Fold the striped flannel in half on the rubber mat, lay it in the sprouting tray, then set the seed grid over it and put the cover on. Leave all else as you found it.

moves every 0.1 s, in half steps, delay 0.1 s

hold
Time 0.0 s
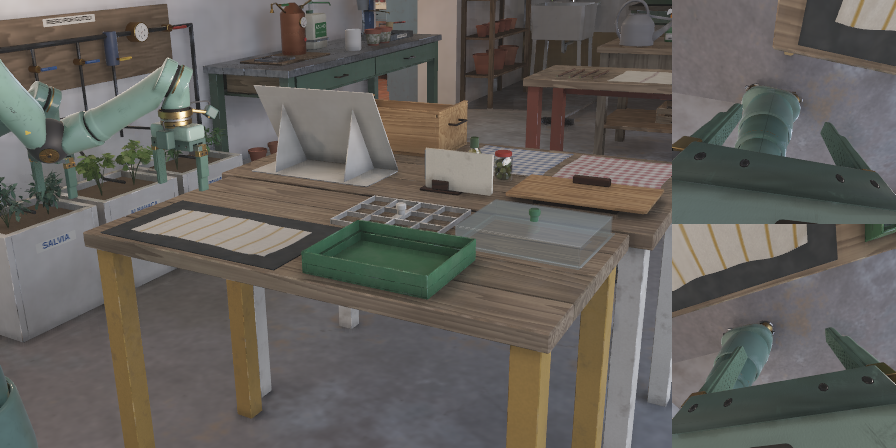C520 R416623647502600500582499443110e349596646 L330640695500600500582500443110e261604689

Le499498509
Le496494522
hold
hold
hold
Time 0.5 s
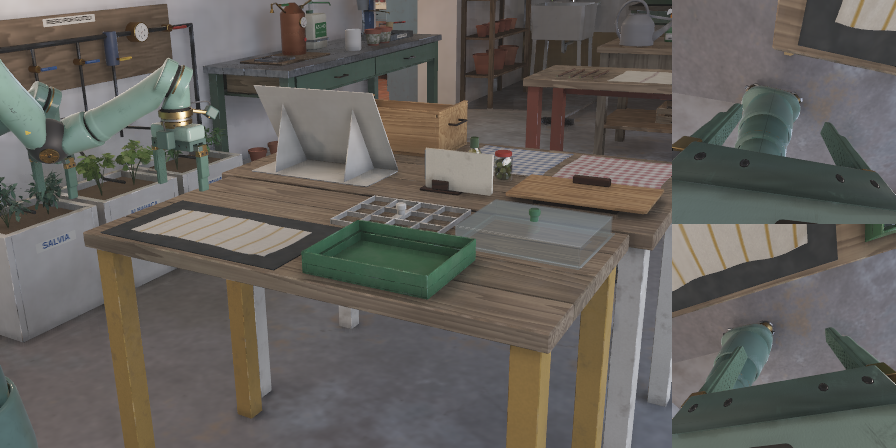C520 R416623647502600500582499443110e349596646 L330640695500600500582500443110e261604691

R499498498
B501496500
B503491500
B505486500
B507481500
B509475500
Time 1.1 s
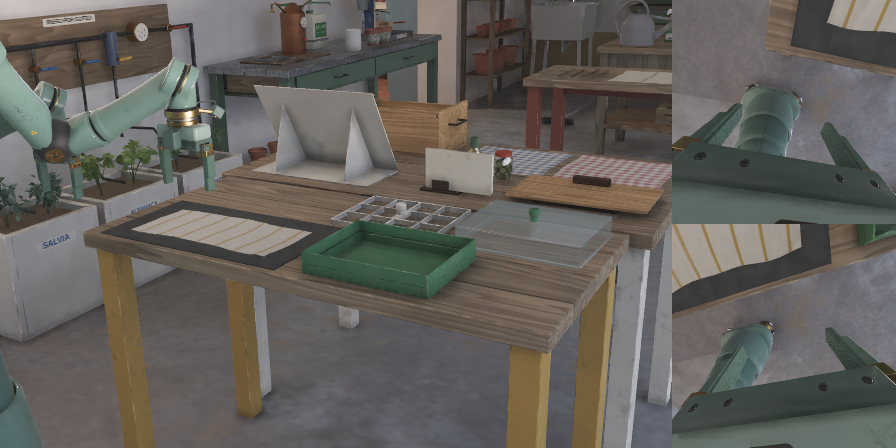C520 R422623645502600500582499443110e355596644 L336640693500600500582500443110e267604690

R500500500 B510470499
B512466499
B514461500
B515456500
B517452499
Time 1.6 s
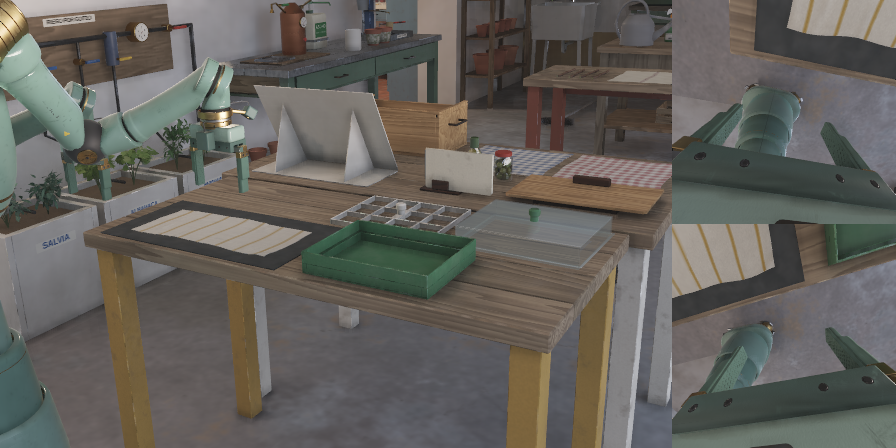C520 R443623639502600500582498443110e375596639 L357640687500600500582500443110e288604684

B518448499
B519445500
B520442500
B521440499
B522437499
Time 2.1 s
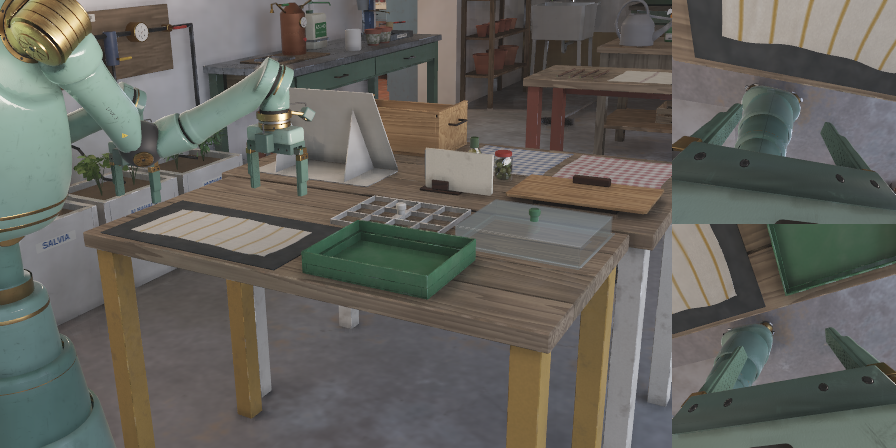C520 R475623630502600500582499443110e407596630 L389640678500600500582500443110e320604675

B523435499
B523434499
B523433500
L497498499 B524432500
B524432499
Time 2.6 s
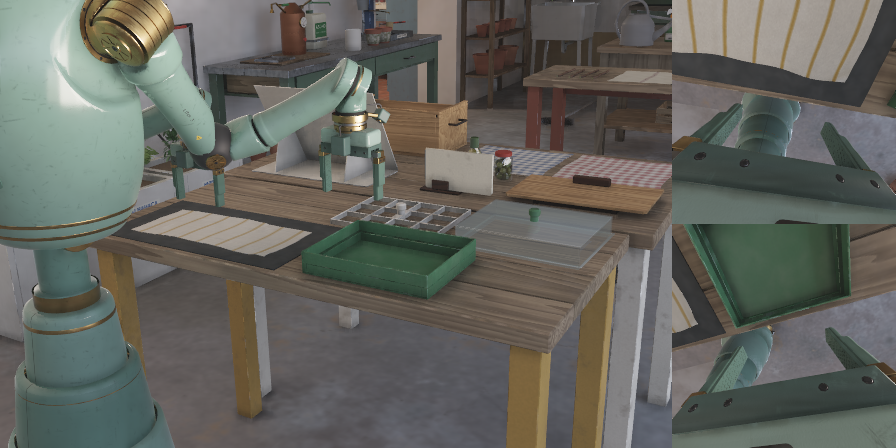C520 R512623619502600500582499443110e445596619 L427639667500600500582500442110e358604665

B523433499
B523434499
B523435499
B522436499
B522439500
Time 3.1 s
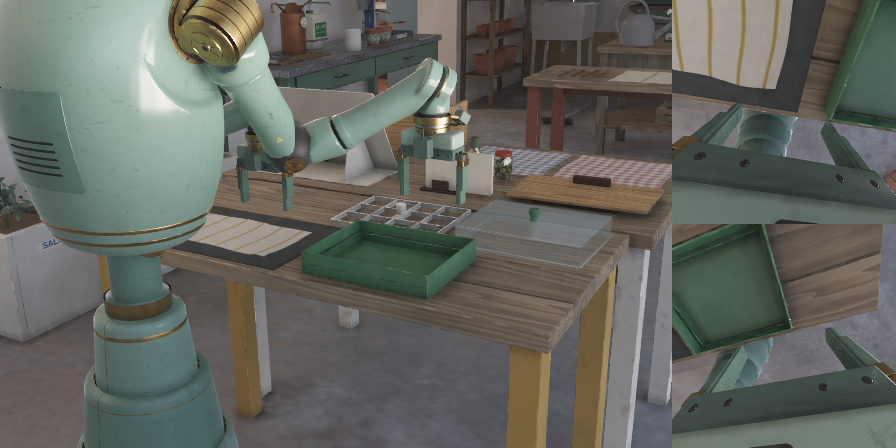C520 R550623608502600500582499442110e482596608 L464640657500600500582500442110e395604654

B521441500
B519444499
B518448499
B517451500
B516455500
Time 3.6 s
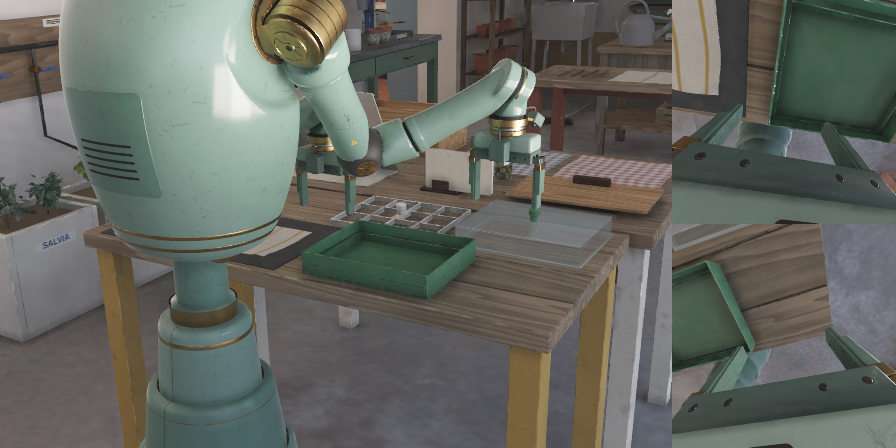C520 R581623599502600500582499442110e513596599 L495639648500600500581500442110e426604645

B514459499
B513463499
B511469500
B509474500
B507479500
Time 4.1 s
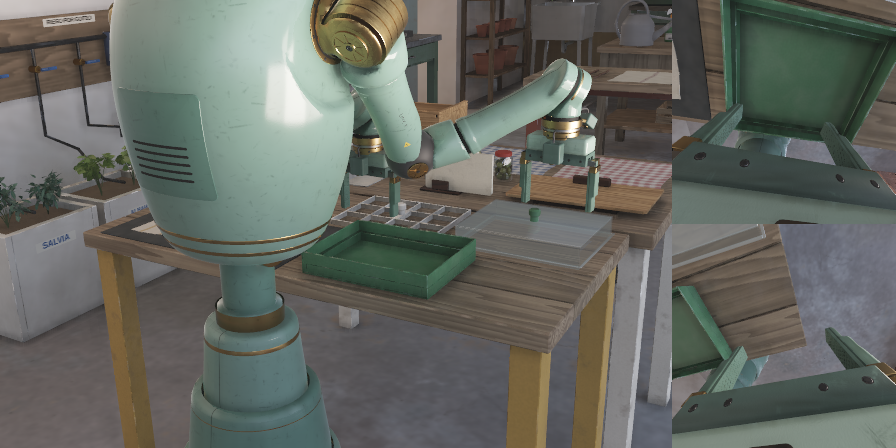C520 R600623593502600500582499442110e533596594 L515640642500600500581500442110e445604640

B506484500
B504490500
B502495500
hold
hold
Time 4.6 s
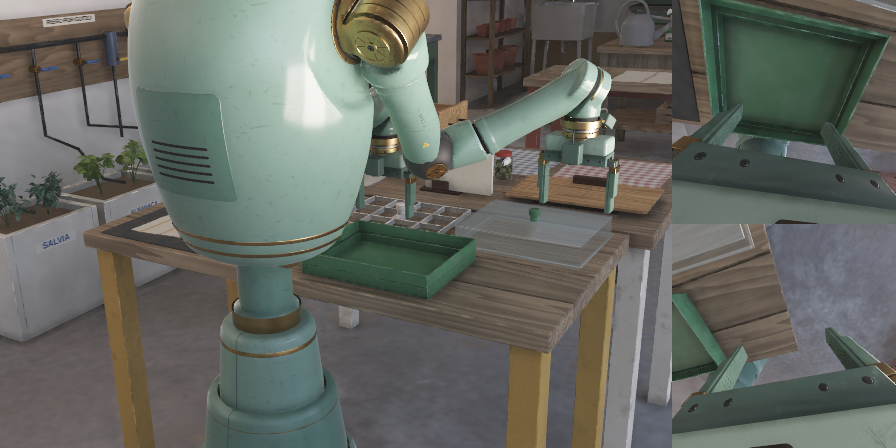C520 R605623592502600500582499442110e538596592 L520639641500600500581500442110e451604638

hold
hold
hold
R500504500
R500510500e499508504 L500498500e503510497
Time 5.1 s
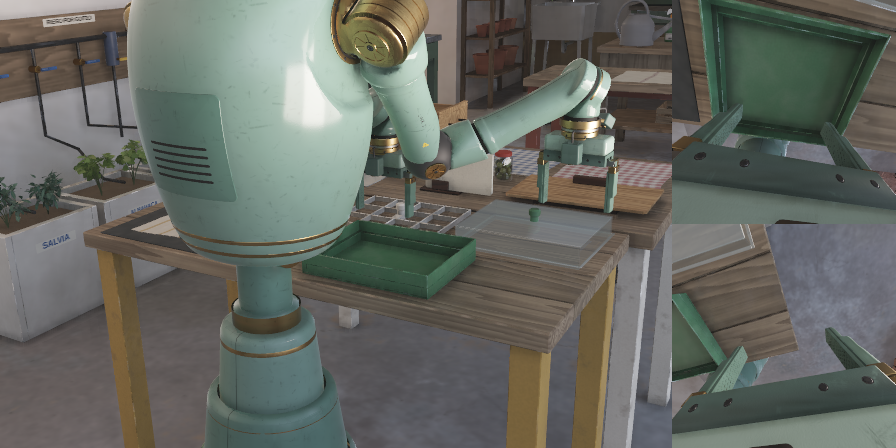C520 R605623592502600500582499442110e538597591 L520639641500600500581500442110e451604638

R499516498e498514513 Le507520496
R498522501e498520513 L500498500e508526493
R500526500e499524509 Le510528493
R499530498e500530508 Le512526511
R499534498e499534511 L500498500e509518554
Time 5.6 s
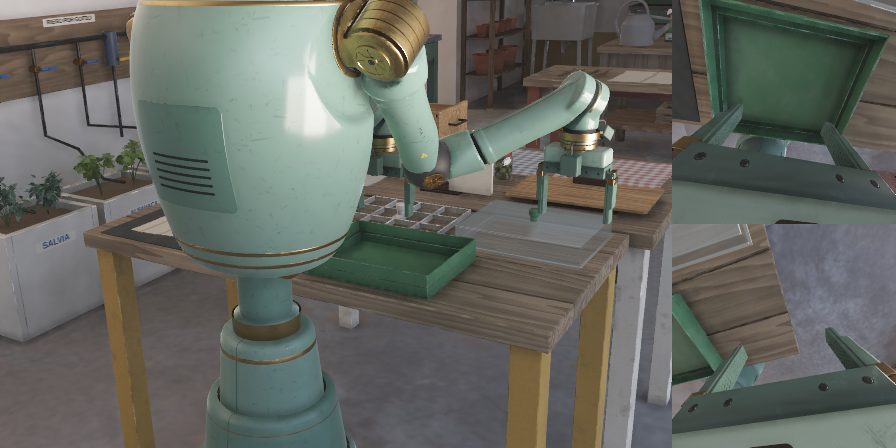C520 R605630591502600500582499442110e537603594 L520639641500600500581500442110e453610638

R500538500e500536513 Le507508584
R501538502e500536513 Le510502585
R498540501e499538511 Le513500576
R497540499e499540511 Le515500567
R500540500e502538512 Le517500560
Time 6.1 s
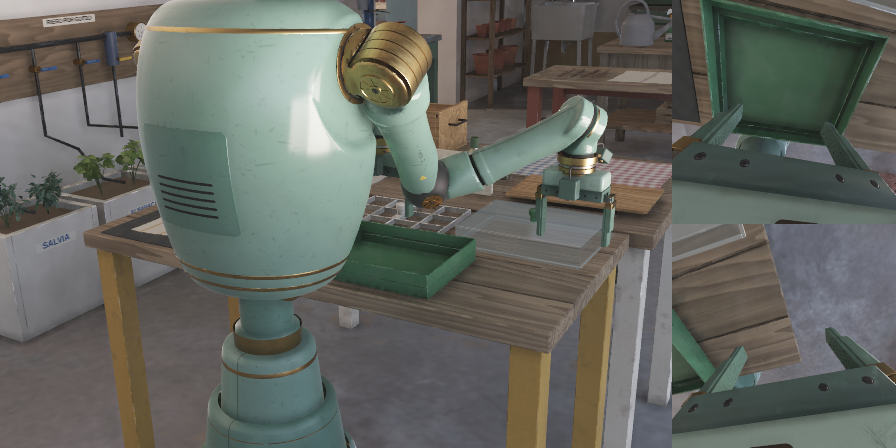C520 R605642592502600500582499442110e537613597 L520639641500600501581500442110e456612658

R500536500e503536516 Le517498555
R500534500e501532516 Le517498547
R499530498e502530512 L497500499e514498538
R500524500e501524510 L499500498e513500529
R500520500e500520508 Le511500522
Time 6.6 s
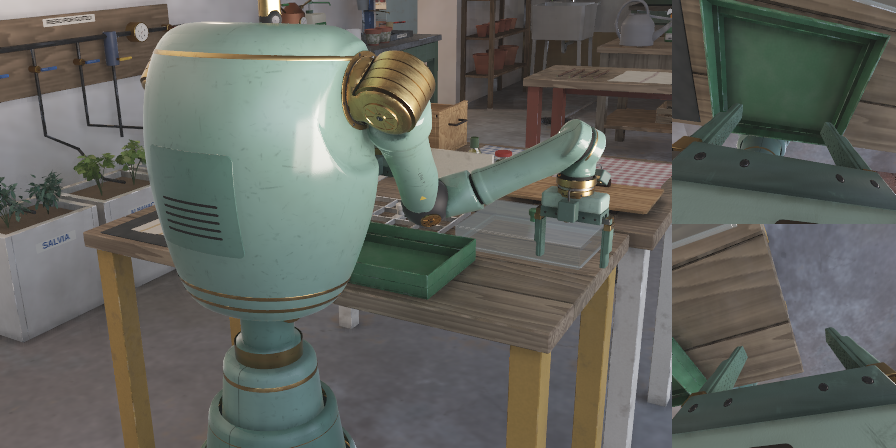C520 R605651592502600500582499442110e538622601 L520639641500600500581500442110e460612670

R498516501e500514506
R497508499e499508504 L497502499
R499502498e501502502
L500500500
hold
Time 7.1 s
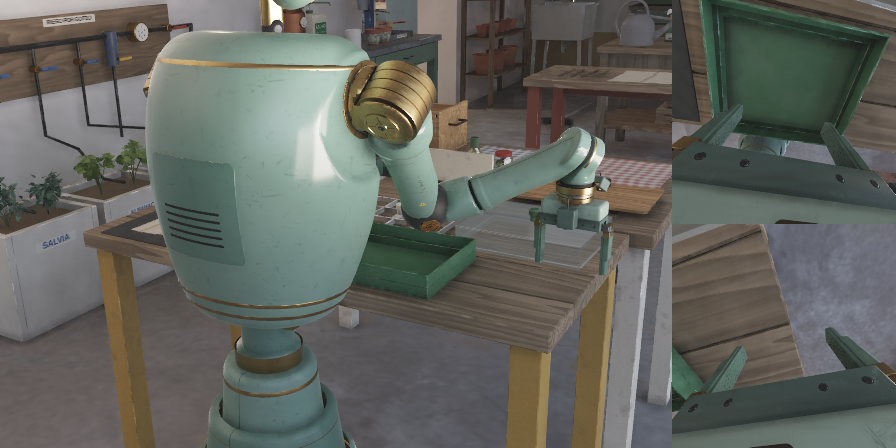C520 R605653592502600500582499442110e538624602 L520639641500600500581500442110e462612672

hold
L496500501
L483498512
L464498524500500500496e465488536
L441502539e440478555
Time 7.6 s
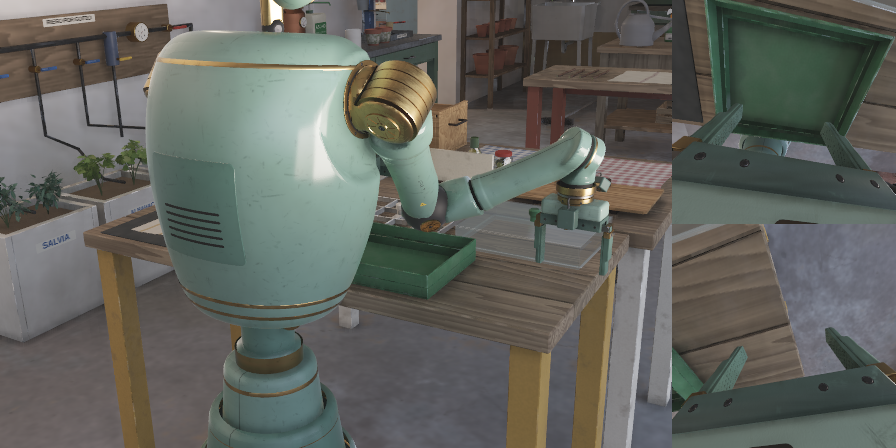C520 R605653592502600500582499442110e538624602 L516639643500600500581500442110e458611676

L423504549500500500493e417472562
L416502552e408466560
L416502552501498502490e405464553
L417502555
L418500559498500501496
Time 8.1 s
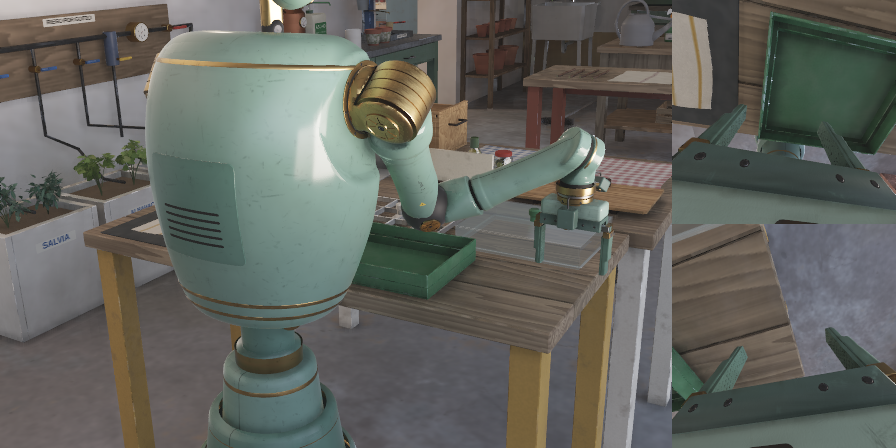C520 R605653592502600500582499442110e538624602 L494640658501600501582500443100e433603691

L416502560498500501500
L415504558501500502497e394498496
L418506553e397498486
L418506551501498502496e398492482
L416506554e398486475
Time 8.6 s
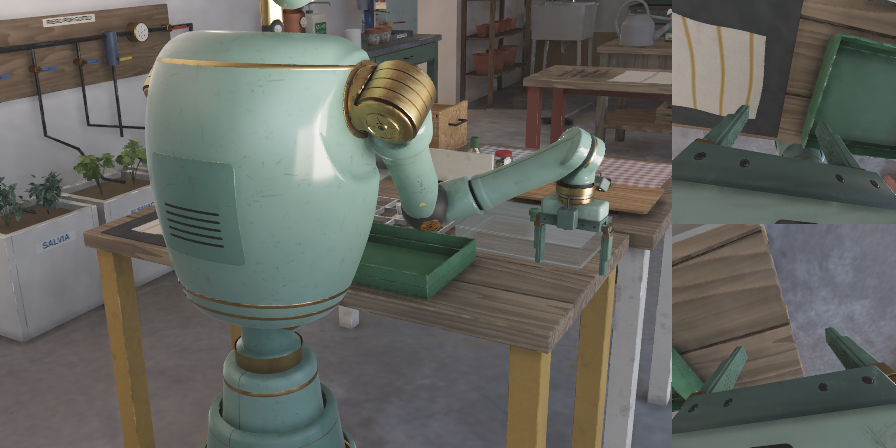C520 R605653592502600500582499442110e538624602 L472641674501600500582500443089e403602689

L415506556501500502496e401478470
L416504554e406470469
L418504553500500500496e415462468
L419508555e420454466
L419510555501498502496e430444470
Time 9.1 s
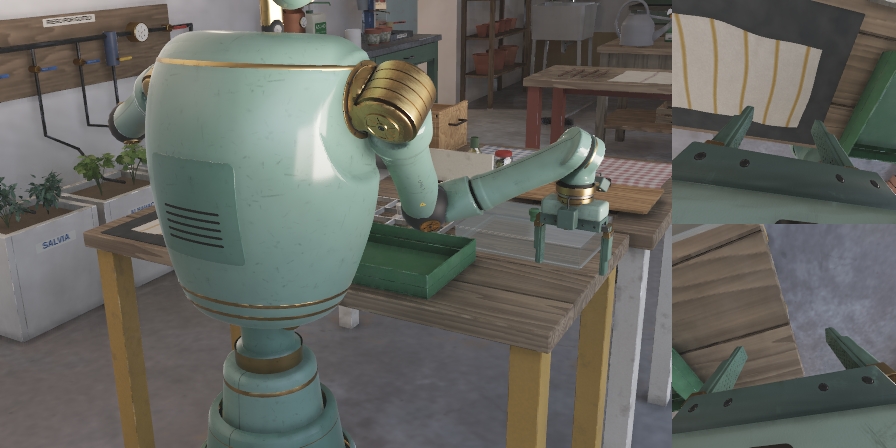C520 R605653592502600500582499442110e538624602 L449643690501600500582499443081e377593681

L418512553e439438471
L419512550500500500495
L419510550
L418510551502500499496
L415510550
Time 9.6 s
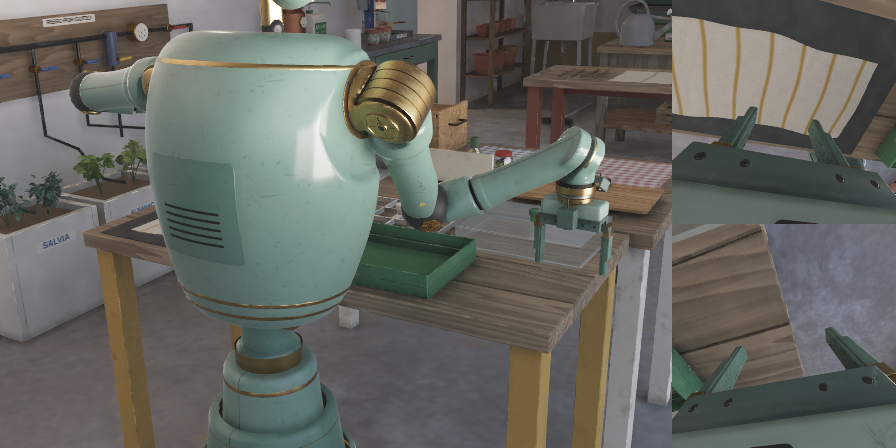C520 R605653592502600500582499442110e538624602 L426646705501600500582499443068e364572674

L415510550500500500493
L414514552
L412518555501500502494
L412522555
L414526552502500499497
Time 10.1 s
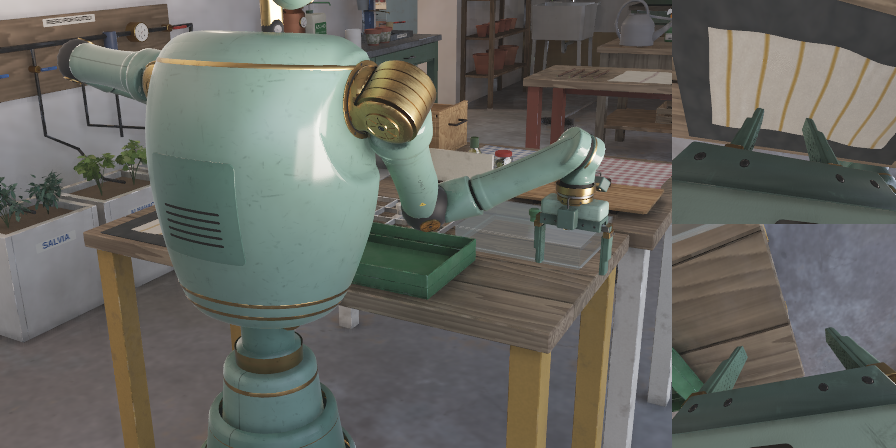C520 R605653592502600500582499442110e538624602 L402651720500600500583500444055e362559672

L421530548
L432534542
L449542533
L467548521
L481546512
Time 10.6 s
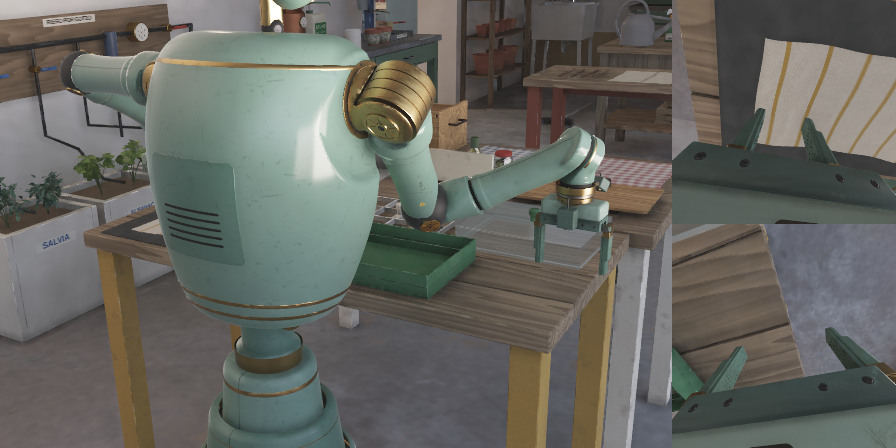C520 R605653592502600500582499442110e538624602 L386661731501600500583499444052e362568673

L490538507
L497520503
hold
hold
hold
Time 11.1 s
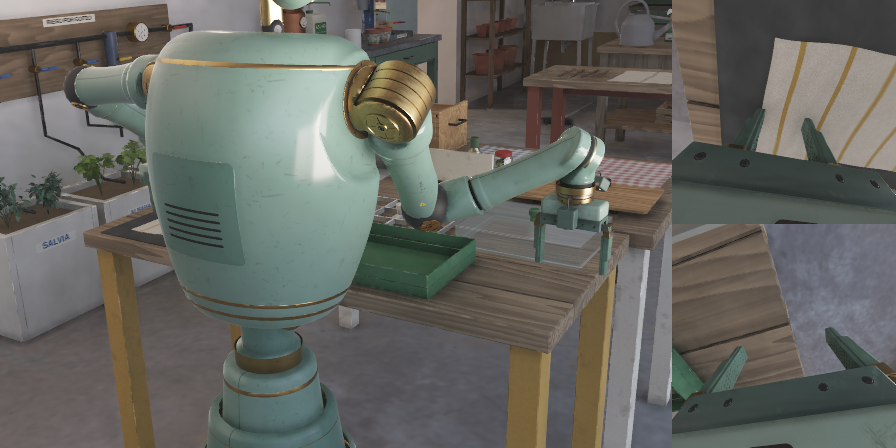C520 R605653592502600500582499442110e538624602 L384666732501600500582500443052e363573673

hold
L500510500
L501516502
L501516502
L501512502
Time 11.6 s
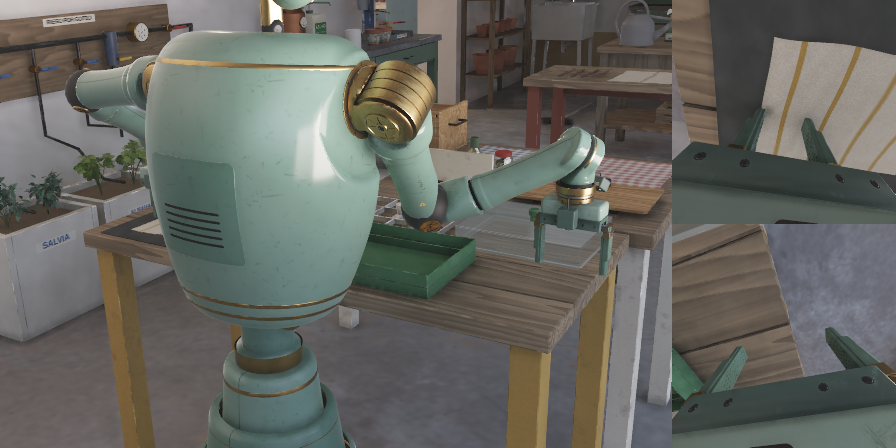C520 R605653592502600500582499442110e538624602 L384669732501600500582500443052e364576673

L500512500
L499510498
hold
hold
L499506498498500501494
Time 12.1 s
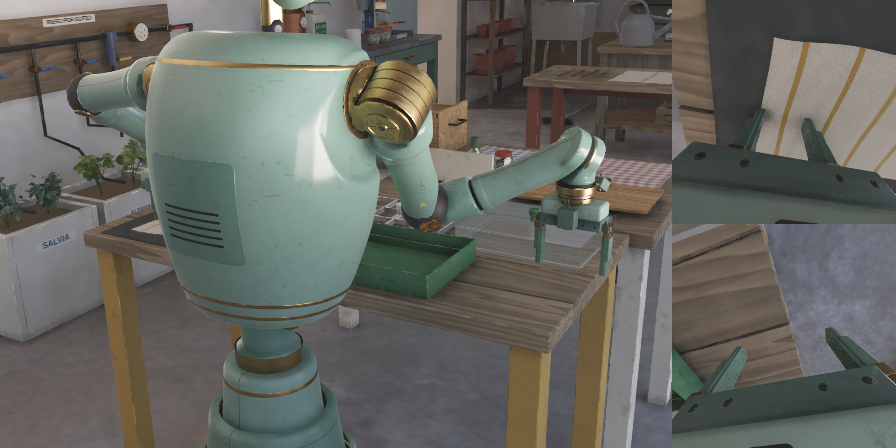C520 R605653592502600500582499442110e538624602 L384671732500600501583500444052e364578673

hold
hold
hold
L499506498500500500495
hold
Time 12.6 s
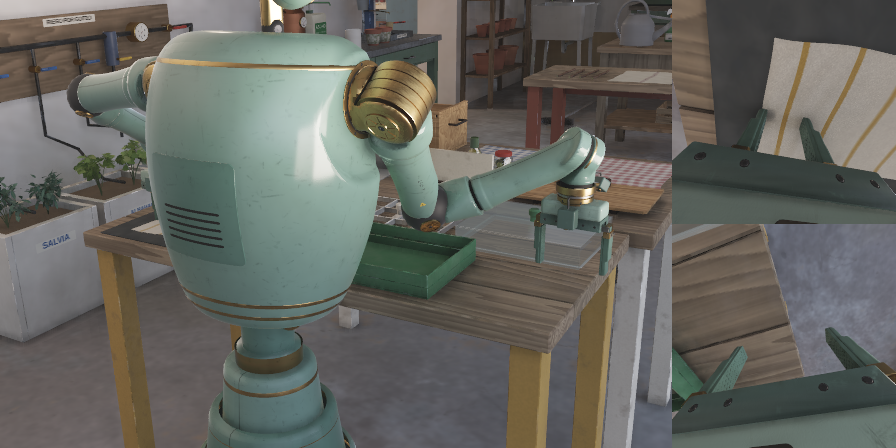C520 R605653592502600500582499442110e538624602 L384670733500600501583500444042e364578673

L501506497500502500494
hold
L499506498497500499495
hold
L499506498500500500500
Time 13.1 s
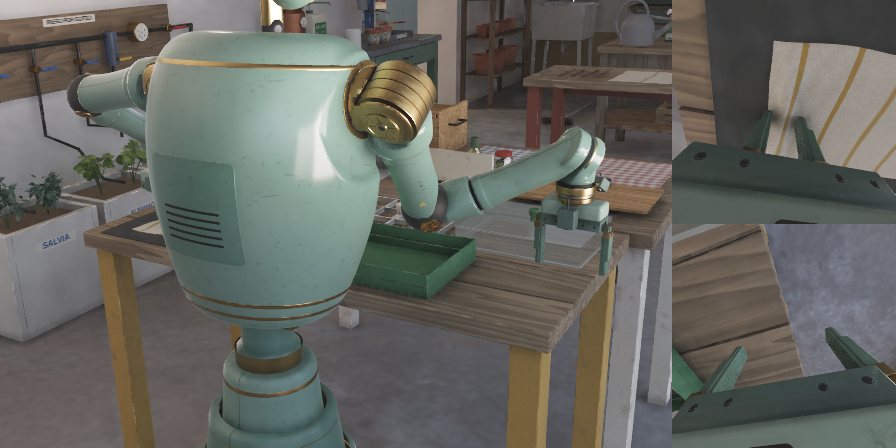C520 R605653592502600500582499442110e538624602 L384670733500600500582500443032e364578673

L499506498500500500494
hold
hold
L501506496500500500495
hold
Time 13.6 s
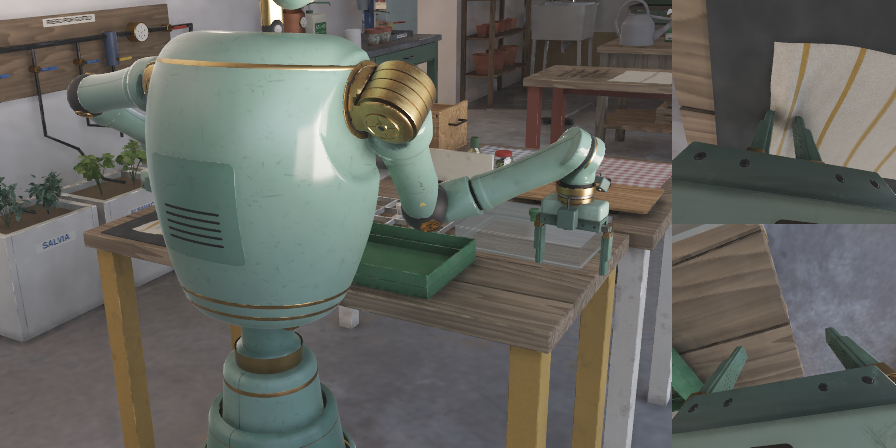C520 R605653592502600500582499442110e538624602 L384670733500600501582500443022e364578673

hold
hold
L501506497497500499495
hold
hold
L501506497500500500500
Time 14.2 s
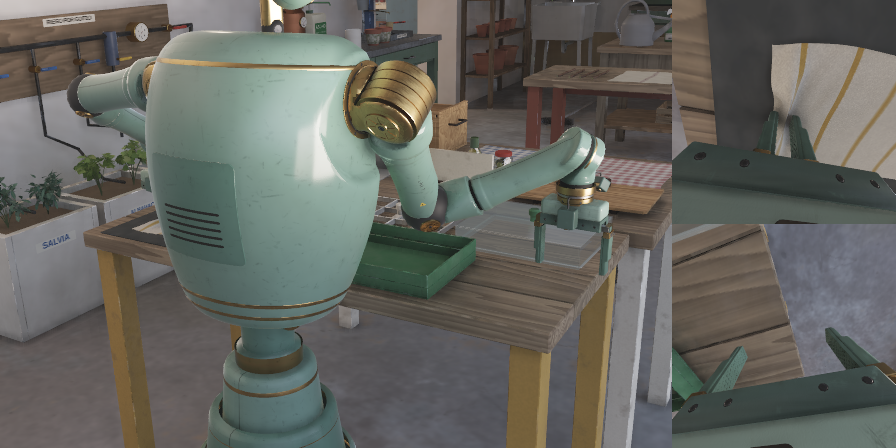C520 R605653592502600500582499442110e538624602 L384670733500600500582500443017e364578673

L501506496500500500494
hold
hold
hold
L501506497498500501496
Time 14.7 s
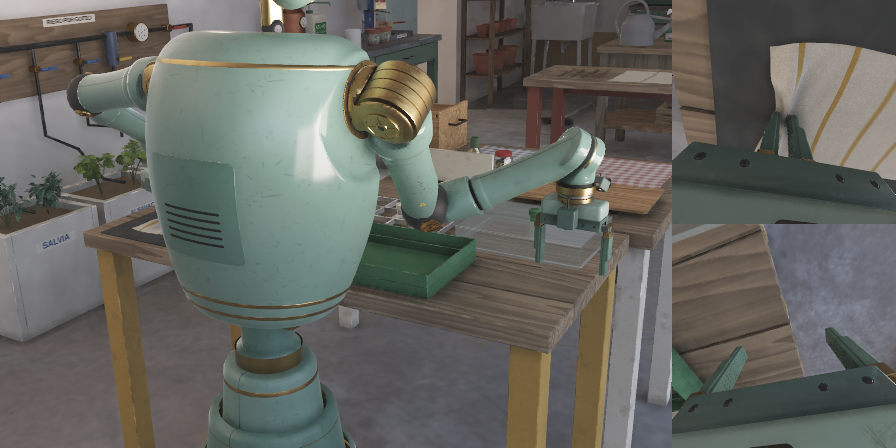C520 R605653592502600500582499442110e538624602 L384670733500600501583500444012e364578673

hold
hold
hold
L501506497499500498495
hold
hold
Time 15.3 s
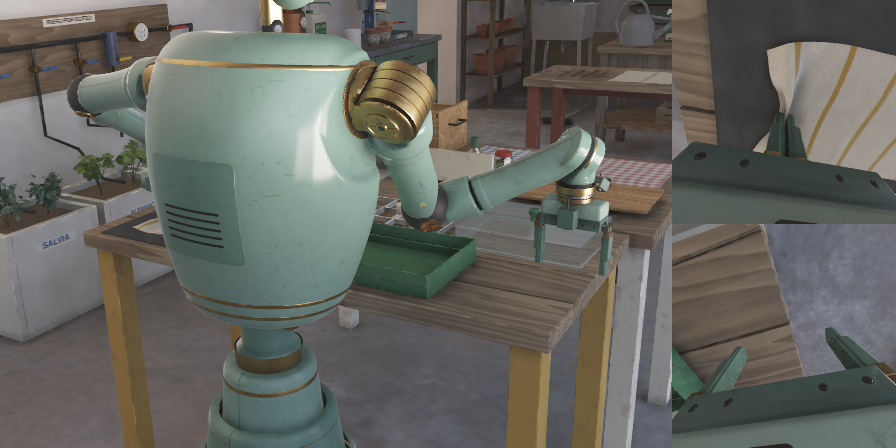C520 R605653592502600500582499442110e538624602 L384670733500600501583500444002e364578673

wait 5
L499494498
L499484498
L502472499
L505464496
L510460493
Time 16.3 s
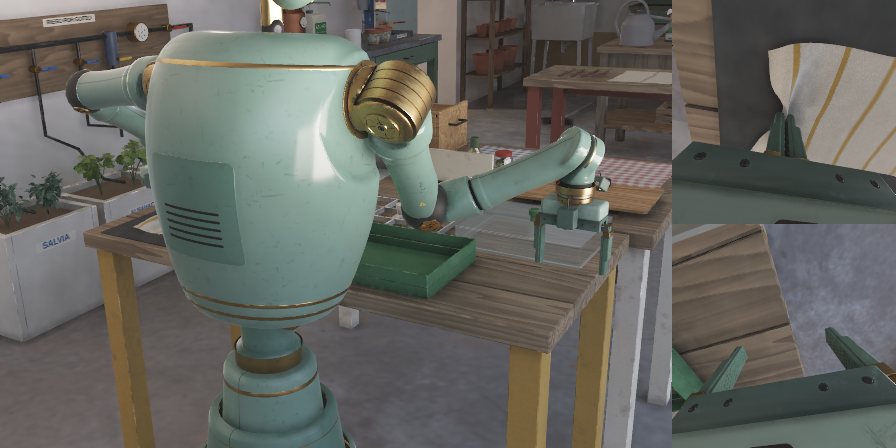C520 R605653592502600500582499442110e538624602 L385666733500600500583500444002e363573673

L514458491
L520454490
L525450486
L528452483
L531456480
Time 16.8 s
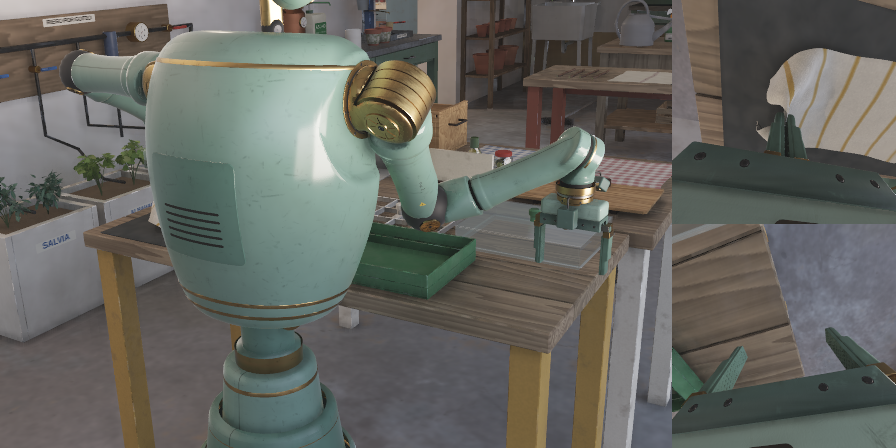C520 R605653592502600500582499442110e538624602 L390654729500600501583500444002e362562672

L536458476
L544460474500502500500
L547464470504500505500
L549470470506500511500
L551474467509500514500
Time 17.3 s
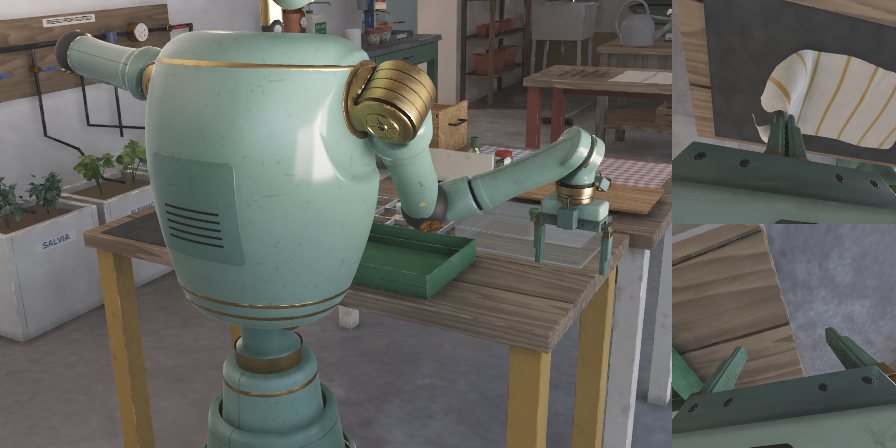C520 R605653592502600500582499442110e538624602 L401643722497600503582504444002e362554671

L556480466509500516500
L560484464509500516500
L559488462509500516500
L558492463509500516500e516636512
L558496463512500517500e537632518
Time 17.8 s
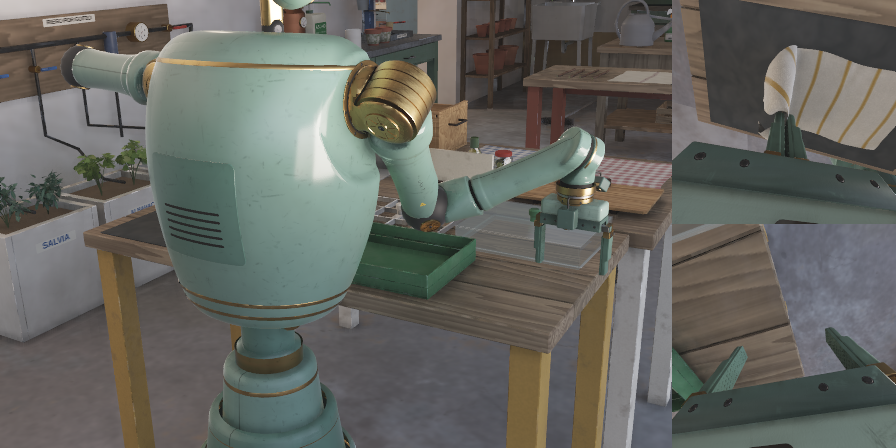C520 R605653592502600500582499442110e538624602 L417638712482598512581521445002e364574674

L560500464512500517500e555604527
L559504462512500517500e563574535
L560512464509500516500e568546542
L557518467509500516500e571522547
L550520472511500515500e569502547
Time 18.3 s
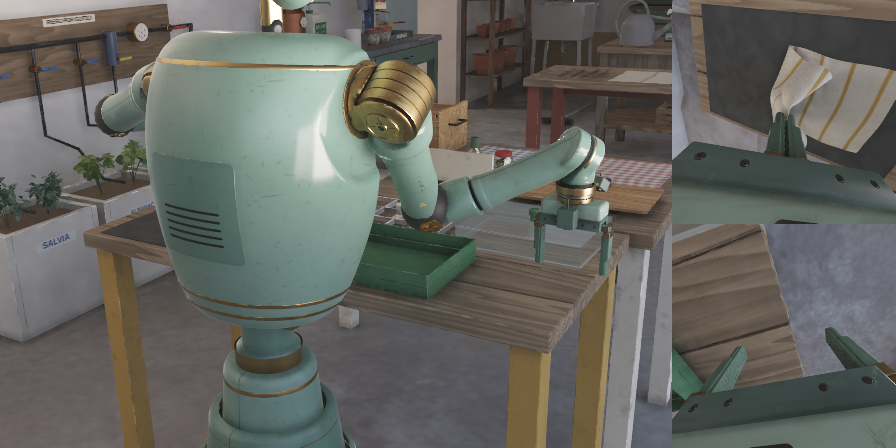C520 R605653592502600500582499442110e538624602 L433640702468592522576539448002e381592684

L542518474510500512500e563492541
L522510485504500507500
hold
hold
L499500498
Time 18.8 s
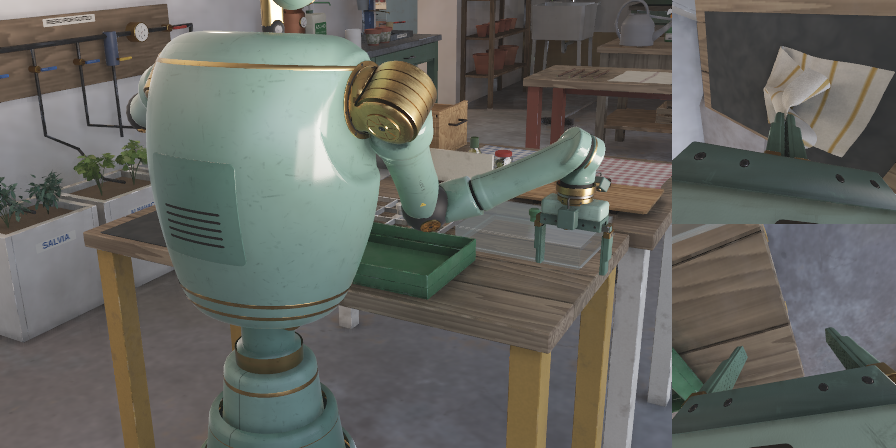C520 R605653592502600500582499442110e538624602 L440642698461588527572548450002e390591689

hold
hold
hold
hold
hold
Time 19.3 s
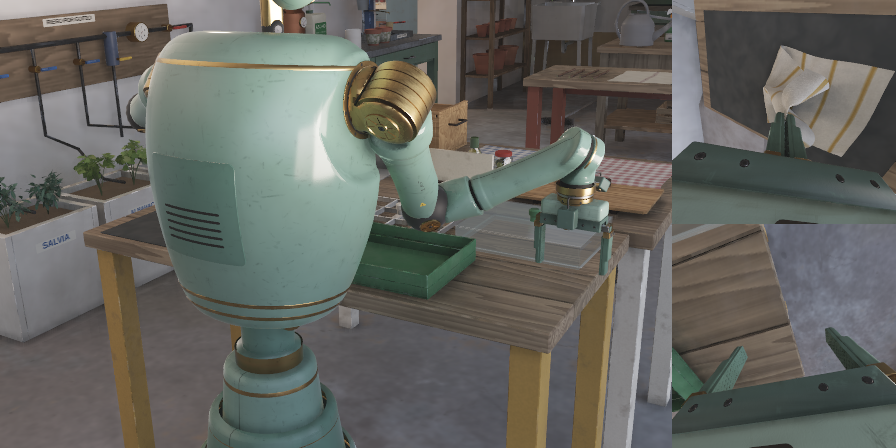C520 R605653592502600500582499442110e538624602 L440643698461588527572548450002e390591689

hold
hold
hold
hold
hold
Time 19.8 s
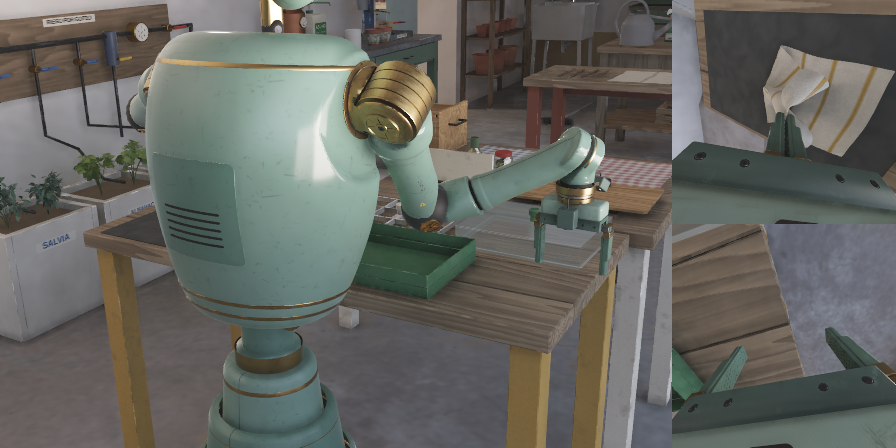C520 R605653592502600500582499442110e538624602 L440643698461588527572548450002e390591689

hold
hold
hold
hold
hold
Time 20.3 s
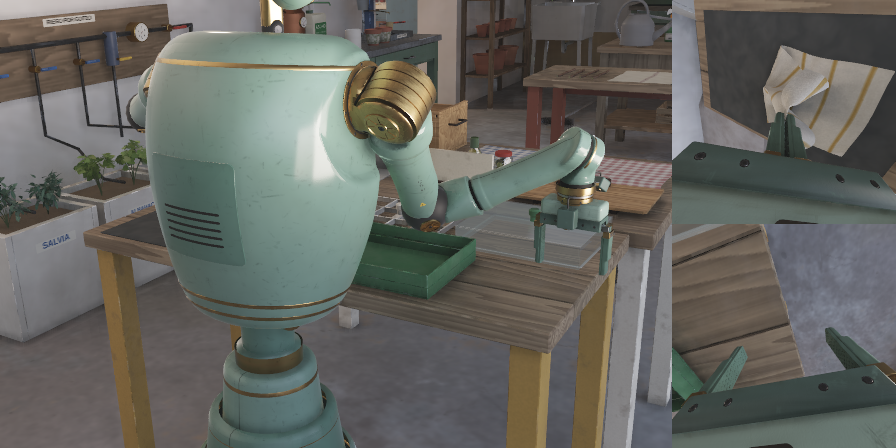C520 R605653592502600500582499442110e538624602 L440643698461588527572548450002e390591689

hold
hold
hold
hold
hold
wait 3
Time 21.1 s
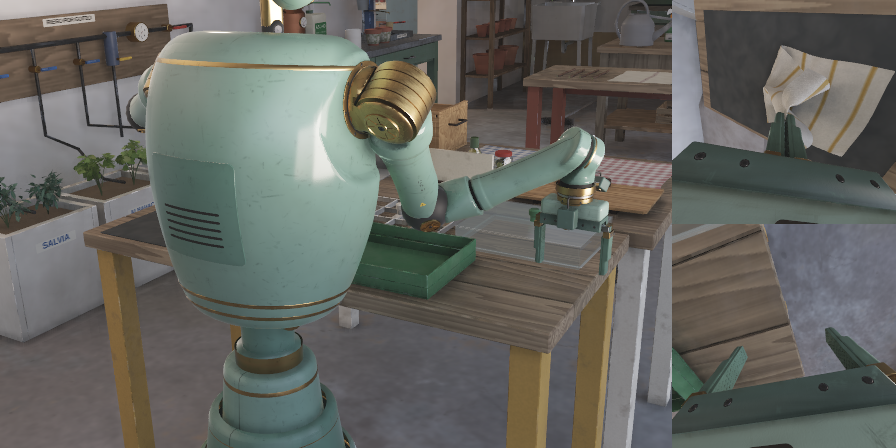C520 R605653592502600500582499442110e538624602 L440643698461588527572548450002e390591689

hold
hold
hold
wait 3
L518518492507500510500
L537536484513500521500e590488539
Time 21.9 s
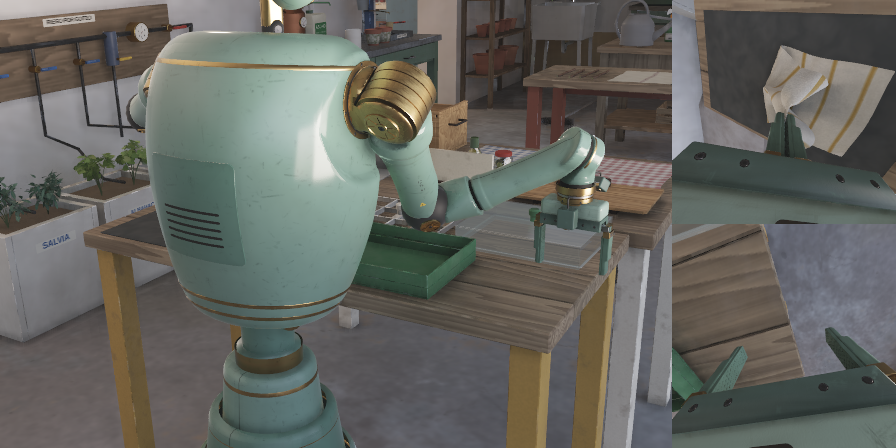C520 R605653592502600500582499442110e538624602 L440643698460587528572549451002e394591691

L542536480516500524500e611474545
L535528478516500524500e614472536
L527526479516500524500e616476522
L525524480516500524500e616480510
L526532481516500524500e615492498
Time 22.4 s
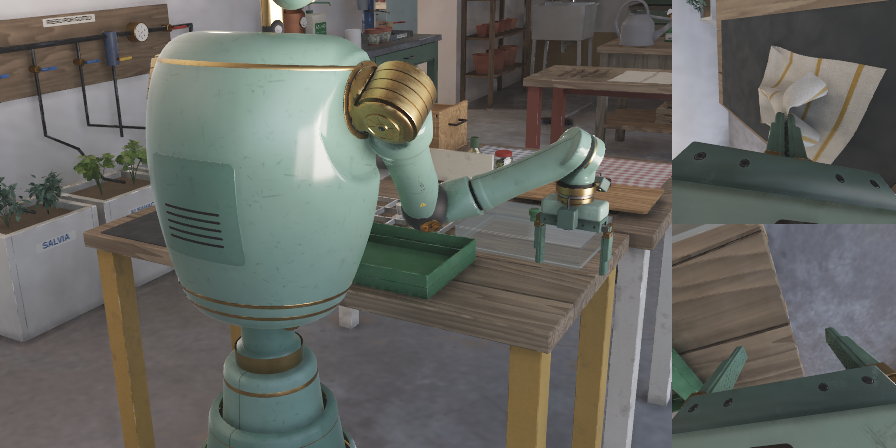C520 R605653592502600500582498442110e538624602 L450652693441570541558572460002e426585698

L522540485515500521500e605504486
L515536489508500512500e569510485
L510526491e529512491
L505518494e511510494
L501512497e505504496
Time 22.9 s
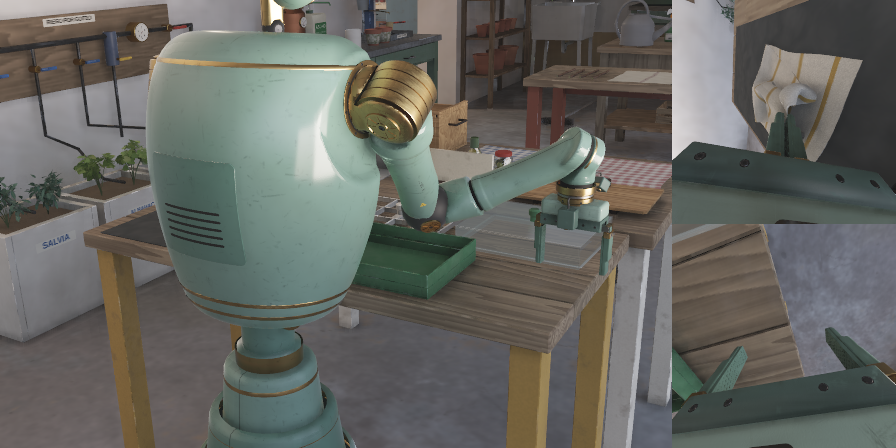C520 R605653592502600500582499442110e538624602 L454661690433558546548581467002e443587695

hold
hold
hold
L500502500500500500515
L500504500500500500514e508498500
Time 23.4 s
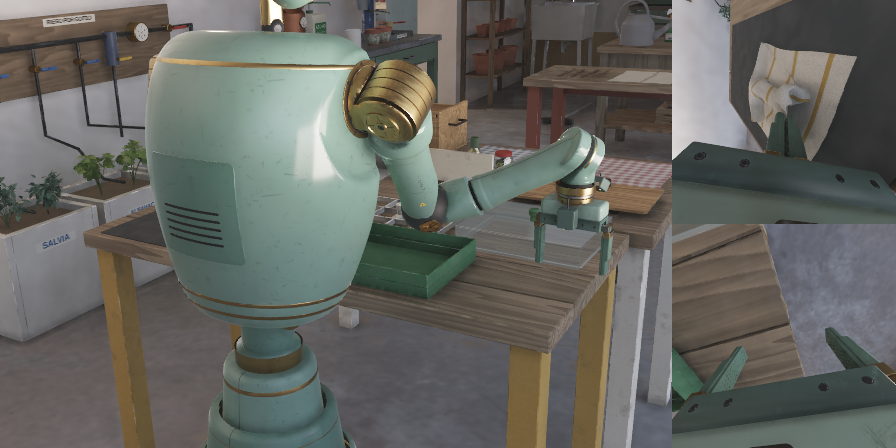C520 R605653592502600500582499442110e538624602 L455662690433558546548581467016e443587695

L502504499
L504502499500500500507
L503502497
L503500497
L501500497
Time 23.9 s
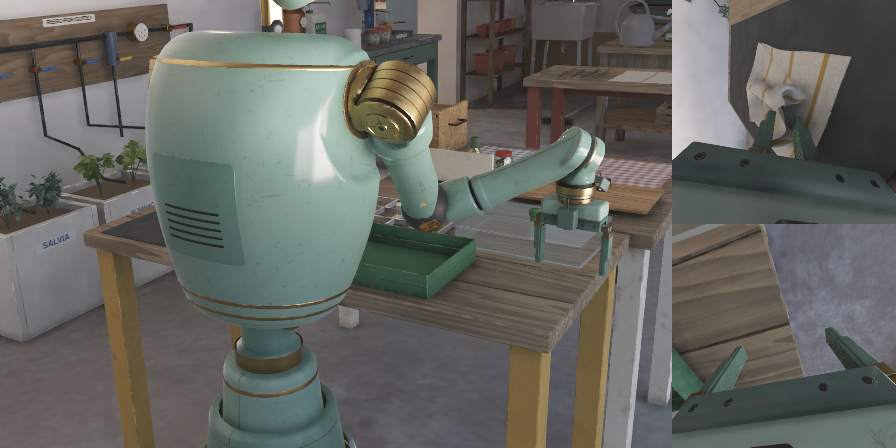C520 R605653592502600500582499442110e538624602 L456663689433558546548581467024e445587695

L503500497
L512496490
L522490483
L531484478
L535480477499500498500
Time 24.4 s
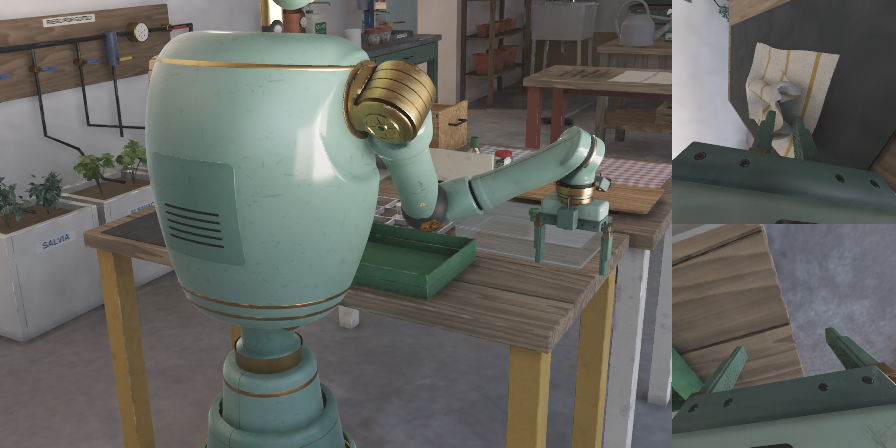C520 R605653592502600500582499442110e538624602 L460661686433558546548581467024e450585693

L528476481495500491500
L520472483488500483500e487468512
L514470483485500479500
L512470486485500479500
L510474491485500479500
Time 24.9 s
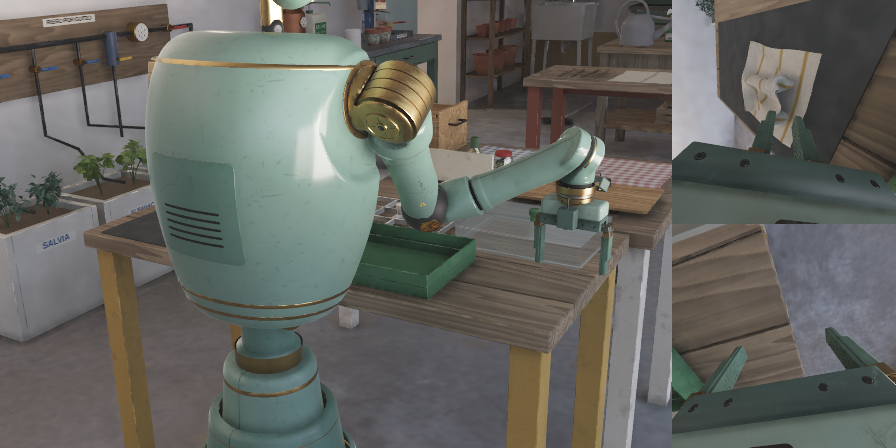C520 R605653592502600500582499442110e538624602 L466654681443572540559569459024e447578696

L509476495486498477500
L505476496486498477500
L503478497485500479500
L503480497485500479500
L505482496485500479500e441508506
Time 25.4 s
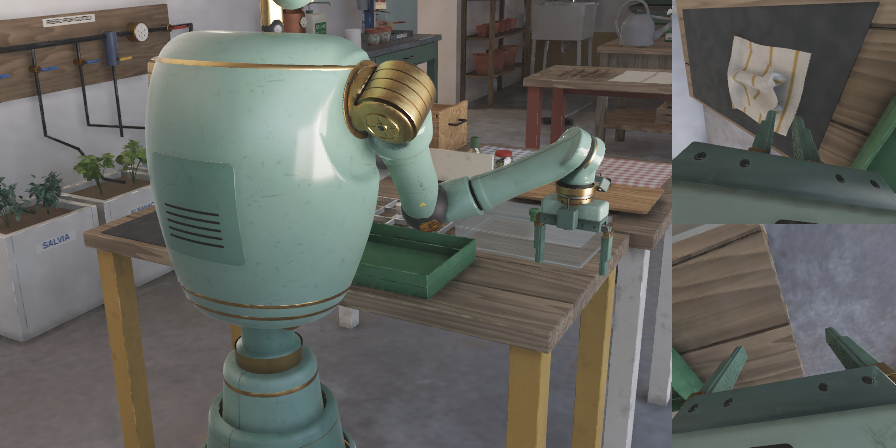C520 R605653592502600500582499442110e538624602 L468648680460587528572549451024e432576700

L505482496485500479500e442512502
L504484499488500481500
L501490497494500487500
hold
hold
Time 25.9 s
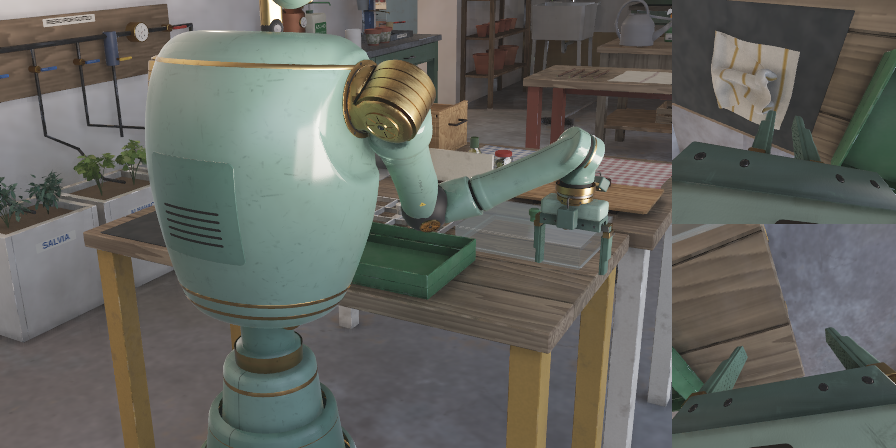C520 R605653592502600500582499442110e538624602 L469645679472594520577534447024e422578700

L500500500
L500500500498500501503
L496500501497506499500
L493500504497512497495
L490500507496520495500
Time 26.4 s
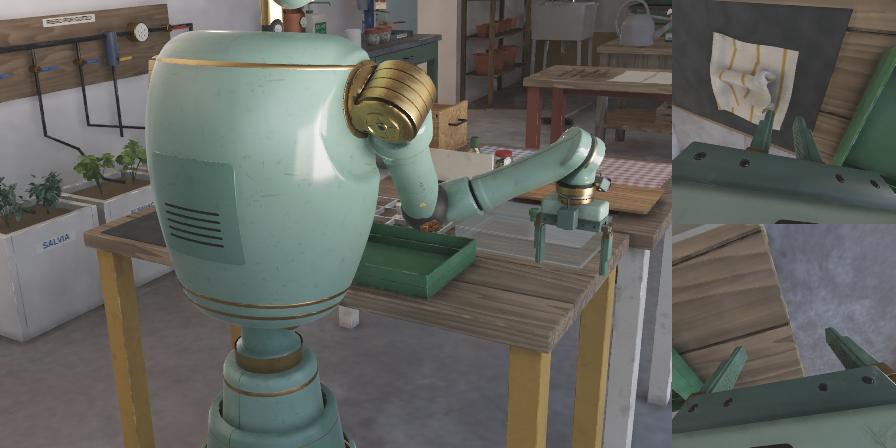C520 R605653592502600500582499442110e538624602 L468645680474595520575533443022e419578700

L488500508496526495500
L486500509496528495500
L486500509496528495497
L488500508494526494507
L488500508494526495500
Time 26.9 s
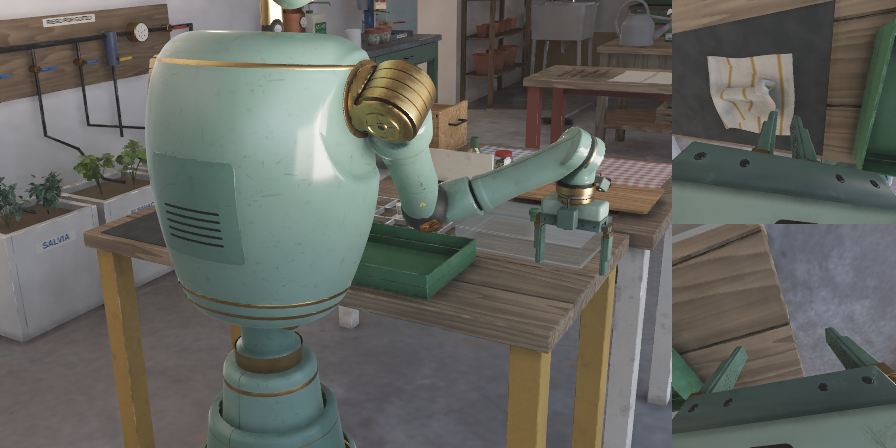C520 R605653592502600500582499442110e538624602 L465645683484597520559526424019e408581698

L485504507494528495500
L487504506494528495497
L487504506495528497507
L487504506493528498500
L487504506492528496500
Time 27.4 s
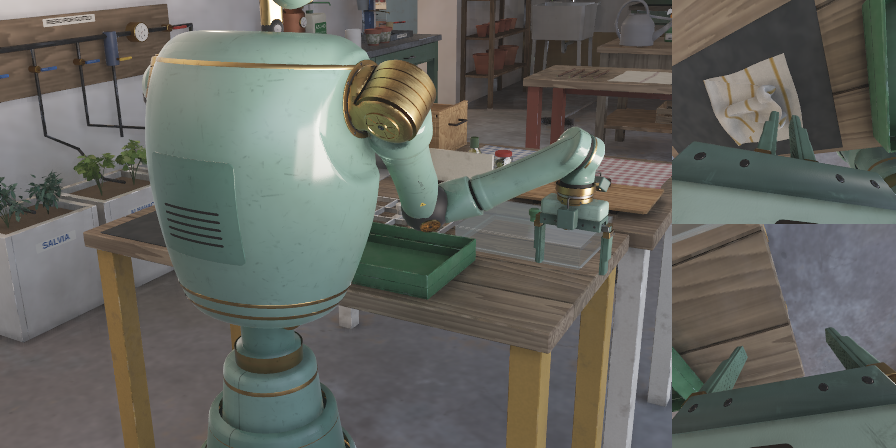C520 R605653592502600500582499442110e538624602 L462646685493598518537519409016e397583695

L487502506495528497497
L489502506495528497500
L489504506493526498500
L489504506494526500500
L489504506494528500500
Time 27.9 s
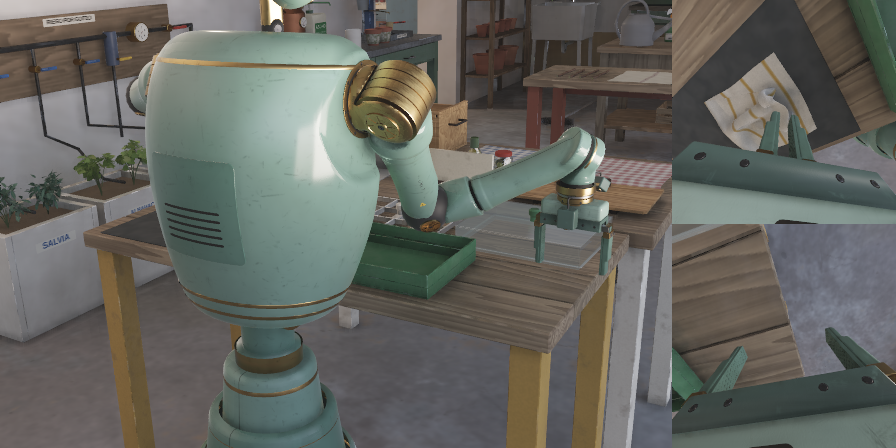C520 R605653592502600500582499442110e538624602 L459648686498599513512513402013e389582692

L489506506496528499500
L489506506496528499496
L489506504494528500500
L489506504494528500500
L489506506496528501500
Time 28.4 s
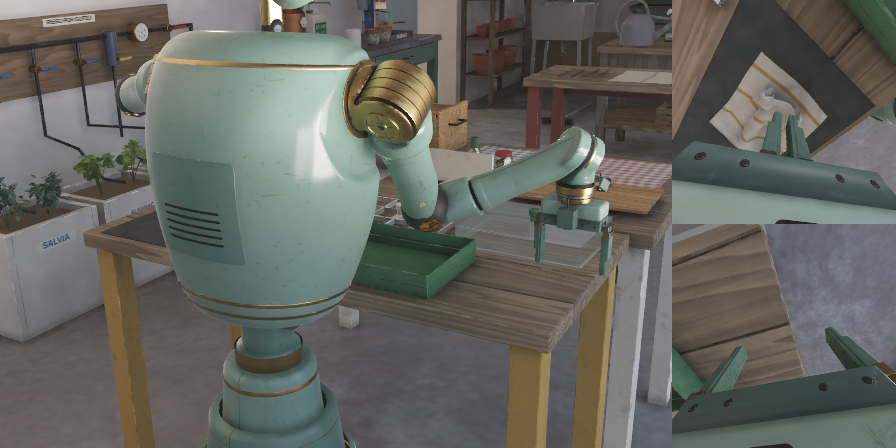C520 R605653592502600500582499442110e538624602 L456650688501600507485507401008e384581689

L489506506496528501500
L489508506494530502500
L489510506494532502503
L489516506494534502503
L489520504494534502497
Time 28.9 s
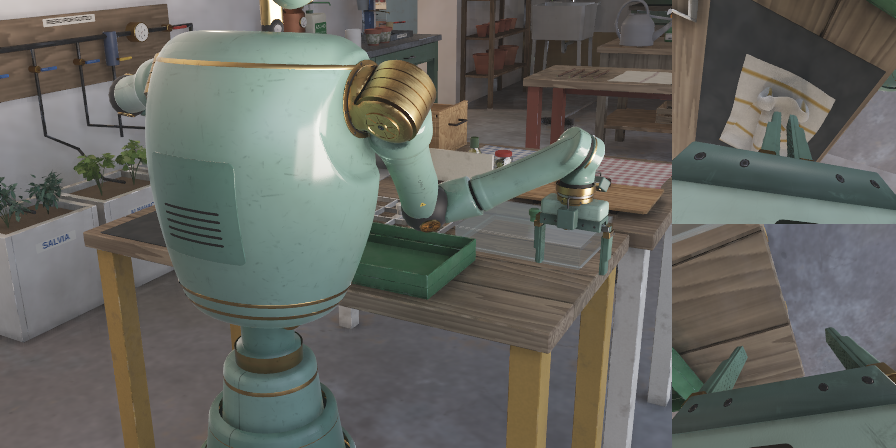C520 R605653592502600500582499442110e538624602 L453653690501600502456502410011e382581688

L490526501496526501500
L492532502498518501500
L496542499500510500500
L497548499
L499546498
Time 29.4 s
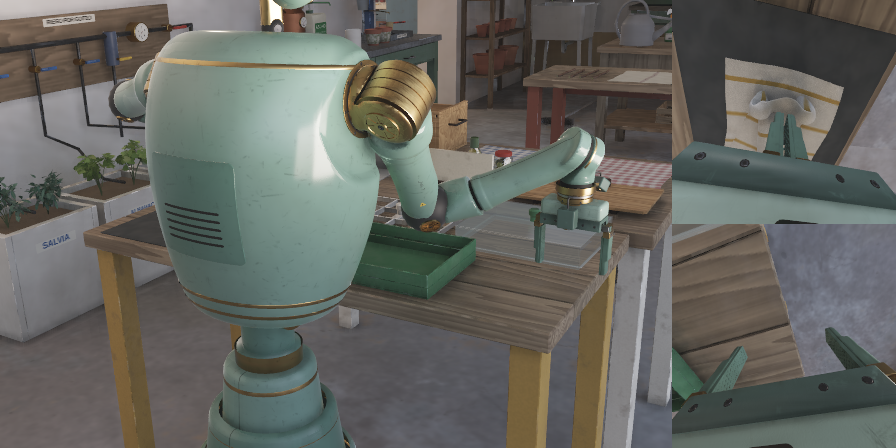C520 R605653592502600500582499442110e538624602 L452663690500600500443500418004e382585687

L499536498
L499520498
hold
hold
hold
hold
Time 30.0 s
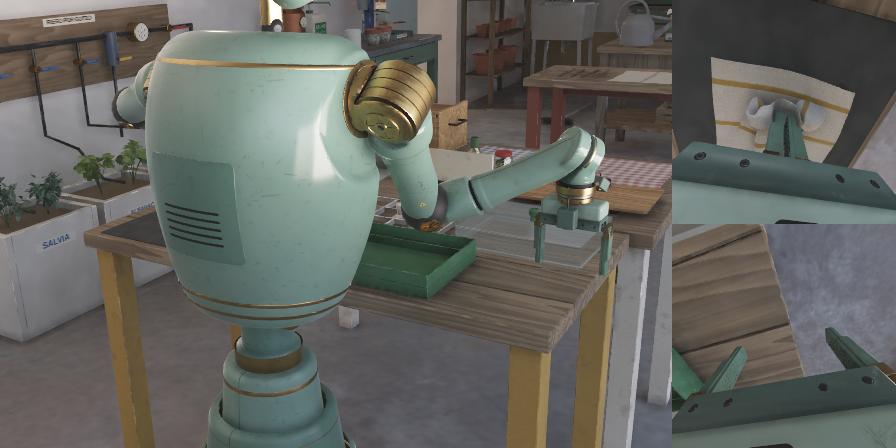C520 R605653592502600500582499442110e538624602 L452668690501600500443500418004e383587687

hold
L500498500
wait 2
L500500500500500500511
L502500499500500500521
L502500499
L501500502500500500511
L501500502
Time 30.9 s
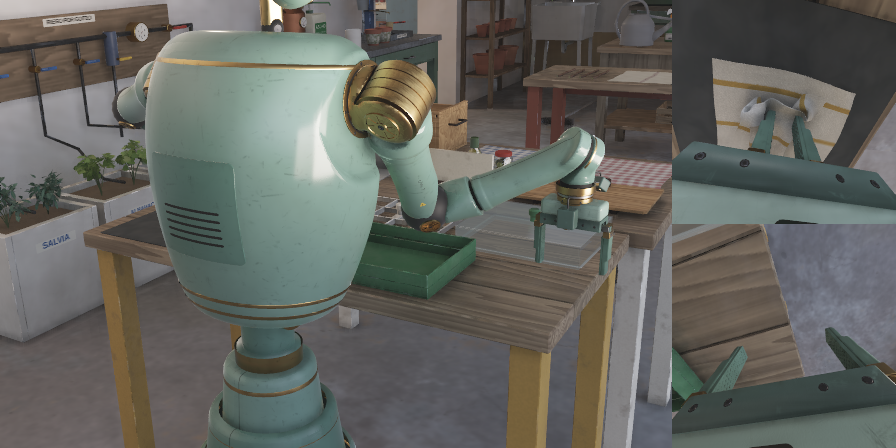C520 R605653592502600500582499442110e538624602 L452668690501600500443500418035e384588687

L502500499500500500511
L502500499
L503500501500500500510
hold
L502500499500500500511
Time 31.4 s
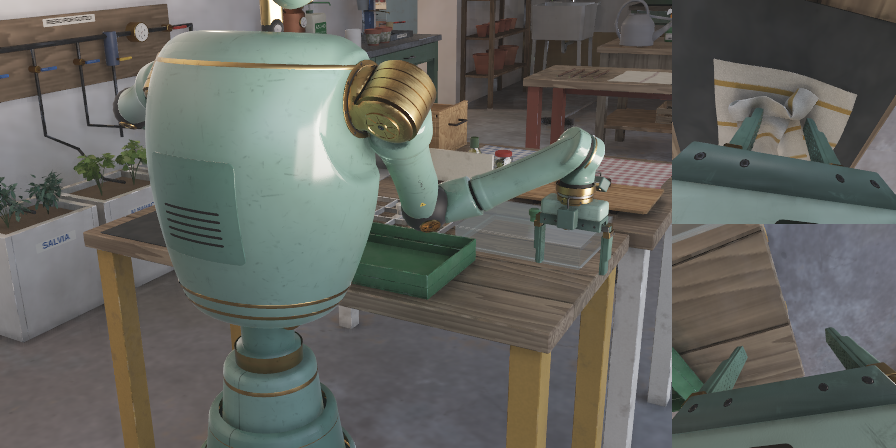C520 R605653592502600500582499442110e538624602 L452669691500600500443500418057e384588687

hold
L500500500500500500511
L501500502
L503500501500500500510
L502498499
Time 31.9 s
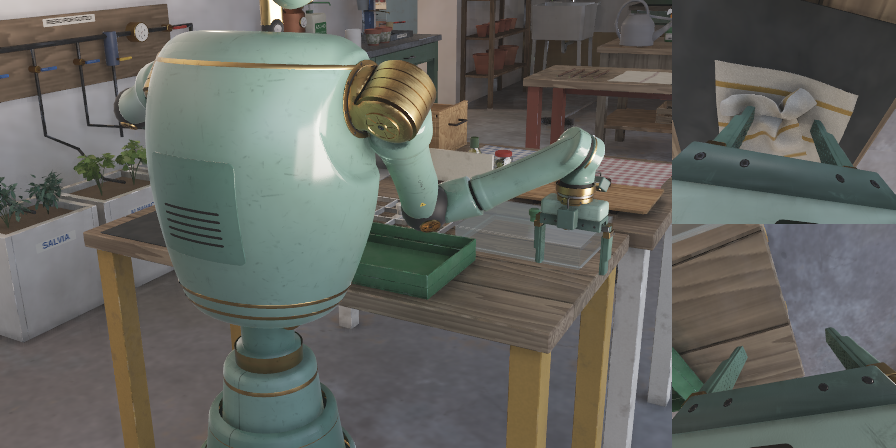C520 R605653592502600500582499442110e538624602 L453669691500600500443500418089e385588687

L502498499500500500511
hold
L500500500500500500510
hold
L500498500
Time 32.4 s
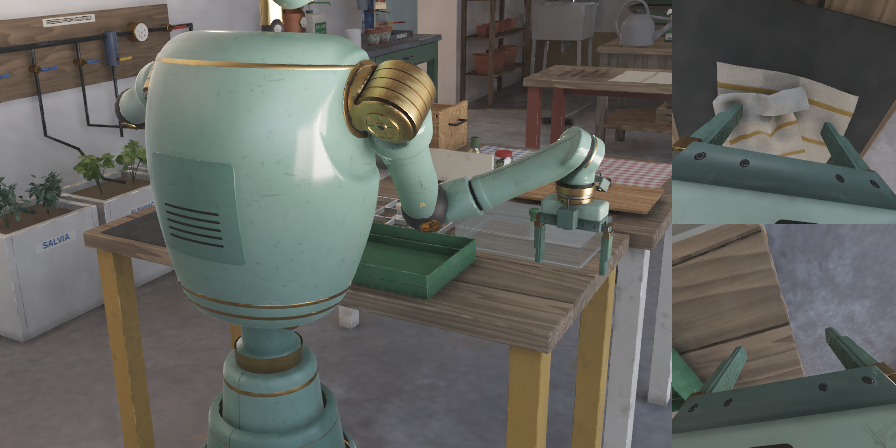C520 R605653592502600500582499442110e538624602 L453669691500600500443500418109e385588687

hold
hold
L500500500
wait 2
L499502498
L499506498
L498506494
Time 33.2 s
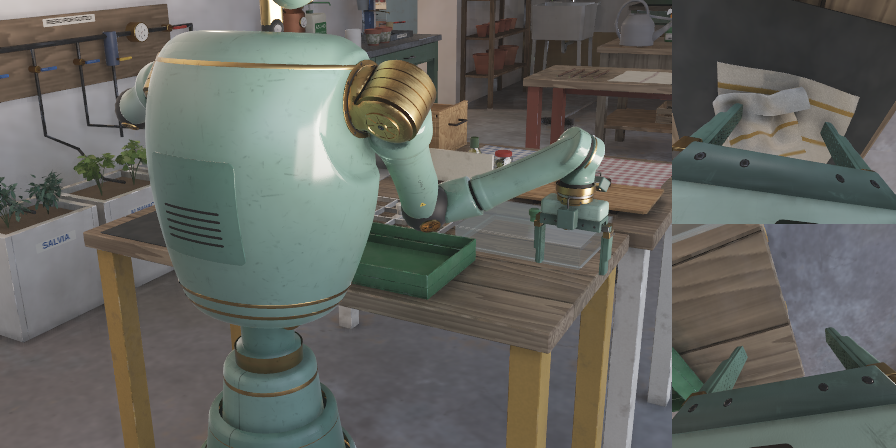C520 R605653592502600500582499442110e538624602 L453669691500600500443500418109e385588687

L495504491
L489502487
L488500483
L488500483
L488500483
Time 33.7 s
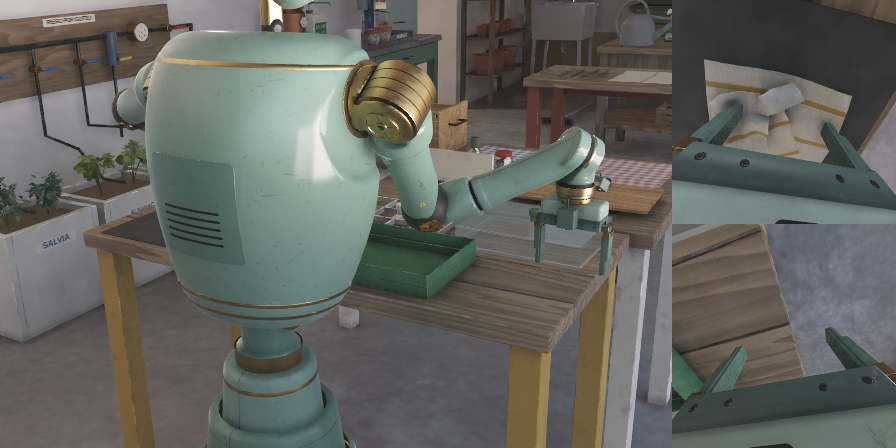C520 R605653592502600500582499442110e538624602 L451670687501600500443500418110e383588686

L491500484
L491498486
hold
hold
hold
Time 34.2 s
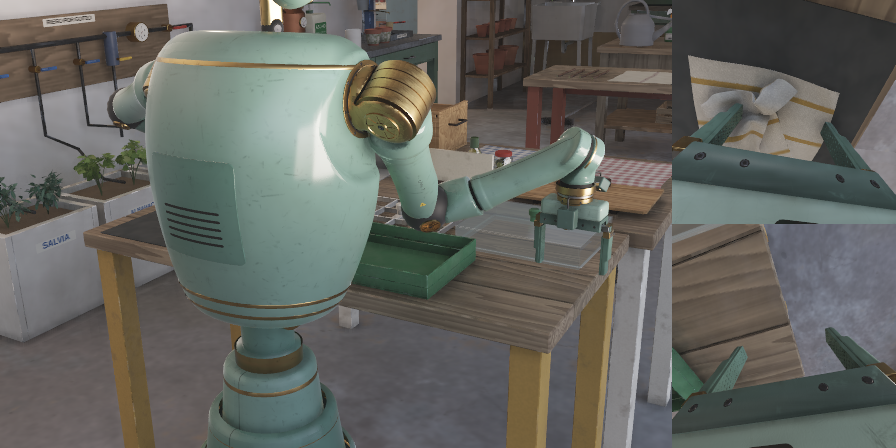C520 R605653592502600500582499442110e538624602 L449669685501600500443500418109e381588685

R500496500e499494509 L500478500
R500492500502500499494e498488515 L498454501
R500488500504500499500e500488515 L499440503
R501486502503500497497e502490512 L499436503500498500500
R503482501503500497500 L497444505501492502500
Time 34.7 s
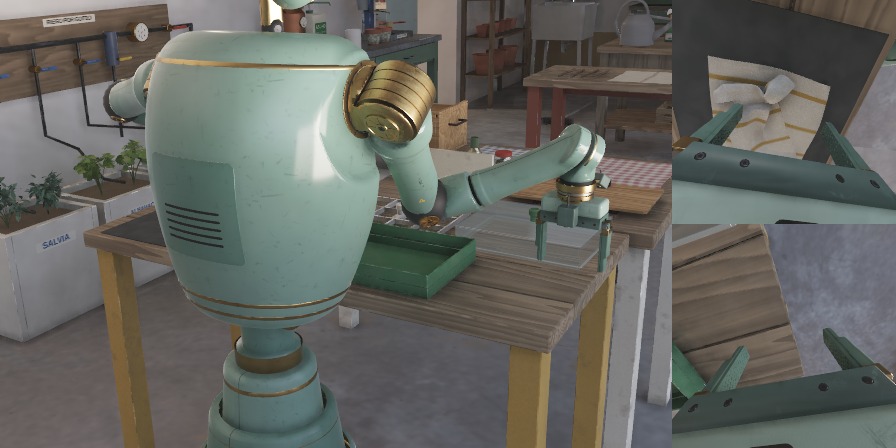C520 R605651592503600502582499442101e538622605 L449657685501600500444501417109e379582685

R503480501503500497496 L497456509501488502493
R503482501 L497466516498482501500
R503482501504500499496 L495470523500476500494
R503482501504500499500 L492472528501470502500
R503482501503498497496 L489476531501468502494
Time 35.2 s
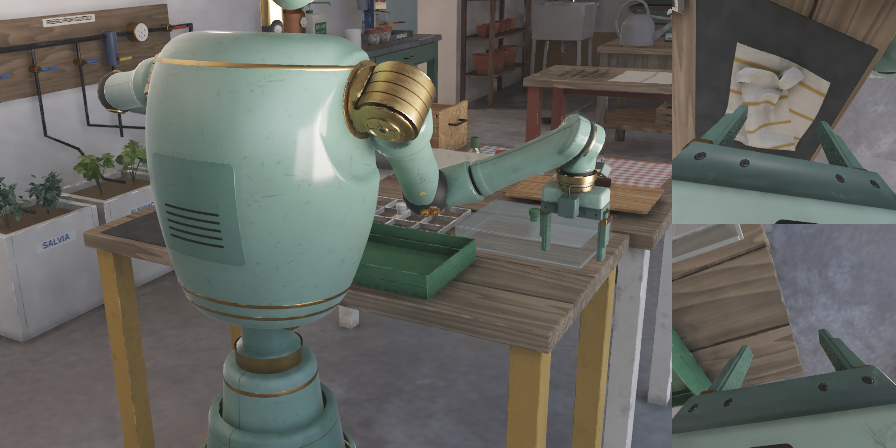C520 R606646592505600506582499442093e539618608 L448647690500600500461500408096e377578685

R503484501503498497500 L487478533501464502500
R503484503503500497496 L485480534501464502494
R503482501 L485484534501464502500
R503482501504500499496 L487486533501464502495
R503482501504500499500 L489488531501466502500
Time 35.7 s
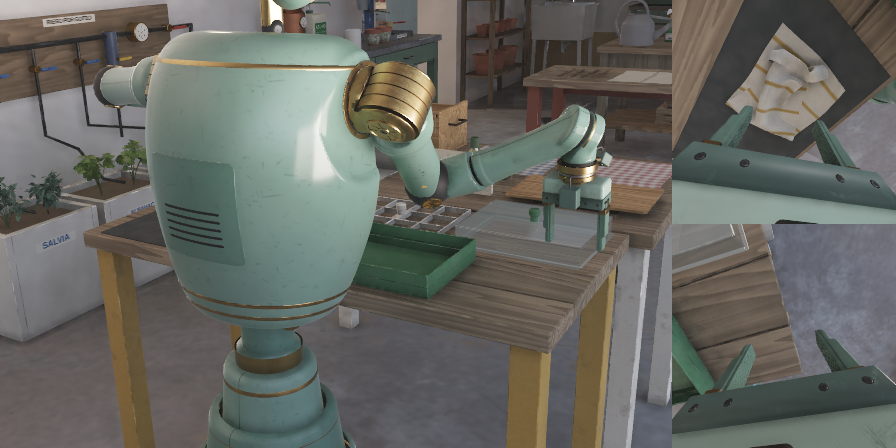C520 R607641593508599509582499443081e540614611 L444643700498600500495500400079e375575684

R503482501503500497496 L488490529501468502496
R503482501503500497500 L489490526501470502500
R502482499503500497496 L489490524501472502496
R504482499503500497500 L489490524499474503500
R504482499504500499497 L489490526499472503496
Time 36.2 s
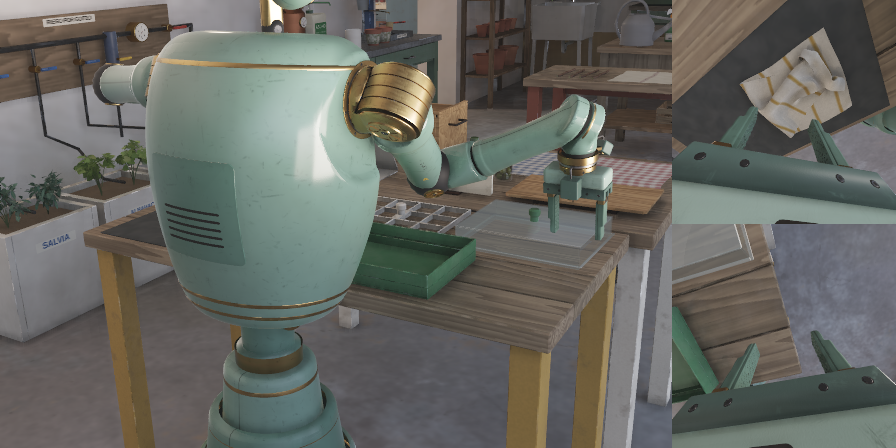C520 R608636593510599512582498443073e541610614 L441640707496600499523500403071e375574685

R503480501504498499500 L491490526500472500500
R503480501503498497496 L489492524501472502496
R501482502503500497500 L487494525499472503500
R501484502504500499496 L489494526499472503497
R503482501504500499500 L489494524501472502500
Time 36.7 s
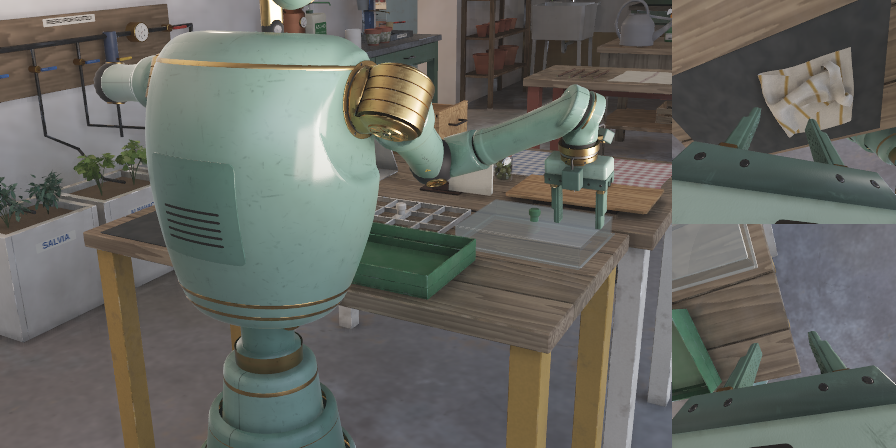C520 R608631594512598515582499443062e543605617 L438638715495600497549500413060e376573685

R503482501503500497496 L489494524501472502496
R503482501503500497500 L489494524499474503500
R504482501503500497496 L489496524498474501497
R504484501 L488498527499472503500
R503482501504500499500 L488496527499472503500
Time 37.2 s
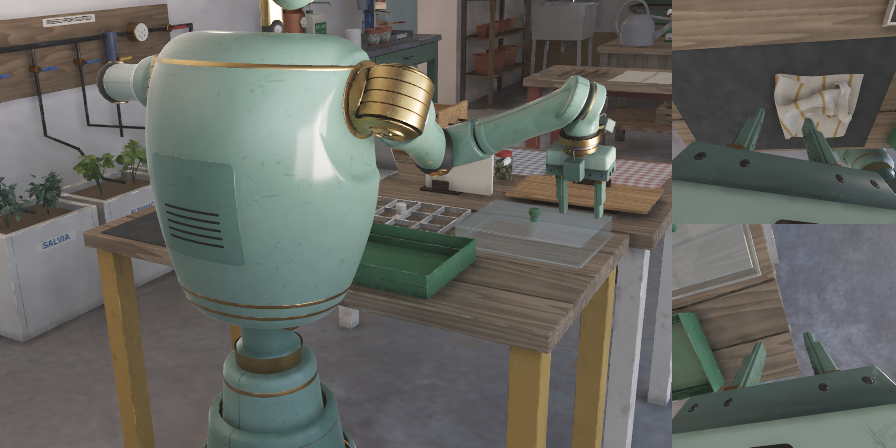C520 R609626594515597518582498443054e544601619 L435637722494600494571500429053e378573686

R503484501 L490496522498476501500
R502486499501500497496 L491498518500480500497
R502490499501500497500 L492498513501484502500
R500494500 L495498510501490502500
R500498500 L497500505500496500500
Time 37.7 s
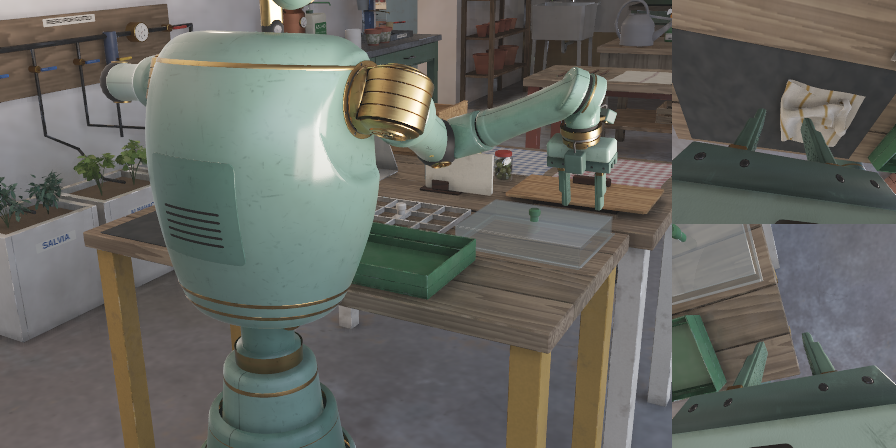C520 R610623595516597520582498443050e545598620 L432636727494600492582500443050e379573687

L498500501500498500500
R500498500
hold
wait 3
R501498496498498501500
R504498492492496500500
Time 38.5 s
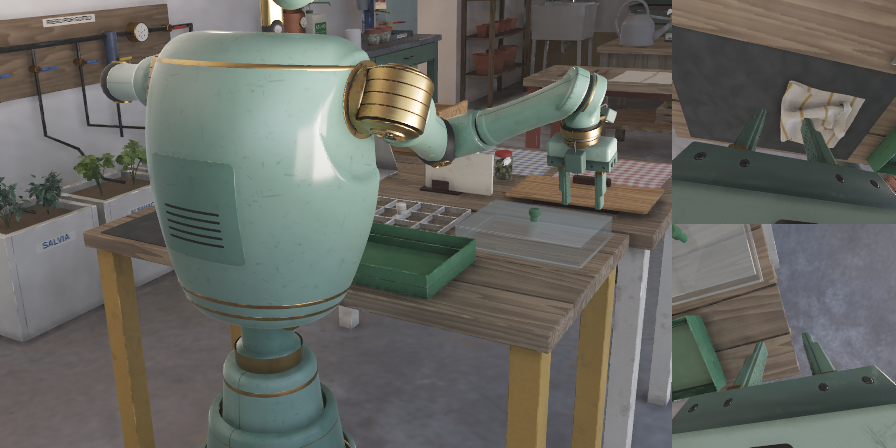C520 R610623595516597520583498444050e546597620 L432637727495600492582500443050e379573687

R508496487485492498500
R512492479477490499500
R515488474470488499500
R516484472462486499500e510518486
R519476467456484499500e513524481
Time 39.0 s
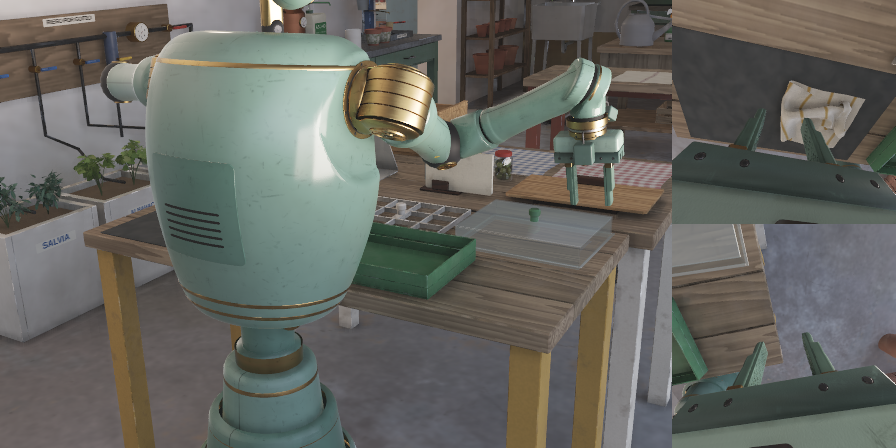C520 R614621589515599497588485455050e548600618 L432637727495600492582500443050e379573687

R522468464448482500500e516524478
R523458461439480500500e516526478
R525446461431480501500e517530474
R525432465423480501500e518532471
R521418474414480500500e515534468
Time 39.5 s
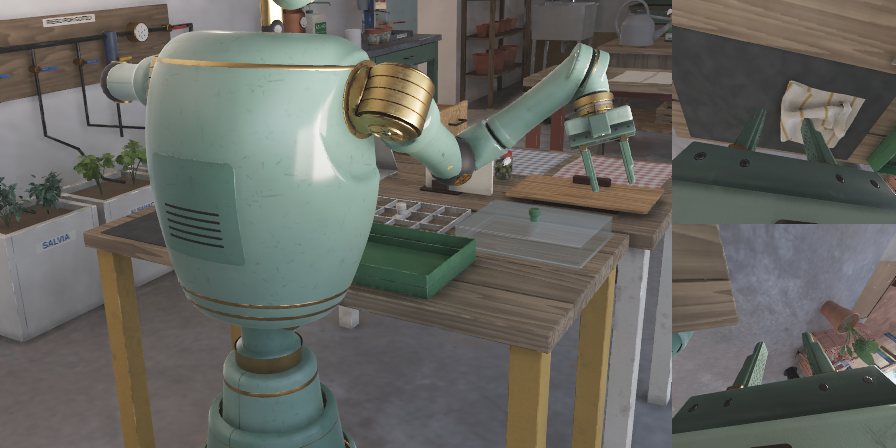C520 R620607579519580443594469487050e552607611 L432637727494600492582500443050e379573687

R516406491408482500500e514536464
R509396514399486498500e515536460
R501390542389488495500e515540455
R487394573382492493500e514540452
R469408608377496488500e513540448
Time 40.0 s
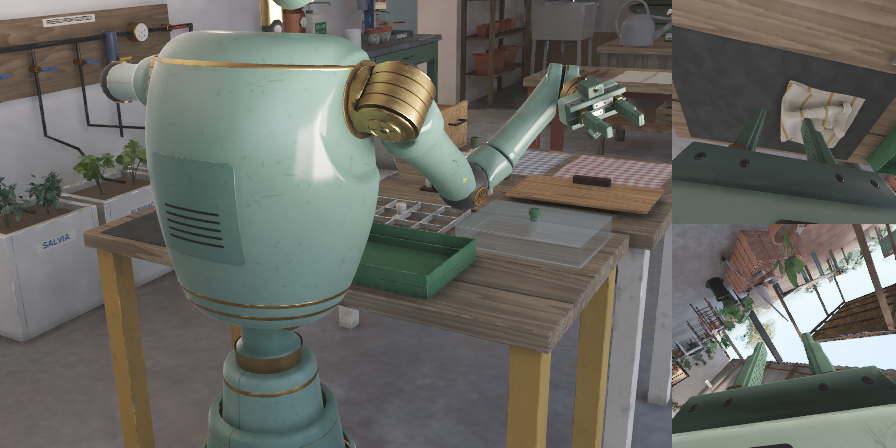C520 R621579587529498404593477529050e556617601 L432637727494600492582500443050e379573687

R448434640371500482500e512542439
R428462644363520476500e523540426
R412478628372550473500e529530426
R393480620404574476500e522512457
R374480619439586473500e510500491
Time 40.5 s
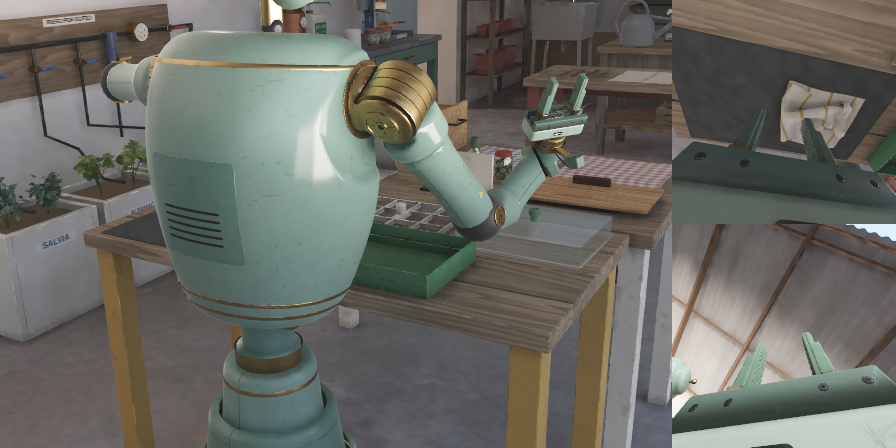C520 R600568623499408460599494511050e560625585 L432636727494600492582500443050e379573687

R363490617465588467500e504494507 L498500501
R358504609481586460500e504492511
R337502595500582441500e511482515
R290480564529564405500e538456522
R261480519554538378500e565430526
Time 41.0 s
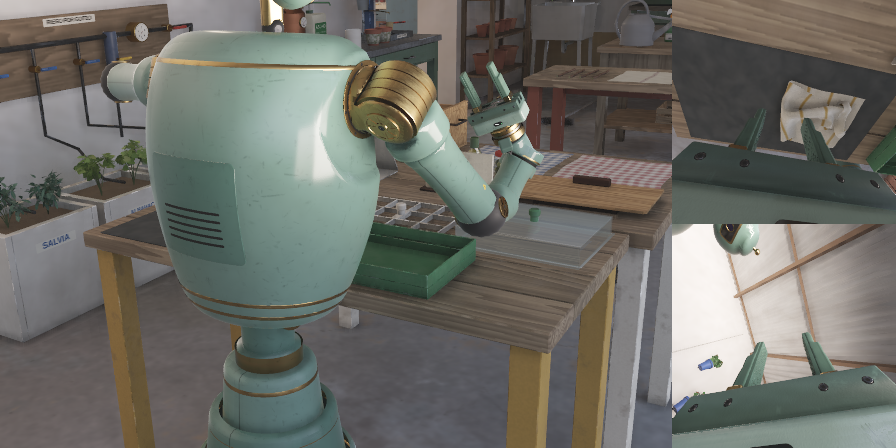C520 R555566650435424490566451443050e564620589 L432636727494600492582500443050e379573687

R276522480571518371500e574414521
R326572460578504375500e571408513
R383606453583492384500e565406507
R436624455584480394500e558406498
R484624461581470403500e550410493
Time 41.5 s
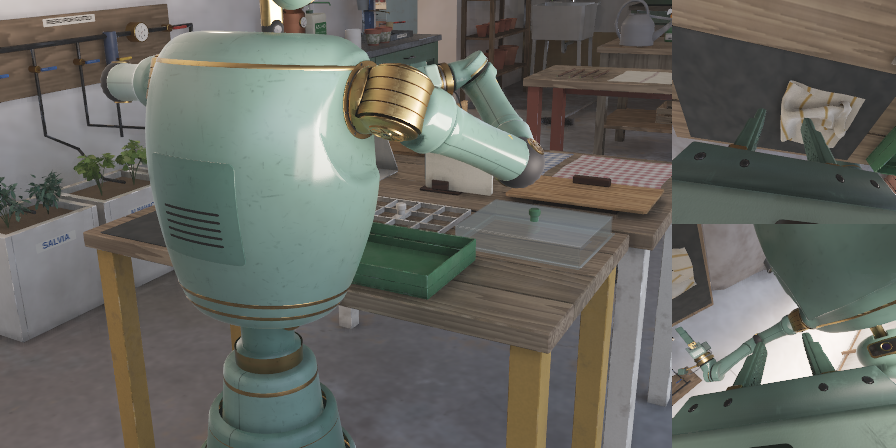C520 R513587643410537477511469405050e581597592 L432637727494600492582500443050e379573687

R521612466575462411500e543414489
R545596469567456420500e537420484
R559578473558452430500e531426480
R567560479547452437500
R567544481539454444500
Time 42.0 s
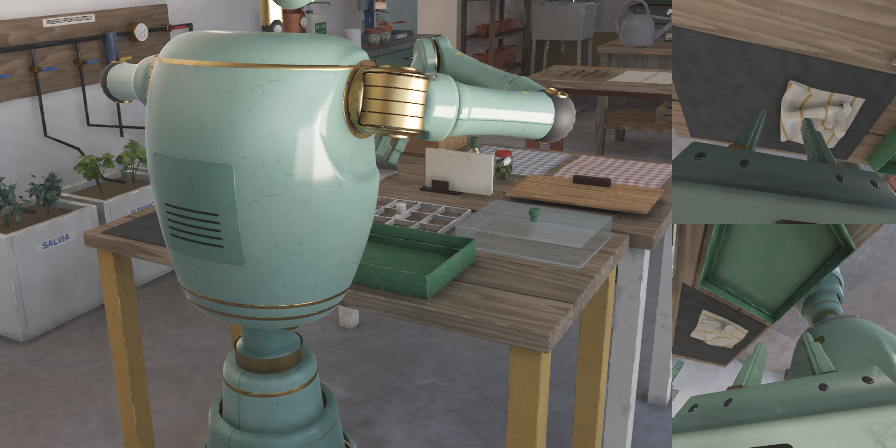C520 R525612636468594494545510411050e591577587 L432637727495600492582500443050e379573687

R562530483531456451500
R556520485524460457500
R548512485520466464500
R538506488516472470500
R530504489511476476500
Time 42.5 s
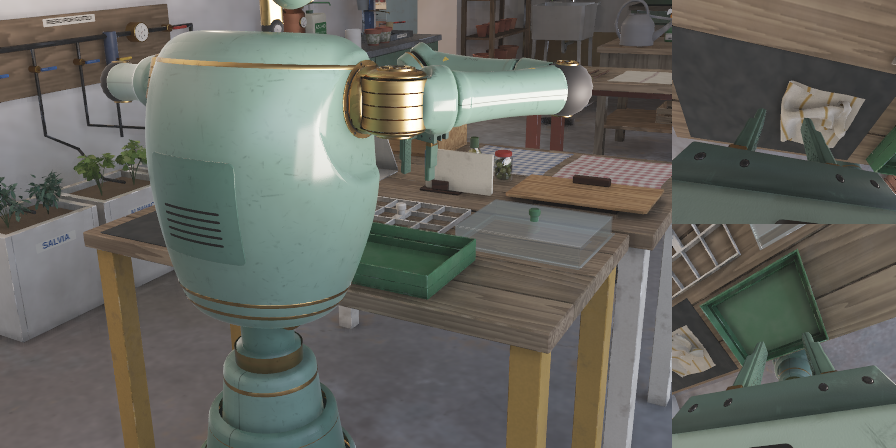C520 R540618632505599512576504435050e594566581 L432637727495600492582500443050e379573687

R522502491507482483500
R513500494503488489500
R508500498502494493500
hold
hold
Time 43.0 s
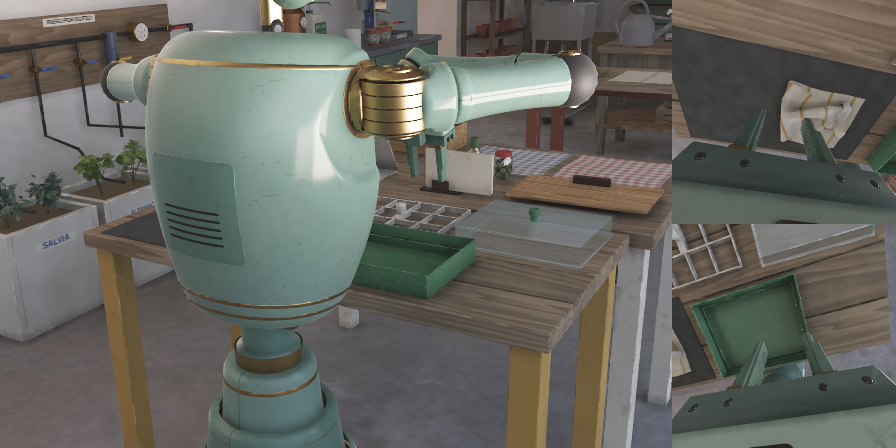C520 R543618631513598517582499443050e595563579 L432637727494600492582500443050e379573687

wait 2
L502500499
L503500497 B500501500
L505498496 B500502500
L503498497 B499503500
L505500496 B499504500
L507500496 B499504500
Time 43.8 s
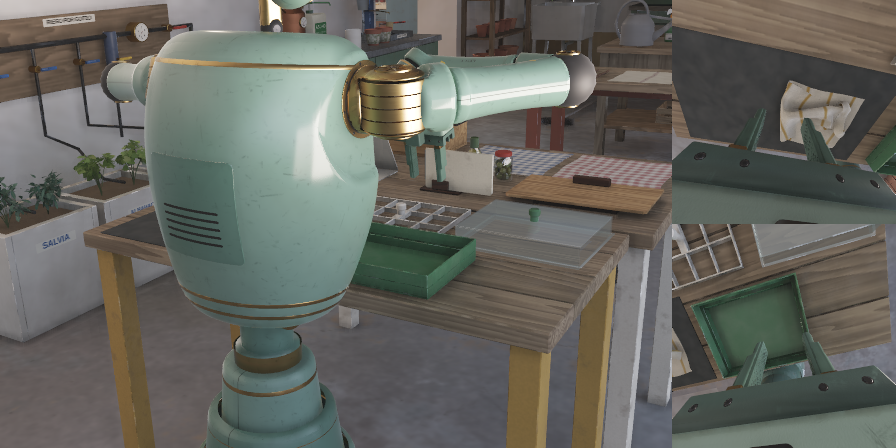C520 R543618631513598517582499443050e594563579 L432637727494600492582500443050e378573688

L509500495 B499505500
L511498494 B499506500
L511498494 B499506500
L513500494 B499506500
L515500493 B499507500
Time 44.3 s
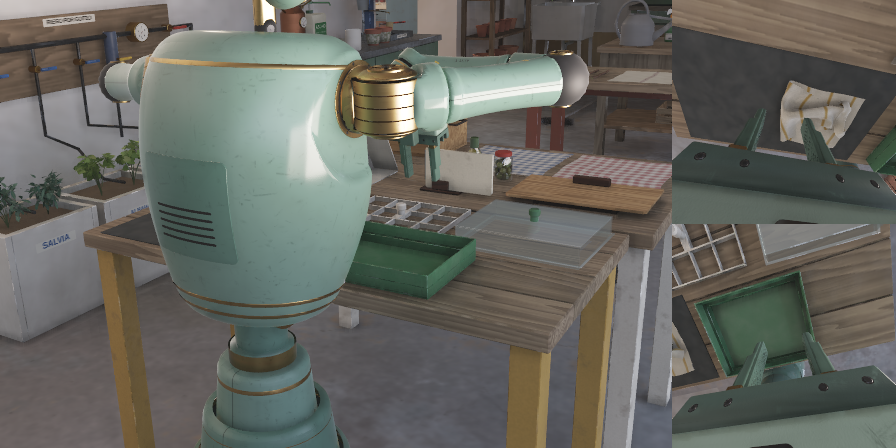C520 R540618633513598517582499443050e591563581 L432637727494600492582500443050e377574690

L515498493 B499508500
L515498493 B499509500
L516500491 B498509501
L518500490 B498510501
L520498490 B498510500
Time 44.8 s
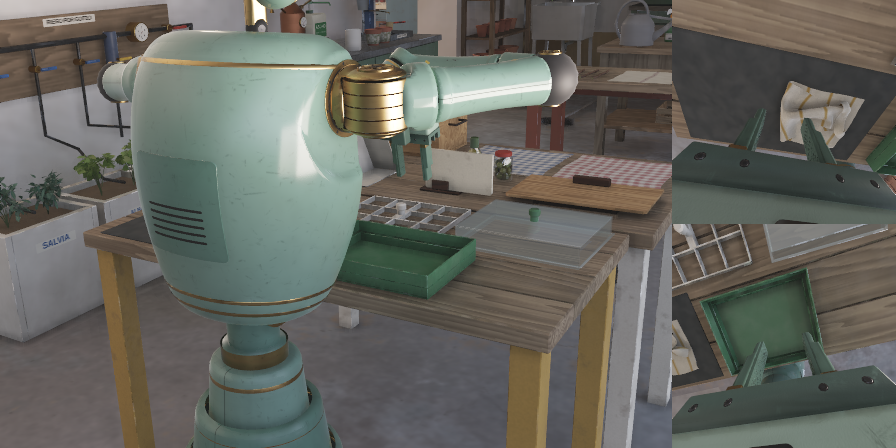C520 R535618635513598517582499443050e586563583 L432637727494600492583500444050e374574694

L520498492 B498511500
L522498489 B498511500
L522500489 B498512500
L524500488 B498513500
L524500490 B498512500
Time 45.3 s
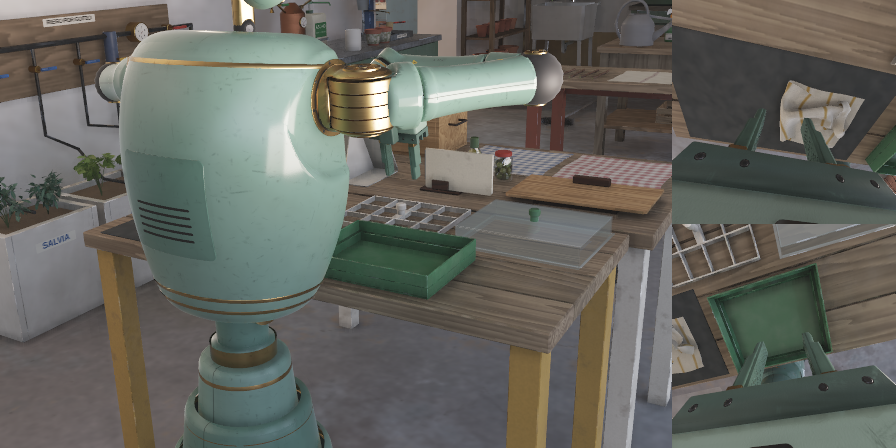C520 R530618637513598517582499443050e580563586 L433637727494600492583500444050e372575698

L524498488 B498513500
L525498486 B498514500
L526500488 B498514500
L526500488 B497514501
L527498487500502500500 B497515501
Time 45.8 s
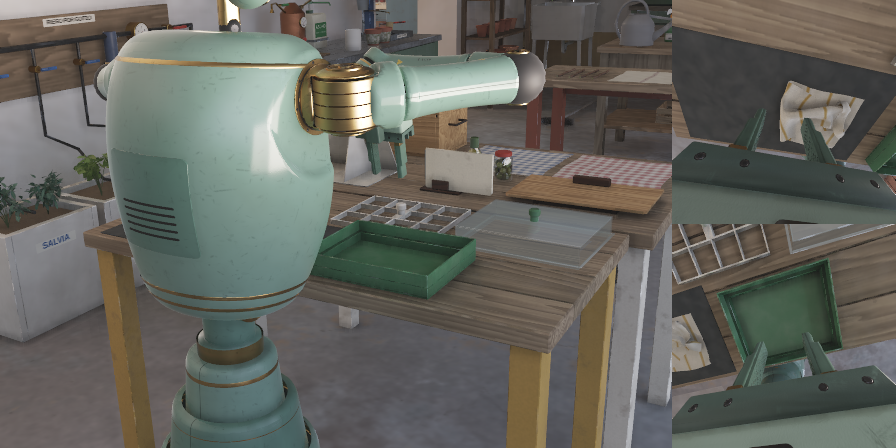C520 R523618641513598517582499443050e573563589 L433637727494600492583500443050e370576704

L529498485e522498510 B498515500
L529500487e522496510 B498515500
L530500489 B497516500
L529498487 B497516500
L529498485 B497516500
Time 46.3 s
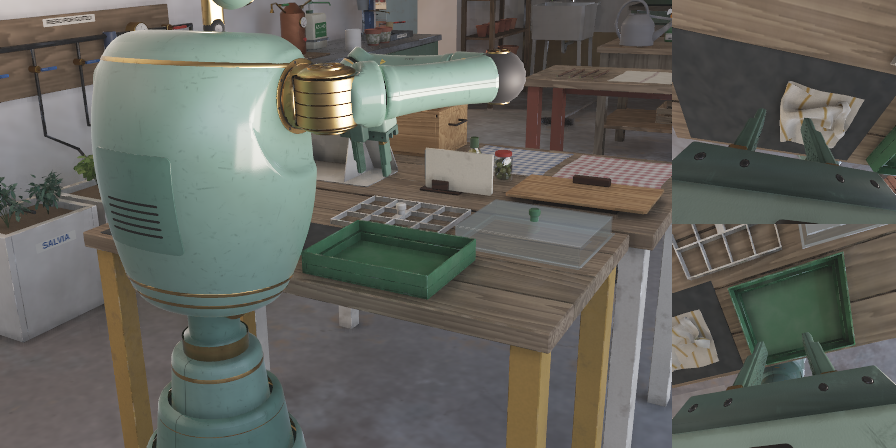C520 R515618645513598517582499443050e566563593 L433637727494600492582500443050e368576710

L531500484 B497516500
L531500486 B497516500
L531498486 B497517501
L531498484 B497517501
L531500484 B497517500
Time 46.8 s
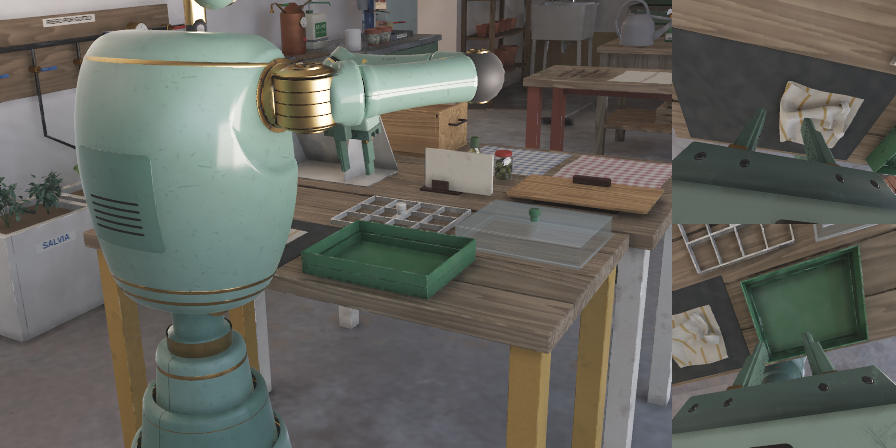C520 R506618649513598517582499443050e557563598 L433636727494600492582500443050e366576716

L533500485 B497517500
L531498486 B497517500
L531498484 B497517500
L533498483 B497517500
L531500486 B497517501
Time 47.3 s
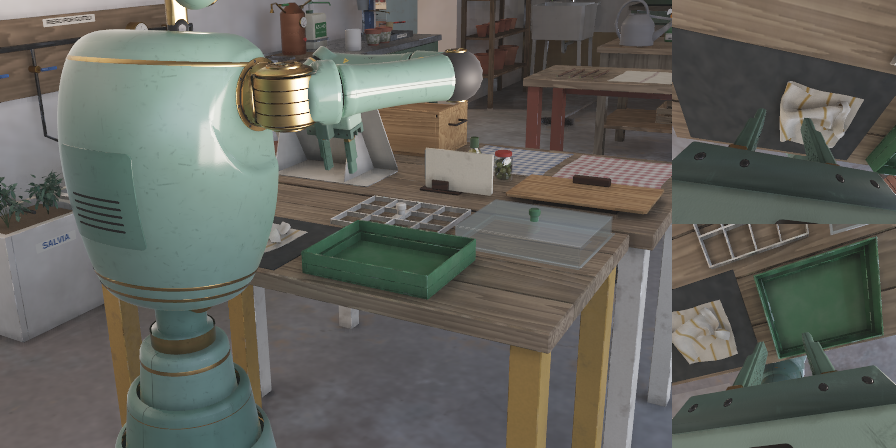C520 R498618653513598517582499443050e548563602 L433637727494600492582500443050e365577721

L531500486 B497517501
L531498484 B498517500
L531498484 B498517500
L531500486 B497516500
L531500484 B497516500
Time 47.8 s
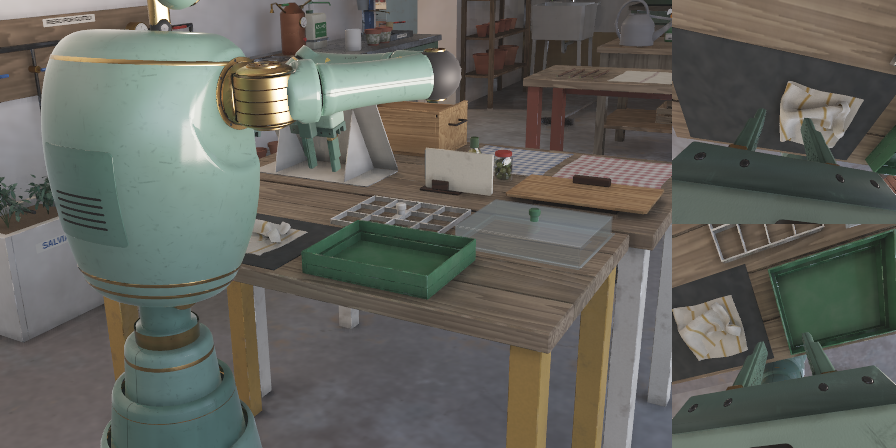C520 R489618657513598517583499444050e540563606 L433637727494600492582500443050e365577726

L531498484 B497516500
L529498487 B497516500
L529498487 B497516501
L529498487 B497516501
L527500485 B498515500
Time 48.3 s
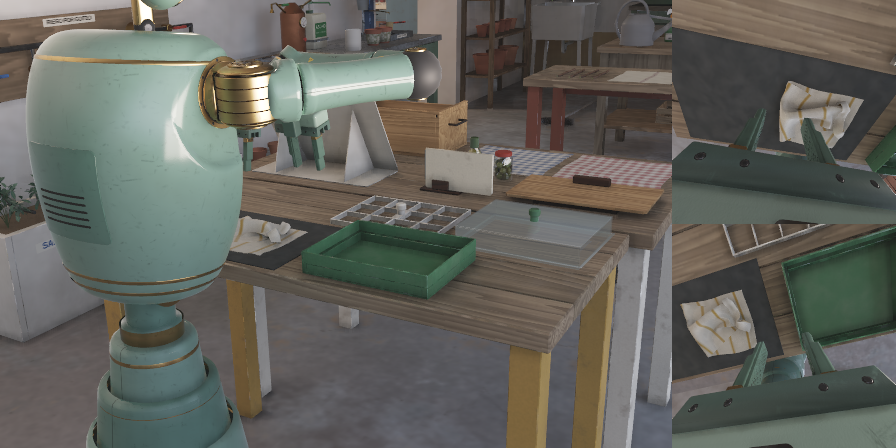C520 R481618661513598517583499444050e532563610 L433637727494600492582500443050e365577730

L527500485 B498515500
L527500487 B497515500
L526498488 B497514500
L526498488 B498513500
L526498488500502500500 B498513500
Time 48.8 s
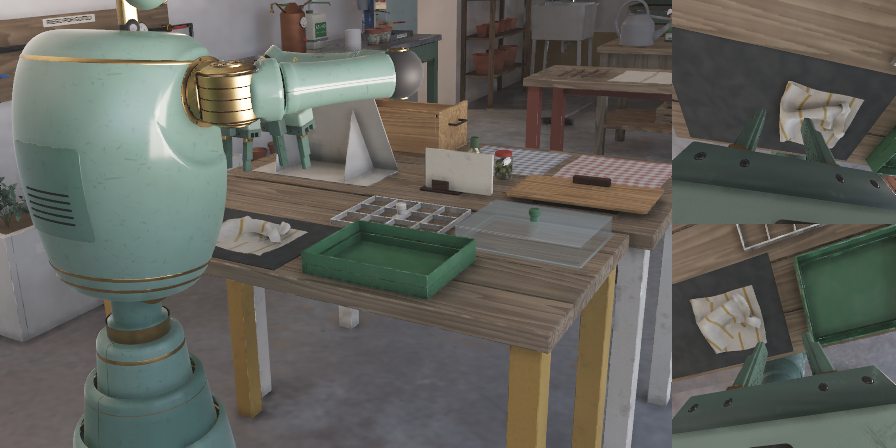C520 R473618664513598517583499444050e524563613 L433636727494600492582500443050e365577732

L526500488 B498513500
L522500489 B498513500
L522498489 B498512500
L522498489 B498511501
L520498490 B498511501
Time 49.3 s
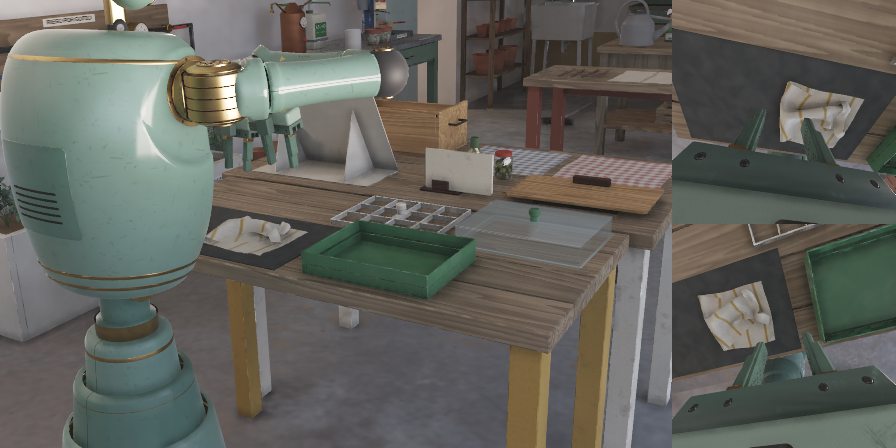C520 R467618668513598517583499444050e518563617 L433637727494599492582500443050e365577734

L518500490 B498511500
L518500490 B498510500
L518498490 B498509500
L517498493 B499509500
L515500493 B499508500
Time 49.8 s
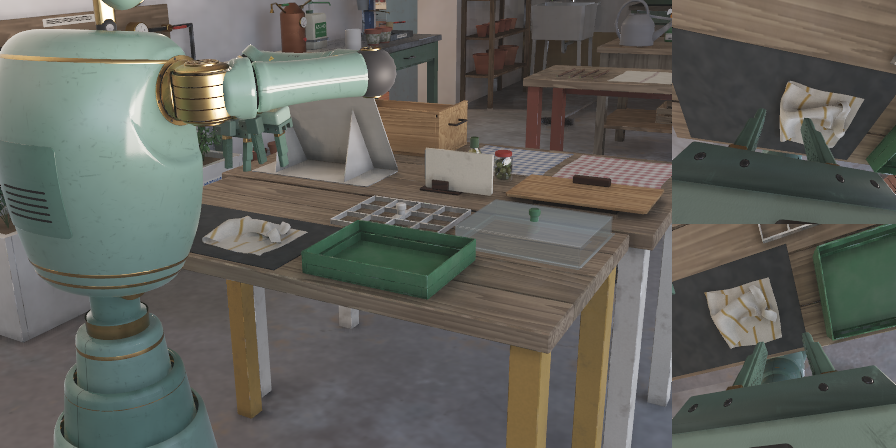C520 R462618670513598517583499444050e513563619 L433636727494600492582500443050e365577735

L513500494 B499507500
L512498492 B499507500
L512498492 B499507500
L511500494 B499506500
L509498495 B499505500
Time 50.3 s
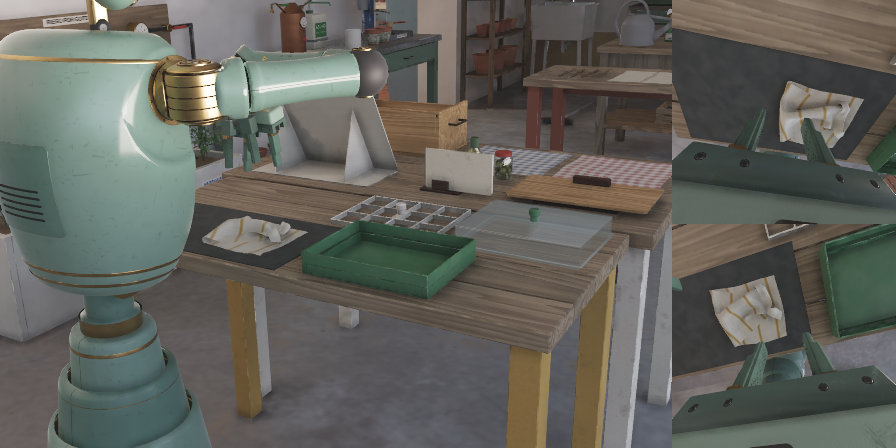C520 R458618672513598517583499444050e510563621 L433637727494600492582500443050e365577735

L507498496 B499504500
L505498496 B499503500
L505500496 B499503500
L505500496 B500503500
hold
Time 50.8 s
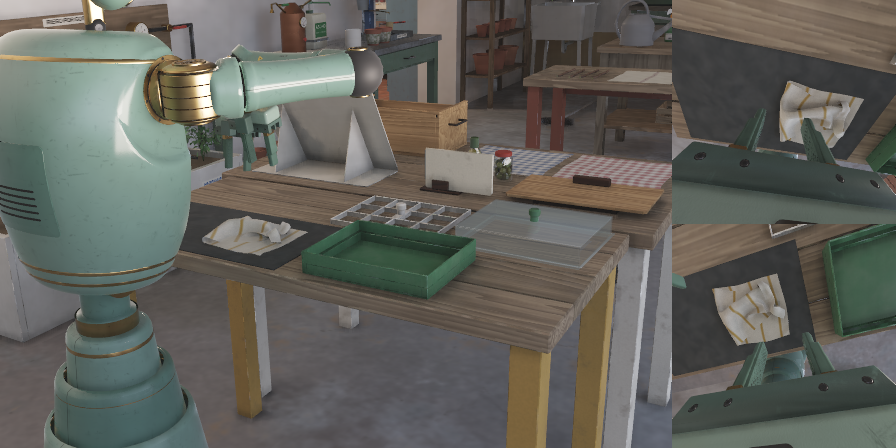C520 R456618673513598517583499444050e508563621 L433637727494600492582500443050e365577735

hold
hold
hold
L500498500
hold
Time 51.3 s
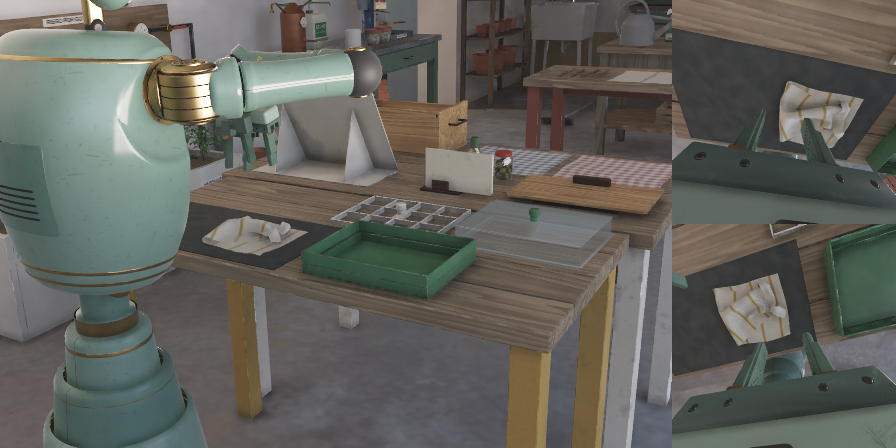C520 R456618673513598517583499444050e508563621 L433637727494600492582500443050e365577735

hold
R496500499500498500504 L499500498500500500503
R483504505500492500500 L500506500498502501500
R466508511499486498500 L502512499496506499497
R448516521499478496500 L504518501494508500500
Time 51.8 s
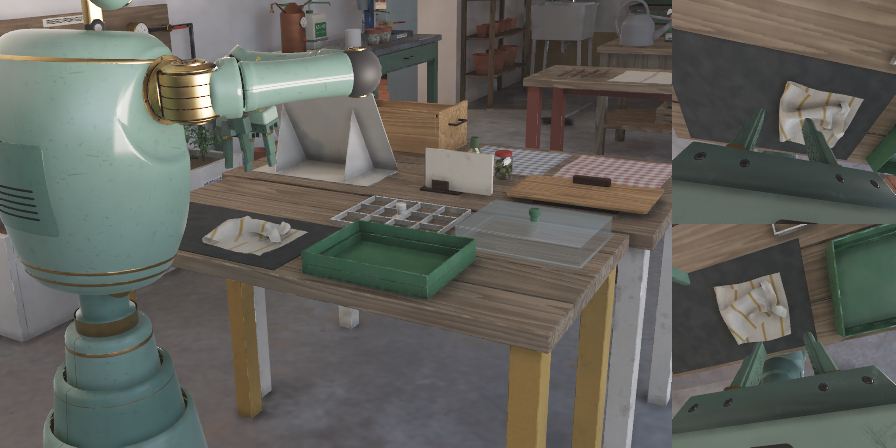C520 R454619674513598517585498447054e506563626 L434638727494599491581500442053e366578735

R438524528499472496500 L504522499492510500494
R436530529499472498500 L504526499492510500500
R437532526499474498505 L506526498494508500500
R441534525501474497500 L505528496494506500500
R447538525501476497500 L503528497496506499500
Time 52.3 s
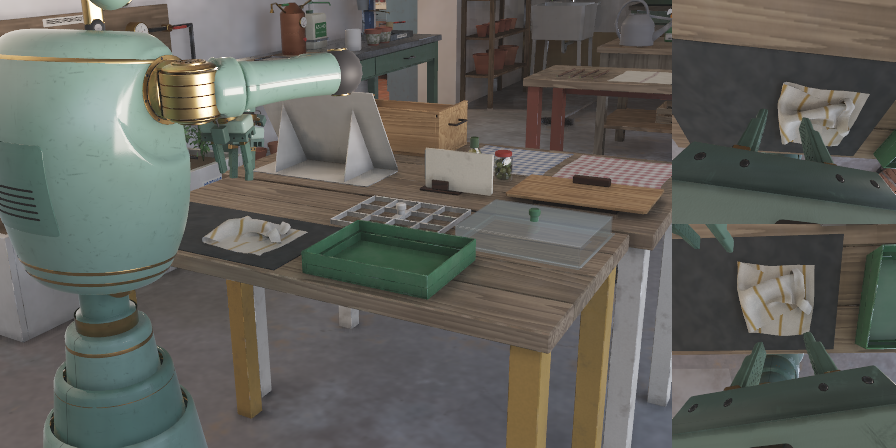C520 R437627682511598519595495470059e496566643 L435644727492598484576496435045e368583732

R455538523499480498500e464528539 L501528497497506499500
R460538519499484498500 L499528498498504501503
R466542517502486499500 L497530497
R471546515502488499500 L496530495500500500495
R477546514500492500503 L495528491
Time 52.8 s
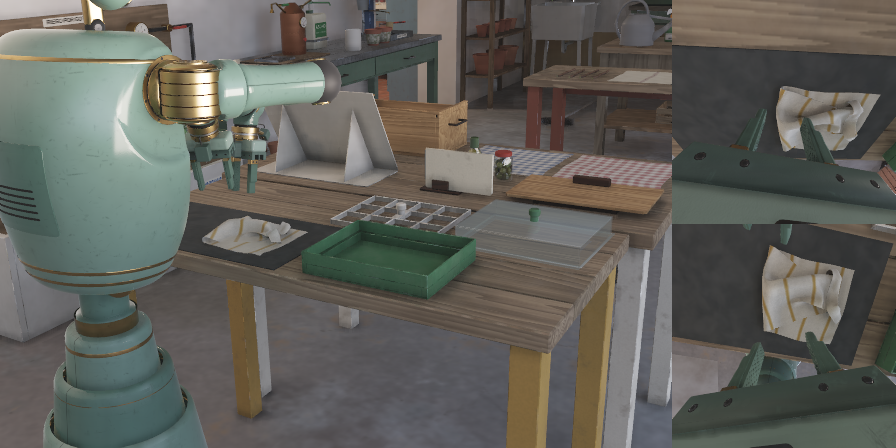C520 R426638688510597521599493486059e487574652 L435653726491598482574494433046e369588730

R481546512 L492528488
R489552518502498499496 L492528488
R496556522e487542500 L492530488
R503560522501500502500 L496530493
R507560521e491530499 L497530497
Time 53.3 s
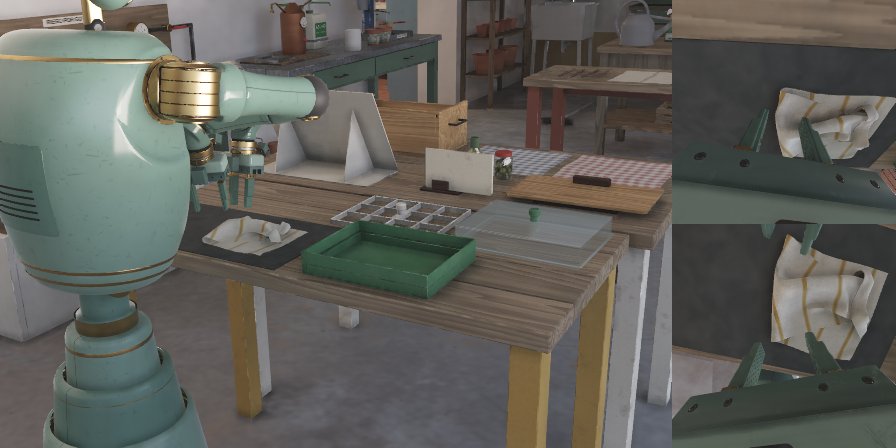C520 R423653693510597521599492489058e482584654 L433661723491598482574494433044e368593729

R506554511e490514503 L499526498
R501544504 L499522498
R500534500 L499516498
R501526497 L501510497
L502504499
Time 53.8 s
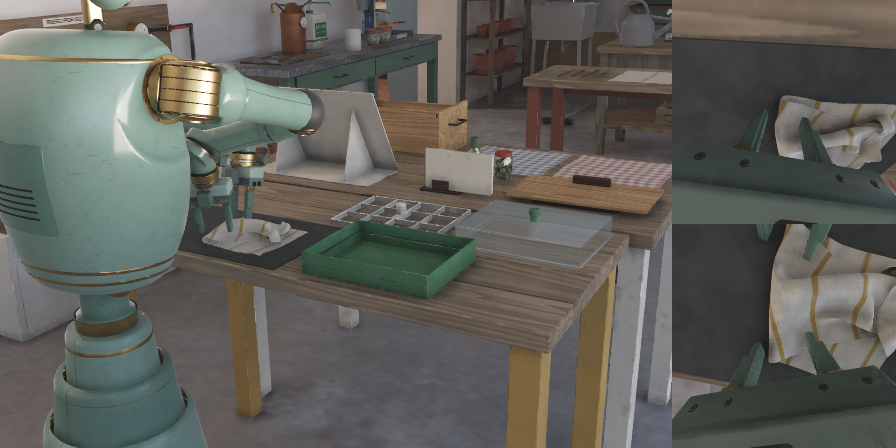C520 R424666695509597521599493489058e480589654 L433668723491598482574494433044e369596727

hold
R500500500
hold
R499500498
hold
R499502498501500502500 L500502500503500501500
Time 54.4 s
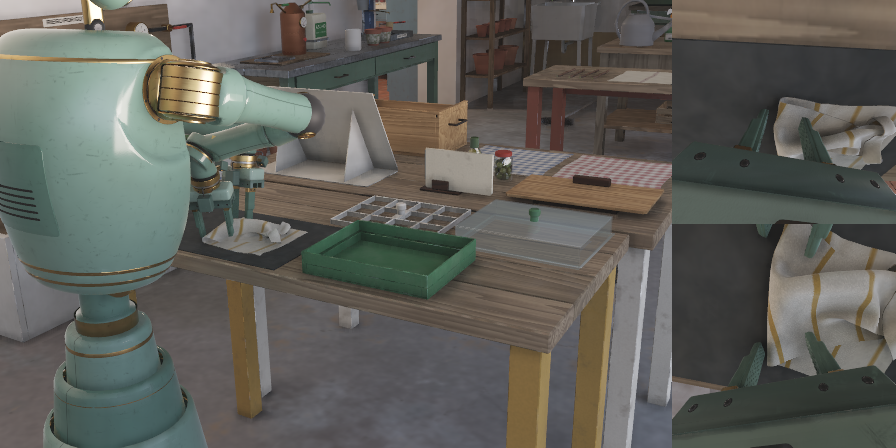C520 R424667695509597521599493489058e480589654 L433668723491598482574494433044e369596727

R498506501501500504500 L500506500503500503500
R498508501500500506500 L500508500504500505500
R498508501 L500508500
L500506500
hold
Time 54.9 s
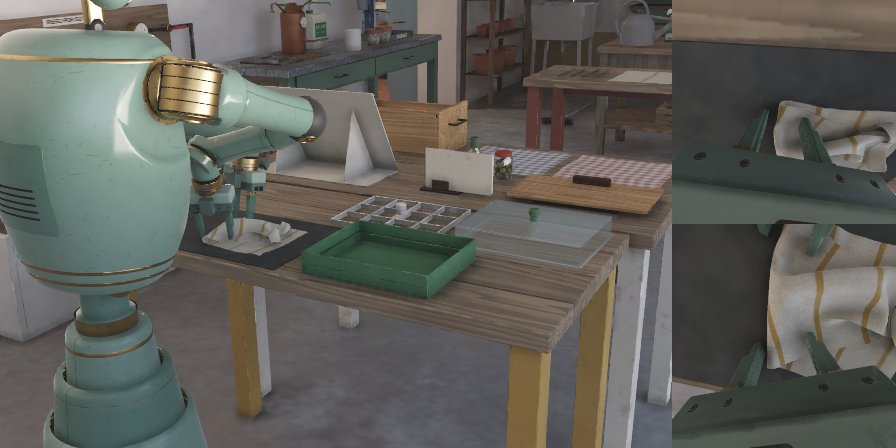C520 R423669695506598521599496489058e481591652 L434670723489598484574498433044e371597726

hold
hold
R499502498 L500502500
R499504498500500500494 L500504500500500500496
R497504499500504500500
R496506501500510500493 L500504500500496500493
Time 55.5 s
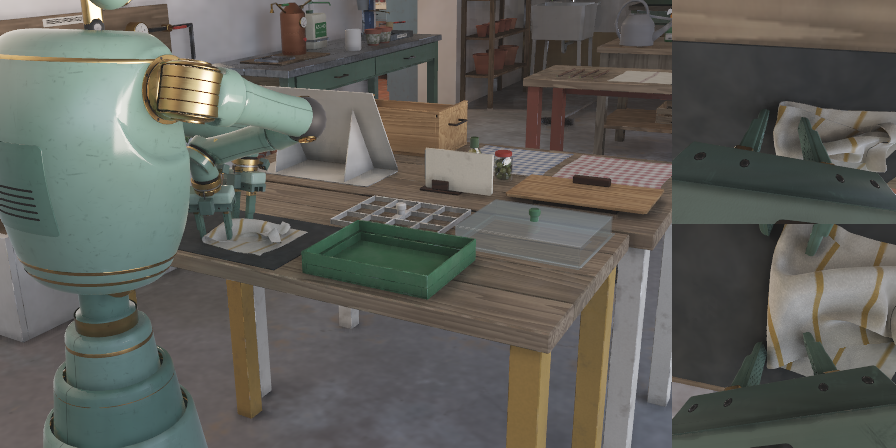C520 R423669695507597521599496488052e480591653 L434670723489598484574497432040e371597726

R496506499500514500500 L500504500
R494506500501514502493e494502506 L500504500503496501496
R494506500501514502500 L500504500503496501500
R494504500499512503493 L498504501500494500495
R494504500499512503500 L500504500500494500500
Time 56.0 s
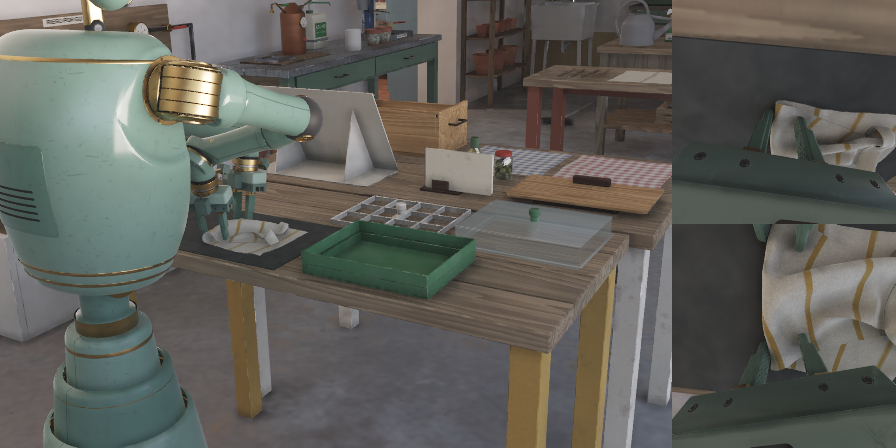C520 R423669695509597521597496476033e478591654 L434670723490598484577497436026e370597726

R494504500501514502494e491500505 L500504500501496502495
R491504499501514502500 L500504500501496502500
R493506498500512500500 L501506502501496502500
R495506497500508500500
L499506503502498499500
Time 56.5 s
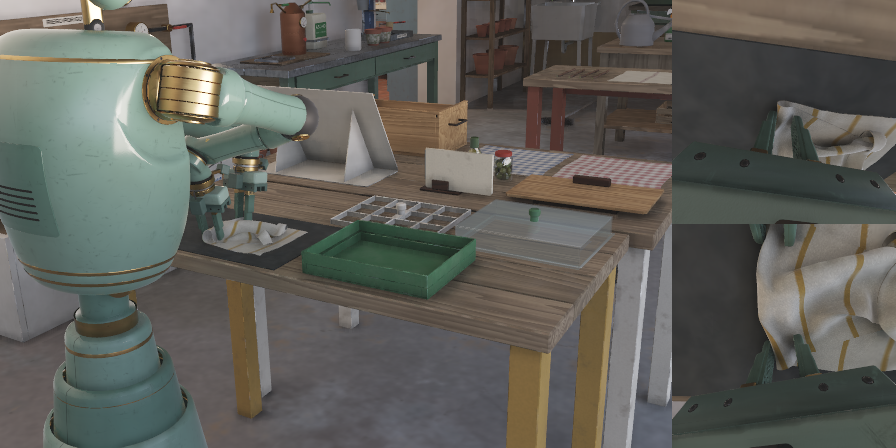C520 R421669695512597520594495466028e476590656 L435670723490598483579497438021e371597726

hold
R497504499499500503500
hold
hold
R496504499499506503493 L501504502501498502495
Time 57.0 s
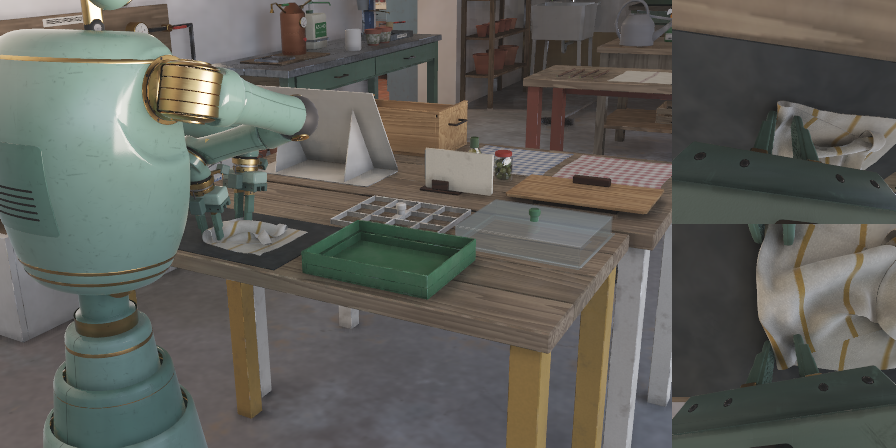C520 R421669695512597520594495466027e476591656 L435670723491598484579497439021e370597726

R495504497499512503490e494496506 L501502502501496502490
R493504498501512502494 L500502500500496500500
R492504496500512500491e490496507 L500502500500496500497
R491504497500514500500 L500502500501494502500
R491504497501514502497 L500502500501494502497
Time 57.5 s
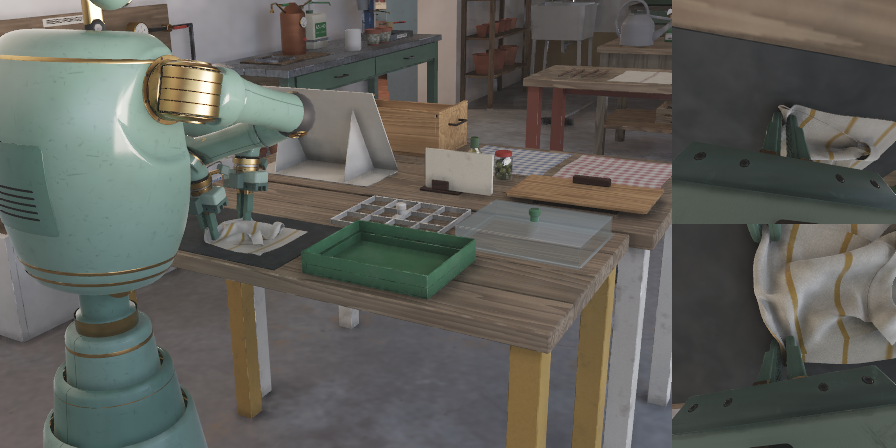C520 R420669695515597518589495455009e474589658 L435670722491598483581497442008e371597726

R490504495499512503500 L502502499502496499500
R492506494499512503500e492498507 L501502502502496499504
L501502502
hold
R497502499500502500504 L500502500500500500497
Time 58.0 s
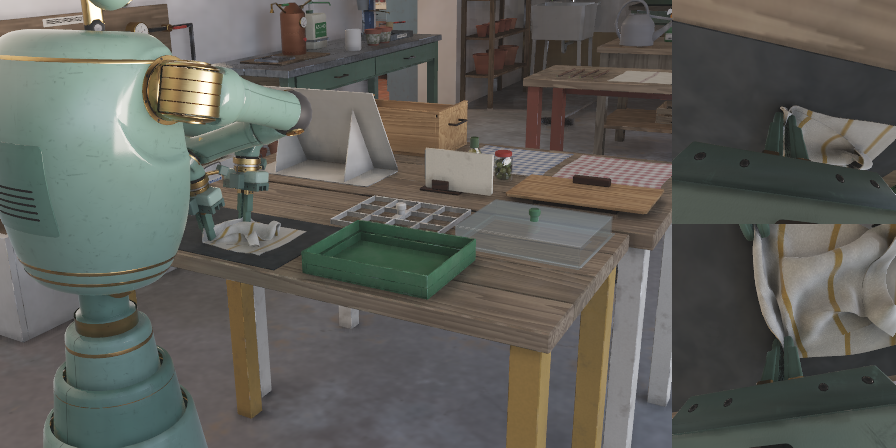C520 R419669694515597517585496448003e473588659 L435670722491598483583498444005e371597726

R497504499500502500495
hold
hold
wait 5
R497492499499502503500 L503492501
R499478496501504504500 L504478499503500501500
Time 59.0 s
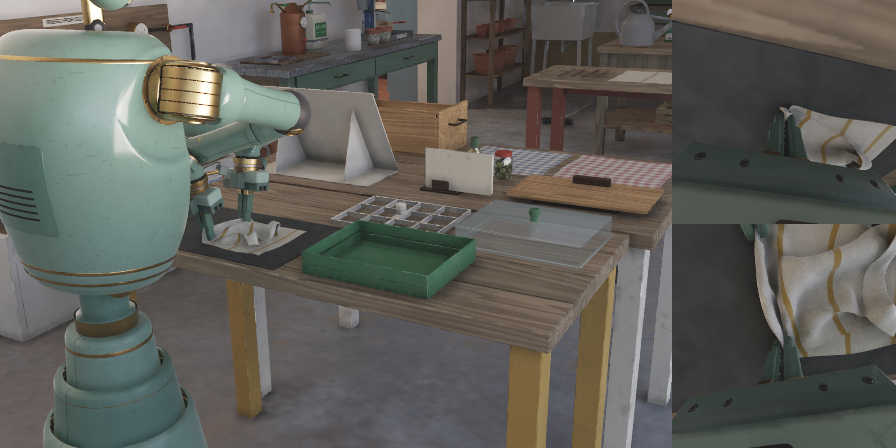C520 R419669694516597517585496447002e473588659 L435670722491598483583498444003e371597726

R501462497501504504500 L507460496
R503450495501504502500 L509450495503500503500
R505448494501504502500 L511448494
R508450491 L510450493
R510450491 L512448492
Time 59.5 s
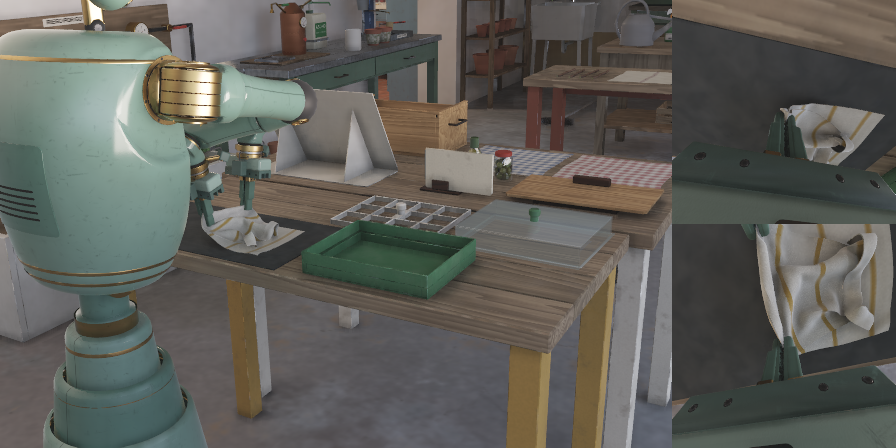C520 R420657693514597518583499444002e477580658 L438659721490598485583500444003e373590728

R512450492 L516446491
R513452489e520474490 L518446490
R515452487 L517446488
R519452486 L517448488
R519452486 L518450490
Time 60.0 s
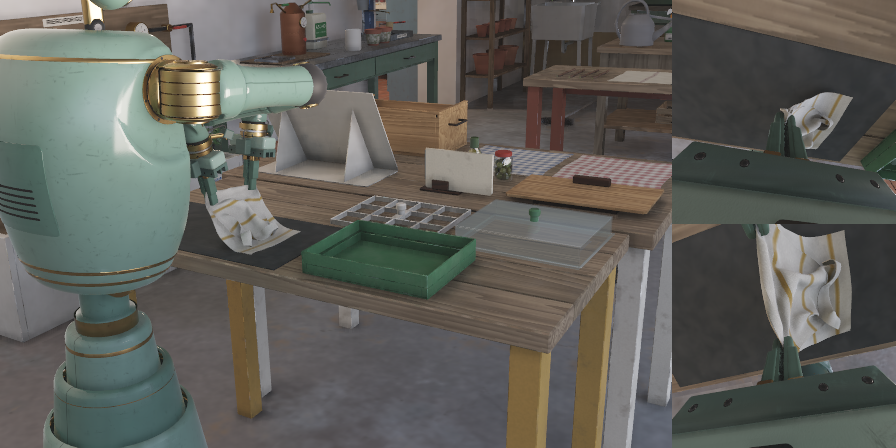C520 R424644690513597518583499444002e483571655 L442645718489598485583500444003e376581728

R521452485 L522450489
R522454485 L523452486
R524454482 L524454484
R526454481 L528454483
R525458480 L530454482
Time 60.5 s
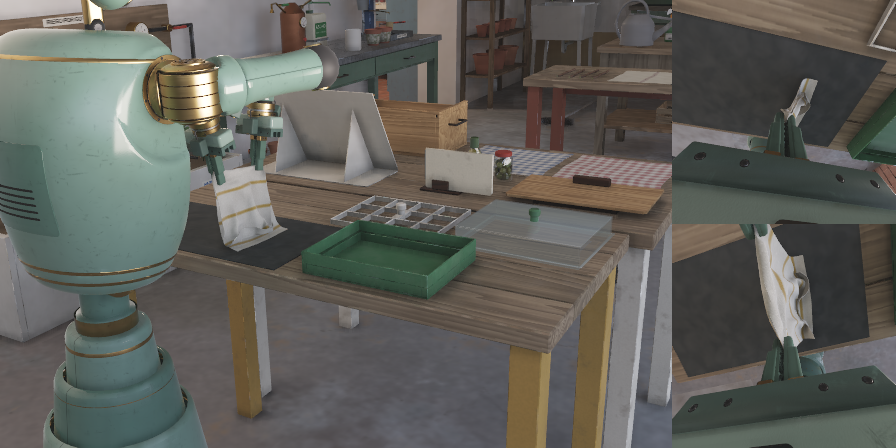C520 R431630686513597518583499444002e490561650 L448632714489598484583500444003e383573725

R525458480 L529456480
R527460479 L529456480
R529462478e525482467 L528458481
R528468481 L526464481
R522474485 L524470482
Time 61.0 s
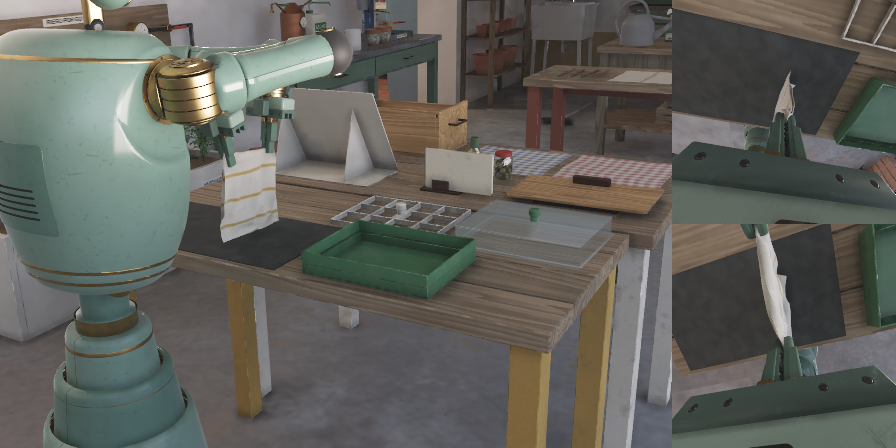C520 R438620681513597518583499444002e497555641 L455621709489598484583500444003e390566719

R517480488 L519478488
R512486490 L512486492
L505492496
hold
hold
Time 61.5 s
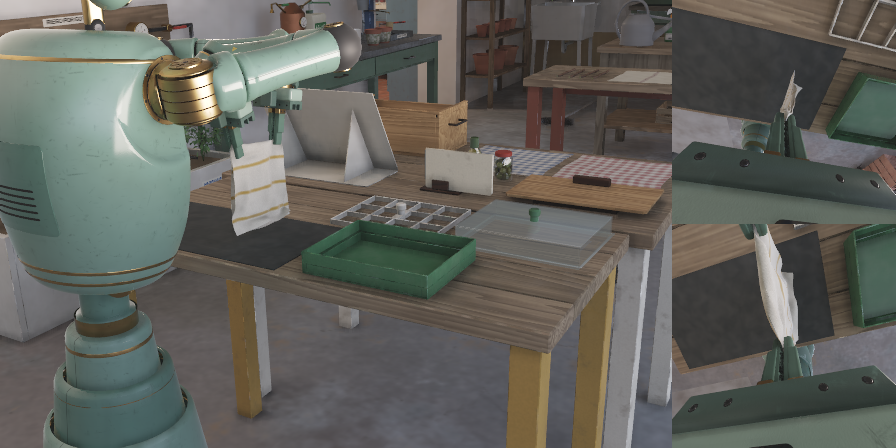C520 R442616678513597518583499444002e499553637 L459616706489598485583500444003e393564716

R499498498
R499498498
hold
hold
hold
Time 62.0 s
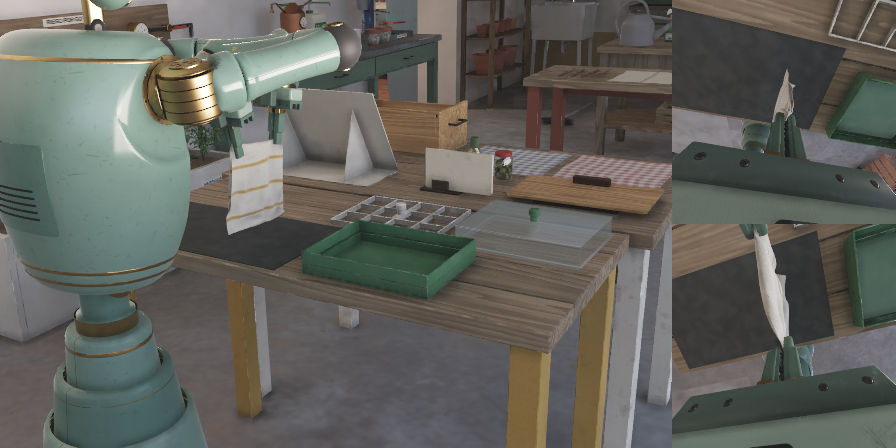C520 R442616678514597518583499444002e499553637 L459616706489598485583500444003e393564716

hold
hold
hold
hold
hold
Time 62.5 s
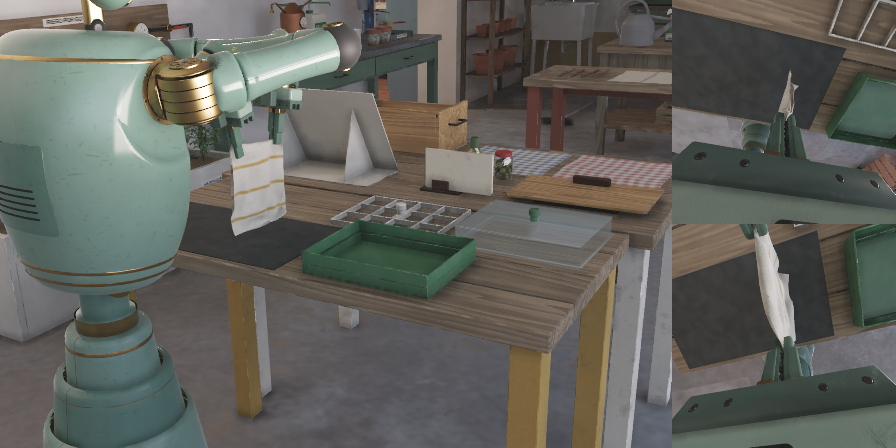C520 R442616678514597518583499444002e499553637 L459617706489598485583500444003e393564716

hold
hold
hold
hold
hold
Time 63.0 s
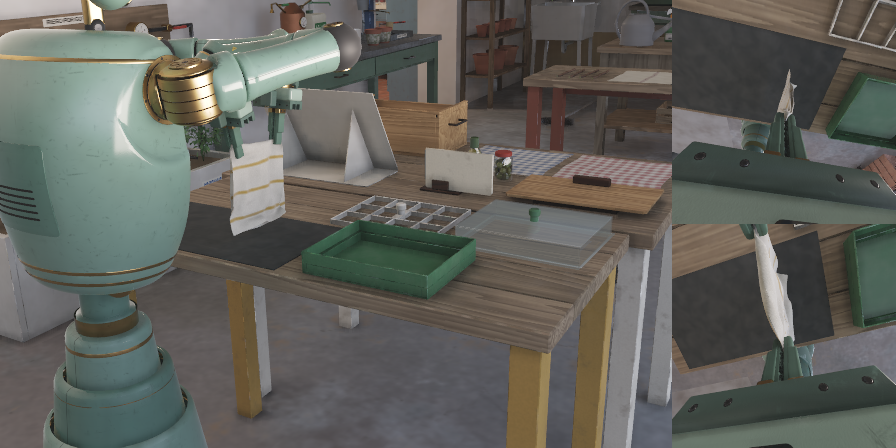C520 R442616678514597518583499444002e499553637 L459617706489598485583500444003e393564716

hold
hold
hold
hold
hold
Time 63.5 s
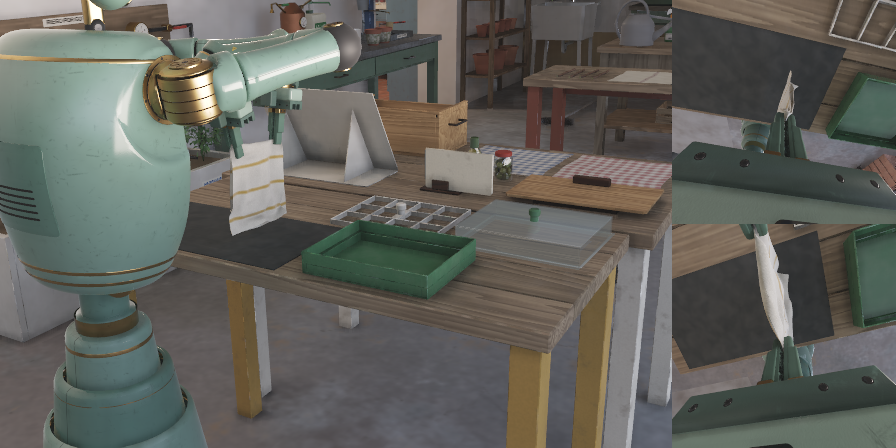C520 R442616678514597518583499444002e499553637 L459617706489598485583500444003e393564716

hold
hold
hold
hold
hold
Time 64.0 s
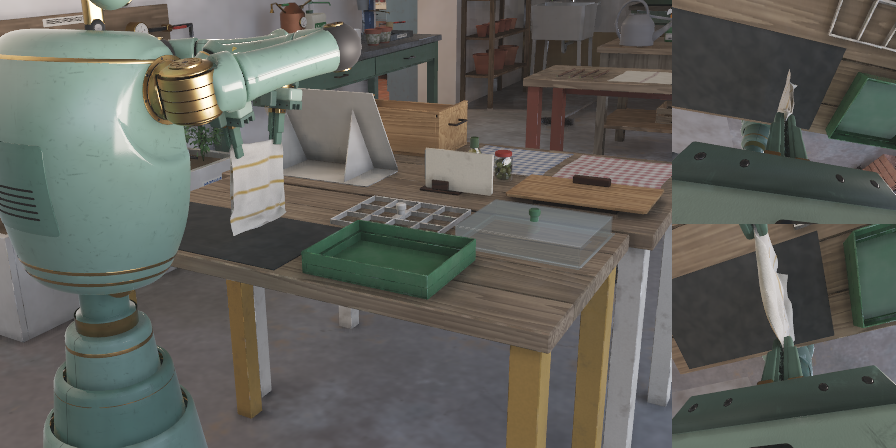C520 R442616678514597518583499444002e499553637 L459617706489598485583500444003e393564716

hold
hold
hold
R506500492 L508500493
R517504486 L519504486
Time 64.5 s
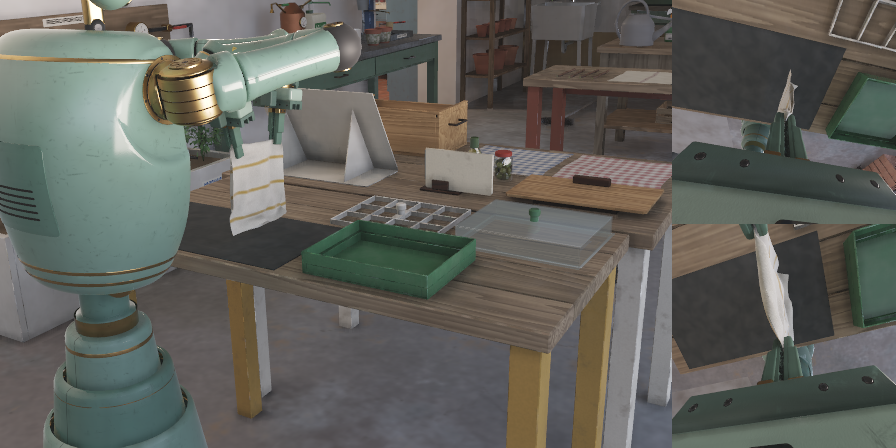C520 R442616678514597518583499444002e499553636 L460617706489598484583500444003e394564715

R529508480 L528510481
R535512477 L533514479
R536518476 L537518478
R533524477 L535522478
R527528479 L528526481
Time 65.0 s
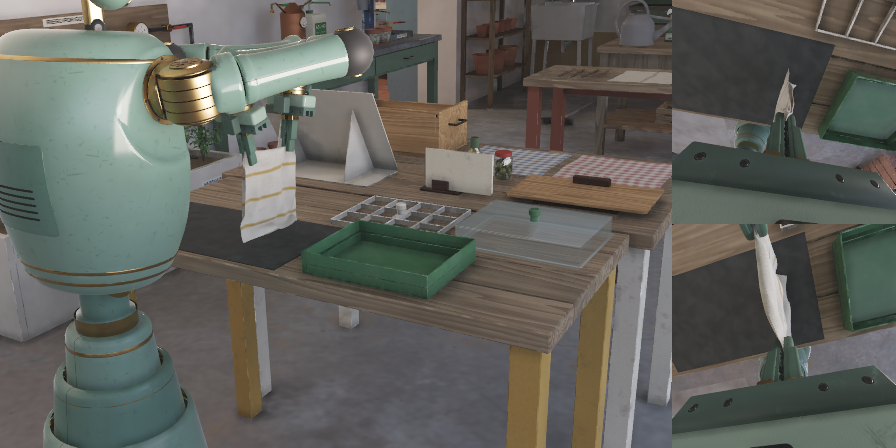C520 R451620672513598518583499444002e506556626 L469621700489598484583500444003e403567703

R520530483 L519524486
R510518491 L508514493
R503504495
hold
hold
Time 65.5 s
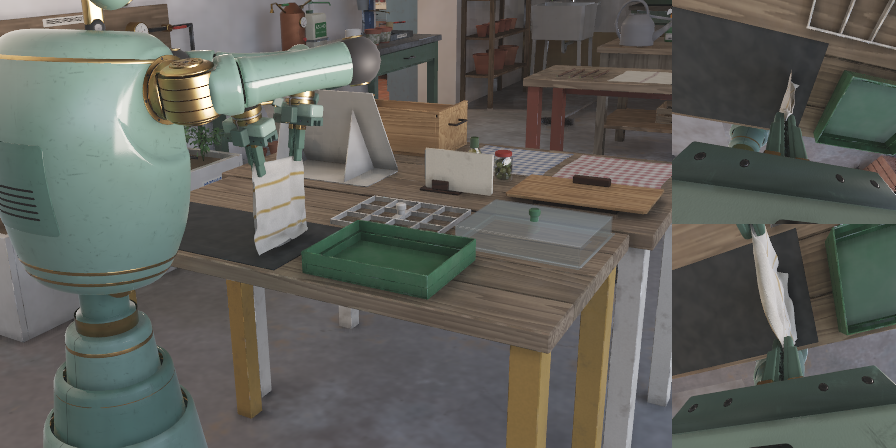C520 R454624670514597518583499444002e507558622 L471625698489598485583500444003e405569698

hold
hold
hold
hold
hold
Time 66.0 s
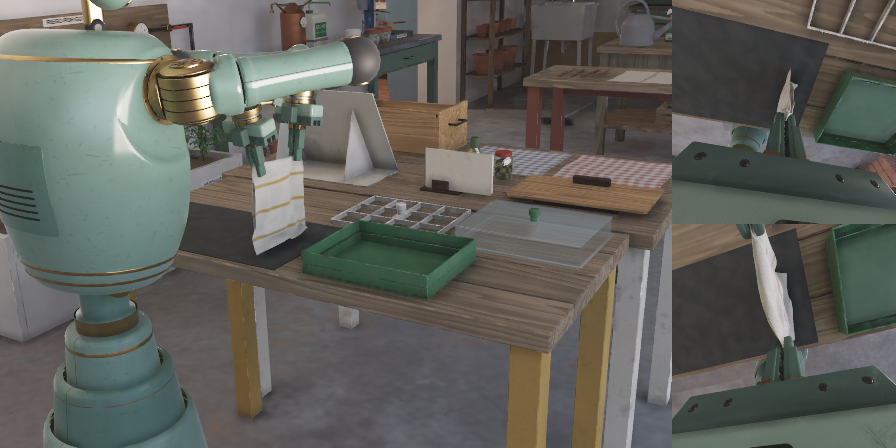C520 R454624670514597518583499444002e507558622 L471625698489598485583500444003e405569698

hold
hold
hold
hold
hold
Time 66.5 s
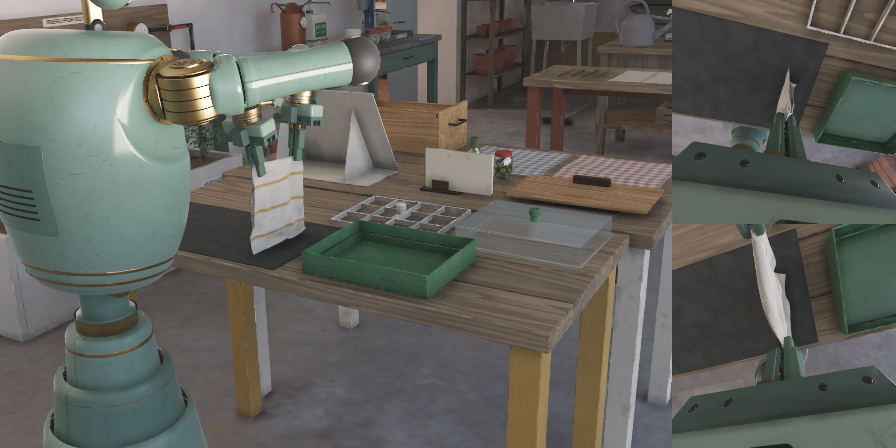C520 R454624670514597518583499444002e507558622 L471625698489598485583500444003e405569698

hold
hold
hold
hold
hold
hold
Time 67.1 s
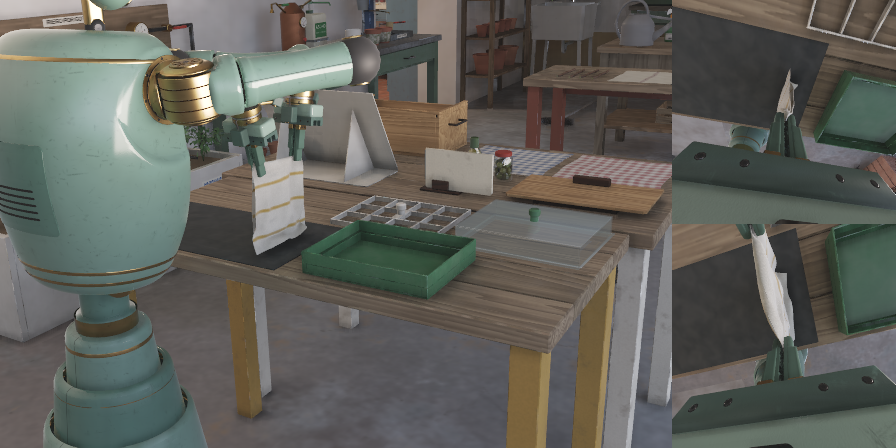C520 R454624670514597518583499444002e507558622 L471625698489598485583500444003e405569698

hold
hold
hold
hold
R498500501 L500500500
R492506502 L497508503
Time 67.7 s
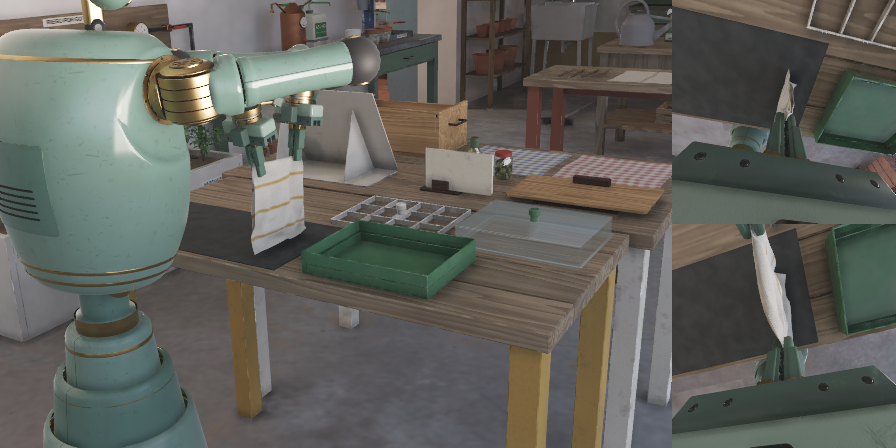C520 R454624670514597518583499444002e507558622 L471625698489598485583500444003e406569698

R485514507 L490518507
R479524513499502498500 L483526514499500498500
R473530515497502497500 L478530517497500497500
R471532515496500495500 L474534519496498493500
R473532515495502491500 L472534517494496489500
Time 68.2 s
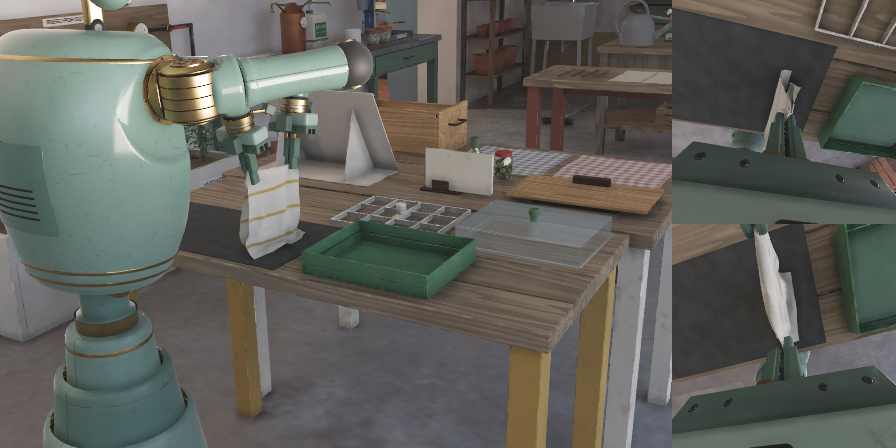C520 R449631674516597516582495443002e503561633 L467632702492598483583497444003e399574708

R471532515493502490500 L470532518493498490500
R471532515493502490500 L472528519493498490500
R473532515493504490500 L474530519493498490500
R473532515493502492500 L472530517494498489500
R472530517495502491500 L472530519494498489500
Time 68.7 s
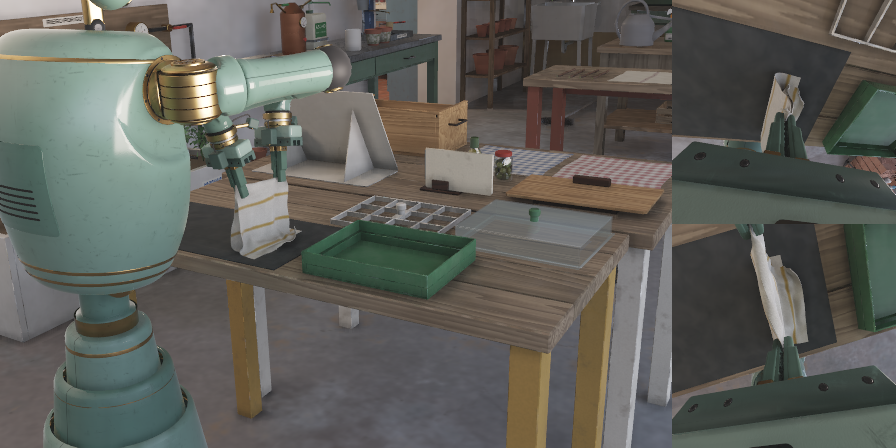C520 R442641678526596509580484442002e492565648 L459641706502597477583486446003e386581721

R472530517495502491500e456524541 L470530518493498490500
R472530517493502492500e455526537 L470530518493496492500
R470530518493502492500 L472532517495496491500
R470530518495502491500 L472530517494498489500
R472530517494502489500 L472530517493498490500
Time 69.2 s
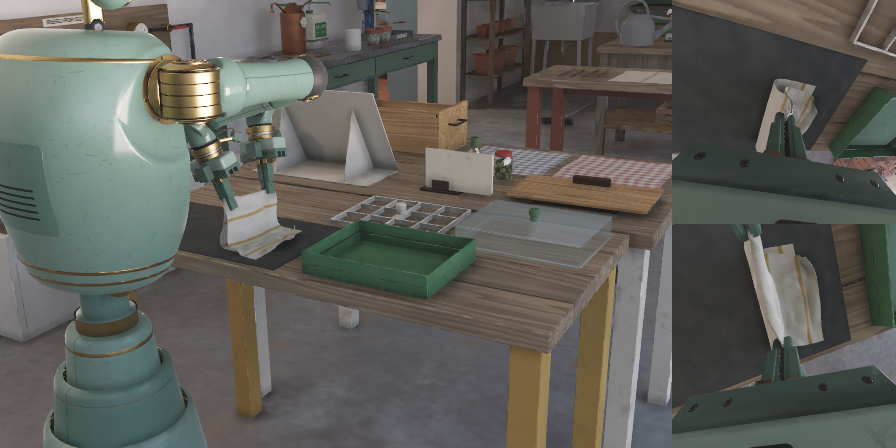C520 R434649684534594503577474442002e479571659 L451650712511595471583475450003e374589727

R472530517494502489500 L472530519493498490500
R472530517495502491500 L474532519494498489500
R470530518495502491500 L474532517495498491500
R469528516493502492500 L472530517495498491500
R469526516496502493500 L470528518496498493500
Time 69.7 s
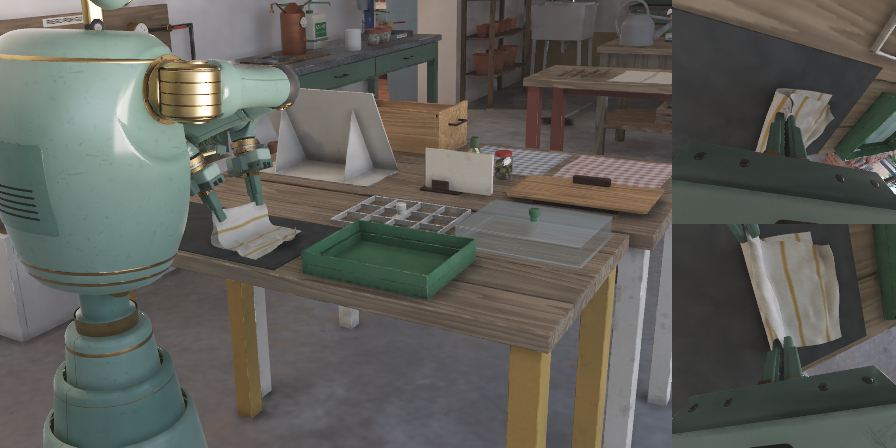C520 R427658689543590496573463442002e464577666 L444659717520592466581465453003e362597730

R466524519496502495500 L471526520496498495500
R469522516 L474524517496498495500
R476520512499500498500 L478520515
R484514509499500498500 L483514512499500496500
R487508506 L488508510
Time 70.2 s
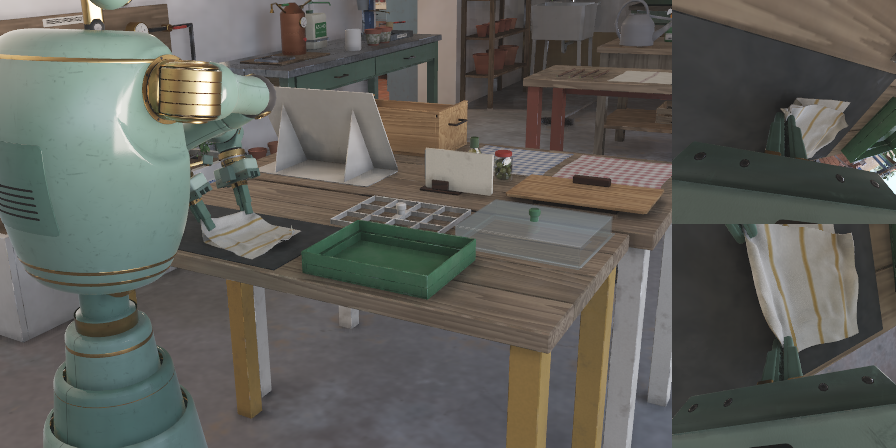C520 R420663693546589494570459442002e453581669 L437665721524590463580460455003e354601731

R492504502 L493504504
hold
hold
hold
R494502502504500505500 L495502506504502507500
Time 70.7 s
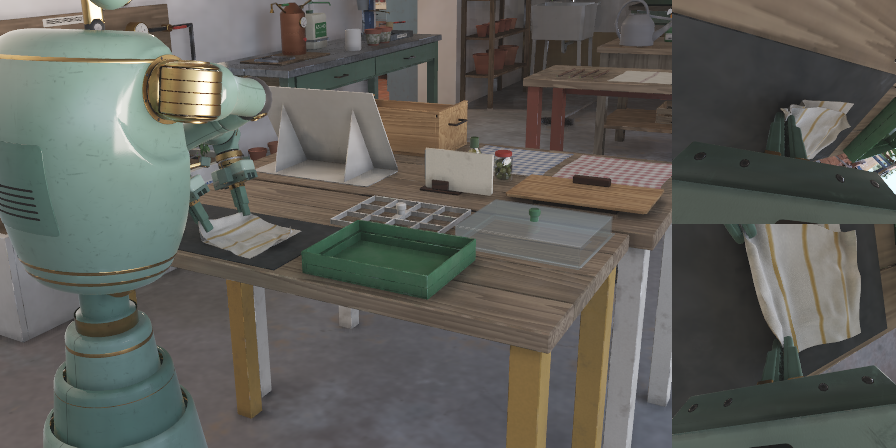C520 R419664694546589494571459442002e452582669 L436666722524590463580460455003e353601731

R487506506508498512500e518516492 L491506511508502512500
R485506507509496516500 L489508512511502515500
R487506506510496518514 L488506510512504517514
R487506506509496516509 L488504510512504517509
R488504508511496515510 L488504508511504515518
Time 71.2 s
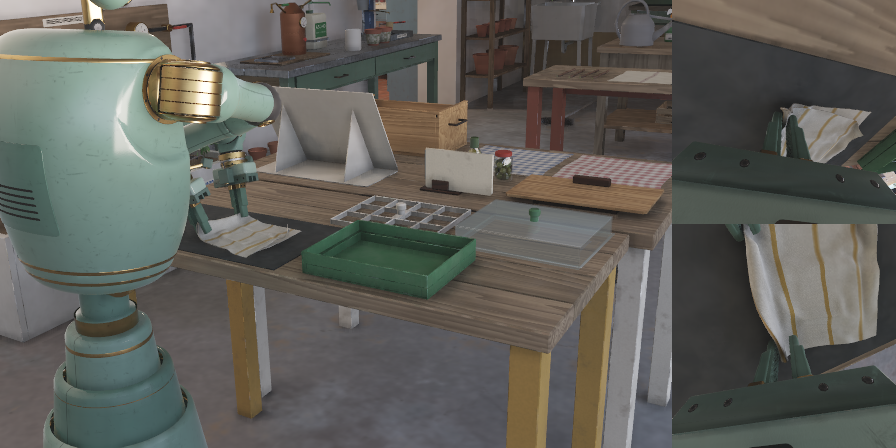C520 R416666696534594503577474441016e457585667 L433668725510595471583476450012e358598731

R486502509511496513500 L486502509511504513500
R484500509509496514524 L484500509509502514520
R484498509509496514500 L484498509508502512500
R487498511508496512505 L486500509508504512506
R487500511507498510500 L485500507508504512500
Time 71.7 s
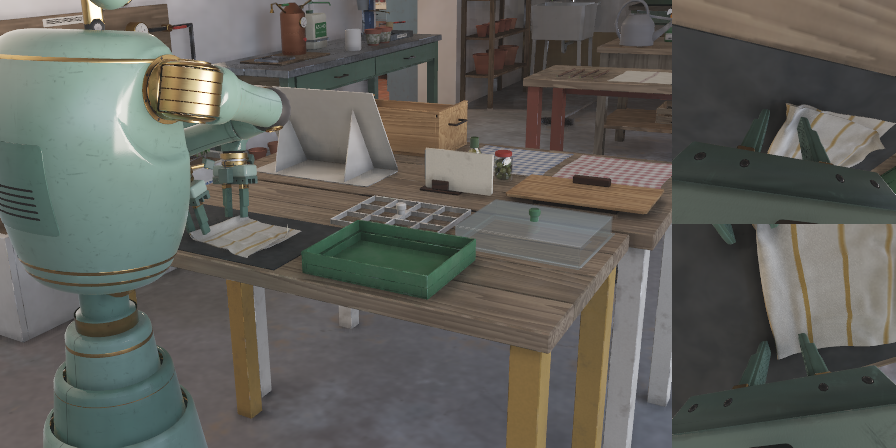C520 R412666699521597512581489443045e462588664 L429668728497598479583491445046e362596731

R486502509505498509500 L485498507507502508500
R490500503504498507500 L489498506504500505500
L497496503501500504500
R501486497 L503486497
R505474494501500502500 L505476496503502501500
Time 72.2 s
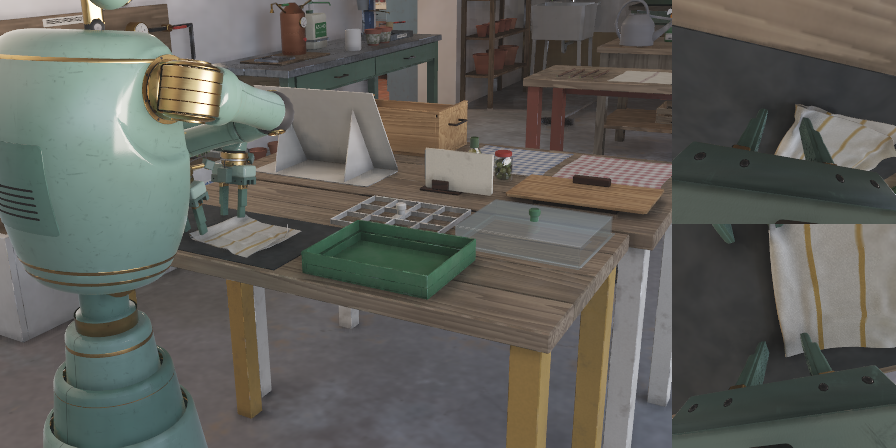C520 R410665700516597516582495443045e464588663 L428667729492598482583497444046e363594731

R505470494 L505470496
R505472496 L506472494500500500500
R504484499 L503484497
R502494499
R500498500 L500498500
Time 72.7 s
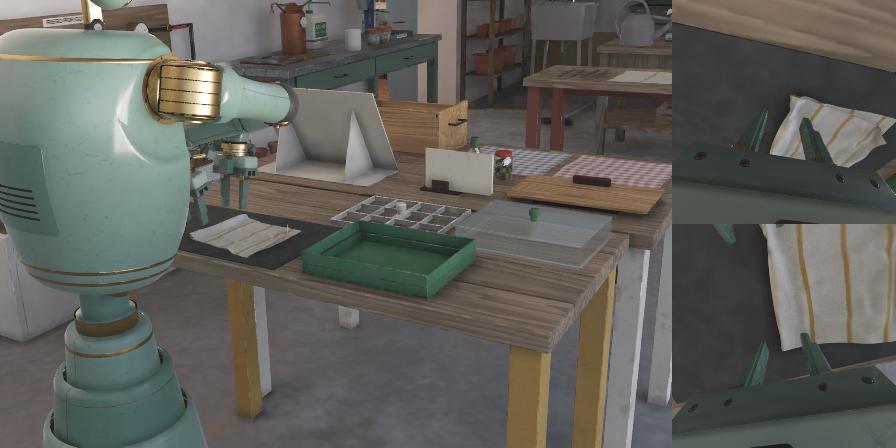C520 R411660699515598516582496443045e466584663 L429662728492598483583497444046e363591732

hold
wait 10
R498512501500500500492e497516497 L508512493500500500494
R498526501 L515524489
R499532498 L510530491
R499530498e492510500 L501528496
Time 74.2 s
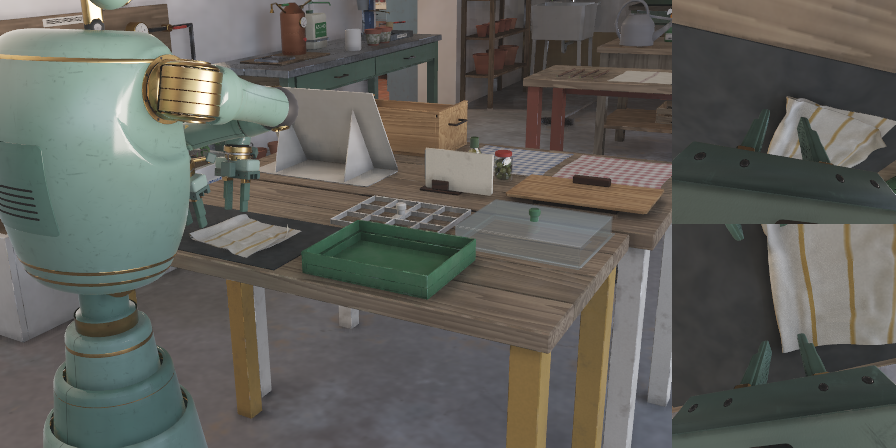C520 R411664700515598516582496443037e465588663 L431665727492598483583497444040e366594730

R497524499e493502504 L498522501
R499516498e495498504 L498518501e505504496
R501510497 L500512500
R499506498500500500495 L502504499500500500495
R501504497 L501504497
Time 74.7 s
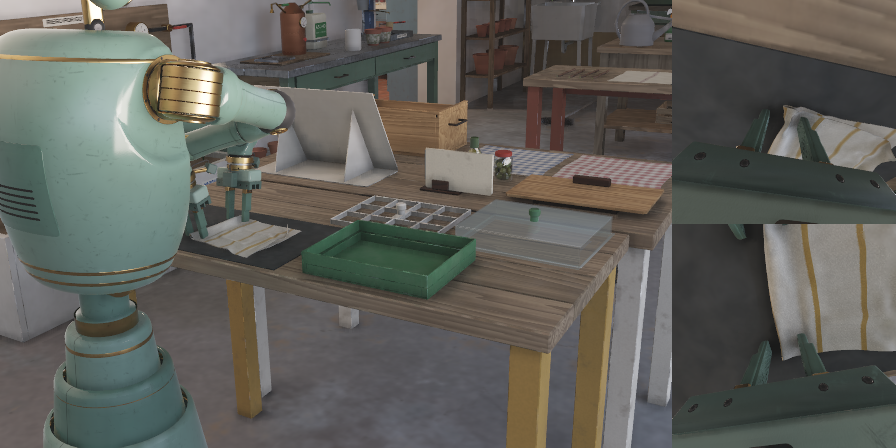C520 R411669699515597516582496443037e464589663 L431670727492598483583497444040e367595729

R505504496500500500494 L503504497500500500493
R506504494
R506504494500500500496 L501504497501500502496
R508504493 L503504497
R509504495500500500494 L501504497500500500494
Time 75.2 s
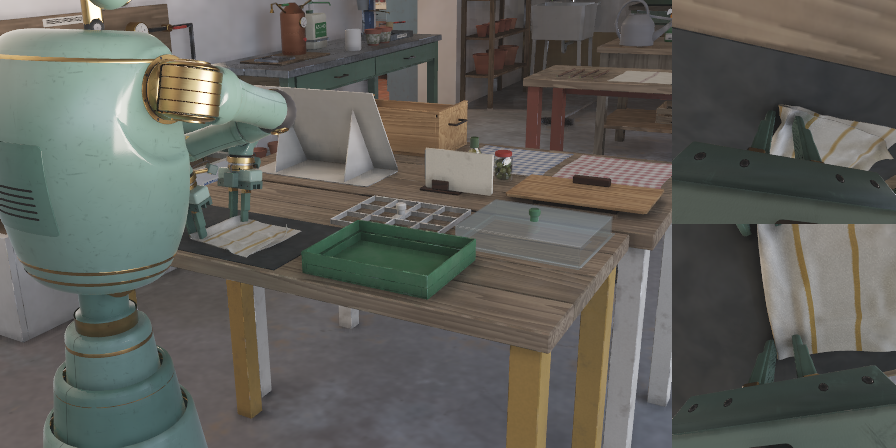C520 R412669698516597516582496444023e465588663 L432670726492598483583497444025e368595728

R509504495 L503504495
R509504495500500500496 L501504497501500502495
R511502494 L503504497
R511502494500500500496 L503504497500498500495
R509504495 L503504497
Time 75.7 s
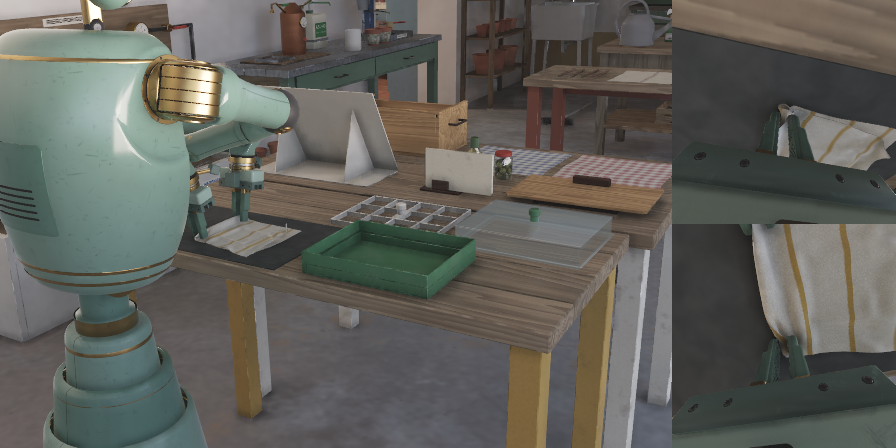C520 R414669697516597517583496444009e467588662 L433670725492598483583497444008e369595728

R507504496500500500497 L501504497501500502497
R507504496 L503504497
R508504493498500501504 L503504497500500500504
hold
R505504496499502498495 L501504497500500500495
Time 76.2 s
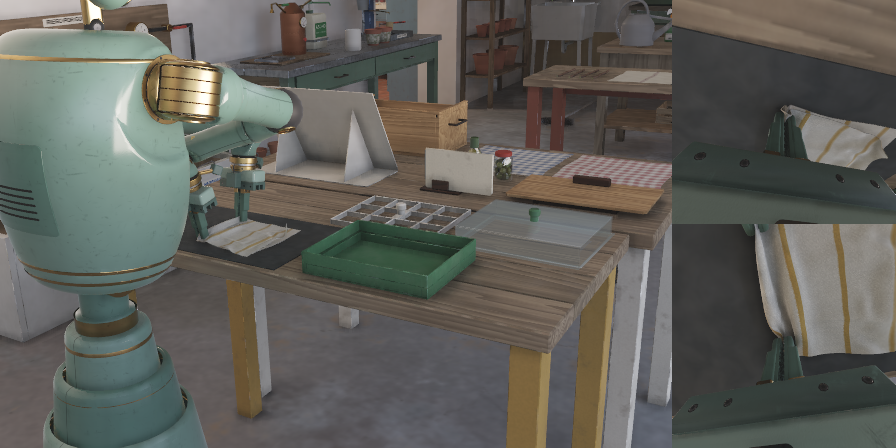C520 R415669696515597517583497444005e469588661 L433670725492598483583497444004e369595727

hold
L502504499
R504504499498500501500
hold
hold
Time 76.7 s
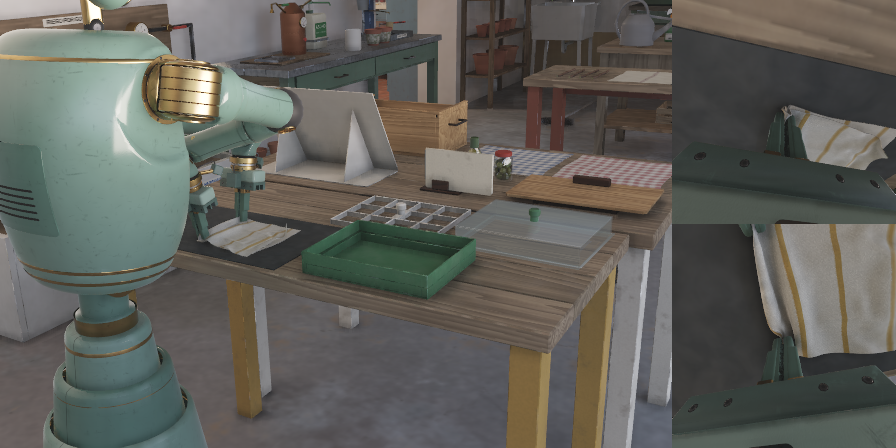C520 R415669696515597516582496443002e469588661 L433670725492598483583498444003e369595727

hold
hold
R503492497500500500500 L502492499
R503478497 L501478497501500502500
R503460497501498502500 L504460499
R505446494501498504500 L503446497503502501500
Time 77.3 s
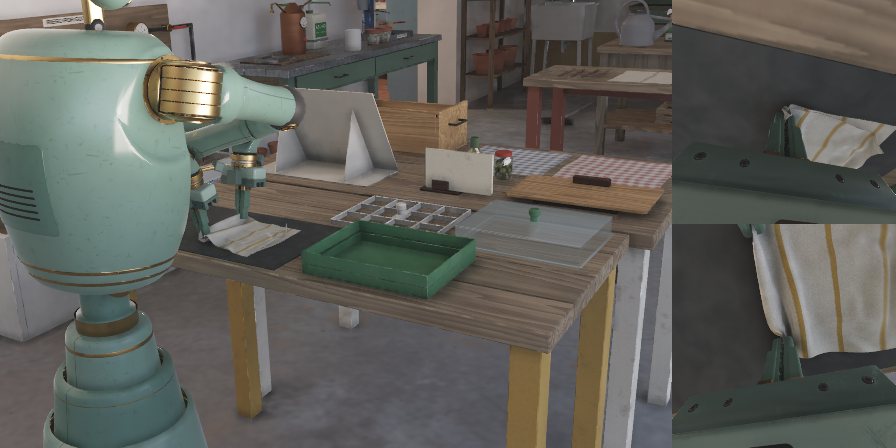C520 R416664696515597517583497444002e471584661 L434665725491598484583499444003e369592729

R508442493 L505442494
R510442493 L509442495501500502500
R512442490e521468493 L513442494
R513442489 L516442491
R515444487 L517444488
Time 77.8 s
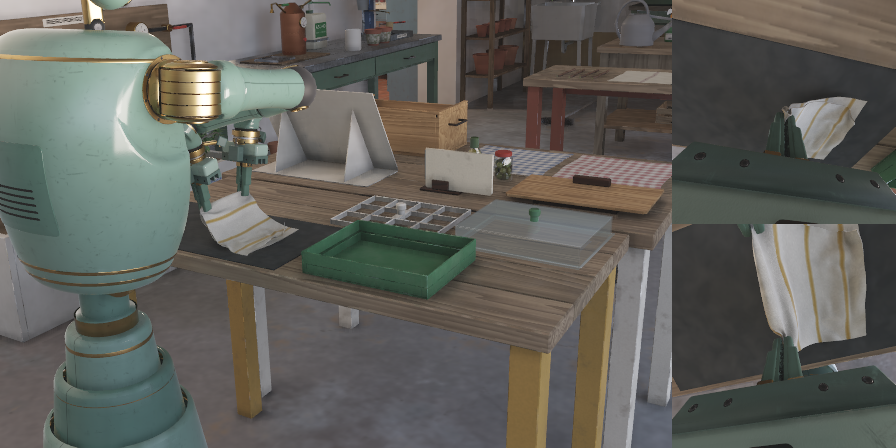C520 R419648694513598518583499444002e477574660 L436649723490598484583499444003e371583731

R517446488 L519444488
R519448486 L521446485
R522448485 L520448483
R526450481 L523450480
R527452479 L527450479
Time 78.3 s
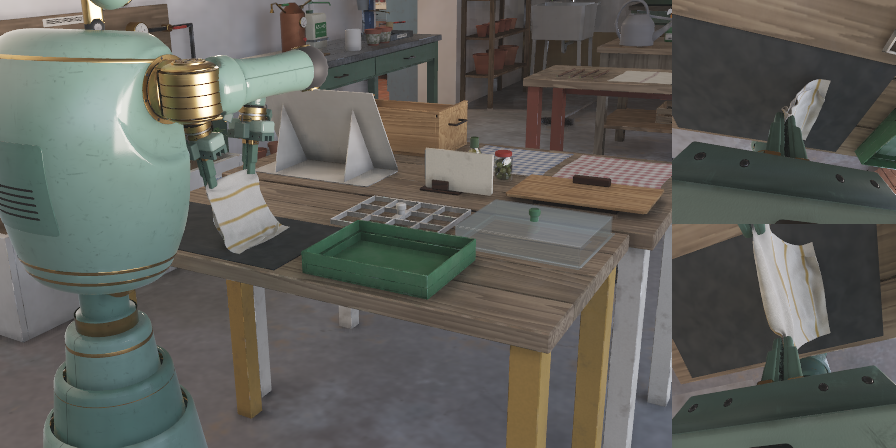C520 R425633690513598517583499444002e484563655 L442635719490598485583500444003e376574730

R529452478 L531452478
R529452478 L531454478
R529454478 L531456480
R529456480e530478468 L531454480
R529456480 L531456478
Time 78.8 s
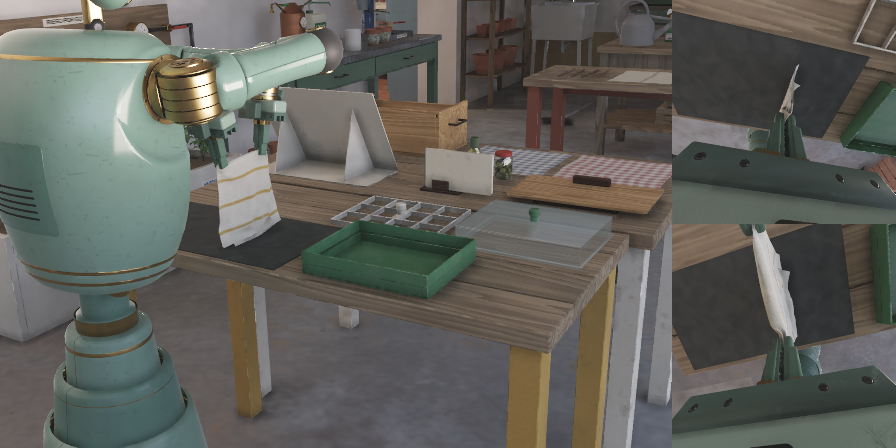C520 R433620684513598518583499444002e492555647 L451622713490598484583500444003e385566724

R533456479 L531456478
R529454480 L529454478
R524454484 L526452481
R517456488 L519454488
R512460492 L512460492
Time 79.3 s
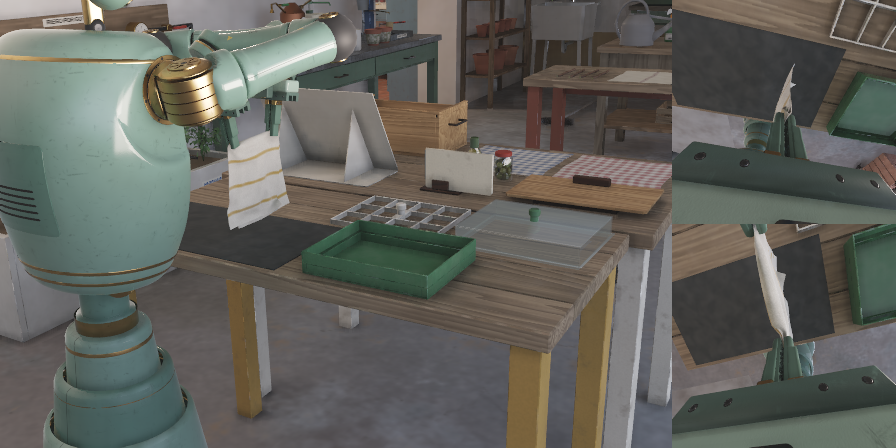C520 R441608679513598517583499444002e497547637 L458609708490598484583500444003e392558717

R507468496 L507468496
R503478497 L503476497
R501488497 L501488497
R500496500
hold
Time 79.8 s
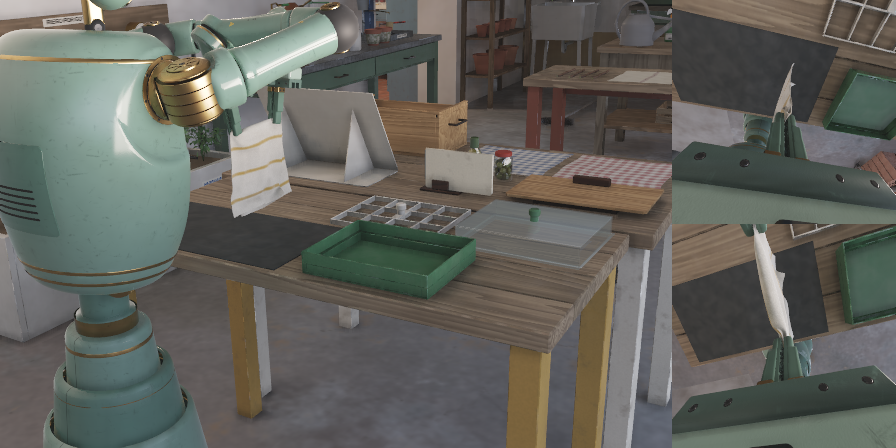C520 R442603678514598517583498444002e498544635 L459604707490598484583500444003e393555715

hold
hold
hold
L497498499
hold
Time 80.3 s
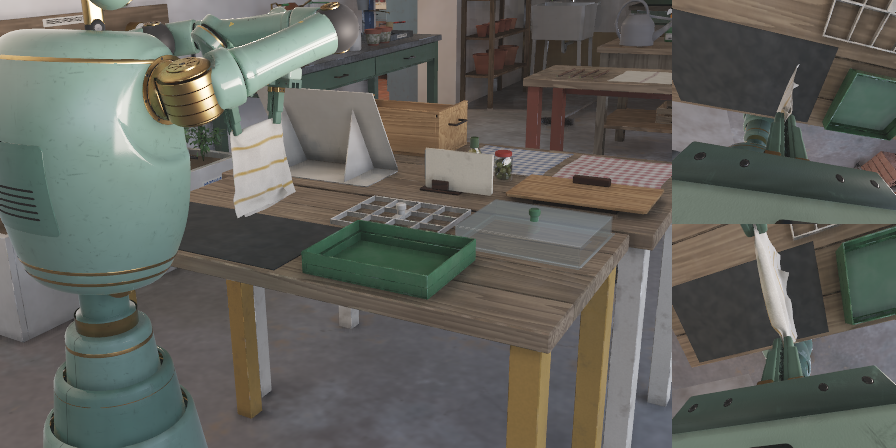C520 R442603678514598517583498444002e498544635 L459604707490598484583500444003e393555715

hold
hold
hold
B500496500
B500489501
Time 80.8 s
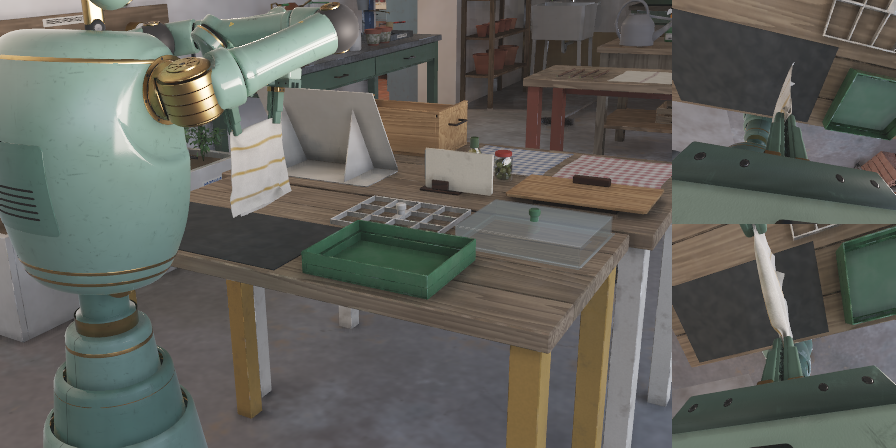C520 R442603678514598517583498444002e499544635 L459604707490598484583499444003e394555715

B500482501
L503500497 B501476501
B501470502
B501464503
B501459503
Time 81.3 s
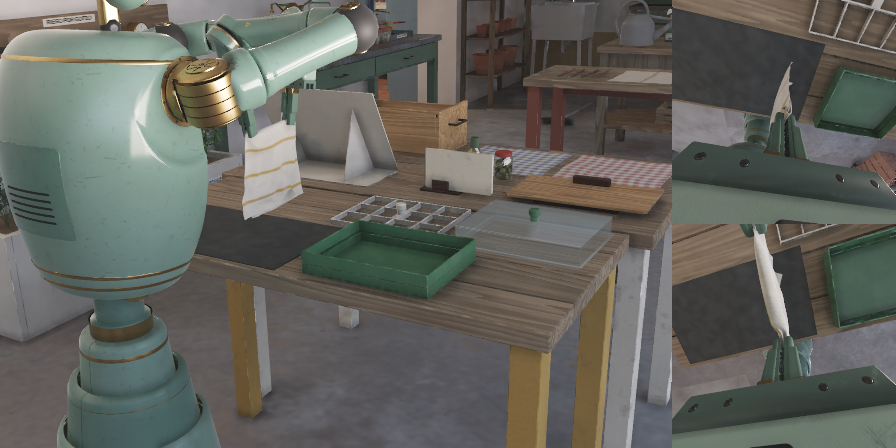C520 R454603671514598517583498445002e511544627 L471604700490598484583499444003e405555707

B501454503
B501450503
B501447503
B501445504
B502443504
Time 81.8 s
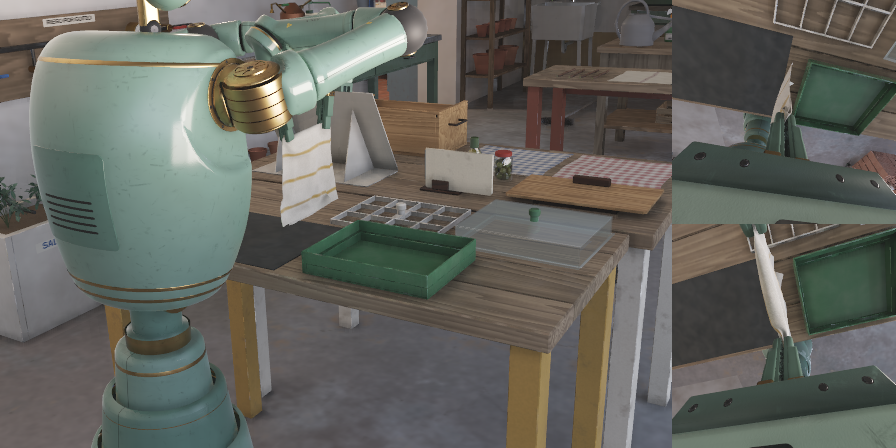C520 R477603656513598517584498446002e534544614 L493604685490598484584500445003e427555692

B502442504
B501442504
B501443504
B501445503
B501448503
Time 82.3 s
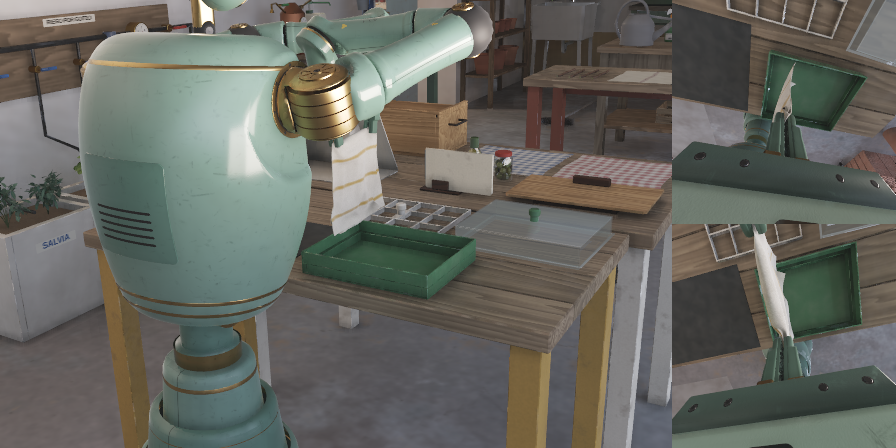C520 R503603640513598518585498447002e560544599 L519604669490598484584500447003e453555675

B502451503
B502455503
B501460503
B500465502
B500471502
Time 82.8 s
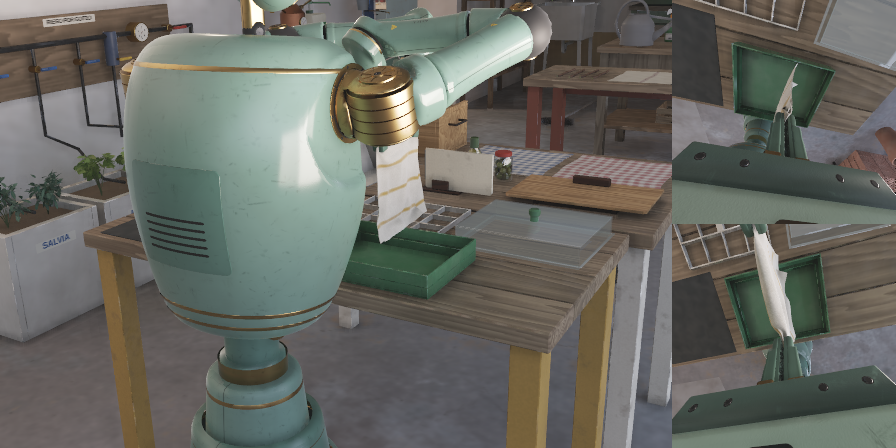C520 R522603629513598518585498448002e580544588 L539604658490598484585500447003e472555663

B501477502
B501483501
B500490500
hold
hold
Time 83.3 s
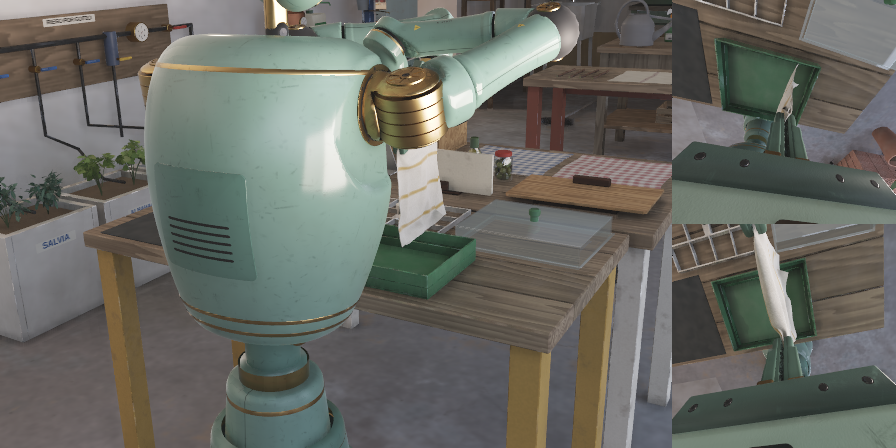C520 R529603625513598518585498448002e587544584 L545604654490598484585500448003e478555659

hold
hold
hold
hold
hold
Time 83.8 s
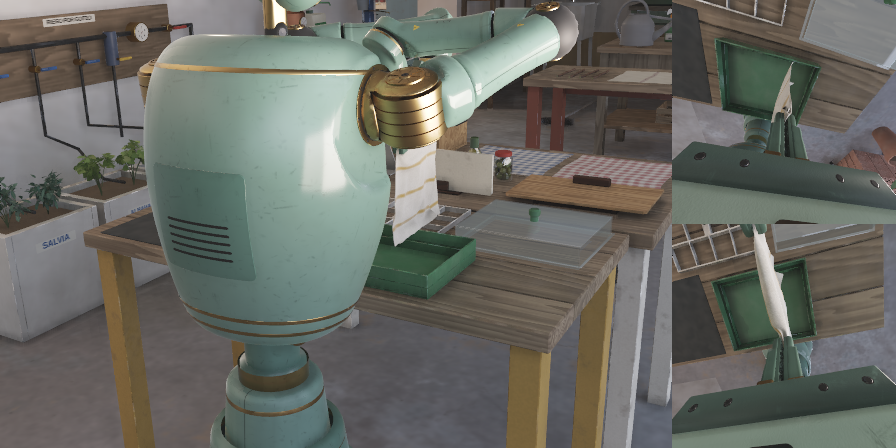C520 R529603625513598518585498448002e587544584 L545604654491598484585500448003e478555659

hold
hold
hold
hold
hold
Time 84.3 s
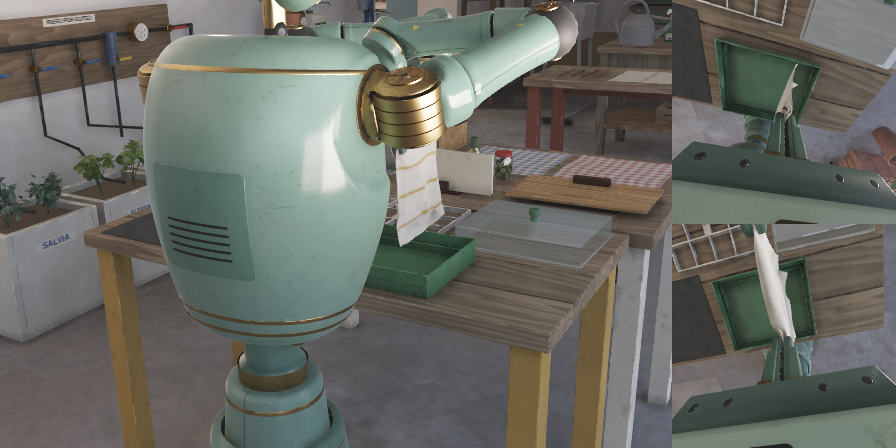C520 R529603625513598518585498448002e587544584 L545604654491598484585500448003e478555659

hold
hold
hold
hold
hold
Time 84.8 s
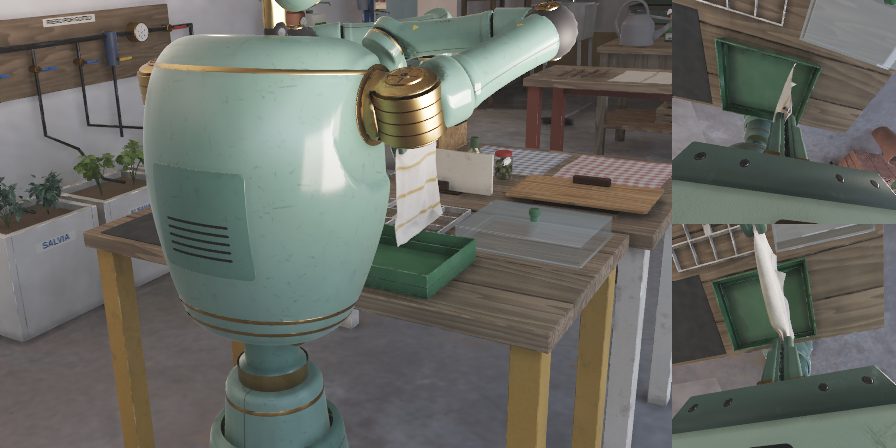C520 R529603625513598518585498448002e587544584 L545604654491598484585500448003e478555659

hold
hold
R503502491 L503500491
R509504481 L509502482
R515508474 L515506474
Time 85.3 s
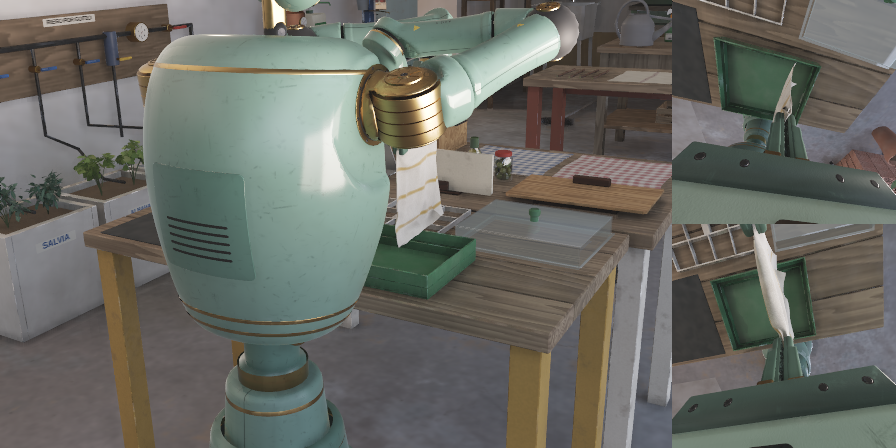C520 R529603623513598518585498448002e588544582 L546605653491598484585500448003e479555658

R516514472500502500500 L520510469
R515520474 L518514471
R514522479 L516518476
R514524485 L514522483
R512526490 L513526488
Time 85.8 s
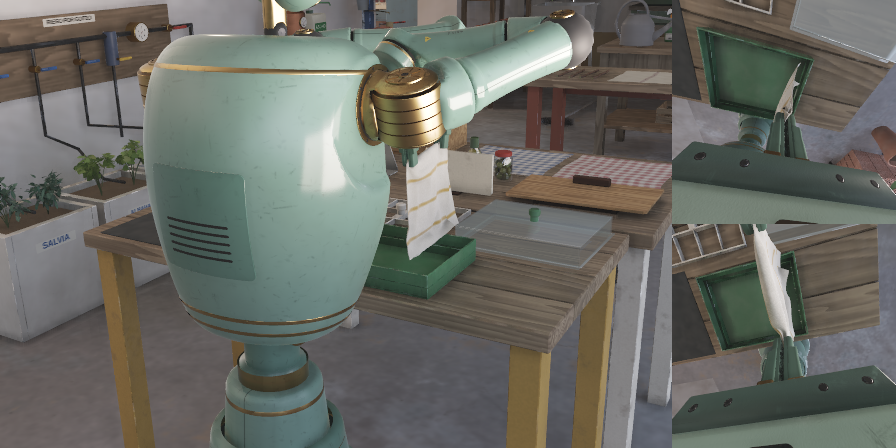C520 R534609617513598518585498447002e592548577 L550609646490598484585500448003e484558653

R508526493 L510526493
R505524494 L507526496
R501520497 L503522497
R502514499 L501514497
R500506500 L501506497
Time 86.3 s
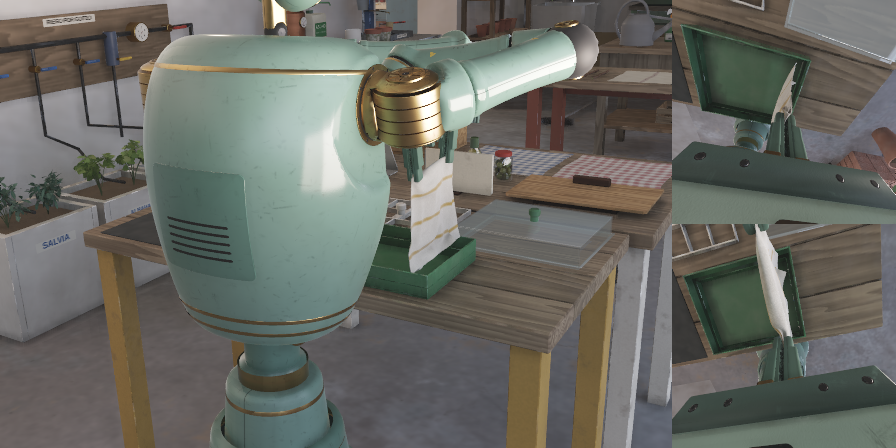C520 R535615616513598518585498447002e594551576 L552616645491598484585500448003e486562652

L499502498500502500500
hold
hold
L500498500
R499500498
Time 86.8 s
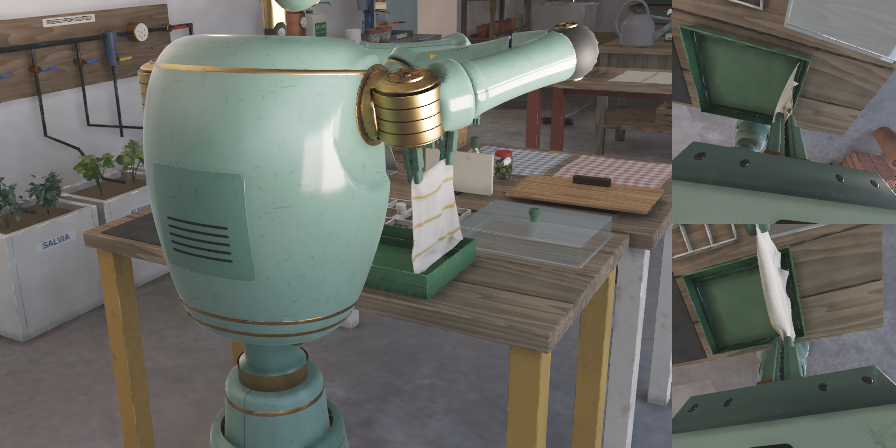C520 R535616616513598518585498447002e594551576 L552616645490598484585500447003e486562651

hold
hold
hold
hold
hold
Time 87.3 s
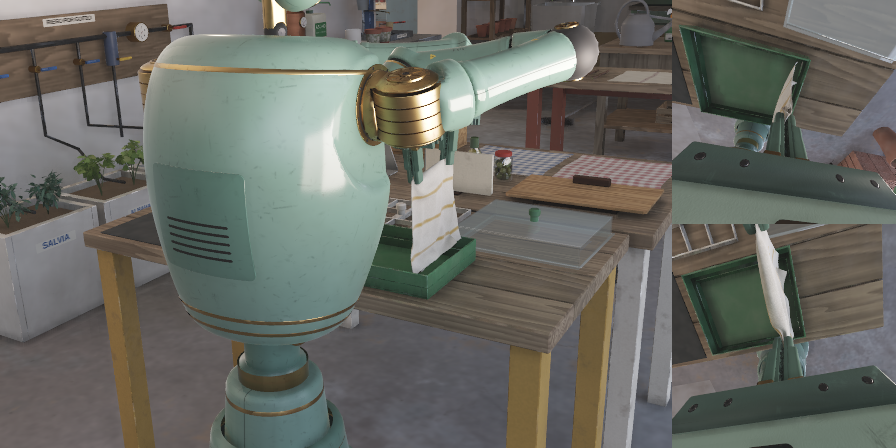C520 R535616616513598518585498447002e594552576 L552616645490598484585500447003e486562651

hold
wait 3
R503504503 L501504504
R504512507 L502512506
R504518505 L501518504
R500520500502500499500 L501520502
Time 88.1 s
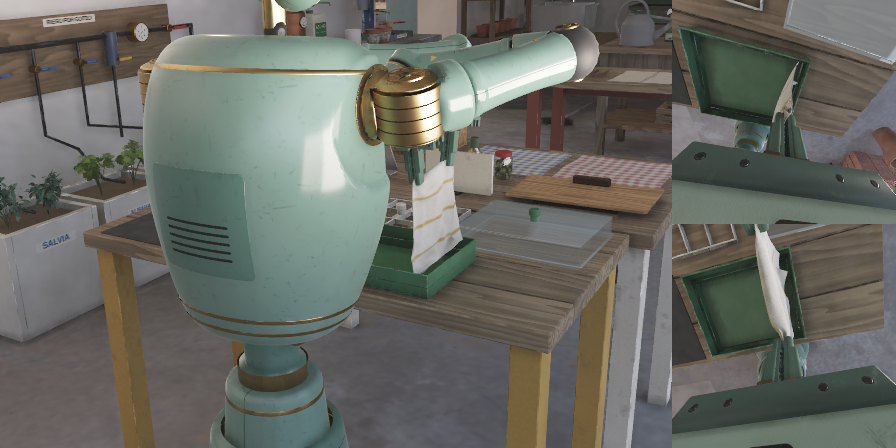C520 R536618617513598518585498447002e594553577 L553618645490598484585500447003e486564651

R494518494 L494520495
R490516488 L491518490
R490516495 L490516495
R490520501 L490520501
R485526507 L486528509
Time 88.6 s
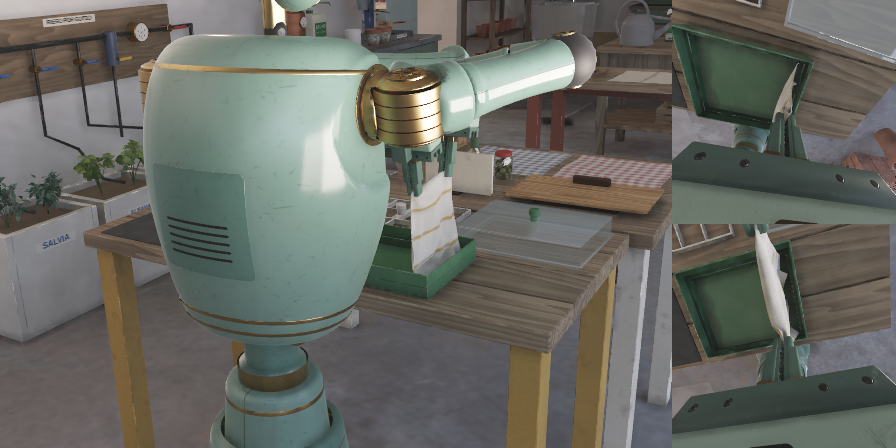C520 R535623616513597518585498447002e593556579 L551623645490598484585500447003e484567653

R481532512 L483532512
R478534515497500497500 L478532515499498496500
R475532514496502495500 L475530514496498493500
R473530515496502493500 L476528516495498491500
R474528517495502491500 L478526515493498492500
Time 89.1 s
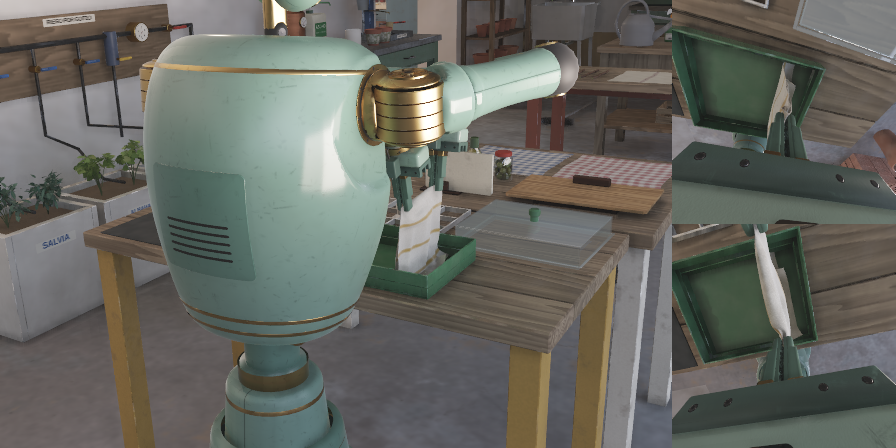C520 R529632619516597516584495446002e586561590 L546632648494598482585496448003e476573661

R476526516495502491500 L475526514493498492500
R476526516495502491500 L473528515495498491500
R476526516496502493500 L471530515496498493500
R475528514498502494500 L472530517496498495500
R473528515498500494500e463526528 L474528519496498495500
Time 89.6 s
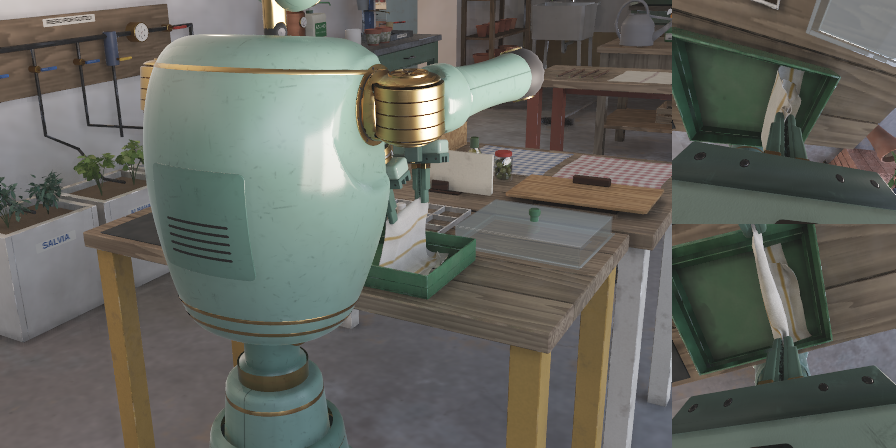C520 R522640624524596511582485445002e575565601 L539641653502597477586487450003e466580669

R473526515496500495500 L476528516496500495500
R473526515496502495500 L474528519498500494500
R476528516498502494500 L474528517498498492500
R476528516498500494500 L473528515496498493500
R476528516496500493500 L475528514496498493500
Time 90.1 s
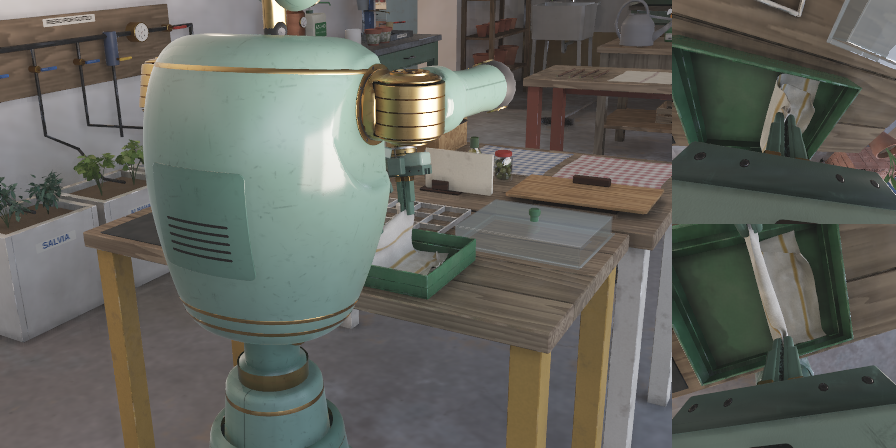C520 R515648629530595507581479445002e564571608 L532649658508596474585480451003e455586673

R475528514496502493500 L475528514496498493500
R473526513496502493500 L474528517495498491500
R473526515496502493500 L473526515496498493500
R474528517498502494500 L473524515496498495500
R472528517499500496500 L474524517
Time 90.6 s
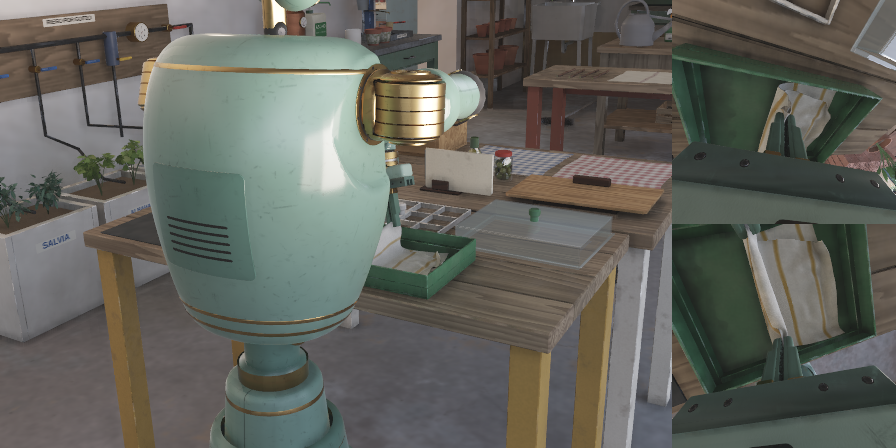C520 R508656633536593502578471444002e551576614 L525656662514594470584473454003e445592675

R470526518 L472526517499500498500
R468524518 L472526517499500498500
R469524520 L474524517
R474522517 L476522516
R478516511503500501500 L478520511501500502500
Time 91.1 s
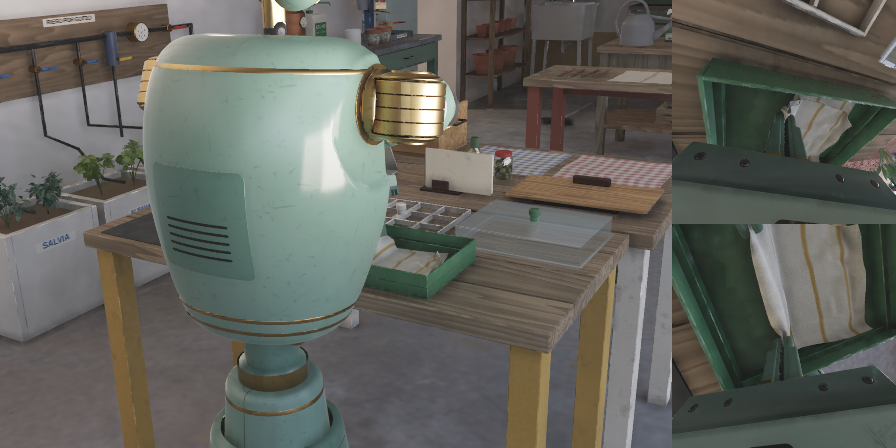C520 R500663639537593502578470445002e540582616 L518664667516594469584471454003e439596675

R485512507503500503500 L483514507503500503500
R491508505504498505500e503516497 L489510506504500505500
hold
hold
hold
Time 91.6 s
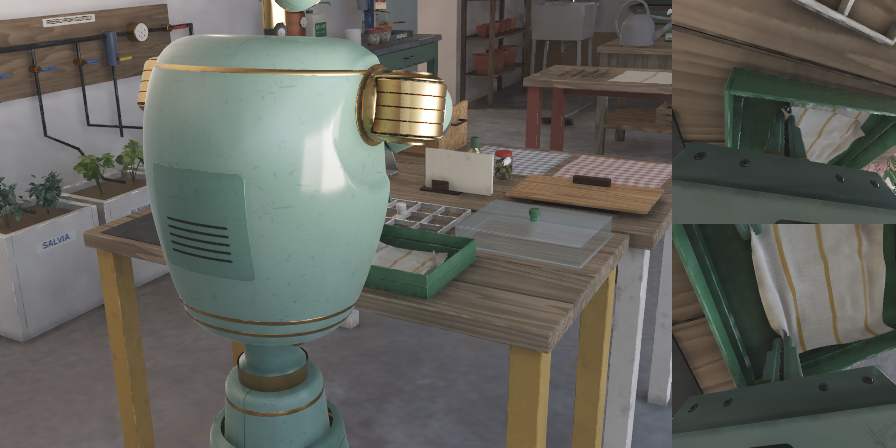C520 R497666641535594504579473445002e540584615 L515667669513595471585474454003e438597675

hold
R494502502504500505515 L494502502504502505514
R489506506506498513519 L489506506508504512518
R490506507509496514500 L489504506509504514500
R492502507509496514507 L487502506509502514507
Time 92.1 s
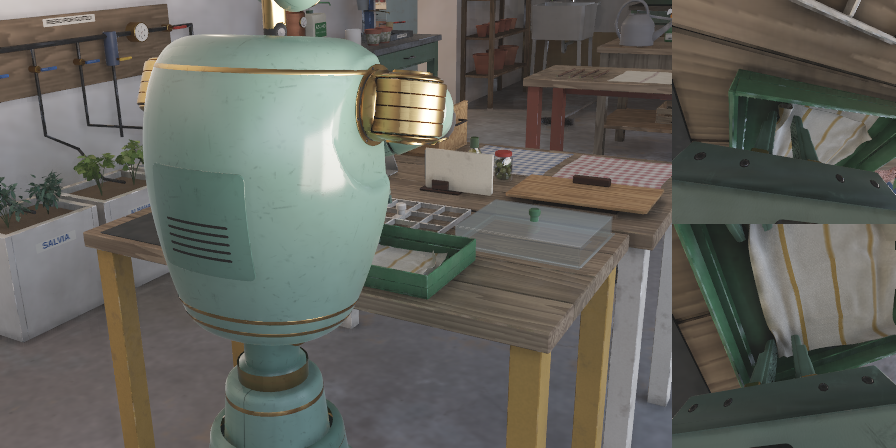C520 R496667642528596508581481445021e543586614 L513668670506597475585482451021e440595675

R489500506509496514500 L487500506509502514500
R487498506508496512500 L489498506508504512500
R489498506506498511500 L489498506506504511500
R489500506505498509500 L490500507506502511500
R493500504504498507500 L493500504
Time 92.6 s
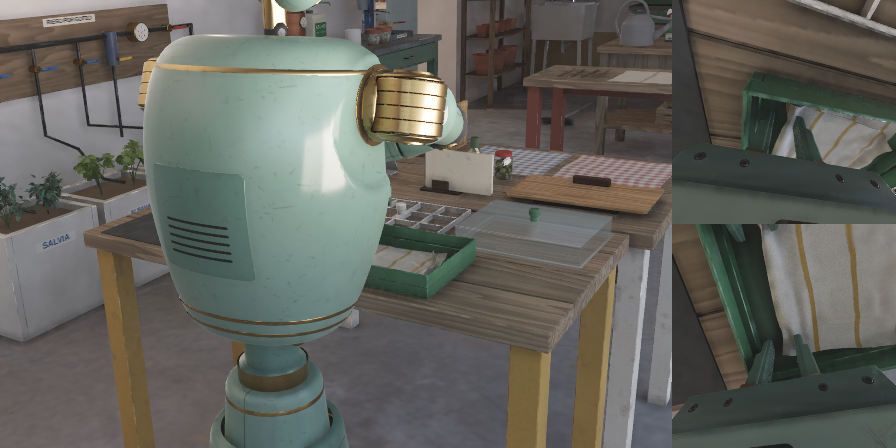C520 R493667644517597515584494447028e547588612 L509668672494598482585495448028e444593675

R498498501 L498496501503500503500
R501488497503500501500 L501486497
R503474495503500503500 L503476495501502502500
R505462496 L503462495501502504500
R507456496501498504500 L505454494501500504500
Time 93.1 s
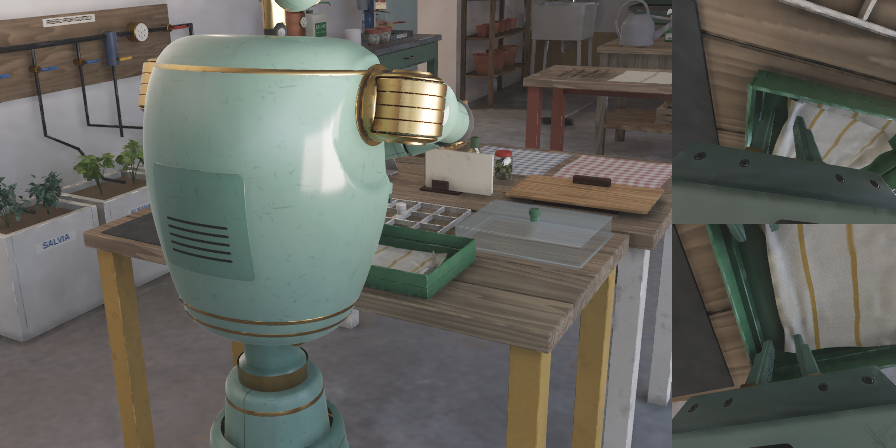C520 R493662643514597518585497447028e551585612 L510663672492598483585498447028e445590676

R510458491 L507464496503500503500
R518460484 L510476497
R531454478e537474491 L513476496502500499500
R540448475 L515472493
R549450470 L518472490501500497500
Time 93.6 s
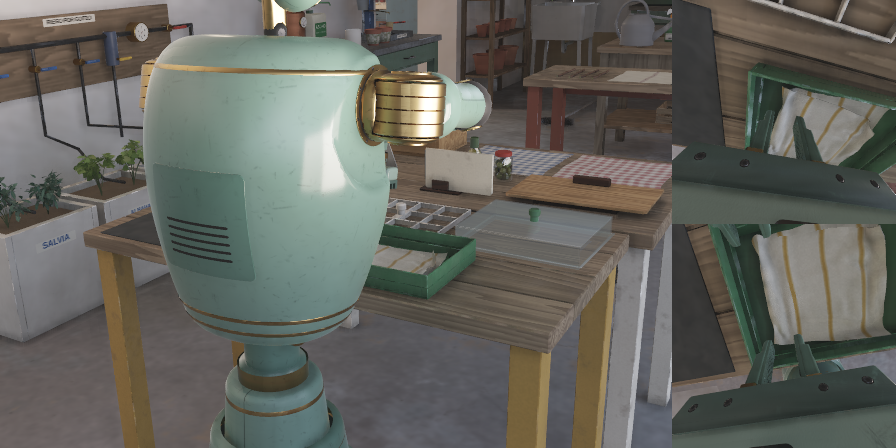C520 R500649639512597519585499448028e560577610 L513654671491599485585500447028e447585677

R555456468499502498503 L518472490503500497500
R561462466499504498500 L519476488
R564464463501504497504 L519480488504500499500
R570466461e566476450 L522482489504500499500
R572470461501504497503e566478444 L525482486503500497500
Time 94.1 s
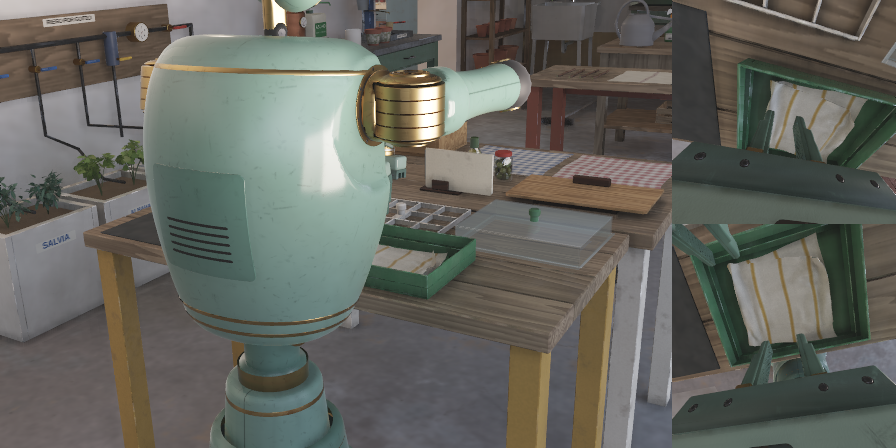C520 R517638629514597520584499446035e577568599 L518648668493599488585500447028e452581676

R572474461501504497500 L527482485503500497500
R572478461501504497500 L529484485505500496500
R574482462 L528486483506500498500
R574486462501502497504 L529488480506500498500
R573488465 L529488480505500496500
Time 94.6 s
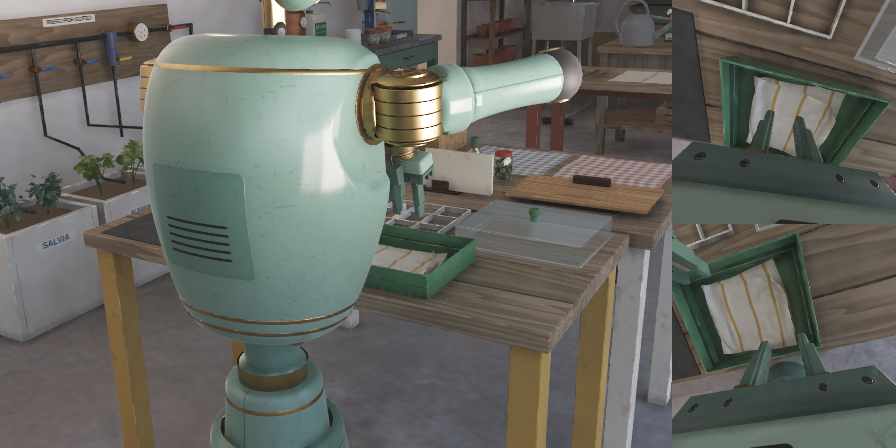C520 R537632618515596521583499444042e593561580 L526644663495600493585500447028e458578674

R572488469501500497500 L530490482503500497500
R573490473503500497500 L528492483503500497500
R576490474503500497504 L528496483503500497500
R576490476503500497500 L528500481503500497500
R576492476 L528502481503500497500
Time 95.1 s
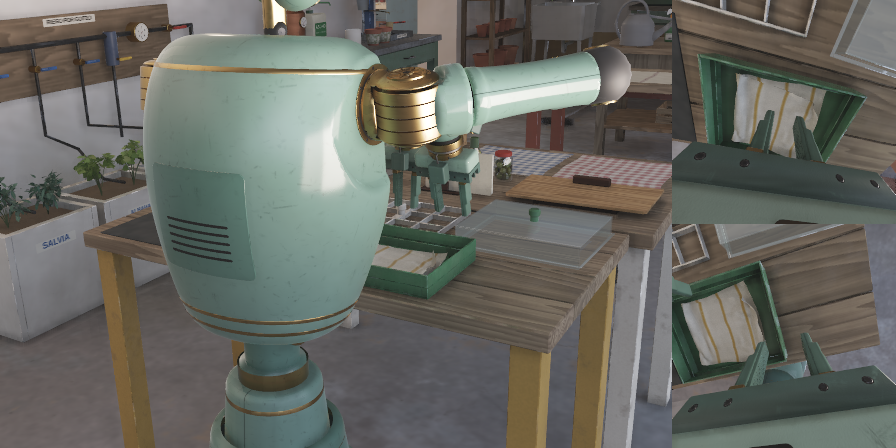C520 R557630611517596524583500444046e602559553 L534643658498600496585500447028e465577670

R577492478503502495500 L528502481504500499500
R578492482 L528504481504500499500
R579494484503500497500 L528508483503500497500
R577498484503500497503 L526510481503500497500
R569498487503500497500 L522510485
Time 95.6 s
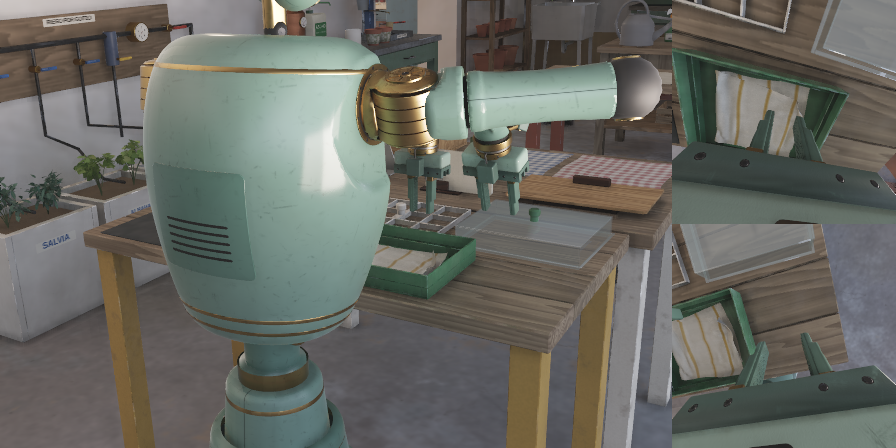C520 R579628605519594527583499444049e603561529 L542645653499600499585500447028e472579664

R562498489503500497500 L519508488
R546498494503502497500 L513506489501500497500
R532498496 L510504491
R516498499
L500500500
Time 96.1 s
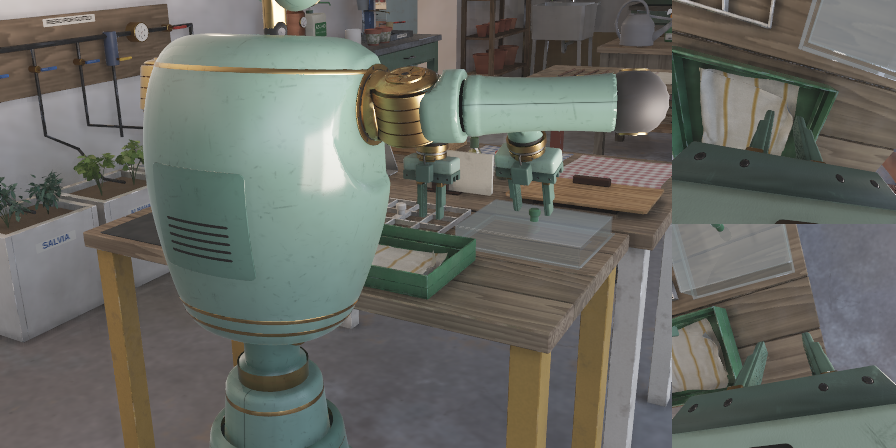C520 R590628603521594529582499443049e601562520 L546647651500600500585500447028e475580661

hold
L500500500
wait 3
L499502496500496500500
L500508494500488500503
L501516491500482500500
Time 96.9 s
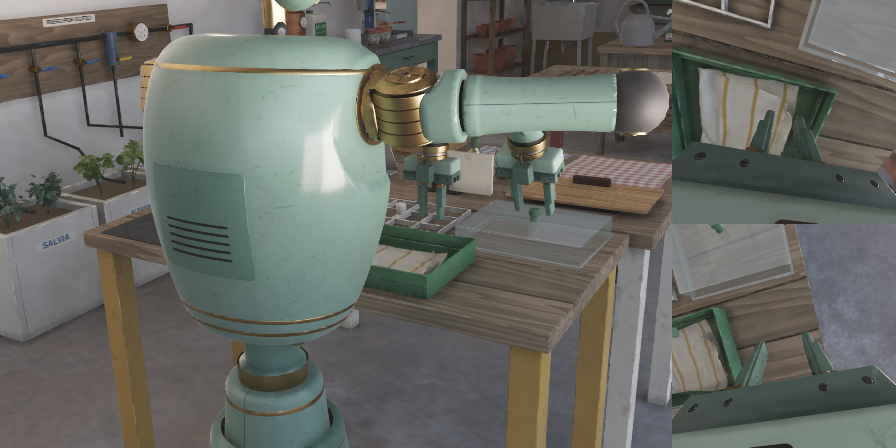C520 R590628604521594528582499443049e601562520 L546647650500600500586500450029e475580661

L501524489500476500495
L500530487500474500500
L500536487500474500500
L500540487500474500500
L500542487500474500500
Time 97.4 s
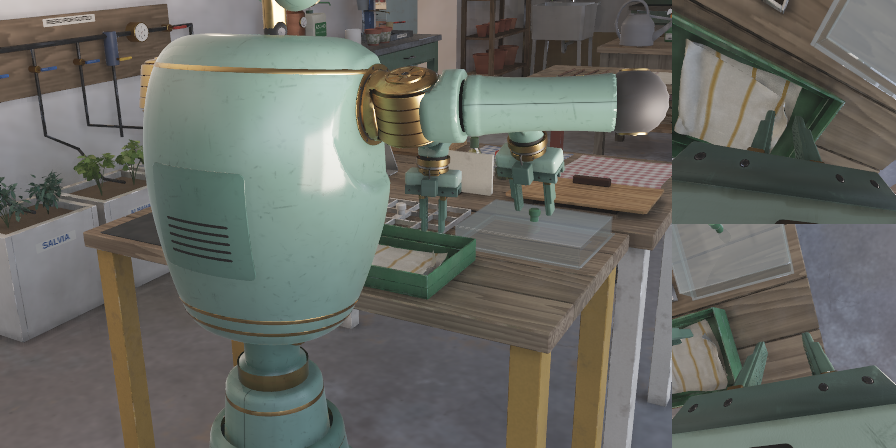C520 R590628604521594528582499443049e601562520 L546656647500600500596500471026e477585658

L501544489502478499500
L502542493502486499500
L500536494500494500500
L499530496
L498518501
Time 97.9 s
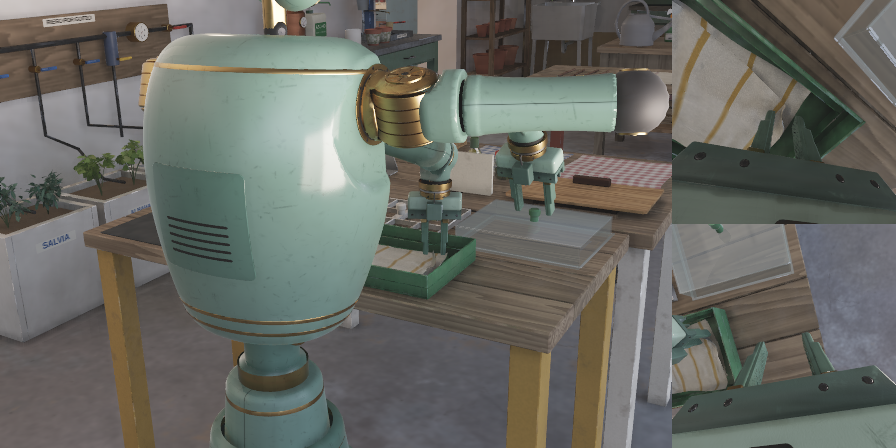C520 R590628604521594528582499443049e601562520 L546667645499600500599501485026e478591654

hold
hold
L500498500499500498490
hold
hold
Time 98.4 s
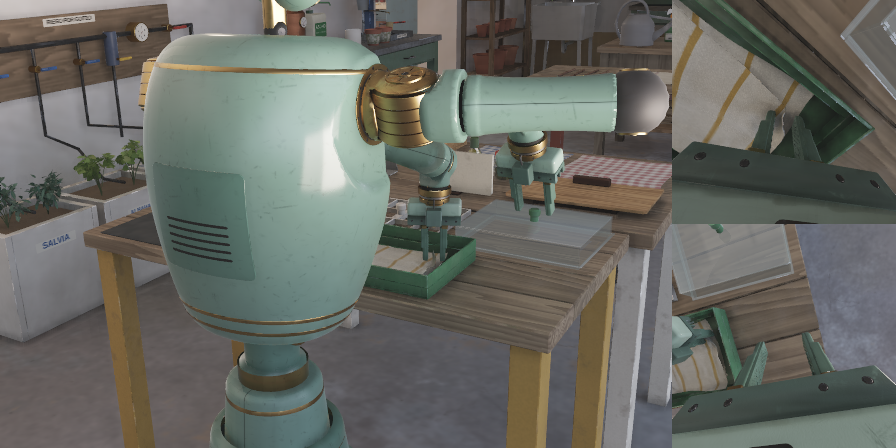C520 R590628604521593529582499443049e601562520 L546669645500600500599500485016e478591654

hold
L499500498500500500493
hold
L500498500500500500495
hold
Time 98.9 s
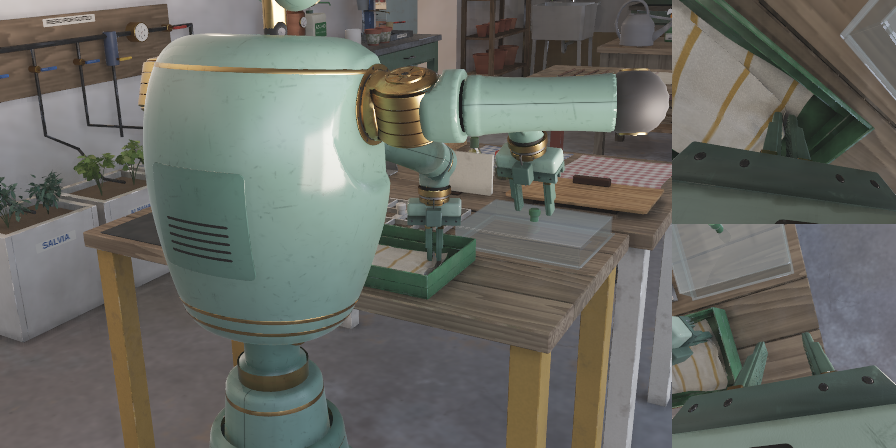C520 R590628604521594528582499443049e601562520 L546669645500600500599500485002e478591654

hold
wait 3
L501498502
L504498505
L507498508
L507500508
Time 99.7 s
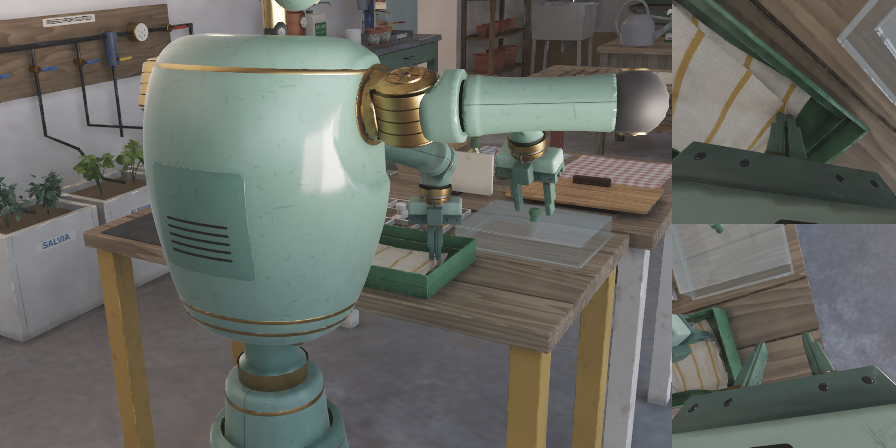C520 R590628604521594528582499443049e601562520 L547668646500600500599500485002e479591653

L507500510
L510498512
L511498513
L510498512
L509498510
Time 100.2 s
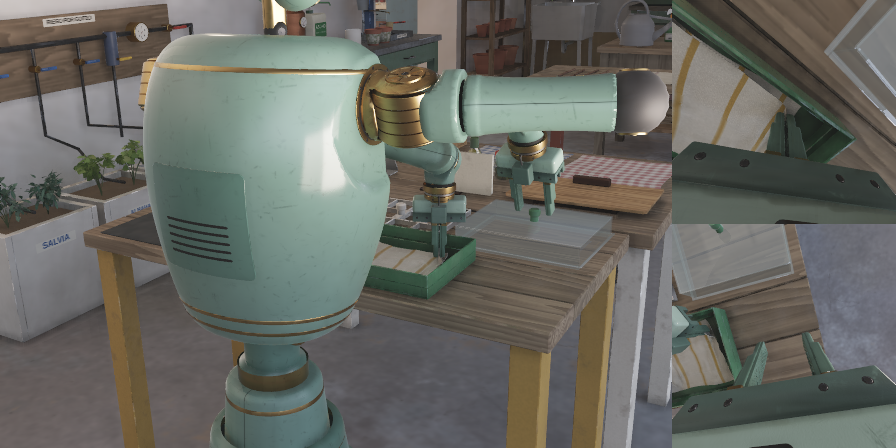C520 R590628604521594528582499443049e601562520 L550668649500600500599500485002e481591650

R499498498 L507498508
hold
hold
hold
L501500502501502496515
L501500502500506492514
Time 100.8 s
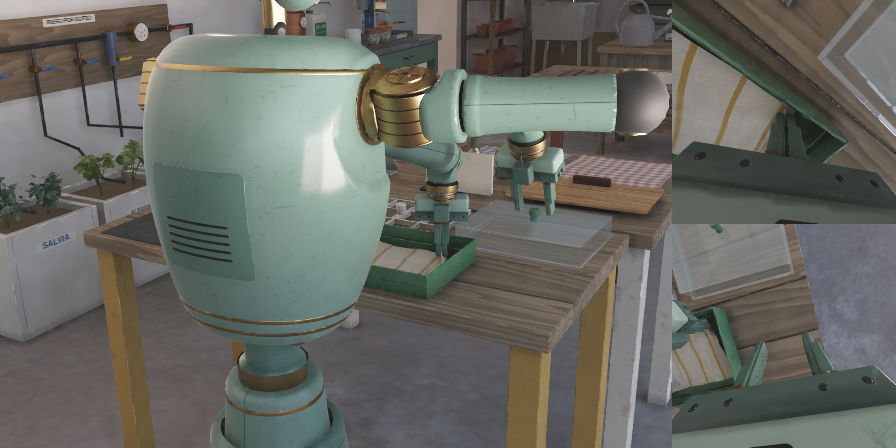C520 R590628603521593529582499443049e601562520 L551668651501600500599499485002e481591650

L502500499499512490500
L503502497498514488500
L507502496496516489500
L509502495496516489500
L513502494498514492500
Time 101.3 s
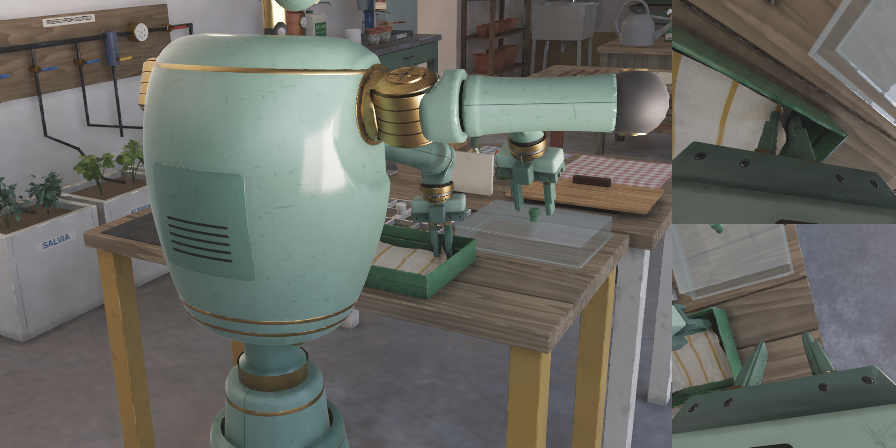C520 R590628603521593529582499443049e601562520 L553669650511599497596489473016e477593654

L514500491498512494500
L513500489499512496500
L514500491499512498500
L509500495500508500500
L503502497
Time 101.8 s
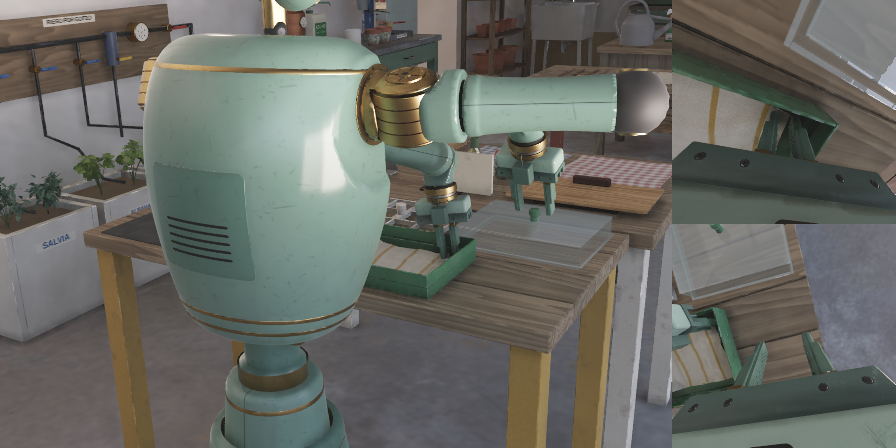C520 R590628603521594528582499443049e601562520 L557669648514599494591485462016e480594651

hold
L499498498
R500500500 L497488499
L497476499500500500504
L496468501504502501500
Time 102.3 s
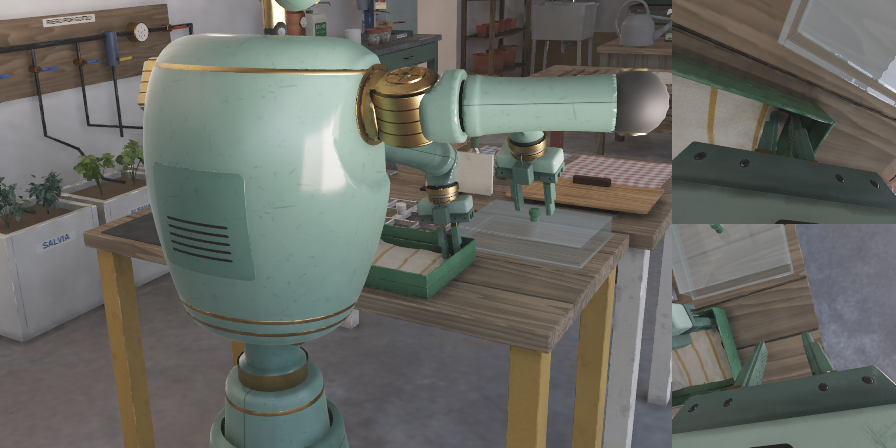C520 R590628603521594528582499443049e601562520 L557668648514599495591485462017e479593652

L490464503509504501506e493472523
L483454507511506503500e489462531
L479444513515508502505
L473444521515508502500
L472450530516508503505
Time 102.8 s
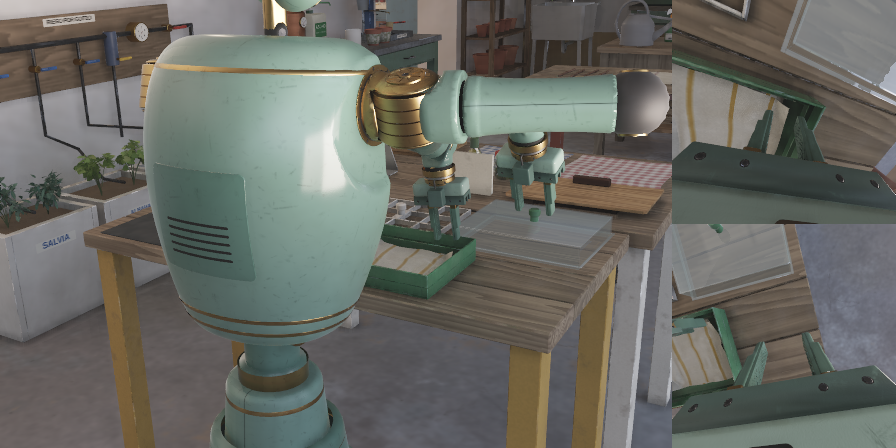C520 R590628604521594529582499443049e601563520 L553655650513599505589490455031e475583660

L468456537516508503500
L465460542515506502503
L465468542515506500500
L466474540513506500500
L473482534509502501500
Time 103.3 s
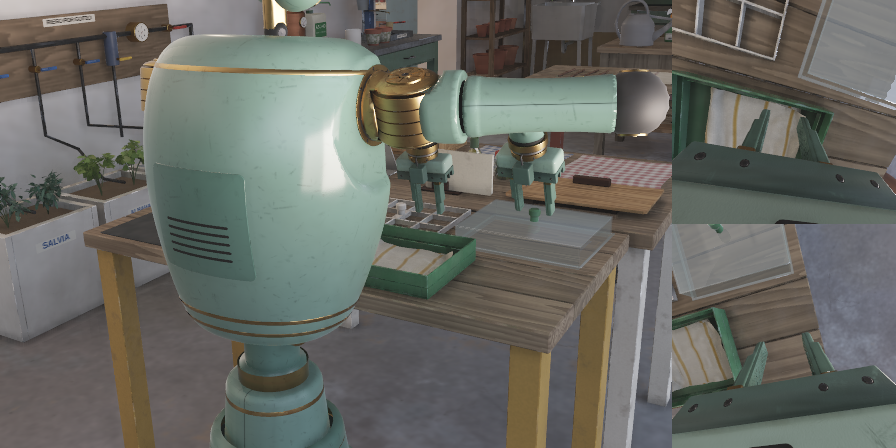C520 R590628604521593529582499443049e601563520 L544645661514597518586498449039e467575669

L481488525505502503500
L492494513503502501500
L497498505500500500504
hold
hold
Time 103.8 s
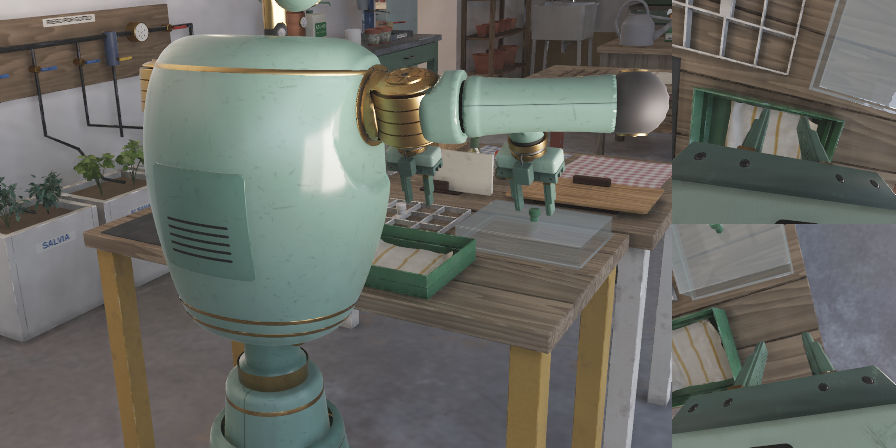C520 R590628603521594528582499443049e601563520 L541643666513597521585500448043e465574671

L499498498500500500497
hold
hold
hold
L497500518504500499500
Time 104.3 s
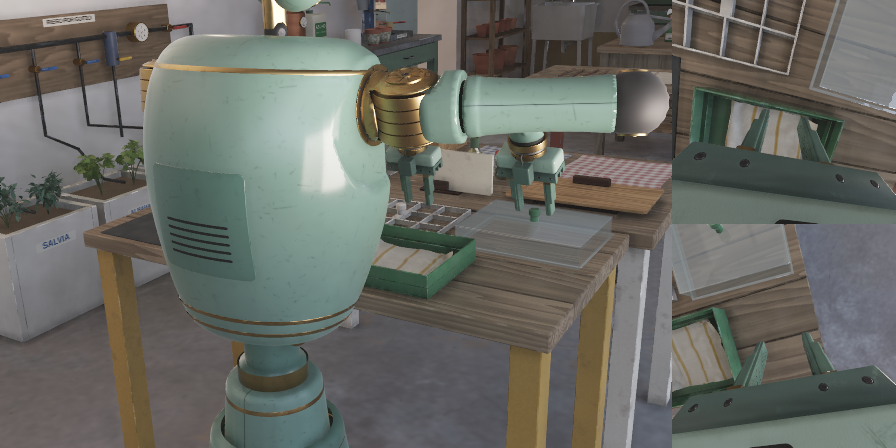C520 R590628603521594528582499443049e601563520 L541642666513597521585500448040e465574670

L497500537507500496504
L495502556510500493500
L492504569512500492505
L490506576513500494500
L490506574513500494500
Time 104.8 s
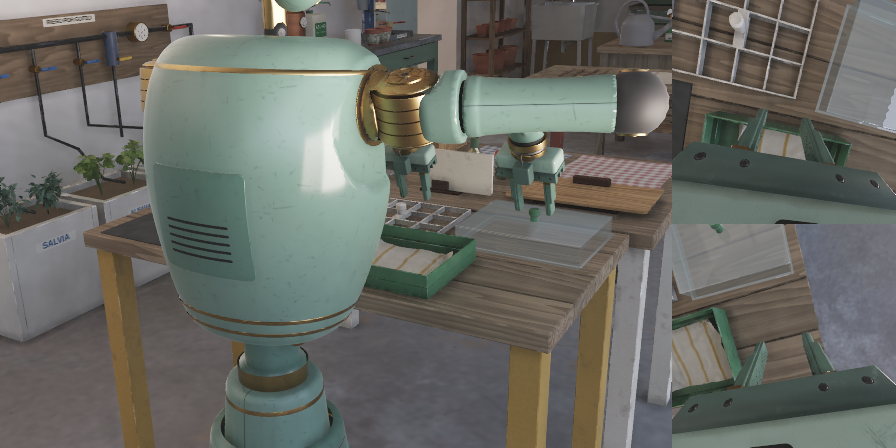C520 R590628604521593529582499443049e601563520 L539644682518594530585500448047e460576673

L491508572512500492500
L491510570512502492503
L490512568510502493500
L491514566510500493500
L491516564511500494500e490508503
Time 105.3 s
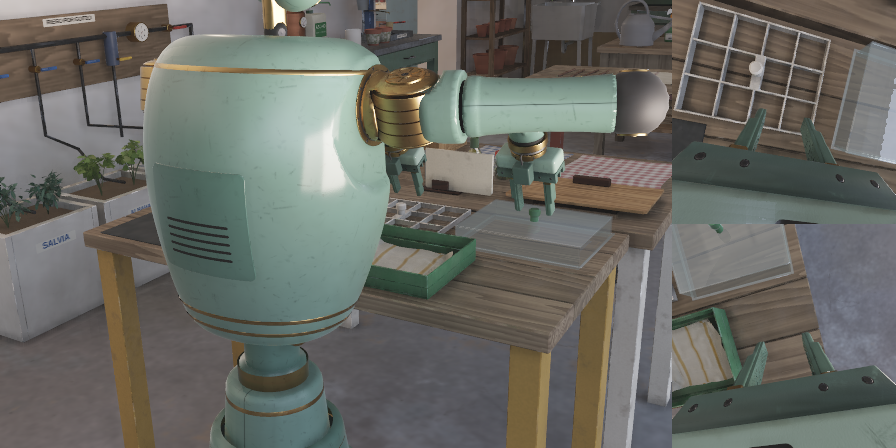C520 R590628604521593528582499443049e601563520 L537647702525589539585500447050e454580675

L489518564511500494500
L484524568510500493500
L481532567510500493500
L486540561509500495500
L495546552507500496500
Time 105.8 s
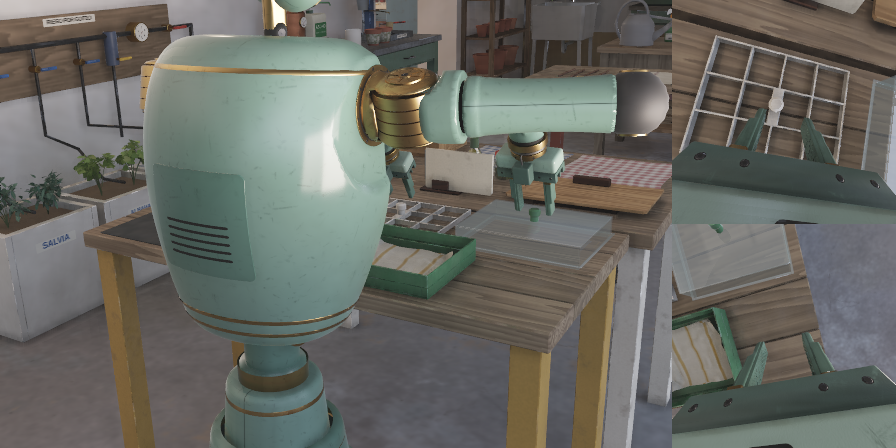C520 R590628604521593528582499443049e601563520 L534655720529584547585500447050e452585675

L504544534
L510540520
L509534510
L508526504
L504512501
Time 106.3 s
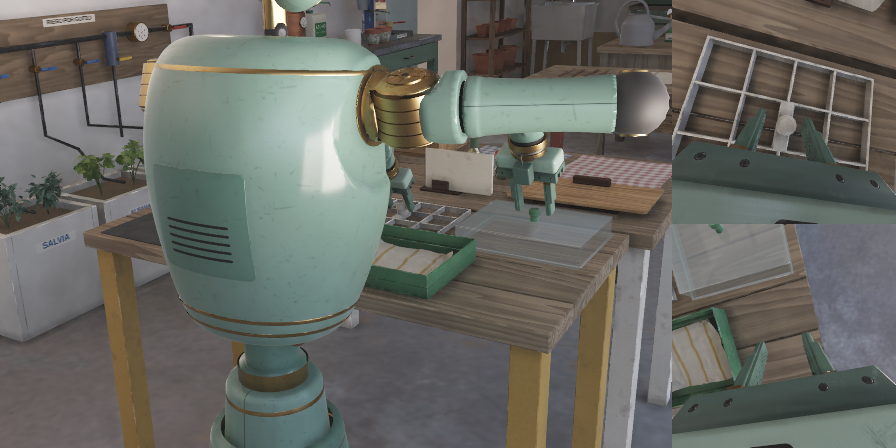C520 R590628604521594528582499443049e601563520 L536666726530583548585500447050e459592669

hold
hold
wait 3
L501498497
hold
hold
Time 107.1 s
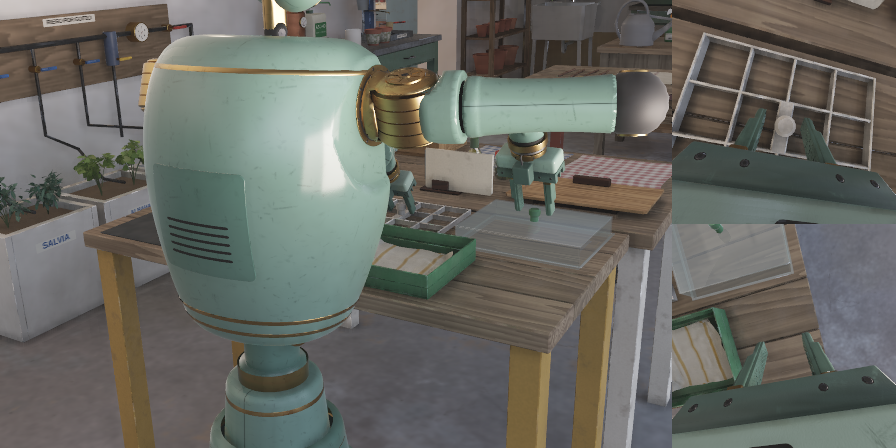C520 R590628603521594528582499443049e601563520 L536666726530582548585500447050e460593669

L500500500
hold
L500500500500500500488
hold
hold
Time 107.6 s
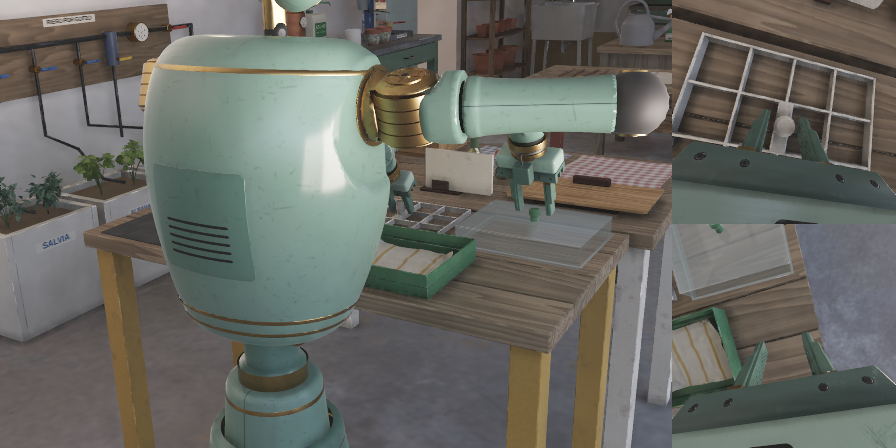C520 R590628603521594528582499443049e601563520 L536666726530582548585500447038e460593668

hold
L497498499500500500490
hold
hold
hold
L500498500500500500490
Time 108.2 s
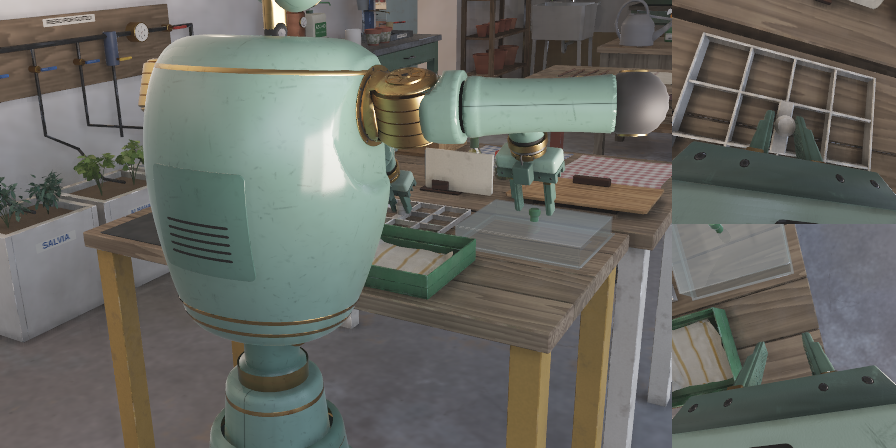C520 R590628603521594528582499443049e601563520 L536666726530582548585500447028e460593668

hold
hold
hold
L499498498500500500490
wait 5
L500484500
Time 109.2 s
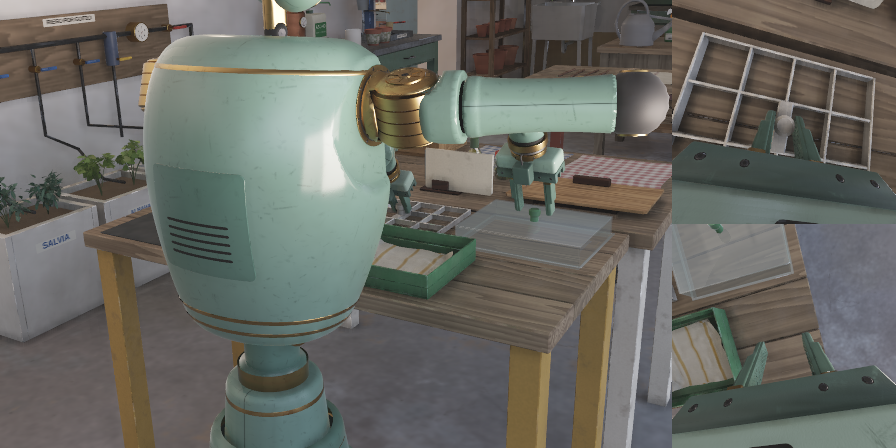C520 R590628604521594528582499443049e601563520 L536666726530583548585500447025e460593668

L499466498
L498452492e477468522
L496442487e472462525
L493440471500500500500e467460527
L492444454
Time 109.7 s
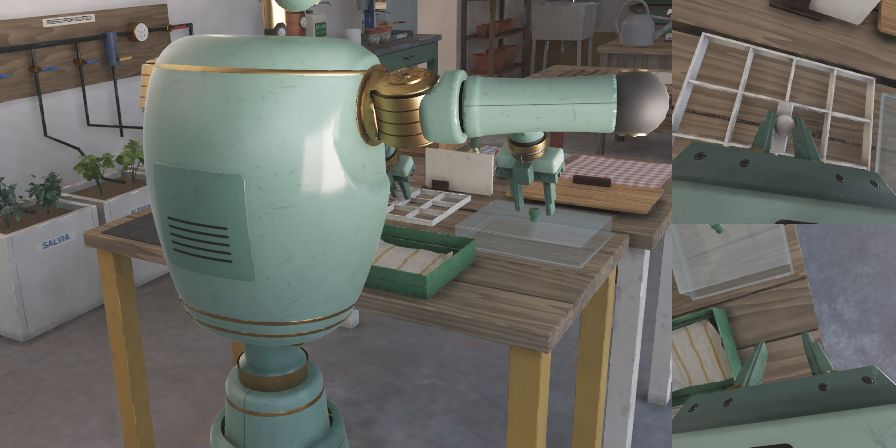C520 R590628604521594528582499443049e601563520 L535653722530582548585500447025e453584675

L491460446
L491478444
L492490442
L492496442
L493498437
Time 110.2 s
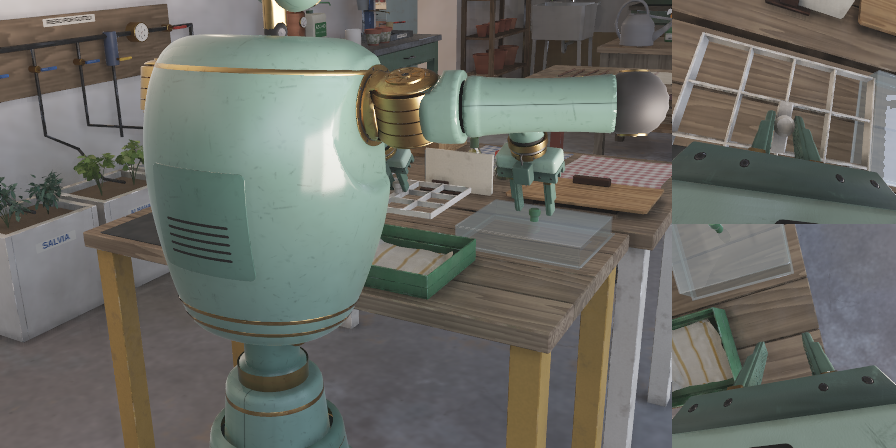C520 R590628604521594528582499443049e601563520 L533647707530582548585500447025e447580678

L492498435
L494500433e502496499
L493502431e506496498
L492500429e508498498
L492498427
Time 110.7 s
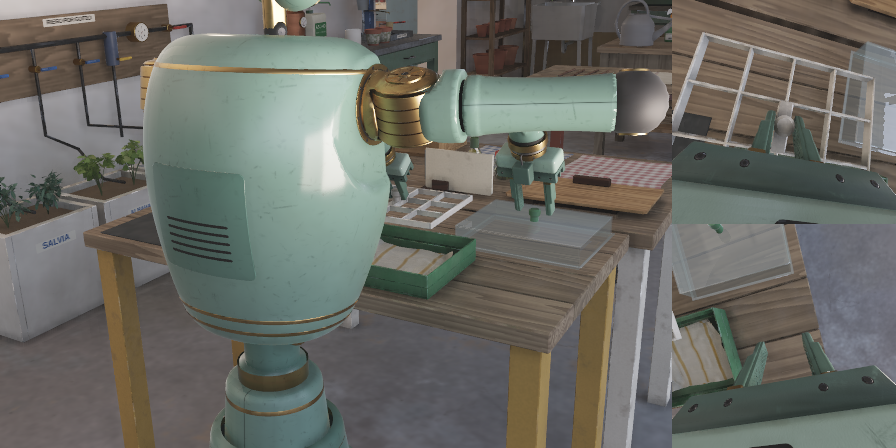C520 R590628603521594528582499443049e601562520 L531647689530582548585500447025e447580678

L492498427
L494500427
L494500428
L492500429
L491502432
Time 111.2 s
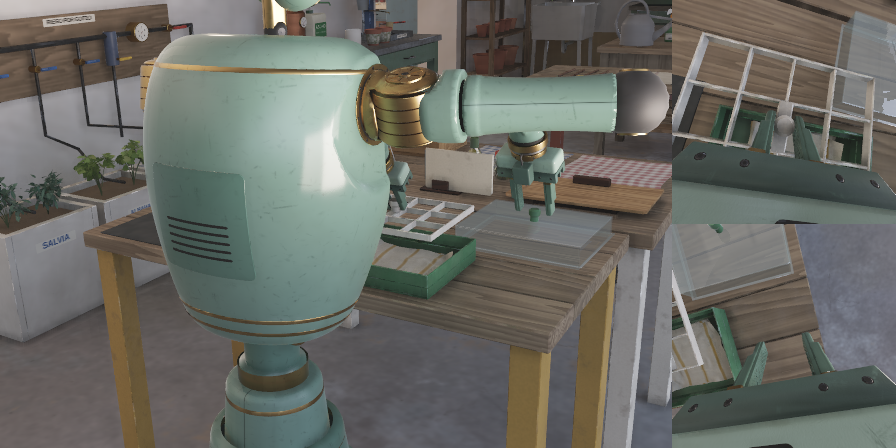C520 R590628603521594528582499443049e601562520 L528647669530582548585500447025e451581676

L490502434e526500490
L488506435
L485510440
L488514447
L490516455
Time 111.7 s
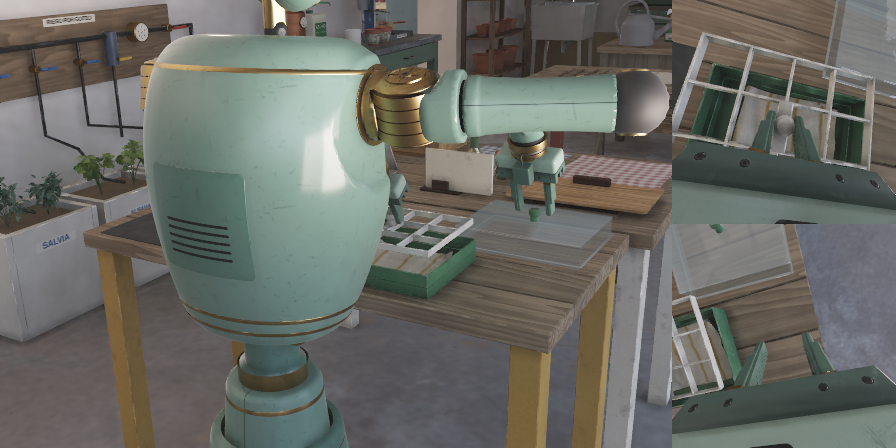C520 R590628603521594528582499443049e601562520 L525649652530582548585500447025e458584673

L491516465
L495510477
L496504489
L499502496
L499500498
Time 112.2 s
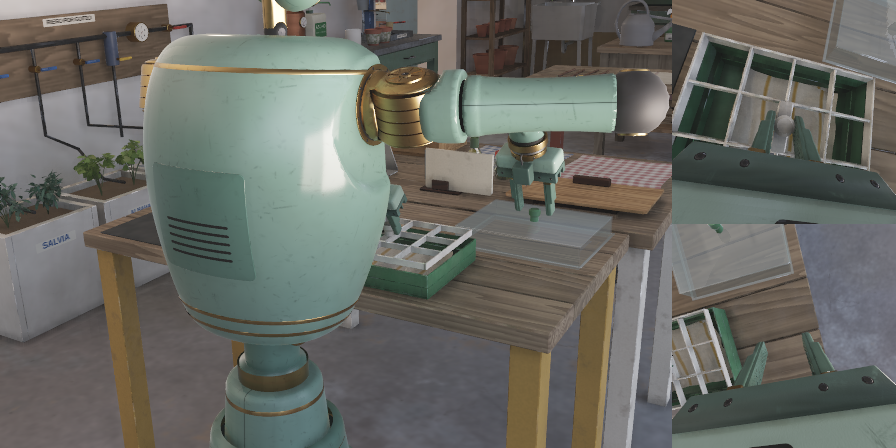C520 R590628603521593528582499443049e601562520 L524652647530582548585500447025e460586671

hold
hold
L500502500
L500506500
L499508498
L499510498
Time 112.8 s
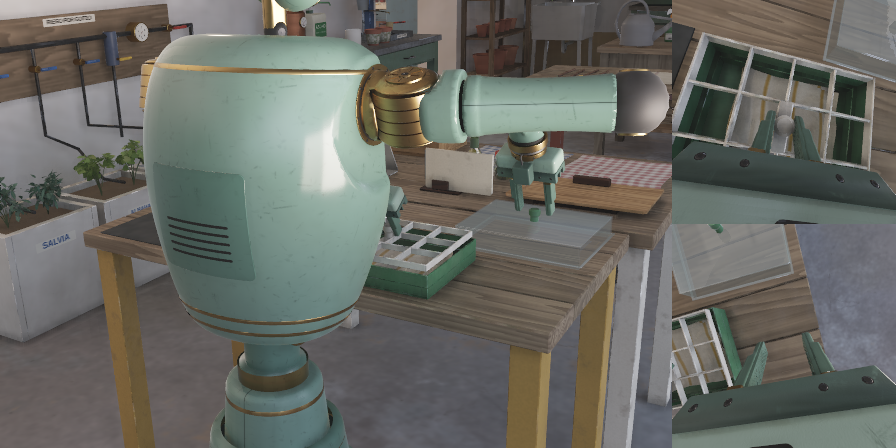C520 R590628603521594528582499443049e601562520 L524653647530582548585500447025e460587670

L500510500
L500510500
L499510498
L499512498
L500514500
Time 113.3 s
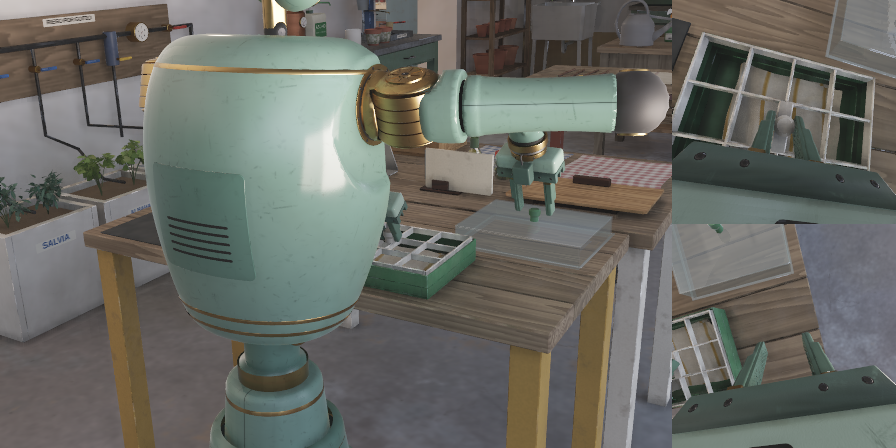C520 R590628603521594528582499443049e601562520 L524656647530582548585500447025e460589670

L500514500
L499512498
L499510498
L499510498
L499508498
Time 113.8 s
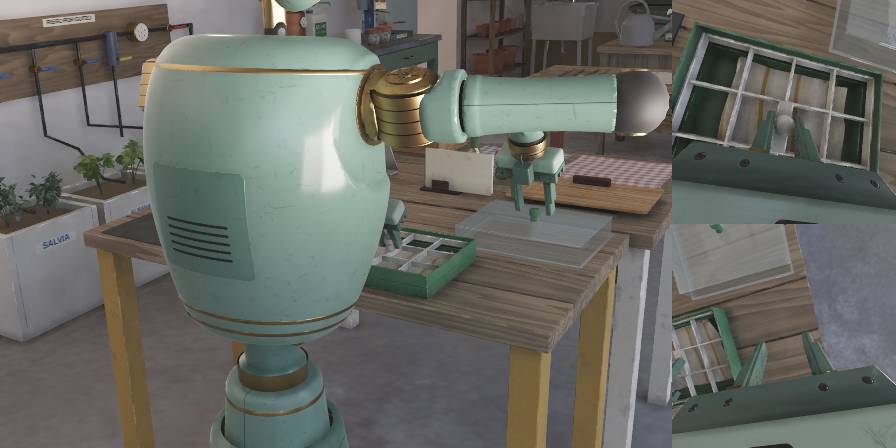C520 R590628603521594528582499443049e601562520 L524660646530582548585500447025e460592669

hold
L498504501
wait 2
L498502501500500500514
L500500500500500500520
L500498500
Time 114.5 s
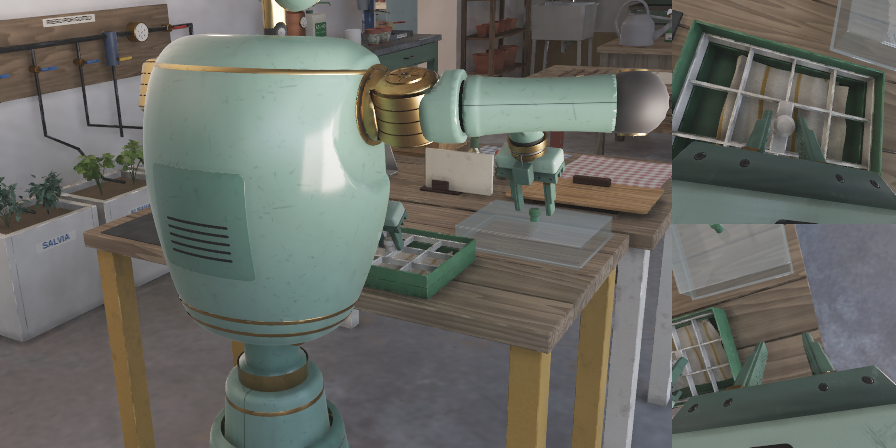C520 R590628603521594528582499443049e601562520 L524660646530582548585500447045e460592669

L499496498500500500510
hold
R499500503500500500504 L498496501500500500505
R500500513 L497488499e503486503
R503500529502500499500 L494478495500500500503
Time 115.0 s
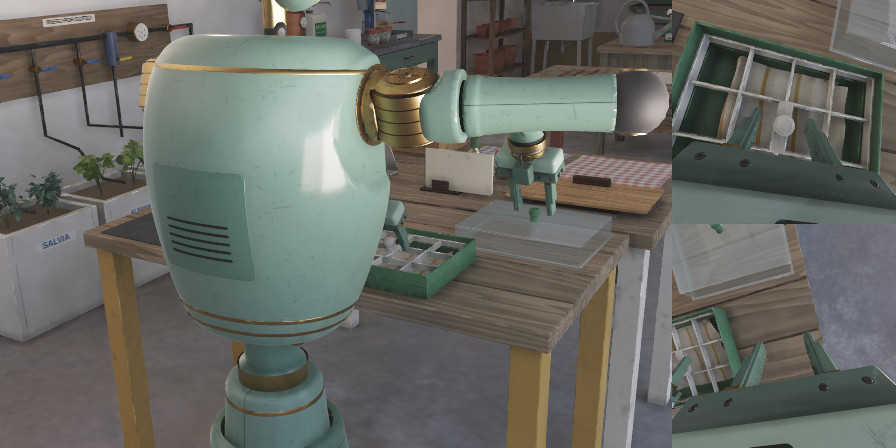C520 R590628605521594528582499443053e601562522 L524659646530582548585500447060e460590669

R506502544 L493470492498500501500
R509504556 L490460495498500501506
R512506559501500497500 L484448495497500503500
R512508557 L475438495493500504505
R512508557504500499500 L469444501491500505500
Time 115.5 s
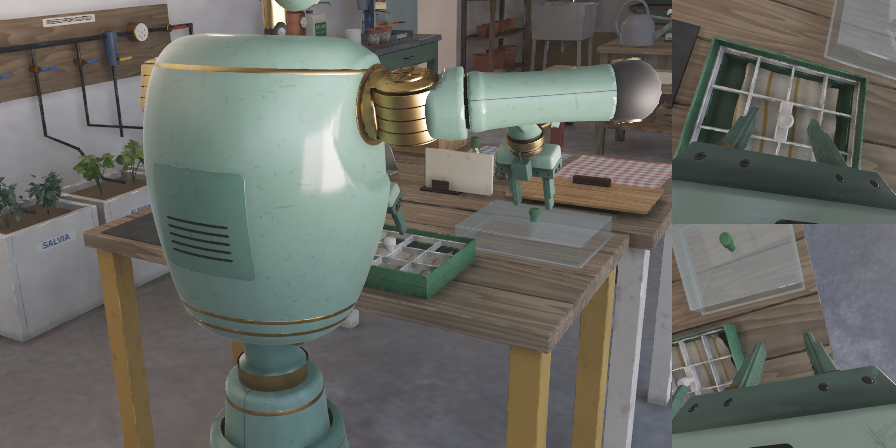C520 R594630619522593529582498443053e603561537 L520646645529584545585500447074e458582673

R512508557 L463454509492500507505
R511510555 L455462518492498507500
R511512555503498497500 L449466524492498507504
R511512555 L440470529490500507500
R511512555502500499504 L432474536490500507504
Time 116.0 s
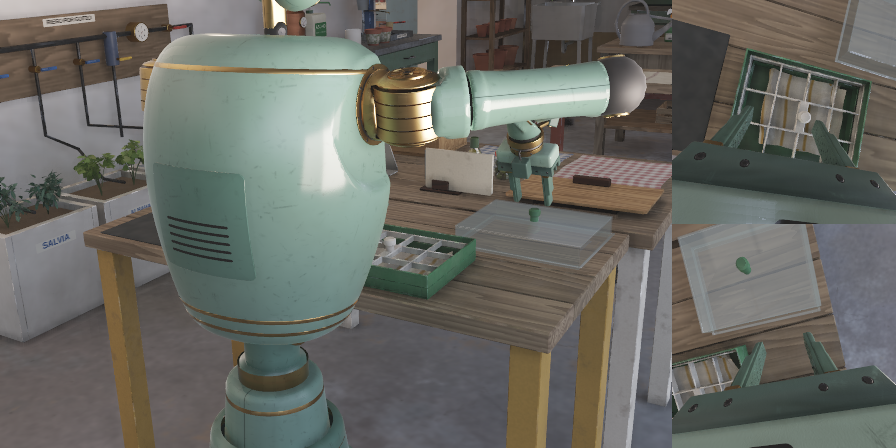C520 R597633635523592531583499444053e603562551 L507636650524589538585500447083e444573680

R510512553502500499500 L428480539489500506500
R510514553 L428484537490500507504
R512514553503500497500 L431486534490498507500
R515514554 L433488534492498507504
R514514557 L434490536491500505500
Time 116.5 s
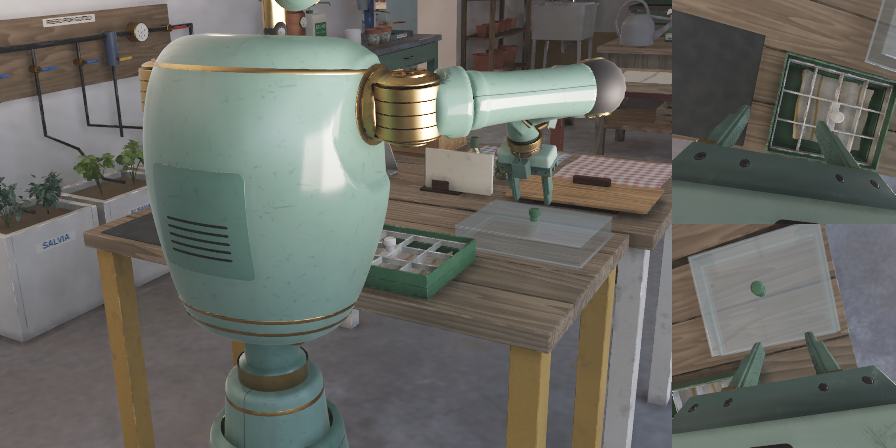C520 R601637650524592532582499443057e600565565 L488631660518594529585500447095e418569683

R512516557502500499503 L435492535493500504504
R510520560504500499500 L435496533494500506500
R512522559504500499494 L435496533494502506504
R514524557 L437496532493502504500
R514526552501500497500 L437496532493502504503
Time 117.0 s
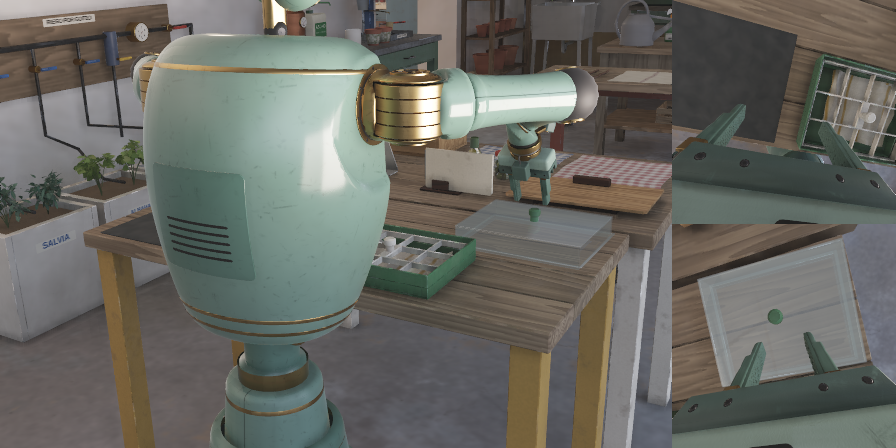C520 R604644667524591533582499443054e593571580 L470630670515596522584500446103e393568677

R515528541 L437496534495502504500
R514532531 L439494534495502504503
R513536521 L444494530495502504500
R512536513 L451498526497502503500
R509530508502500499500 L462500520
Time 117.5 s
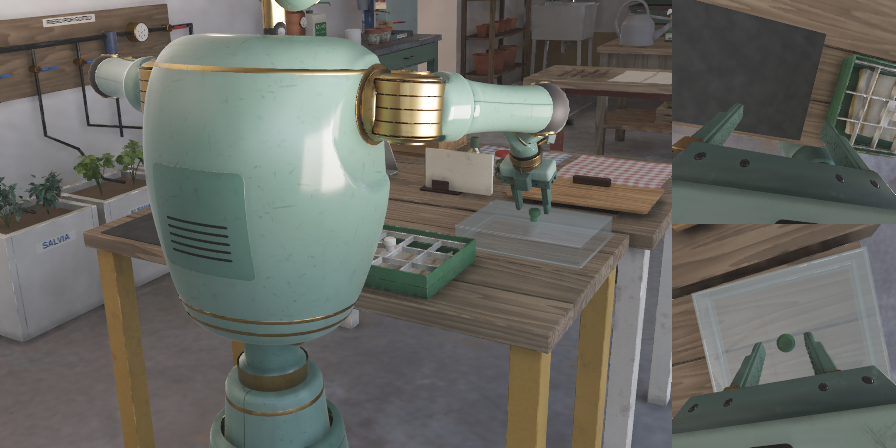C520 R608653675524591533582499443054e585579589 L455629679513598517583499444109e376567667

R505520503 L475500514499500503500
R502510499
L496498501
hold
hold
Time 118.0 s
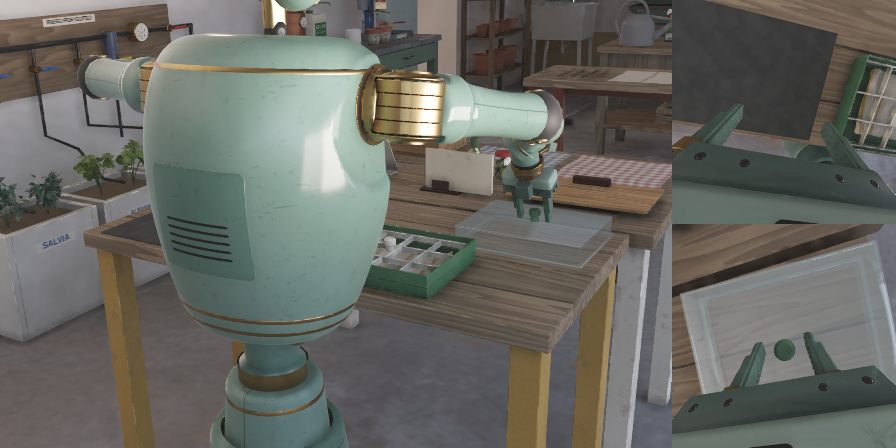C520 R608656676525591534582499443054e584581590 L451629681511598517583500444109e373567665

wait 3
R500498500
hold
R500498500
hold
hold
R499498498500500500488
R501498497500500500477
hold
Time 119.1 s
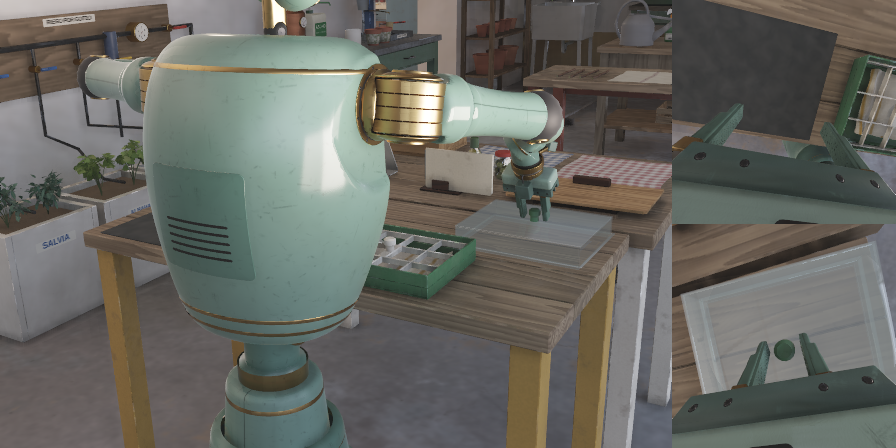C520 R609656675525591534582499443031e584581590 L451629681511598517583500444109e374567665

hold
R500498500500500500489
hold
hold
hold
R497498499500500500490
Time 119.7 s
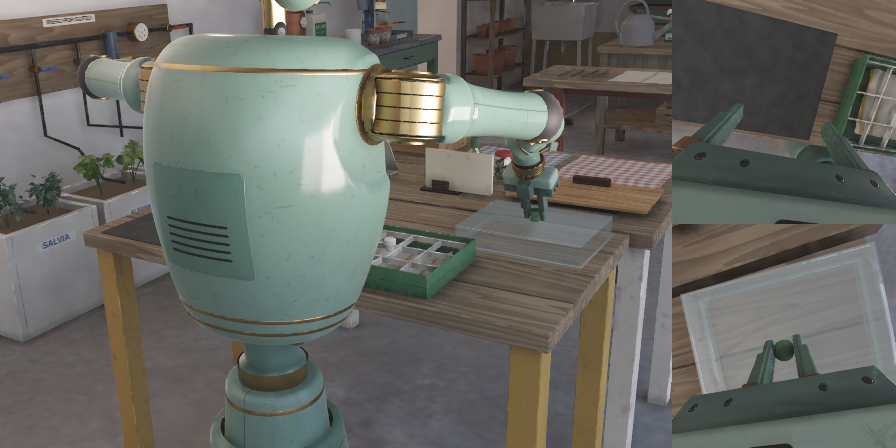C520 R609656676525591534582499443025e584581590 L451629681511598517583500444109e374567665

R497498499500500500490
R499498498500500500490
hold
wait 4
R500484500
R499468498
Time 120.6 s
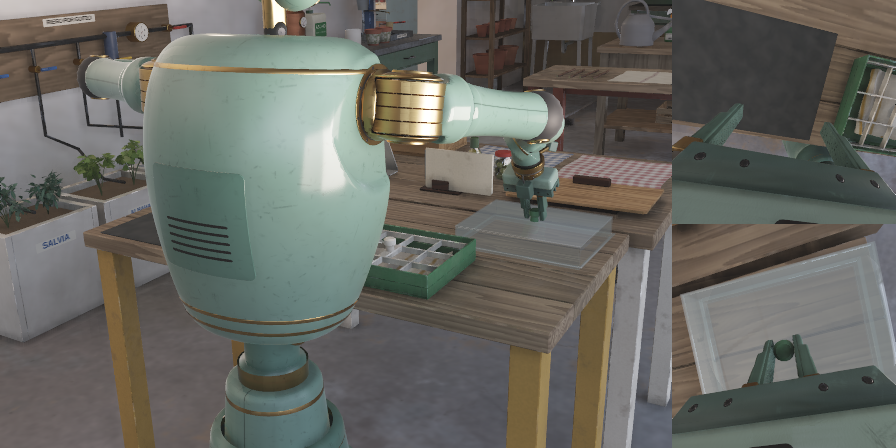C520 R609655675525591534582499443025e585580589 L451629681511598517583500444109e374567665

R497450497
R494436494 L499500498
R485430492
R476434489
R464442486
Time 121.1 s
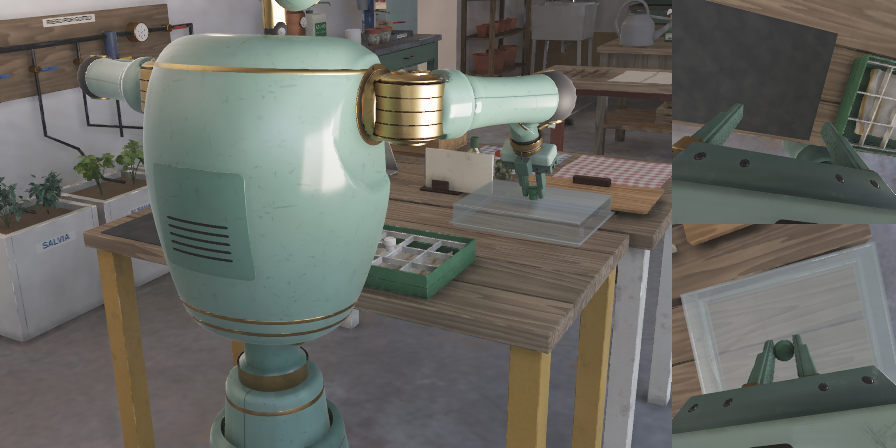C520 R606639674525591534582499443025e590569585 L451629681511598517583500444109e374567666

R455452485
R453470483
R452488481
R448494481500498500500
R445496479
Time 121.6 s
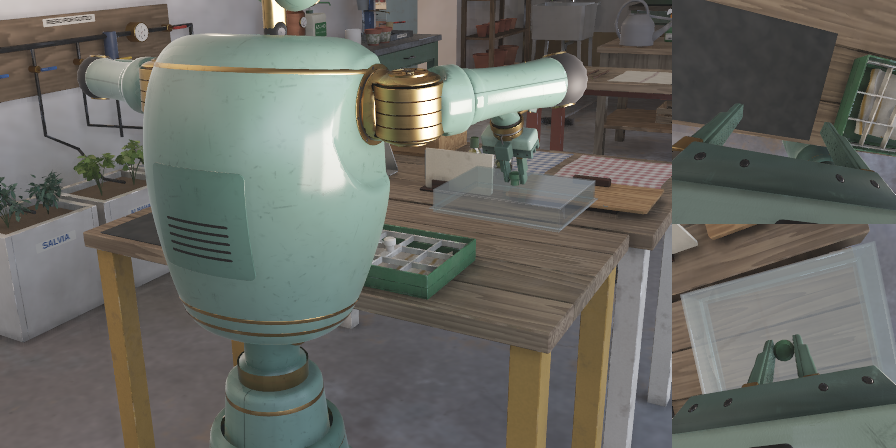C520 R593632669525591534583499444025e592563582 L451629681511598517583500444109e374567666

R443494480
R441496479
R438496477501498502500
R436496478
R436496476500498500500
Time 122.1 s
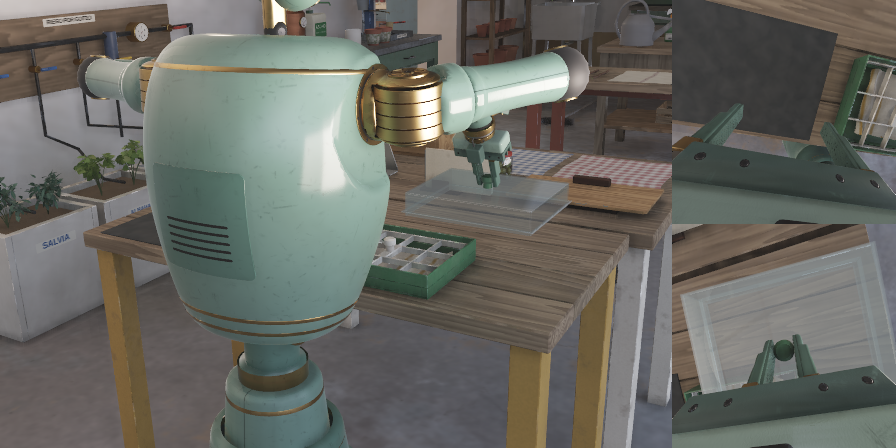C520 R576632664524591535583499444025e592561582 L451629681511598517583500444109e374567666

R436496476
R434498477498496501500
R434500477
R433498475
R431496475500498500500
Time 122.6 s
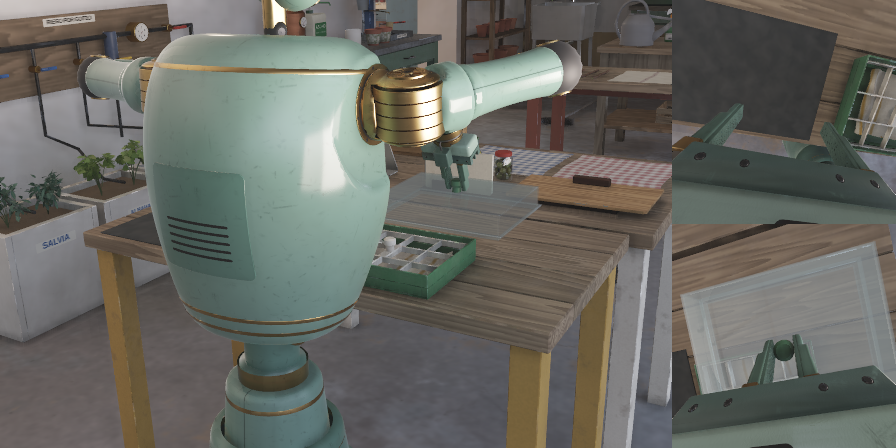C520 R558632658524591535584499446025e589559586 L451629681511598517583500444109e374567666

R431496475
R433496475
R436498476500498500500
R438500476
R440500475
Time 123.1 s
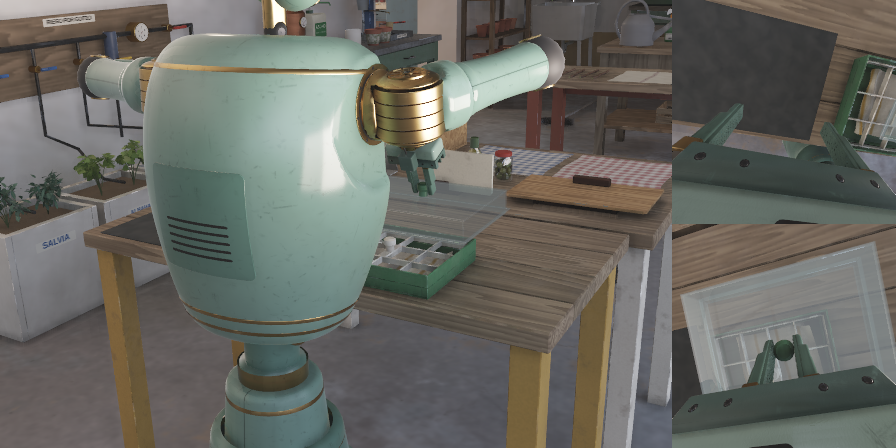C520 R540632651524591535584498446025e583558593 L451629681511598517583500444109e374567666

R438502477
R436512476
R440522477
R461526483501498502500
R483528493
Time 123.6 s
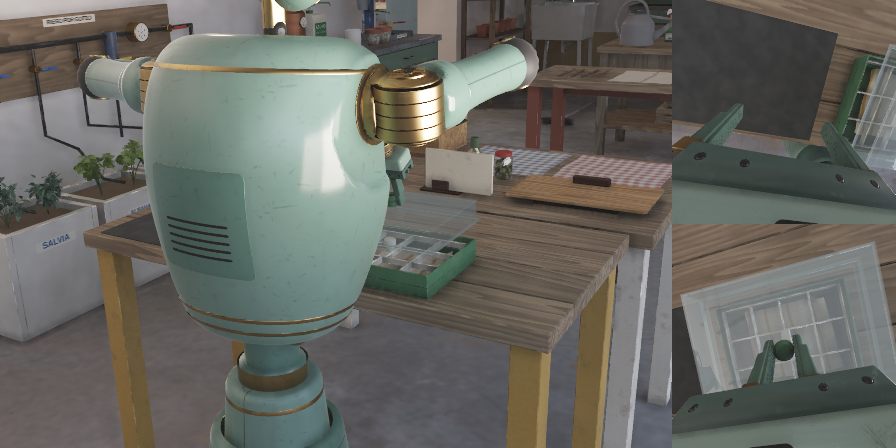C520 R525636646524591535585499447025e575560601 L451629681511598517583500444109e374567666

R495528497
R499522498
R499512498
hold
hold
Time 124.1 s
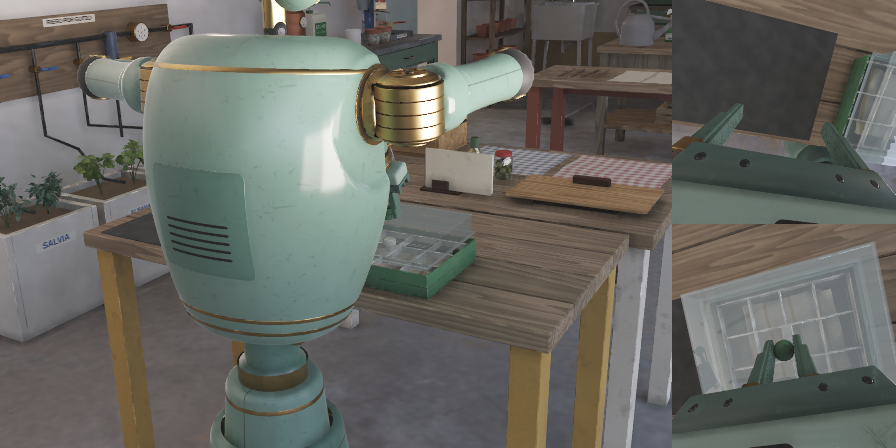C520 R524642646523591535585499447025e574564602 L451629681511598517583500444109e374567666

hold
R502498499499500498500
R504500499
R502502499
R501502497
hold
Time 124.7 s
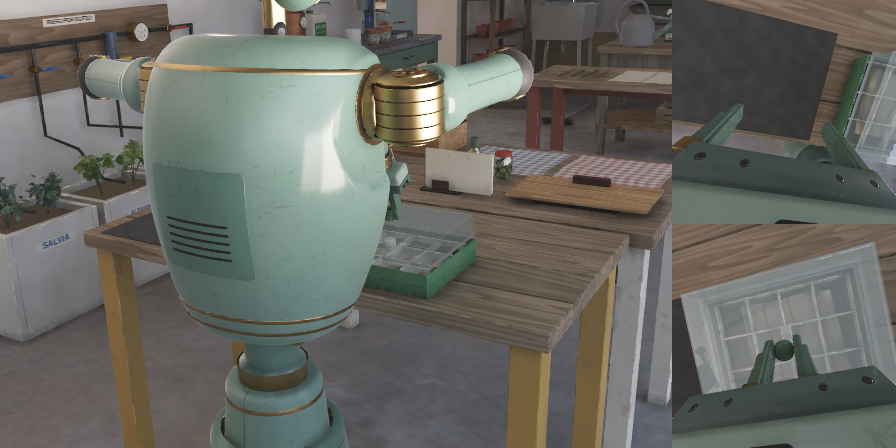C520 R525642646524591535585498447025e574564602 L451629681511598517583500444109e374567666

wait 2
R500498500
R500500500
R499502498
R499504498
R499504498
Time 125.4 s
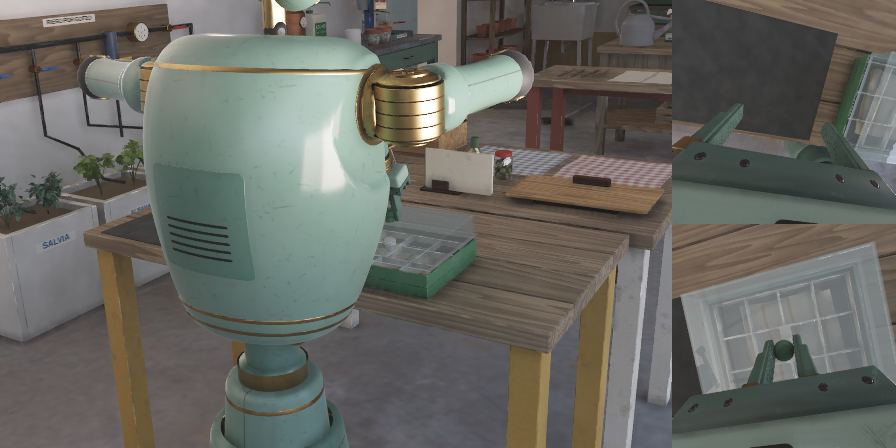C520 R525643646524591535585498447025e574565602 L451629681511598517583500444109e374567666

R500504500
R500506500
R500508500
R500508500
hold
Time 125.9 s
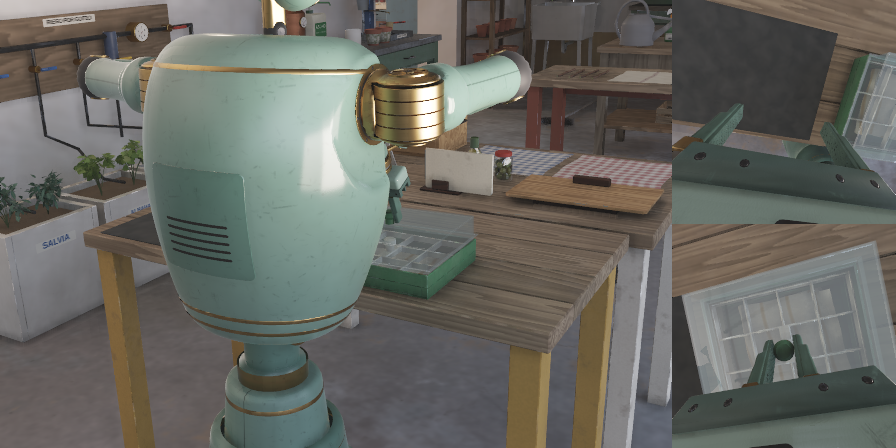C520 R525644646525591535585497447025e573565602 L451629681511598517583500444109e374567666

R502510499
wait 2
R502506499
R502500499
R500498500
R498496501
R496496501
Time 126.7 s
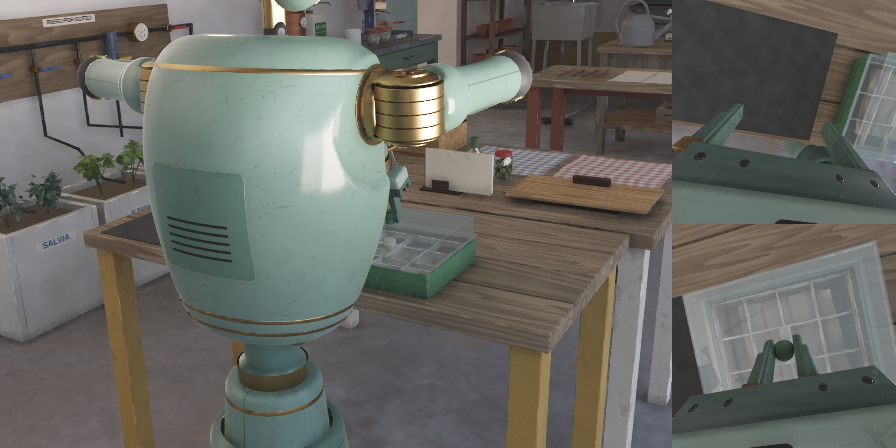C520 R525644646524591535585498447025e573565602 L451629681511598517583500444109e374567666

R496496501501500502500
hold
hold
R499498498
R499500498
R499504498
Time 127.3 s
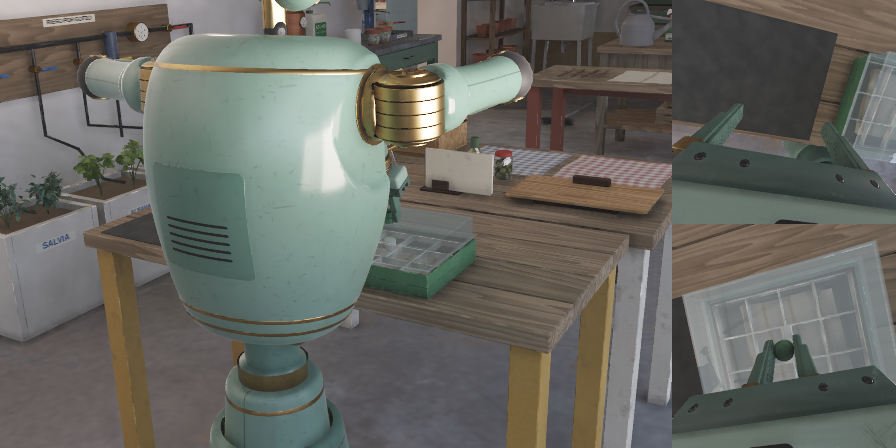C520 R525644646523591535585499447025e574565602 L451629681511598517583500444109e374567666

R499504498
R499502498
R499502498
hold
hold
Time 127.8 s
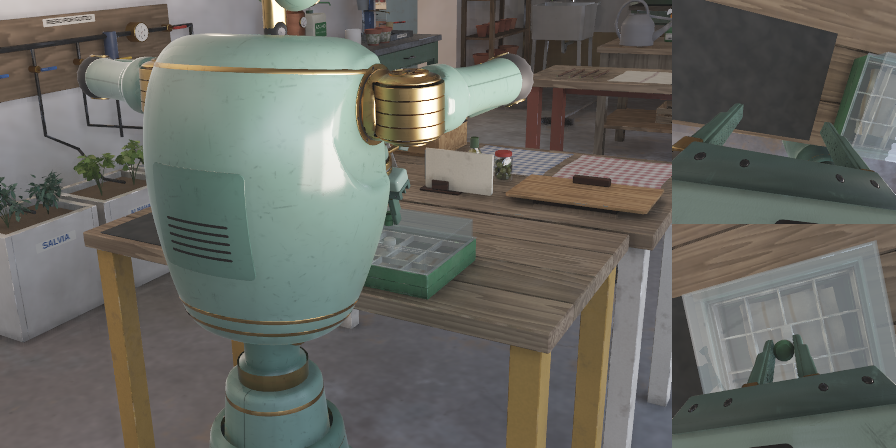C520 R525645646523591535585500447025e574566602 L451629681511598517583500444109e374567666

hold
R500502500
R500504500
R500506500e500512500
R500508500e500512500
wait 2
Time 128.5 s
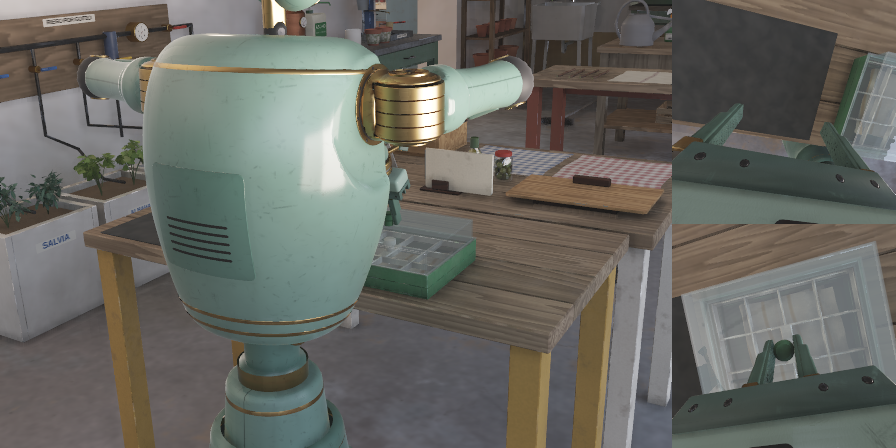C520 R525645646523591535585499447025e574567602 L451629681511598517583500444109e374567666

R500504500
R500500500499500498515
R501500502499500498505
hold
hold
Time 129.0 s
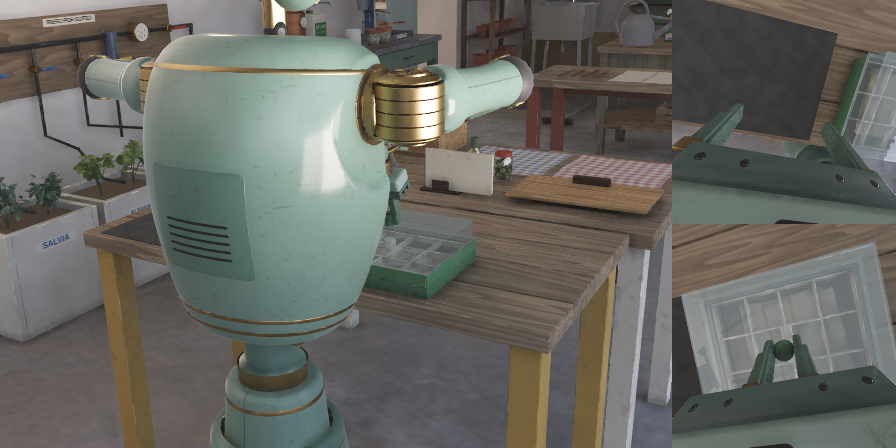C520 R525645646523591535585499447025e574567602 L451629681511598517583500444109e374567666

hold
hold
R499500498500500500515
hold
hold
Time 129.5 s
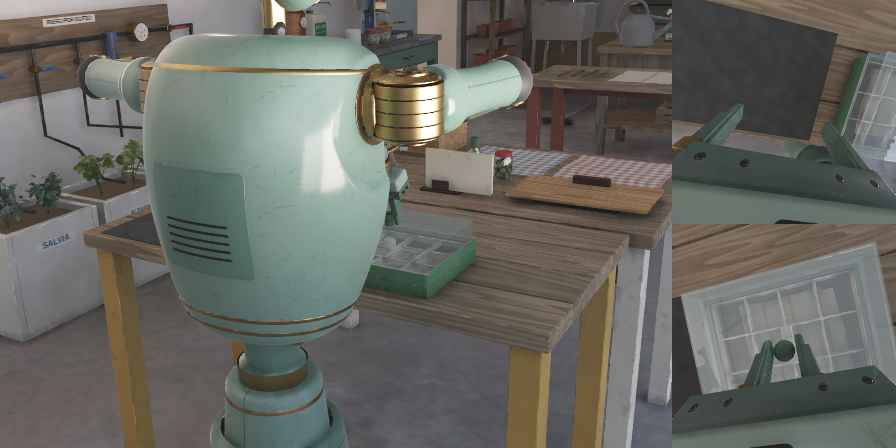C520 R525645646523591535585499447030e574567602 L451629681511598517583500444109e374567666

hold
hold
hold
R500498500500500500513
hold
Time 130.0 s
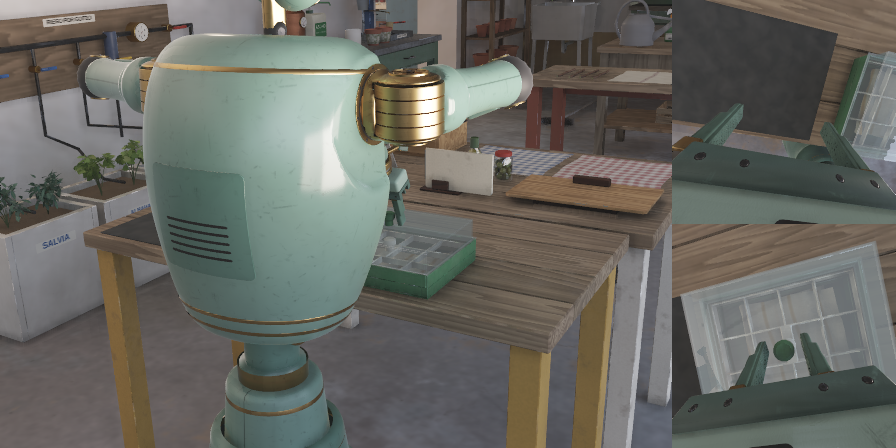C520 R525645646523591535585499447058e574567602 L451629681511598517583500444109e374567666

R499496498500500500508
R498486494
R496474493500500500505
R497464490498500501500
R498458486496500501509
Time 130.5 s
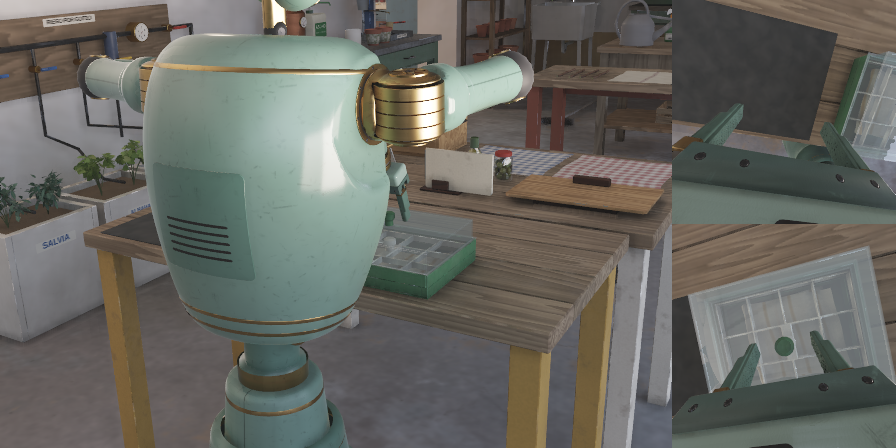C520 R524640645523591535585499447071e574563602 L451629681511598517583500444109e374567666

R502448480496500501500
R508442472495500504507
R519448467493500504500
R532458461493502504506
R544468455493504504500
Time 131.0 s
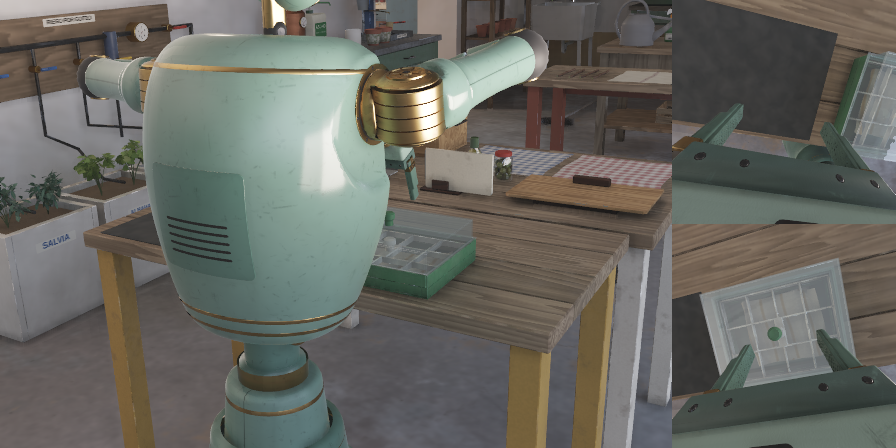C520 R528626637520593530584499446093e581554594 L451629681511598517583500444109e374567665

R555474449492504502504
R562478445492504502500
R564482444493504504504e555496416
R565490446495504504500e548502414
R564496451494502502503e544504413
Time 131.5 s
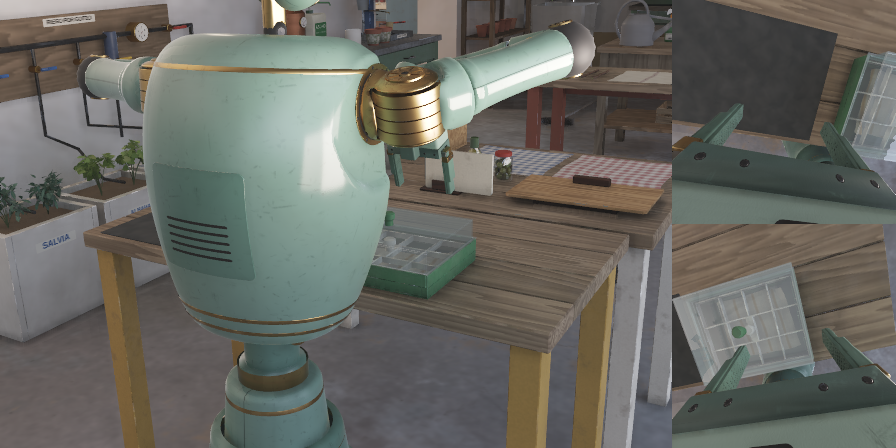C520 R544621622517595524583499444101e595551573 L451629681512598517583500444109e374567665

R562496451494500502500e535506411
R560498450494500502500e531504406
R562498449494502502500
R562500449494502502505
R563502453494500502500
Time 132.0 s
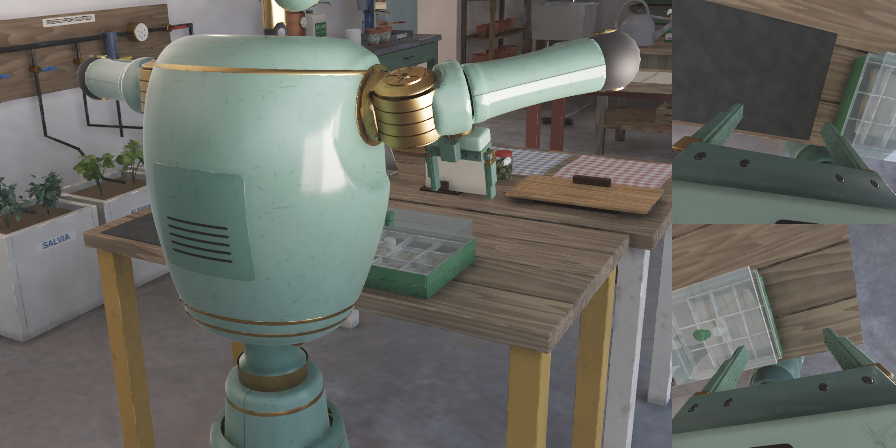C520 R561621608515597520583499444109e602553547 L451629681512598517583500444109e374567665

R563504455496500501500
R558502457496502501500
R549498462
R537496472497500499500
R525498480
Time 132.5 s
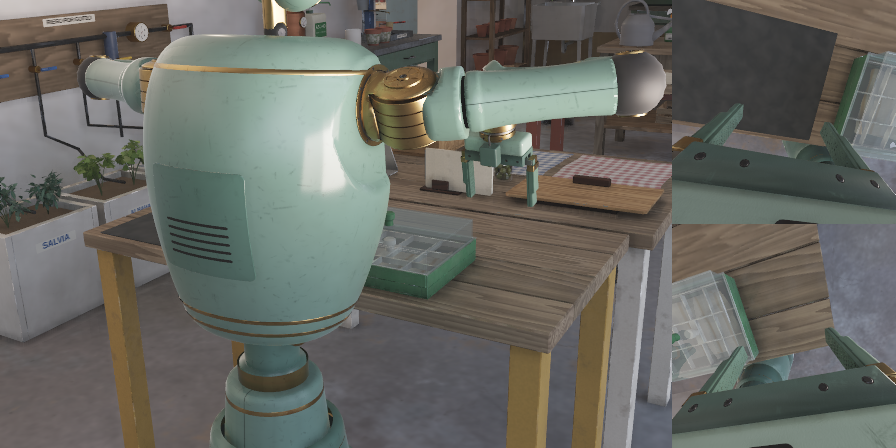C520 R575621598513598518583499444109e602558525 L451629681511598517583500444109e374567665

R513500489498500501500
hold
hold
hold
hold
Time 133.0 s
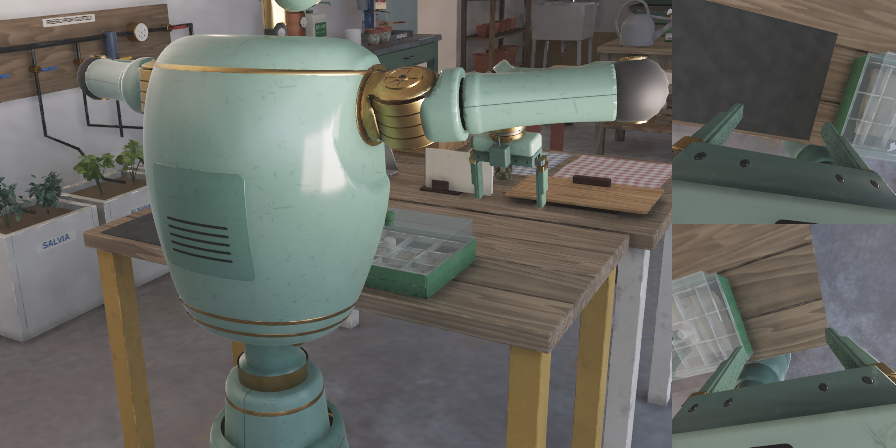C520 R577621596513598517583499444109e601558522 L451629681511598517583500444109e374567666

hold
hold
hold
hold
hold
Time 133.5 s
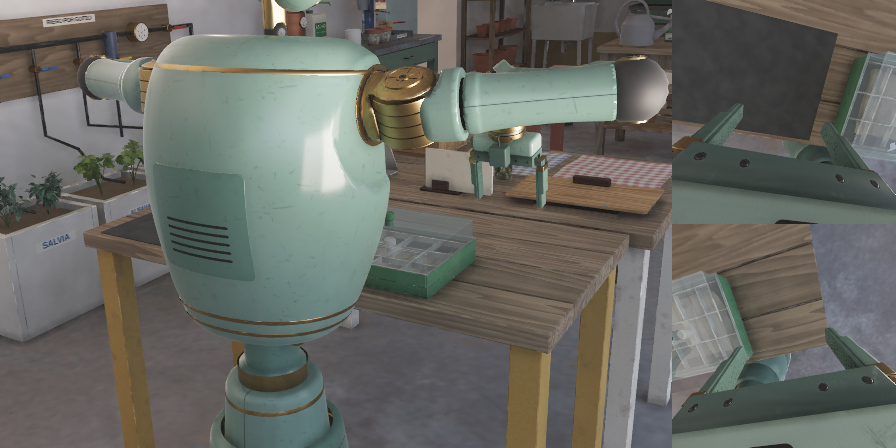C520 R577621596513598517583499444109e601558522 L451629681511598517583500444109e374567666

hold
hold
hold
hold
hold
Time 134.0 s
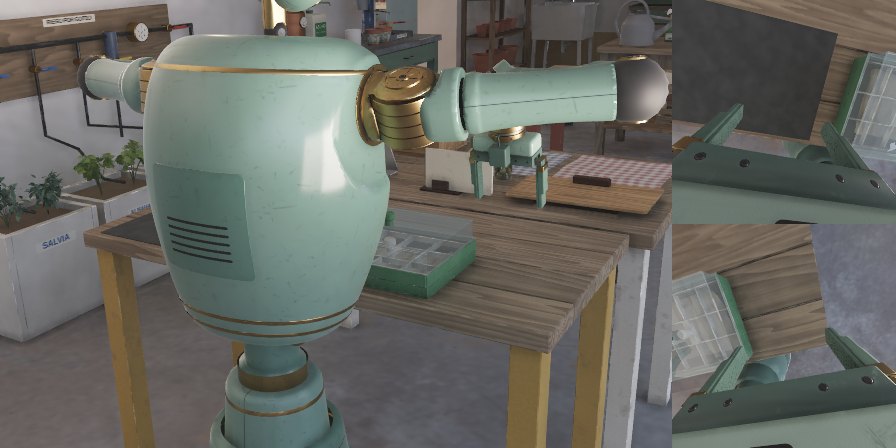C520 R577621596513598517583499444109e601558522 L451629681511598517583500444109e374567666

done
